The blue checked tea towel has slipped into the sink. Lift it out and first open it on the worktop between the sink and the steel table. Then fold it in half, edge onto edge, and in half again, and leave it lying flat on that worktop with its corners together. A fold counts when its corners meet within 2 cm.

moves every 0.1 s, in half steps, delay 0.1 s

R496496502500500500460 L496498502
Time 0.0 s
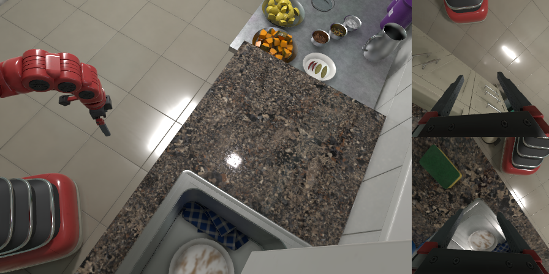C567 R438705204500600500477500597080e390643215 L434729354500600500477500597080e386656344

R523496508505504493500
R561494515511510483500e528510505
R571494518514512479500e533508507
R551496513e524502510
Re509492513 L498498501
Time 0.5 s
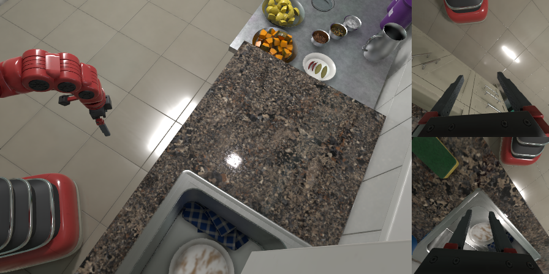C567 R446705206507600505482496598040e393644215 L434729355500600500477500597080e386656344

R507496505502502495486
R528492510506506490500
R568490520513512482500e533506509
R607486533520516473500
R626482538519518469500
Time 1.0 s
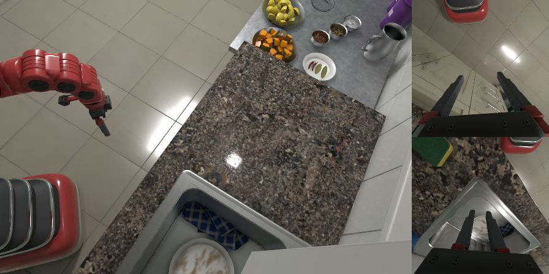C567 R454704208515598510486492599026e396643217 L434729354500600500477500597080e386656344

R632474546521516468500e566482537
R626472552519514472500
R625466557517512473500
R619464563513512474500
R614460567512510475500
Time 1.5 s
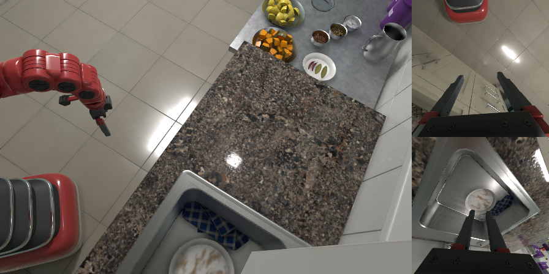C567 R481700218535591522493479598026e410639223 L435729355500600500477500597080e386656344

R612454571510506476500
R604450577508504477500
R602444581505502479500
R594442583501500481500
R589434583499496482500
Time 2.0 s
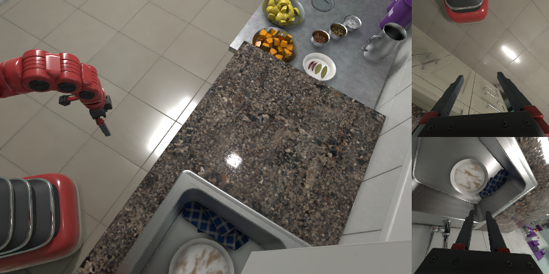C567 R503692233549583527493473596026e422632233 L435729355500600500477500597080e386656344

R580432588497494481500
R577424590494492481500
R569426592492492482500
R563418593489490481500
R555416593487488480500e527446554
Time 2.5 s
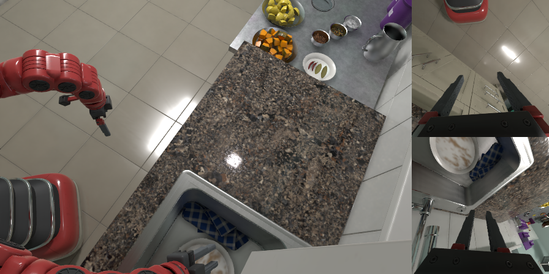C567 R520678251557577527485477596026e431620243 L435729355500600500477500597080e386656344

R549414594485488481500e522452548
R545410594482486480500e520452548
R536410590480486479500e514444554 Le503502505
R522430570481488483500e507452546
R510450543e502464533
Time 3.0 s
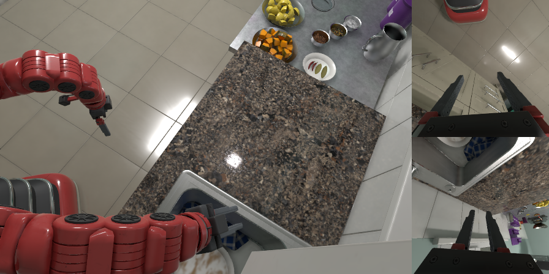C567 R531661270565572524474491596026e436609254 L435729355500600500477500597080e386657344

Re501490511
hold
hold
hold
hold
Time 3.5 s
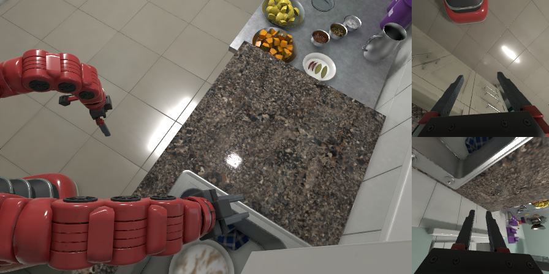C567 R533657273567571523472495596026e436604257 L435729354500600500477500597080e386656344

R490502503e500508504 L496500502e503504505
R491508500e500514504 L498508501e503512505
R491518500e500522504 L498518501e504520507
R491526500e499532503 L498526501e504528507
R492534502e501540502 L498534501e503538505
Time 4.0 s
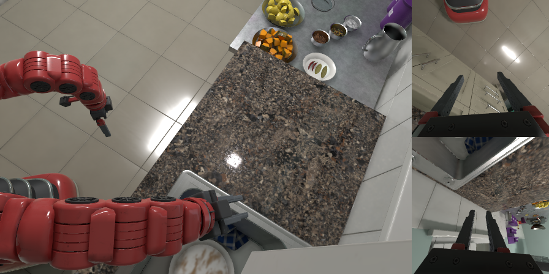C567 R533660273567571523472495596026e436606257 L435731355500600500477500597080e386658344

R492542502e501550502 L497542499e503546505
R491550500e500556500 L497550499e503552505
R491556500e500564500 L497558499e502556508
R491564500e500570500 L498566501e503560510
R491558500e499564503 L498558501e503554510
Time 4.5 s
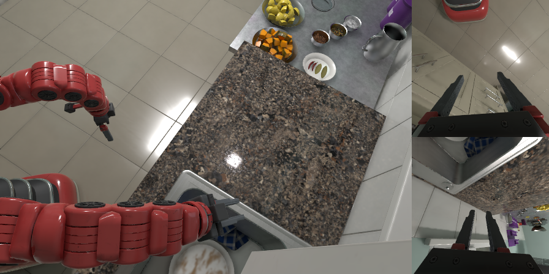C567 R533670274567571523472495596026e436615257 L435742355500600500477500597080e386667344

R491550500e499554503 L498548501e502548508
R492544502e501548502 L496544502e503548505
R491544500e501550502 L496546502e503550505
R491544500e501550502 L496546500e503550505
R491544500e501550502 L497546499e503548505
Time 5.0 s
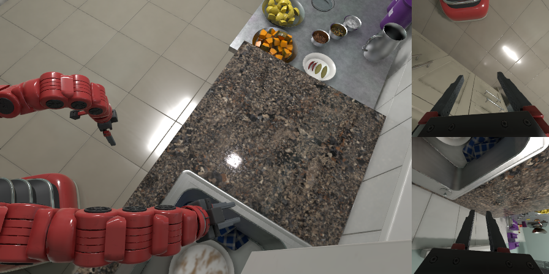C567 R532681273567571523472495596026e436627257 L435753355500600500477500597080e386678344

R492544502e501548502 L497546499e503548505
R492548502e500552500 L498548501e504550507
R491552500e500556500 L498552501e504554507
R493552499e500556500 L498552501e504554507
R493554499e501558502 L498554501e503556505
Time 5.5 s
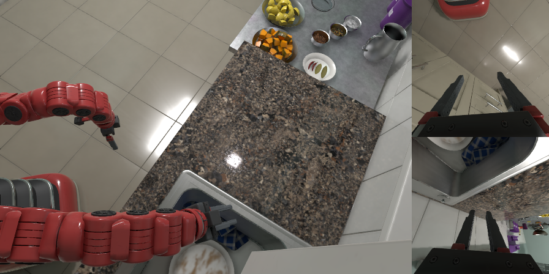C567 R532692274567571523472495596026e436637257 L434763355500600500477500597080e386688344

R492548502e499554503 L498548501e501550506
R492546502e499554503 L497548499e503550505
R492548502e501556502 L497550499e503552505
R491552500e501556502 L497552499e503554505
R493552499e501556502 L498552501e504552507
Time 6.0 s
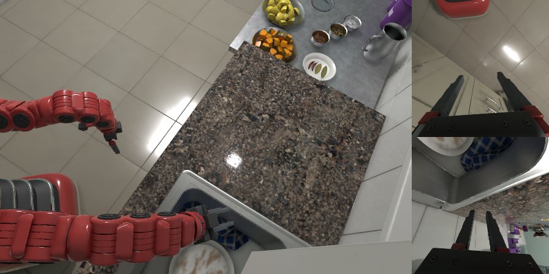C567 R532703274567571523472495596026e436648257 L434774355500600500477500597080e386699344

R493546499e501550502 L498546501e503548505
R493542499e501546502 L498542501e503546505
R492542502e500546500 L498542501e503546505
R492544502e500550500 L498546501e503548505
R492542502e500548500 L498544501e503546505
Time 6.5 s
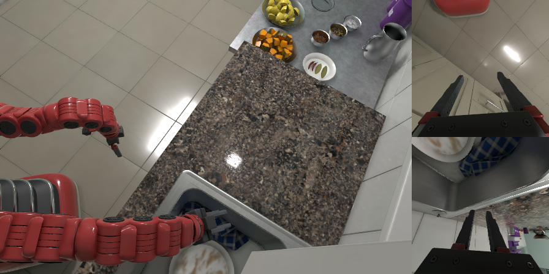C567 R532713274567571523472495596026e436659257 L435784355500600500477500597080e386710344

R493540499e501546502 L498542501e501544506
R493540499e501546502 L498542501e503544505
R494540501e501546502 L496542500e503544505
R494546501e501550502 L497544499e503546505
R494548501e501552502 L497548499e503552505
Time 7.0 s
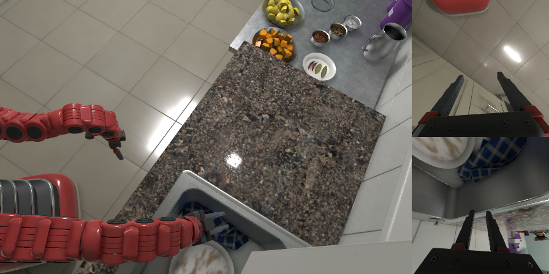C567 R532722274567571523472495596026e436668257 L434794355500600500477500597080e386719344

R493554499e501558502 L498554501e503556505
R492550502e500556500 L498552501e503554505
R491546500e500552500 L498546501e503550505
R493546499e500552500 L500546500e503548505
R493544499e501548502 L498544501e503548505
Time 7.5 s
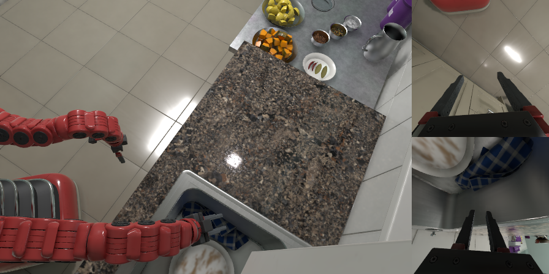C567 R532733274567571523472495596026e436679257 L434805355500600500477500597080e386730344

R494546501e501550502 L498546501e503548505
R494542501e501546502 L498544501e501546506
R494546501e501552502 L497548499e502550504
R494548501e501554502 L497550499e502552504
R494550501e501554502 L497548499e502552504
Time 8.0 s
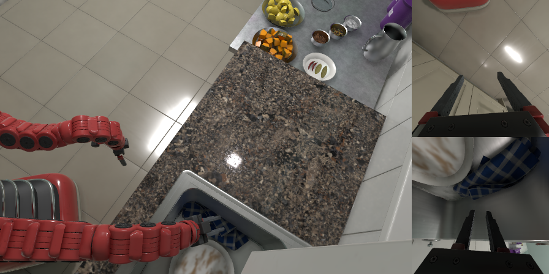C567 R532743273567571523472495596026e436689257 L434815355500600500477500597080e386740345

R494546501e500550500 L500544500e502550504
R494538501e500544500 L498540501e504548503
R493530499e500536500 L498532501e504540503
R493522499e501530502 L498524501e502530504
R493514499e500520504 L500516500
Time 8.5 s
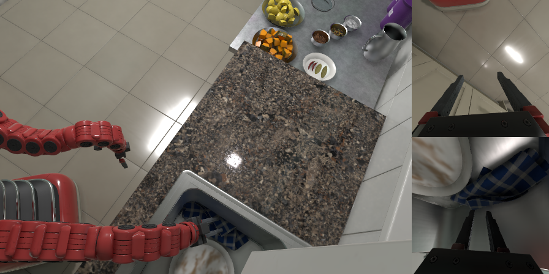C567 R532752273567571523472495596026e436698257 L434824355500600500477500597080e386750344

Re500516500
L498502501
hold
hold
hold
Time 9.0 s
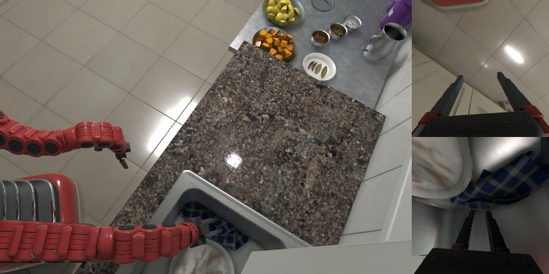C567 R532753273567571523472495596026e436701257 L434825355500600500477500597080e386752344

R492514502
R491530500
R491540500
R494536501
R494534501
R494528501
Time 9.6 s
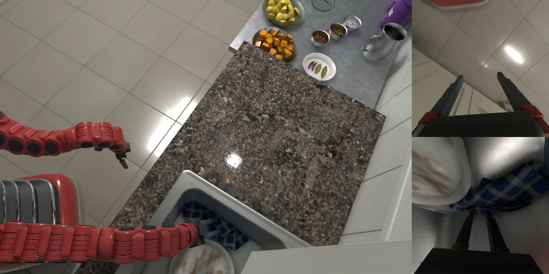C567 R532759273566571523472495596026e436708257 L434825355500600500477500597080e386752344

R497514499
R496506500
hold
hold
hold
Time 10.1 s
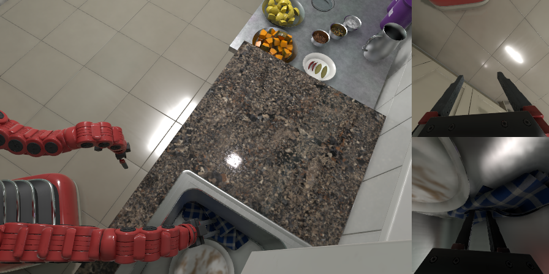C567 R532763273567571523472495596026e436710257 L434825355500600500477500597080e386752344

R496498500500500500490
R496496500500500500490e506492506
R494496501500500500490e500496504
R494496501500500500490e502502504
R494498501500500500492e501498502
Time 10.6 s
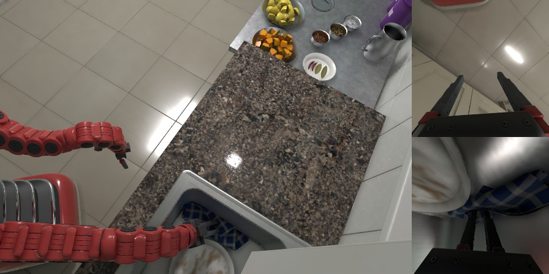C567 R532763273567571523472495596016e436710257 L434825355500600500477500597080e386752344

R494498501500500500492e501494502
Re501496502
R496496500500500500495
Re504496503
Re503496501 Le503500505
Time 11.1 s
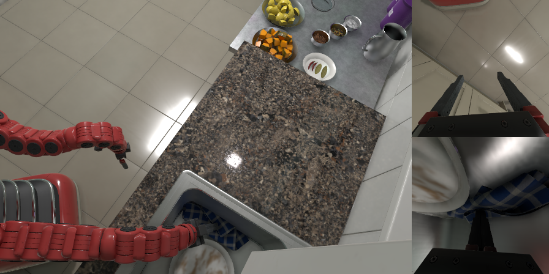C567 R532763273567571523472495596000e436710257 L434825355500600500477500597080e386752344

R494498501e501504502
Re503498501
Re503498501
Re503498501
Re503498501
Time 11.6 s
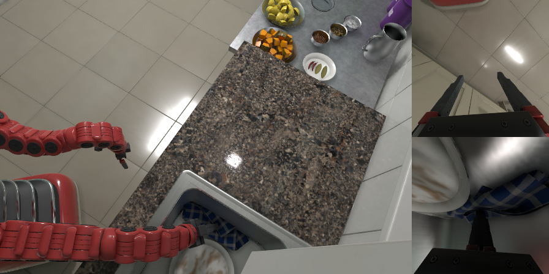C567 R532763273566571523472495596000e436710257 L434825355500600500477500597080e386752344

Re503498501
Re503498501
hold
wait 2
Re503496505
Re501492506
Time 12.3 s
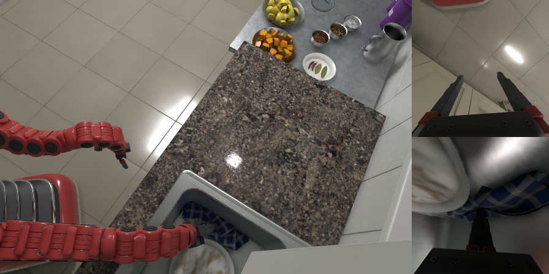C567 R532763273566571523472495596000e436710257 L434825355500600500477500597080e386752344

R494496501500500500528e502486508
R495492503e505476509
R496486500e505470504
R494486501e501474502 Le501496506
hold
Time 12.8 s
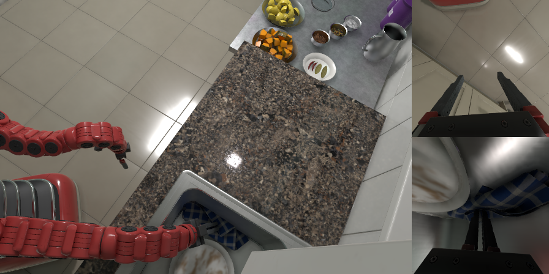C567 R532763273566571524472495596013e436707259 L434825355500600500477500597080e386753344

R491500500
R492512502e503516496
R494518501
R495516498
R494512497
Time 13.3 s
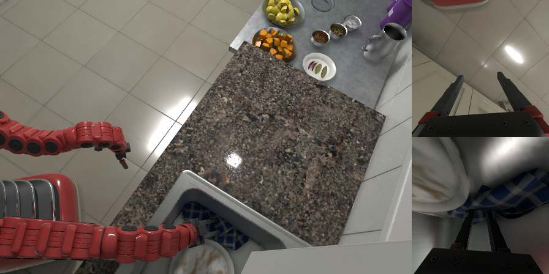C567 R532763274566571523472495596028e436706258 L434825355500600500477500597080e386752344

R496502500499500498500
R496500500e500512500
hold
hold
hold
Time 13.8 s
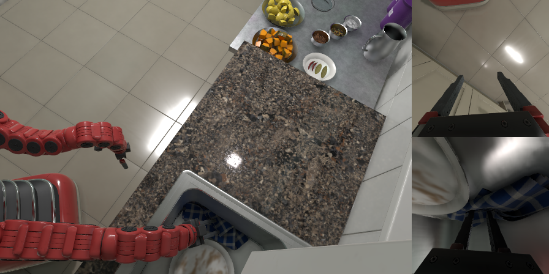C567 R532765273567571523472495596028e436710257 L434825355500600500477500597080e386752344

hold
hold
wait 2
R496498500500500500490
R496498500500500500490
R496498500500500500490
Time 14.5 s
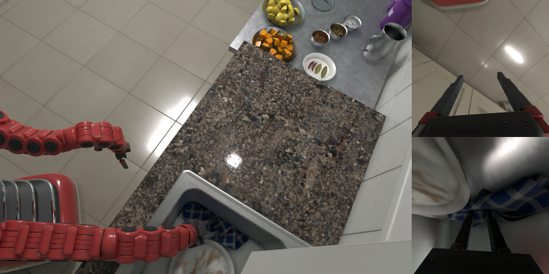C567 R532765273567571523472495596025e436710257 L434825355500600500477500597080e386752344

R493498499500500500491
R494498501500500500491
R494498501498500501494
hold
R494498501500500500495
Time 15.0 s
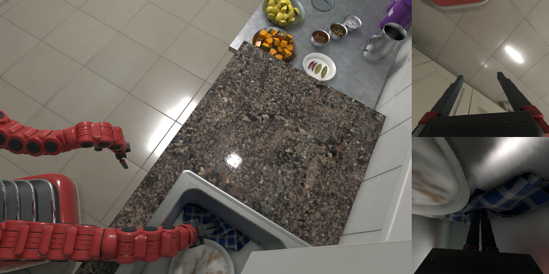C567 R532765273567571523472495596004e436710257 L434825355500600500477500597080e386752344

R493500499500500500500
hold
hold
hold
R496496500
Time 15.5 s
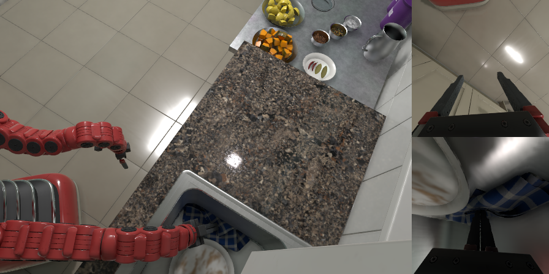C567 R532765273567571523472495596002e436711257 L434825355500600500477500597080e386752344

hold
R496488500e500486500 L500488500e501492502
R494472501e500474500 L500472500e501476502
R494452501e500456500 L500452500e501456502
R494434501e499446503 L498436501e502442504
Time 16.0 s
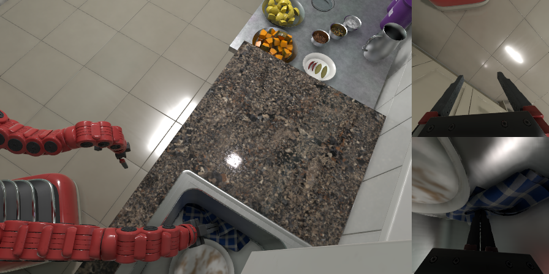C567 R532763273567571523472495596002e436709257 L435823355500600500477500597080e386751344

R493428499e499450503 L497430499e503438501
R494430501e499450503 L497434499e501440502
R494436501e501446502 L498438501e502444504
R496446500e503436501 L497448499e501448506
R496458500e504436498 L498462501e502458508
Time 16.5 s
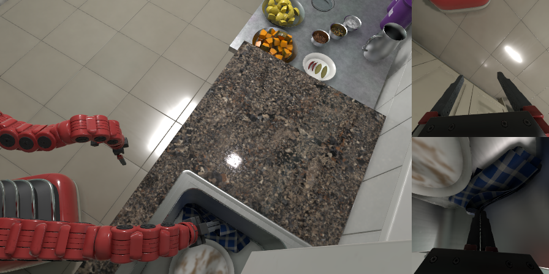C567 R531750273566571523472495596002e436700258 L435810355500600500477500597080e386739344

R496476500e504454500 Le502476508
hold
hold
hold
hold
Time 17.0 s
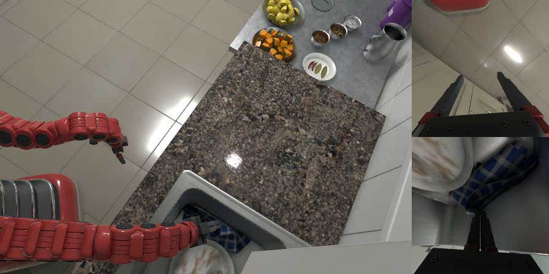C567 R532747273567571523472495596002e436692257 L435807355500600500477500597080e386734344

R494496501
hold
R495490503499500498500 L501494502499500498480
R498470505499500494500e494518522 L515484506496496493500
R500448509497498490500e491522521 L528474510491492487500
R503430514495498487500e490508524 L537466514489490483500
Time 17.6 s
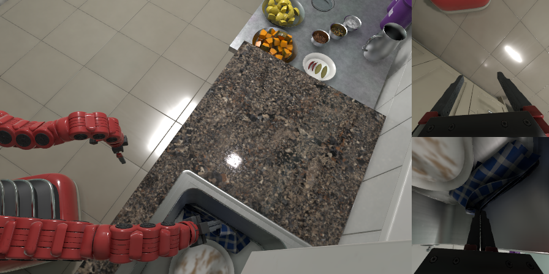C567 R532745273567571523472496596002e435694258 L435806355501600499476501597080e386734344

R504416511496500484500e489502517 L545458516487488480500
R501396513498502480500 L558444518484488475500
R496374509500504475500 L572428522482488467500
R483362507503508473500 L578410526483490461500e501482531
R477360504506510474500 L577398524484492459500e504482528
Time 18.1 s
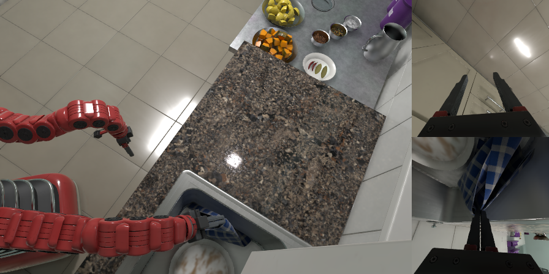C567 R532728275575563521472501596002e432697262 L446797358516598490470514594060e387730351

R473364508509510475500 L574388523488494457500
R473366517510508476500 L570382519489498458500
R473374531506504478500 L564374517492500456500e503476514
R477376545505500479500 L559368511495504457500e503476510
R477380554503498480500 L551362506497506456500e499474503
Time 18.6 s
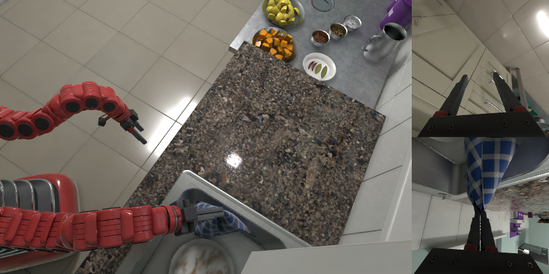C567 R527700278586548518478501598002e427696263 L461774363544588483473531591060e387725355

R476382556503496480500 L544360501499508457500
R473386558501496481500 L535358497500510459500e502476499
R469392556502496483500 L527356492503512460500
R466392555504496482500 L521354484505514459500
R464392554504496482500 L513354477506516458500
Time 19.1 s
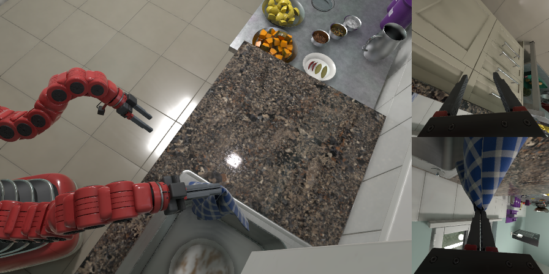C567 R523677289591536521477503597002e426688270 L470746364567571479489538592060e387720355

R460394552506496481500 L502354470509516458500
R456398549506496481500 L494356460512518459500
R454402548506496481500 L487360455513520461500
R450402546506496481500 L478366448516522462500
R447404545507496483500 L469368444516522462500
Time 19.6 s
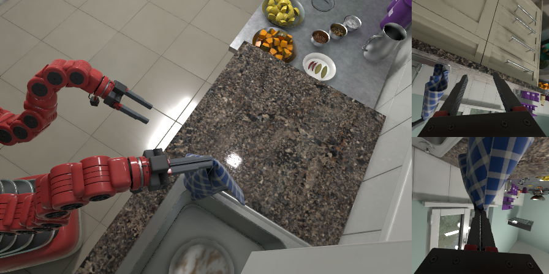C567 R514656300594523525474503597002e423682277 L471716357582551474510532594060e386712350

R445408546507496484500 L461376437518522463500
R443410542507496484500 L453382430519524464500
R441410542507496484500 L450392425522524465500e490464448
R442416536507496484500e487480523 L449400428523522467500e477436424
R447424532506496485500e487476535 L450414429521522472500e463420408
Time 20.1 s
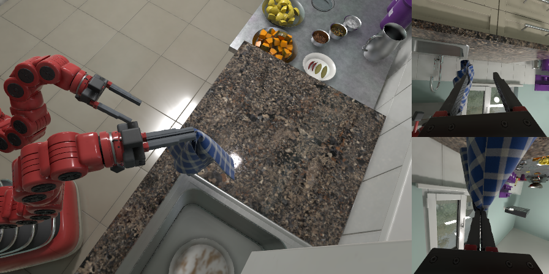C567 R503638309595510528472501596002e420676284 L463691345588532466531514594060e385706342

R459444520e490482524 L462442448514516481500e469432430
Re490480515 L478472469509510491500e477458462
Re494492494 Le491486487
Re507502492
R500496500e510504492
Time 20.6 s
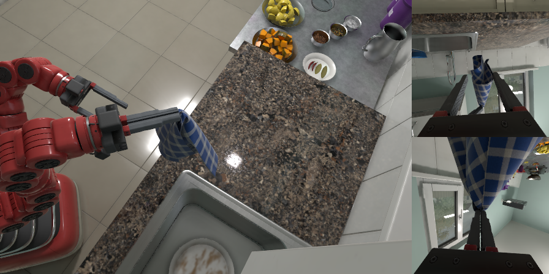C567 R496628313595504530470500595002e417672289 L457680336588524459542500591060e380694330

R498498501502500499500e506502485 L499498498
R496496502e504504500 Le501502502
Re510504485
Re514502488
Re508504489
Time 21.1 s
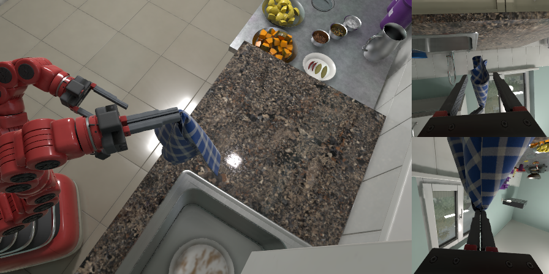C567 R497627313595503531469499595002e417672289 L457680336588524459542500591060e380694330

Re507500487
Re506500485
Re507500484
Re507500484
Re507500484 L497496499
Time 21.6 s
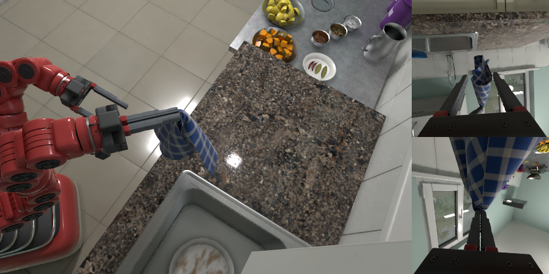C567 R497628313595503530470500595002e417672289 L457680336588524459542500591060e380694330

Re507500484 L496496500
Re507500484
Re507500484
Re507500484
Re507500484
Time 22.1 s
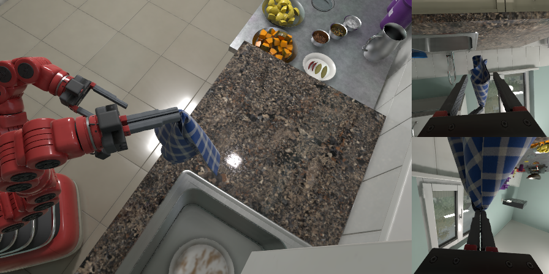C567 R497628313595503530470500595002e417672289 L457680336588524459542500591060e380694330

Re507500484
hold
hold
hold
hold
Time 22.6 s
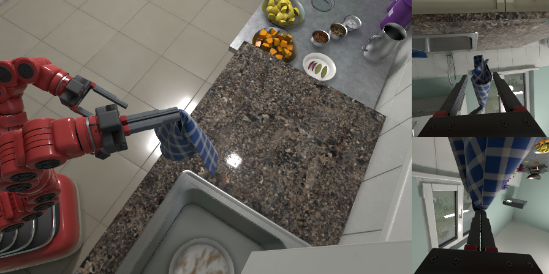C567 R497628313595503530470500595002e417672289 L457680336588524459542500591060e380694330

hold
hold
hold
hold
hold
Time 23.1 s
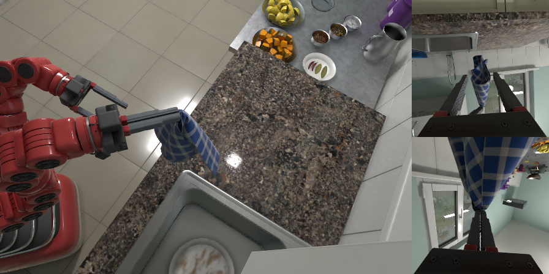C567 R497628313595503530470500595002e417672289 L457680336588524459542500591060e380694330

hold
hold
hold
hold
hold
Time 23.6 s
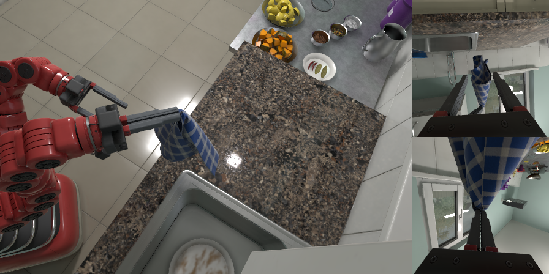C567 R497628313595503530470500595002e417672289 L457680336588524459542500591060e380694330

hold
hold
hold
hold
hold
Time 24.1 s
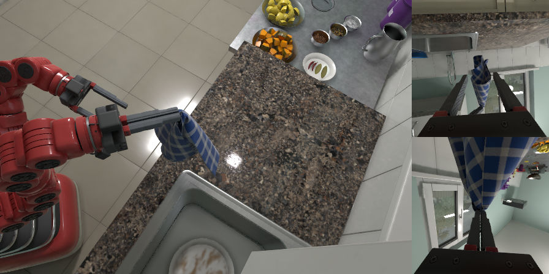C567 R497628313595503530470500595002e417672289 L457680336588524459542500591060e380694330

hold
R497496499524502510500
R497496499546504518500
R497496499567506527500
R496498502573508529500
R496498502575508529500
R498498501575508529500
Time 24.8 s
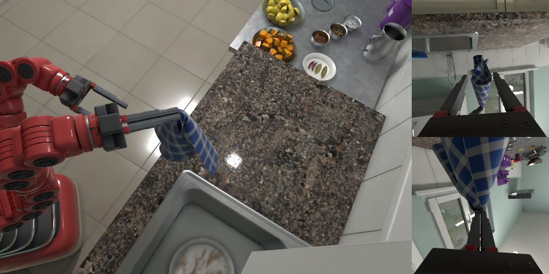C567 R497627313595506529474467591002e416670290 L457680336588524459542500591060e380694330

R498498501575508529500
R497498499574510528500
R497498499574510528500
R497498499574512528500
R497496499574512528500
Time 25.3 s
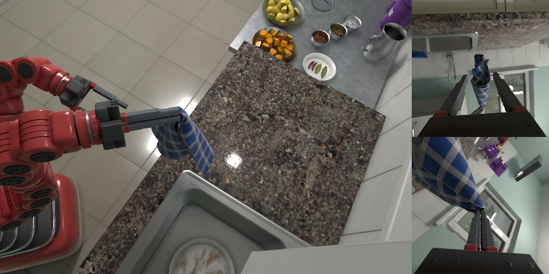C567 R497628313596511527491422561001e416667291 L457680336588524459542500591060e380694330

R496496500574512528500
R496496500574514528500
R497496499576514527500
R497496499576516527500
R497496499575516525500
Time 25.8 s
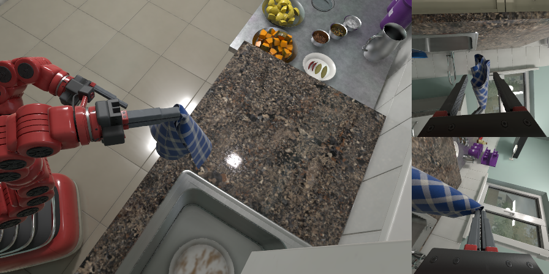C567 R497628313595516525513402513001e416663291 L457680336588524459542500591060e380694330

R496498500575516525500
R497498499575518525500
R497498499573518526500
R496496502573518526500
R496496500573520526500
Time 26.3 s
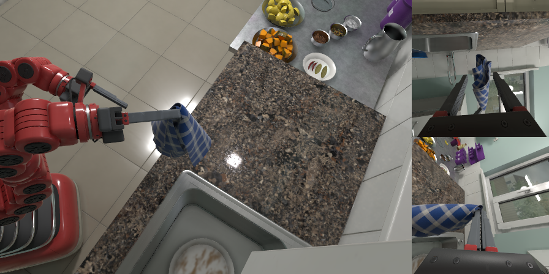C567 R497628313595520524529414459001e416660292 L457680336588524459542500591060e380694330

R497498499570520523500
R497498499552514515500
hold
hold
R497498499503502501500
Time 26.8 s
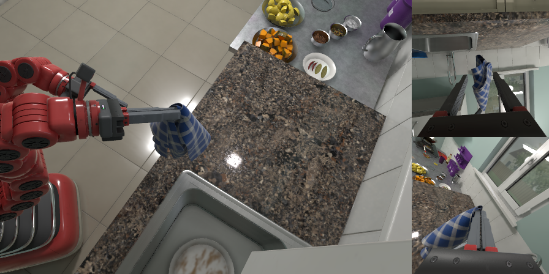C567 R497628313594524523532443424001e416657293 L457680336588524459542500591060e380694330

hold
hold
R497496499500500500500
hold
hold
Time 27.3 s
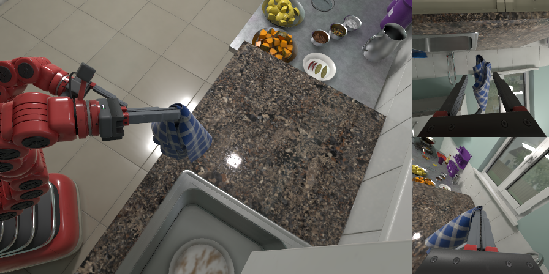C567 R497628313595524522532444423001e415657293 L457680336588524459542500591060e380694330

hold
hold
hold
hold
hold
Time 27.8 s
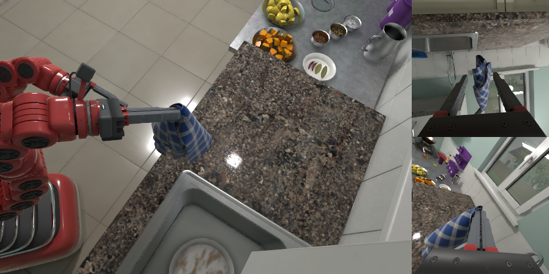C567 R497628313594524522532444423001e415657293 L457680336588524459542500591060e380694330

hold
hold
hold
hold
hold
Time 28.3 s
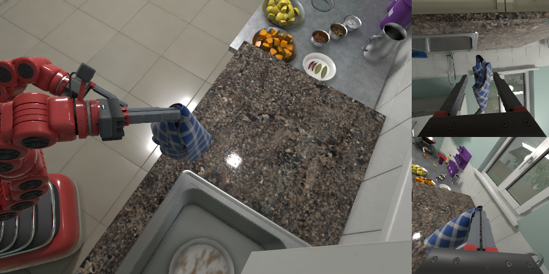C567 R497628313594524522532444424001e415657293 L457680336588524459542500591060e380694330

hold
hold
hold
hold
hold
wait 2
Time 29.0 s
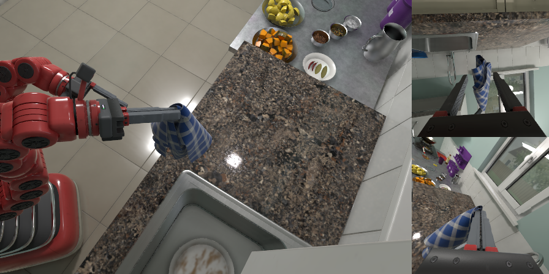C567 R497628313594524522532444424001e415657293 L457680336588524459542500591060e380694330

hold
hold
hold
hold
hold
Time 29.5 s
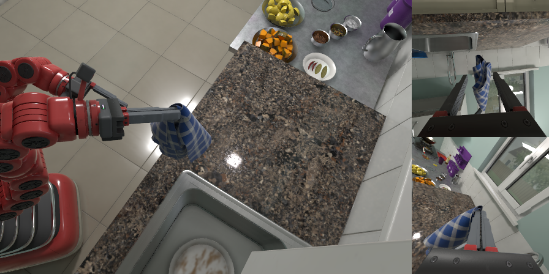C567 R497628313594524522532444424001e415657293 L457680336588524459542500591060e380694330

hold
hold
hold
hold
hold
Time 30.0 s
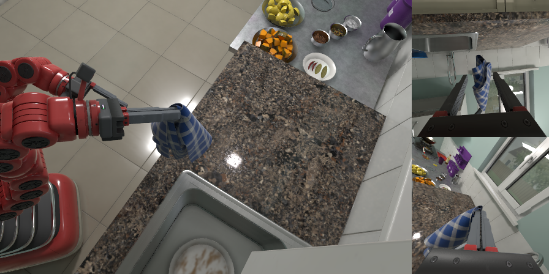C567 R497628313594524522532444424001e415657293 L457680336588524459542500591060e380694330

hold
hold
R497488499 L513496486495506487496
R497480499501500497500 L530494472488514474491
R497472499 L542494461482520467500
R497470499502500495500 L544494455477522462495
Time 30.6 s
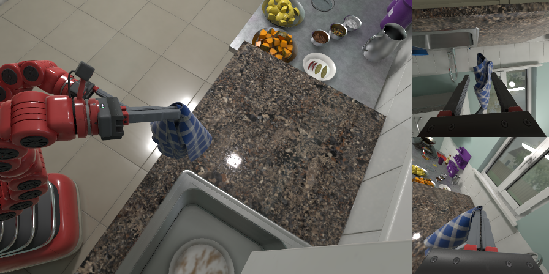C567 R497626313595523522532444423001e415656293 L460680333588516455546499589051e380698331

R497468499e499492498 L543494454476524461500e511600544
R496468500502500495500e500484496 L542492452473524460496e513598548
R496468500e499482494 L543494454473522463500e522594552
R497470499502500495500e500484496 L542492456471522464496e526586552
R497472499e499492498 L544490460469522464500e533570560
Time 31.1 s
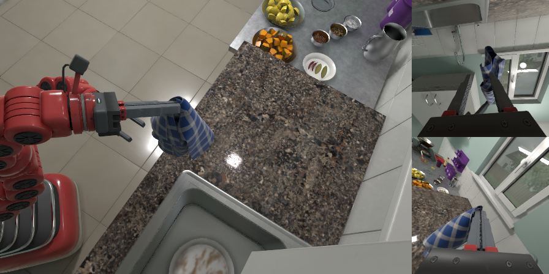C567 R497620313595521522530444423001e415652292 L470678323579485441560499580038e383716341

R498476501e499496498 L544488464469522464497e537552564
R496480502501498497500 L544484469469522469500e543532565
R497482499501500497500 L542482472471520472497e556512565
R497486499 L543480474470520475500e564492558
R497488499501500497500 L545482478470520478500
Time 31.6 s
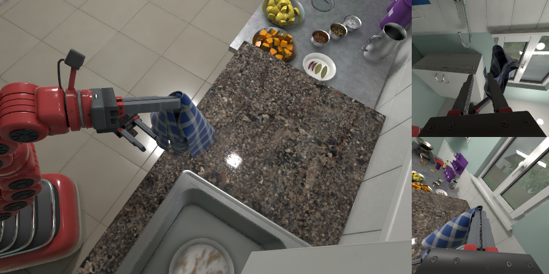C567 R497616313596518523529443423001e415650292 L479675315561455435573498569032e391726353

R497490499 L541480491475512484500
L530482504484504491500
hold
hold
R496496500
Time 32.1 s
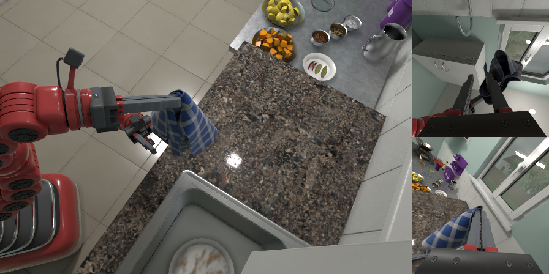C567 R497615313596517523529443423001e415649292 L486672313551441437578500563032e402722359

hold
hold
hold
R496496500 L497496499
R495494498
hold
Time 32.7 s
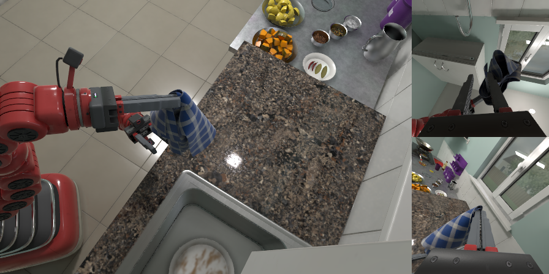C567 R497615313596517523529443423001e415649292 L486672313551441438577500563032e402722359

L496496497
hold
hold
hold
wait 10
L497512499500500500503
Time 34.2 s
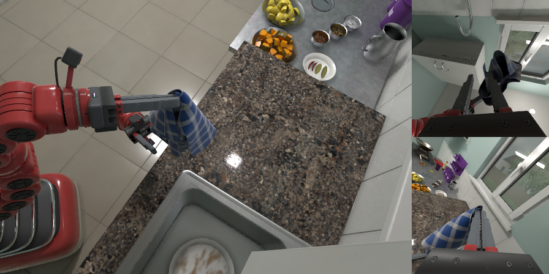C567 R496615313596517523529443423001e414649292 L486672313551441438577500563032e402722359

L497524499500500500504
L497530499
L497526499
L497516499
hold
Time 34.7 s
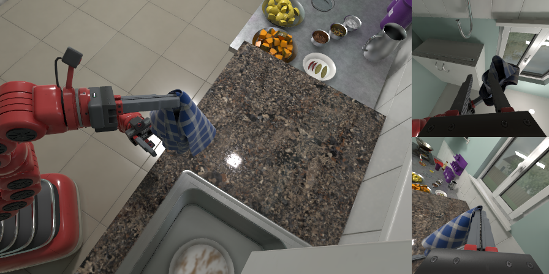C567 R496615313596517523529443423001e414649292 L486677313551441438577500563036e402725358

hold
hold
hold
hold
hold
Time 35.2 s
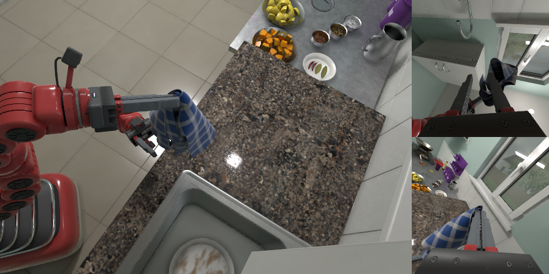C567 R496615313596517523529443423001e414649292 L486678313551441438577500563036e402725358

hold
hold
hold
hold
hold
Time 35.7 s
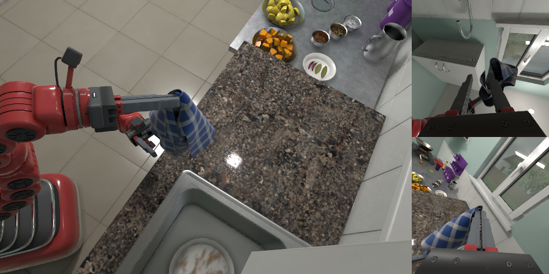C567 R496615313596517523529443423001e414649292 L486678313551441438577500563036e402725359

hold
hold
hold
hold
hold
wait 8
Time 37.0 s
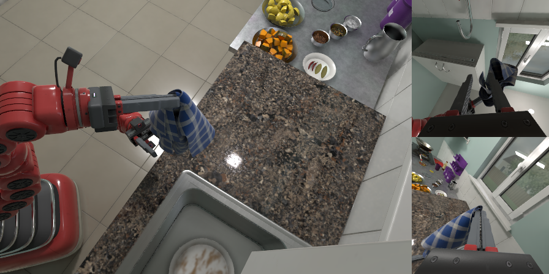C567 R496615313596517523529443423001e414649292 L486678313551441438577500563036e402725359

hold
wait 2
L501486490495500496500
L509474484491500491500
L514464479487500489500
L514460481488500491500
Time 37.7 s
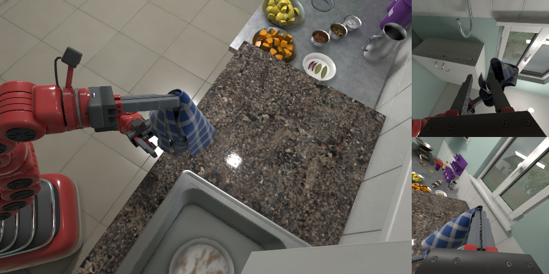C567 R496615313596517523529443423001e414649292 L487676311550439439578500563036e403724357

L510460485492500493500
L507458487
L506458490
L504462491
L502472492
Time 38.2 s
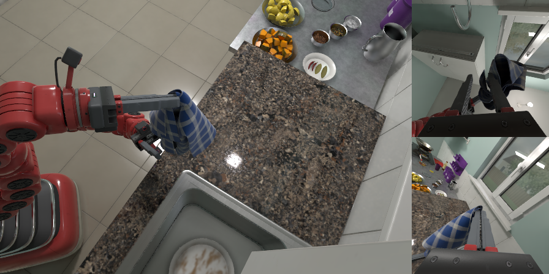C567 R496615313596517523529443423001e414649292 L490668308546433442578500563036e408718354

hold
hold
L496496500500500500464
hold
hold
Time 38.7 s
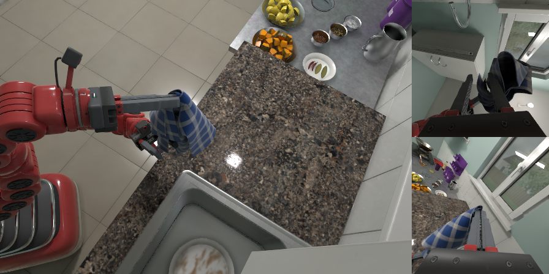C567 R496615313596517523529443423001e414649292 L490665307547433442578500563035e409716354

hold
hold
hold
hold
hold
hold
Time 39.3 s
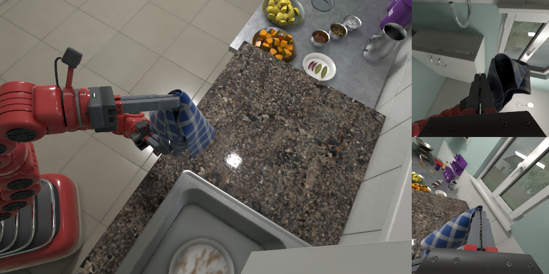C567 R496615313596517523529443423001e414649292 L490665307547433442578500563002e408716354

hold
hold
R504500482481500494500 L497478506515480490500
R512504464459500488500 L496458514528458480500
R517506447441500484500 L496440523541442471500
R519508444435498485500 L496438525543436470500
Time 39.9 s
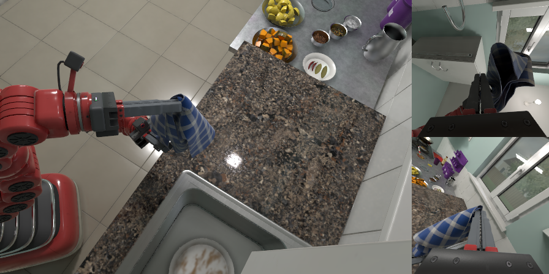C567 R498615310596517521527433431001e415649291 L490662308550436442569489572002e408716354

R519508444433500486500 L495434528544436469500
R521510443433500486500 L494434526547436470500
R519508444433500486500 L494434526549438469500e490476494
R518508442433500486500 L494432526550438470500e491470491
R517506447431500487500 L495430528550438470500e493462492
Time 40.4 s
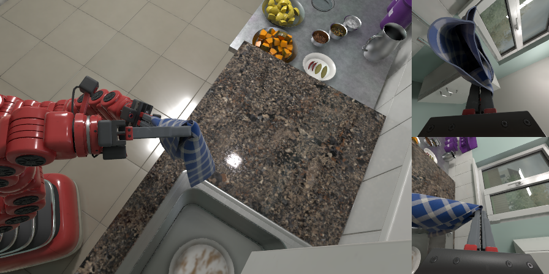C567 R502618298598515514519406470001e418653285 L490649314562443446527451583002e405714352

R514504451432498489500 L495432523552440474500e499460489
R514502458432496489500 L494430522554442473500e503462489
R510502465434494488500 L495432516556442474500e509458488
R509502470434492488500 L496430514558444473500
R506502474434492488500 L496432514559444474500
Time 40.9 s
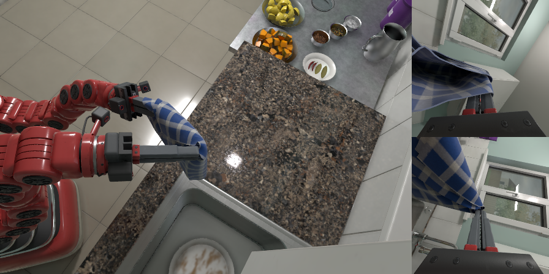C567 R506619289599512509511402518001e420655279 L490635318573450454483421559002e405706350

R507502476435492490500 L496430514558446477500
R506502478435494490500 L494428515561446478500
R506502478435494490500 L497428515562446480500
R506500478434494488500 L499432514563446481500
R505498479434494488500 L498432513564448483500
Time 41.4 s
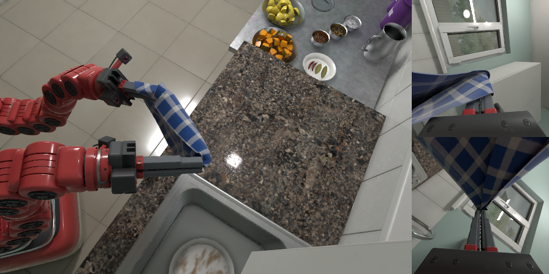C567 R507620284599509509502420560001e421658274 L490622321581456462456411509002e406695348

R504494482434494488500 L499430510564448483500
R503492485434494488500 L498428508566450482500
R502488487432494489500 L498428505566450482500
R501488490432496489500 L499428503568452483500
R499486494435496490500 L500434500565454485500
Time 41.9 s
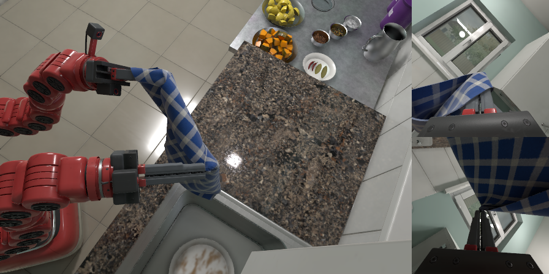C567 R508619282599506511492457590001e421660269 L491608321588461472452426453002e407680343

R500490491455498493500 L498448501546466488500
R499492494475500496500e504500500
R498496496e510504510
Re509506520
L496494505
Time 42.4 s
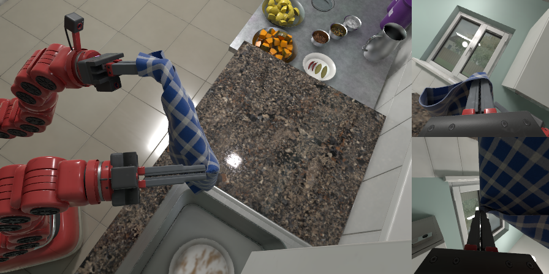C567 R509618281599504512489480597001e421660267 L491601321590462479459444428002e407671338

Re508506518
hold
Re505504518 L496496500
hold
R498496501e501498518
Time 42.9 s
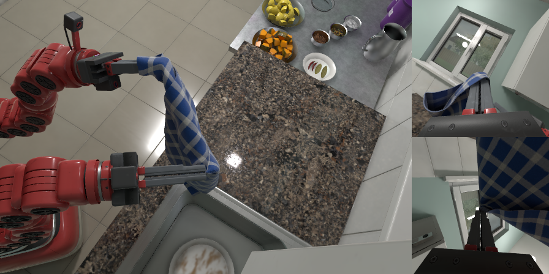C567 R509618281599504512489480597001e422661270 L491601321590462479459444428002e407671338

Re495496521
L496496502
Re490496519 L495496503e502498504
R496498500
Re485492522 L498498501
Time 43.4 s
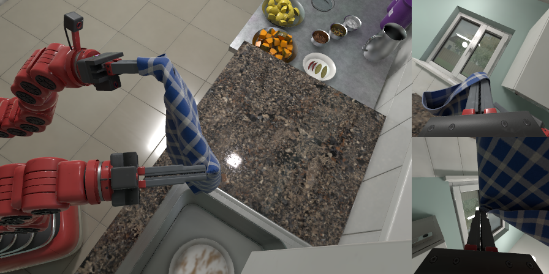C567 R509618281599504512489480597001e422660272 L491601321590462479459444428002e407671338

Re487490526
Re481490528
R496494500496502497540e483490523 L494490501504498498500e500498500
R495494498477500496540 L496476497523486496500
R497494499460498494540 L500458496542474493500
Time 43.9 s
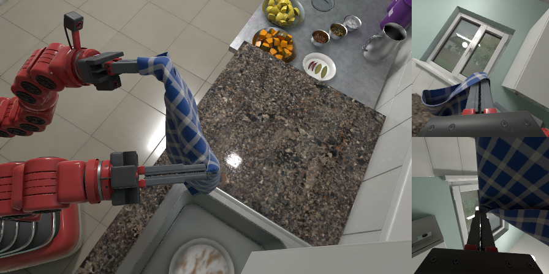C567 R508617281599504512489481598001e418658276 L491601321590462479459444428002e407671338

R494496494463498495540 L503452494540474494500
R488504491478498498528 L501460493525482495500
R481518490 L500472496
R474532489497498504500 L499472498502494499500
R461552492498494505500 L500472500
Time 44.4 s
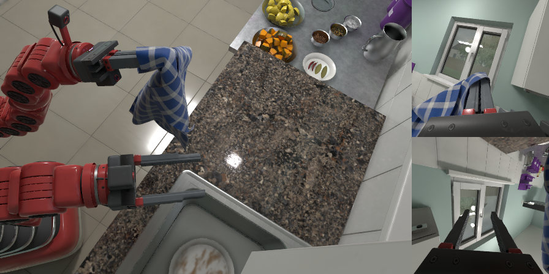C567 R507619280599504512488499599050e418660274 L492593320591462483468461414002e407663335

R450570491498488508500 L501474497
R437592493499484510500 L501478497500498500500
R432606496498480513500 L501478497500498500500
R425618505498478513500 L499478498
R423620513496474514500 L497478499500498500500
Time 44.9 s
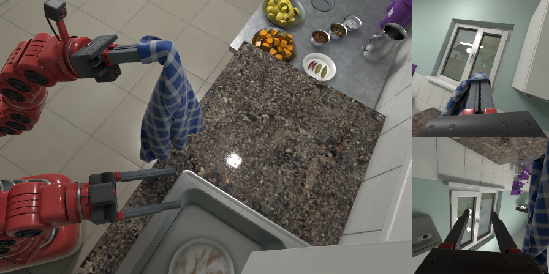C567 R496635278598509520480500598050e415673258 L493589320591462485470461413002e406658333

R418620520496470514500e455564376 L497484499
R417620527496468514500e455562393 L496488502
R415618533496466514500 L498492501
R415618537496464514500 L497494504
R415616537496462514500 L496494502
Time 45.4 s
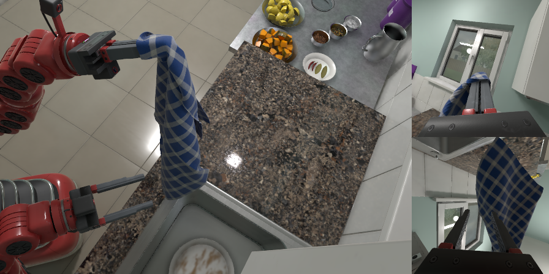C567 R480660283591517537462501593050e405687233 L493586319592462485470461413002e406655332

R419608535497464511500
R439574526498474508500 L496496502
R466538517
R486510508499492503500
hold
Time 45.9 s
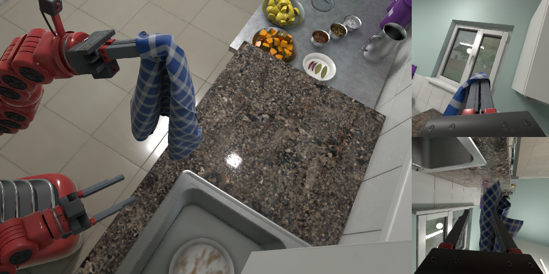C567 R468678288582523552446500584050e399700225 L493585319592463485470461413002e406654332

hold
hold
L496496502
hold
R497498504 L496496505
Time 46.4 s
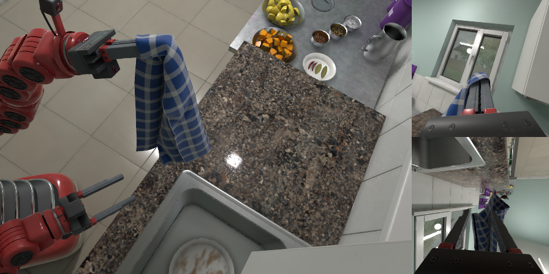C567 R467678288581524553445500584050e399700225 L493585319592463485470461413002e406654332

hold
hold
hold
hold
hold
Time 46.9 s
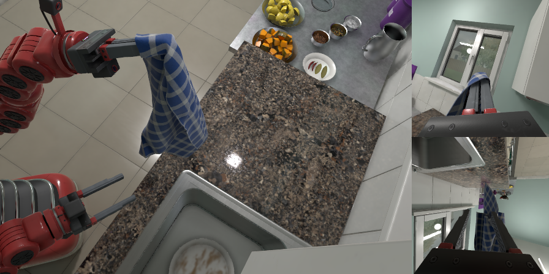C567 R467678288581524553445500584050e399700225 L493585320592463485470461413002e406654333

hold
hold
hold
hold
hold
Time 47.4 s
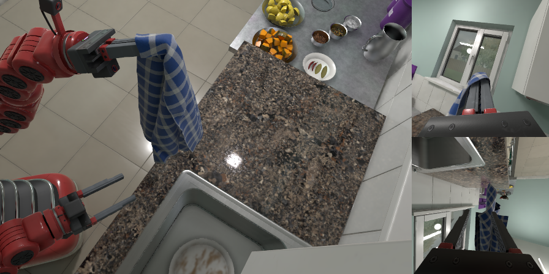C567 R467678288581524553445500584050e399700225 L493585320592463485470461413002e406654333

hold
hold
hold
hold
hold
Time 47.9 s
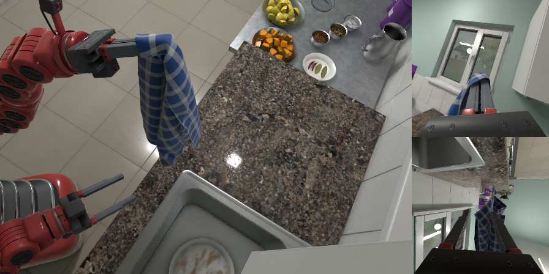C567 R467678288581524553445500584050e399700225 L493585320592463485470461413002e406654333

hold
hold
hold
hold
hold
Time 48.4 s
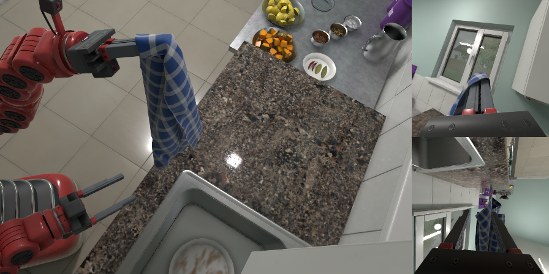C567 R467678288581524553445500584050e399700225 L493585320592463485470461413002e406654333

hold
hold
hold
hold
hold
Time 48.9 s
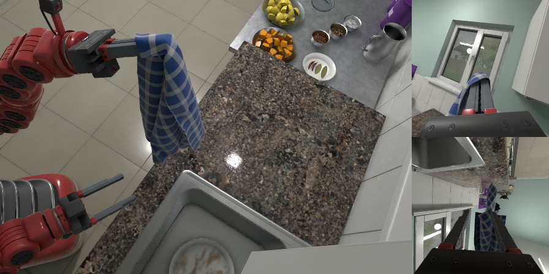C567 R467678288581524553445500584050e399700225 L493585320592463485470461413002e406654333

hold
hold
hold
hold
hold
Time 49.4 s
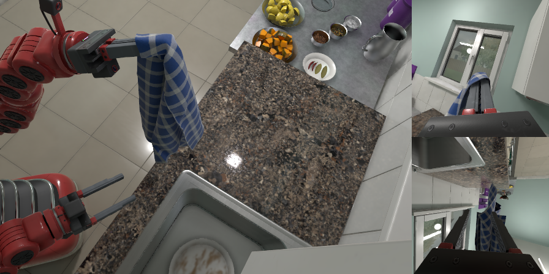C567 R467678288581524553445500584050e399700225 L493585320592463485470461413002e406654333

hold
hold
hold
hold
hold
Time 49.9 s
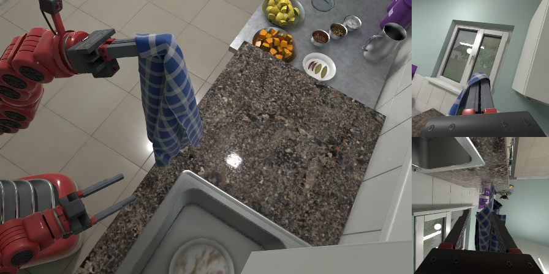C567 R467678288581524553445500584050e399701225 L493585320592463485470461413002e406654333

hold
hold
L497498504460516506500
L497498504420532512500
L496498502386546517500
L496496502376550520500e490492474
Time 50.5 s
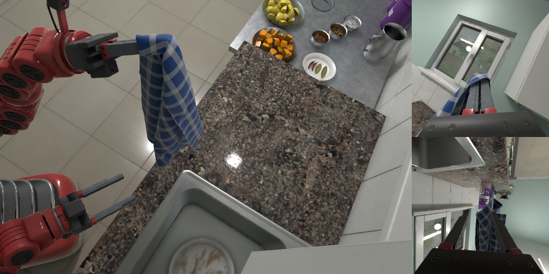C567 R467678288581524553445500584050e399700225 L493585320592462485464439429002e405654332

L496496502374550519500
L496496502372550520500
L495496503372550520500e489494481
L495494503372550520500e494494489
L496494505372550520500e498500496
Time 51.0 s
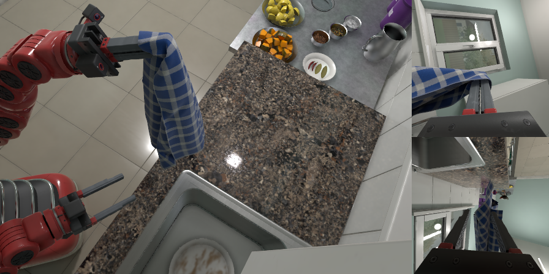C567 R467678288581524553445500584050e399700225 L493586320592463485465408518002e403653327

L495494503372552520500e500498500
R496498502 L494496501372552520500e500500500
L494496501374552519500e501500502
L496496502374552519500e501500502
L496496502374552519500e501500502
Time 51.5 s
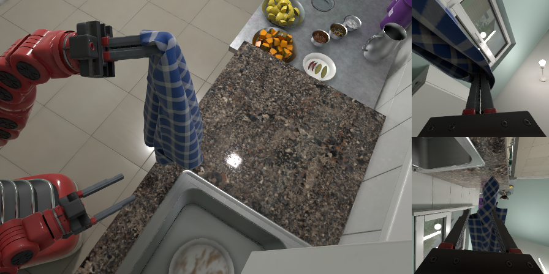C567 R467678288581524553445500584050e399701225 L493585320592463486497459591002e403652327

L496496502372552520500e501502502
L496496502372552520500e501502502
L496496502372552520500e500500500
L496496502371552518500e503500501
L496496502371552518500
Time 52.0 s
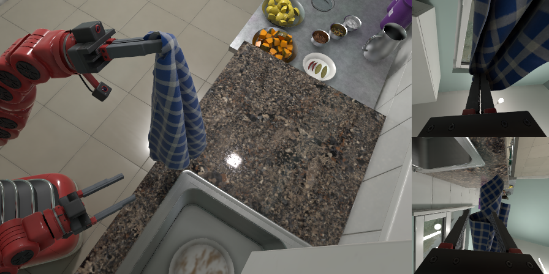C567 R467678288581524553445500584050e399701225 L493585320592463486532547582002e403652327

L496498502372552520500e500500500
L496498502374552519500e500500500
L496498505374552519500e502502504
L497498504371552518500e503502501
L496498502372552520500e505500504
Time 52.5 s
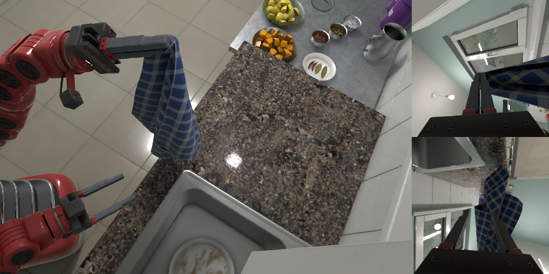C567 R467678288581524553445500584050e399701225 L493585320592463486538593499002e402652326

L496498502372552520500e506502506
L497496504374552519500e502500504
L496496505373552517500e499498498
L496496502379550516500
L496498502412536514500
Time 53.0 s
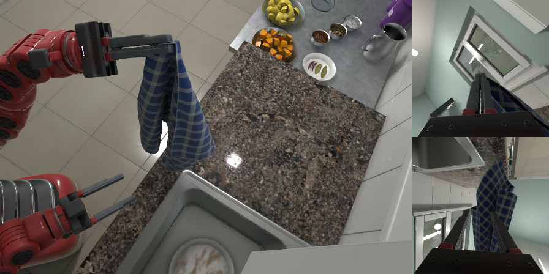C567 R467678288581524553445500584050e399701225 L493585320592462485509554417002e403652326

L496498500
hold
R498496501 L496498502496500500500
hold
hold
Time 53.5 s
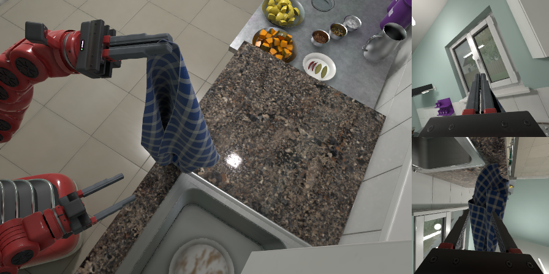C567 R467678288581524553445500584050e399701225 L493585320592462486496528404002e401651325

hold
hold
R496498502
hold
hold
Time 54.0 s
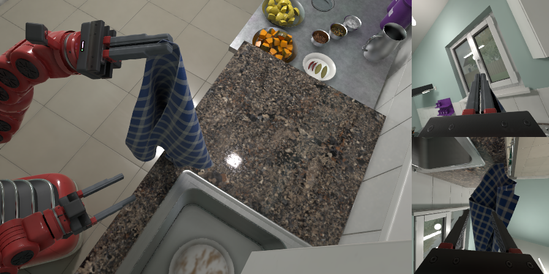C567 R467678288581524553445500584050e399700225 L493585320592462486496528404002e401651324

hold
hold
hold
hold
hold
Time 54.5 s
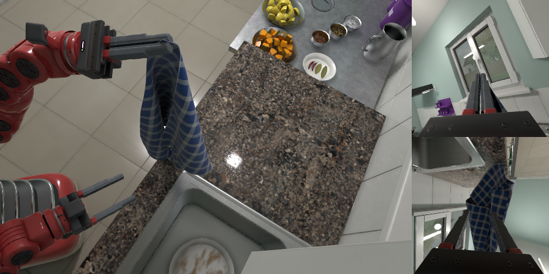C567 R467678288581524553445500584050e399701225 L493585320592462486497528404002e401651324

hold
hold
hold
hold
hold
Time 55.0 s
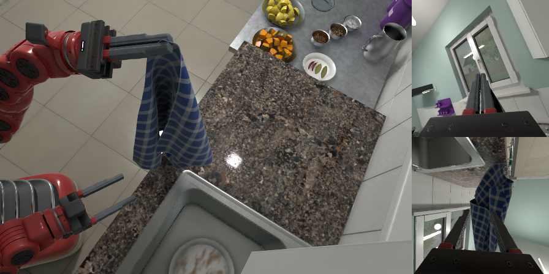C567 R467678288581524553445500584050e399701225 L493585320592462486497528404002e401651324

hold
hold
hold
hold
hold
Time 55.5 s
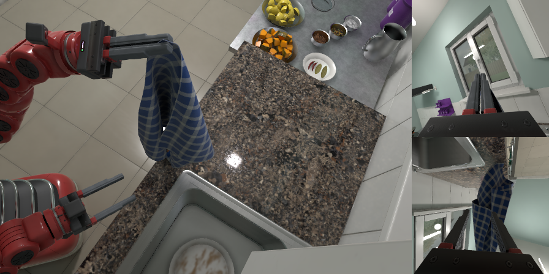C567 R467678288581524553445500584050e399701225 L493585320592462486497528404002e401651324

hold
hold
hold
hold
hold
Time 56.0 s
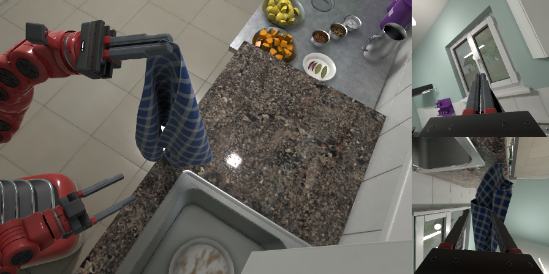C567 R467678288581524553445500584050e399701225 L493585320592462486497528404002e401651324

hold
hold
hold
hold
hold
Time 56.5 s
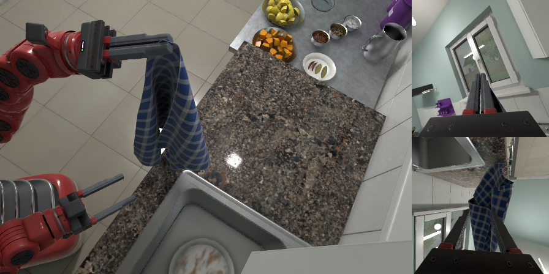C567 R467678288581524553445500584050e399701225 L493585320592462486497528404002e401651324

hold
hold
hold
hold
hold
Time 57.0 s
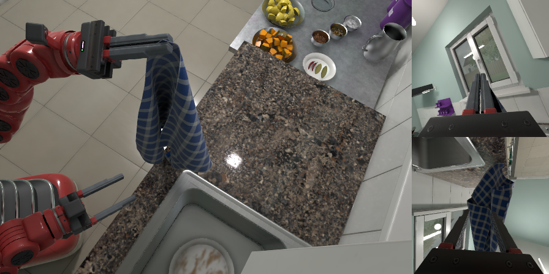C567 R467678288581524553445500584050e399701225 L493585320592462486497528404002e401651324

hold
hold
hold
hold
hold
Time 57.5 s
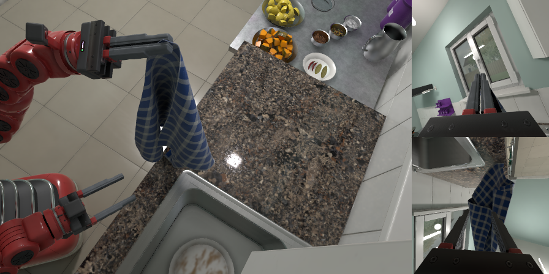C567 R467678288581524553445500584050e399701225 L493585320592462486497528404002e401651324

hold
hold
hold
hold
hold
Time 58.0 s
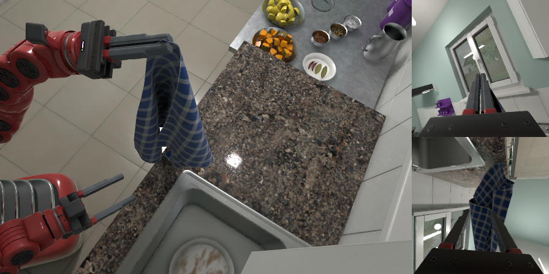C567 R467678288581524553445500584050e399701225 L493585320592462486497528404002e401651324

hold
hold
hold
hold
hold
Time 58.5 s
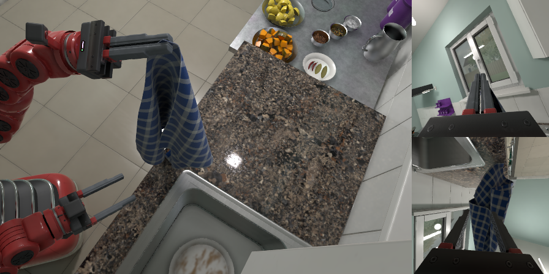C567 R467678288581524553445500584050e399701225 L493585320592462486497528404002e401651324

hold
hold
hold
hold
hold
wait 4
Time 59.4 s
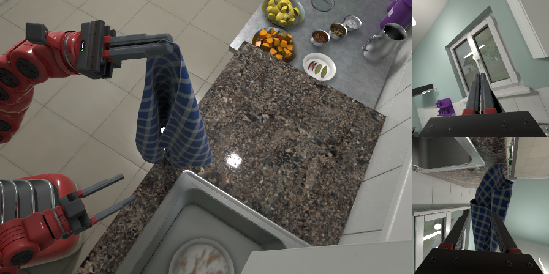C567 R467678288581524553445500584050e399701225 L493585320592462486497528404002e401651324

hold
hold
hold
hold
hold
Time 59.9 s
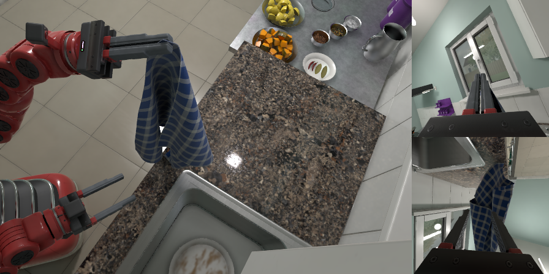C567 R467678288581524553445500584050e399701225 L493585320592462486497528404002e401651324

hold
hold
hold
hold
hold
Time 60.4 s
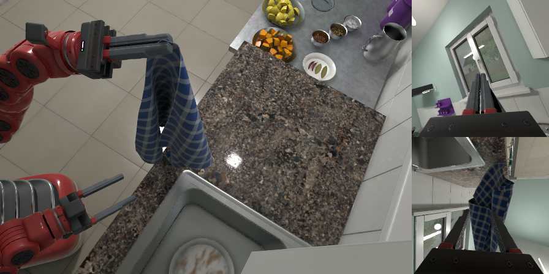C567 R467678288581524553445500584050e399701225 L493585320592462486497528404002e401651324

hold
hold
hold
hold
R517514523497502479500
R532532542497506456500
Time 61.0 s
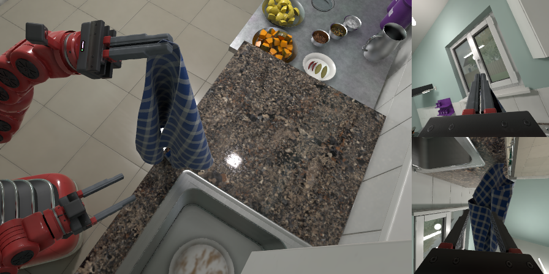C567 R467678288581524553445500584050e399701225 L493585320592462486497528404002e401651324

R535554556494510439500
R520560562493514433500
R497560561492516431500e442654577
R479558557490518432500e444680606
R470554549490524437500e441688630
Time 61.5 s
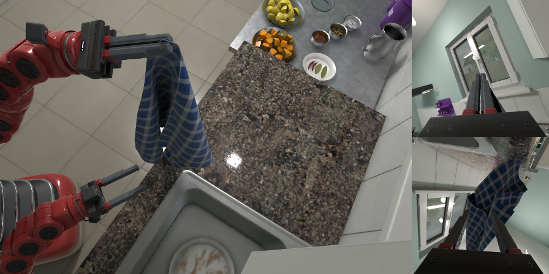C567 R473688298589490545458523588050e390721233 L493585320592462486496528404002e401651324

R468550541491528441500
R470544537492530452500
R476538531496528463500
R482532530498526471500
R485526527500524475500
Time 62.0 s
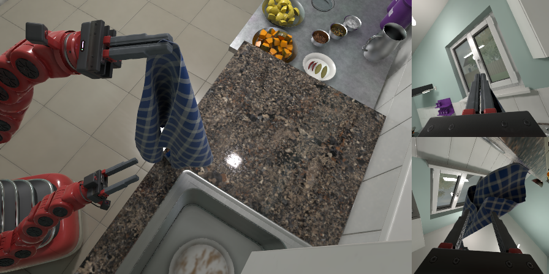C567 R468697306587460530486538591050e378754261 L493585320592462486497528404002e401651324

R489524526500524479500
R489520529500522484500
R494522531502522487500
R493514529502520487500
R496514530502520487500
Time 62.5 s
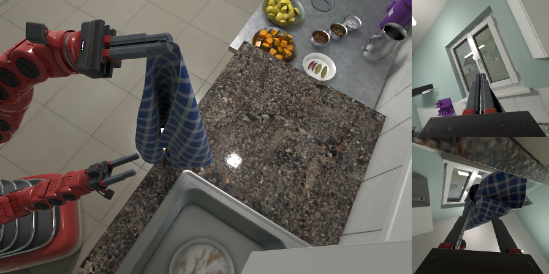C567 R467704311585450515507538592050e365760292 L493585320592462486497528404002e401651324

R495504528504520486500e486448574
R498506529505522488500
R500506530506522490500
R504508528505524493500
R505506529505526493500
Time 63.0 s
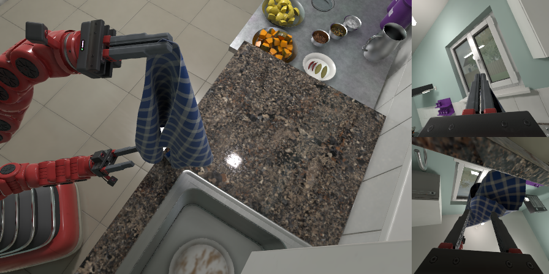C567 R466705318582443500524534591050e360748310 L493585320592462486497528404002e401651324

R505506527505526493500
R505504522503522494500
R506506515500520496500
R503494514502516495500e562502475
R504492516504514495500e577494467
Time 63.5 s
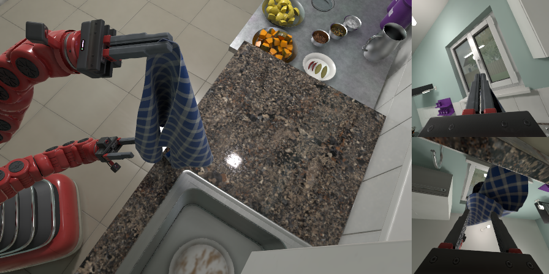C567 R466704324577439483542528587050e368743312 L493585320592462486497528404002e401651324

R508512514498516501500e588488461
R511534508492518507500e577492474
R514534504492520507500e556494499
R512514505494524501500e546494530
R506488511495530496500e549482555
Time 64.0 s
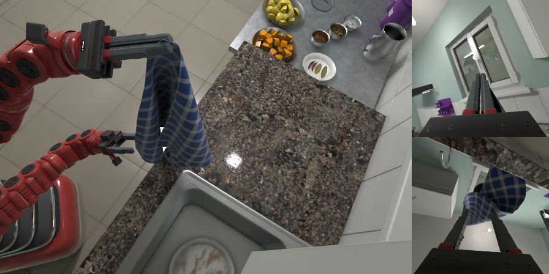C567 R467706327575439474551529581050e382740308 L493585320592462486497528404002e401651324

R502474517494538494500e554464578
R500468512497538495500e550454582
R498472505501528497500
hold
hold
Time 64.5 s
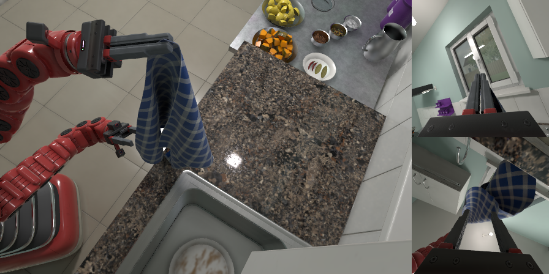C567 R468702330565435460569528567050e391734321 L493585320592462486496528404002e401651324

R500498496500502500500 L496496497
hold
hold
L497498499
R496496497
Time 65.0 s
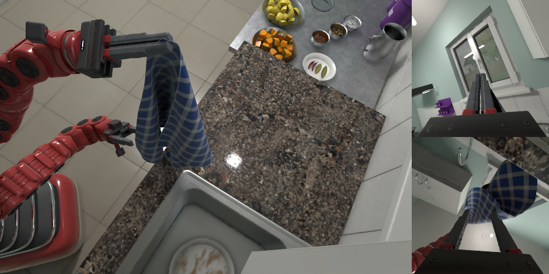C567 R468702330565436459570528566050e391734322 L493585320592462486497528404002e401651324

hold
hold
hold
R496496497500498500497
R492490486e486522483
R488480470e468546479
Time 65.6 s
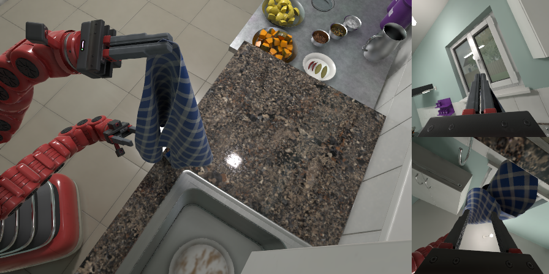C567 R468702330565436459569528566050e391734322 L493585320592462486496528404002e401651324

R487472455e456556478
R486464450499502498497
R493464454
R501464461
R509466466
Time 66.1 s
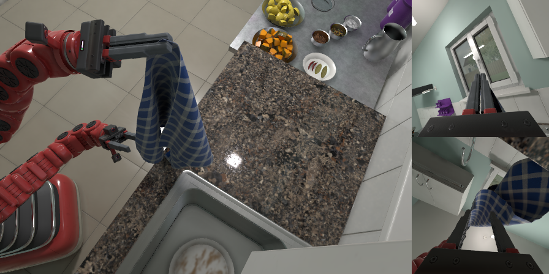C567 R466696322565436459569528566044e383742318 L493585320591462486496528404002e401651324

R516466471500500500496
R519468476
R522468479
R516476484
hold
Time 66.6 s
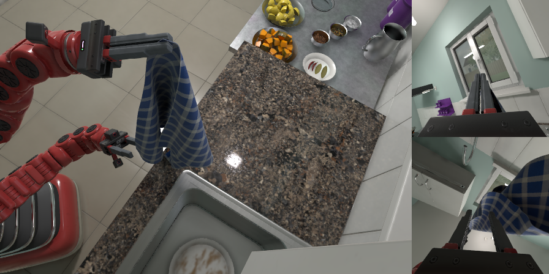C567 R470690316565436459569528566040e384741316 L493585320592462486497528404002e401651324

hold
R498496501500500500460
hold
hold
hold
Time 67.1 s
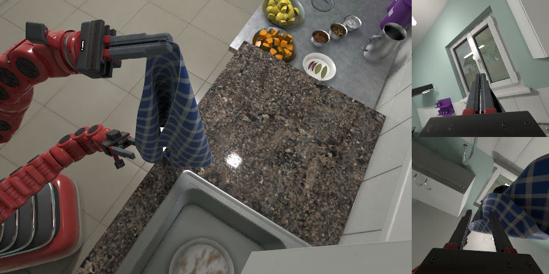C567 R471689315565436459570528566039e385740316 L493585320592462486497528404002e401651324

hold
hold
hold
hold
hold
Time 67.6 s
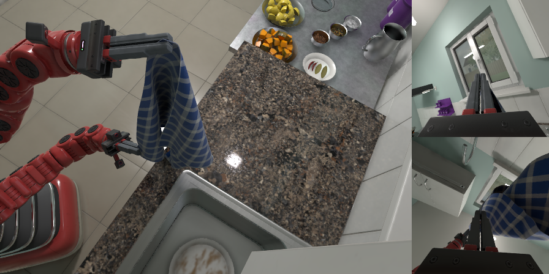C567 R471689315565436459570528566002e385740316 L493585320592462486497528404002e401651324

hold
R499498498
R498498496
hold
hold
hold
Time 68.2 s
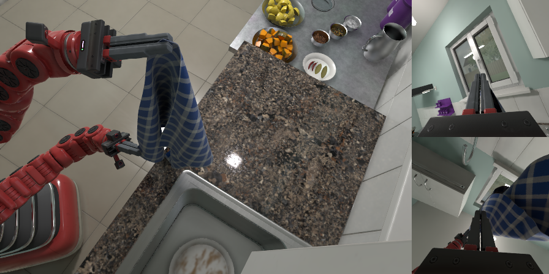C567 R471689314565436459570528566002e385740316 L493585320592462486497528404002e401651324

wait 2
R538476502488492502500 L498498505498500501500
R580456504476482506500 L499500510498498501500
R612442500466476509500 L501502513
R620442498461474512500 L501502515501496502500
R617446493459476516500 L502502517501496502500
R613448486457478517500 L501502518501494502500
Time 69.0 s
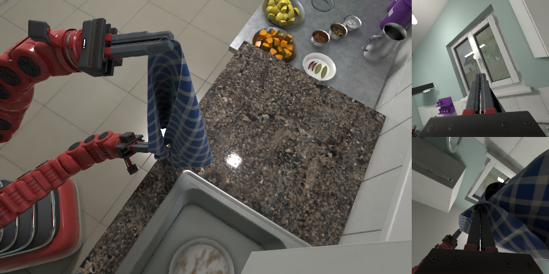C567 R487681315570433475562540568002e395737309 L494586322592463487497527404002e401651325

R608452477458482519500 L501502518
R604460470457484521500 L501504518500494500500e510508510
R599466460456488524500 L501504522e508508514
R592468452457490526500 L504506528500494500500e508508514
R584468440458494528500 L507510537500494500500
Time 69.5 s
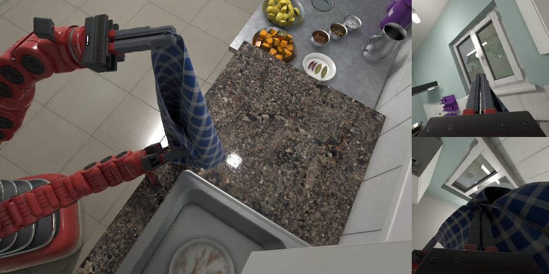C567 R510672311580440503547566559002e410730294 L494587326593464490501528404002e401652326

R579472436459496529500 L510514547501490502500
R570476432462500530500e544424414 L512520560501490502500
R564474433465502528500 L516524567503488501500
R556468431465506528500 L520530578503486501500
R552456428466508530500 L524536589505484502500
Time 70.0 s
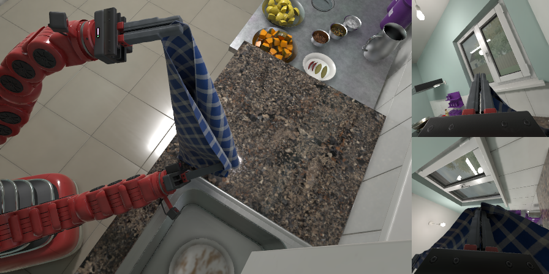C567 R526667298589458519532586539002e421717277 L497591335593465496506529404002e403654331

R545436425467512527500 L527544604505482502500
R539420430471514525500 L529552612504482503500
R528400443476516518500 L532560612505480504500
R519384460483516511500 L533568610504482507500
R505372477490514503500 L532570604504482507500
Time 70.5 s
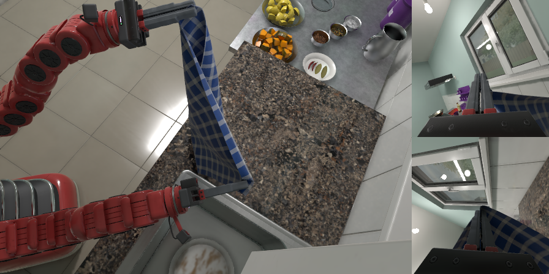C567 R537655285596479519518597517002e429697266 L504601355594466505517532407002e405659341

R496360489495512496500 L531568597502484508500
R487358498499508489500 L528566589502486508500
R480354502503508485500 L527564583502488508500
R479380503503506485500 L519548565
R486428503 L508524539501494502500
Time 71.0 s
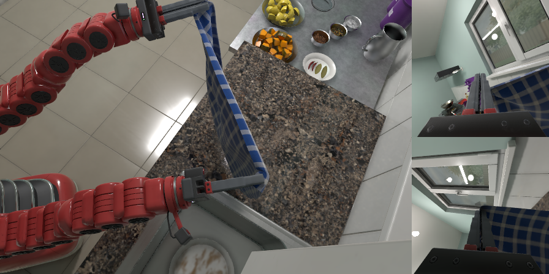C567 R537628282596476513522597511002e432674267 L511615375595472515525536410002e408664351

R492466498
L495498507
hold
hold
hold
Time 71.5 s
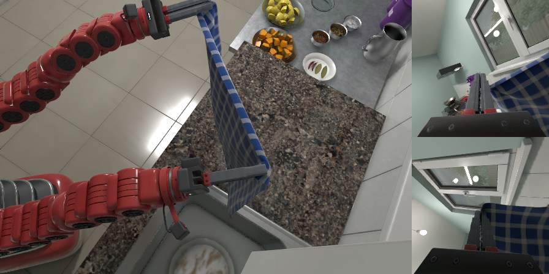C567 R535619283596473511526596512002e431669269 L512619379595472517527536411002e409665353

hold
hold
hold
hold
hold
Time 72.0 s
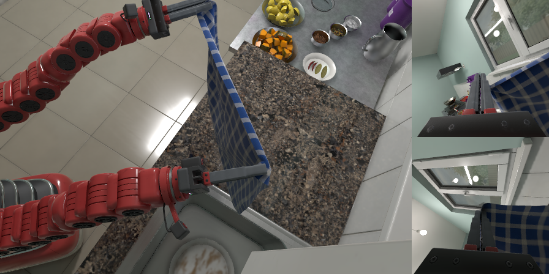C567 R535619283596473511526596512002e431669269 L512619379595472517527536411002e409665353

hold
hold
hold
hold
hold
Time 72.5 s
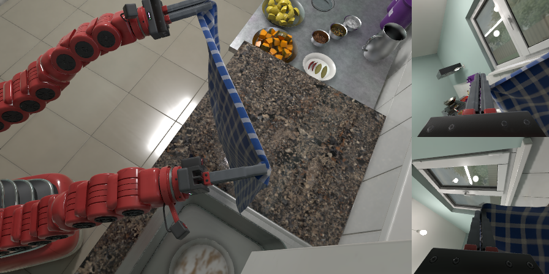C567 R535619283596473511526596512002e431669269 L513619379595472517527536411002e409665353

hold
hold
hold
hold
hold
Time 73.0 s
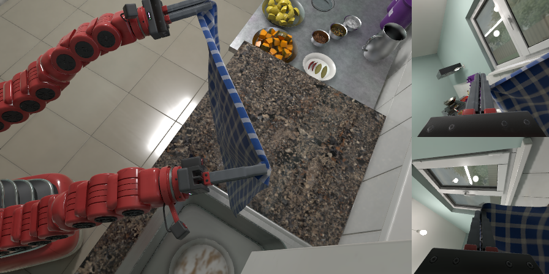C567 R535619283596473511526596512002e431669269 L513619379595472517527536411002e409665353

hold
hold
hold
hold
hold
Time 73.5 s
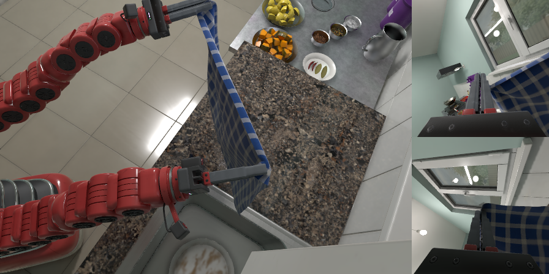C567 R535619283596473511526596512002e431669269 L513619379595472517527536411002e409665353

hold
hold
hold
hold
hold
hold
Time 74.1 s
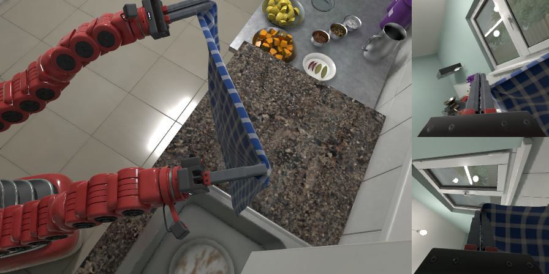C567 R535619283596473511526596512002e431669269 L513619379595472517527536411002e409665353

hold
hold
R465500490500502500500 L463500495504500503500
R432504485499502503500 L431504486507498505500
R403508478 L402504476512498505500
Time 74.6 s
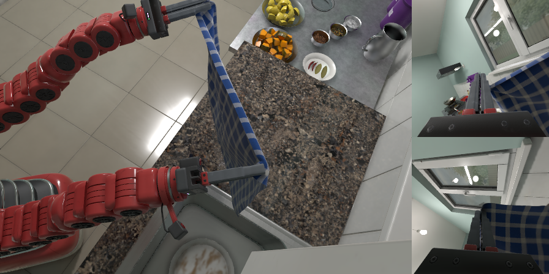C567 R533619283596473512525596512002e431670269 L511620379595473517526537411002e408666353

R394504474499504503500 L393504472515498506500
R393504476500504504500e454540503 L392504473515498506500e467538511
R394506478 L393506472513498507500e444548535
R393504475500504504500 L394504469513498507500e441538546
R391506471500502504500 L400504471513500507500e438526557
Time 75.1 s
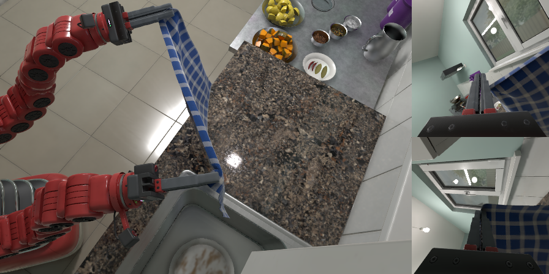C567 R512621279596476510523597511002e424681270 L489621374595476517527545415002e398678354

R407504476498502505500 L410504474e444516560
R422506479 L422504479506504506500e451504561
R430504481500504504500e467498532 L429504482501502506500e458498560
R433500482500504504500e464492538 L433506482501504506500e466496559
R433502482e459486541 L433506482501502506500e485500552
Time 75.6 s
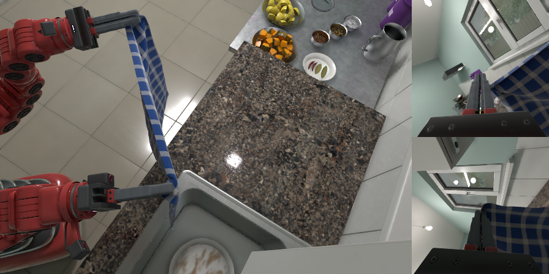C567 R494623275597478510521597511002e415684276 L472622369596478516525550417002e386681365

R436500483500504504500e459484541 L437506485e502504540
R488496495500502504500e485488510 L484490500
R556484510500500500500e524492464 L550478516499502498500
R613488523e554494432 L608480527
R638508527500496496500 L636504532500496496500
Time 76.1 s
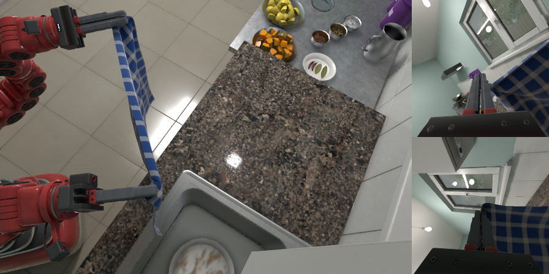C567 R492621274598481508519598510002e409681280 L469621368597480514522550416002e387681370

R641522532 L640520535
R638530531500494496500 L637530534
R636530532 L637532534503496496500
R634532529501496497500 L633530530503496496500
R621524525502496495500 L621524525502496495500
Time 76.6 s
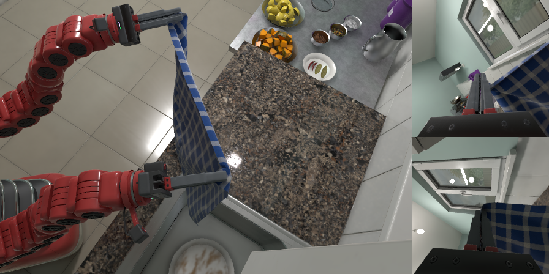C567 R522626282597479510520597510002e423679268 L500626376596479515524550417002e402679357

R607514521502496492500 L604514523502496492500
R587512516e539456517 L586512519
R564536513502498499500 L563534515502498499500
R542584509500500509500 L542582511499498510500
R525676504497500527500 L526676506497500527500
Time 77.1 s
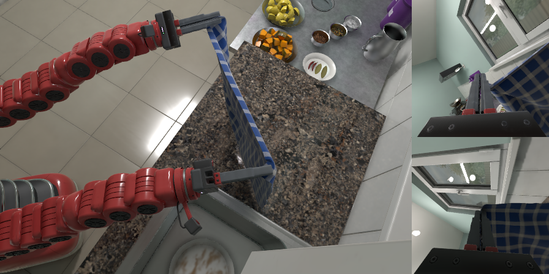C567 R542632286596476512523597512002e432670268 L520631380595475517527550418002e412671356

R515760503495500541500 L515760503494500542500
R498836501493500558500 L495834503491500558500e478666501
R477870499491500571500 L473868501488500570500
R467790493492500559500 L466792496491500558500
R473672492 L473672497493500538500
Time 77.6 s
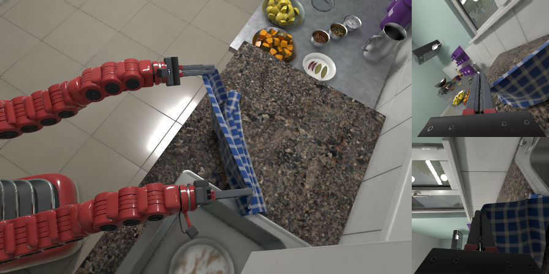C567 R543689287599510513489599508002e430696269 L521689380598510517510551415002e409696356

R486562496
R495514498
hold
L497498499500500500500
hold
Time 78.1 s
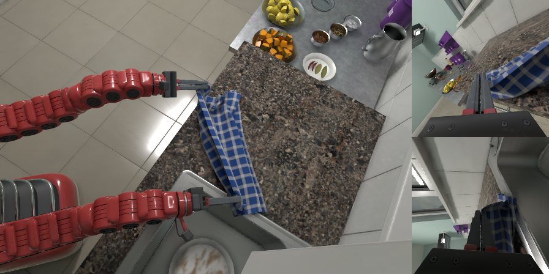C567 R541704286597521512479597506002e427705268 L519703380596521517504550414002e406704356

R497496499
R497496499
L498498501
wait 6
R505456502501500490500 L505456502503500489500
R515414503503500480500 L514412504505500479500
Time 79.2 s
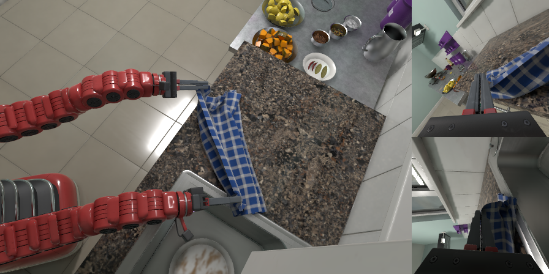C567 R541704286597521513479597506002e427705268 L519703380596521517505550414002e407704355

R519376506502500471500 L519376506505500472500
R518366504503500469500 L516366507506500469500
R513366502504500470500 L512368505504500470500
R508366502503500473500 L508368502505500472500
R503370501504500475500 L502368504504500475500
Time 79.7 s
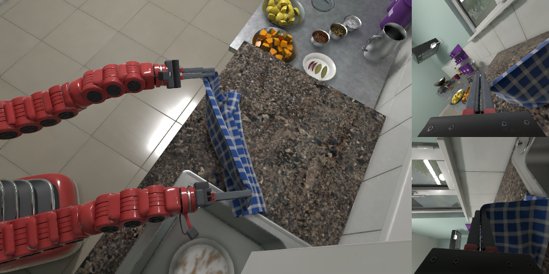C567 R545682286599504513495600508002e430696268 L523682380598504518513552415002e409696355

R497374499503502476500 L497374499505500477500
R494378501504502477500 L493378499505500479500
R491386500501502481500 L491388500504500482500
R491394496503500485500 L488396500503500485500
R489404497501500486500 L490404499503500485500
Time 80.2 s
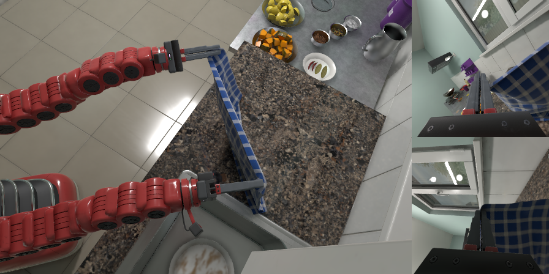C567 R545658287598488512511599510002e432685269 L523657380598488518521551417002e412685355

R492432498501500490500 L490432499
R493466499 L493464499
hold
hold
hold
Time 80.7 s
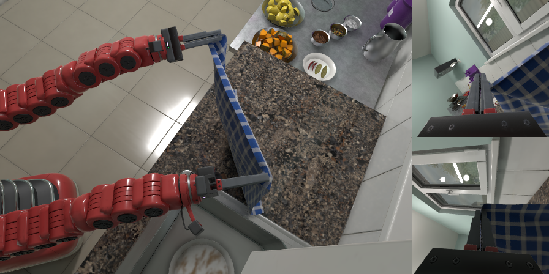C567 R544645286597481512517598511002e433678268 L522645380597481517525551417002e412678355

hold
R497496499
hold
L497500499
hold
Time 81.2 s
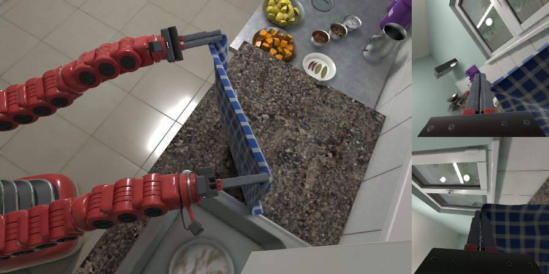C567 R544645286597481512517598511002e433678268 L522644380597481517525551417002e412678355

hold
hold
hold
hold
hold
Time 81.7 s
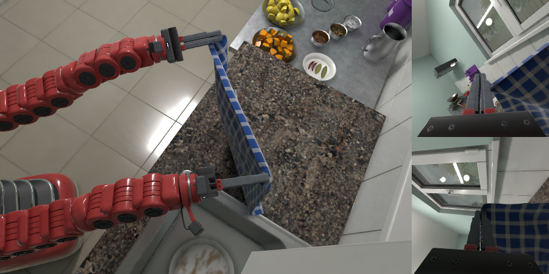C567 R544645286597481512517598511002e433678268 L522645380597481517525551417002e412679355

hold
hold
hold
hold
hold
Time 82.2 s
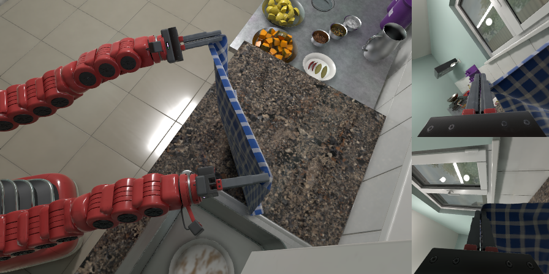C567 R544645286597481512517598511002e433678268 L522645380597481517525551417002e412679355

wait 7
R479514495499500503500 L478514498499500503500
R461530492498500505500 L460530494498500505500
R445546487499502510500 L446546489499500510500e474570498
R442546486500502509500e473576508 L440544487499500510500e470568507
R442548486499502510500 L441550489499500510500e465566510
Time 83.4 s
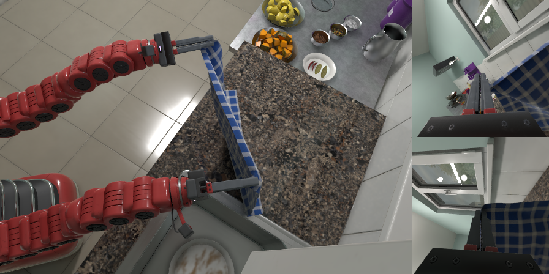C567 R538650285598485512514599510002e430685267 L516650379597485518523551417002e409685354

R442548486499502510500 L441550489499502510500
R442552486499502510500 L442550486499502510500
R442550486500502512500 L442548486499500510500
R442550486500502512500 L442548486497500511500
R442548486500502512500 L443552488498502513500
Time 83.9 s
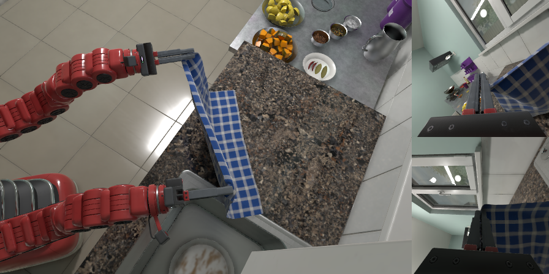C567 R526660282599492512506599510002e423698271 L504661376598492517519551416002e400697358

R442550486500502512500 L440546487500502512500
R450554491498502513500 L448552488498502513500
R478554505498500513500 L482554487496504514500
R513560523497498515500 L520560491491506516500
R540562535496496518500 L552562490489506517500
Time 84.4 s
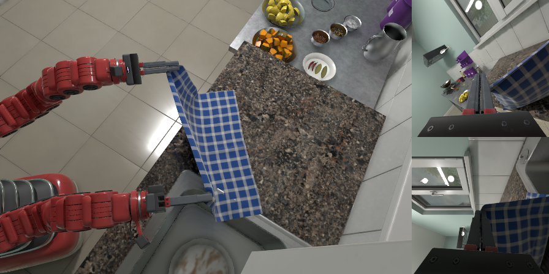C567 R517672281599501512498600509002e416707276 L496672373599501517514551415002e391704365

R550564541497496520500 L562562489488506516500
R549566544497494520500 L563562486488504516500
R547562545499494519500 L559564486488504516500
R541562546498494517500 L555564484489504517500
R531562544499494519500 L548564478489504517500
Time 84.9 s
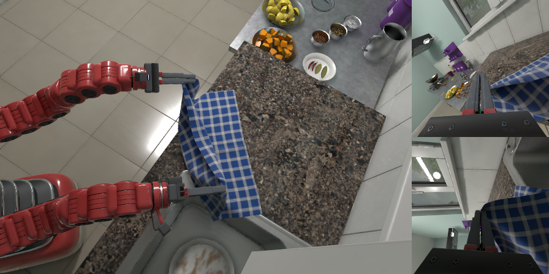C567 R528685290598514514485599507002e420705275 L509685372598513512505545411002e399704358

R514568547496492523500 L534566470488506520500
R498568551496492525500 L520568462486506524500
R481568554495490528500 L505568454486508528500
R469568556495490528500 L494568451486508528500
R462566551493492529500 L486568450487506530500
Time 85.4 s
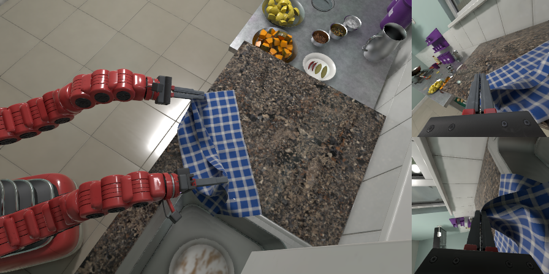C567 R530699299594530519469595503002e423703277 L515699365595530506495536407002e405701353

R459566545493492529500 L481566453486506528500
R458560536494494526500 L478560460487504526500
R459556529495494523500 L471556464489504522500
R457552526495496521500 L469552469491504521500
R459546520495496516500 L468548474492502518500
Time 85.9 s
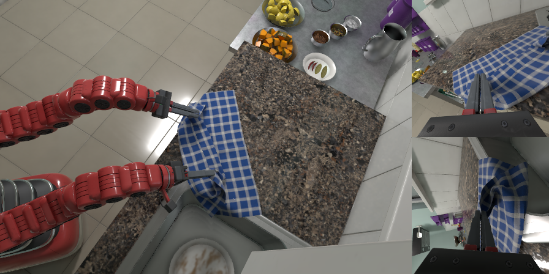C567 R522713308586547522452588497002e421704282 L511713356589546500486526405002e405700349

R469532515498498513500 L477536483494502515500
R483518507
L495504496
hold
R497500499498498501500
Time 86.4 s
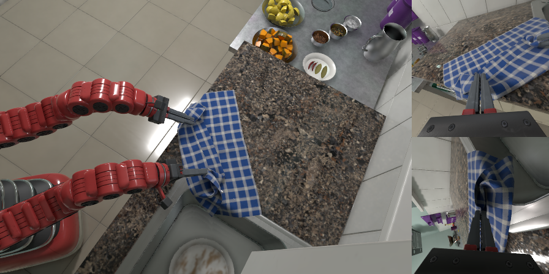C567 R518718310582553522447585496002e419706284 L508718353585553497483523404002e404702349

hold
hold
R498498501500500500500
hold
hold
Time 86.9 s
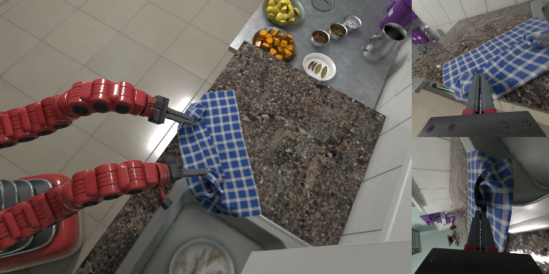C567 R518719310582553522447584495002e419706284 L508719353585553497483523404002e404702349

hold
R497500499 L497500499
R497504499 L497504499
R497506499 L497508499
R498508501 L498508501
R498508501 L498508501
R498510501 L498508501
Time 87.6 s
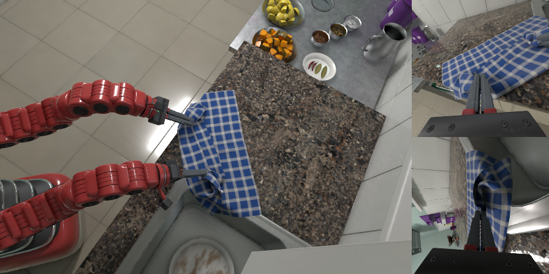C567 R518720310582553522447584495002e419707284 L508720353585553497483523404002e404703349

R498510501 L498508501
R498508501 L498508501
R498508501 L498508501
R497508499 L497508499
R497508499 L497508499
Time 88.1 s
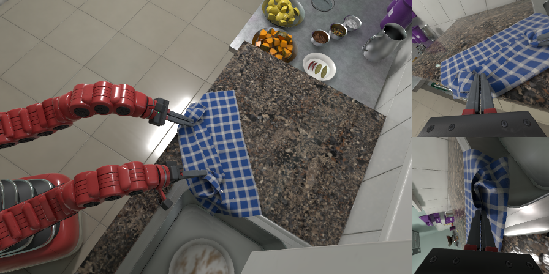C567 R518722310582553522447584495002e418708284 L508722353585553497483523404002e403705349

R497508499 L497508499
R498508501 L498510501
R498510501 L498510501
R498498501 L498496501
hold
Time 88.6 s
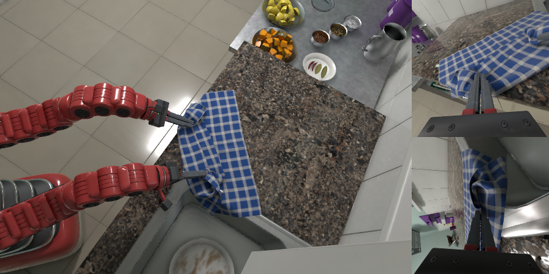C567 R518724310582552522448585495002e418710284 L507724353585553497483523404002e403706349

hold
hold
hold
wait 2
L498500501
R501498502 L500502500
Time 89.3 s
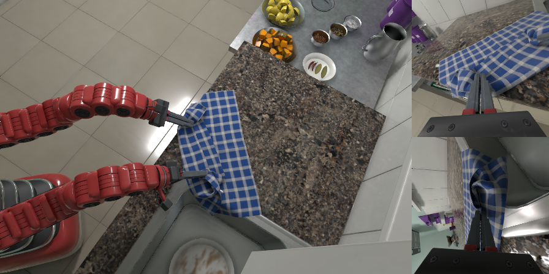C567 R518724310582553522447585495002e418710284 L508724353585553497483523404002e403706349

R515498506500500500500 L513502502499500498500
R530498509501500497500 L525502504498500496500
R542498511 L536500508498498496500
R547498511502500495500 L539500508500498496500
R548496512502500495500 L539500508500498496500
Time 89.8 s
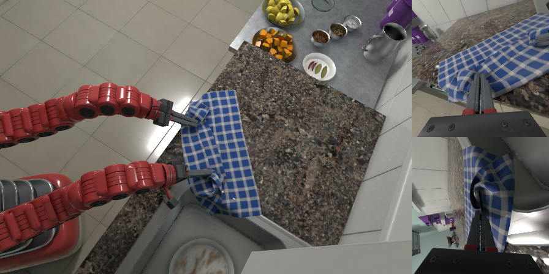C567 R523724311582552522447585495002e421707283 L512724354586551497483522404002e405704348

R547496511502500495500 L539500508500498496500
R547494511502500495500 L539500508500498496500
R545494512502500495500 L540500506500498496500
R546498509 L538500507500498496500
R542498511502500495500e535418517 L535500506500498496500
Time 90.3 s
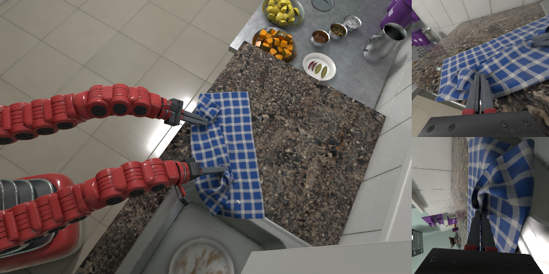C567 R533724314584549522451587496002e428698281 L521724355588548498485522404002e411697347

R530494504503502496500 L523500505501498497500
L511498503
hold
hold
R496494500 L496498500
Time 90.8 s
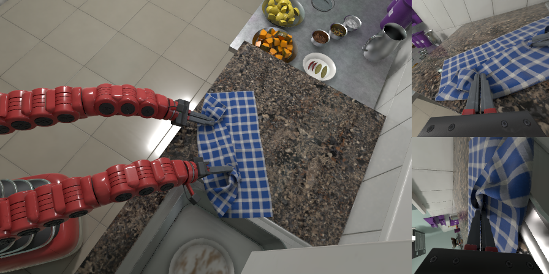C567 R539724314585547522452588497002e433687283 L526724356589547499487523403002e415688348

R496496502
hold
L494498501
R493496499
hold
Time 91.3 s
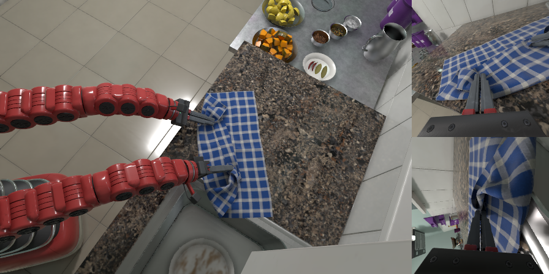C567 R539724315585547522452588497002e433686284 L526724356588547499487523403002e415687349

hold
hold
R484482500e495482487 L490486499
R472468499501498497500e487470475 L485474497
R461456496e478464464 L478462494499500498500
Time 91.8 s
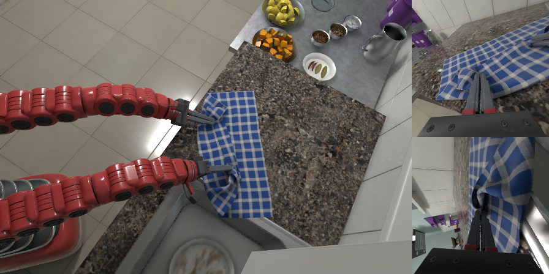C567 R538723315586547522452588497002e433686283 L525724356588547499487522403002e415687348

R445460496500498500500e467470465 L471460493
R434472495498496505500 L467468493500500500500
R428492498496496509500 L464488492500500504500
R429510496496496514500 L465502494500500509500
R440524499498498513500 L468514492500502509500
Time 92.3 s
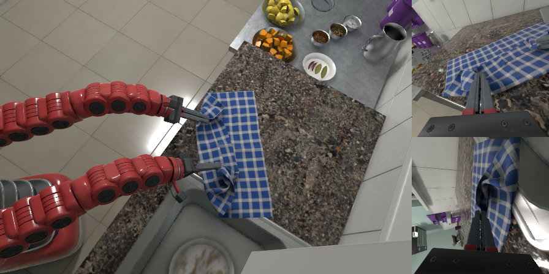C567 R527717314585548523452587496002e425680276 L520718355588547498486522403002e411689344

R453528498499498510500 L475522496
R470532500 L483528498500500504500
R481534499 L490530499499500503500
R488528500499500503500 L495522498499500503500
hold
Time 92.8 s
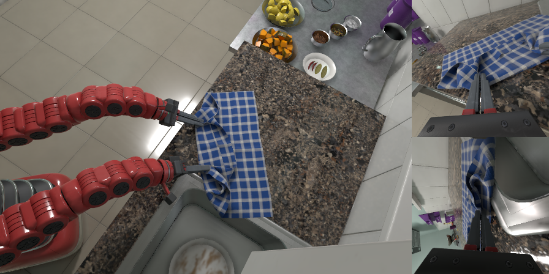C567 R520723314582553523447585494002e421681273 L516723354586551498485522404002e408693342

R506504503 L502504504
R524502507499500498500 L512500505499500498500
R541502512501500497500 L523502508
R547502515502500495500 L526502506500500496500
R549502514502500495500 L527500508500498496500
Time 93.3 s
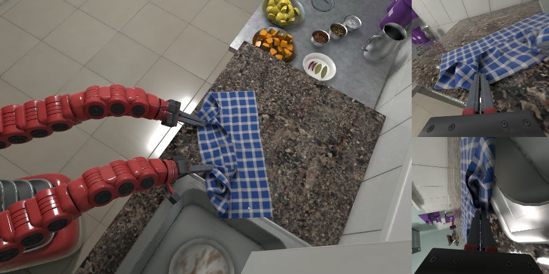C567 R524724315582552523448585495002e423682275 L518724354586550498485522403002e410692343

R548502512502500495500 L526500506500498496500
R548502512502500495500 L526500506500498496500
R548502512501502493500 L525500509500500496500
R535502510 L518498508
R521502505
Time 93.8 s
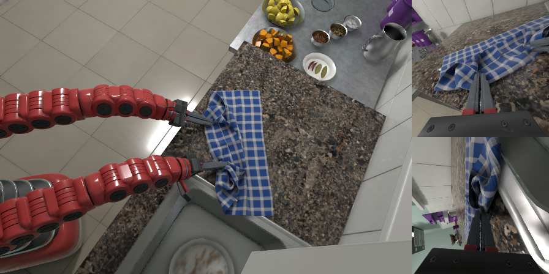C567 R534724318584548525451587496002e430684281 L524724356588547499487523403002e414687346

hold
hold
R495502498 L496500500
L496500500
hold
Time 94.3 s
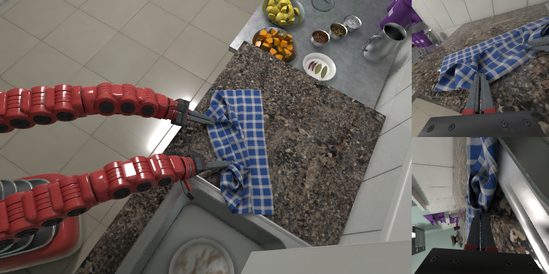C567 R537724318585547524453588496002e432686284 L525724356588547499487522403002e415686349

R496502500
L496500500
hold
hold
hold
R493472479502502495500 L493472517503500494500
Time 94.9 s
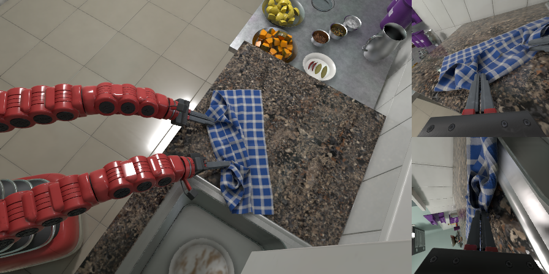C567 R537724318585547524453588496002e432686284 L526724356588547499487522403002e416686349

R493444458504504486500 L491444533506498485500
R491416439505506479500 L488420545509498479500
R487408434506506478500 L486408549512496475500e479544512
R485406435505508477500e474538444 L485410556513496474500e481542524
R485412431506508478500e472548454 L484418561513494477500e483540527
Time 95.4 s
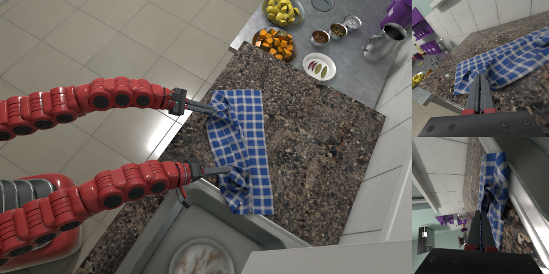C567 R535712309590538521462592500002e428686275 L524713364593538502491528405002e412690349

R481416424505510477500e469552460 L481422565513492477500e483532532
R476416419505510477500e468552470 L476426573513490477500e483522532
R471416418505510477500e465554487 L473426579515488478500e482516533
R464426422505510479500e467562507 L469436576514488481500
R457464442501508490500e466564530 L464470559508490489500
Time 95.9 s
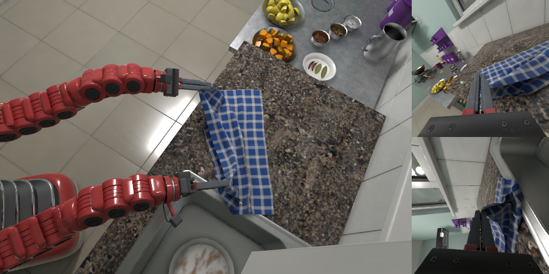C567 R531696294596523517475597505002e421695267 L520698377597523511501538408002e408696355

R447502465498506501500e466560551 L460498536502496499500
R438530486497504511500e465552565 L455524513495500507500
R435542497497502515500e466546567 L454536507493502513500
R432544501496502518500e471536564 L454538503493504513500
R433546503496500518500e471532555 L453540505493504513500
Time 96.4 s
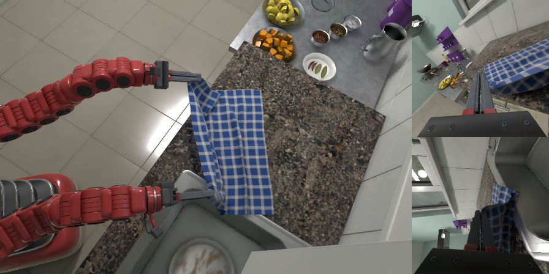C567 R520697288595526515473596505002e414706276 L512699384596524513503538408002e402702360

R434542504496500518500e474524548 L454540503494504515500
R434544504494500519500e469514544 L452540504493504516500
R432542505495500521500e470508541 L453540501493504516500e484508520
R432542505495500521500 L452540504492504514500e468518533
R431544504497498520500 L452540504493504516500e472516536
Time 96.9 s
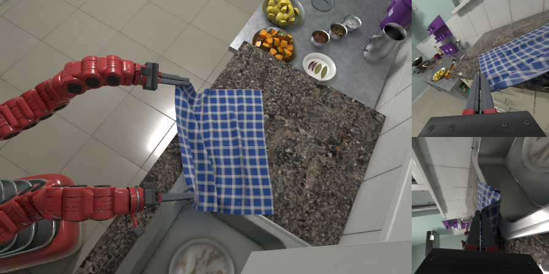C567 R506707289591538515461592503002e406711286 L502707384594534510497535406002e396707366

R436542503497498520500 L453538505494502515500e472522540
R454528503 L466528500
L481514499497502506500
hold
R497498499
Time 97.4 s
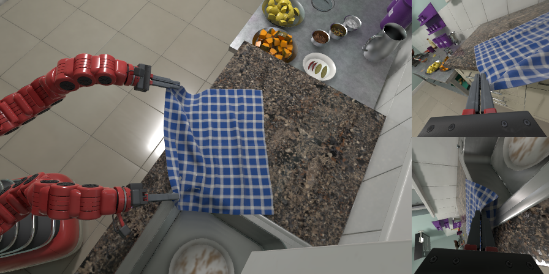C567 R497714289587547515452588501002e401712292 L495714384591541507494531405002e390710372

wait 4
L499496498
hold
hold
hold
R487504501497500504500 L491504500498500501500
R473510501497498506500 L484510500496500502500
R462516502496498509500 L478516501497500504500
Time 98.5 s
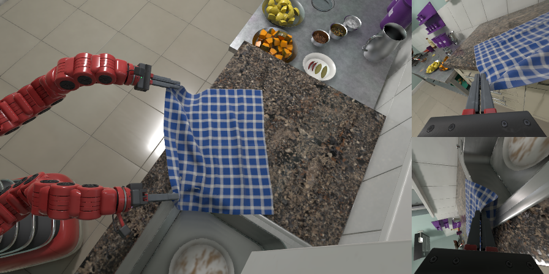C567 R496714289587547515452588501002e401712292 L495714384591541507493531405002e390710373

R460520502496498509500 L475520500497502506500
R460524502494498510500 L475520500497502506500e491516521
R462522501494496510500 L475520500497502506500
R460520502496496509500 L475518500497502506500
R462522502497496511500 L476516502497502506500
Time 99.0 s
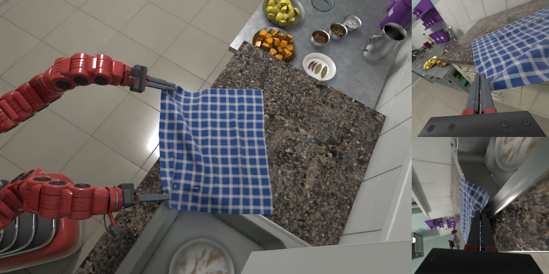C567 R489718289584552515448585497002e397713296 L491718385589544506492529405002e387713376

R471516502 L482510501
hold
L495500498
hold
hold
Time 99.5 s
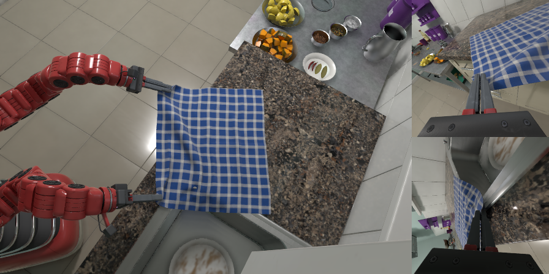C567 R484721290581556516444583495002e395714297 L488720385588547505491527404002e385714379

hold
R497494499500500500512
R497488499500500500526
R497484499
R496482497500500500521 L498498501
R491480484497504499500 L498502501498500501500
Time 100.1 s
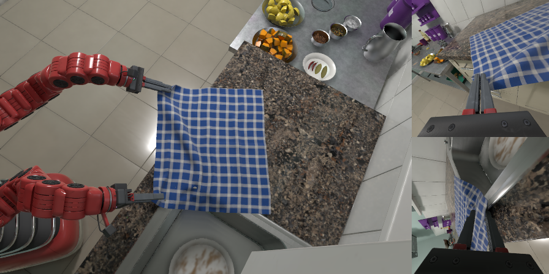C567 R484719290581556516444583495028e396713297 L488720385588547505491527404002e385714379

R484476470495506498504e500484504 L496506502e504502500
R484468470485502497500e497474511 L496510500497500504500e503508501
R490460482469492494505e494466519 L493512499e500506500
R501454506451480490500e492462527 L493512499e500504500
R508452527439468488505e496470530 L495512498499500503500e501504497
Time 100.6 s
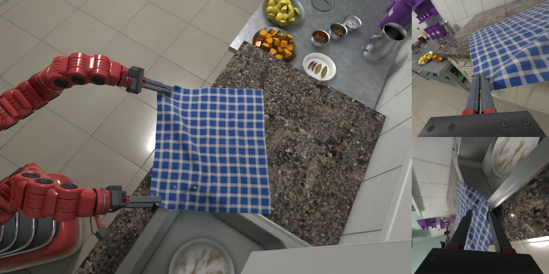C567 R482714286582556510446583486038e395709299 L487722385587548505491526404002e385715379

R512462546431460490500 L496512500499498503500
R513476561428454494504 L496512500497498504500
R512492571430452497500
R511504578432450501504
R510514581433450503500
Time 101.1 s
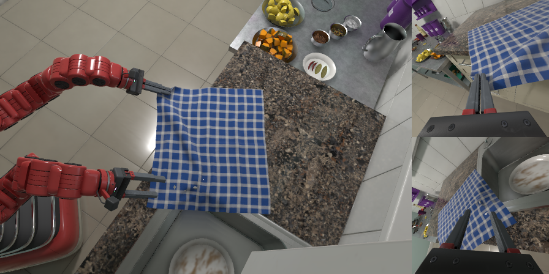C567 R485708296583556508462565434051e396705304 L487725385586550505491525404002e384716379

R509518584433448503505
R509522584433446503500
R510520581436446501504e508494514
R508520569446454502500e495482507
R506514552460464502500e488470491
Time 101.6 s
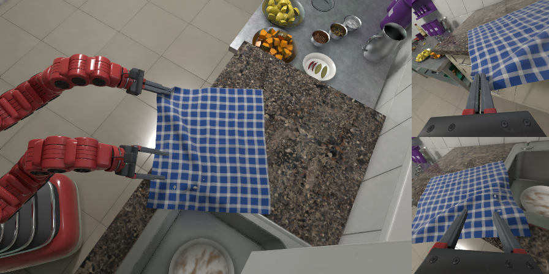C567 R488713313578562509492524403060e399705308 L487725385586550505491525404002e384716379

R503506544468472499500e489468481
R503498539472474499500
R503498535478478498500
R503498521488486500500
L499498498
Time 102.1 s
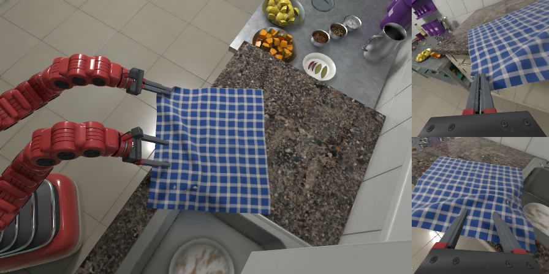C567 R489714323576565509511501401060e398699307 L487725385586550505491525404002e384716379

R498498501500498500500
hold
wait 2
R499496498
R511498503500498500508
R539496513501494497500e546500479
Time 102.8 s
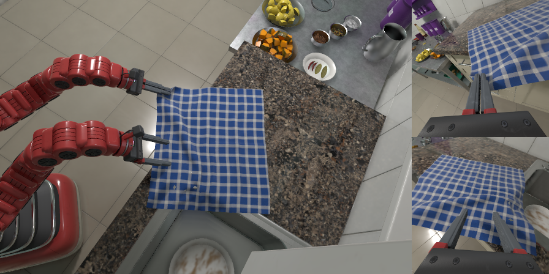C567 R489715323576565509512500401060e398699306 L487725385586550505491525404002e384716379

R567496522501490497510e574494464
R584496529500488496500e589478451
R588502532501488497504e591460441
R587510530503490496500e583444439
R579520527504490495500e570440445
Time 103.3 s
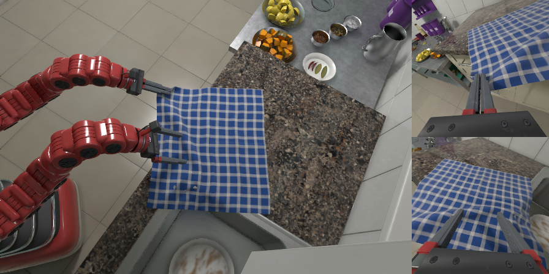C567 R502715328576564513517499402080e411696300 L487725385586550505491525404002e384716379

R566530521504492495500e555452463
R550536516
R535534510504494498500
R522530506504496498500
R511530503
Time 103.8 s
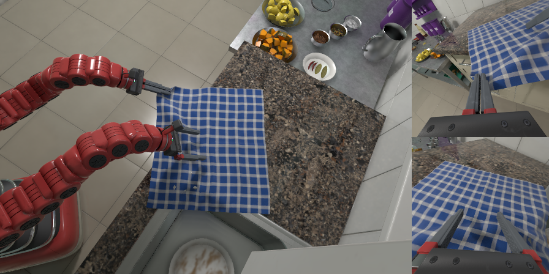C567 R516721333576562517522500402080e422686294 L487725385586550505491525404002e384715379

R513524502503498496500 L502496499
R521514500502498492500 L510496497
R532506501503496489500 L519496497
R539500501502496487500 L524496494500502500500
R543500499502496487500 L525496495
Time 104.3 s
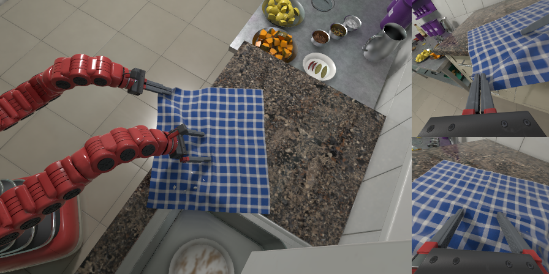C567 R520726334578559519524500403080e424688294 L488725385586550504491525404002e386715378

R543500499504496486500 L527494495502502499500
R543500499504496486500 L527494495
R543500499504496486500 L527496495
R534500500503496489500 L520498496
R520500498 L511498496500502500500
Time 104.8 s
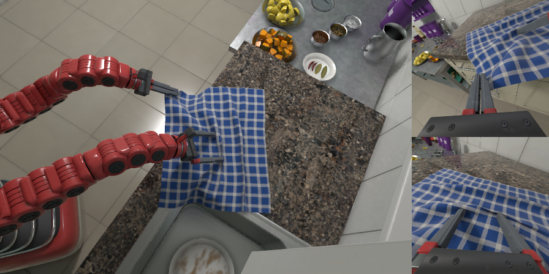C567 R530725334583551523527500404080e429685296 L494725384586550504490525404002e391713374

hold
hold
R495500498 L497496499
hold
hold
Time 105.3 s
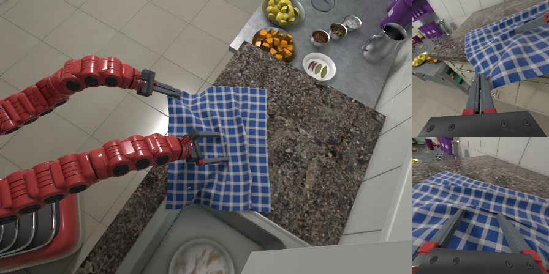C567 R533725334584549524528500404080e430686298 L496725383587550503489525404002e393712373

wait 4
L499498498
hold
R494500497
hold
hold
R478500498499500503500 L488498500
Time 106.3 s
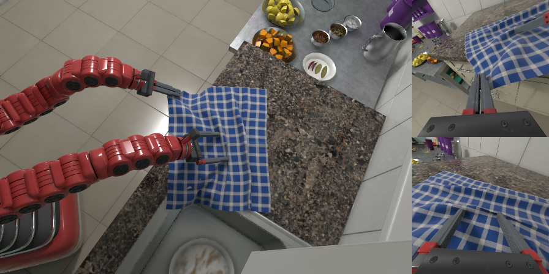C567 R533725334584548524528500404080e429686298 L496725383586550503489525404002e393712373

R461502496498500505500e490482474 L479498500
R449502494496500509500 L470496500499500503500
R442502493497500511500 L468496499
R443502495497500511500 L469496501
R443502495497502511500 L467500502499500503500
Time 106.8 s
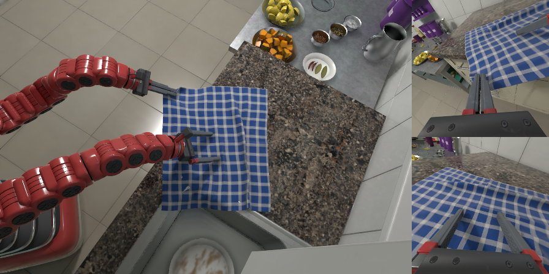C567 R526725334582552523527500404080e427681294 L491724383586551503489525404002e390714375

R443502495498502513500 L466500500
R444500494496502514500 L468498499499500503500
R445502496496500514500 L468498499
R447500499497500511500 L470498500499502503500
R462500498498500508500 L478498498
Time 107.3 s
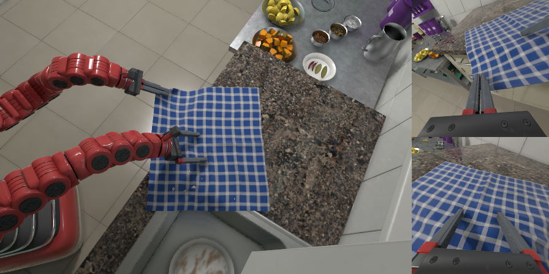C567 R515726333579558521526500403080e421675292 L485725384585552504489524404002e385715379

hold
Re505608488 Le502500504
hold
hold
hold
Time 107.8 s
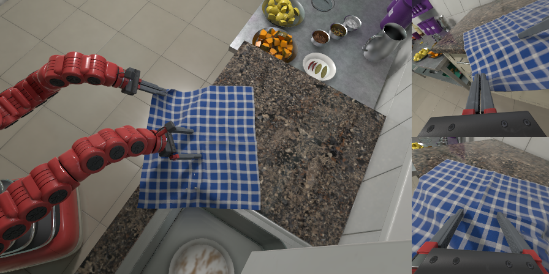C567 R511725336576561522528500404080e419681289 L483725384585553503488524404002e383715381

hold
hold
R497500499 L498498501
hold
hold
L498498501
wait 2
R497500499500500500490 L499498498
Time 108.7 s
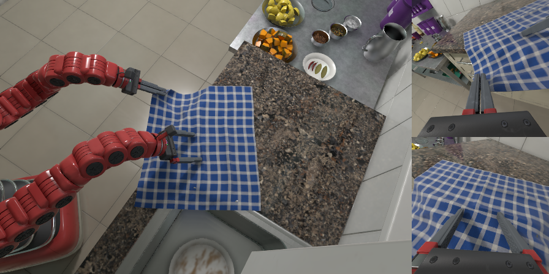C567 R512726333577560521526500403080e419689288 L483725384585553503488524404002e383715381

R497500499500500500490 L497498495
R497500499500500500490
R499500498500500500490 L496498493
R499500498501500502490 L498496492
R502500499500500500490 L501496493500502500500
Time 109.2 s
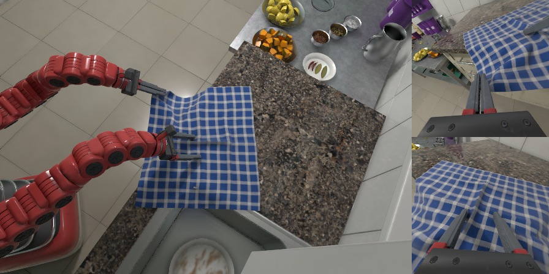C567 R512726333577560521526500404060e419689288 L483725383585553503488524404002e382715381

R513500499500500500490 L508496493
R524500503500498496490 L516498496
R535500501502498495500 L520498496
R539500501502498492500 L523498496501500497500
R541500500502498492500 L525496495
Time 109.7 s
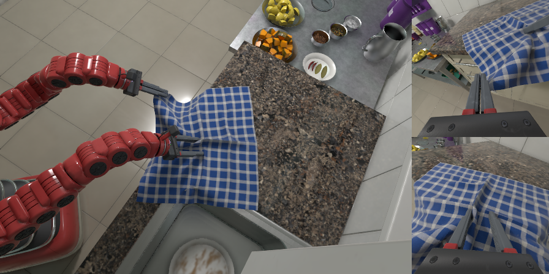C567 R515726334578558522527500404040e421688289 L485725382585553502487524404002e385715379

R542500502502498492500 L526496497
R541500500502498492500 L526498497
R539500501 L524498498501500497500
R541502500503500494500 L523498496
R539502501502498492500 L524498494501500497500
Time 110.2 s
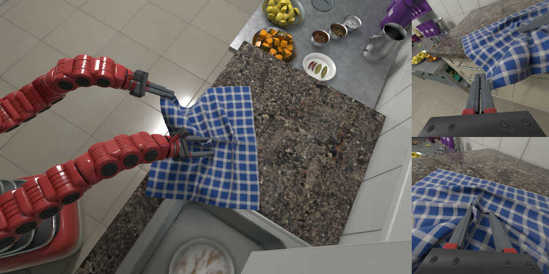C567 R524725334581553524528500404040e426686291 L491725382586552502488525404002e389714376

R539500501 L523498496
R537500500501498493500 L523500496499500498500
R525502500 L516498500
R512502498 L508496498
Re500514512
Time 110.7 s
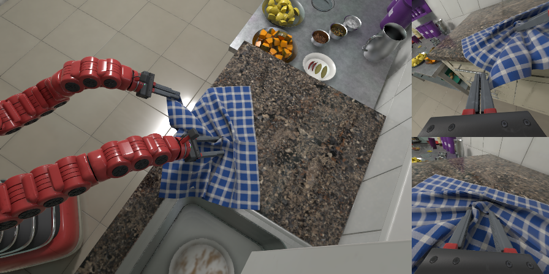C567 R532725335583549526530500405040e430686296 L496725381586551502488524404002e393713372

R495502496 Le502496495
Re500506500
R495502496 L499494498
Re500516500
R495502498e500510500 Le503500496
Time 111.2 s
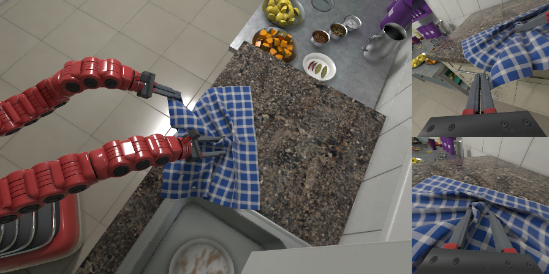C567 R533725335583549526530500405040e430686298 L496725381587550502488525404002e393713372

Re502506499 L500498500
L500496500
R494502497e502510499
R494502497500500500500e501508497
Re501500497
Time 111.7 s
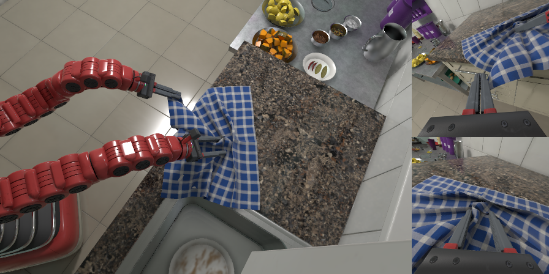C567 R533725335583549526530500405040e430687298 L496725381587550502488525404002e393713372

hold
hold
hold
R482500496500502504503 L486498503
R468500495498502505506e492482477 L476498506501500502500
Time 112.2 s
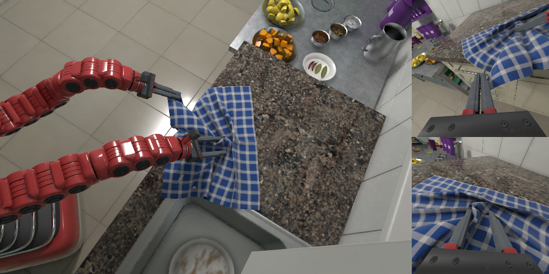C567 R533725335584548526530500405040e430686297 L496725381586550502488525404002e393713372

R455502493498502508500e486496467 L465498510
R448502492496502509506e480518468 L462498510499500503500
R448502492499502510500 L459500513500498504500
R450502496499500510508 L458502514
R451502495499500510500 L458500514499500503500
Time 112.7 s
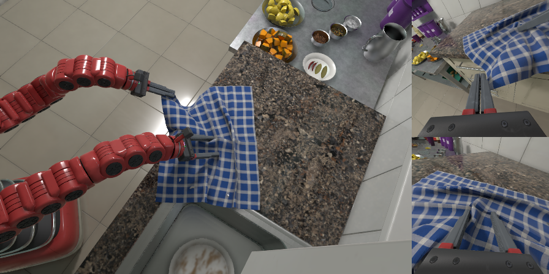C567 R526725334582552524528500404049e426686292 L490725383586551503489525404002e388714376

R453502494497500511511 L457502512497500504500
R458502494496502509500 L456504515497498504500
R461502492498502508512 L457502517
R464500492498502508500e487506493 L456500515498498501500
R464500492498502508500 L457500517496498500500
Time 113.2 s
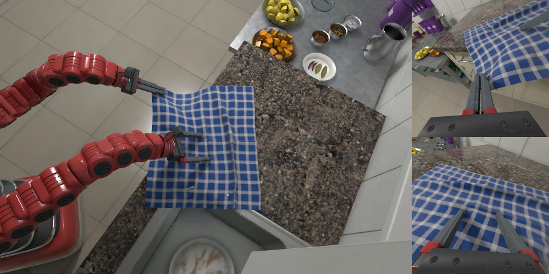C567 R517725333579557522527500404080e422685289 L481725386585553504489525404002e380715382

R469500494 L464500513
R481500494500502504500
Le502508504
hold
hold
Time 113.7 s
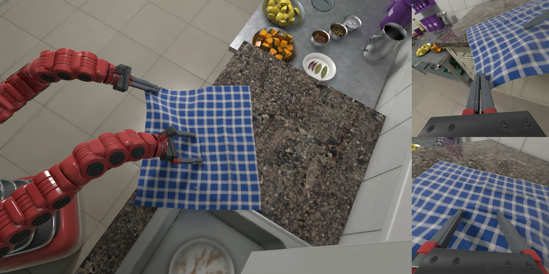C567 R512726333577560521526500404080e419686287 L475726388585553504490523403002e375715387

hold
hold
R491482491499504503497
R482466485497506504490
R470450475498512505500e485500501 Le504502500
R458448466498516505493e478510505
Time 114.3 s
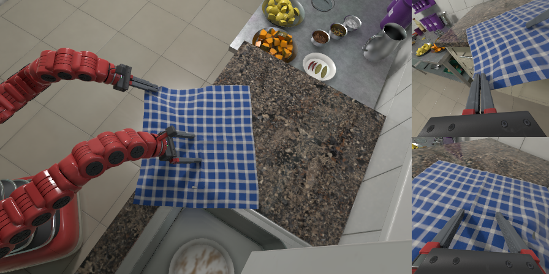C567 R511724332577561520525500403070e419685287 L475726388585553504490523403002e375715387

R446458452499522507500e468528513
R442462440499528507492e458540536
R435468431499532507500e450548559
R428476423499536510493e444544576
R423486414498538513500e446532580
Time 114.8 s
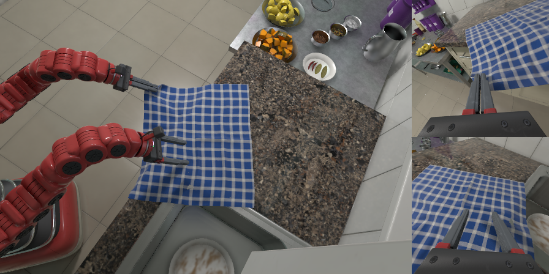C567 R501715323577564509511501401055e411691291 L475726388585553504490523403002e375715387

R421490414498540513494e448520579
R417498415498540513500e453516576
R415502416498540513494e457516571
R415508419499538510500e463518566
R415512419499538510496e468516554
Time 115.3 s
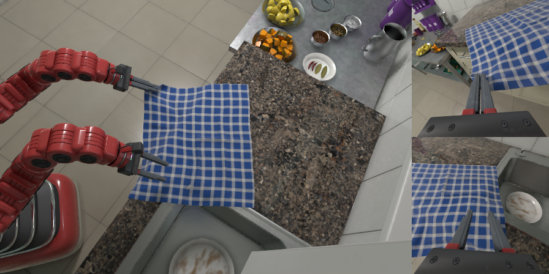C567 R486713306572569491486502401036e399696306 L475726388585553504490523403002e375716387

R417520424499538510500
R419528428500538512500
R439526447500530509500
hold
hold
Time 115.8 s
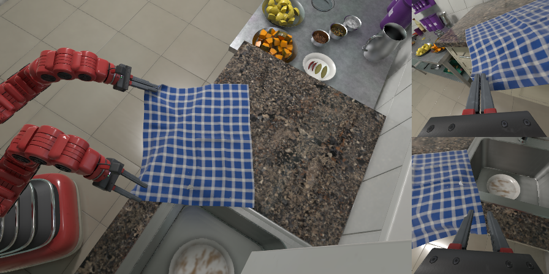C567 R470718291563574476463501407032e391700315 L475726388585553504490523403002e375716387

R493498495
hold
hold
R499496498
R498500501500502500500
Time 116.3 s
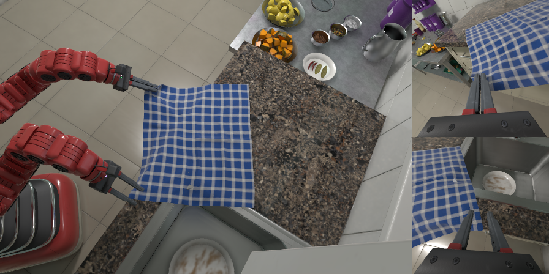C567 R468718290561574473460500408032e391700316 L475726388585553504490523403002e375716387

R499512510500506500500
R496524518500510500500
R497530520500512500500
R495530516500510500500
R497528511
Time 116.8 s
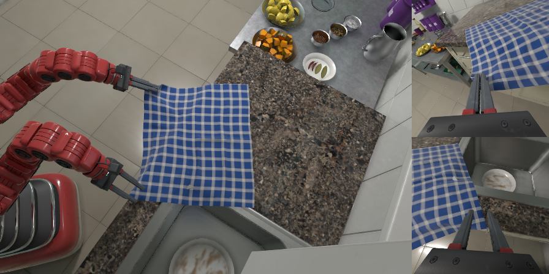C567 R468721292560574470456500410032e390702317 L475726388585553504490523403002e375716387

R497524506
hold
R497506499
hold
R499502498500500500490
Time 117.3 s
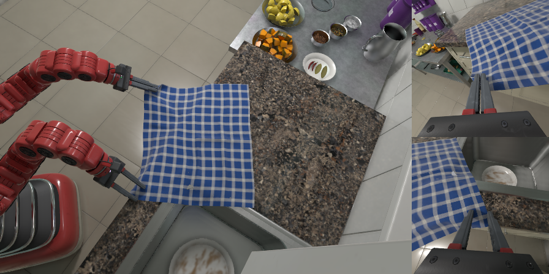C567 R468726294559574469453500412032e389706318 L475726388585553504490523403002e375716387

R499502498500500500490
R499500498501500502490
hold
R499500498501500502490
R497500499500500500490
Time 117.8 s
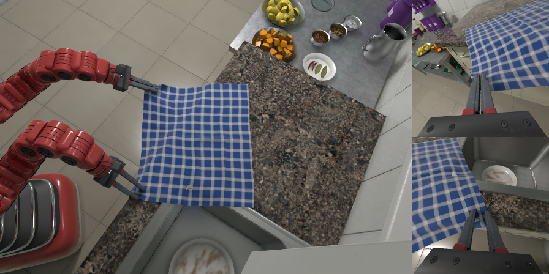C567 R468726294559574469453500412022e390705318 L475726388585553504490523403002e375716387

R497500499500500500490
R497500499500500500494
R499500498500500500494
hold
hold
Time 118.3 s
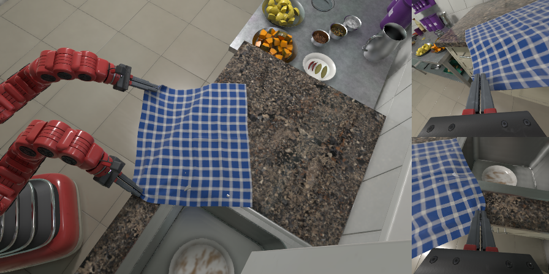C567 R468726294559574468453500412002e389706318 L475726388585553504490523403002e375716387

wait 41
L508460493501498497500
L518422488501496493500
L528392480500496491500
L531386478501494490500
L535386472501496490500
L535392465501496490500
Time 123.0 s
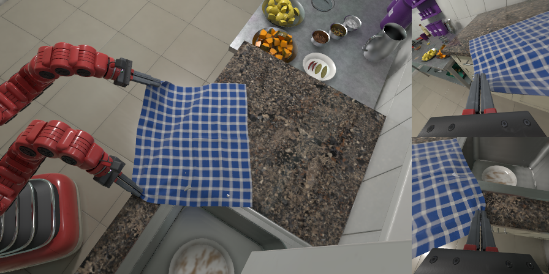C567 R468726294559574468453500412002e389706318 L479712386587550505493523403002e380708384

L539396454501498490500
R498500496500500500528 L540402444501500490500
L543404437501500490500
L542412438501500490500
L529436452502500492500
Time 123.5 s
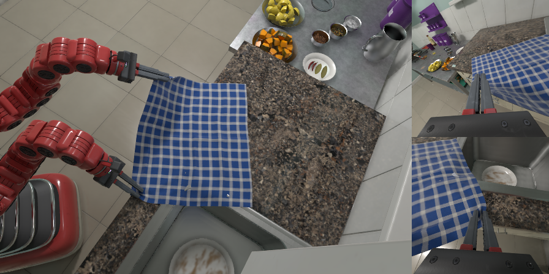C567 R468726294559574468453500412016e389706318 L488691377590544506495524403002e391696372

R500498500502498499516 L514462472
R506484511502494499500
R515468524499486498509
R528462535497476495500
R536468542497468495507
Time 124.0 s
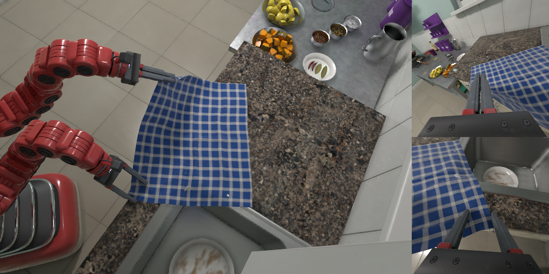C567 R469724295560574470456500410053e390704318 L492683371591541507496525403002e396692364

R541484546499466494500 L497498499
R540496544499466494500
R534510536500474496500
R524518528501482497500
R517524518501490497500
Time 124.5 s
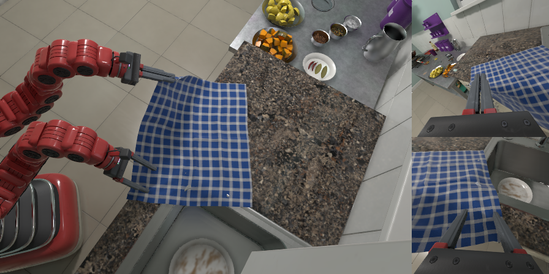C567 R477721304568571483476499403060e392703315 L492684371591541507496525403002e396692364

R509526513502492499500
R505520504
hold
hold
R498500501
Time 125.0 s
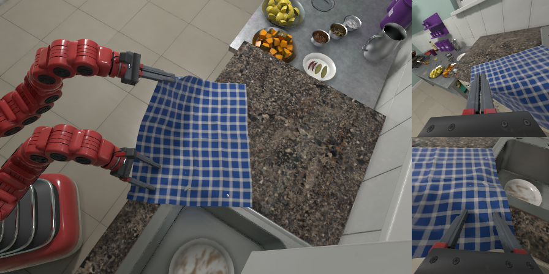C567 R480726306569571487481500402060e392706314 L492683371591541507496525403002e396692364

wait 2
R514500517499496498500 L510498515499498498500
R528500535500492496500 L519500531499496498500
R540500549499490494500 L529502544499494498500
R542500552499488494500 L530504547501494497500
R542500552499488494500 L530500547501494497500
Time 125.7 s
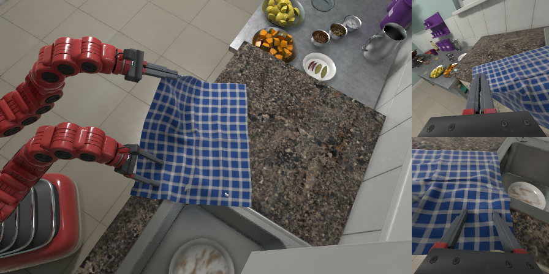C567 R483726311571570488484500401060e395706313 L494684375591541508497524403002e397691364

R542500552501488493500 L530500547502492495500
R544500551501488493500 L529498548
R544500551501488493500 L529502548501492497500
R547500547501488493500 L529500545501492497500
R548500542501488493500 L530498538
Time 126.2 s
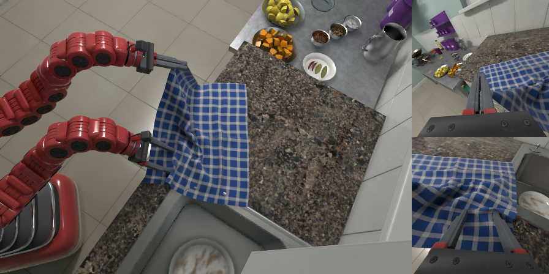C567 R493726321575566493492500400060e401705311 L501685385591539512502525403002e401688364

R552500533501488493500 L529502532502494495500
R557500526500488491500 L529500523
R561500516501490490500 L528504514502498495500
R565500510501490490500 L529498511502498495500
R567502509503490489500 L530502509502498495500
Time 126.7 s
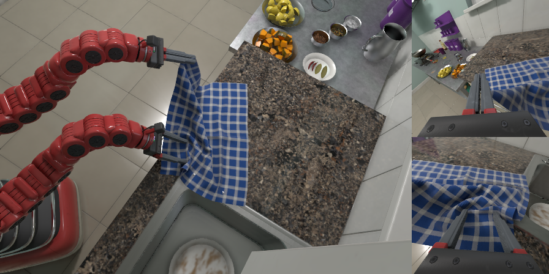C567 R504726329578562499499499400060e410702307 L508685391592536515505525403002e405685364

R566500505500490488500 L529504507502498495500
R567500506500490488500 L530502504501498493500
R566500505500490488500 L529502507
R567502506500490488500 L529500507501498493500
R566502505501490490500 L528500505
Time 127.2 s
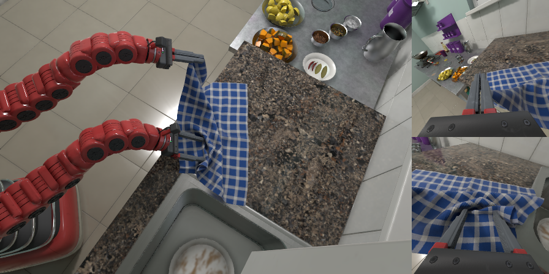C567 R518725331583556504505499400060e419698302 L514687393593533516507525404002e408682363

R555502504502490492500 L523502505502498495500
R542502502502492495500 L518500504
R535502501502494495500e521468518 L514500504
R527502503503494496500e509472534 L511498503501500497500
Re503482530 L508500502
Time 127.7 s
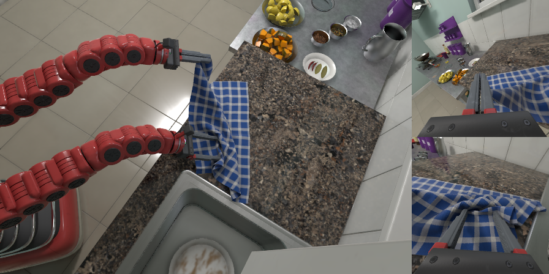C567 R530725332586550510511500401060e426689302 L520687394594530517509526404002e410679364

hold
hold
hold
R493502495 L497496499
hold
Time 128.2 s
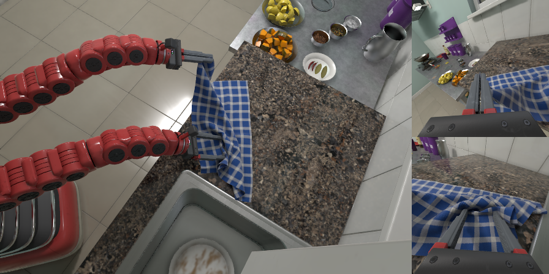C567 R532725333587549512513501401060e427686306 L521687394594529516509526404002e411678365

R492502498500500500497
R492502498500500500496 L497498499
R492502498501500502490 L501496481
R492502498501500502505 L506490444500506500500
R493500495501500502509e504518486 L513486404501510502500
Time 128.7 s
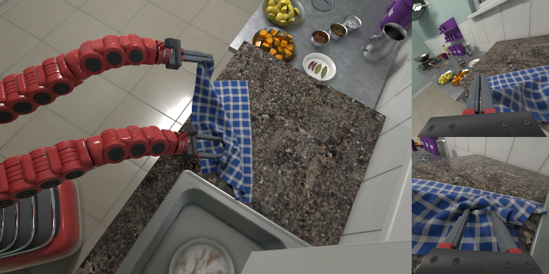C567 R532725333587548512513500401050e426685306 L521687393594529516508526404002e411677364

R492494486e507502471 L516484379499512503500
R486484474501502502500e505492451 L514486376501514502500e507480455
R477474458499502503500 L511490378504518500500
R467464445499504503497 L506492387509522500500
R461454425498504505500 L502496392512524498500
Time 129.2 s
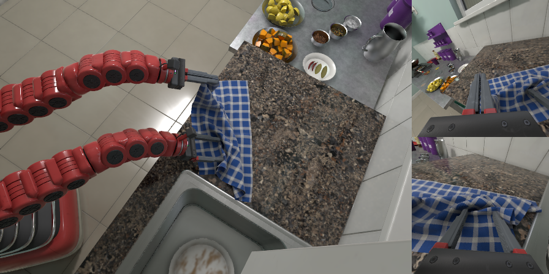C567 R530724330586549511512501401056e427685300 L524685370595530507498527404002e412676353

R456454408499504507500 L498502401512526498500
R461458391499506507500 L497512408512524498500
R468464379497508506497 L495520416512522500500
R474470377498510505500 L495526421513522502500
R476476377500510504497 L494528426511520503500
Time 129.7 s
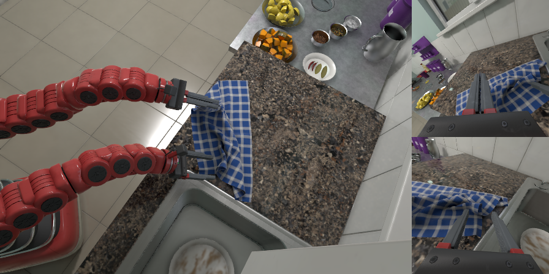C567 R523715310585552506508500400053e422672283 L525687350595530494483536408002e413683347

R477476378500510504500 L491532430510520501500
R478478380500510504497 L490538428512520500500
R479476384503512505500 L489552426515522503500
R480482385503514505497e501662515 L488564424519524506500
R477486387506516506500e504652537 L484578422520526507500
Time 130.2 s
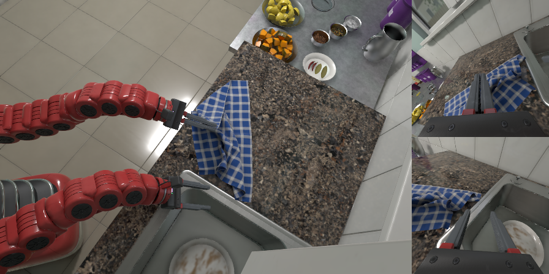C567 R519711288583555501501500400044e418676264 L523696335593533484470544415002e413691343

R478498359507524508500e504630541 L484582429520524507500
R473540351504528511500 L486560450515518506500
hold
R482544434
hold
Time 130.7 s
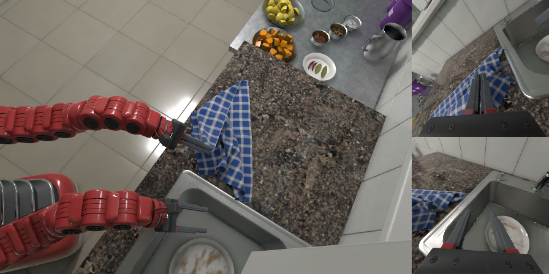C567 R517709270582557497493504400044e418695268 L521709323589539476458551425002e412697340

R496496500 L496496502
L496496502
hold
R497496499 L496498497502502499500
L491504484510506501500
L484514470522514502500
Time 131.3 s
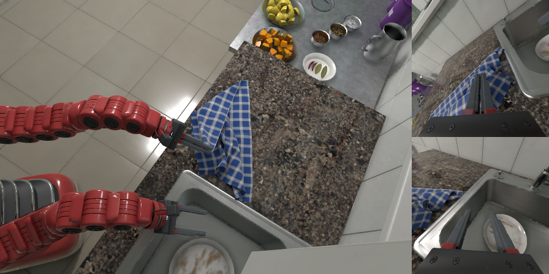C567 R516710270582558495492503400044e418696269 L521708324589539476457551425002e412697340

L479520457530520504500
L477524453533522502500
L478524455533524502500
L479528461534524504500
L485530472531522503500
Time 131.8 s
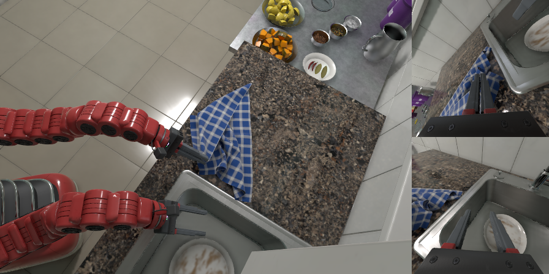C567 R516710270582558495491503400044e418696269 L518713316585545474449563442002e412698337

L489530483530520504500
L493528499526518502500
L496526509524518503500
L497518511
L499510507510508501500
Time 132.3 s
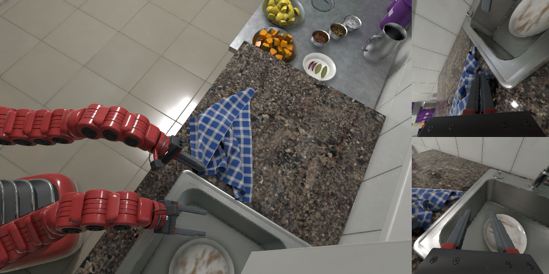C567 R516710270582558495491503400044e418696269 L516719313580553472440572464002e413697336

hold
hold
L496498502
hold
L503496501
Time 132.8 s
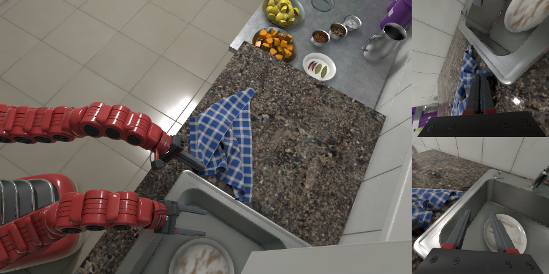C567 R516710270582558495491503400044e418696269 L516721313579555472439573469002e413696337

L513496499
L516496500500500500516
L510494501
hold
hold
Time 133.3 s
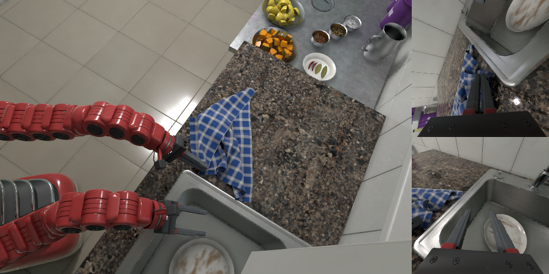C567 R516710270582558495491503400044e418696269 L519721313579555471438572469008e415691337

L496496493499500498500
L496492477
L496488463
L497484454498500496500
L492472461494496497506
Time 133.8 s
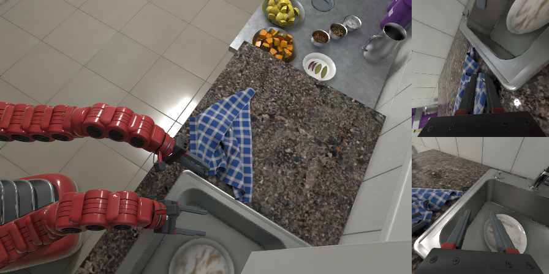C567 R516710270582558495491503400044e418696269 L519720310579554471439573469018e415691335

L485450481485486494500
R497498506 L477428508477476496509
R495496512 L475420530472470495500
R494496522500498500500 L474432544470468498500
R493496529498496501500 L478448560469466501500
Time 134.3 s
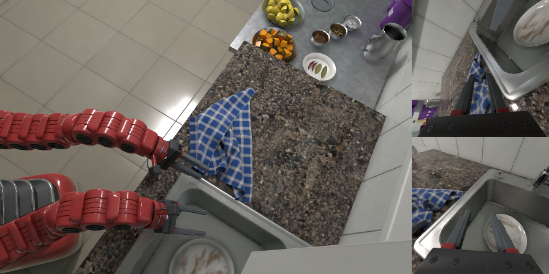C567 R516710271582558495491503400044e418696269 L516710307583549474445570455027e412694330

R492498536497494499497 L480462572471466505505
R493498541497492499500 L482470579471466505500
R492498543497492499500 L483476585471466505500
R492496543 L483478585469468506500
R490498549498494501500 L484484587469466506504
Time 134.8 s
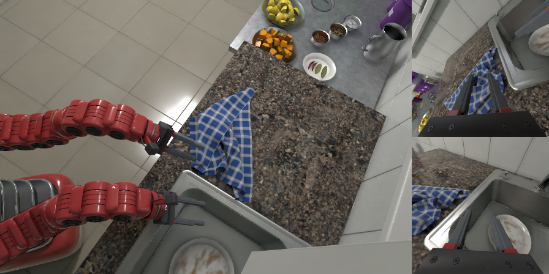C567 R515710277582557497495502400041e417696272 L512702321587546485457557430032e409696334

R491500555498492501500 L484488587469468506500
R491502562498490501496 L484494587471466505500
R490504569499490503500 L484500587471468505500
R487506576499490503494 L485508586472466506503
R487506580500490504500 L486512587470468507500
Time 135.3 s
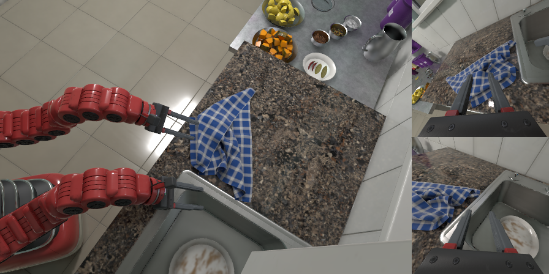C567 R514710289581558501501500400040e416695277 L509701339588547495474538411036e407696342

R488504582499490503500 L488514586469468506500e498502538
R490504581499490503500 L486514587471466505500e500506537
R489504572499490503500 L488512573474472503500e498504530
R493502545 L492508548e499500519
L495502523494492501500e502498508
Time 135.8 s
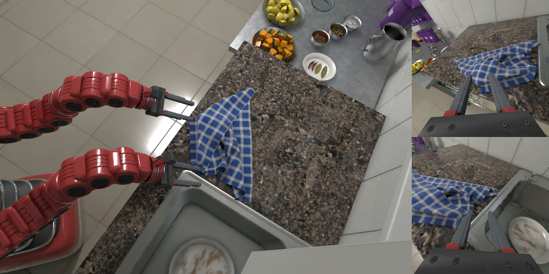C567 R512712305580560506508500400035e416692283 L507704356586551504495518402039e406697349

hold
R497496499
hold
R498498501500500500494 L498502501498500501495
R505512513500494500500 L504528500490502503500
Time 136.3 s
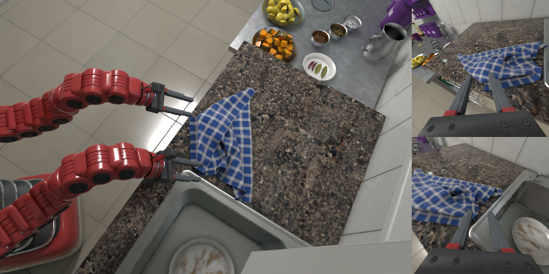C567 R512712308579561507509500400035e417692284 L506705359586551506498515401039e406697351

R514528529500488500491 L513560499482504508491
R517540536500484500500 L519580501476506511500
R518542538502484499500 L519578501478508510500
R511540528502488499500 L513566502483506507500
R508534518501492497500e509506488 L506550499
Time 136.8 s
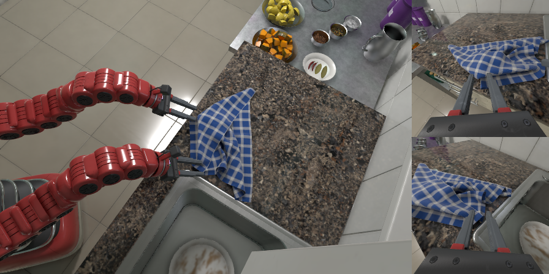C567 R515719313578561513517500401026e419693283 L510718359582557496494502400030e408699354

R503534510e505504488 L504540500
R501534502e505506488 L503534501
R500522500e504510495 L501522502
R496512502 L498510501
R496504502
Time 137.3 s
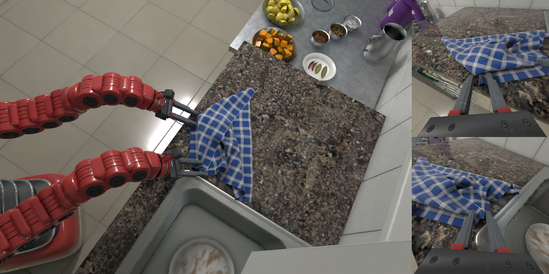C567 R517725315579560515519500402026e420695281 L511725359582557494493499400030e408703356

hold
hold
R497504506 L499502494
R495504512499500503490 L498502488501500502470
R495504516499500503490 L497502481
R495504516499500503490 L497502481
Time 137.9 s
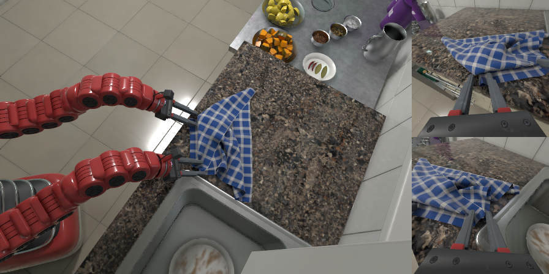C567 R516725315579560516519500402026e419695281 L511725358582557494493499400030e408703355

R495504512498500501490 L498502488
R497504506498500501492
R497504504498500501494
R498500501 L497500499
R498484501500500500500 L497484499500500500500
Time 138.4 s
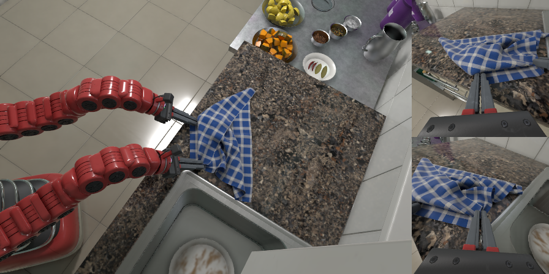C567 R516725317579560515519500402004e419695283 L510725356582557494493500400003e408704353

R499464503501500497500 L496464497501500497500
R499446503502500495500 L495446498500500496500
R498440501 L495440498499500494500
R498456501 L496454500
R498474501
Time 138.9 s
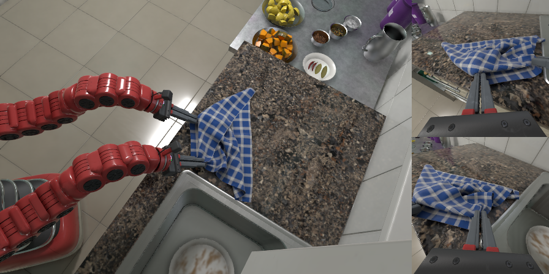C567 R516719318580558516519500402004e419691283 L510719356583556494493500400003e408701353

hold
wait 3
L497496499
L497496499
L497494499
hold
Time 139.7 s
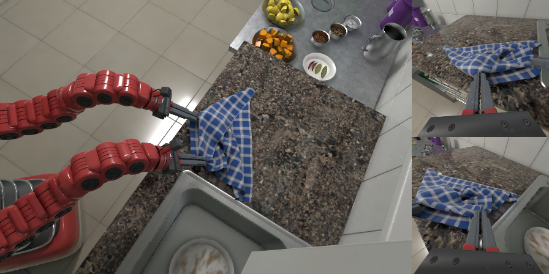C567 R516716318580558516519500402004e420689283 L510716355584555494493499400003e408700354

hold
hold
R499458498502502492500 L498458501501502493500
R500418496504504486500e497484506 L499418503500502488500
R501384493506506481500 L498384505502504483500
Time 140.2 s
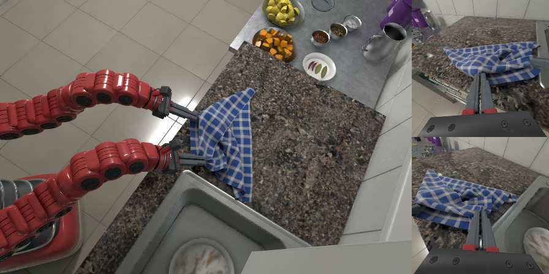C567 R517714318581557515519500402004e420689283 L510713355584553494493500400003e408699354

R499374494506506478500 L498374505502504483500
R501376493506506478500 L499376507502506483500
R501376493506506478500 L500378504499506482500
R498374492506506481500 L497374504501506481500
R492374490506508481500e500456509 L491374500501504481500
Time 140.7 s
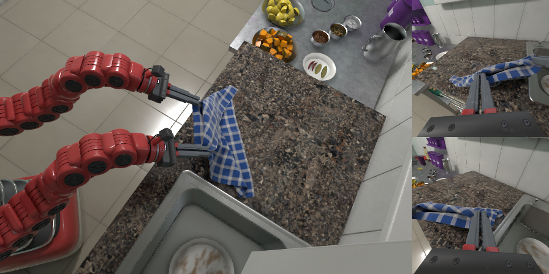C567 R517688316589543515515503401004e418682283 L510688357590543491489502401003e408688356

R486374487507508480500 L485376497501504481500
R481376486507508480500 L478376494502506478500
R477378483507508480500 L474376489502506478500
R472376481507508480500 L471376489502508478500
R471380480507508480500 L470376487502506478500
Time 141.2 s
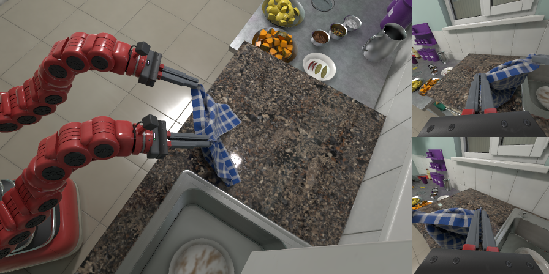C567 R514663314595530512511506401004e417673284 L507663355595530488486505401003e407678357

R470378478507508480500 L467376486502506478500
R467380477506508478500e493466504 L464380483502506478500
R461382476507508480500e489464504 L458382482500508479500
R451388477506508481500e489474517 L449390478501508481500
R443396474505510484500e482474521 L442396473500508484500
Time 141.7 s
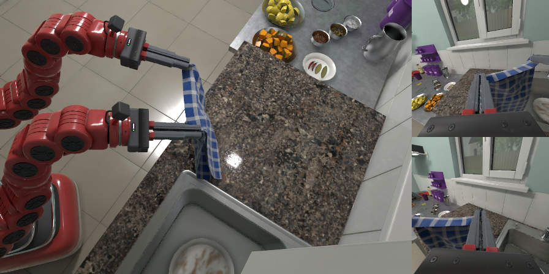C567 R507639309598516508507510401003e414665284 L500638352597516484483508402003e405669358

R431402470504510486500e478476526 L431402470501506486500
R427414467502510487500e477478520 L428410469500506488500
R445438475502508492500e482484521 L445438475500506491500
Re490490510 L469466485
hold
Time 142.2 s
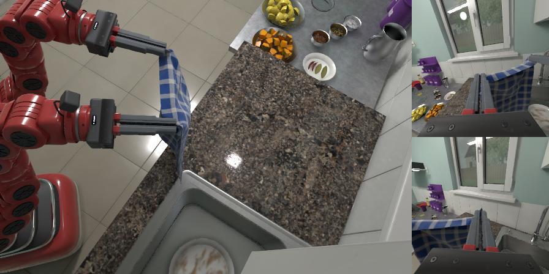C567 R495621303600507503502512401003e409660288 L488621346598507480480510403003e401662357

hold
hold
hold
hold
hold
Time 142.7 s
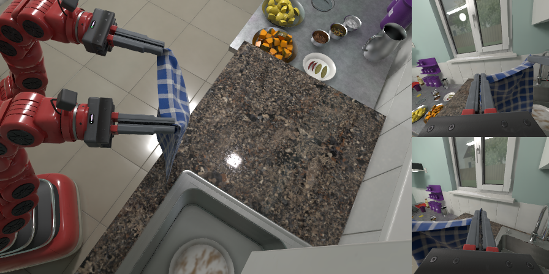C567 R495621303600507502501513401003e409660288 L488621346598507479479510403003e401661358

hold
hold
hold
hold
hold
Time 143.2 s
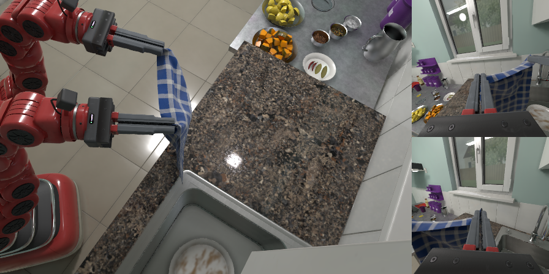C567 R495621303600507502501512401003e409660288 L488621346598507479479510403003e401661358

hold
hold
hold
hold
hold
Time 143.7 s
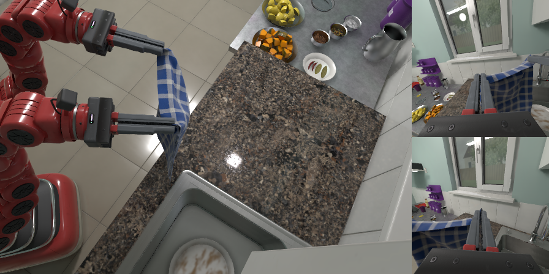C567 R495621303600507502501512401003e409660288 L488621346598507479479510403003e401661358

hold
hold
hold
hold
hold
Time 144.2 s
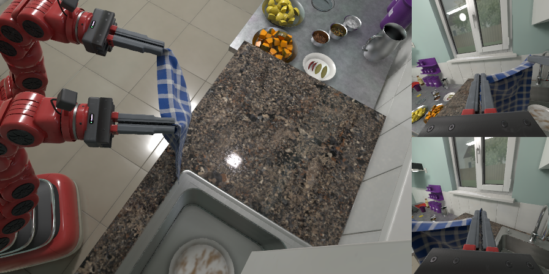C567 R495621303600507502501512401003e409660288 L488621346598507479479510403003e401661358

hold
hold
hold
hold
hold
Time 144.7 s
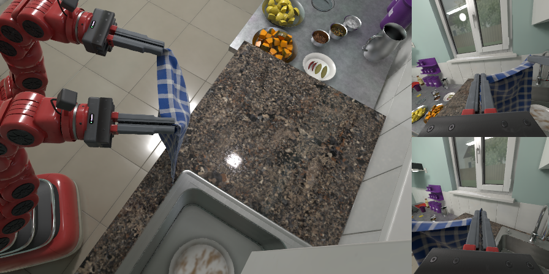C567 R495621303600507502501512401003e409660288 L488621346598507479479510403003e401661358

hold
R499524507498500505500 L504524507506500506500
R503550514500500512500 L514550513507500512500
R516570516499498514500 L527570517508498514500
R530572518500498512500 L538572516504498511500
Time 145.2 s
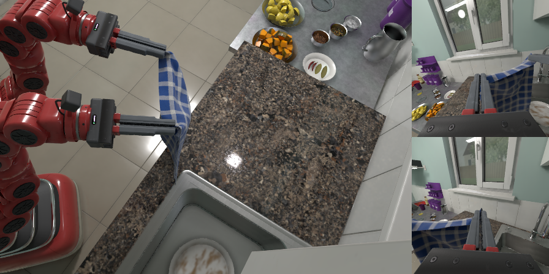C567 R495626304599511502501512401003e408661289 L489626347597511480479511403003e401662358

R543570513499496510500 L547568511502496508500
R553566510498496508500 L554566507499494507500
R557562508497494506500 L558566507498494508500
R558560507497492506500 L561566508498492508500
R558562507496492505500 L559562508497492506500
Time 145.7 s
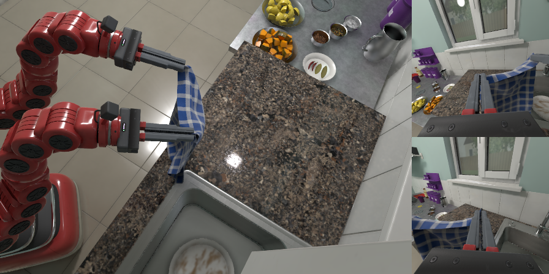C567 R506640307598518504502511401003e412667288 L500640350597517482480510402003e404668357

R559560508496492505500 L559566508497492506500
R559562508495492503500 L559564508496492505500
R559560508495492503500e536524487 L559564508496492505500
R558562507496492500500e534532488 L559564508496490500500
R557558508496494497500 L558564507496490497500
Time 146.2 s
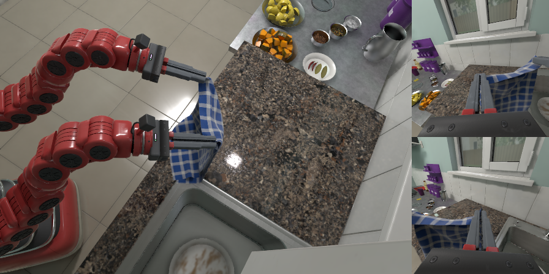C567 R519654309597522509507507401003e419671285 L513653351597521487485506401003e409670353

R557562508497494495500 L558562507495490496500
R558562507496494493500 L558562507495492496500
R557560508496494493500 L558560509495492496500
R555558509496494493500 L553558510495492496500
R538538507 L536544508
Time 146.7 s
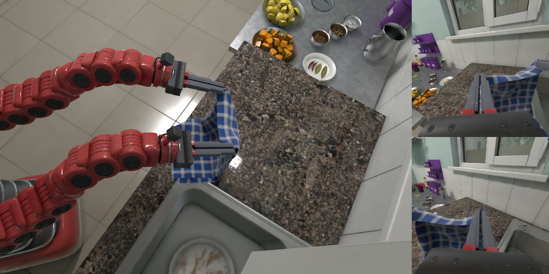C567 R532667310598519511511504401003e424677283 L526667353598519491490503401003e413673351

hold
hold
R496496500500498500500
L496496500499498498500
hold
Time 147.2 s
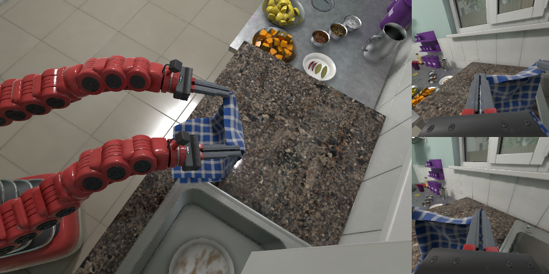C567 R535671311598518513513503401003e427679282 L530671353598518493493502400003e415671351

hold
hold
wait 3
R503532501500502504500 L496532497502498499500
R507566501499502510500 L496566497503498501500
R503596501498504517500 L494596497501500506500
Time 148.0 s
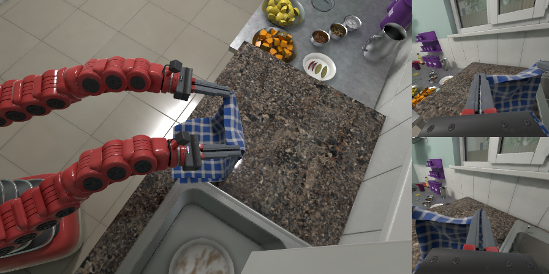C567 R536672311597518513513503401003e427679282 L530672353598517494494502400003e415672350

R493604499498504522500 L492606498501502513500
R473600497498504526500e494520497 L477604496500504521500e493536492
R456596495496504530500e487514493 L463596495501504527500
R439592492496504534500 L446592493502504533500e480500479
R426586495494506535500 L434586493501504538500e479494482
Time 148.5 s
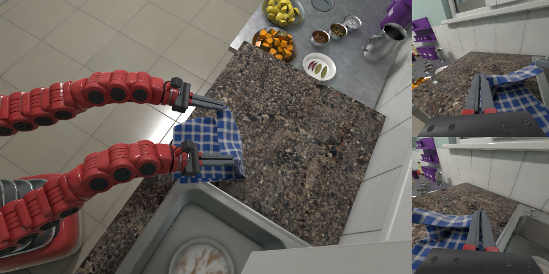C567 R534693310594533510509503400003e426685282 L528692353596527493492502400003e413685348

R419580494492506536500 L422580495500506541500e475490484
R412574494493508533500 L415576494500508541500
R408568494495508532500e462530523 L409570493501510538500e470486491
R409560493495508528500e461536533 L409562493501510536500
R433544494496506523500e473528531 L433544494501508527500
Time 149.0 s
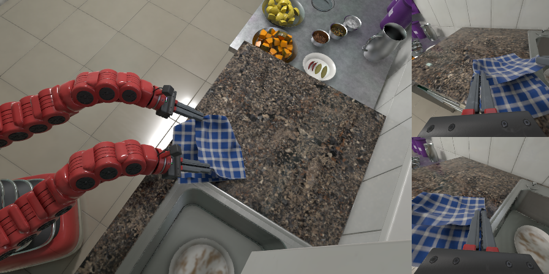C567 R518709309584554505505501400003e418690284 L513709351586550489487501401003e407687346

L460524497
hold
hold
hold
R496496500
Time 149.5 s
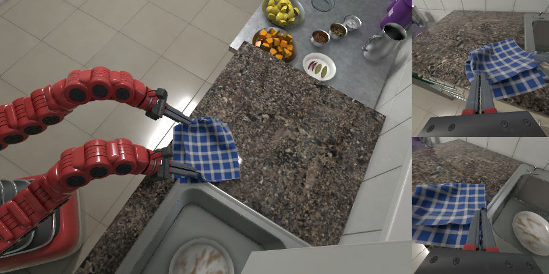C567 R510715308579562502502500400003e414694288 L505715351579560486483500401003e404686345

hold
hold
L498500501
hold
hold
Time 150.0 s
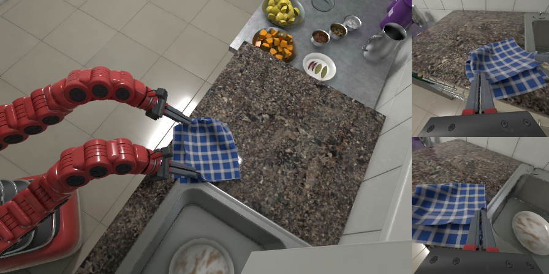C567 R509715308578562502502500400003e414694288 L504715351579560486483500401003e404686345

hold
R490506499500502500500 L488506500501502502500
R481516499499502503500e492518514 L479514500500504504500
R475524500500504504500e487526523 L471522498500506504500
R472526499499504507500e486528528 L470524498501508506500
R474528498499504507500e488528527 L469526497501508506500
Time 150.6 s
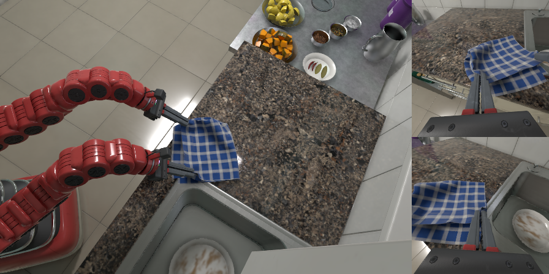C567 R507717308578563501501500400003e413696290 L502717351578561485482500402003e403688346

R476526497498504505527e488524525 L470524498501506506527e490524515
R481518499500504504500e492516518 L477516496e492522511
hold
R495502498
hold
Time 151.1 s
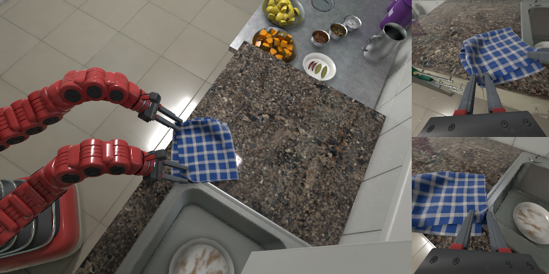C567 R503722308575566500499501400030e410700294 L497722350575564483478500402026e400692348

hold
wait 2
R497494499499500498503 L496494502500500500503
R496476500498500496500 L493478504499500498500e501500511
R492456502499500494510e500492516 L489456508499500494504e496506525
R494440506500500491500e501486518 L489442513497498490500e495508532
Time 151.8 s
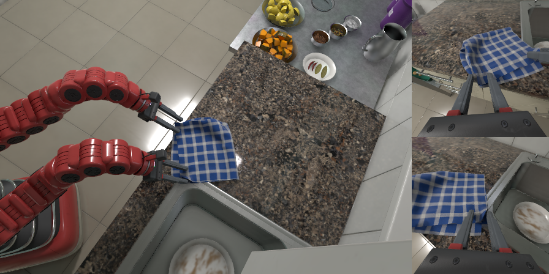C567 R503722308576566499499500400033e410700295 L497721350575564483478500402033e400692348

R497436511500498491510e503482514 L494436515496496489500e498504533
R504438516499498489500 L502436517496494489500e503492521
R510442518499496489500 L512438518498492488500e506486511
R508458514 L512452514499494489500
R504474507
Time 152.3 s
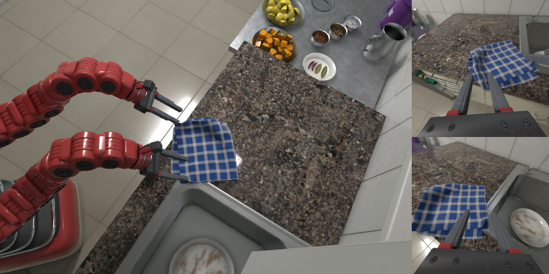C567 R503710310579561500500500400050e410696297 L497709354580558485481500402034e399692353

L499490503
R498496501
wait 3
R498498501
L498498496
hold
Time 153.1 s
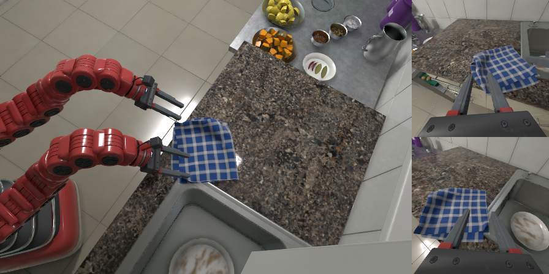C567 R504707311581559500501500400050e410695297 L498706355582556486483500401034e399691354

hold
hold
L531504494498498496500
L565510489498496492496
L592514481499494489500
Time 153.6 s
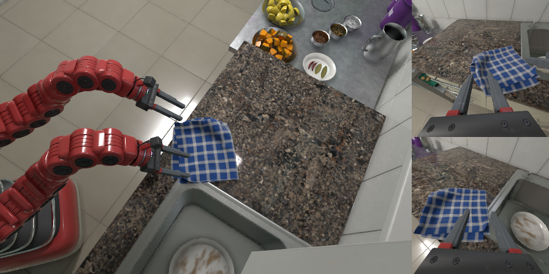C567 R504707311581559500501500400050e410695297 L500707354582555486483499401034e400691353

L600510479499494487497
L591512480499494487500
L582514483499492487500
L564522488500494488500
L546534493502494492500
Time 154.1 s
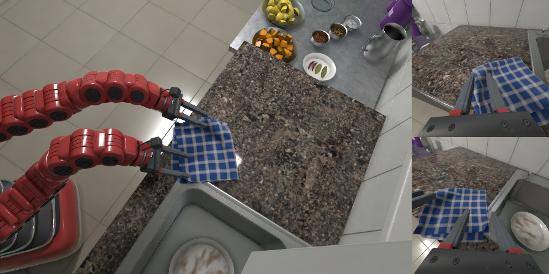C567 R504707311581559500501500400050e410695297 L520711350586549488487498401028e411683347

L525544500
L512550505501496497500
L504544507
L499542507
R497498499 L498536505
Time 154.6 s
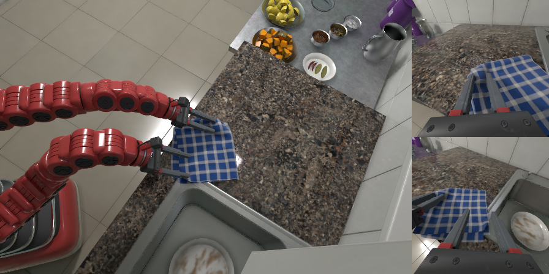C567 R504707311581559500501500400050e410695297 L526720350588547490489499401028e416683349

L496528502
L496514502
R497496499 L493506499500500500500
L493502499
hold
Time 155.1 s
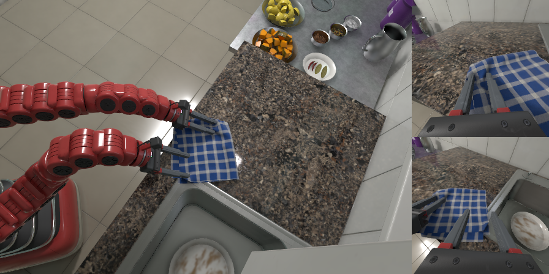C567 R504707311581559500501500400050e410695297 L526725351588546491490500401028e416687351

hold
hold
L486502508501498502500e495506491
L476502515499498503500e489504488
Re502500499 L468502520500498504500e481506483
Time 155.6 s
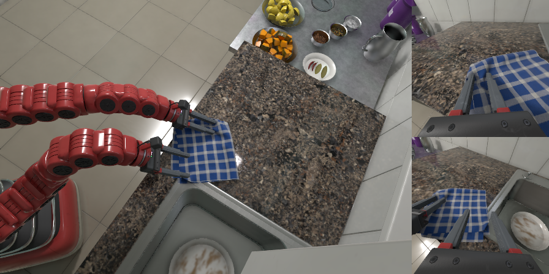C567 R504707311581559500500500400050e410695297 L526725351588546491490500400028e416687351

L462502523500498504500
R498498501 L465502524500496504500
L465502524500496504500
R497498499 L467502523500496504500
L467498523500496504500
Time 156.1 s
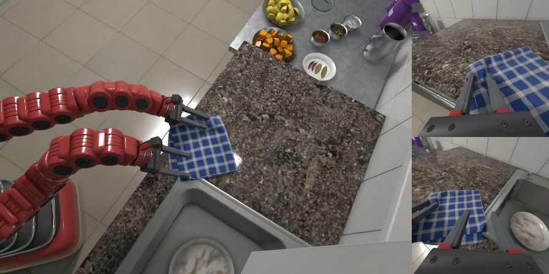C567 R504707311581559500501500400050e410695297 L519725356587548492492499400028e411689348

L475482516
L482462510500498500500
L494444501
R497496499 L503436496500500496503
L513434491499500494500
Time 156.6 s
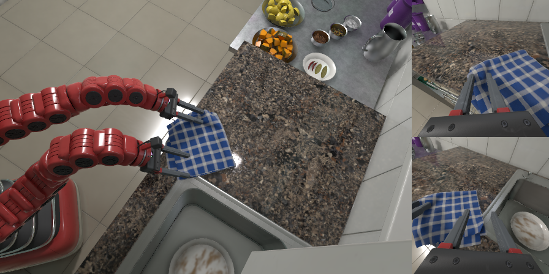C567 R504707311581559500501500400050e410695297 L516719358587549494493500400028e408688347

L521436488501500493500
L518452492
L508472498501500497500
L499488498499500498500
Le501506502
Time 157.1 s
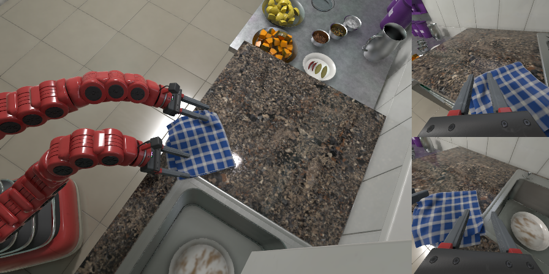C567 R504707311581559500500500400050e410695297 L520710357589546494493500400031e410679347

hold
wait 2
L497498499
hold
L497498499
hold
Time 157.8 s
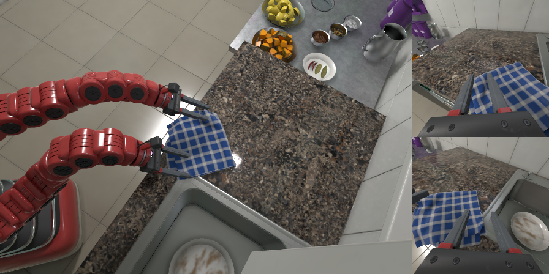C567 R504707311581559500501500400050e411695297 L519710357589545494493500400031e410680347

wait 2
L508512502500498500497
L520526503499496498500
L526540506501494497500
L526542506500494496500
L518544504501494497500
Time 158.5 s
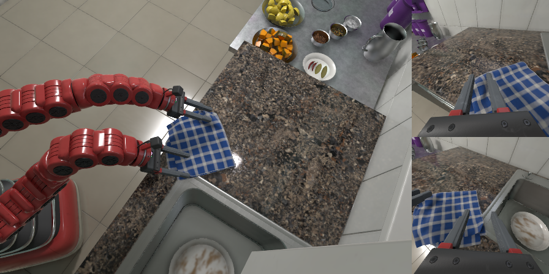C567 R504707311581559500501500400050e411695297 L523714357589545496495500400028e412680348

L512542505500494500500
L505538502
L502530504
L497530499499500503500
L497522499
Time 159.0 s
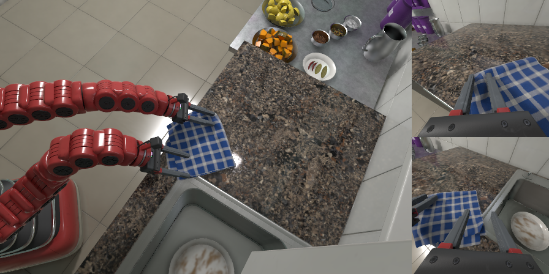C567 R504707311581559500501500400050e411695297 L526723358589545498498500400028e415683350

L496512500
L493502499
L489482501e496498493
L483464502500502500500e490502490
Re501498497 L472446504500504500500e481500486
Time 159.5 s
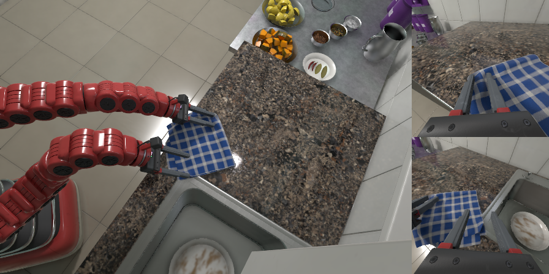C567 R504707311581559500500500400050e411695297 L526724358589546498498499400028e416685351

Re504500498 L461438508501506502500e475500488
R497496499 L447438511500508504500
L438438516501508506503
L430438518501508506500
L430444518501510506500
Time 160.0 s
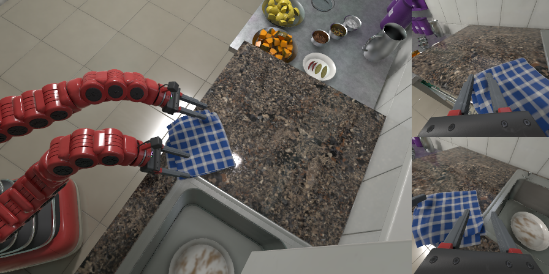C567 R504707311581559500501500400050e410695297 L517712360588547494494500400031e410685349

L448462513
hold
L490490503
R498498501
hold
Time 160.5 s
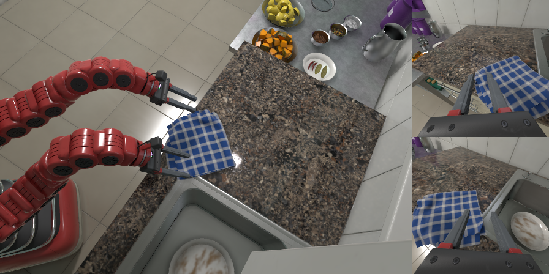C567 R504707311581559500501500400050e410695297 L509706362586550491490500401031e404685351

hold
L497496499
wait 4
L498496501
hold
hold
hold
R496510534502492499512 L481492524499498503500
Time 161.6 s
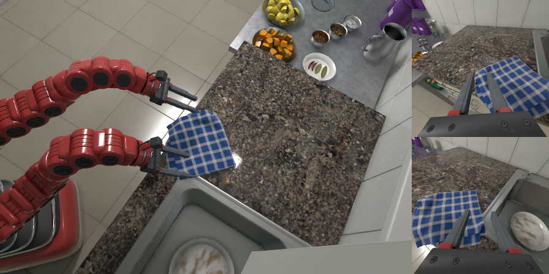C567 R504707311581559500501500400050e410695297 L509706362586550491490500401031e405685351

R495524566502482499524 L468486545500496504500e488494527
R493536595500474500500 L455482563499494507500e485492535
R493540600500472500520 L454482566499492507500
R494544590500474500500 L460486556499494507500
R497546573500478500500 L469488542
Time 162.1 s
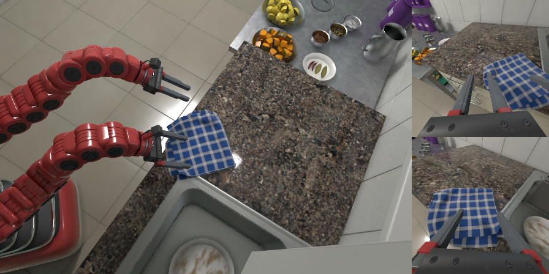C567 R504713326580559511514500401080e410697299 L503703372585553494493500400031e402684355

R498548551501484502500 L480490529500496504500
R499546532501490502500 L486492517501498502500
R501540518501494502500
R503534510 L494496501500500500500
R514522508502498499500 L497498499
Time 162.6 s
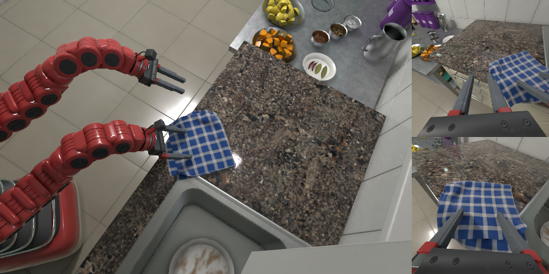C567 R504723335578560518522500403080e411700300 L499702377584554496495500400031e400682358

R527510508503500496500
R538500511502500495500e538472482
R545500512502500495500e541460480
R546502509502500495500e543452479
R542502506502498495500e538460486
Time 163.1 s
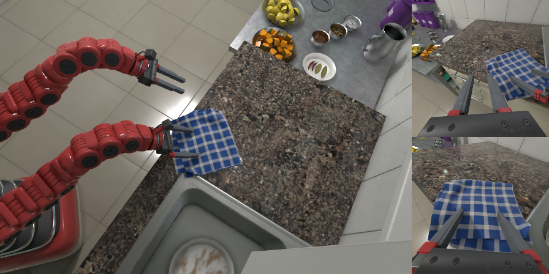C567 R511725337579558518522500403080e415698298 L499702377584554496495500400031e400682358

R529500502e526472493
Re514484497
R504500500502500499500
hold
R498502501500500500500 L497496499
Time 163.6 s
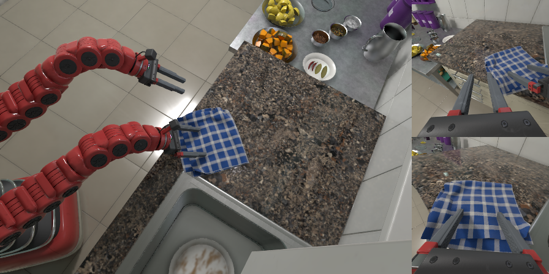C567 R516725338581556519523500403080e420693296 L499702377584554496495500400031e400682358

hold
hold
R513500502501500497500
R526500506502500495500
R537500509502500492500
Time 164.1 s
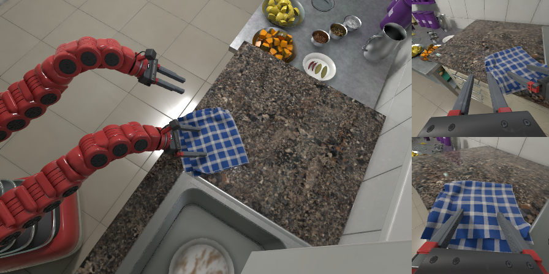C567 R517725338581555519523500403080e420693296 L499702377584554496495500400031e400682358

R540500510502500492500
R539500508502500492500
R539500508502500492500
R537500509502500492500
R534500509501500493500
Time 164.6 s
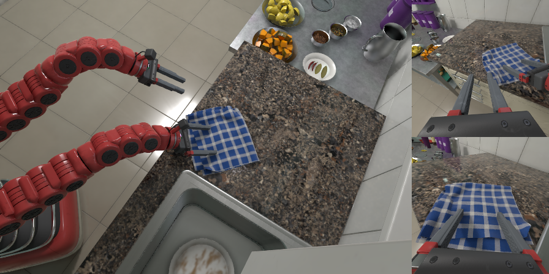C567 R526725340584550520523500403080e425689299 L499702377584554496495500400031e400682358

R523488504e512488530
R504468495500500500495e505490504
R487454480499502503500e498496476
R475444466500502504490e495494457
R465450449499504507492e492484443
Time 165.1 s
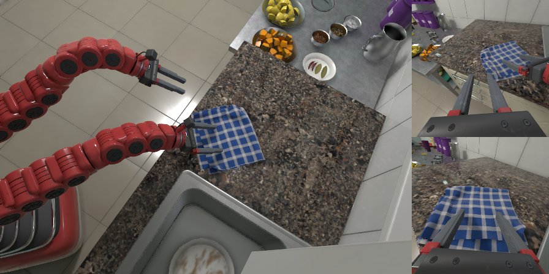C567 R529721339585549519522500402070e426686302 L500702376584554495495499400031e400682358

R458460432499506510488e488474432 L497498499
R454472420497506511500e484480429
R451478411495508512492 L499498498
R447478408496508514500
R447476408498508513500
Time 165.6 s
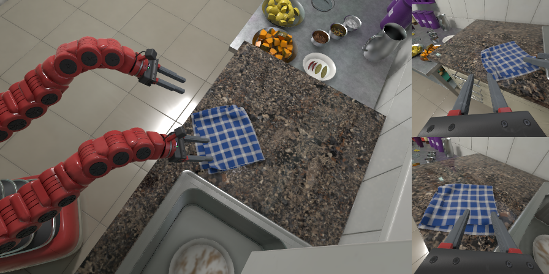C567 R520714325583554515518500402050e423685289 L499702377584554496495499400031e400682358

R457484426500506512500
R474488453499504507500
hold
L498498501
hold
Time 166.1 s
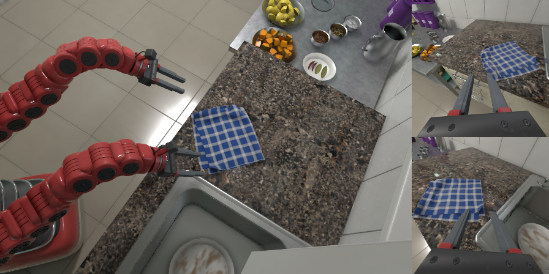C567 R514711313580559512515501401050e418685280 L499702377584554496495500400031e400682358

hold
R503512505498500501481
R508530514499500503462
R513542520 L497498499
R512546521500500504460
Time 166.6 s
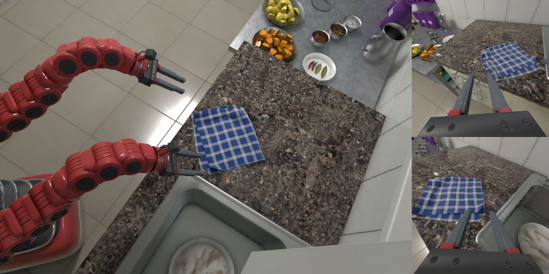C567 R515714315579560512515500401038e419685281 L499702377584554496495500400031e400682358

R511542517499500503469
R509536516499500503500
R505534509e510514515 Le504500500
R502530508e508518511
R498522505
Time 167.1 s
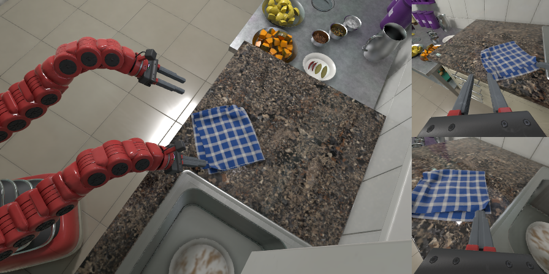C567 R518723318578562511514500401000e422687284 L499702377584554496495500400031e400682358

R499516503
R497510499
hold
R497502499
hold
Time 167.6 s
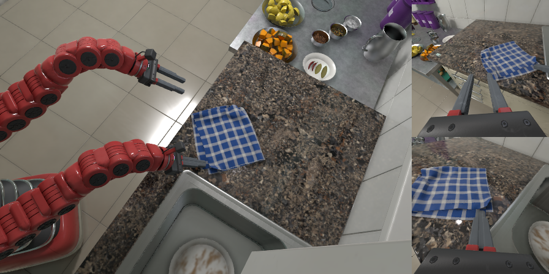C567 R518725318578561511514500401000e422690284 L499702377584554496495500400031e400682358

L498498501
hold
R499502498
R503502496500498500500
R507502492500496500500
R509502491501494502500
R509502488499494503500
R509502488499494503500
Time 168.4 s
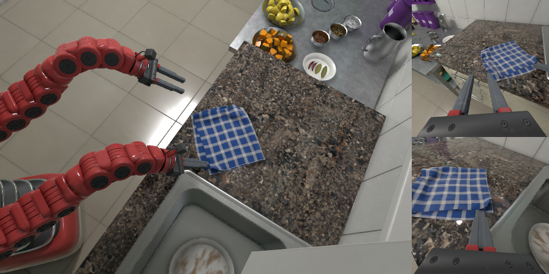C567 R519725318578561513517500401000e422689283 L499702377584554496495500400031e400682358

R509502488498494501500
R508502489500494500500
R509502491500494500500
R509502491500494500500
R507502492
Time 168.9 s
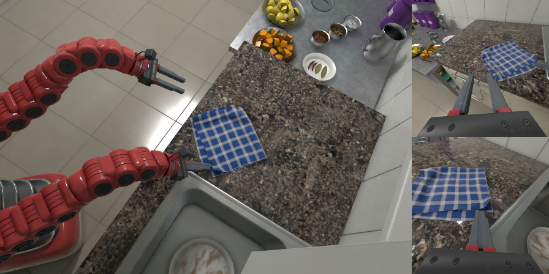C567 R521725315577561516521500402000e424687280 L499702377584554496495500400031e400682358

R503502494501496502500
hold
hold
hold
hold
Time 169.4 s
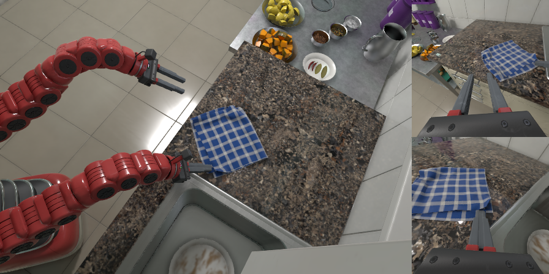C567 R522725315577561519523501403000e425686278 L499702377584554496495500400031e400682358

R498492496 L511506462500504500490
R499484494 L525516425500508500483
R503478489 L534526392500510500500
R506478485 L535530385500512500496e525520445
R510482481499502498500 L534532388501512502500e527516449
R514488479500502496500 L533536386501514502500e528516448
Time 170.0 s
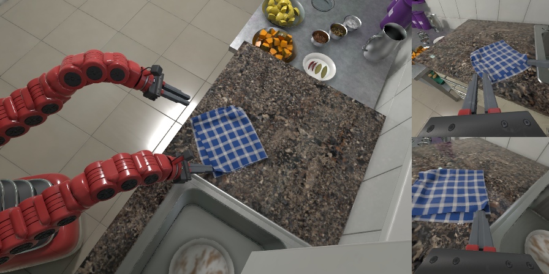C567 R523723313576562518523501403000e426684278 L504706363583555492490499400010e403684351

R516494475 L533538386501514502500e527508446
R519496472500502496500 L531540387501514502490e529502450
R519498472e514500488 L531538394501514502500e528496455
R519498476500502496500 L528536405501512502500
R514504483 L521540422501510502500
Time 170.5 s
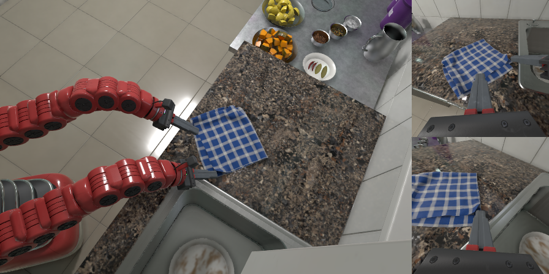C567 R527722308578560517521500402000e428683275 L512714339581556484480500402000e408685340

R512504489 L517536440500508500500
R507508492 L509538463
R501512497 L506534481500504500500
R498514501 L502528492e511516503
R498514501 L499522498
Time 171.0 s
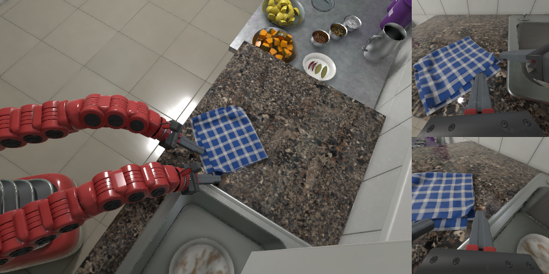C567 R530724305579559517521500402000e429684274 L516722327579557479475500403000e411686335

L497514499
hold
hold
hold
R496494502
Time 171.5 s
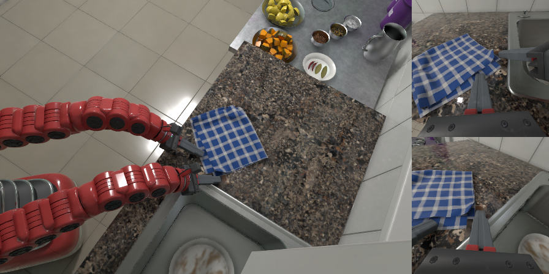C567 R530726305579559517521500402000e429685274 L516725327579557479474500403000e412688336

R494488506
R492486511
R492490514
R493502513
R495510507
R495510503
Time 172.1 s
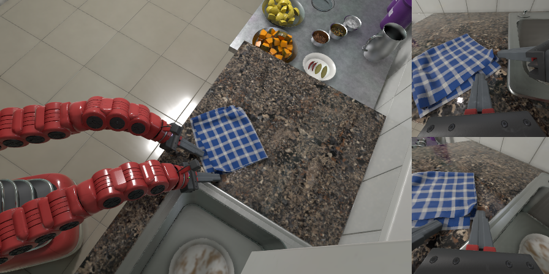C567 R529725307579559517521500402000e429685276 L516725327579557479474500403000e412688336

hold
hold
hold
R498500501
hold
hold
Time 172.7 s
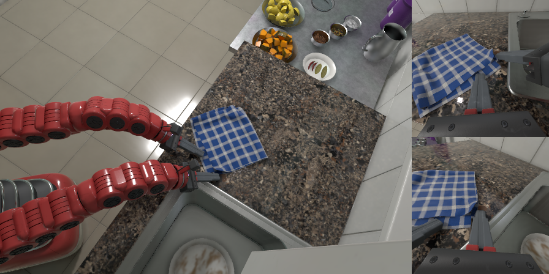C567 R529726308579559517521500402000e428685276 L516725327579557479474500403000e412688336

R501496493
R504488486
R504478482
R502470487
R496470497
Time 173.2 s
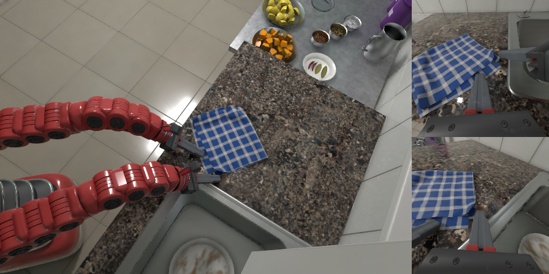C567 R529725306579559517521500402000e429684275 L516725327579557479474500403000e412688336

R493476508
R493486513
R494494515
R494498510
hold
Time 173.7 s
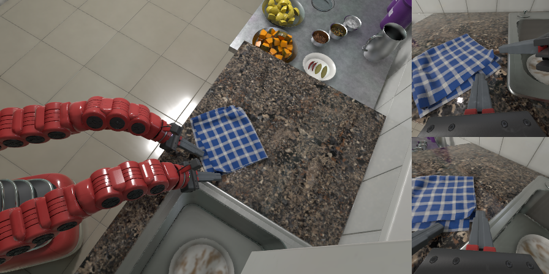C567 R529720307579559517521500402000e429681275 L516725327579557479474500403000e412688336

hold
hold
R496506502
R496514505e502516504
R496520505e502522504
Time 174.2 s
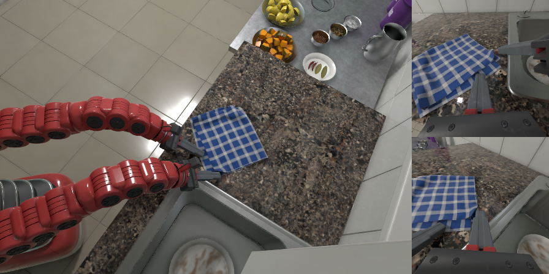C567 R529721308579559517521500402000e429681275 L516725327579557479474500403000e412688336

R497522504
R498520501
R497516499
R497510499
hold
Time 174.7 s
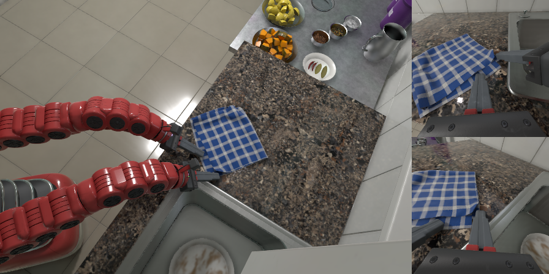C567 R529725308579559517521500402000e428685276 L516725327579557479474500403000e412688336

hold
L501500497500498500500
L504500495500496500500
L507500492498494501500
L507500492498494501500
L505500493501494502500
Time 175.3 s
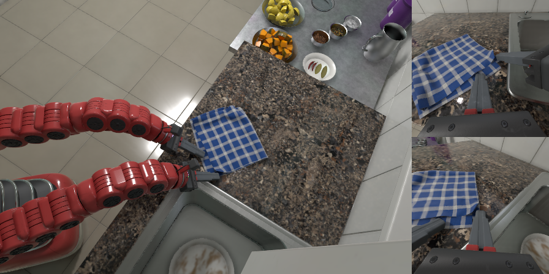C567 R529726308579559517521500402000e428686276 L517725326580557480476500403000e412686335

L507500492501494502500
L507500492500494500500
L505500493500494500500
hold
hold
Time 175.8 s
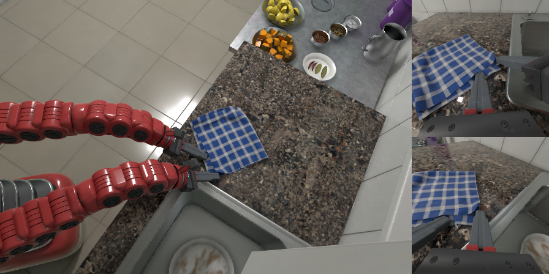C567 R529726308579559517521500402000e428686276 L519725324581557483480500402000e414681333

hold
hold
R497492499 L495490503498502501500e502512508
R497482499501500502510 L492480507500504500500
R495472498501500502507 L487468514500506500500e494528510
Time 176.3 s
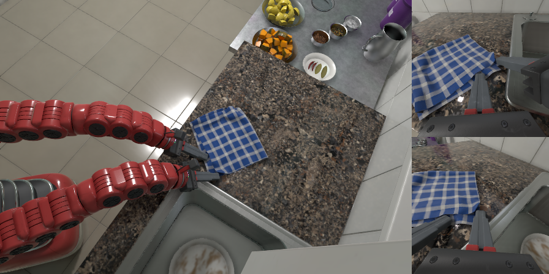C567 R529725308579559517521500402000e428686276 L519725324581557484481500402000e414680333

R490464499500500500513 L480460522
R484464500498500501500 L471458534499504498500
R483466502499500503522 L467462543e479498516
R481472506 L463466557498500496500
R474478512499498503515 L458474562499498498500
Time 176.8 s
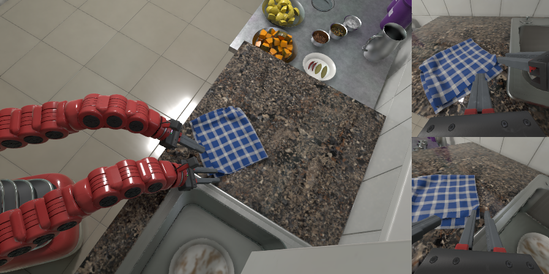C567 R527720307579560517521500402025e428682275 L516718329580557482478500402000e411685335

R469488515499496503500 L457480567499494498500
R470492516497496504500 L458486564500494500500
R476496515 L470490549
hold
hold
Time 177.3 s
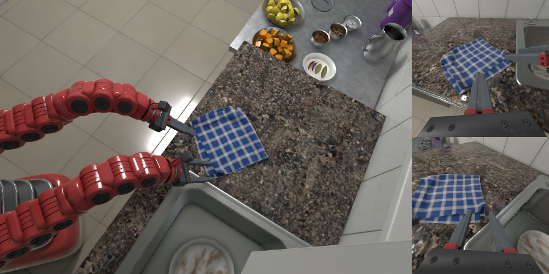C567 R522717310577561518523500403040e425682275 L508715341582556484481500402000e404687340

R496498502
hold
L496496502
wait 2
L496498502
hold
R496496502
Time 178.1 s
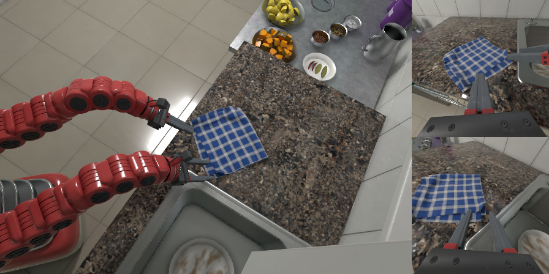C567 R522717311577562518523500403040e425682275 L507714342581556484481500402000e404687340

hold
hold
R501510502505502502488
R504522503508504502481
R506532503510504501500
R505530502507504501500
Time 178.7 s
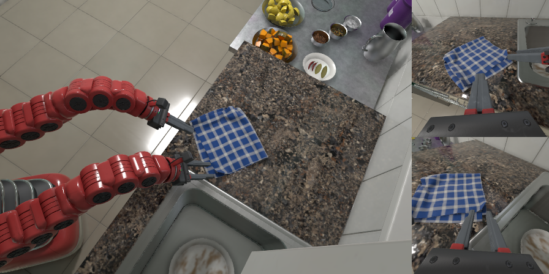C567 R522720311576562519522503402021e425683275 L507714343581556484481500402000e404687340

R504526500
R501522502503502501500
R498520501
R496518502
hold
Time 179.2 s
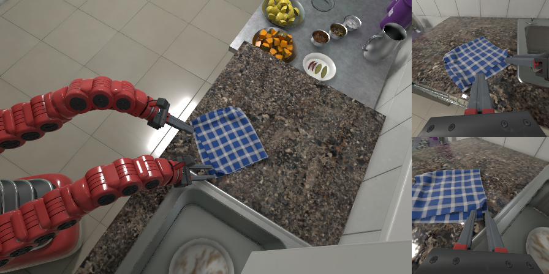C567 R523725311576562519520506402021e426686276 L507715342581556484481500402000e404687340

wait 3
R496502502
R497502506500500500493
R496502509e503506510 Le501498502
R495502512500500500487e503508510
R494502510
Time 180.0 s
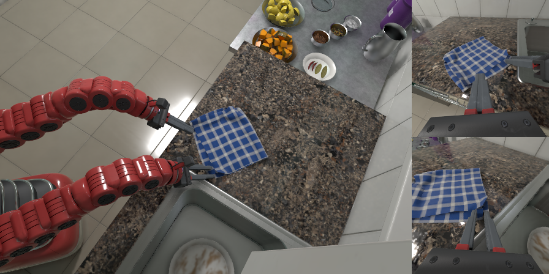C567 R523726312577561519520506402014e426687276 L507714342581556484481500402000e404687340

R495504507
R495504507
hold
hold
R496504502499500503495
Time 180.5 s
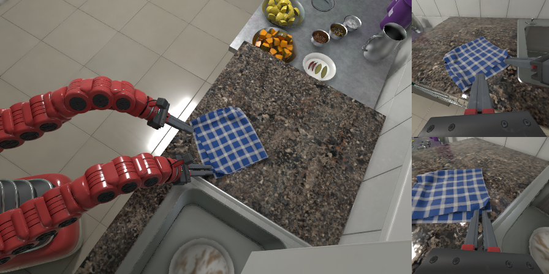C567 R523726313577561519520506402006e426688277 L507714342581556484481500402000e404686340

hold
hold
hold
L498498501
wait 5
R499490503497498499500
R500478504
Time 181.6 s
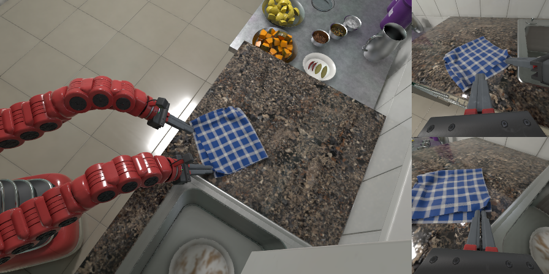C567 R523725314577561519520506402002e426688278 L507714343581556484481500402000e404686340

R502464508496496497500
R501454511495496496500
R501450511496496493500
R504448511495496491500
R507448512497496490500
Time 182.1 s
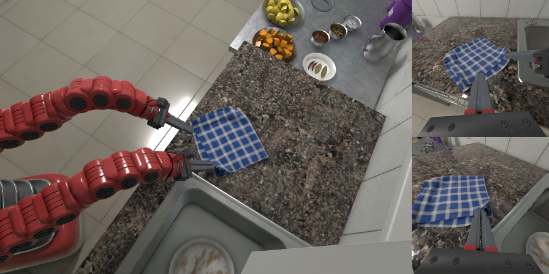C567 R524718315578560520523503403002e426683278 L507714343581556484481500402000e404686340

R506450515497496490500
R504464511
R501478506
hold
hold
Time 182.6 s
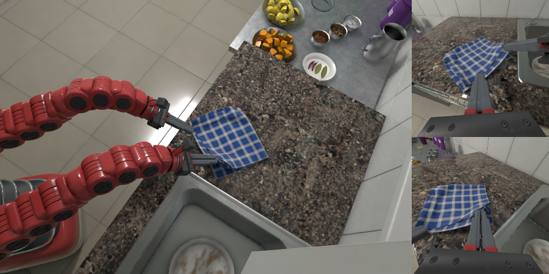C567 R525711317580556520525500403002e426678280 L507714343581556484481500402000e404686340

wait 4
R497496499
hold
hold
R501488502501500497500 L495508496
R505478504500500496500e505496509 L492520490
R508470507502500495500 L492530486501500502500
R509466509502500495500 L492534486
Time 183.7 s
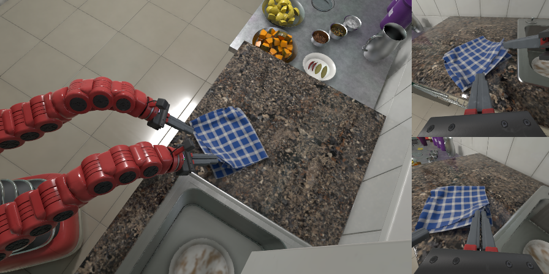C567 R526710317581555521525500403002e426678280 L507716342581556484481499402000e404688340

R508462511502500495500e508488514 L492532486
R508466510501500493500e507494517 L491532487501500502500
R504478507e506498515 L492524490
R502490504e504502507 L495512496
hold
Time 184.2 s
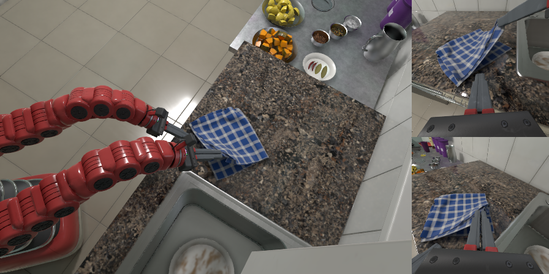C567 R528704319583552521525500403002e427676282 L506723339581557484481500402000e402692338

hold
hold
hold
hold
hold
R498500501
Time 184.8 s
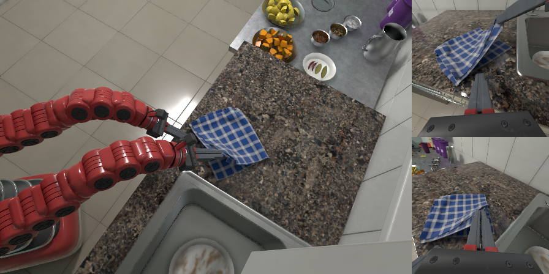C567 R528704319583552521525500403002e427677282 L506723339580557484481500402000e402692338

L499498498
hold
hold
hold
hold
L510498501498498496500
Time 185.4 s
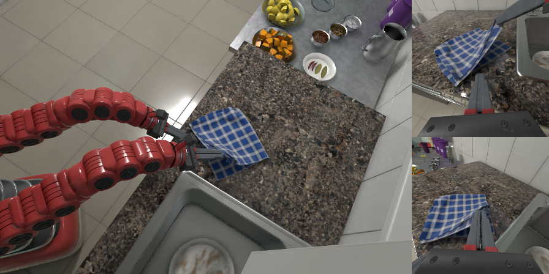C567 R528704320583552521525500403002e427676282 L506724339581557484481500402000e402692337

L524498503498498492500
L534498504497498490500
L536500503497498490500
L534498504499498489500
L530498502500498491500
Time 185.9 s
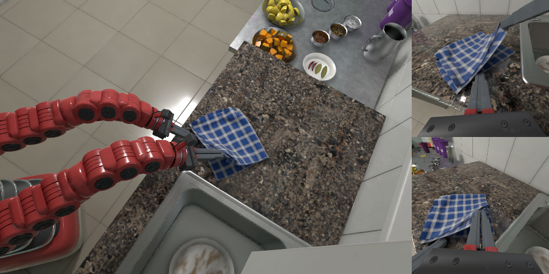C567 R529704320583552521525500403002e427676282 L512724339583553485482499402000e405692338

L523502504
L517504502500500496500
L508504502
L504506500
hold
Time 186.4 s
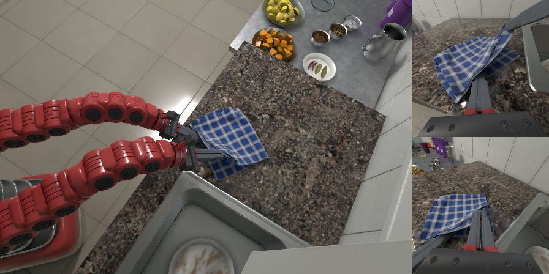C567 R529704319583552521525500403002e427676282 L517725340585550485483500402000e409692339

hold
hold
R497498499
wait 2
R499500494
R500502488
R502504483
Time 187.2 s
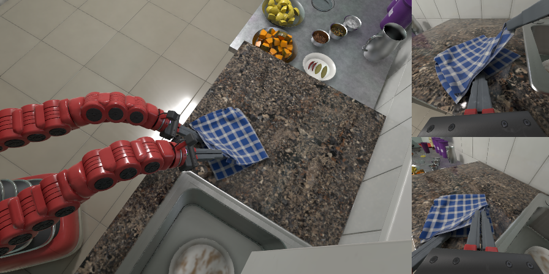C567 R528704319583552521525500403002e427677282 L517725340586550485483500402000e409692340

R501506481499500503500
R503506480
R503504480
R504504482
R502506483
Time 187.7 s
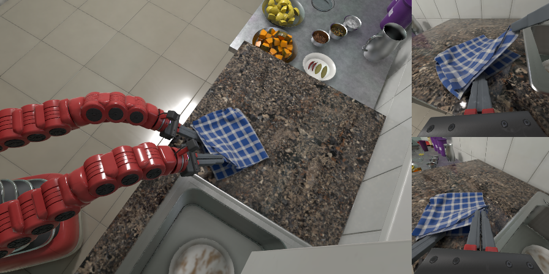C567 R529706315582553521525500403002e428677279 L517725340586550485483500402000e409692340

R501510486501500502500
R499512487499500503500
R500516488
R499518489
R499520489
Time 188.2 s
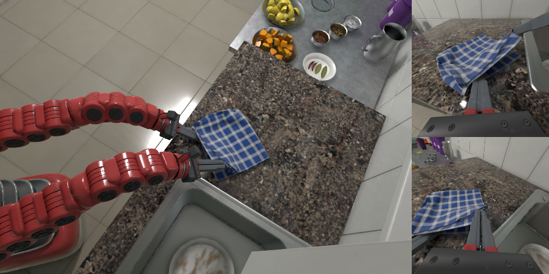C567 R530708312582554521524500403002e429677277 L517725340586550485483500402000e409692340

R498520492498500501500
R498516492
R498508496
hold
hold
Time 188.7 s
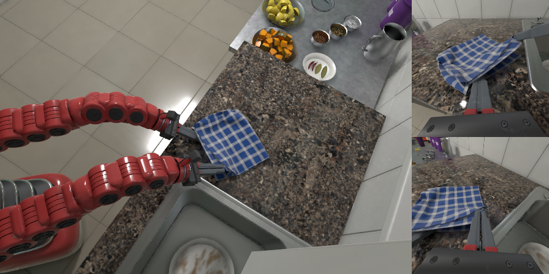C567 R530712310581554520524500403002e429679276 L517725340586550485483500402000e409692340

hold
R496510500499500503500
R496522497500500504500
R495530496498500505500
R494532494498500505500e505516502 Le505496502
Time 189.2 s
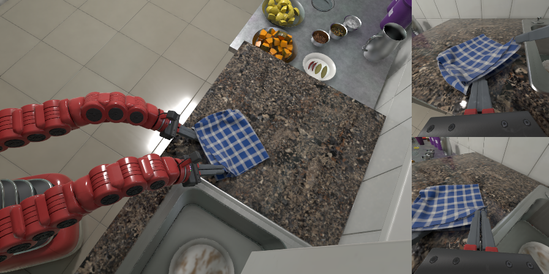C567 R530714310581556520524500403002e429679276 L517725340586550485483500402000e409692340

R494532497498500505500
R492530498
R493526499497500504500
R490524499497500504500
R492522498498500505500
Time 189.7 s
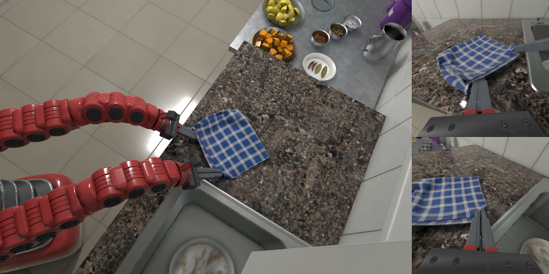C567 R530721309579558520524500403002e429683276 L517725340586549485483500402000e409692340

R492522498
R494514497
hold
R496500500
hold
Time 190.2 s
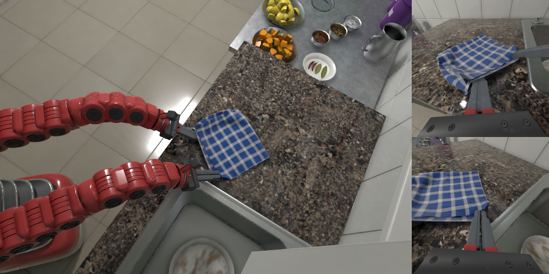C567 R529724309577560520524500403002e429684276 L517725340586550485483500402000e409692340

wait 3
R497496499
hold
hold
R500500500
R500504500
R501508502
R500508500
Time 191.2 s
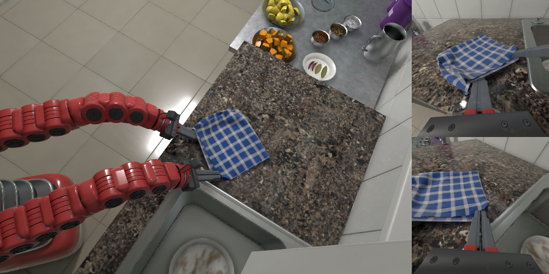C567 R529724309577560520524500403002e430684276 L517725340586549485483500402000e409692340

L496498500
R498502501 L496494500
L496492500
L494490501e502500499
L485492501e491508500
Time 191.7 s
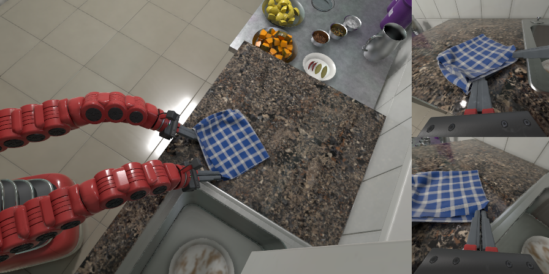C567 R529725309578560520524500403002e430684276 L516725340585550485483500402000e409692339

L476494502499500503500e488514500
L466498500e481516494
L462500498500502504500e477516499
L461500499e472516499
L461496499502502504500e476518502
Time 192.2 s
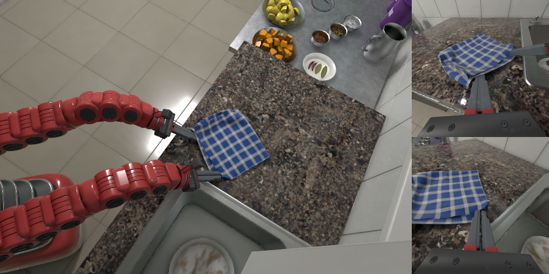C567 R529725309578560520524500403002e430684276 L512724340585551485483499402000e405694339

L462494501500502504500e475516509
L463490504500502504500e481516515
L467476511500502504500e490508524
L471468514500502504500e495502528
L474462519501500506500e497500536
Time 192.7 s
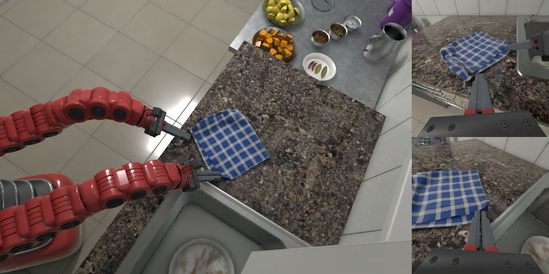C567 R529725309578560520524500403002e430684276 L504722340583553484481500402000e400698340

L476460518e500496534
L483470514500500504500e504496528
L490484510e502496517
hold
L498496501
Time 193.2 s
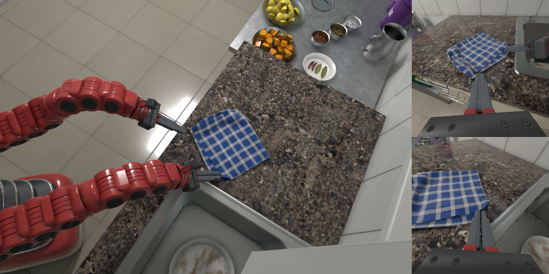C567 R529725309578560520524500403002e430684276 L500716343582556485482500402000e399697346

hold
hold
L516488507499496494510
L534478516499490489508
L548476521498486488500
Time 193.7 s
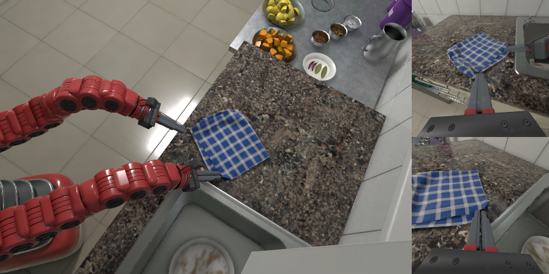C567 R529725309578560520524500403002e430684276 L501715344582556485482500402000e399697346

L554482523499486489500e531468474
L552498520498488492500e531462474
L546508518500490491500e529464473
L535524510e522472481
L524534507502496495500e517492489
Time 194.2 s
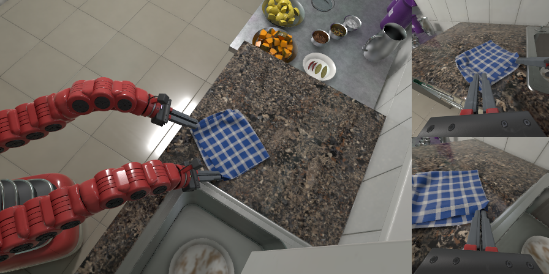C567 R529725309578560520524500403002e430684276 L511713348586550490490499401006e405691342

L515540506
L507536505500498496500
L502534504
L499532503
L498526501
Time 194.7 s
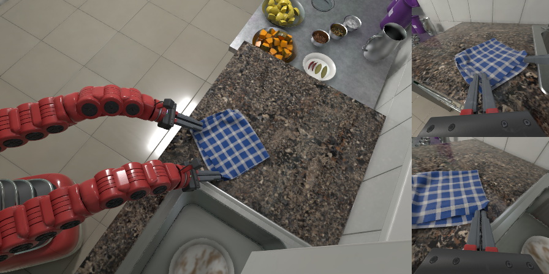C567 R529725309578560520524500403002e430684276 L515721349588547492491499400006e407692341

L498522501
L498514501
L498502501
L496482500501500502500
L493460499
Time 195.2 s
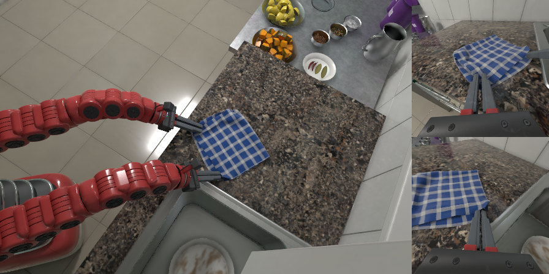C567 R529725309578560520524500403002e430684276 L515725349588546492491499400006e406695342

L488444495500500504500
L482442487500502504497e498462488
L474454478501506506500e491470491
L466466466500512509500e489482492
L460474456501516511500e488486491
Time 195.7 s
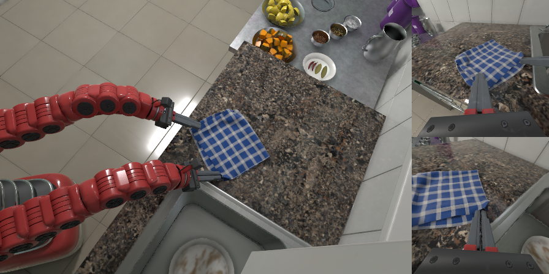C567 R529725309578560520524500403002e430683276 L513716347587549492490500400000e405688340

L456480453501516511500
L466486464502512508500
L480496481
hold
hold
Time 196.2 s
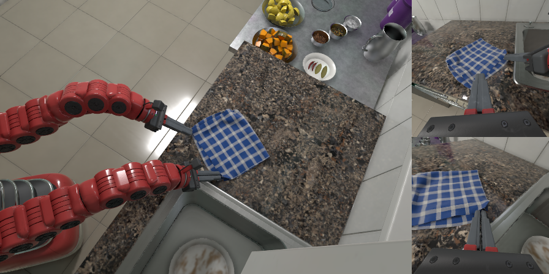C567 R529725309578560520524500403002e430684276 L506712340583554485482500402000e402687337

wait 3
R498498501500500500510
R498496501500500500507
R497494499500500500516
hold
R495492498500500500518
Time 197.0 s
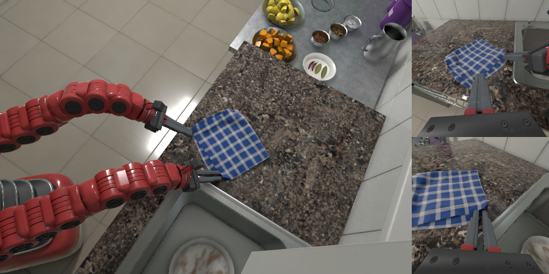C567 R530725309578560519524500403007e430683276 L506713340583554484481500402000e402687337

R494488497
R493484495500500500508
R492474493
R492468493498500501506e500490496 Le504500503
R492462493
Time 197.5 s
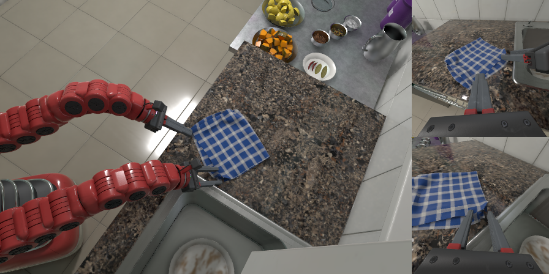C567 R529723308578560520524500403033e429683275 L506712340583554484481500402000e402687337

R495464496
R496470497
R497482499
hold
hold
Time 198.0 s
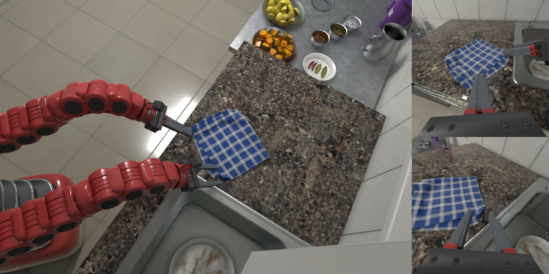C567 R528717307577561519524500403039e429680274 L506713340583554484481500402000e402687337

hold
hold
R510500501501504497497 L510508490499502503500
R521500505502510495500 L523520480500502504500
R529502507502514492500 L533530473500504504500
R529502507501514490500 L531532474500502504500
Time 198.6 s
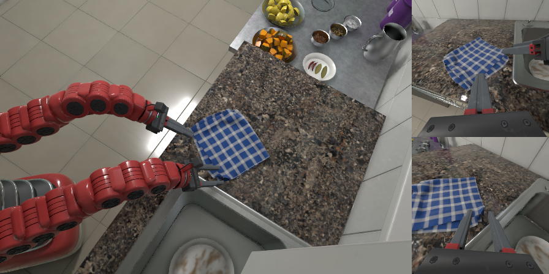C567 R530717307578560518523500403036e430679276 L507714338582555484481500402000e404686337

R523504505501512493500 L525530479
R516508505 L518526483501500502500
R509514504499506498500 L512526489
R504516503499504498497 L508520493
R501514502 L504520498
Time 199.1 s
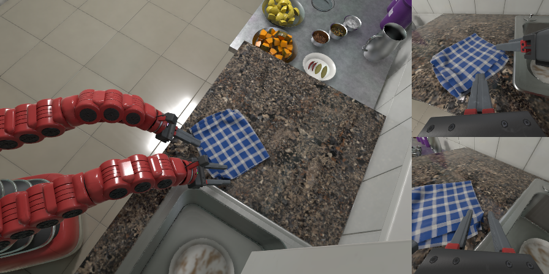C567 R536719308581557513515500401036e432678282 L513721333580557483480500402000e409684335

R498512501 L501518497
R496512502 L499516498
R496512500 L497514499
hold
hold
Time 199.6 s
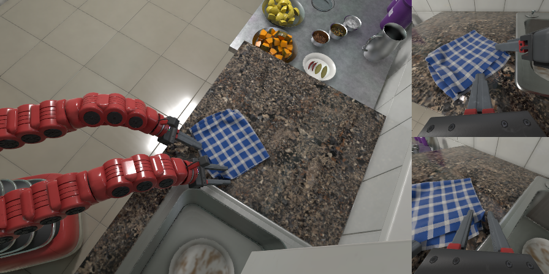C567 R536723308582556512514500401033e432681284 L514725333580557483480500402000e409686336

hold
hold
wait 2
R492498498 L497500499
hold
hold
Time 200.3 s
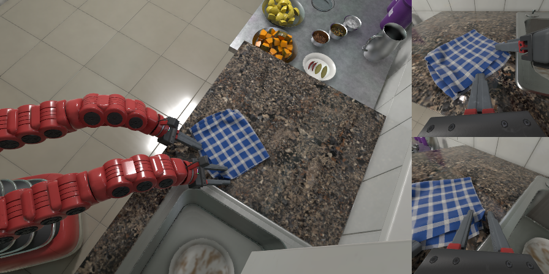C567 R536724308582556512514500401033e432682284 L514725333580557483480500402000e409686336

hold
L497500499
R496498500
R496498500502500499497
R497500499507504501500
R496502497513508502494
R497504495517512502500
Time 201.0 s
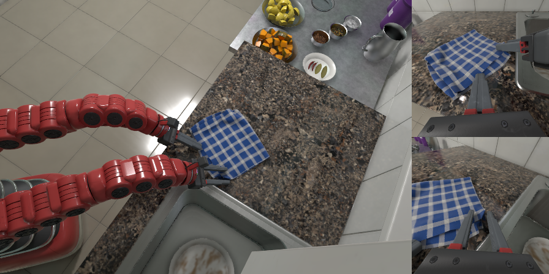C567 R536724308582556512514501401030e432683283 L514725333581557483480500402000e409686335

R495504496517512502500
R496500497513510502500
R497496499507506501500
hold
R496498497500500500496
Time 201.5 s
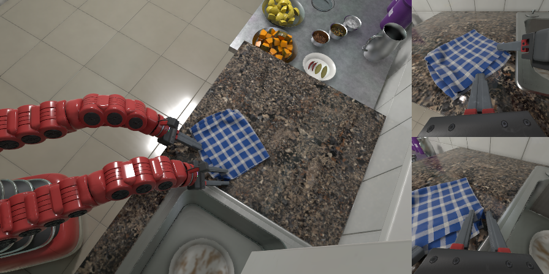C567 R536725308582556512507511401027e432687283 L514725333581557483480500402000e409686335

hold
R497498499500500500491
R496498500
R496498500499500498495
hold
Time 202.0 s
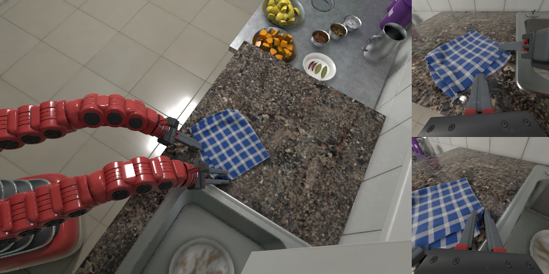C567 R536725308582556512506512401018e432686283 L514725333581557483480500402000e409686335

hold
R496498502500500500500
R496498502500500500493
R496496502500500500493
R497498499500500500506
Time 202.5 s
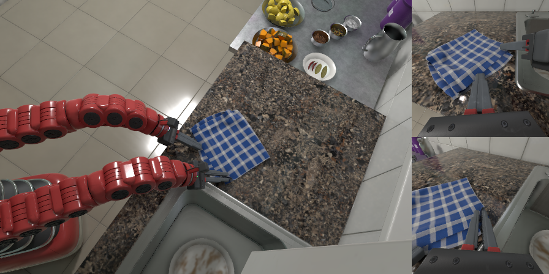C567 R536725308582556512507511401003e432687283 L514725333581557483480500402000e409686335

hold
R497498499500500500495
hold
hold
hold
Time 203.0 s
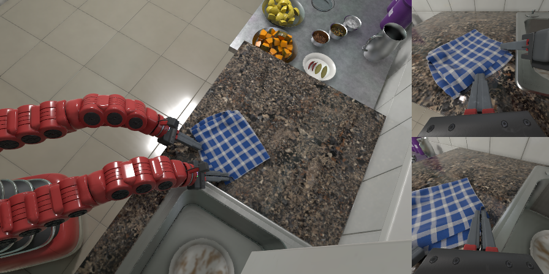C567 R536725308582556512507512401002e432687283 L514725333581557483480500402000e409686335

hold
hold
hold
hold
R496498500
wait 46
R498498501
hold
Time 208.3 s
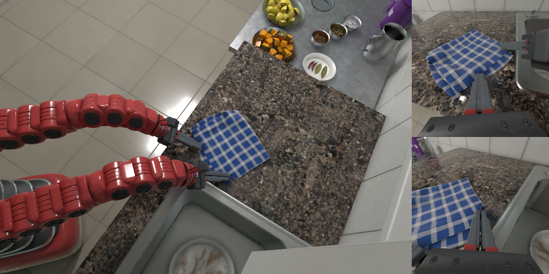C567 R536725308582556512506512401002e432687283 L514725333581557483480500402000e409686335

hold
hold
hold
hold
R496494497500500500510
R499492494500500500524
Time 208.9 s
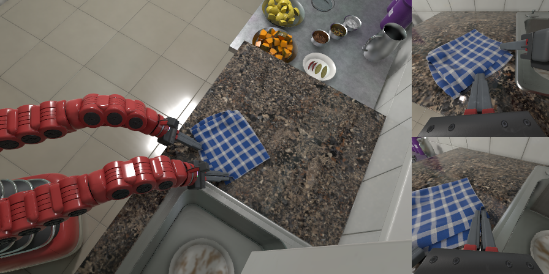C567 R536725308582556512507512401002e432686283 L514725333581557483480500402000e409686335

R500490488
R501490486
R501494486
R499500487
R497506490
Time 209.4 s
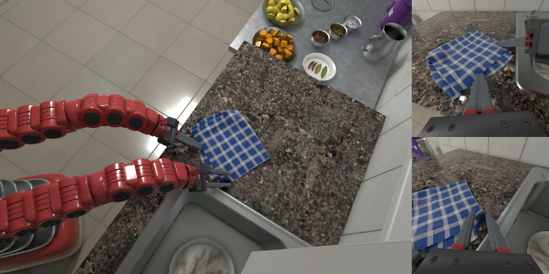C567 R537724305582556512506512401026e433683282 L514725333581557483480500402000e409686335

R497506495
R495506496
R495506498
R495504498
R495502498500500500496
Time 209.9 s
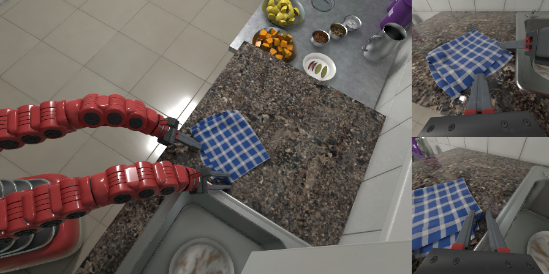C567 R538725304582556512507512401026e433683282 L514725333581557483480500402000e409686335

R494502501
R493502504500500500494
R493502504
R494502506500500500494
R492504507
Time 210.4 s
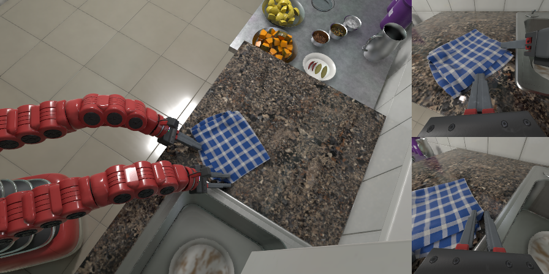C567 R538725305582556512507512401012e433683282 L514725333581557483480500402000e409686335

R492504507498500501497
R492504507
R492504507499500503497
R492504507
R490504508
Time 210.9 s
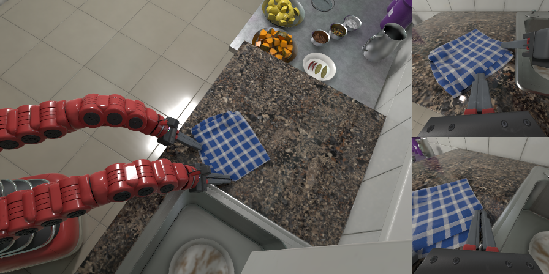C567 R537725306582556512507512401003e433684283 L514725333581557483480500402000e409686336

hold
R493504504
R493502504
hold
Re500512504 Le505498504
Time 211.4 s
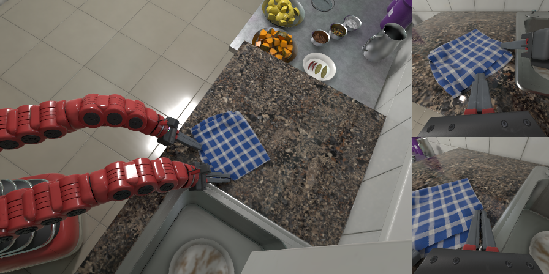C567 R537725307582556512507512401003e433683283 L514725333581557483480500402000e409686336

hold
R496500500500500500500
hold
hold
R494496501498500501500
R493490499496498500500
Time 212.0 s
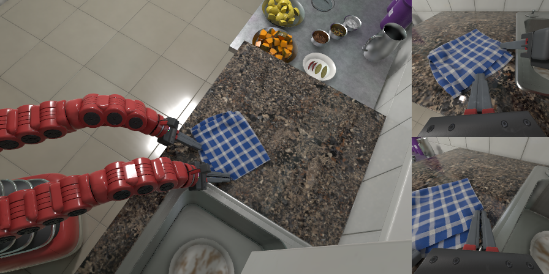C567 R537725307582556512506512401003e433685284 L514725333581557483480500402000e409686335

R493480499493496499500
R492474498492494498500
R490472499490494499500e498492496
R486470499490492499500e496514493 Le506500506
R481474499490492499500e492520489 Le506500506
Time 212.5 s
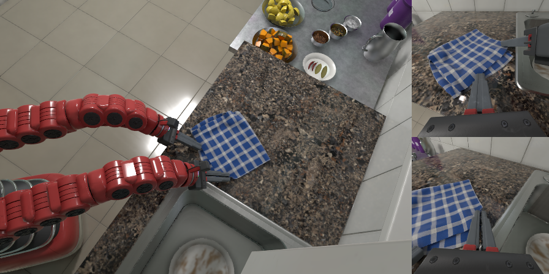C567 R536722307582556512509507401003e432682283 L514725333581557483480500402000e409686335

R477484499490492499500e490510485 Le506500506
R476492497e489494483 L497498499
R477494499495496498500e489490483 L497496499e505502502
R478500498 L494488501
R481502499497498499500 L489480504
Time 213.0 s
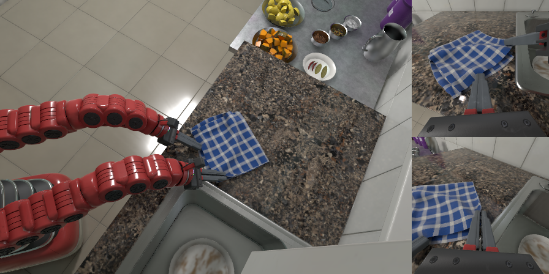C567 R533719307582556512513501401003e430685280 L514725333580557483480500402000e409687335

R482506501e492494490 L479468507
R485508501 L473462508
R490506499 L477466508
hold
hold
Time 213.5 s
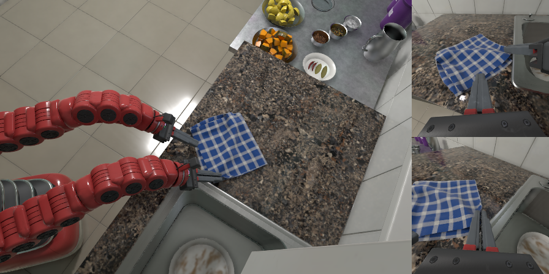C567 R530721306582556512514500401003e428685278 L511720334581557483480500402000e407686335

hold
hold
R496496500
R498492501499498498500 L497498495500504500500e504490500
R501486502501494497500 L502496483501508497500
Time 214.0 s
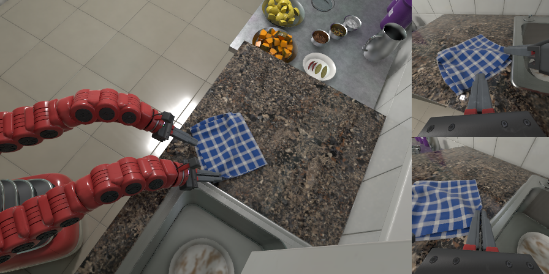C567 R530721306582556512514500401003e428685277 L511719334580557483480500402000e406686335

R508476502500490496500 L506496465503516494500
R511470503502488495500 L512494450505522488500
R512470505501488493500 L516498441506528485500
R509472504502488492500 L517504440507530484500
R509474504501488490500 L519510444507530484500
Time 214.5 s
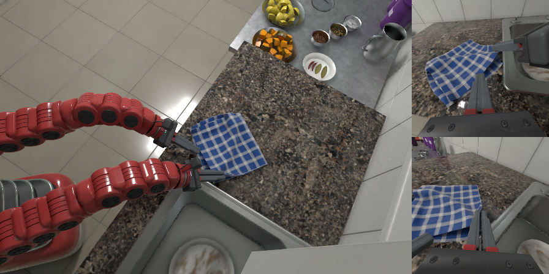C567 R532716307583553518521500402003e429682275 L513719325581553474467504406000e408687335

R505478502502490492500 L521514454508526486500
R504484503 L520516466505520488500
R499490503502496495500 L518516479501512490500
L513514491
hold
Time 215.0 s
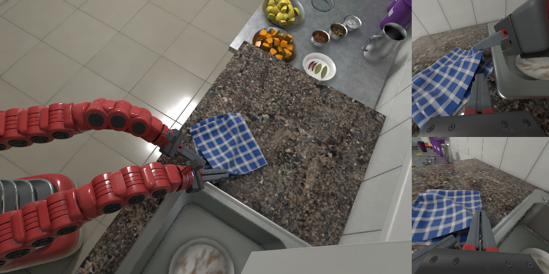C567 R534713307584549523526500403003e429681273 L518723317580548464454511412000e412692337

L502498499
hold
L496496502
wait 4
L496494502
hold
hold
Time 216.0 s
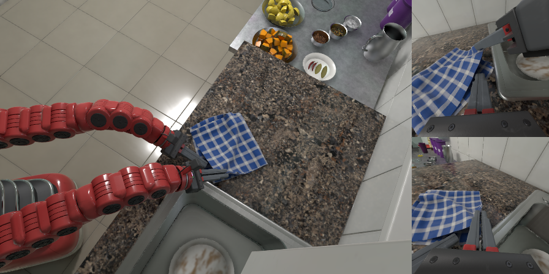C567 R534713307584548523526500404003e429682272 L519724317580547464454512412000e413693338

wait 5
L496498500
L494502501
L493506499
L496508500
L496508500
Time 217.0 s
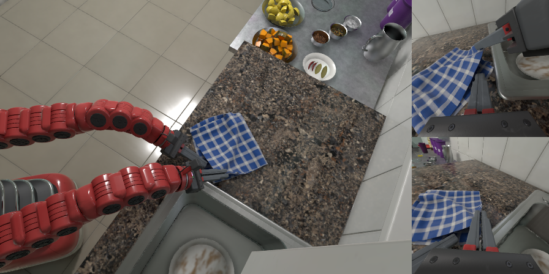C567 R534713307584548523526500403003e429682272 L518724317580547464454512412000e413694338

L498506501
hold
L503500501
L505500502
L508500502
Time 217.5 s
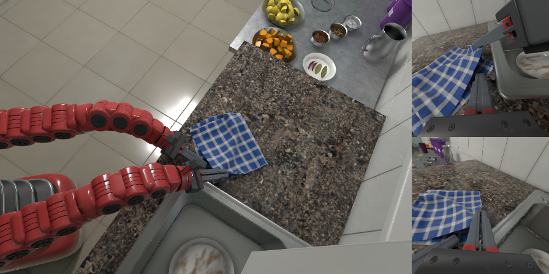C567 R533713307584548523526500403003e429682272 L519725317581547464454512412000e413694338

L507498501500500500500
L508498502
L505498502
L505498504
L501498502
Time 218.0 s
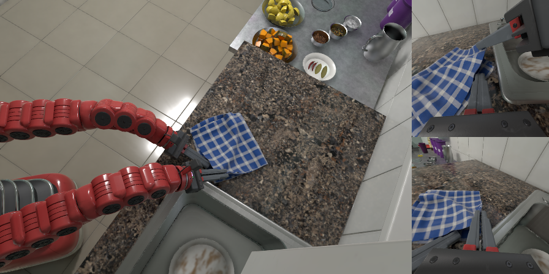C567 R534713307584548523526500403003e429682272 L521725317581546464454512412000e416690340

L498498501
hold
hold
hold
R497496499
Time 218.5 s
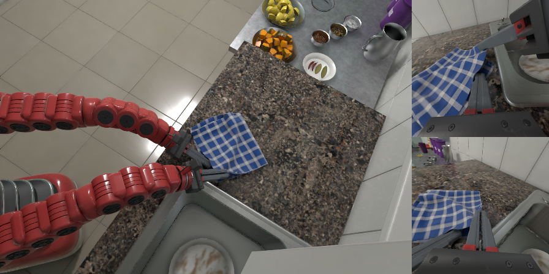C567 R534713307584548523526500403003e429682272 L522725317581547464454512412000e417688343

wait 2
L492494502
L492492502e501506497
L492488502e499506498
L491484500e499510494
L489480501e496510493
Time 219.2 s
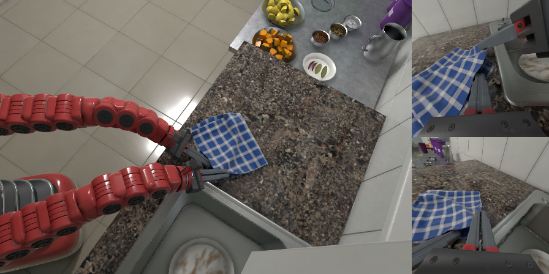C567 R534713307584548523526500404003e429682272 L522725318581547464454511412000e416688342

R496496502 L483484502e492516489
L476488506e487524489
L474488510e481526494
L477492508e487518498
L487490505
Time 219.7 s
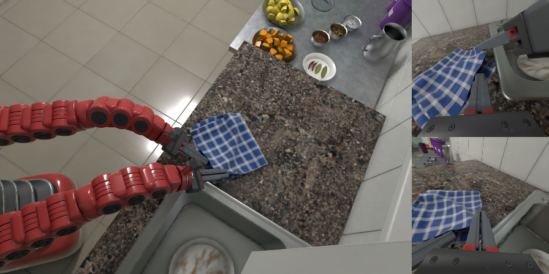C567 R534713307584548523526500404003e429682272 L519722319581547464454512412000e414693340

L492498502500500500500
hold
hold
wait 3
L493500508501500502500
L488504516502500504500
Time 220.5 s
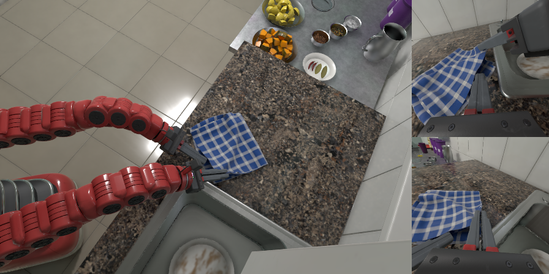C567 R534713307584548523526500403003e429681272 L518722319581547464454512412000e412694340

L487508518
L489512517502500504500
R496498500 L493512513
L496510509501500502500
R493500499 L496508505
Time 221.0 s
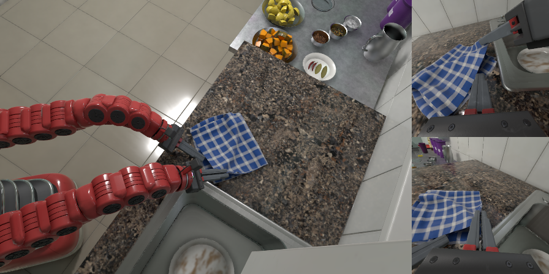C567 R534713307584548523526500404003e429681272 L516724322580549465454512412000e412695341

R489502501 L496504502
R483506502499500503500
R480510502500500504500
R478518501498500505500
R474522503498500505500
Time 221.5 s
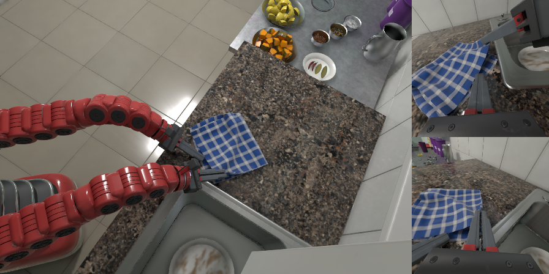C567 R532714307584549523526500403003e428682272 L516725323579549465454512412000e412696342

R475524500497500506500
R476524502
R482520501498500505500
R486518503
R490512503
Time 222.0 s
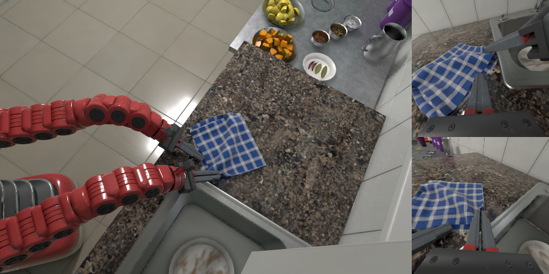C567 R528719308582552522526500403003e426685271 L516725323580549465454512412000e412696342

R494510501
Re504512503 Le503496501
hold
hold
hold
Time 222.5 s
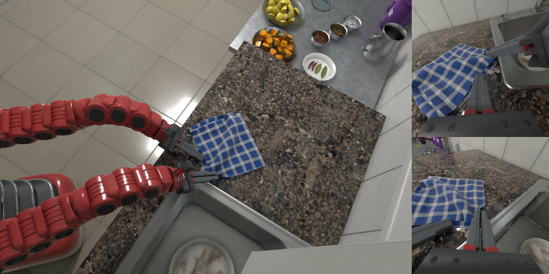C567 R527722308582554522526500403003e425687271 L516725323580549465454512412000e412696342

hold
hold
hold
hold
R499496503
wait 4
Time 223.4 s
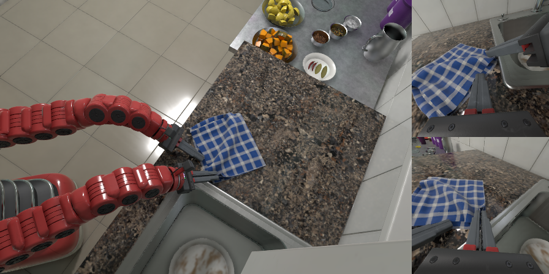C567 R527721308582553522526500403003e426687271 L516725323580549465454512412000e412696342

R497500499500500500504
R497502499500500500515
R499504494
R500502491500500500518
R501500486
R501498486
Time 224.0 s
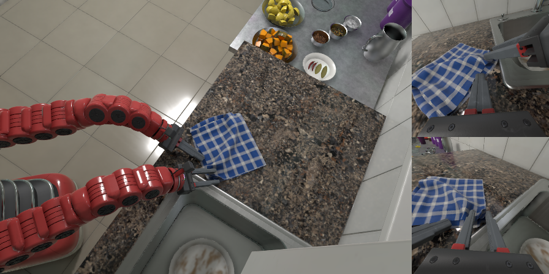C567 R527722307582553522526500403032e426688270 L516725323580549465454512412000e412696342

R501496486
R499494489
R498486492
R493478495
R489472497
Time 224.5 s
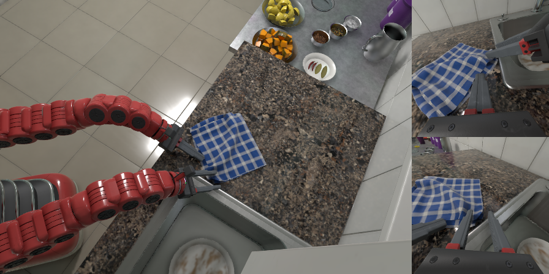C567 R528722304582553522526500403036e426687269 L516725323580549465454512412000e412696342

R486470499
R482474501
R479478500
R480488502
R488492500
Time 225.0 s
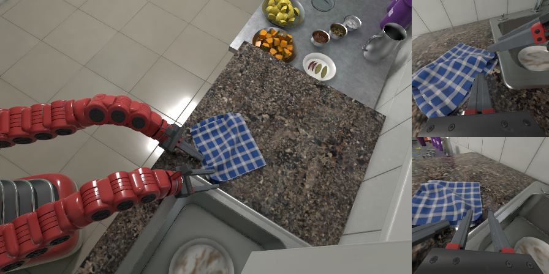C567 R525716304582553522526500403036e424686267 L516725323580549465454512412000e412696342

hold
hold
hold
R498498501499500498494 L498494501
R496498500499500498479 L496486502
R494498501 L491474505501496502500
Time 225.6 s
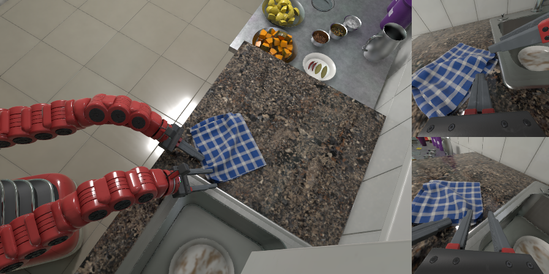C567 R524716304582553522526500403036e423686267 L516725323579550465454512412000e412696342

R492496502500500500465 L484462509502490504500
R488496507 L479456528501482506500
R483496511 L476456547501476506500
R479498523500498500500 L478466576502470508500
R475500534500496500500 L481476595502466508500
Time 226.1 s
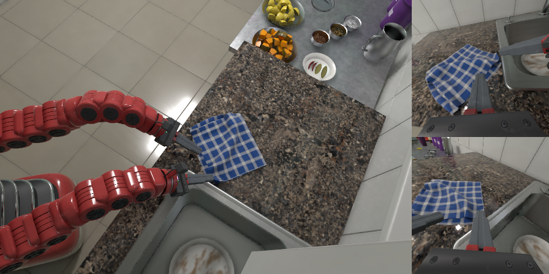C567 R522716305582553522526500403000e422686267 L513717328581552473462512408000e409691339

R474502548500494500500 L484486609502466508500e492472511
R475506555500494500500 L488496611501468506500
R478512555500494500500 L493506600501472506500
R484516550500494500500 L498514583501476506500
R491522537e504516523 L499520556500482504500
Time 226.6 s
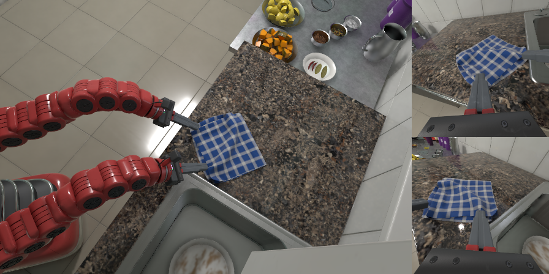C567 R518717315581553525530500404000e420687271 L512716348583556491482511402000e407686341

R497524524e507518517 L499522532
R498526513e506520511 L500522516501494502500
R500522504e507512505 L499516507e505510504
R498518501 L497512504500498500500
R498512501 L496510500
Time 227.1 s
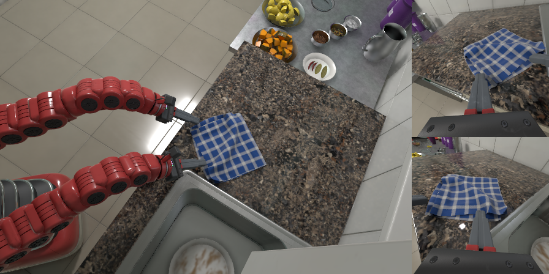C567 R518723319580553526531500405000e420690274 L512720354582557497488511401000e408685342

R498506501
hold
hold
hold
R495500498 L498506501
R492504498500502500500 L497512499
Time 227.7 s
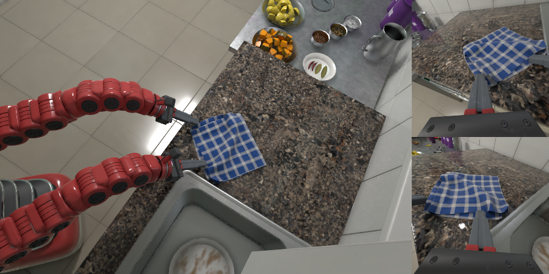C567 R518724319580553526531500405000e420690274 L512721354582557497489511401000e408687342

R492506498500504500500 L497518499
R495506498 L496516497
R497504499 L497514499
R497504499 L497508499
L498504501
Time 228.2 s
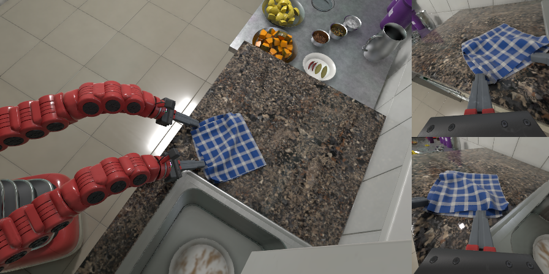C567 R517725318581553525529500404000e419692275 L512725354582557497489511401000e407689342

L497504504
L497504506
L496502509501502502500
L496502509501504502500
L495502512
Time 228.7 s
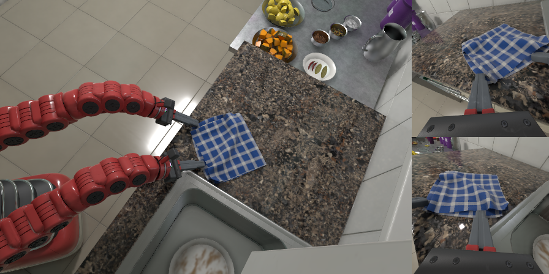C567 R517725318581553525529500404000e419692275 L512725354582557497488511401000e407690342

L495502512
L494502515500502500500
L493502513
L495502512500504500500
L496502509
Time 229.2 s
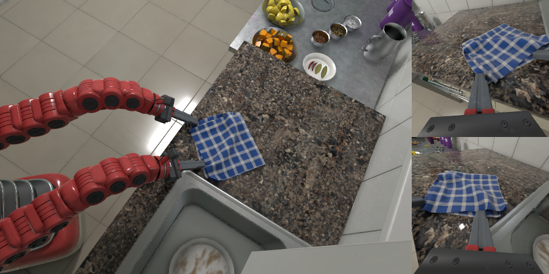C567 R517725318581553525529500404000e419692275 L511725356582557495486511402000e407691345

hold
L498502505501500502500
hold
hold
hold
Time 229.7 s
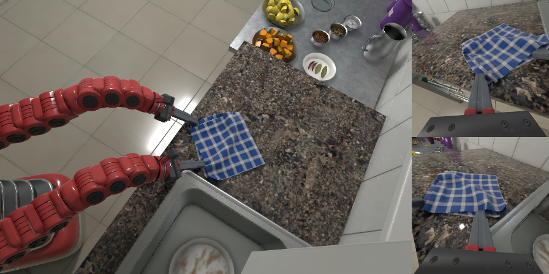C567 R517725318581553525529500404000e419692275 L511725356582557494485511402000e407691346

R499498498
R499492498498500501510
R498484496498500501507
R495474496500500500516
R496470489499502503500
R497470479500504504510
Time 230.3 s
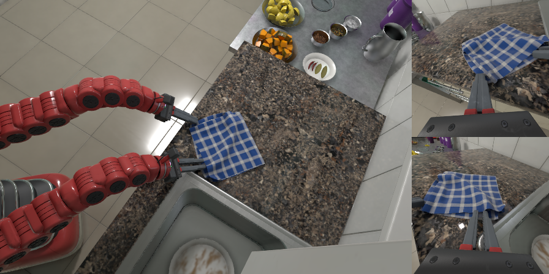C567 R517724318581553525529500404010e419690274 L511725357582557494485511402000e407691346

R503476464498506505500
R509482454498506505500e513490482
R513490454498506505500
R514498458498506505500
R510502472497506504500
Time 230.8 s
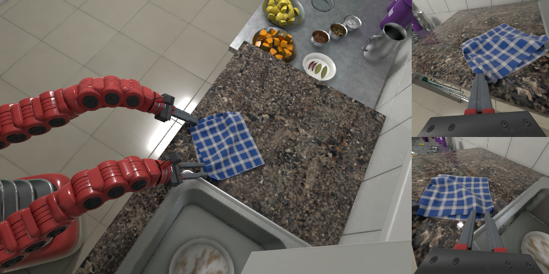C567 R518719311580556522526500403020e420688271 L511725357582557494485511402000e407691346

R507504483498506501500
hold
R499500498500502500500
hold
hold
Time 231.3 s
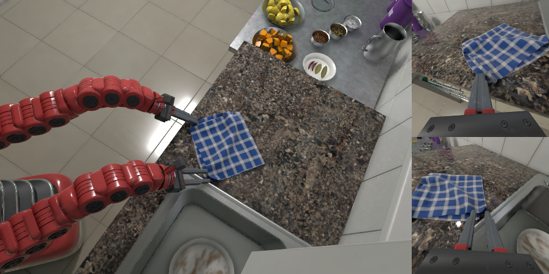C567 R520720307580557519523500403020e421687270 L511725357582557494485511402000e407691346

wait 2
R499504503495496498496
R500512504487492498500
R502518504482488496500
R502520504482486496500
R501516502486490496500
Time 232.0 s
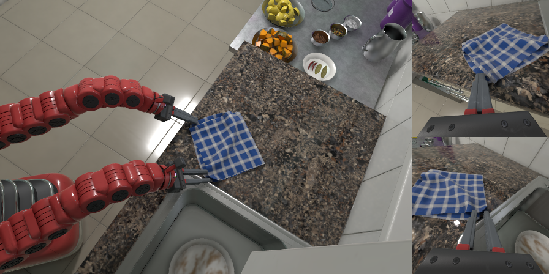C567 R520722307580558518526495404016e421686270 L511725357582557494485511402000e407691346

R499508503494494497494
R498506501500500500500
R498504501503502501490
R498502501504504503500
R498502501503504501500
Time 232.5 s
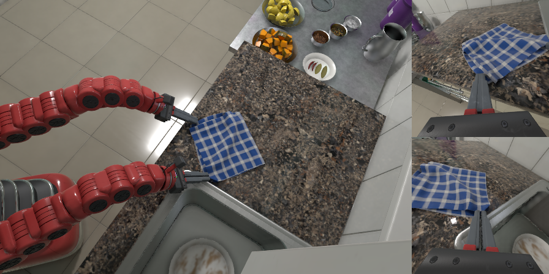C567 R520724307580557519530490405000e422686270 L511725357582557494485511402000e407691346

R498502501503502501500
R498498501503502501500
R498496501503502501500
R498496501503502501500
hold
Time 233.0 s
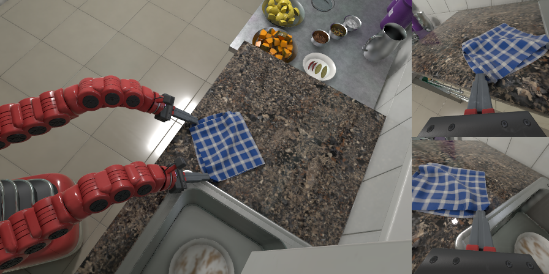C567 R520725307580558519528492404000e422686271 L511725357582557494485511402000e407691346

hold
R498500501 L496506505
R497502499 L495510507504498503500
R497504499
R497504499 L497510506
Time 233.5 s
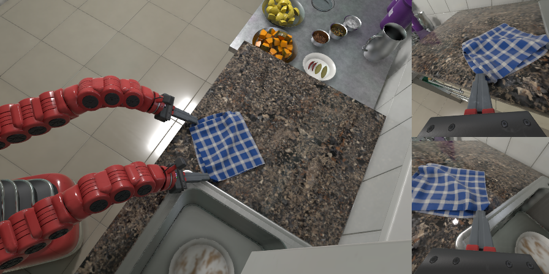C567 R520725307580558519528493404000e422687271 L511725357582557495486511402000e407691346

L498510505
L498510508
R500504500 L497510511
L496510514
L497510515499502503500
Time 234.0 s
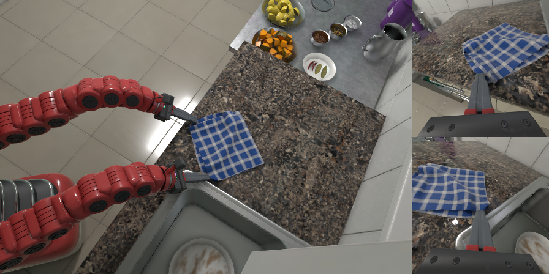C567 R520725307580557519528493404000e422687270 L511725358582557495486512402000e407691346

R502504499 L497510515
L496510518
L496510518
L495510516
R503504496 L497510515504502503500
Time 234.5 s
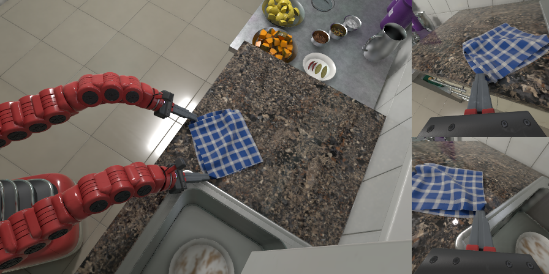C567 R520725307580557519528493404000e422687271 L510725360582557494485511402000e407691348

hold
hold
hold
hold
R503500496 L498508505
R503498494500502500510 L498504505
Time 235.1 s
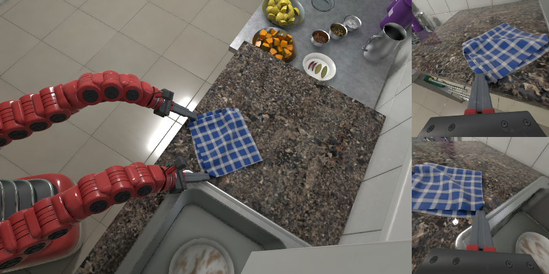C567 R520725307580557519528493404000e422687270 L510725361582557493484512402000e407691350

R501490493503504501507 L498500505
R494482494505506502520e499506498 L498492505e506494499
R492474498508506502500 L496484505501498502500
R489470501510506501536 L495474503
R493470504507506501500 L494466501500502500500
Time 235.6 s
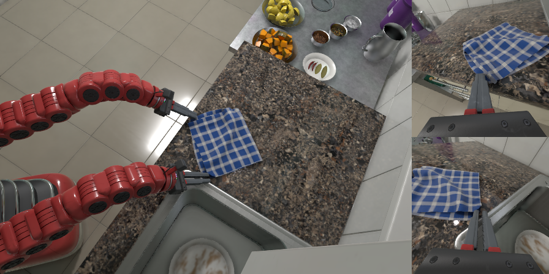C567 R520723306580558518525496403015e422687270 L510724362581558494484512402000e407691350

R493476504505504502500 L492464498500504500500
R497480504 L492468493500506500500
R499486503 L492476490
L495484491500504500500
hold
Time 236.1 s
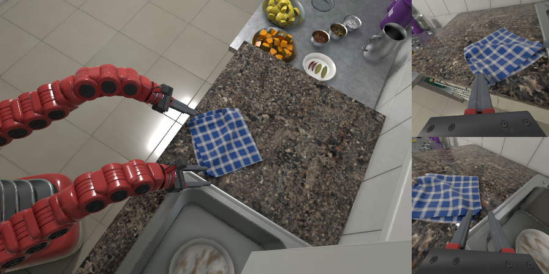C567 R520719307579558518523500403036e422686270 L509718360581558492482512402000e407687350

hold
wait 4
L498500501
hold
hold
hold
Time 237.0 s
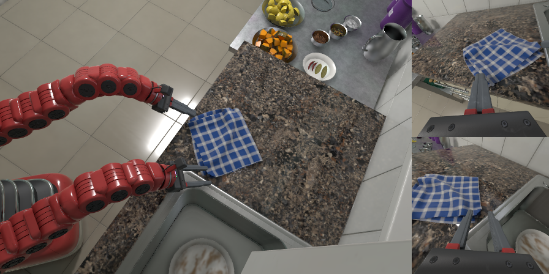C567 R520719307579558519523500403036e422686270 L509718360581558491481512403000e407687350

R504494503507504501494 L495488482499504498500
R511494503512508500488 L493480463499508498500
R521496505517514502500 L493478433498516496500
R525504500517516502500 L494486410498520496500e501518477
R523512501517516502500 L499496394497526495500e504524477
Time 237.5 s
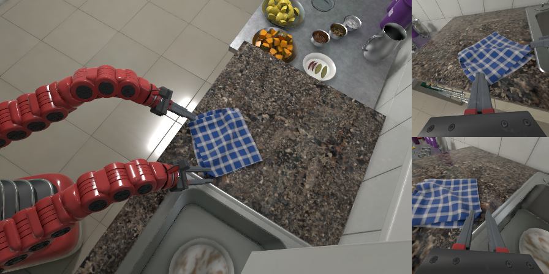C567 R522719307580557519518506402024e423686271 L508716353581557486476512404000e406687348

R518520499515514503500 L503504389499528494500
R509522500 L509514395498528492500
R501524502 L512524409499526494500
R497520499 L515530432497522495500
R497516499 L515530453498518496500
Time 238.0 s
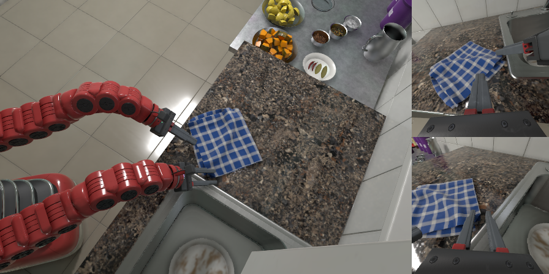C567 R526723307580557518511515402024e426689274 L510719332579554471459512410000e407692343

R497510499 L512528475
R498506501 L506528490
R496506502 L503524496
R497506504501500502496 L503518501
R496506505 L501510502
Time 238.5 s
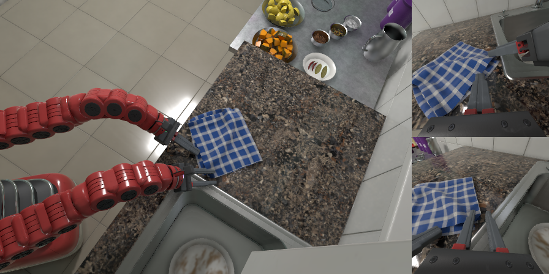C567 R526724307581556517511514402024e425691274 L513725327578553466453512412000e410694343

R497506506501500502492 L499504503
R495506507
R496506509501500502488
hold
R495504516501500502496
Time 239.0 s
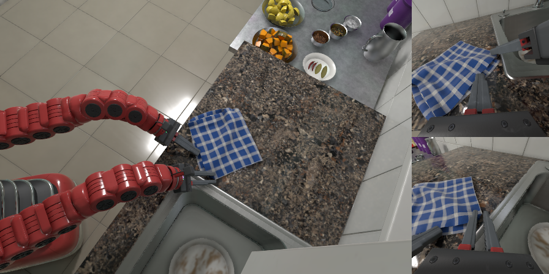C567 R526725307581556517510514402013e425691274 L513725327578552466454512412000e410695343

L498504501
R497498506501500502497
hold
R498500501498500501507 L498504501
hold
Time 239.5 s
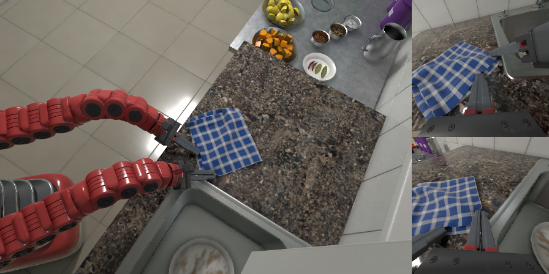C567 R525725309580557518511515402002e425691275 L513725328578552466454512412000e410695343

R498500501498500501495
R498498501500500500500
hold
hold
hold
hold
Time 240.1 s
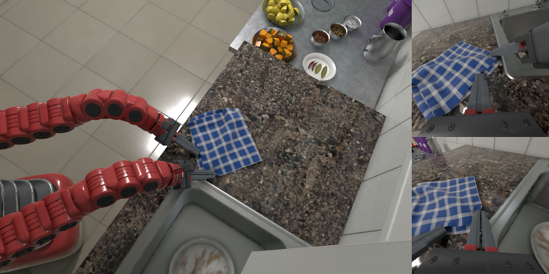C567 R525725309580557517511515402001e425691275 L513725328578552466454512412000e410695343

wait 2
R498494501498498501500
R498490501496496500500
R498482501493492499500
R497478499489488497500
R496476500486488496500
R494478501486488496500
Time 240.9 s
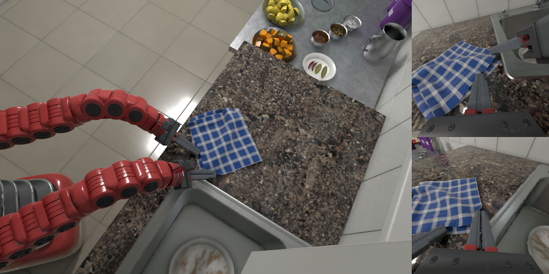C567 R525722309580557518515510402001e426688274 L513725328578552466454512412000e410695343

R495480503489492497500
R495486503492494498500
R495492503496496500500
hold
hold
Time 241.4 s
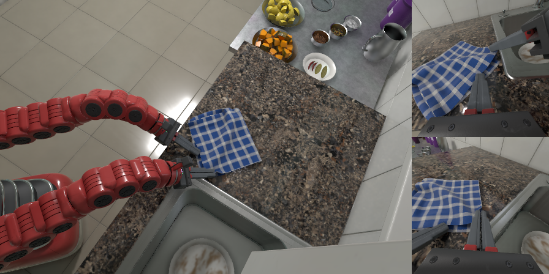C567 R524720309580557519520503402001e425684274 L513725328578552466454512412000e410695343

hold
R498498501
hold
R498500501503502501500
R497504499508506502500
R497508499515510503526e500528504 Le504494500
R497508499518514504500
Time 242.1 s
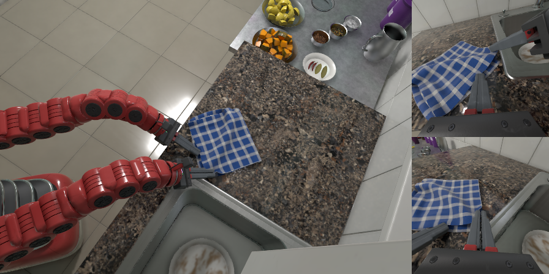C567 R524720309580558519519506402001e425684274 L513725328578552466454512412000e410695343

R497506499520514503500
R495508498518514504500
R496506497515512503500
R497504499513510502500
R500504500
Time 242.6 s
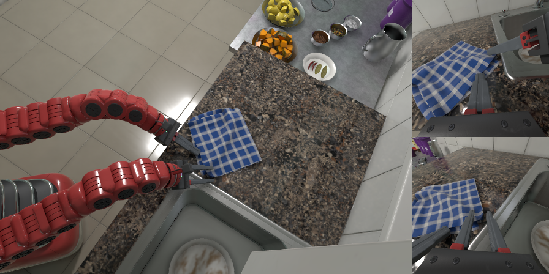C567 R524722309580557519509519402027e425690274 L513725328578552466454512412000e410695343

R498504501
hold
hold
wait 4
R500500500
hold
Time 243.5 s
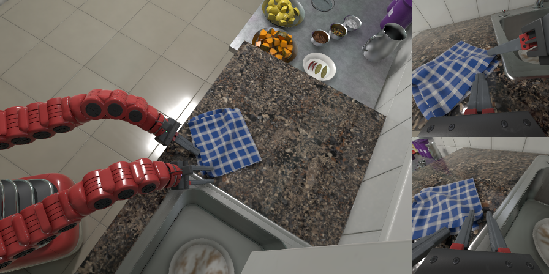C567 R524723309580557519507522403027e424692275 L513725328578552466454512412000e410695343

hold
hold
R499504503
R501508502500500500494
R501508502
R500506500
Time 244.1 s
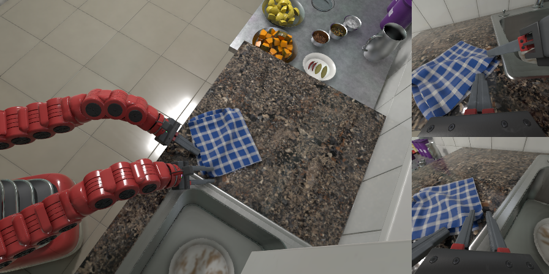C567 R524724309580557519507522403022e425692275 L513725328578552466454512412000e410695343

hold
R498500501500500500494
hold
R497498504500500500492
R497498506500500500492
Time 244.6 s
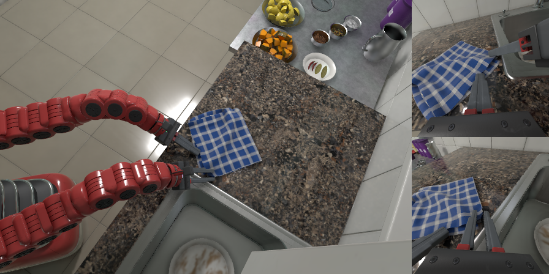C567 R524724309580557519507522403008e425692275 L513725328578552466454512412000e410695343

R498498508500500500495
R498498508
R497498506
R497496506
hold
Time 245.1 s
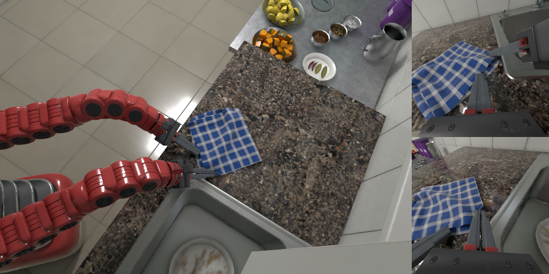C567 R524724310580557519507522403002e425692276 L513725328578552466454512412000e410695343

hold
hold
R498498501497498499500
R498496501496498500500
R497490499490494499500
R497482499486490496500
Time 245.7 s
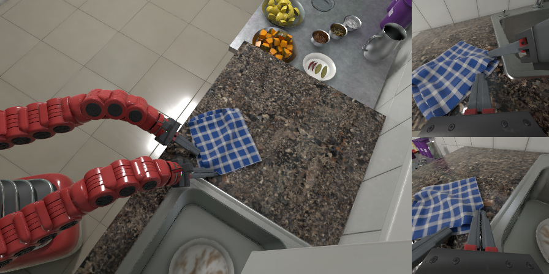C567 R524724311580557519508521402002e425691276 L513725328578552466454512412000e410695343

R497476499484488495500
R497476499482486496500
hold
R497492499493494499500
R497496499
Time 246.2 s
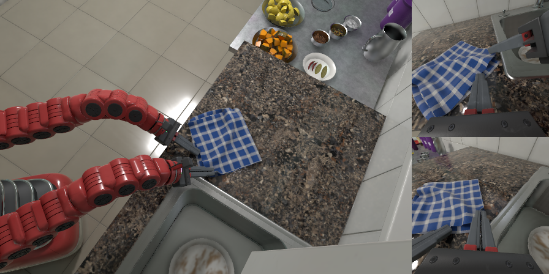C567 R524721311580557519516510402002e425686275 L513725328578552466454512412000e410695343

hold
hold
hold
R497504499497498499500
R497510499492496498516
R497512499490494499500
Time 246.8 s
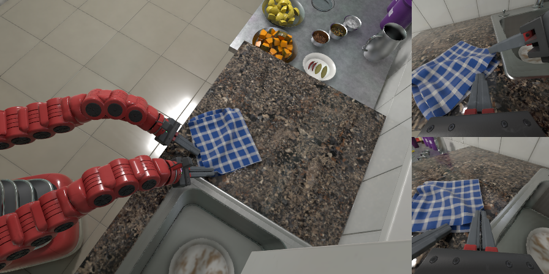C567 R524721310580557519517509402002e425686274 L513725328578552466454512412000e410695343

R497506499489494497524 L498502501
R499500498492492498500 L496498500
R499496498492492498522 L495492498
R502486495490492499500 L493486495501494502500e496498489
R503476489489494497520 L490482490501488502500e493496470
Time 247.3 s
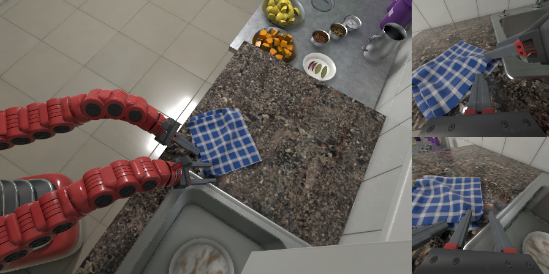C567 R524722310580557519522502403040e425685274 L513725328578552466454512412000e410695343

R508470477486494496500e511480494 L493482483500478500500e486498449
R515472465485494497515e514490488 L497488479500470500500
R521484454483494498500e518492488 L505494479500466500500
R520498457485494497500 L506500478500468500500
R516506466487496498500 L507506484500474500500
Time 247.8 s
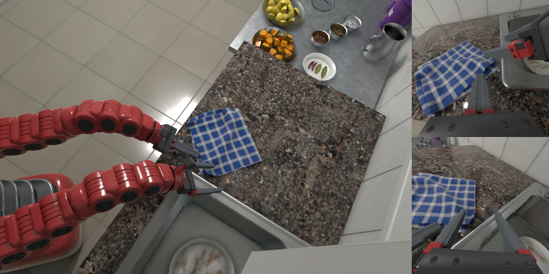C567 R527718304580558517527491404069e426681272 L513723324582553479469511406000e407694333

R509510475492496498500 L505510488502480499500
R502508487 L503512494
R500506496 L501512497
R498500501499500498500 L499506498
R498498501 L498504501
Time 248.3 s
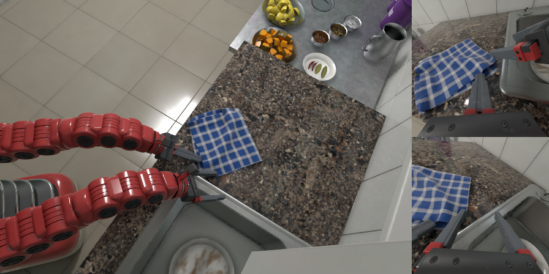C567 R529720300580558516529487405069e428681269 L514725322584553489479512403000e406691325

hold
hold
R507504501
R514508501
R514514501
R510518501
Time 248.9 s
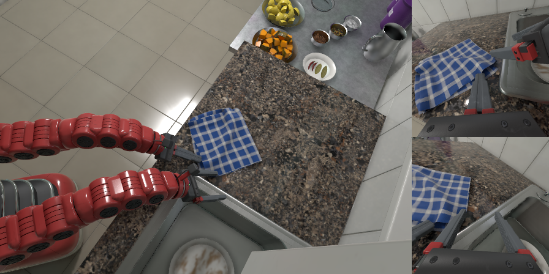C567 R530721300581557516528486405069e429681270 L514725322585552489480512403000e406691324

R504520500
R501516502
R498508501
R497506499
hold
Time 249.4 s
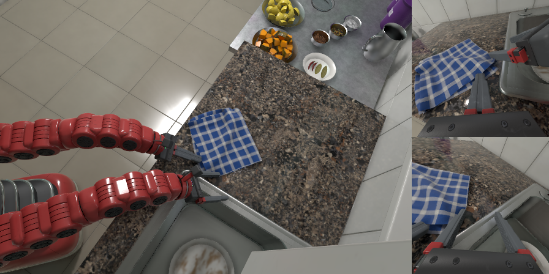C567 R532724300581557516528486405069e430682271 L514725322585552489480512403000e406691324

hold
R496504500
R493504499
R487504498
R483504498
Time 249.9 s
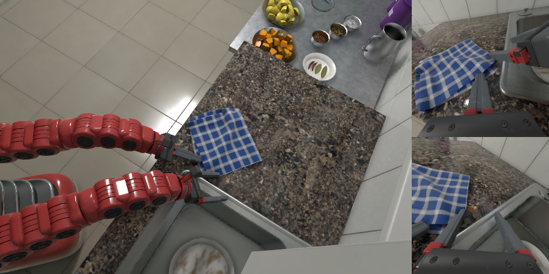C567 R532724300581557516528487405069e430682271 L514725322585552489480512403000e406691324

R480502497
R480504497
hold
R490504499
hold
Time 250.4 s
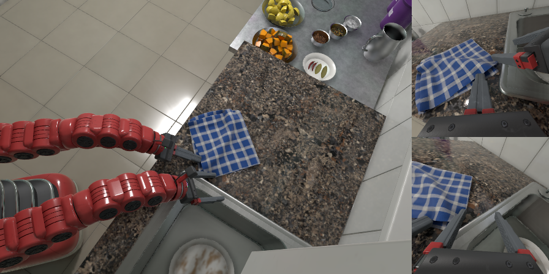C567 R529724299581556516528487405069e427682269 L514725322585552489480512403000e406691324

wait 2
L496496500499502503500
L493488504501506502500
L489478506502516499500
L487468509506528494512
L482466510511536492500
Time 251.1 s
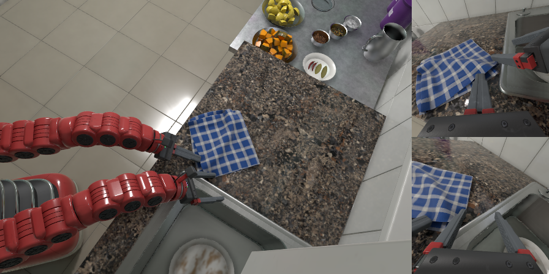C567 R529724299581557516528487405069e427682269 L514724322584553487477512404000e406691326

L482472510515540490518
L484482504518540490500
L490484503522542490510
L494494501547550481500
L496494502577560469506
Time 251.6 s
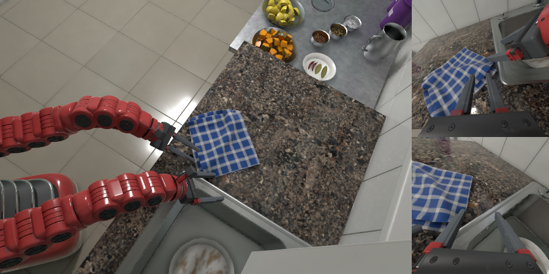C567 R529724299581557516528487405069e427682269 L511719323581550471454525414028e407697338

L497498499599568460500
L498498501609572454500
L498500501611572453500
L498500501606568456500
L501496490579552466500
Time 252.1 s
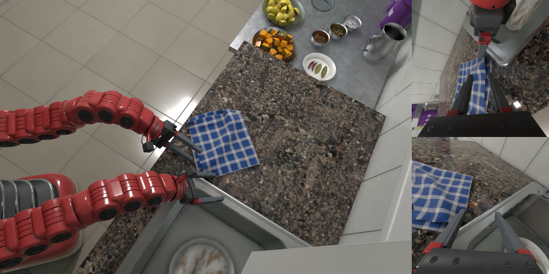C567 R529724299581557516528487405069e427682269 L511719323580550467441577475034e409703345

L506498481550532479500
L505498479522516490500
hold
L500498496502502499500
hold
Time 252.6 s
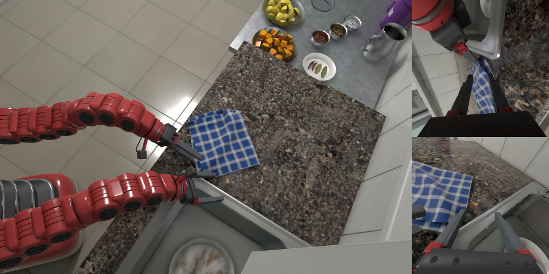C567 R529724299581557516528487405069e427682269 L512719321580550467454587519034e410703344

hold
hold
L498496501
hold
L499496503
L499496503
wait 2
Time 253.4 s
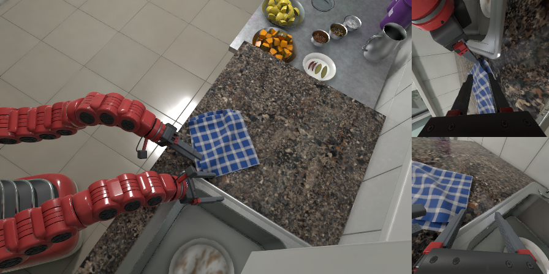C567 R529724299581557516528487405069e427682269 L512719321580550467454587519034e410703344

hold
L502502487500500500496
L504508475500500500492
L510512465
L514514467
L516512475
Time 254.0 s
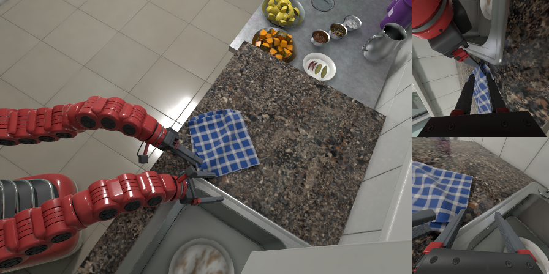C567 R529724299581557516528487405069e427682269 L513720317580550466454587520026e411702342

L515512482
L516504491
L517498498
hold
hold
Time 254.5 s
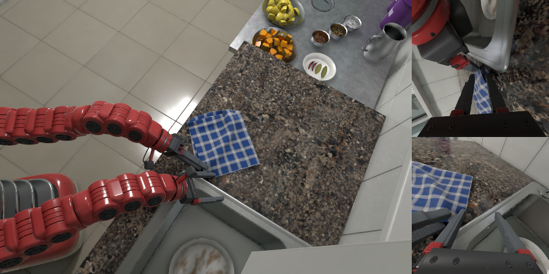C567 R529724299581557516528487405069e427682269 L517722314580550466454587519026e413699339

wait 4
L498500501
hold
hold
L503502501
L508502502
L513500502
L514500504
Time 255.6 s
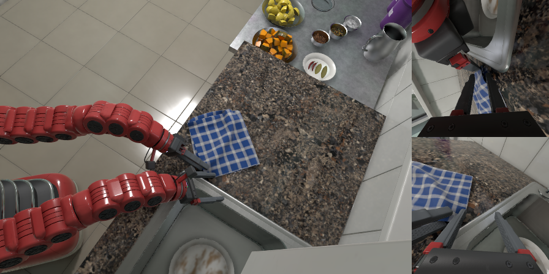C567 R529724299581557516528487405069e427682269 L518722314580550466454587519025e414697339

L513500502
L507500501
hold
hold
L498500501
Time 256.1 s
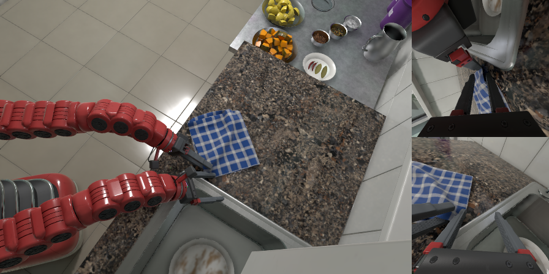C567 R529724299581557516528487405069e427682269 L521722314580550466454587519026e416691339

hold
hold
hold
L498496501500500500496
L498494501500500500486
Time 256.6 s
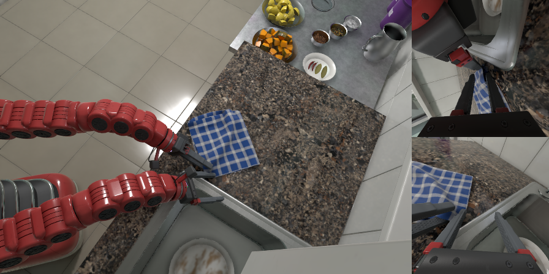C567 R529724299581557516528487405069e427682269 L521722314580550467454587519025e416691339

hold
L496492500500500500494
L494498501500500500488
L492504502
L490508503
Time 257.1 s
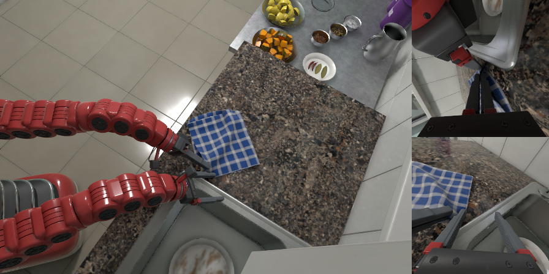C567 R529724299581557516528487405069e427682268 L521722315580550467454586520002e416691339

L492508502
L494506501
R497502499
R499496498
R501490497 L496496500
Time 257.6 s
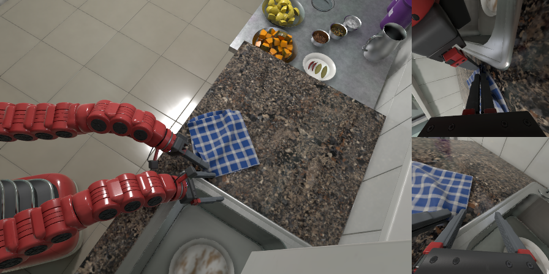C567 R529724299581557516528487405069e427682268 L520723315580550467454587520002e415695339

R503482489 L496494500
R506474481 L494490501
R507472471500502500500 L494484501
R505476468503506501500 L493478504
R503482473504506500500 L493472504
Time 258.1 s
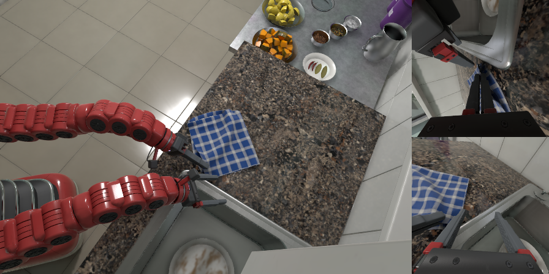C567 R530720296581557516528487405069e428680267 L519722315580550467454587520002e415695339

R500488479504506500500 L493472504
L495476503
hold
hold
hold
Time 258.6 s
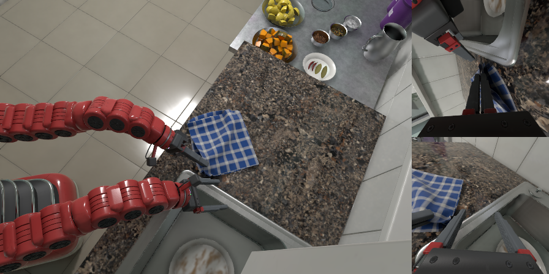C567 R531719292581557514525489404069e428680265 L519718315580550467454586520002e415693339

hold
hold
R496494502
R496494500 L497496499
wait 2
L496496500
hold
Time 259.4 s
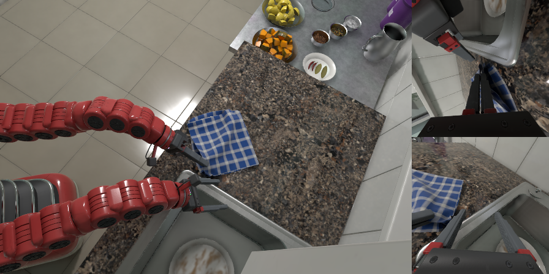C567 R531718292581557514525489404069e428680265 L519718315580550467454587520002e415693339

R496496502
hold
hold
L495484503
L493474504
L489466504
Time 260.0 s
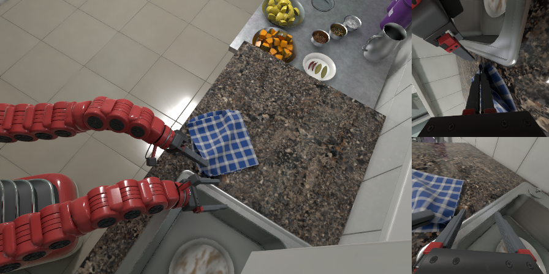C567 R531718293581557514525489404069e428680265 L519718315580550467454586520002e414693339

L486468503
L483476502
L483484502
L483496502
L485508501
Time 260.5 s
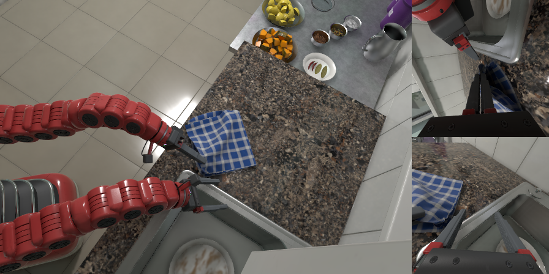C567 R531718293581557514525489404069e428680265 L516712316580550467454586520002e413693340

L487520501
L491524500
L494518501
hold
hold
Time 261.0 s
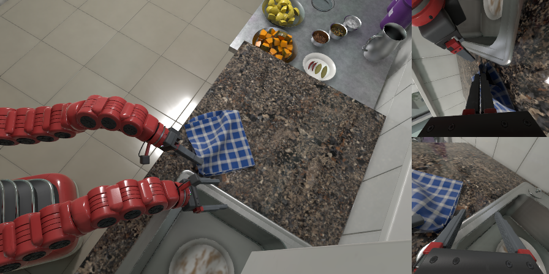C567 R531718293581557514525489404069e428680265 L514716316580550467454586520002e412698340

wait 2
L500506500
L502516499
L504524500
L504526500
L504524500
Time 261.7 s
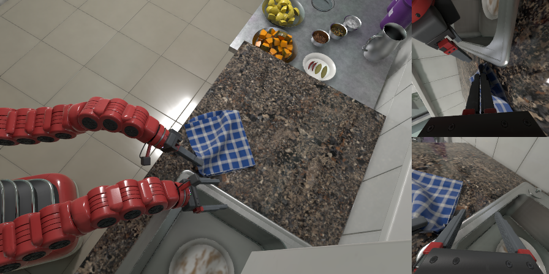C567 R531718293581557514525489404069e428680265 L515719316580550467454586520002e412699340

L503520501499500498512
L503512501
hold
hold
L498498501500500500510
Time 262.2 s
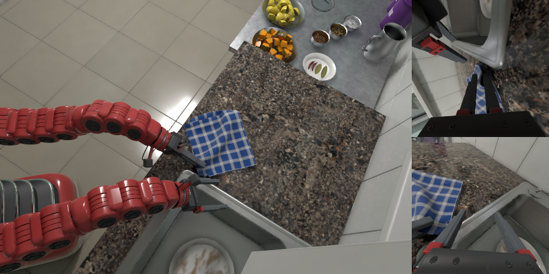C567 R531718293581557514525489404069e428680265 L516723316580550466454587519014e412701340

L500496500
L500498500
L502494499
L501492497
L493490499
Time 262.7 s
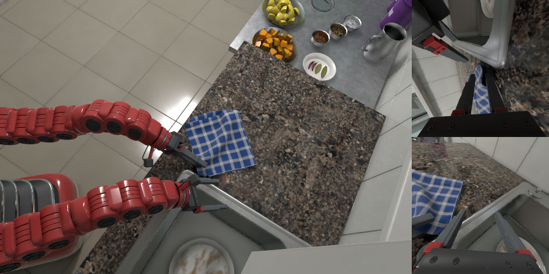C567 R530718293581557514525489404069e428680265 L517722316580549466455587519024e413700340

L483492502
L473492505
L468494508
L463488511
L462492514
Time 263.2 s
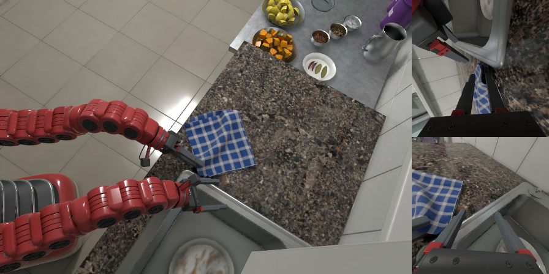C567 R531718293581557514525489404069e428680265 L514720316580549467455587519024e411703340

L472486511
hold
hold
hold
hold
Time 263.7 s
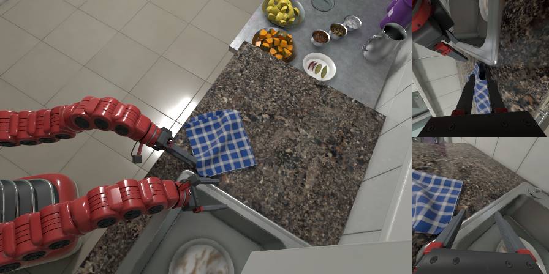C567 R531718293581557514525489404069e428680265 L509719318580550467454587519024e408706343

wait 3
L499498503
hold
hold
L498496501
hold
hold
L498486513500500500486
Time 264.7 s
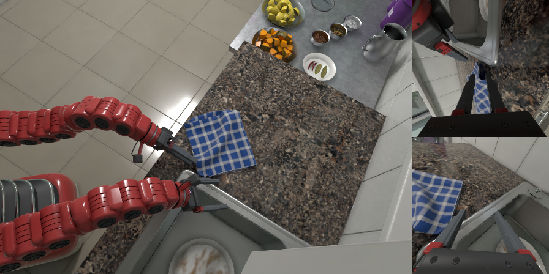C567 R531718293581557514525489404069e428680265 L509719318580550466454587519024e408706343

L502476524500500500476
L509468536
L516470537
L525480529
L531494519
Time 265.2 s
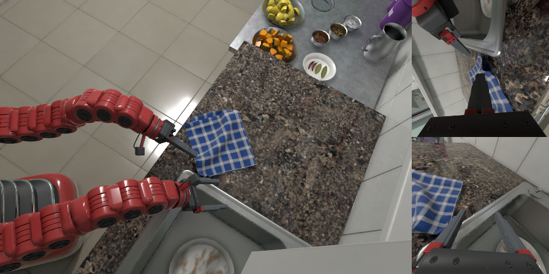C567 R530718293581557514525489404069e428680265 L511715323580550466454587519000e410702346

L530512509
L524516498
L518516490
L514518483
L512518480
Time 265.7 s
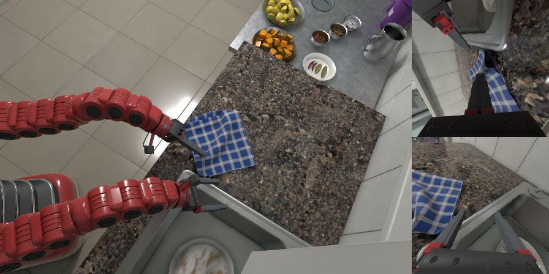C567 R531718293581557514525489404069e428680265 L517718324580550466454587519000e413696346

L511512483
L505508488
hold
hold
hold
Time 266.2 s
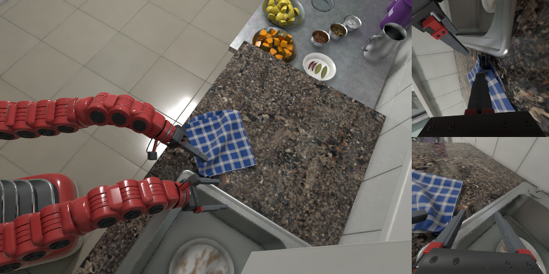C567 R531718293581557514525489404069e428680265 L519721320580550466454587519000e415695343

hold
L490492508
L482490512
L467488516
L458494514498500501516
L451498506
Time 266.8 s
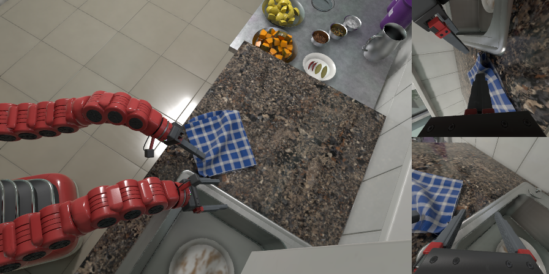C567 R531718293581557514525489404069e428680265 L516719322580550467454587519000e413698344

L449502498500500500530
L458508482
L472508465
L494504455
L507500455
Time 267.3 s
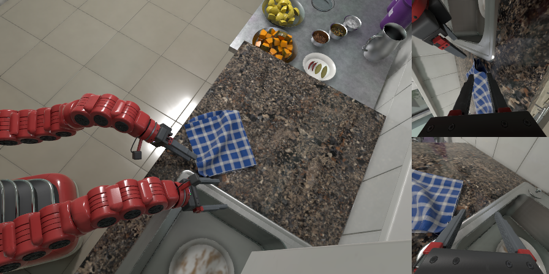C567 R530718293581557514525489404069e428680265 L508720320580550467454587519030e408707345

L513498465
L512500475
hold
L502498495
hold
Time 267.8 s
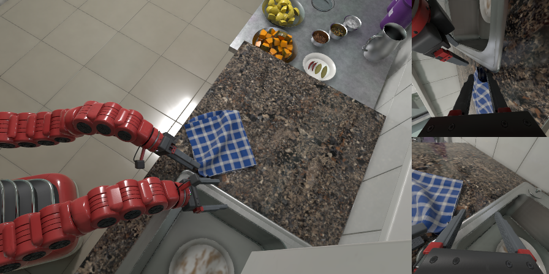C567 R531718293581557514525489404069e428680265 L511720314580550467454587519030e409705340

hold
hold
L509500500
L520502496
L530502493
L531498490
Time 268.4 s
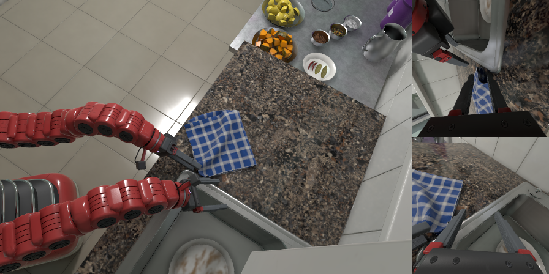C567 R530718293581557514525489404069e428680265 L512721313580550467454587519030e410704339

L525498491
L520494491500500500492
L515494494
L508492498500500500482
L503496501
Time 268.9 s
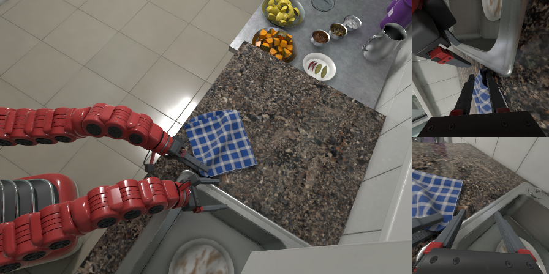C567 R531718293581557514525489404069e428680265 L518721311580550466454587519022e414697337

L496496502499500498488
L493502504
L491504505500500500500
L491506505
R497496499 L492508502
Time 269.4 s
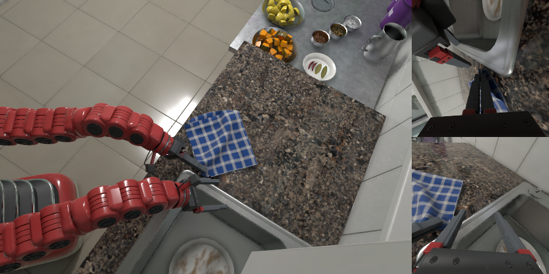C567 R531718293581557514525489404069e428680265 L518721311580550466454587519002e414697337

R497494495503502501500
R497492490503504501500 L494504501
R497490481505508502500 L496498502
R496488472504508500500e501508490 L496494502e505494504
R496488468504508500500 L499484498e504480495
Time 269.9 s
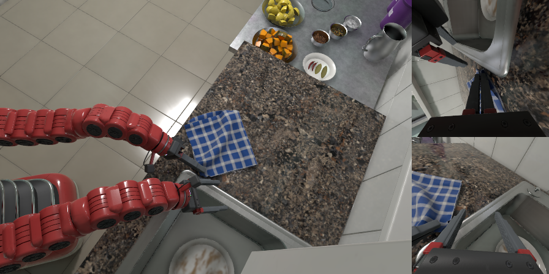C567 R531718291581557514523490403069e428680264 L517723312580550467454587519002e413699337

R495488471504508500500 L501476497500498500500e504472491
L504472491500496500500e505464484
R498492492 L507474487500494500500e507460476
R499494498500500500500 L510480485500494500500
L512488484499494498500
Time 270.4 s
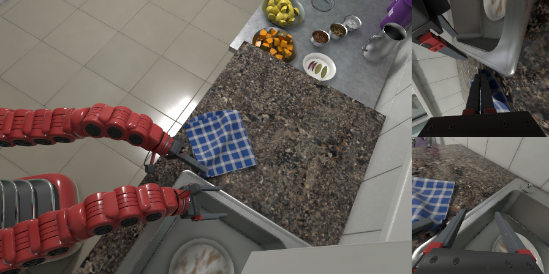C567 R530716286581557512519493402069e427681262 L518720311580550468453586519002e414695335

L509496488500494500500
L504506491
R496498502 L503500496502496499500
hold
hold
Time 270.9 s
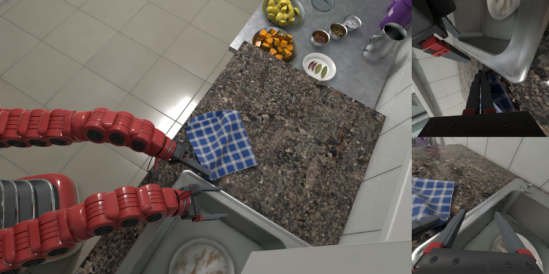C567 R531716286581557512519493402069e427681262 L521719308581550470453587517002e415689331

hold
R496496502
hold
hold
R496496502 L495498503
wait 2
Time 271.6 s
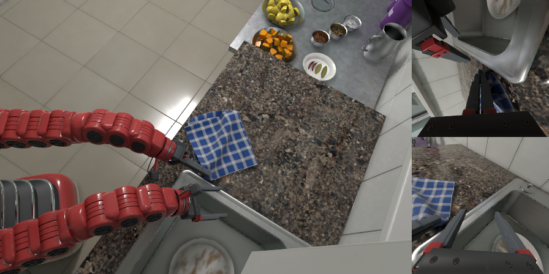C567 R530716286581557512519493402069e427681261 L521719308582550471453587517002e415690331

L496496500
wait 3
L495500503
L493506504
L490512503
L489512504
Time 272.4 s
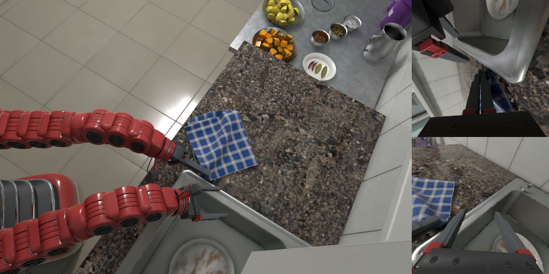C567 R530716286581557512519493402069e427681262 L520720308582550471453586517002e414691331

L489512504
L488512507499500498512
hold
hold
hold
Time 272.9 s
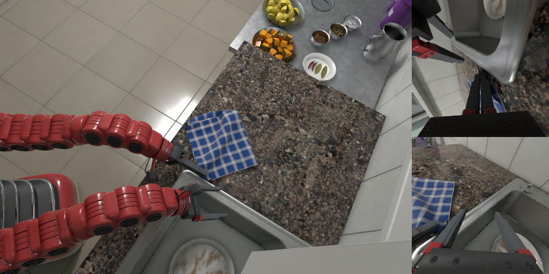C567 R530716286581557512519493402069e427681262 L518723309582550471453587517004e413697332

L498500501498500501510
L500494500
L499496498
L501490497
L499484498
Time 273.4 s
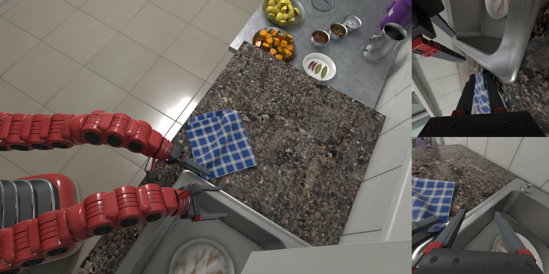C567 R530716286581557512519493402069e427681262 L519722309582549471454587516023e413697332

L494480501
R496496502 L484478504
L472480506
L465482508
L460486515
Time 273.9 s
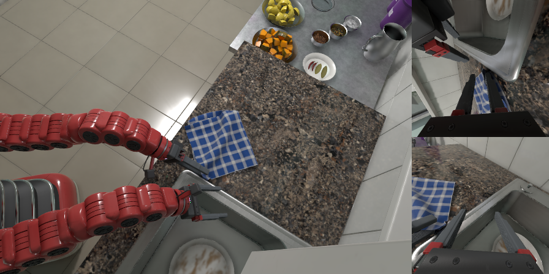C567 R530716286581557512519493402069e427681262 L517719309582550471453587516024e412697332

L459490516
L470490516
L482498510
hold
L496498502
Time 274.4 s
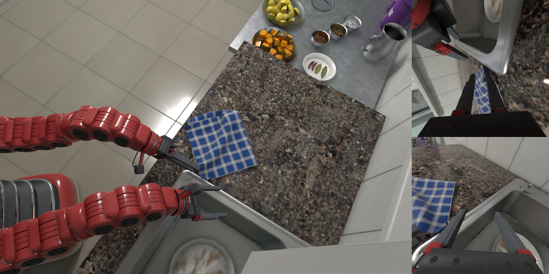C567 R530716286581557512519493402069e427681262 L510717312582549471453587516024e408703335

hold
hold
R488472495502502499500 L481476515496492505506
R480450488503502501500 L466456530489484508511
R471438484505504502500 L459444545483476511500
R466446484 L461448553479472512505
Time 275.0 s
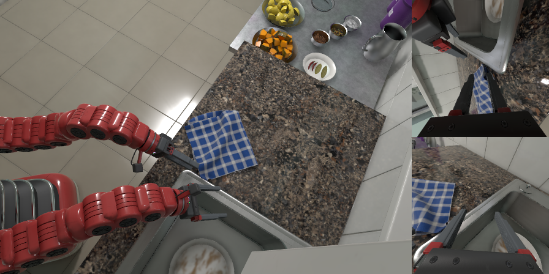C567 R530713286581557512518494402069e426680261 L508715313582551473451586513035e407702336

R465454490505502504500 L465456556477470513500
R466458489503504505500 L468458558475468513505
R466460489505504504500 L467462557475466513500
R465458490505504504500 L467458557477466513505
R465458490505504504500 L467458557476466511500
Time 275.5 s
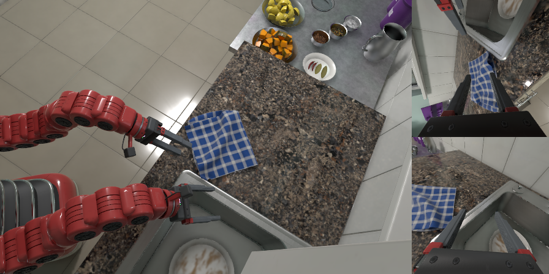C567 R523703283581558511516497401069e423678258 L501705324582554482444582488045e405698340

R465460490503504505500 L467458557476466511504
R465466494503502505500 L470466553474466512500
R466474496503502505500e495500503 L469472551474466512503
R467484498503502505500e493504504 L472474549474466510500
R467484498 L471476548474466507503
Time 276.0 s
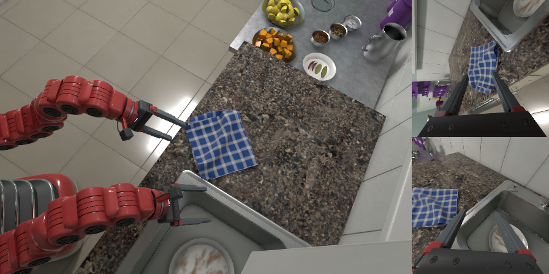C567 R516695281579560511514501401069e420676256 L495698335581558492444573461057e403691343

R467486498502504504500 L471478548474466507500
R468484499 L471478543476468506500
R478486501504502503500 L480482534482476505500
hold
R494498501
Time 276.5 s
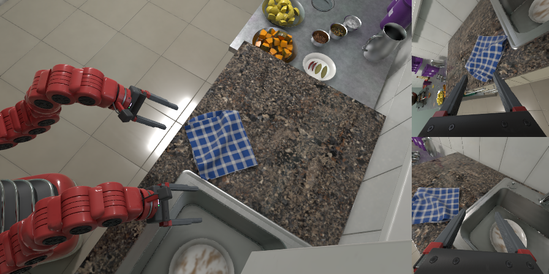C567 R510692280579561511512503401069e417676257 L490693344580561499453561437060e401687344

hold
L496498502
hold
R501508515499500498483 L507506501495496498485
R511524537499498498500 L526520497486488499500
R518542558501496497465 L545534494474480498470
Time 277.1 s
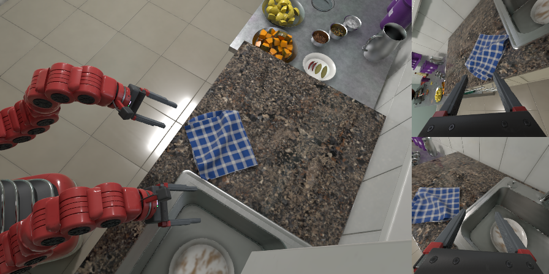C567 R510692280578561511512504401069e417677257 L490693345579561500454560435060e401686344

R525550571501494497500 L554540491469476497500
R524554573503494496460 L556540490468474495484
R524554573503494496460 L556540490467474493500
R524550573503494496460 L557540492465474494484
R524554573503494496460 L558542493465474494500
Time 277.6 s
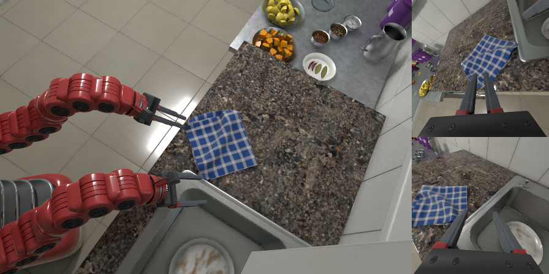C567 R515703293579560514515504401052e419680264 L501702343580561500466545418015e404687338

R525550571502496495462 L558546493466474496500
R520554562502496495500 L555550493468474495500
R521552550 L553556493468474495500
R520554544500496496500e518526533 L553558496467474493500e533480509
R516550537e514520526 L548556496469478494500e537490521
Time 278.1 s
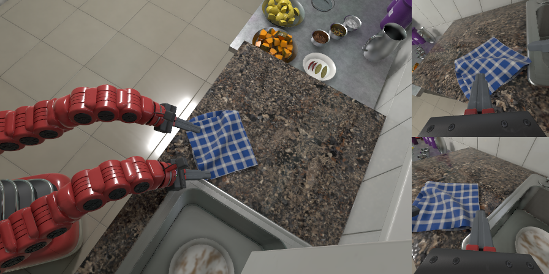C567 R521714307579558517518505402000e422683271 L513712342581559500483524404000e409682333

R510542526501498497500e510524522 L537552500475482496500e533506527
R503534514 L523544501483488498500
R498526505 L512530500487492498500
R498514501 L503520501
L497506504
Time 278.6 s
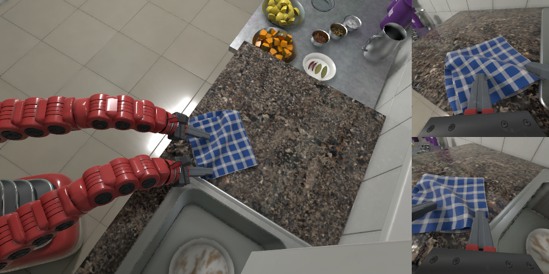C567 R523724312580558518519505402000e424687275 L521724342582558501496508400000e415682337

L494500510
Re505500502 L493496516e500522512
L492498518
R498500501 L492498518
L491502516e500520512
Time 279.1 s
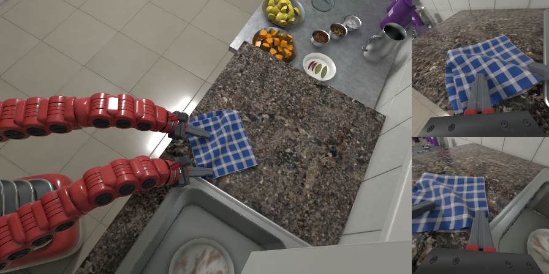C567 R523725312580557519520505402000e424688275 L521724344582557500496506400000e415684338

Le501508513
Re503502505
hold
hold
hold
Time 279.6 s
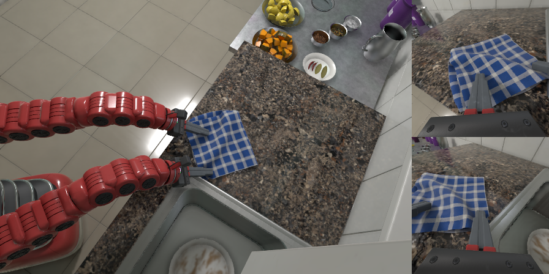C567 R523725312580557519519505402000e424688275 L521725346582557500496506400000e414689340

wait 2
L496500502
L496502502
Re505500504 L497502506e502488504
L495502512e501480506
Re503500501 L493500516e501472506
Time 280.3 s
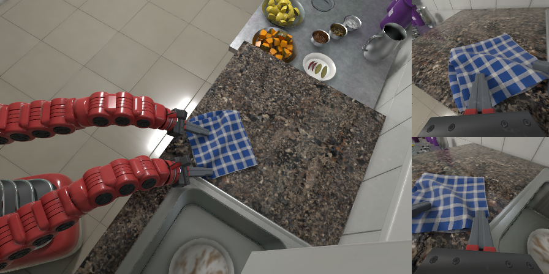C567 R523725312580557519519505402000e424688275 L521725346582557500496506400000e414689340

Re505500504 L493500516e499470507
hold
L495500507
hold
hold
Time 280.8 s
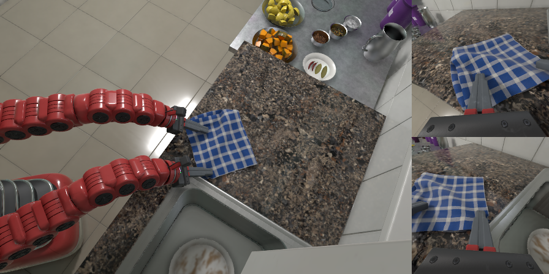C567 R523725312580557519520505402000e424688275 L520725348582557500496506400000e414685340

hold
R503500501 L499500503
R505500502 L505500504499498498500
R511500503 L510500506
R515500503 L515500506501500497500
R520500503 L516498509e517514534
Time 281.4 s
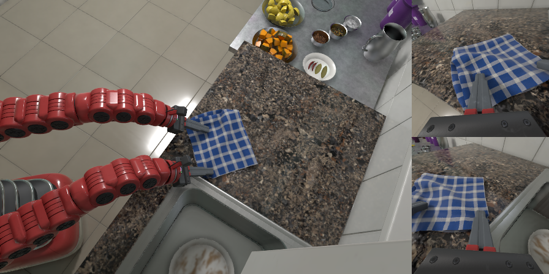C567 R524725312580557519520505402000e425688276 L521725349583556501497506400000e415684341

R519500506 L514500508501500497500
R514500504 L507500505498500496500e507530533
L498500501
hold
R500500500 L496500497
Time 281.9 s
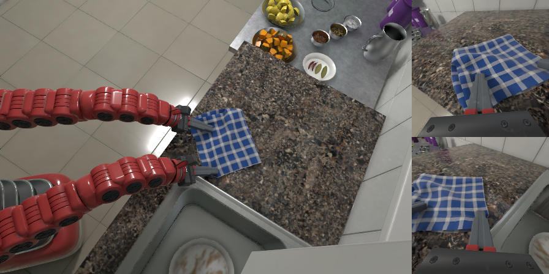C567 R527725313580557519519505402000e428685278 L524725350583555501497506400000e417688347

L497500499
hold
L496496500500502500500
R498500501 L496488500503502501500
L489472501507504501500e498490492
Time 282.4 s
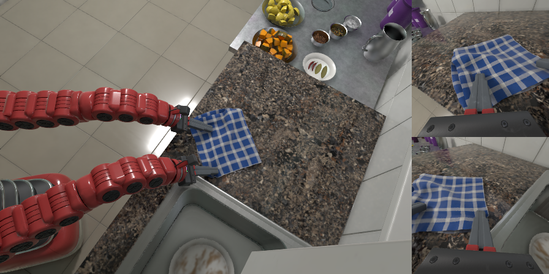C567 R528725313580557519520505402000e428685278 L524725350584555501497506400000e416691347

L482454501513508502500e499490489
R496496500 L470444498517512502510e492502489
R496490500 L461442499519514501500
R490476499 L452448499522514502520
R486460496 L448450501522514502500
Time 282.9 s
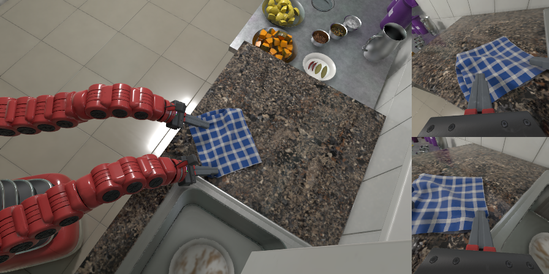C567 R528725313580557518519505402000e428685278 L520718350583556500491514401002e414693346

R475450488500500500520 L446450498522514502514
R469456476499498498500 L443454497521516505500
R461468471499498498538e475514463 L446452498521516505510e492494507
R459470468501498497500e472522461 L447450499520516503500e489490508
R457472467502498499529 L447452499520516503510
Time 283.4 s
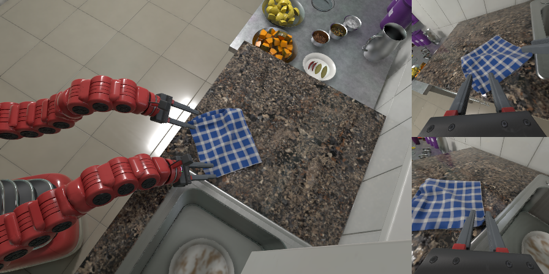C567 R523717310580557519520504402031e424683273 L508708350582557501481529406040e410696347

R457472467502498499500 L446454502521516505500
R464476472e478516476 L454458500517512502500
R476488481e489516488 L470474500511508503500
R489492492
hold
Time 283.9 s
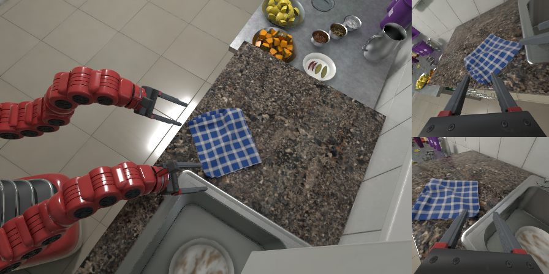C567 R516712304581556520521505402060e418687267 L499700350581558501472540413050e407694348

hold
hold
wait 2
R497500499
L499496498
R497500499
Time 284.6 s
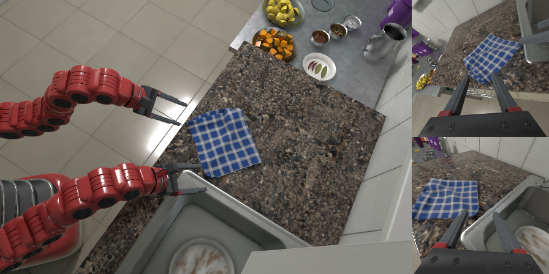C567 R515712303580556520521505402060e418688267 L499700350581559500471540413050e407693348

hold
hold
hold
R487474484498502501503e498508508 L486488503503500501503
R474454469499504503505e493508508 L472478506503502501505
R463436454498506505500e489504513 L461470508505502502500
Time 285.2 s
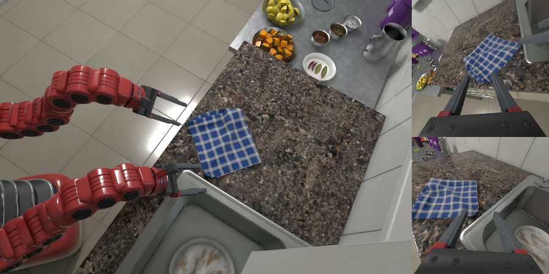C567 R515711302580556520521504402065e417688267 L498699350581559501471541413051e407693348

R462432448498508505503e495496516 L458468507504502503500
R462430448498508505500e499490519 L457468505505502504500
R463430449498508505500e503480514 L460466506505502504505
R463428449498510505500 L458468507505502504500
R464432451497510506500 L460470506505502504500
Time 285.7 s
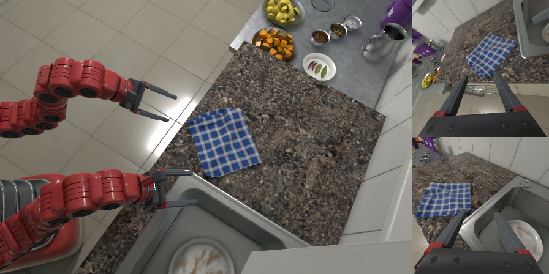C567 R507697292579559516516505401068e415688270 L490693351580560501469543415060e405691349

R474450464 L471476505
R483472482497504504503
R494488494
hold
hold
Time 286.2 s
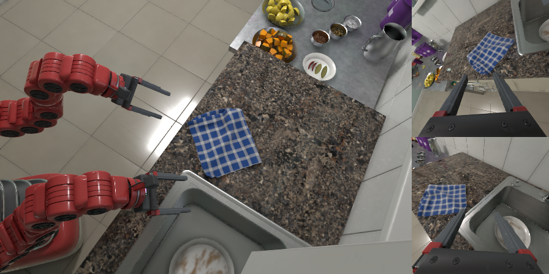C567 R503690286578561512512504401071e415682269 L486690351579561502468544416060e404688350

hold
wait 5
R496496497
hold
hold
R498498501
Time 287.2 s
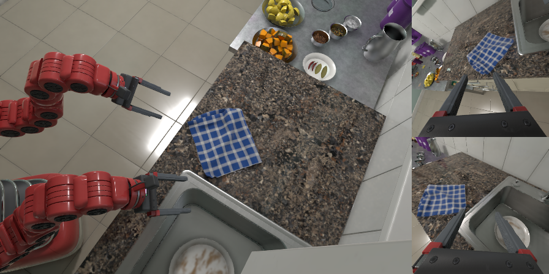C567 R503690286578561512512504401071e415682268 L486690351579561502468544416060e404688350

R498498501
hold
hold
hold
hold
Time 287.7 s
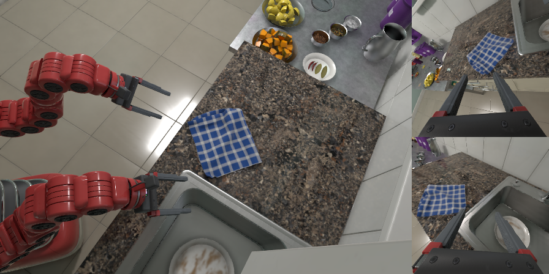C567 R503690286578562512512504401071e415682268 L486690351579561502468544416060e404688350

hold
hold
hold
hold
hold
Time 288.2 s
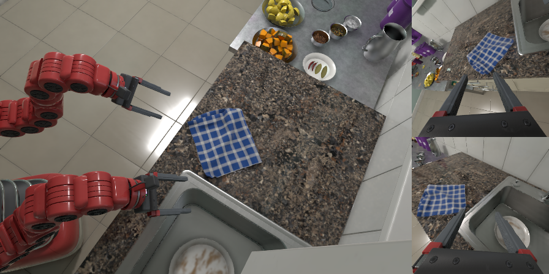C567 R503690286578562512512504401071e415682268 L486690351579561502468544416060e404688350

done
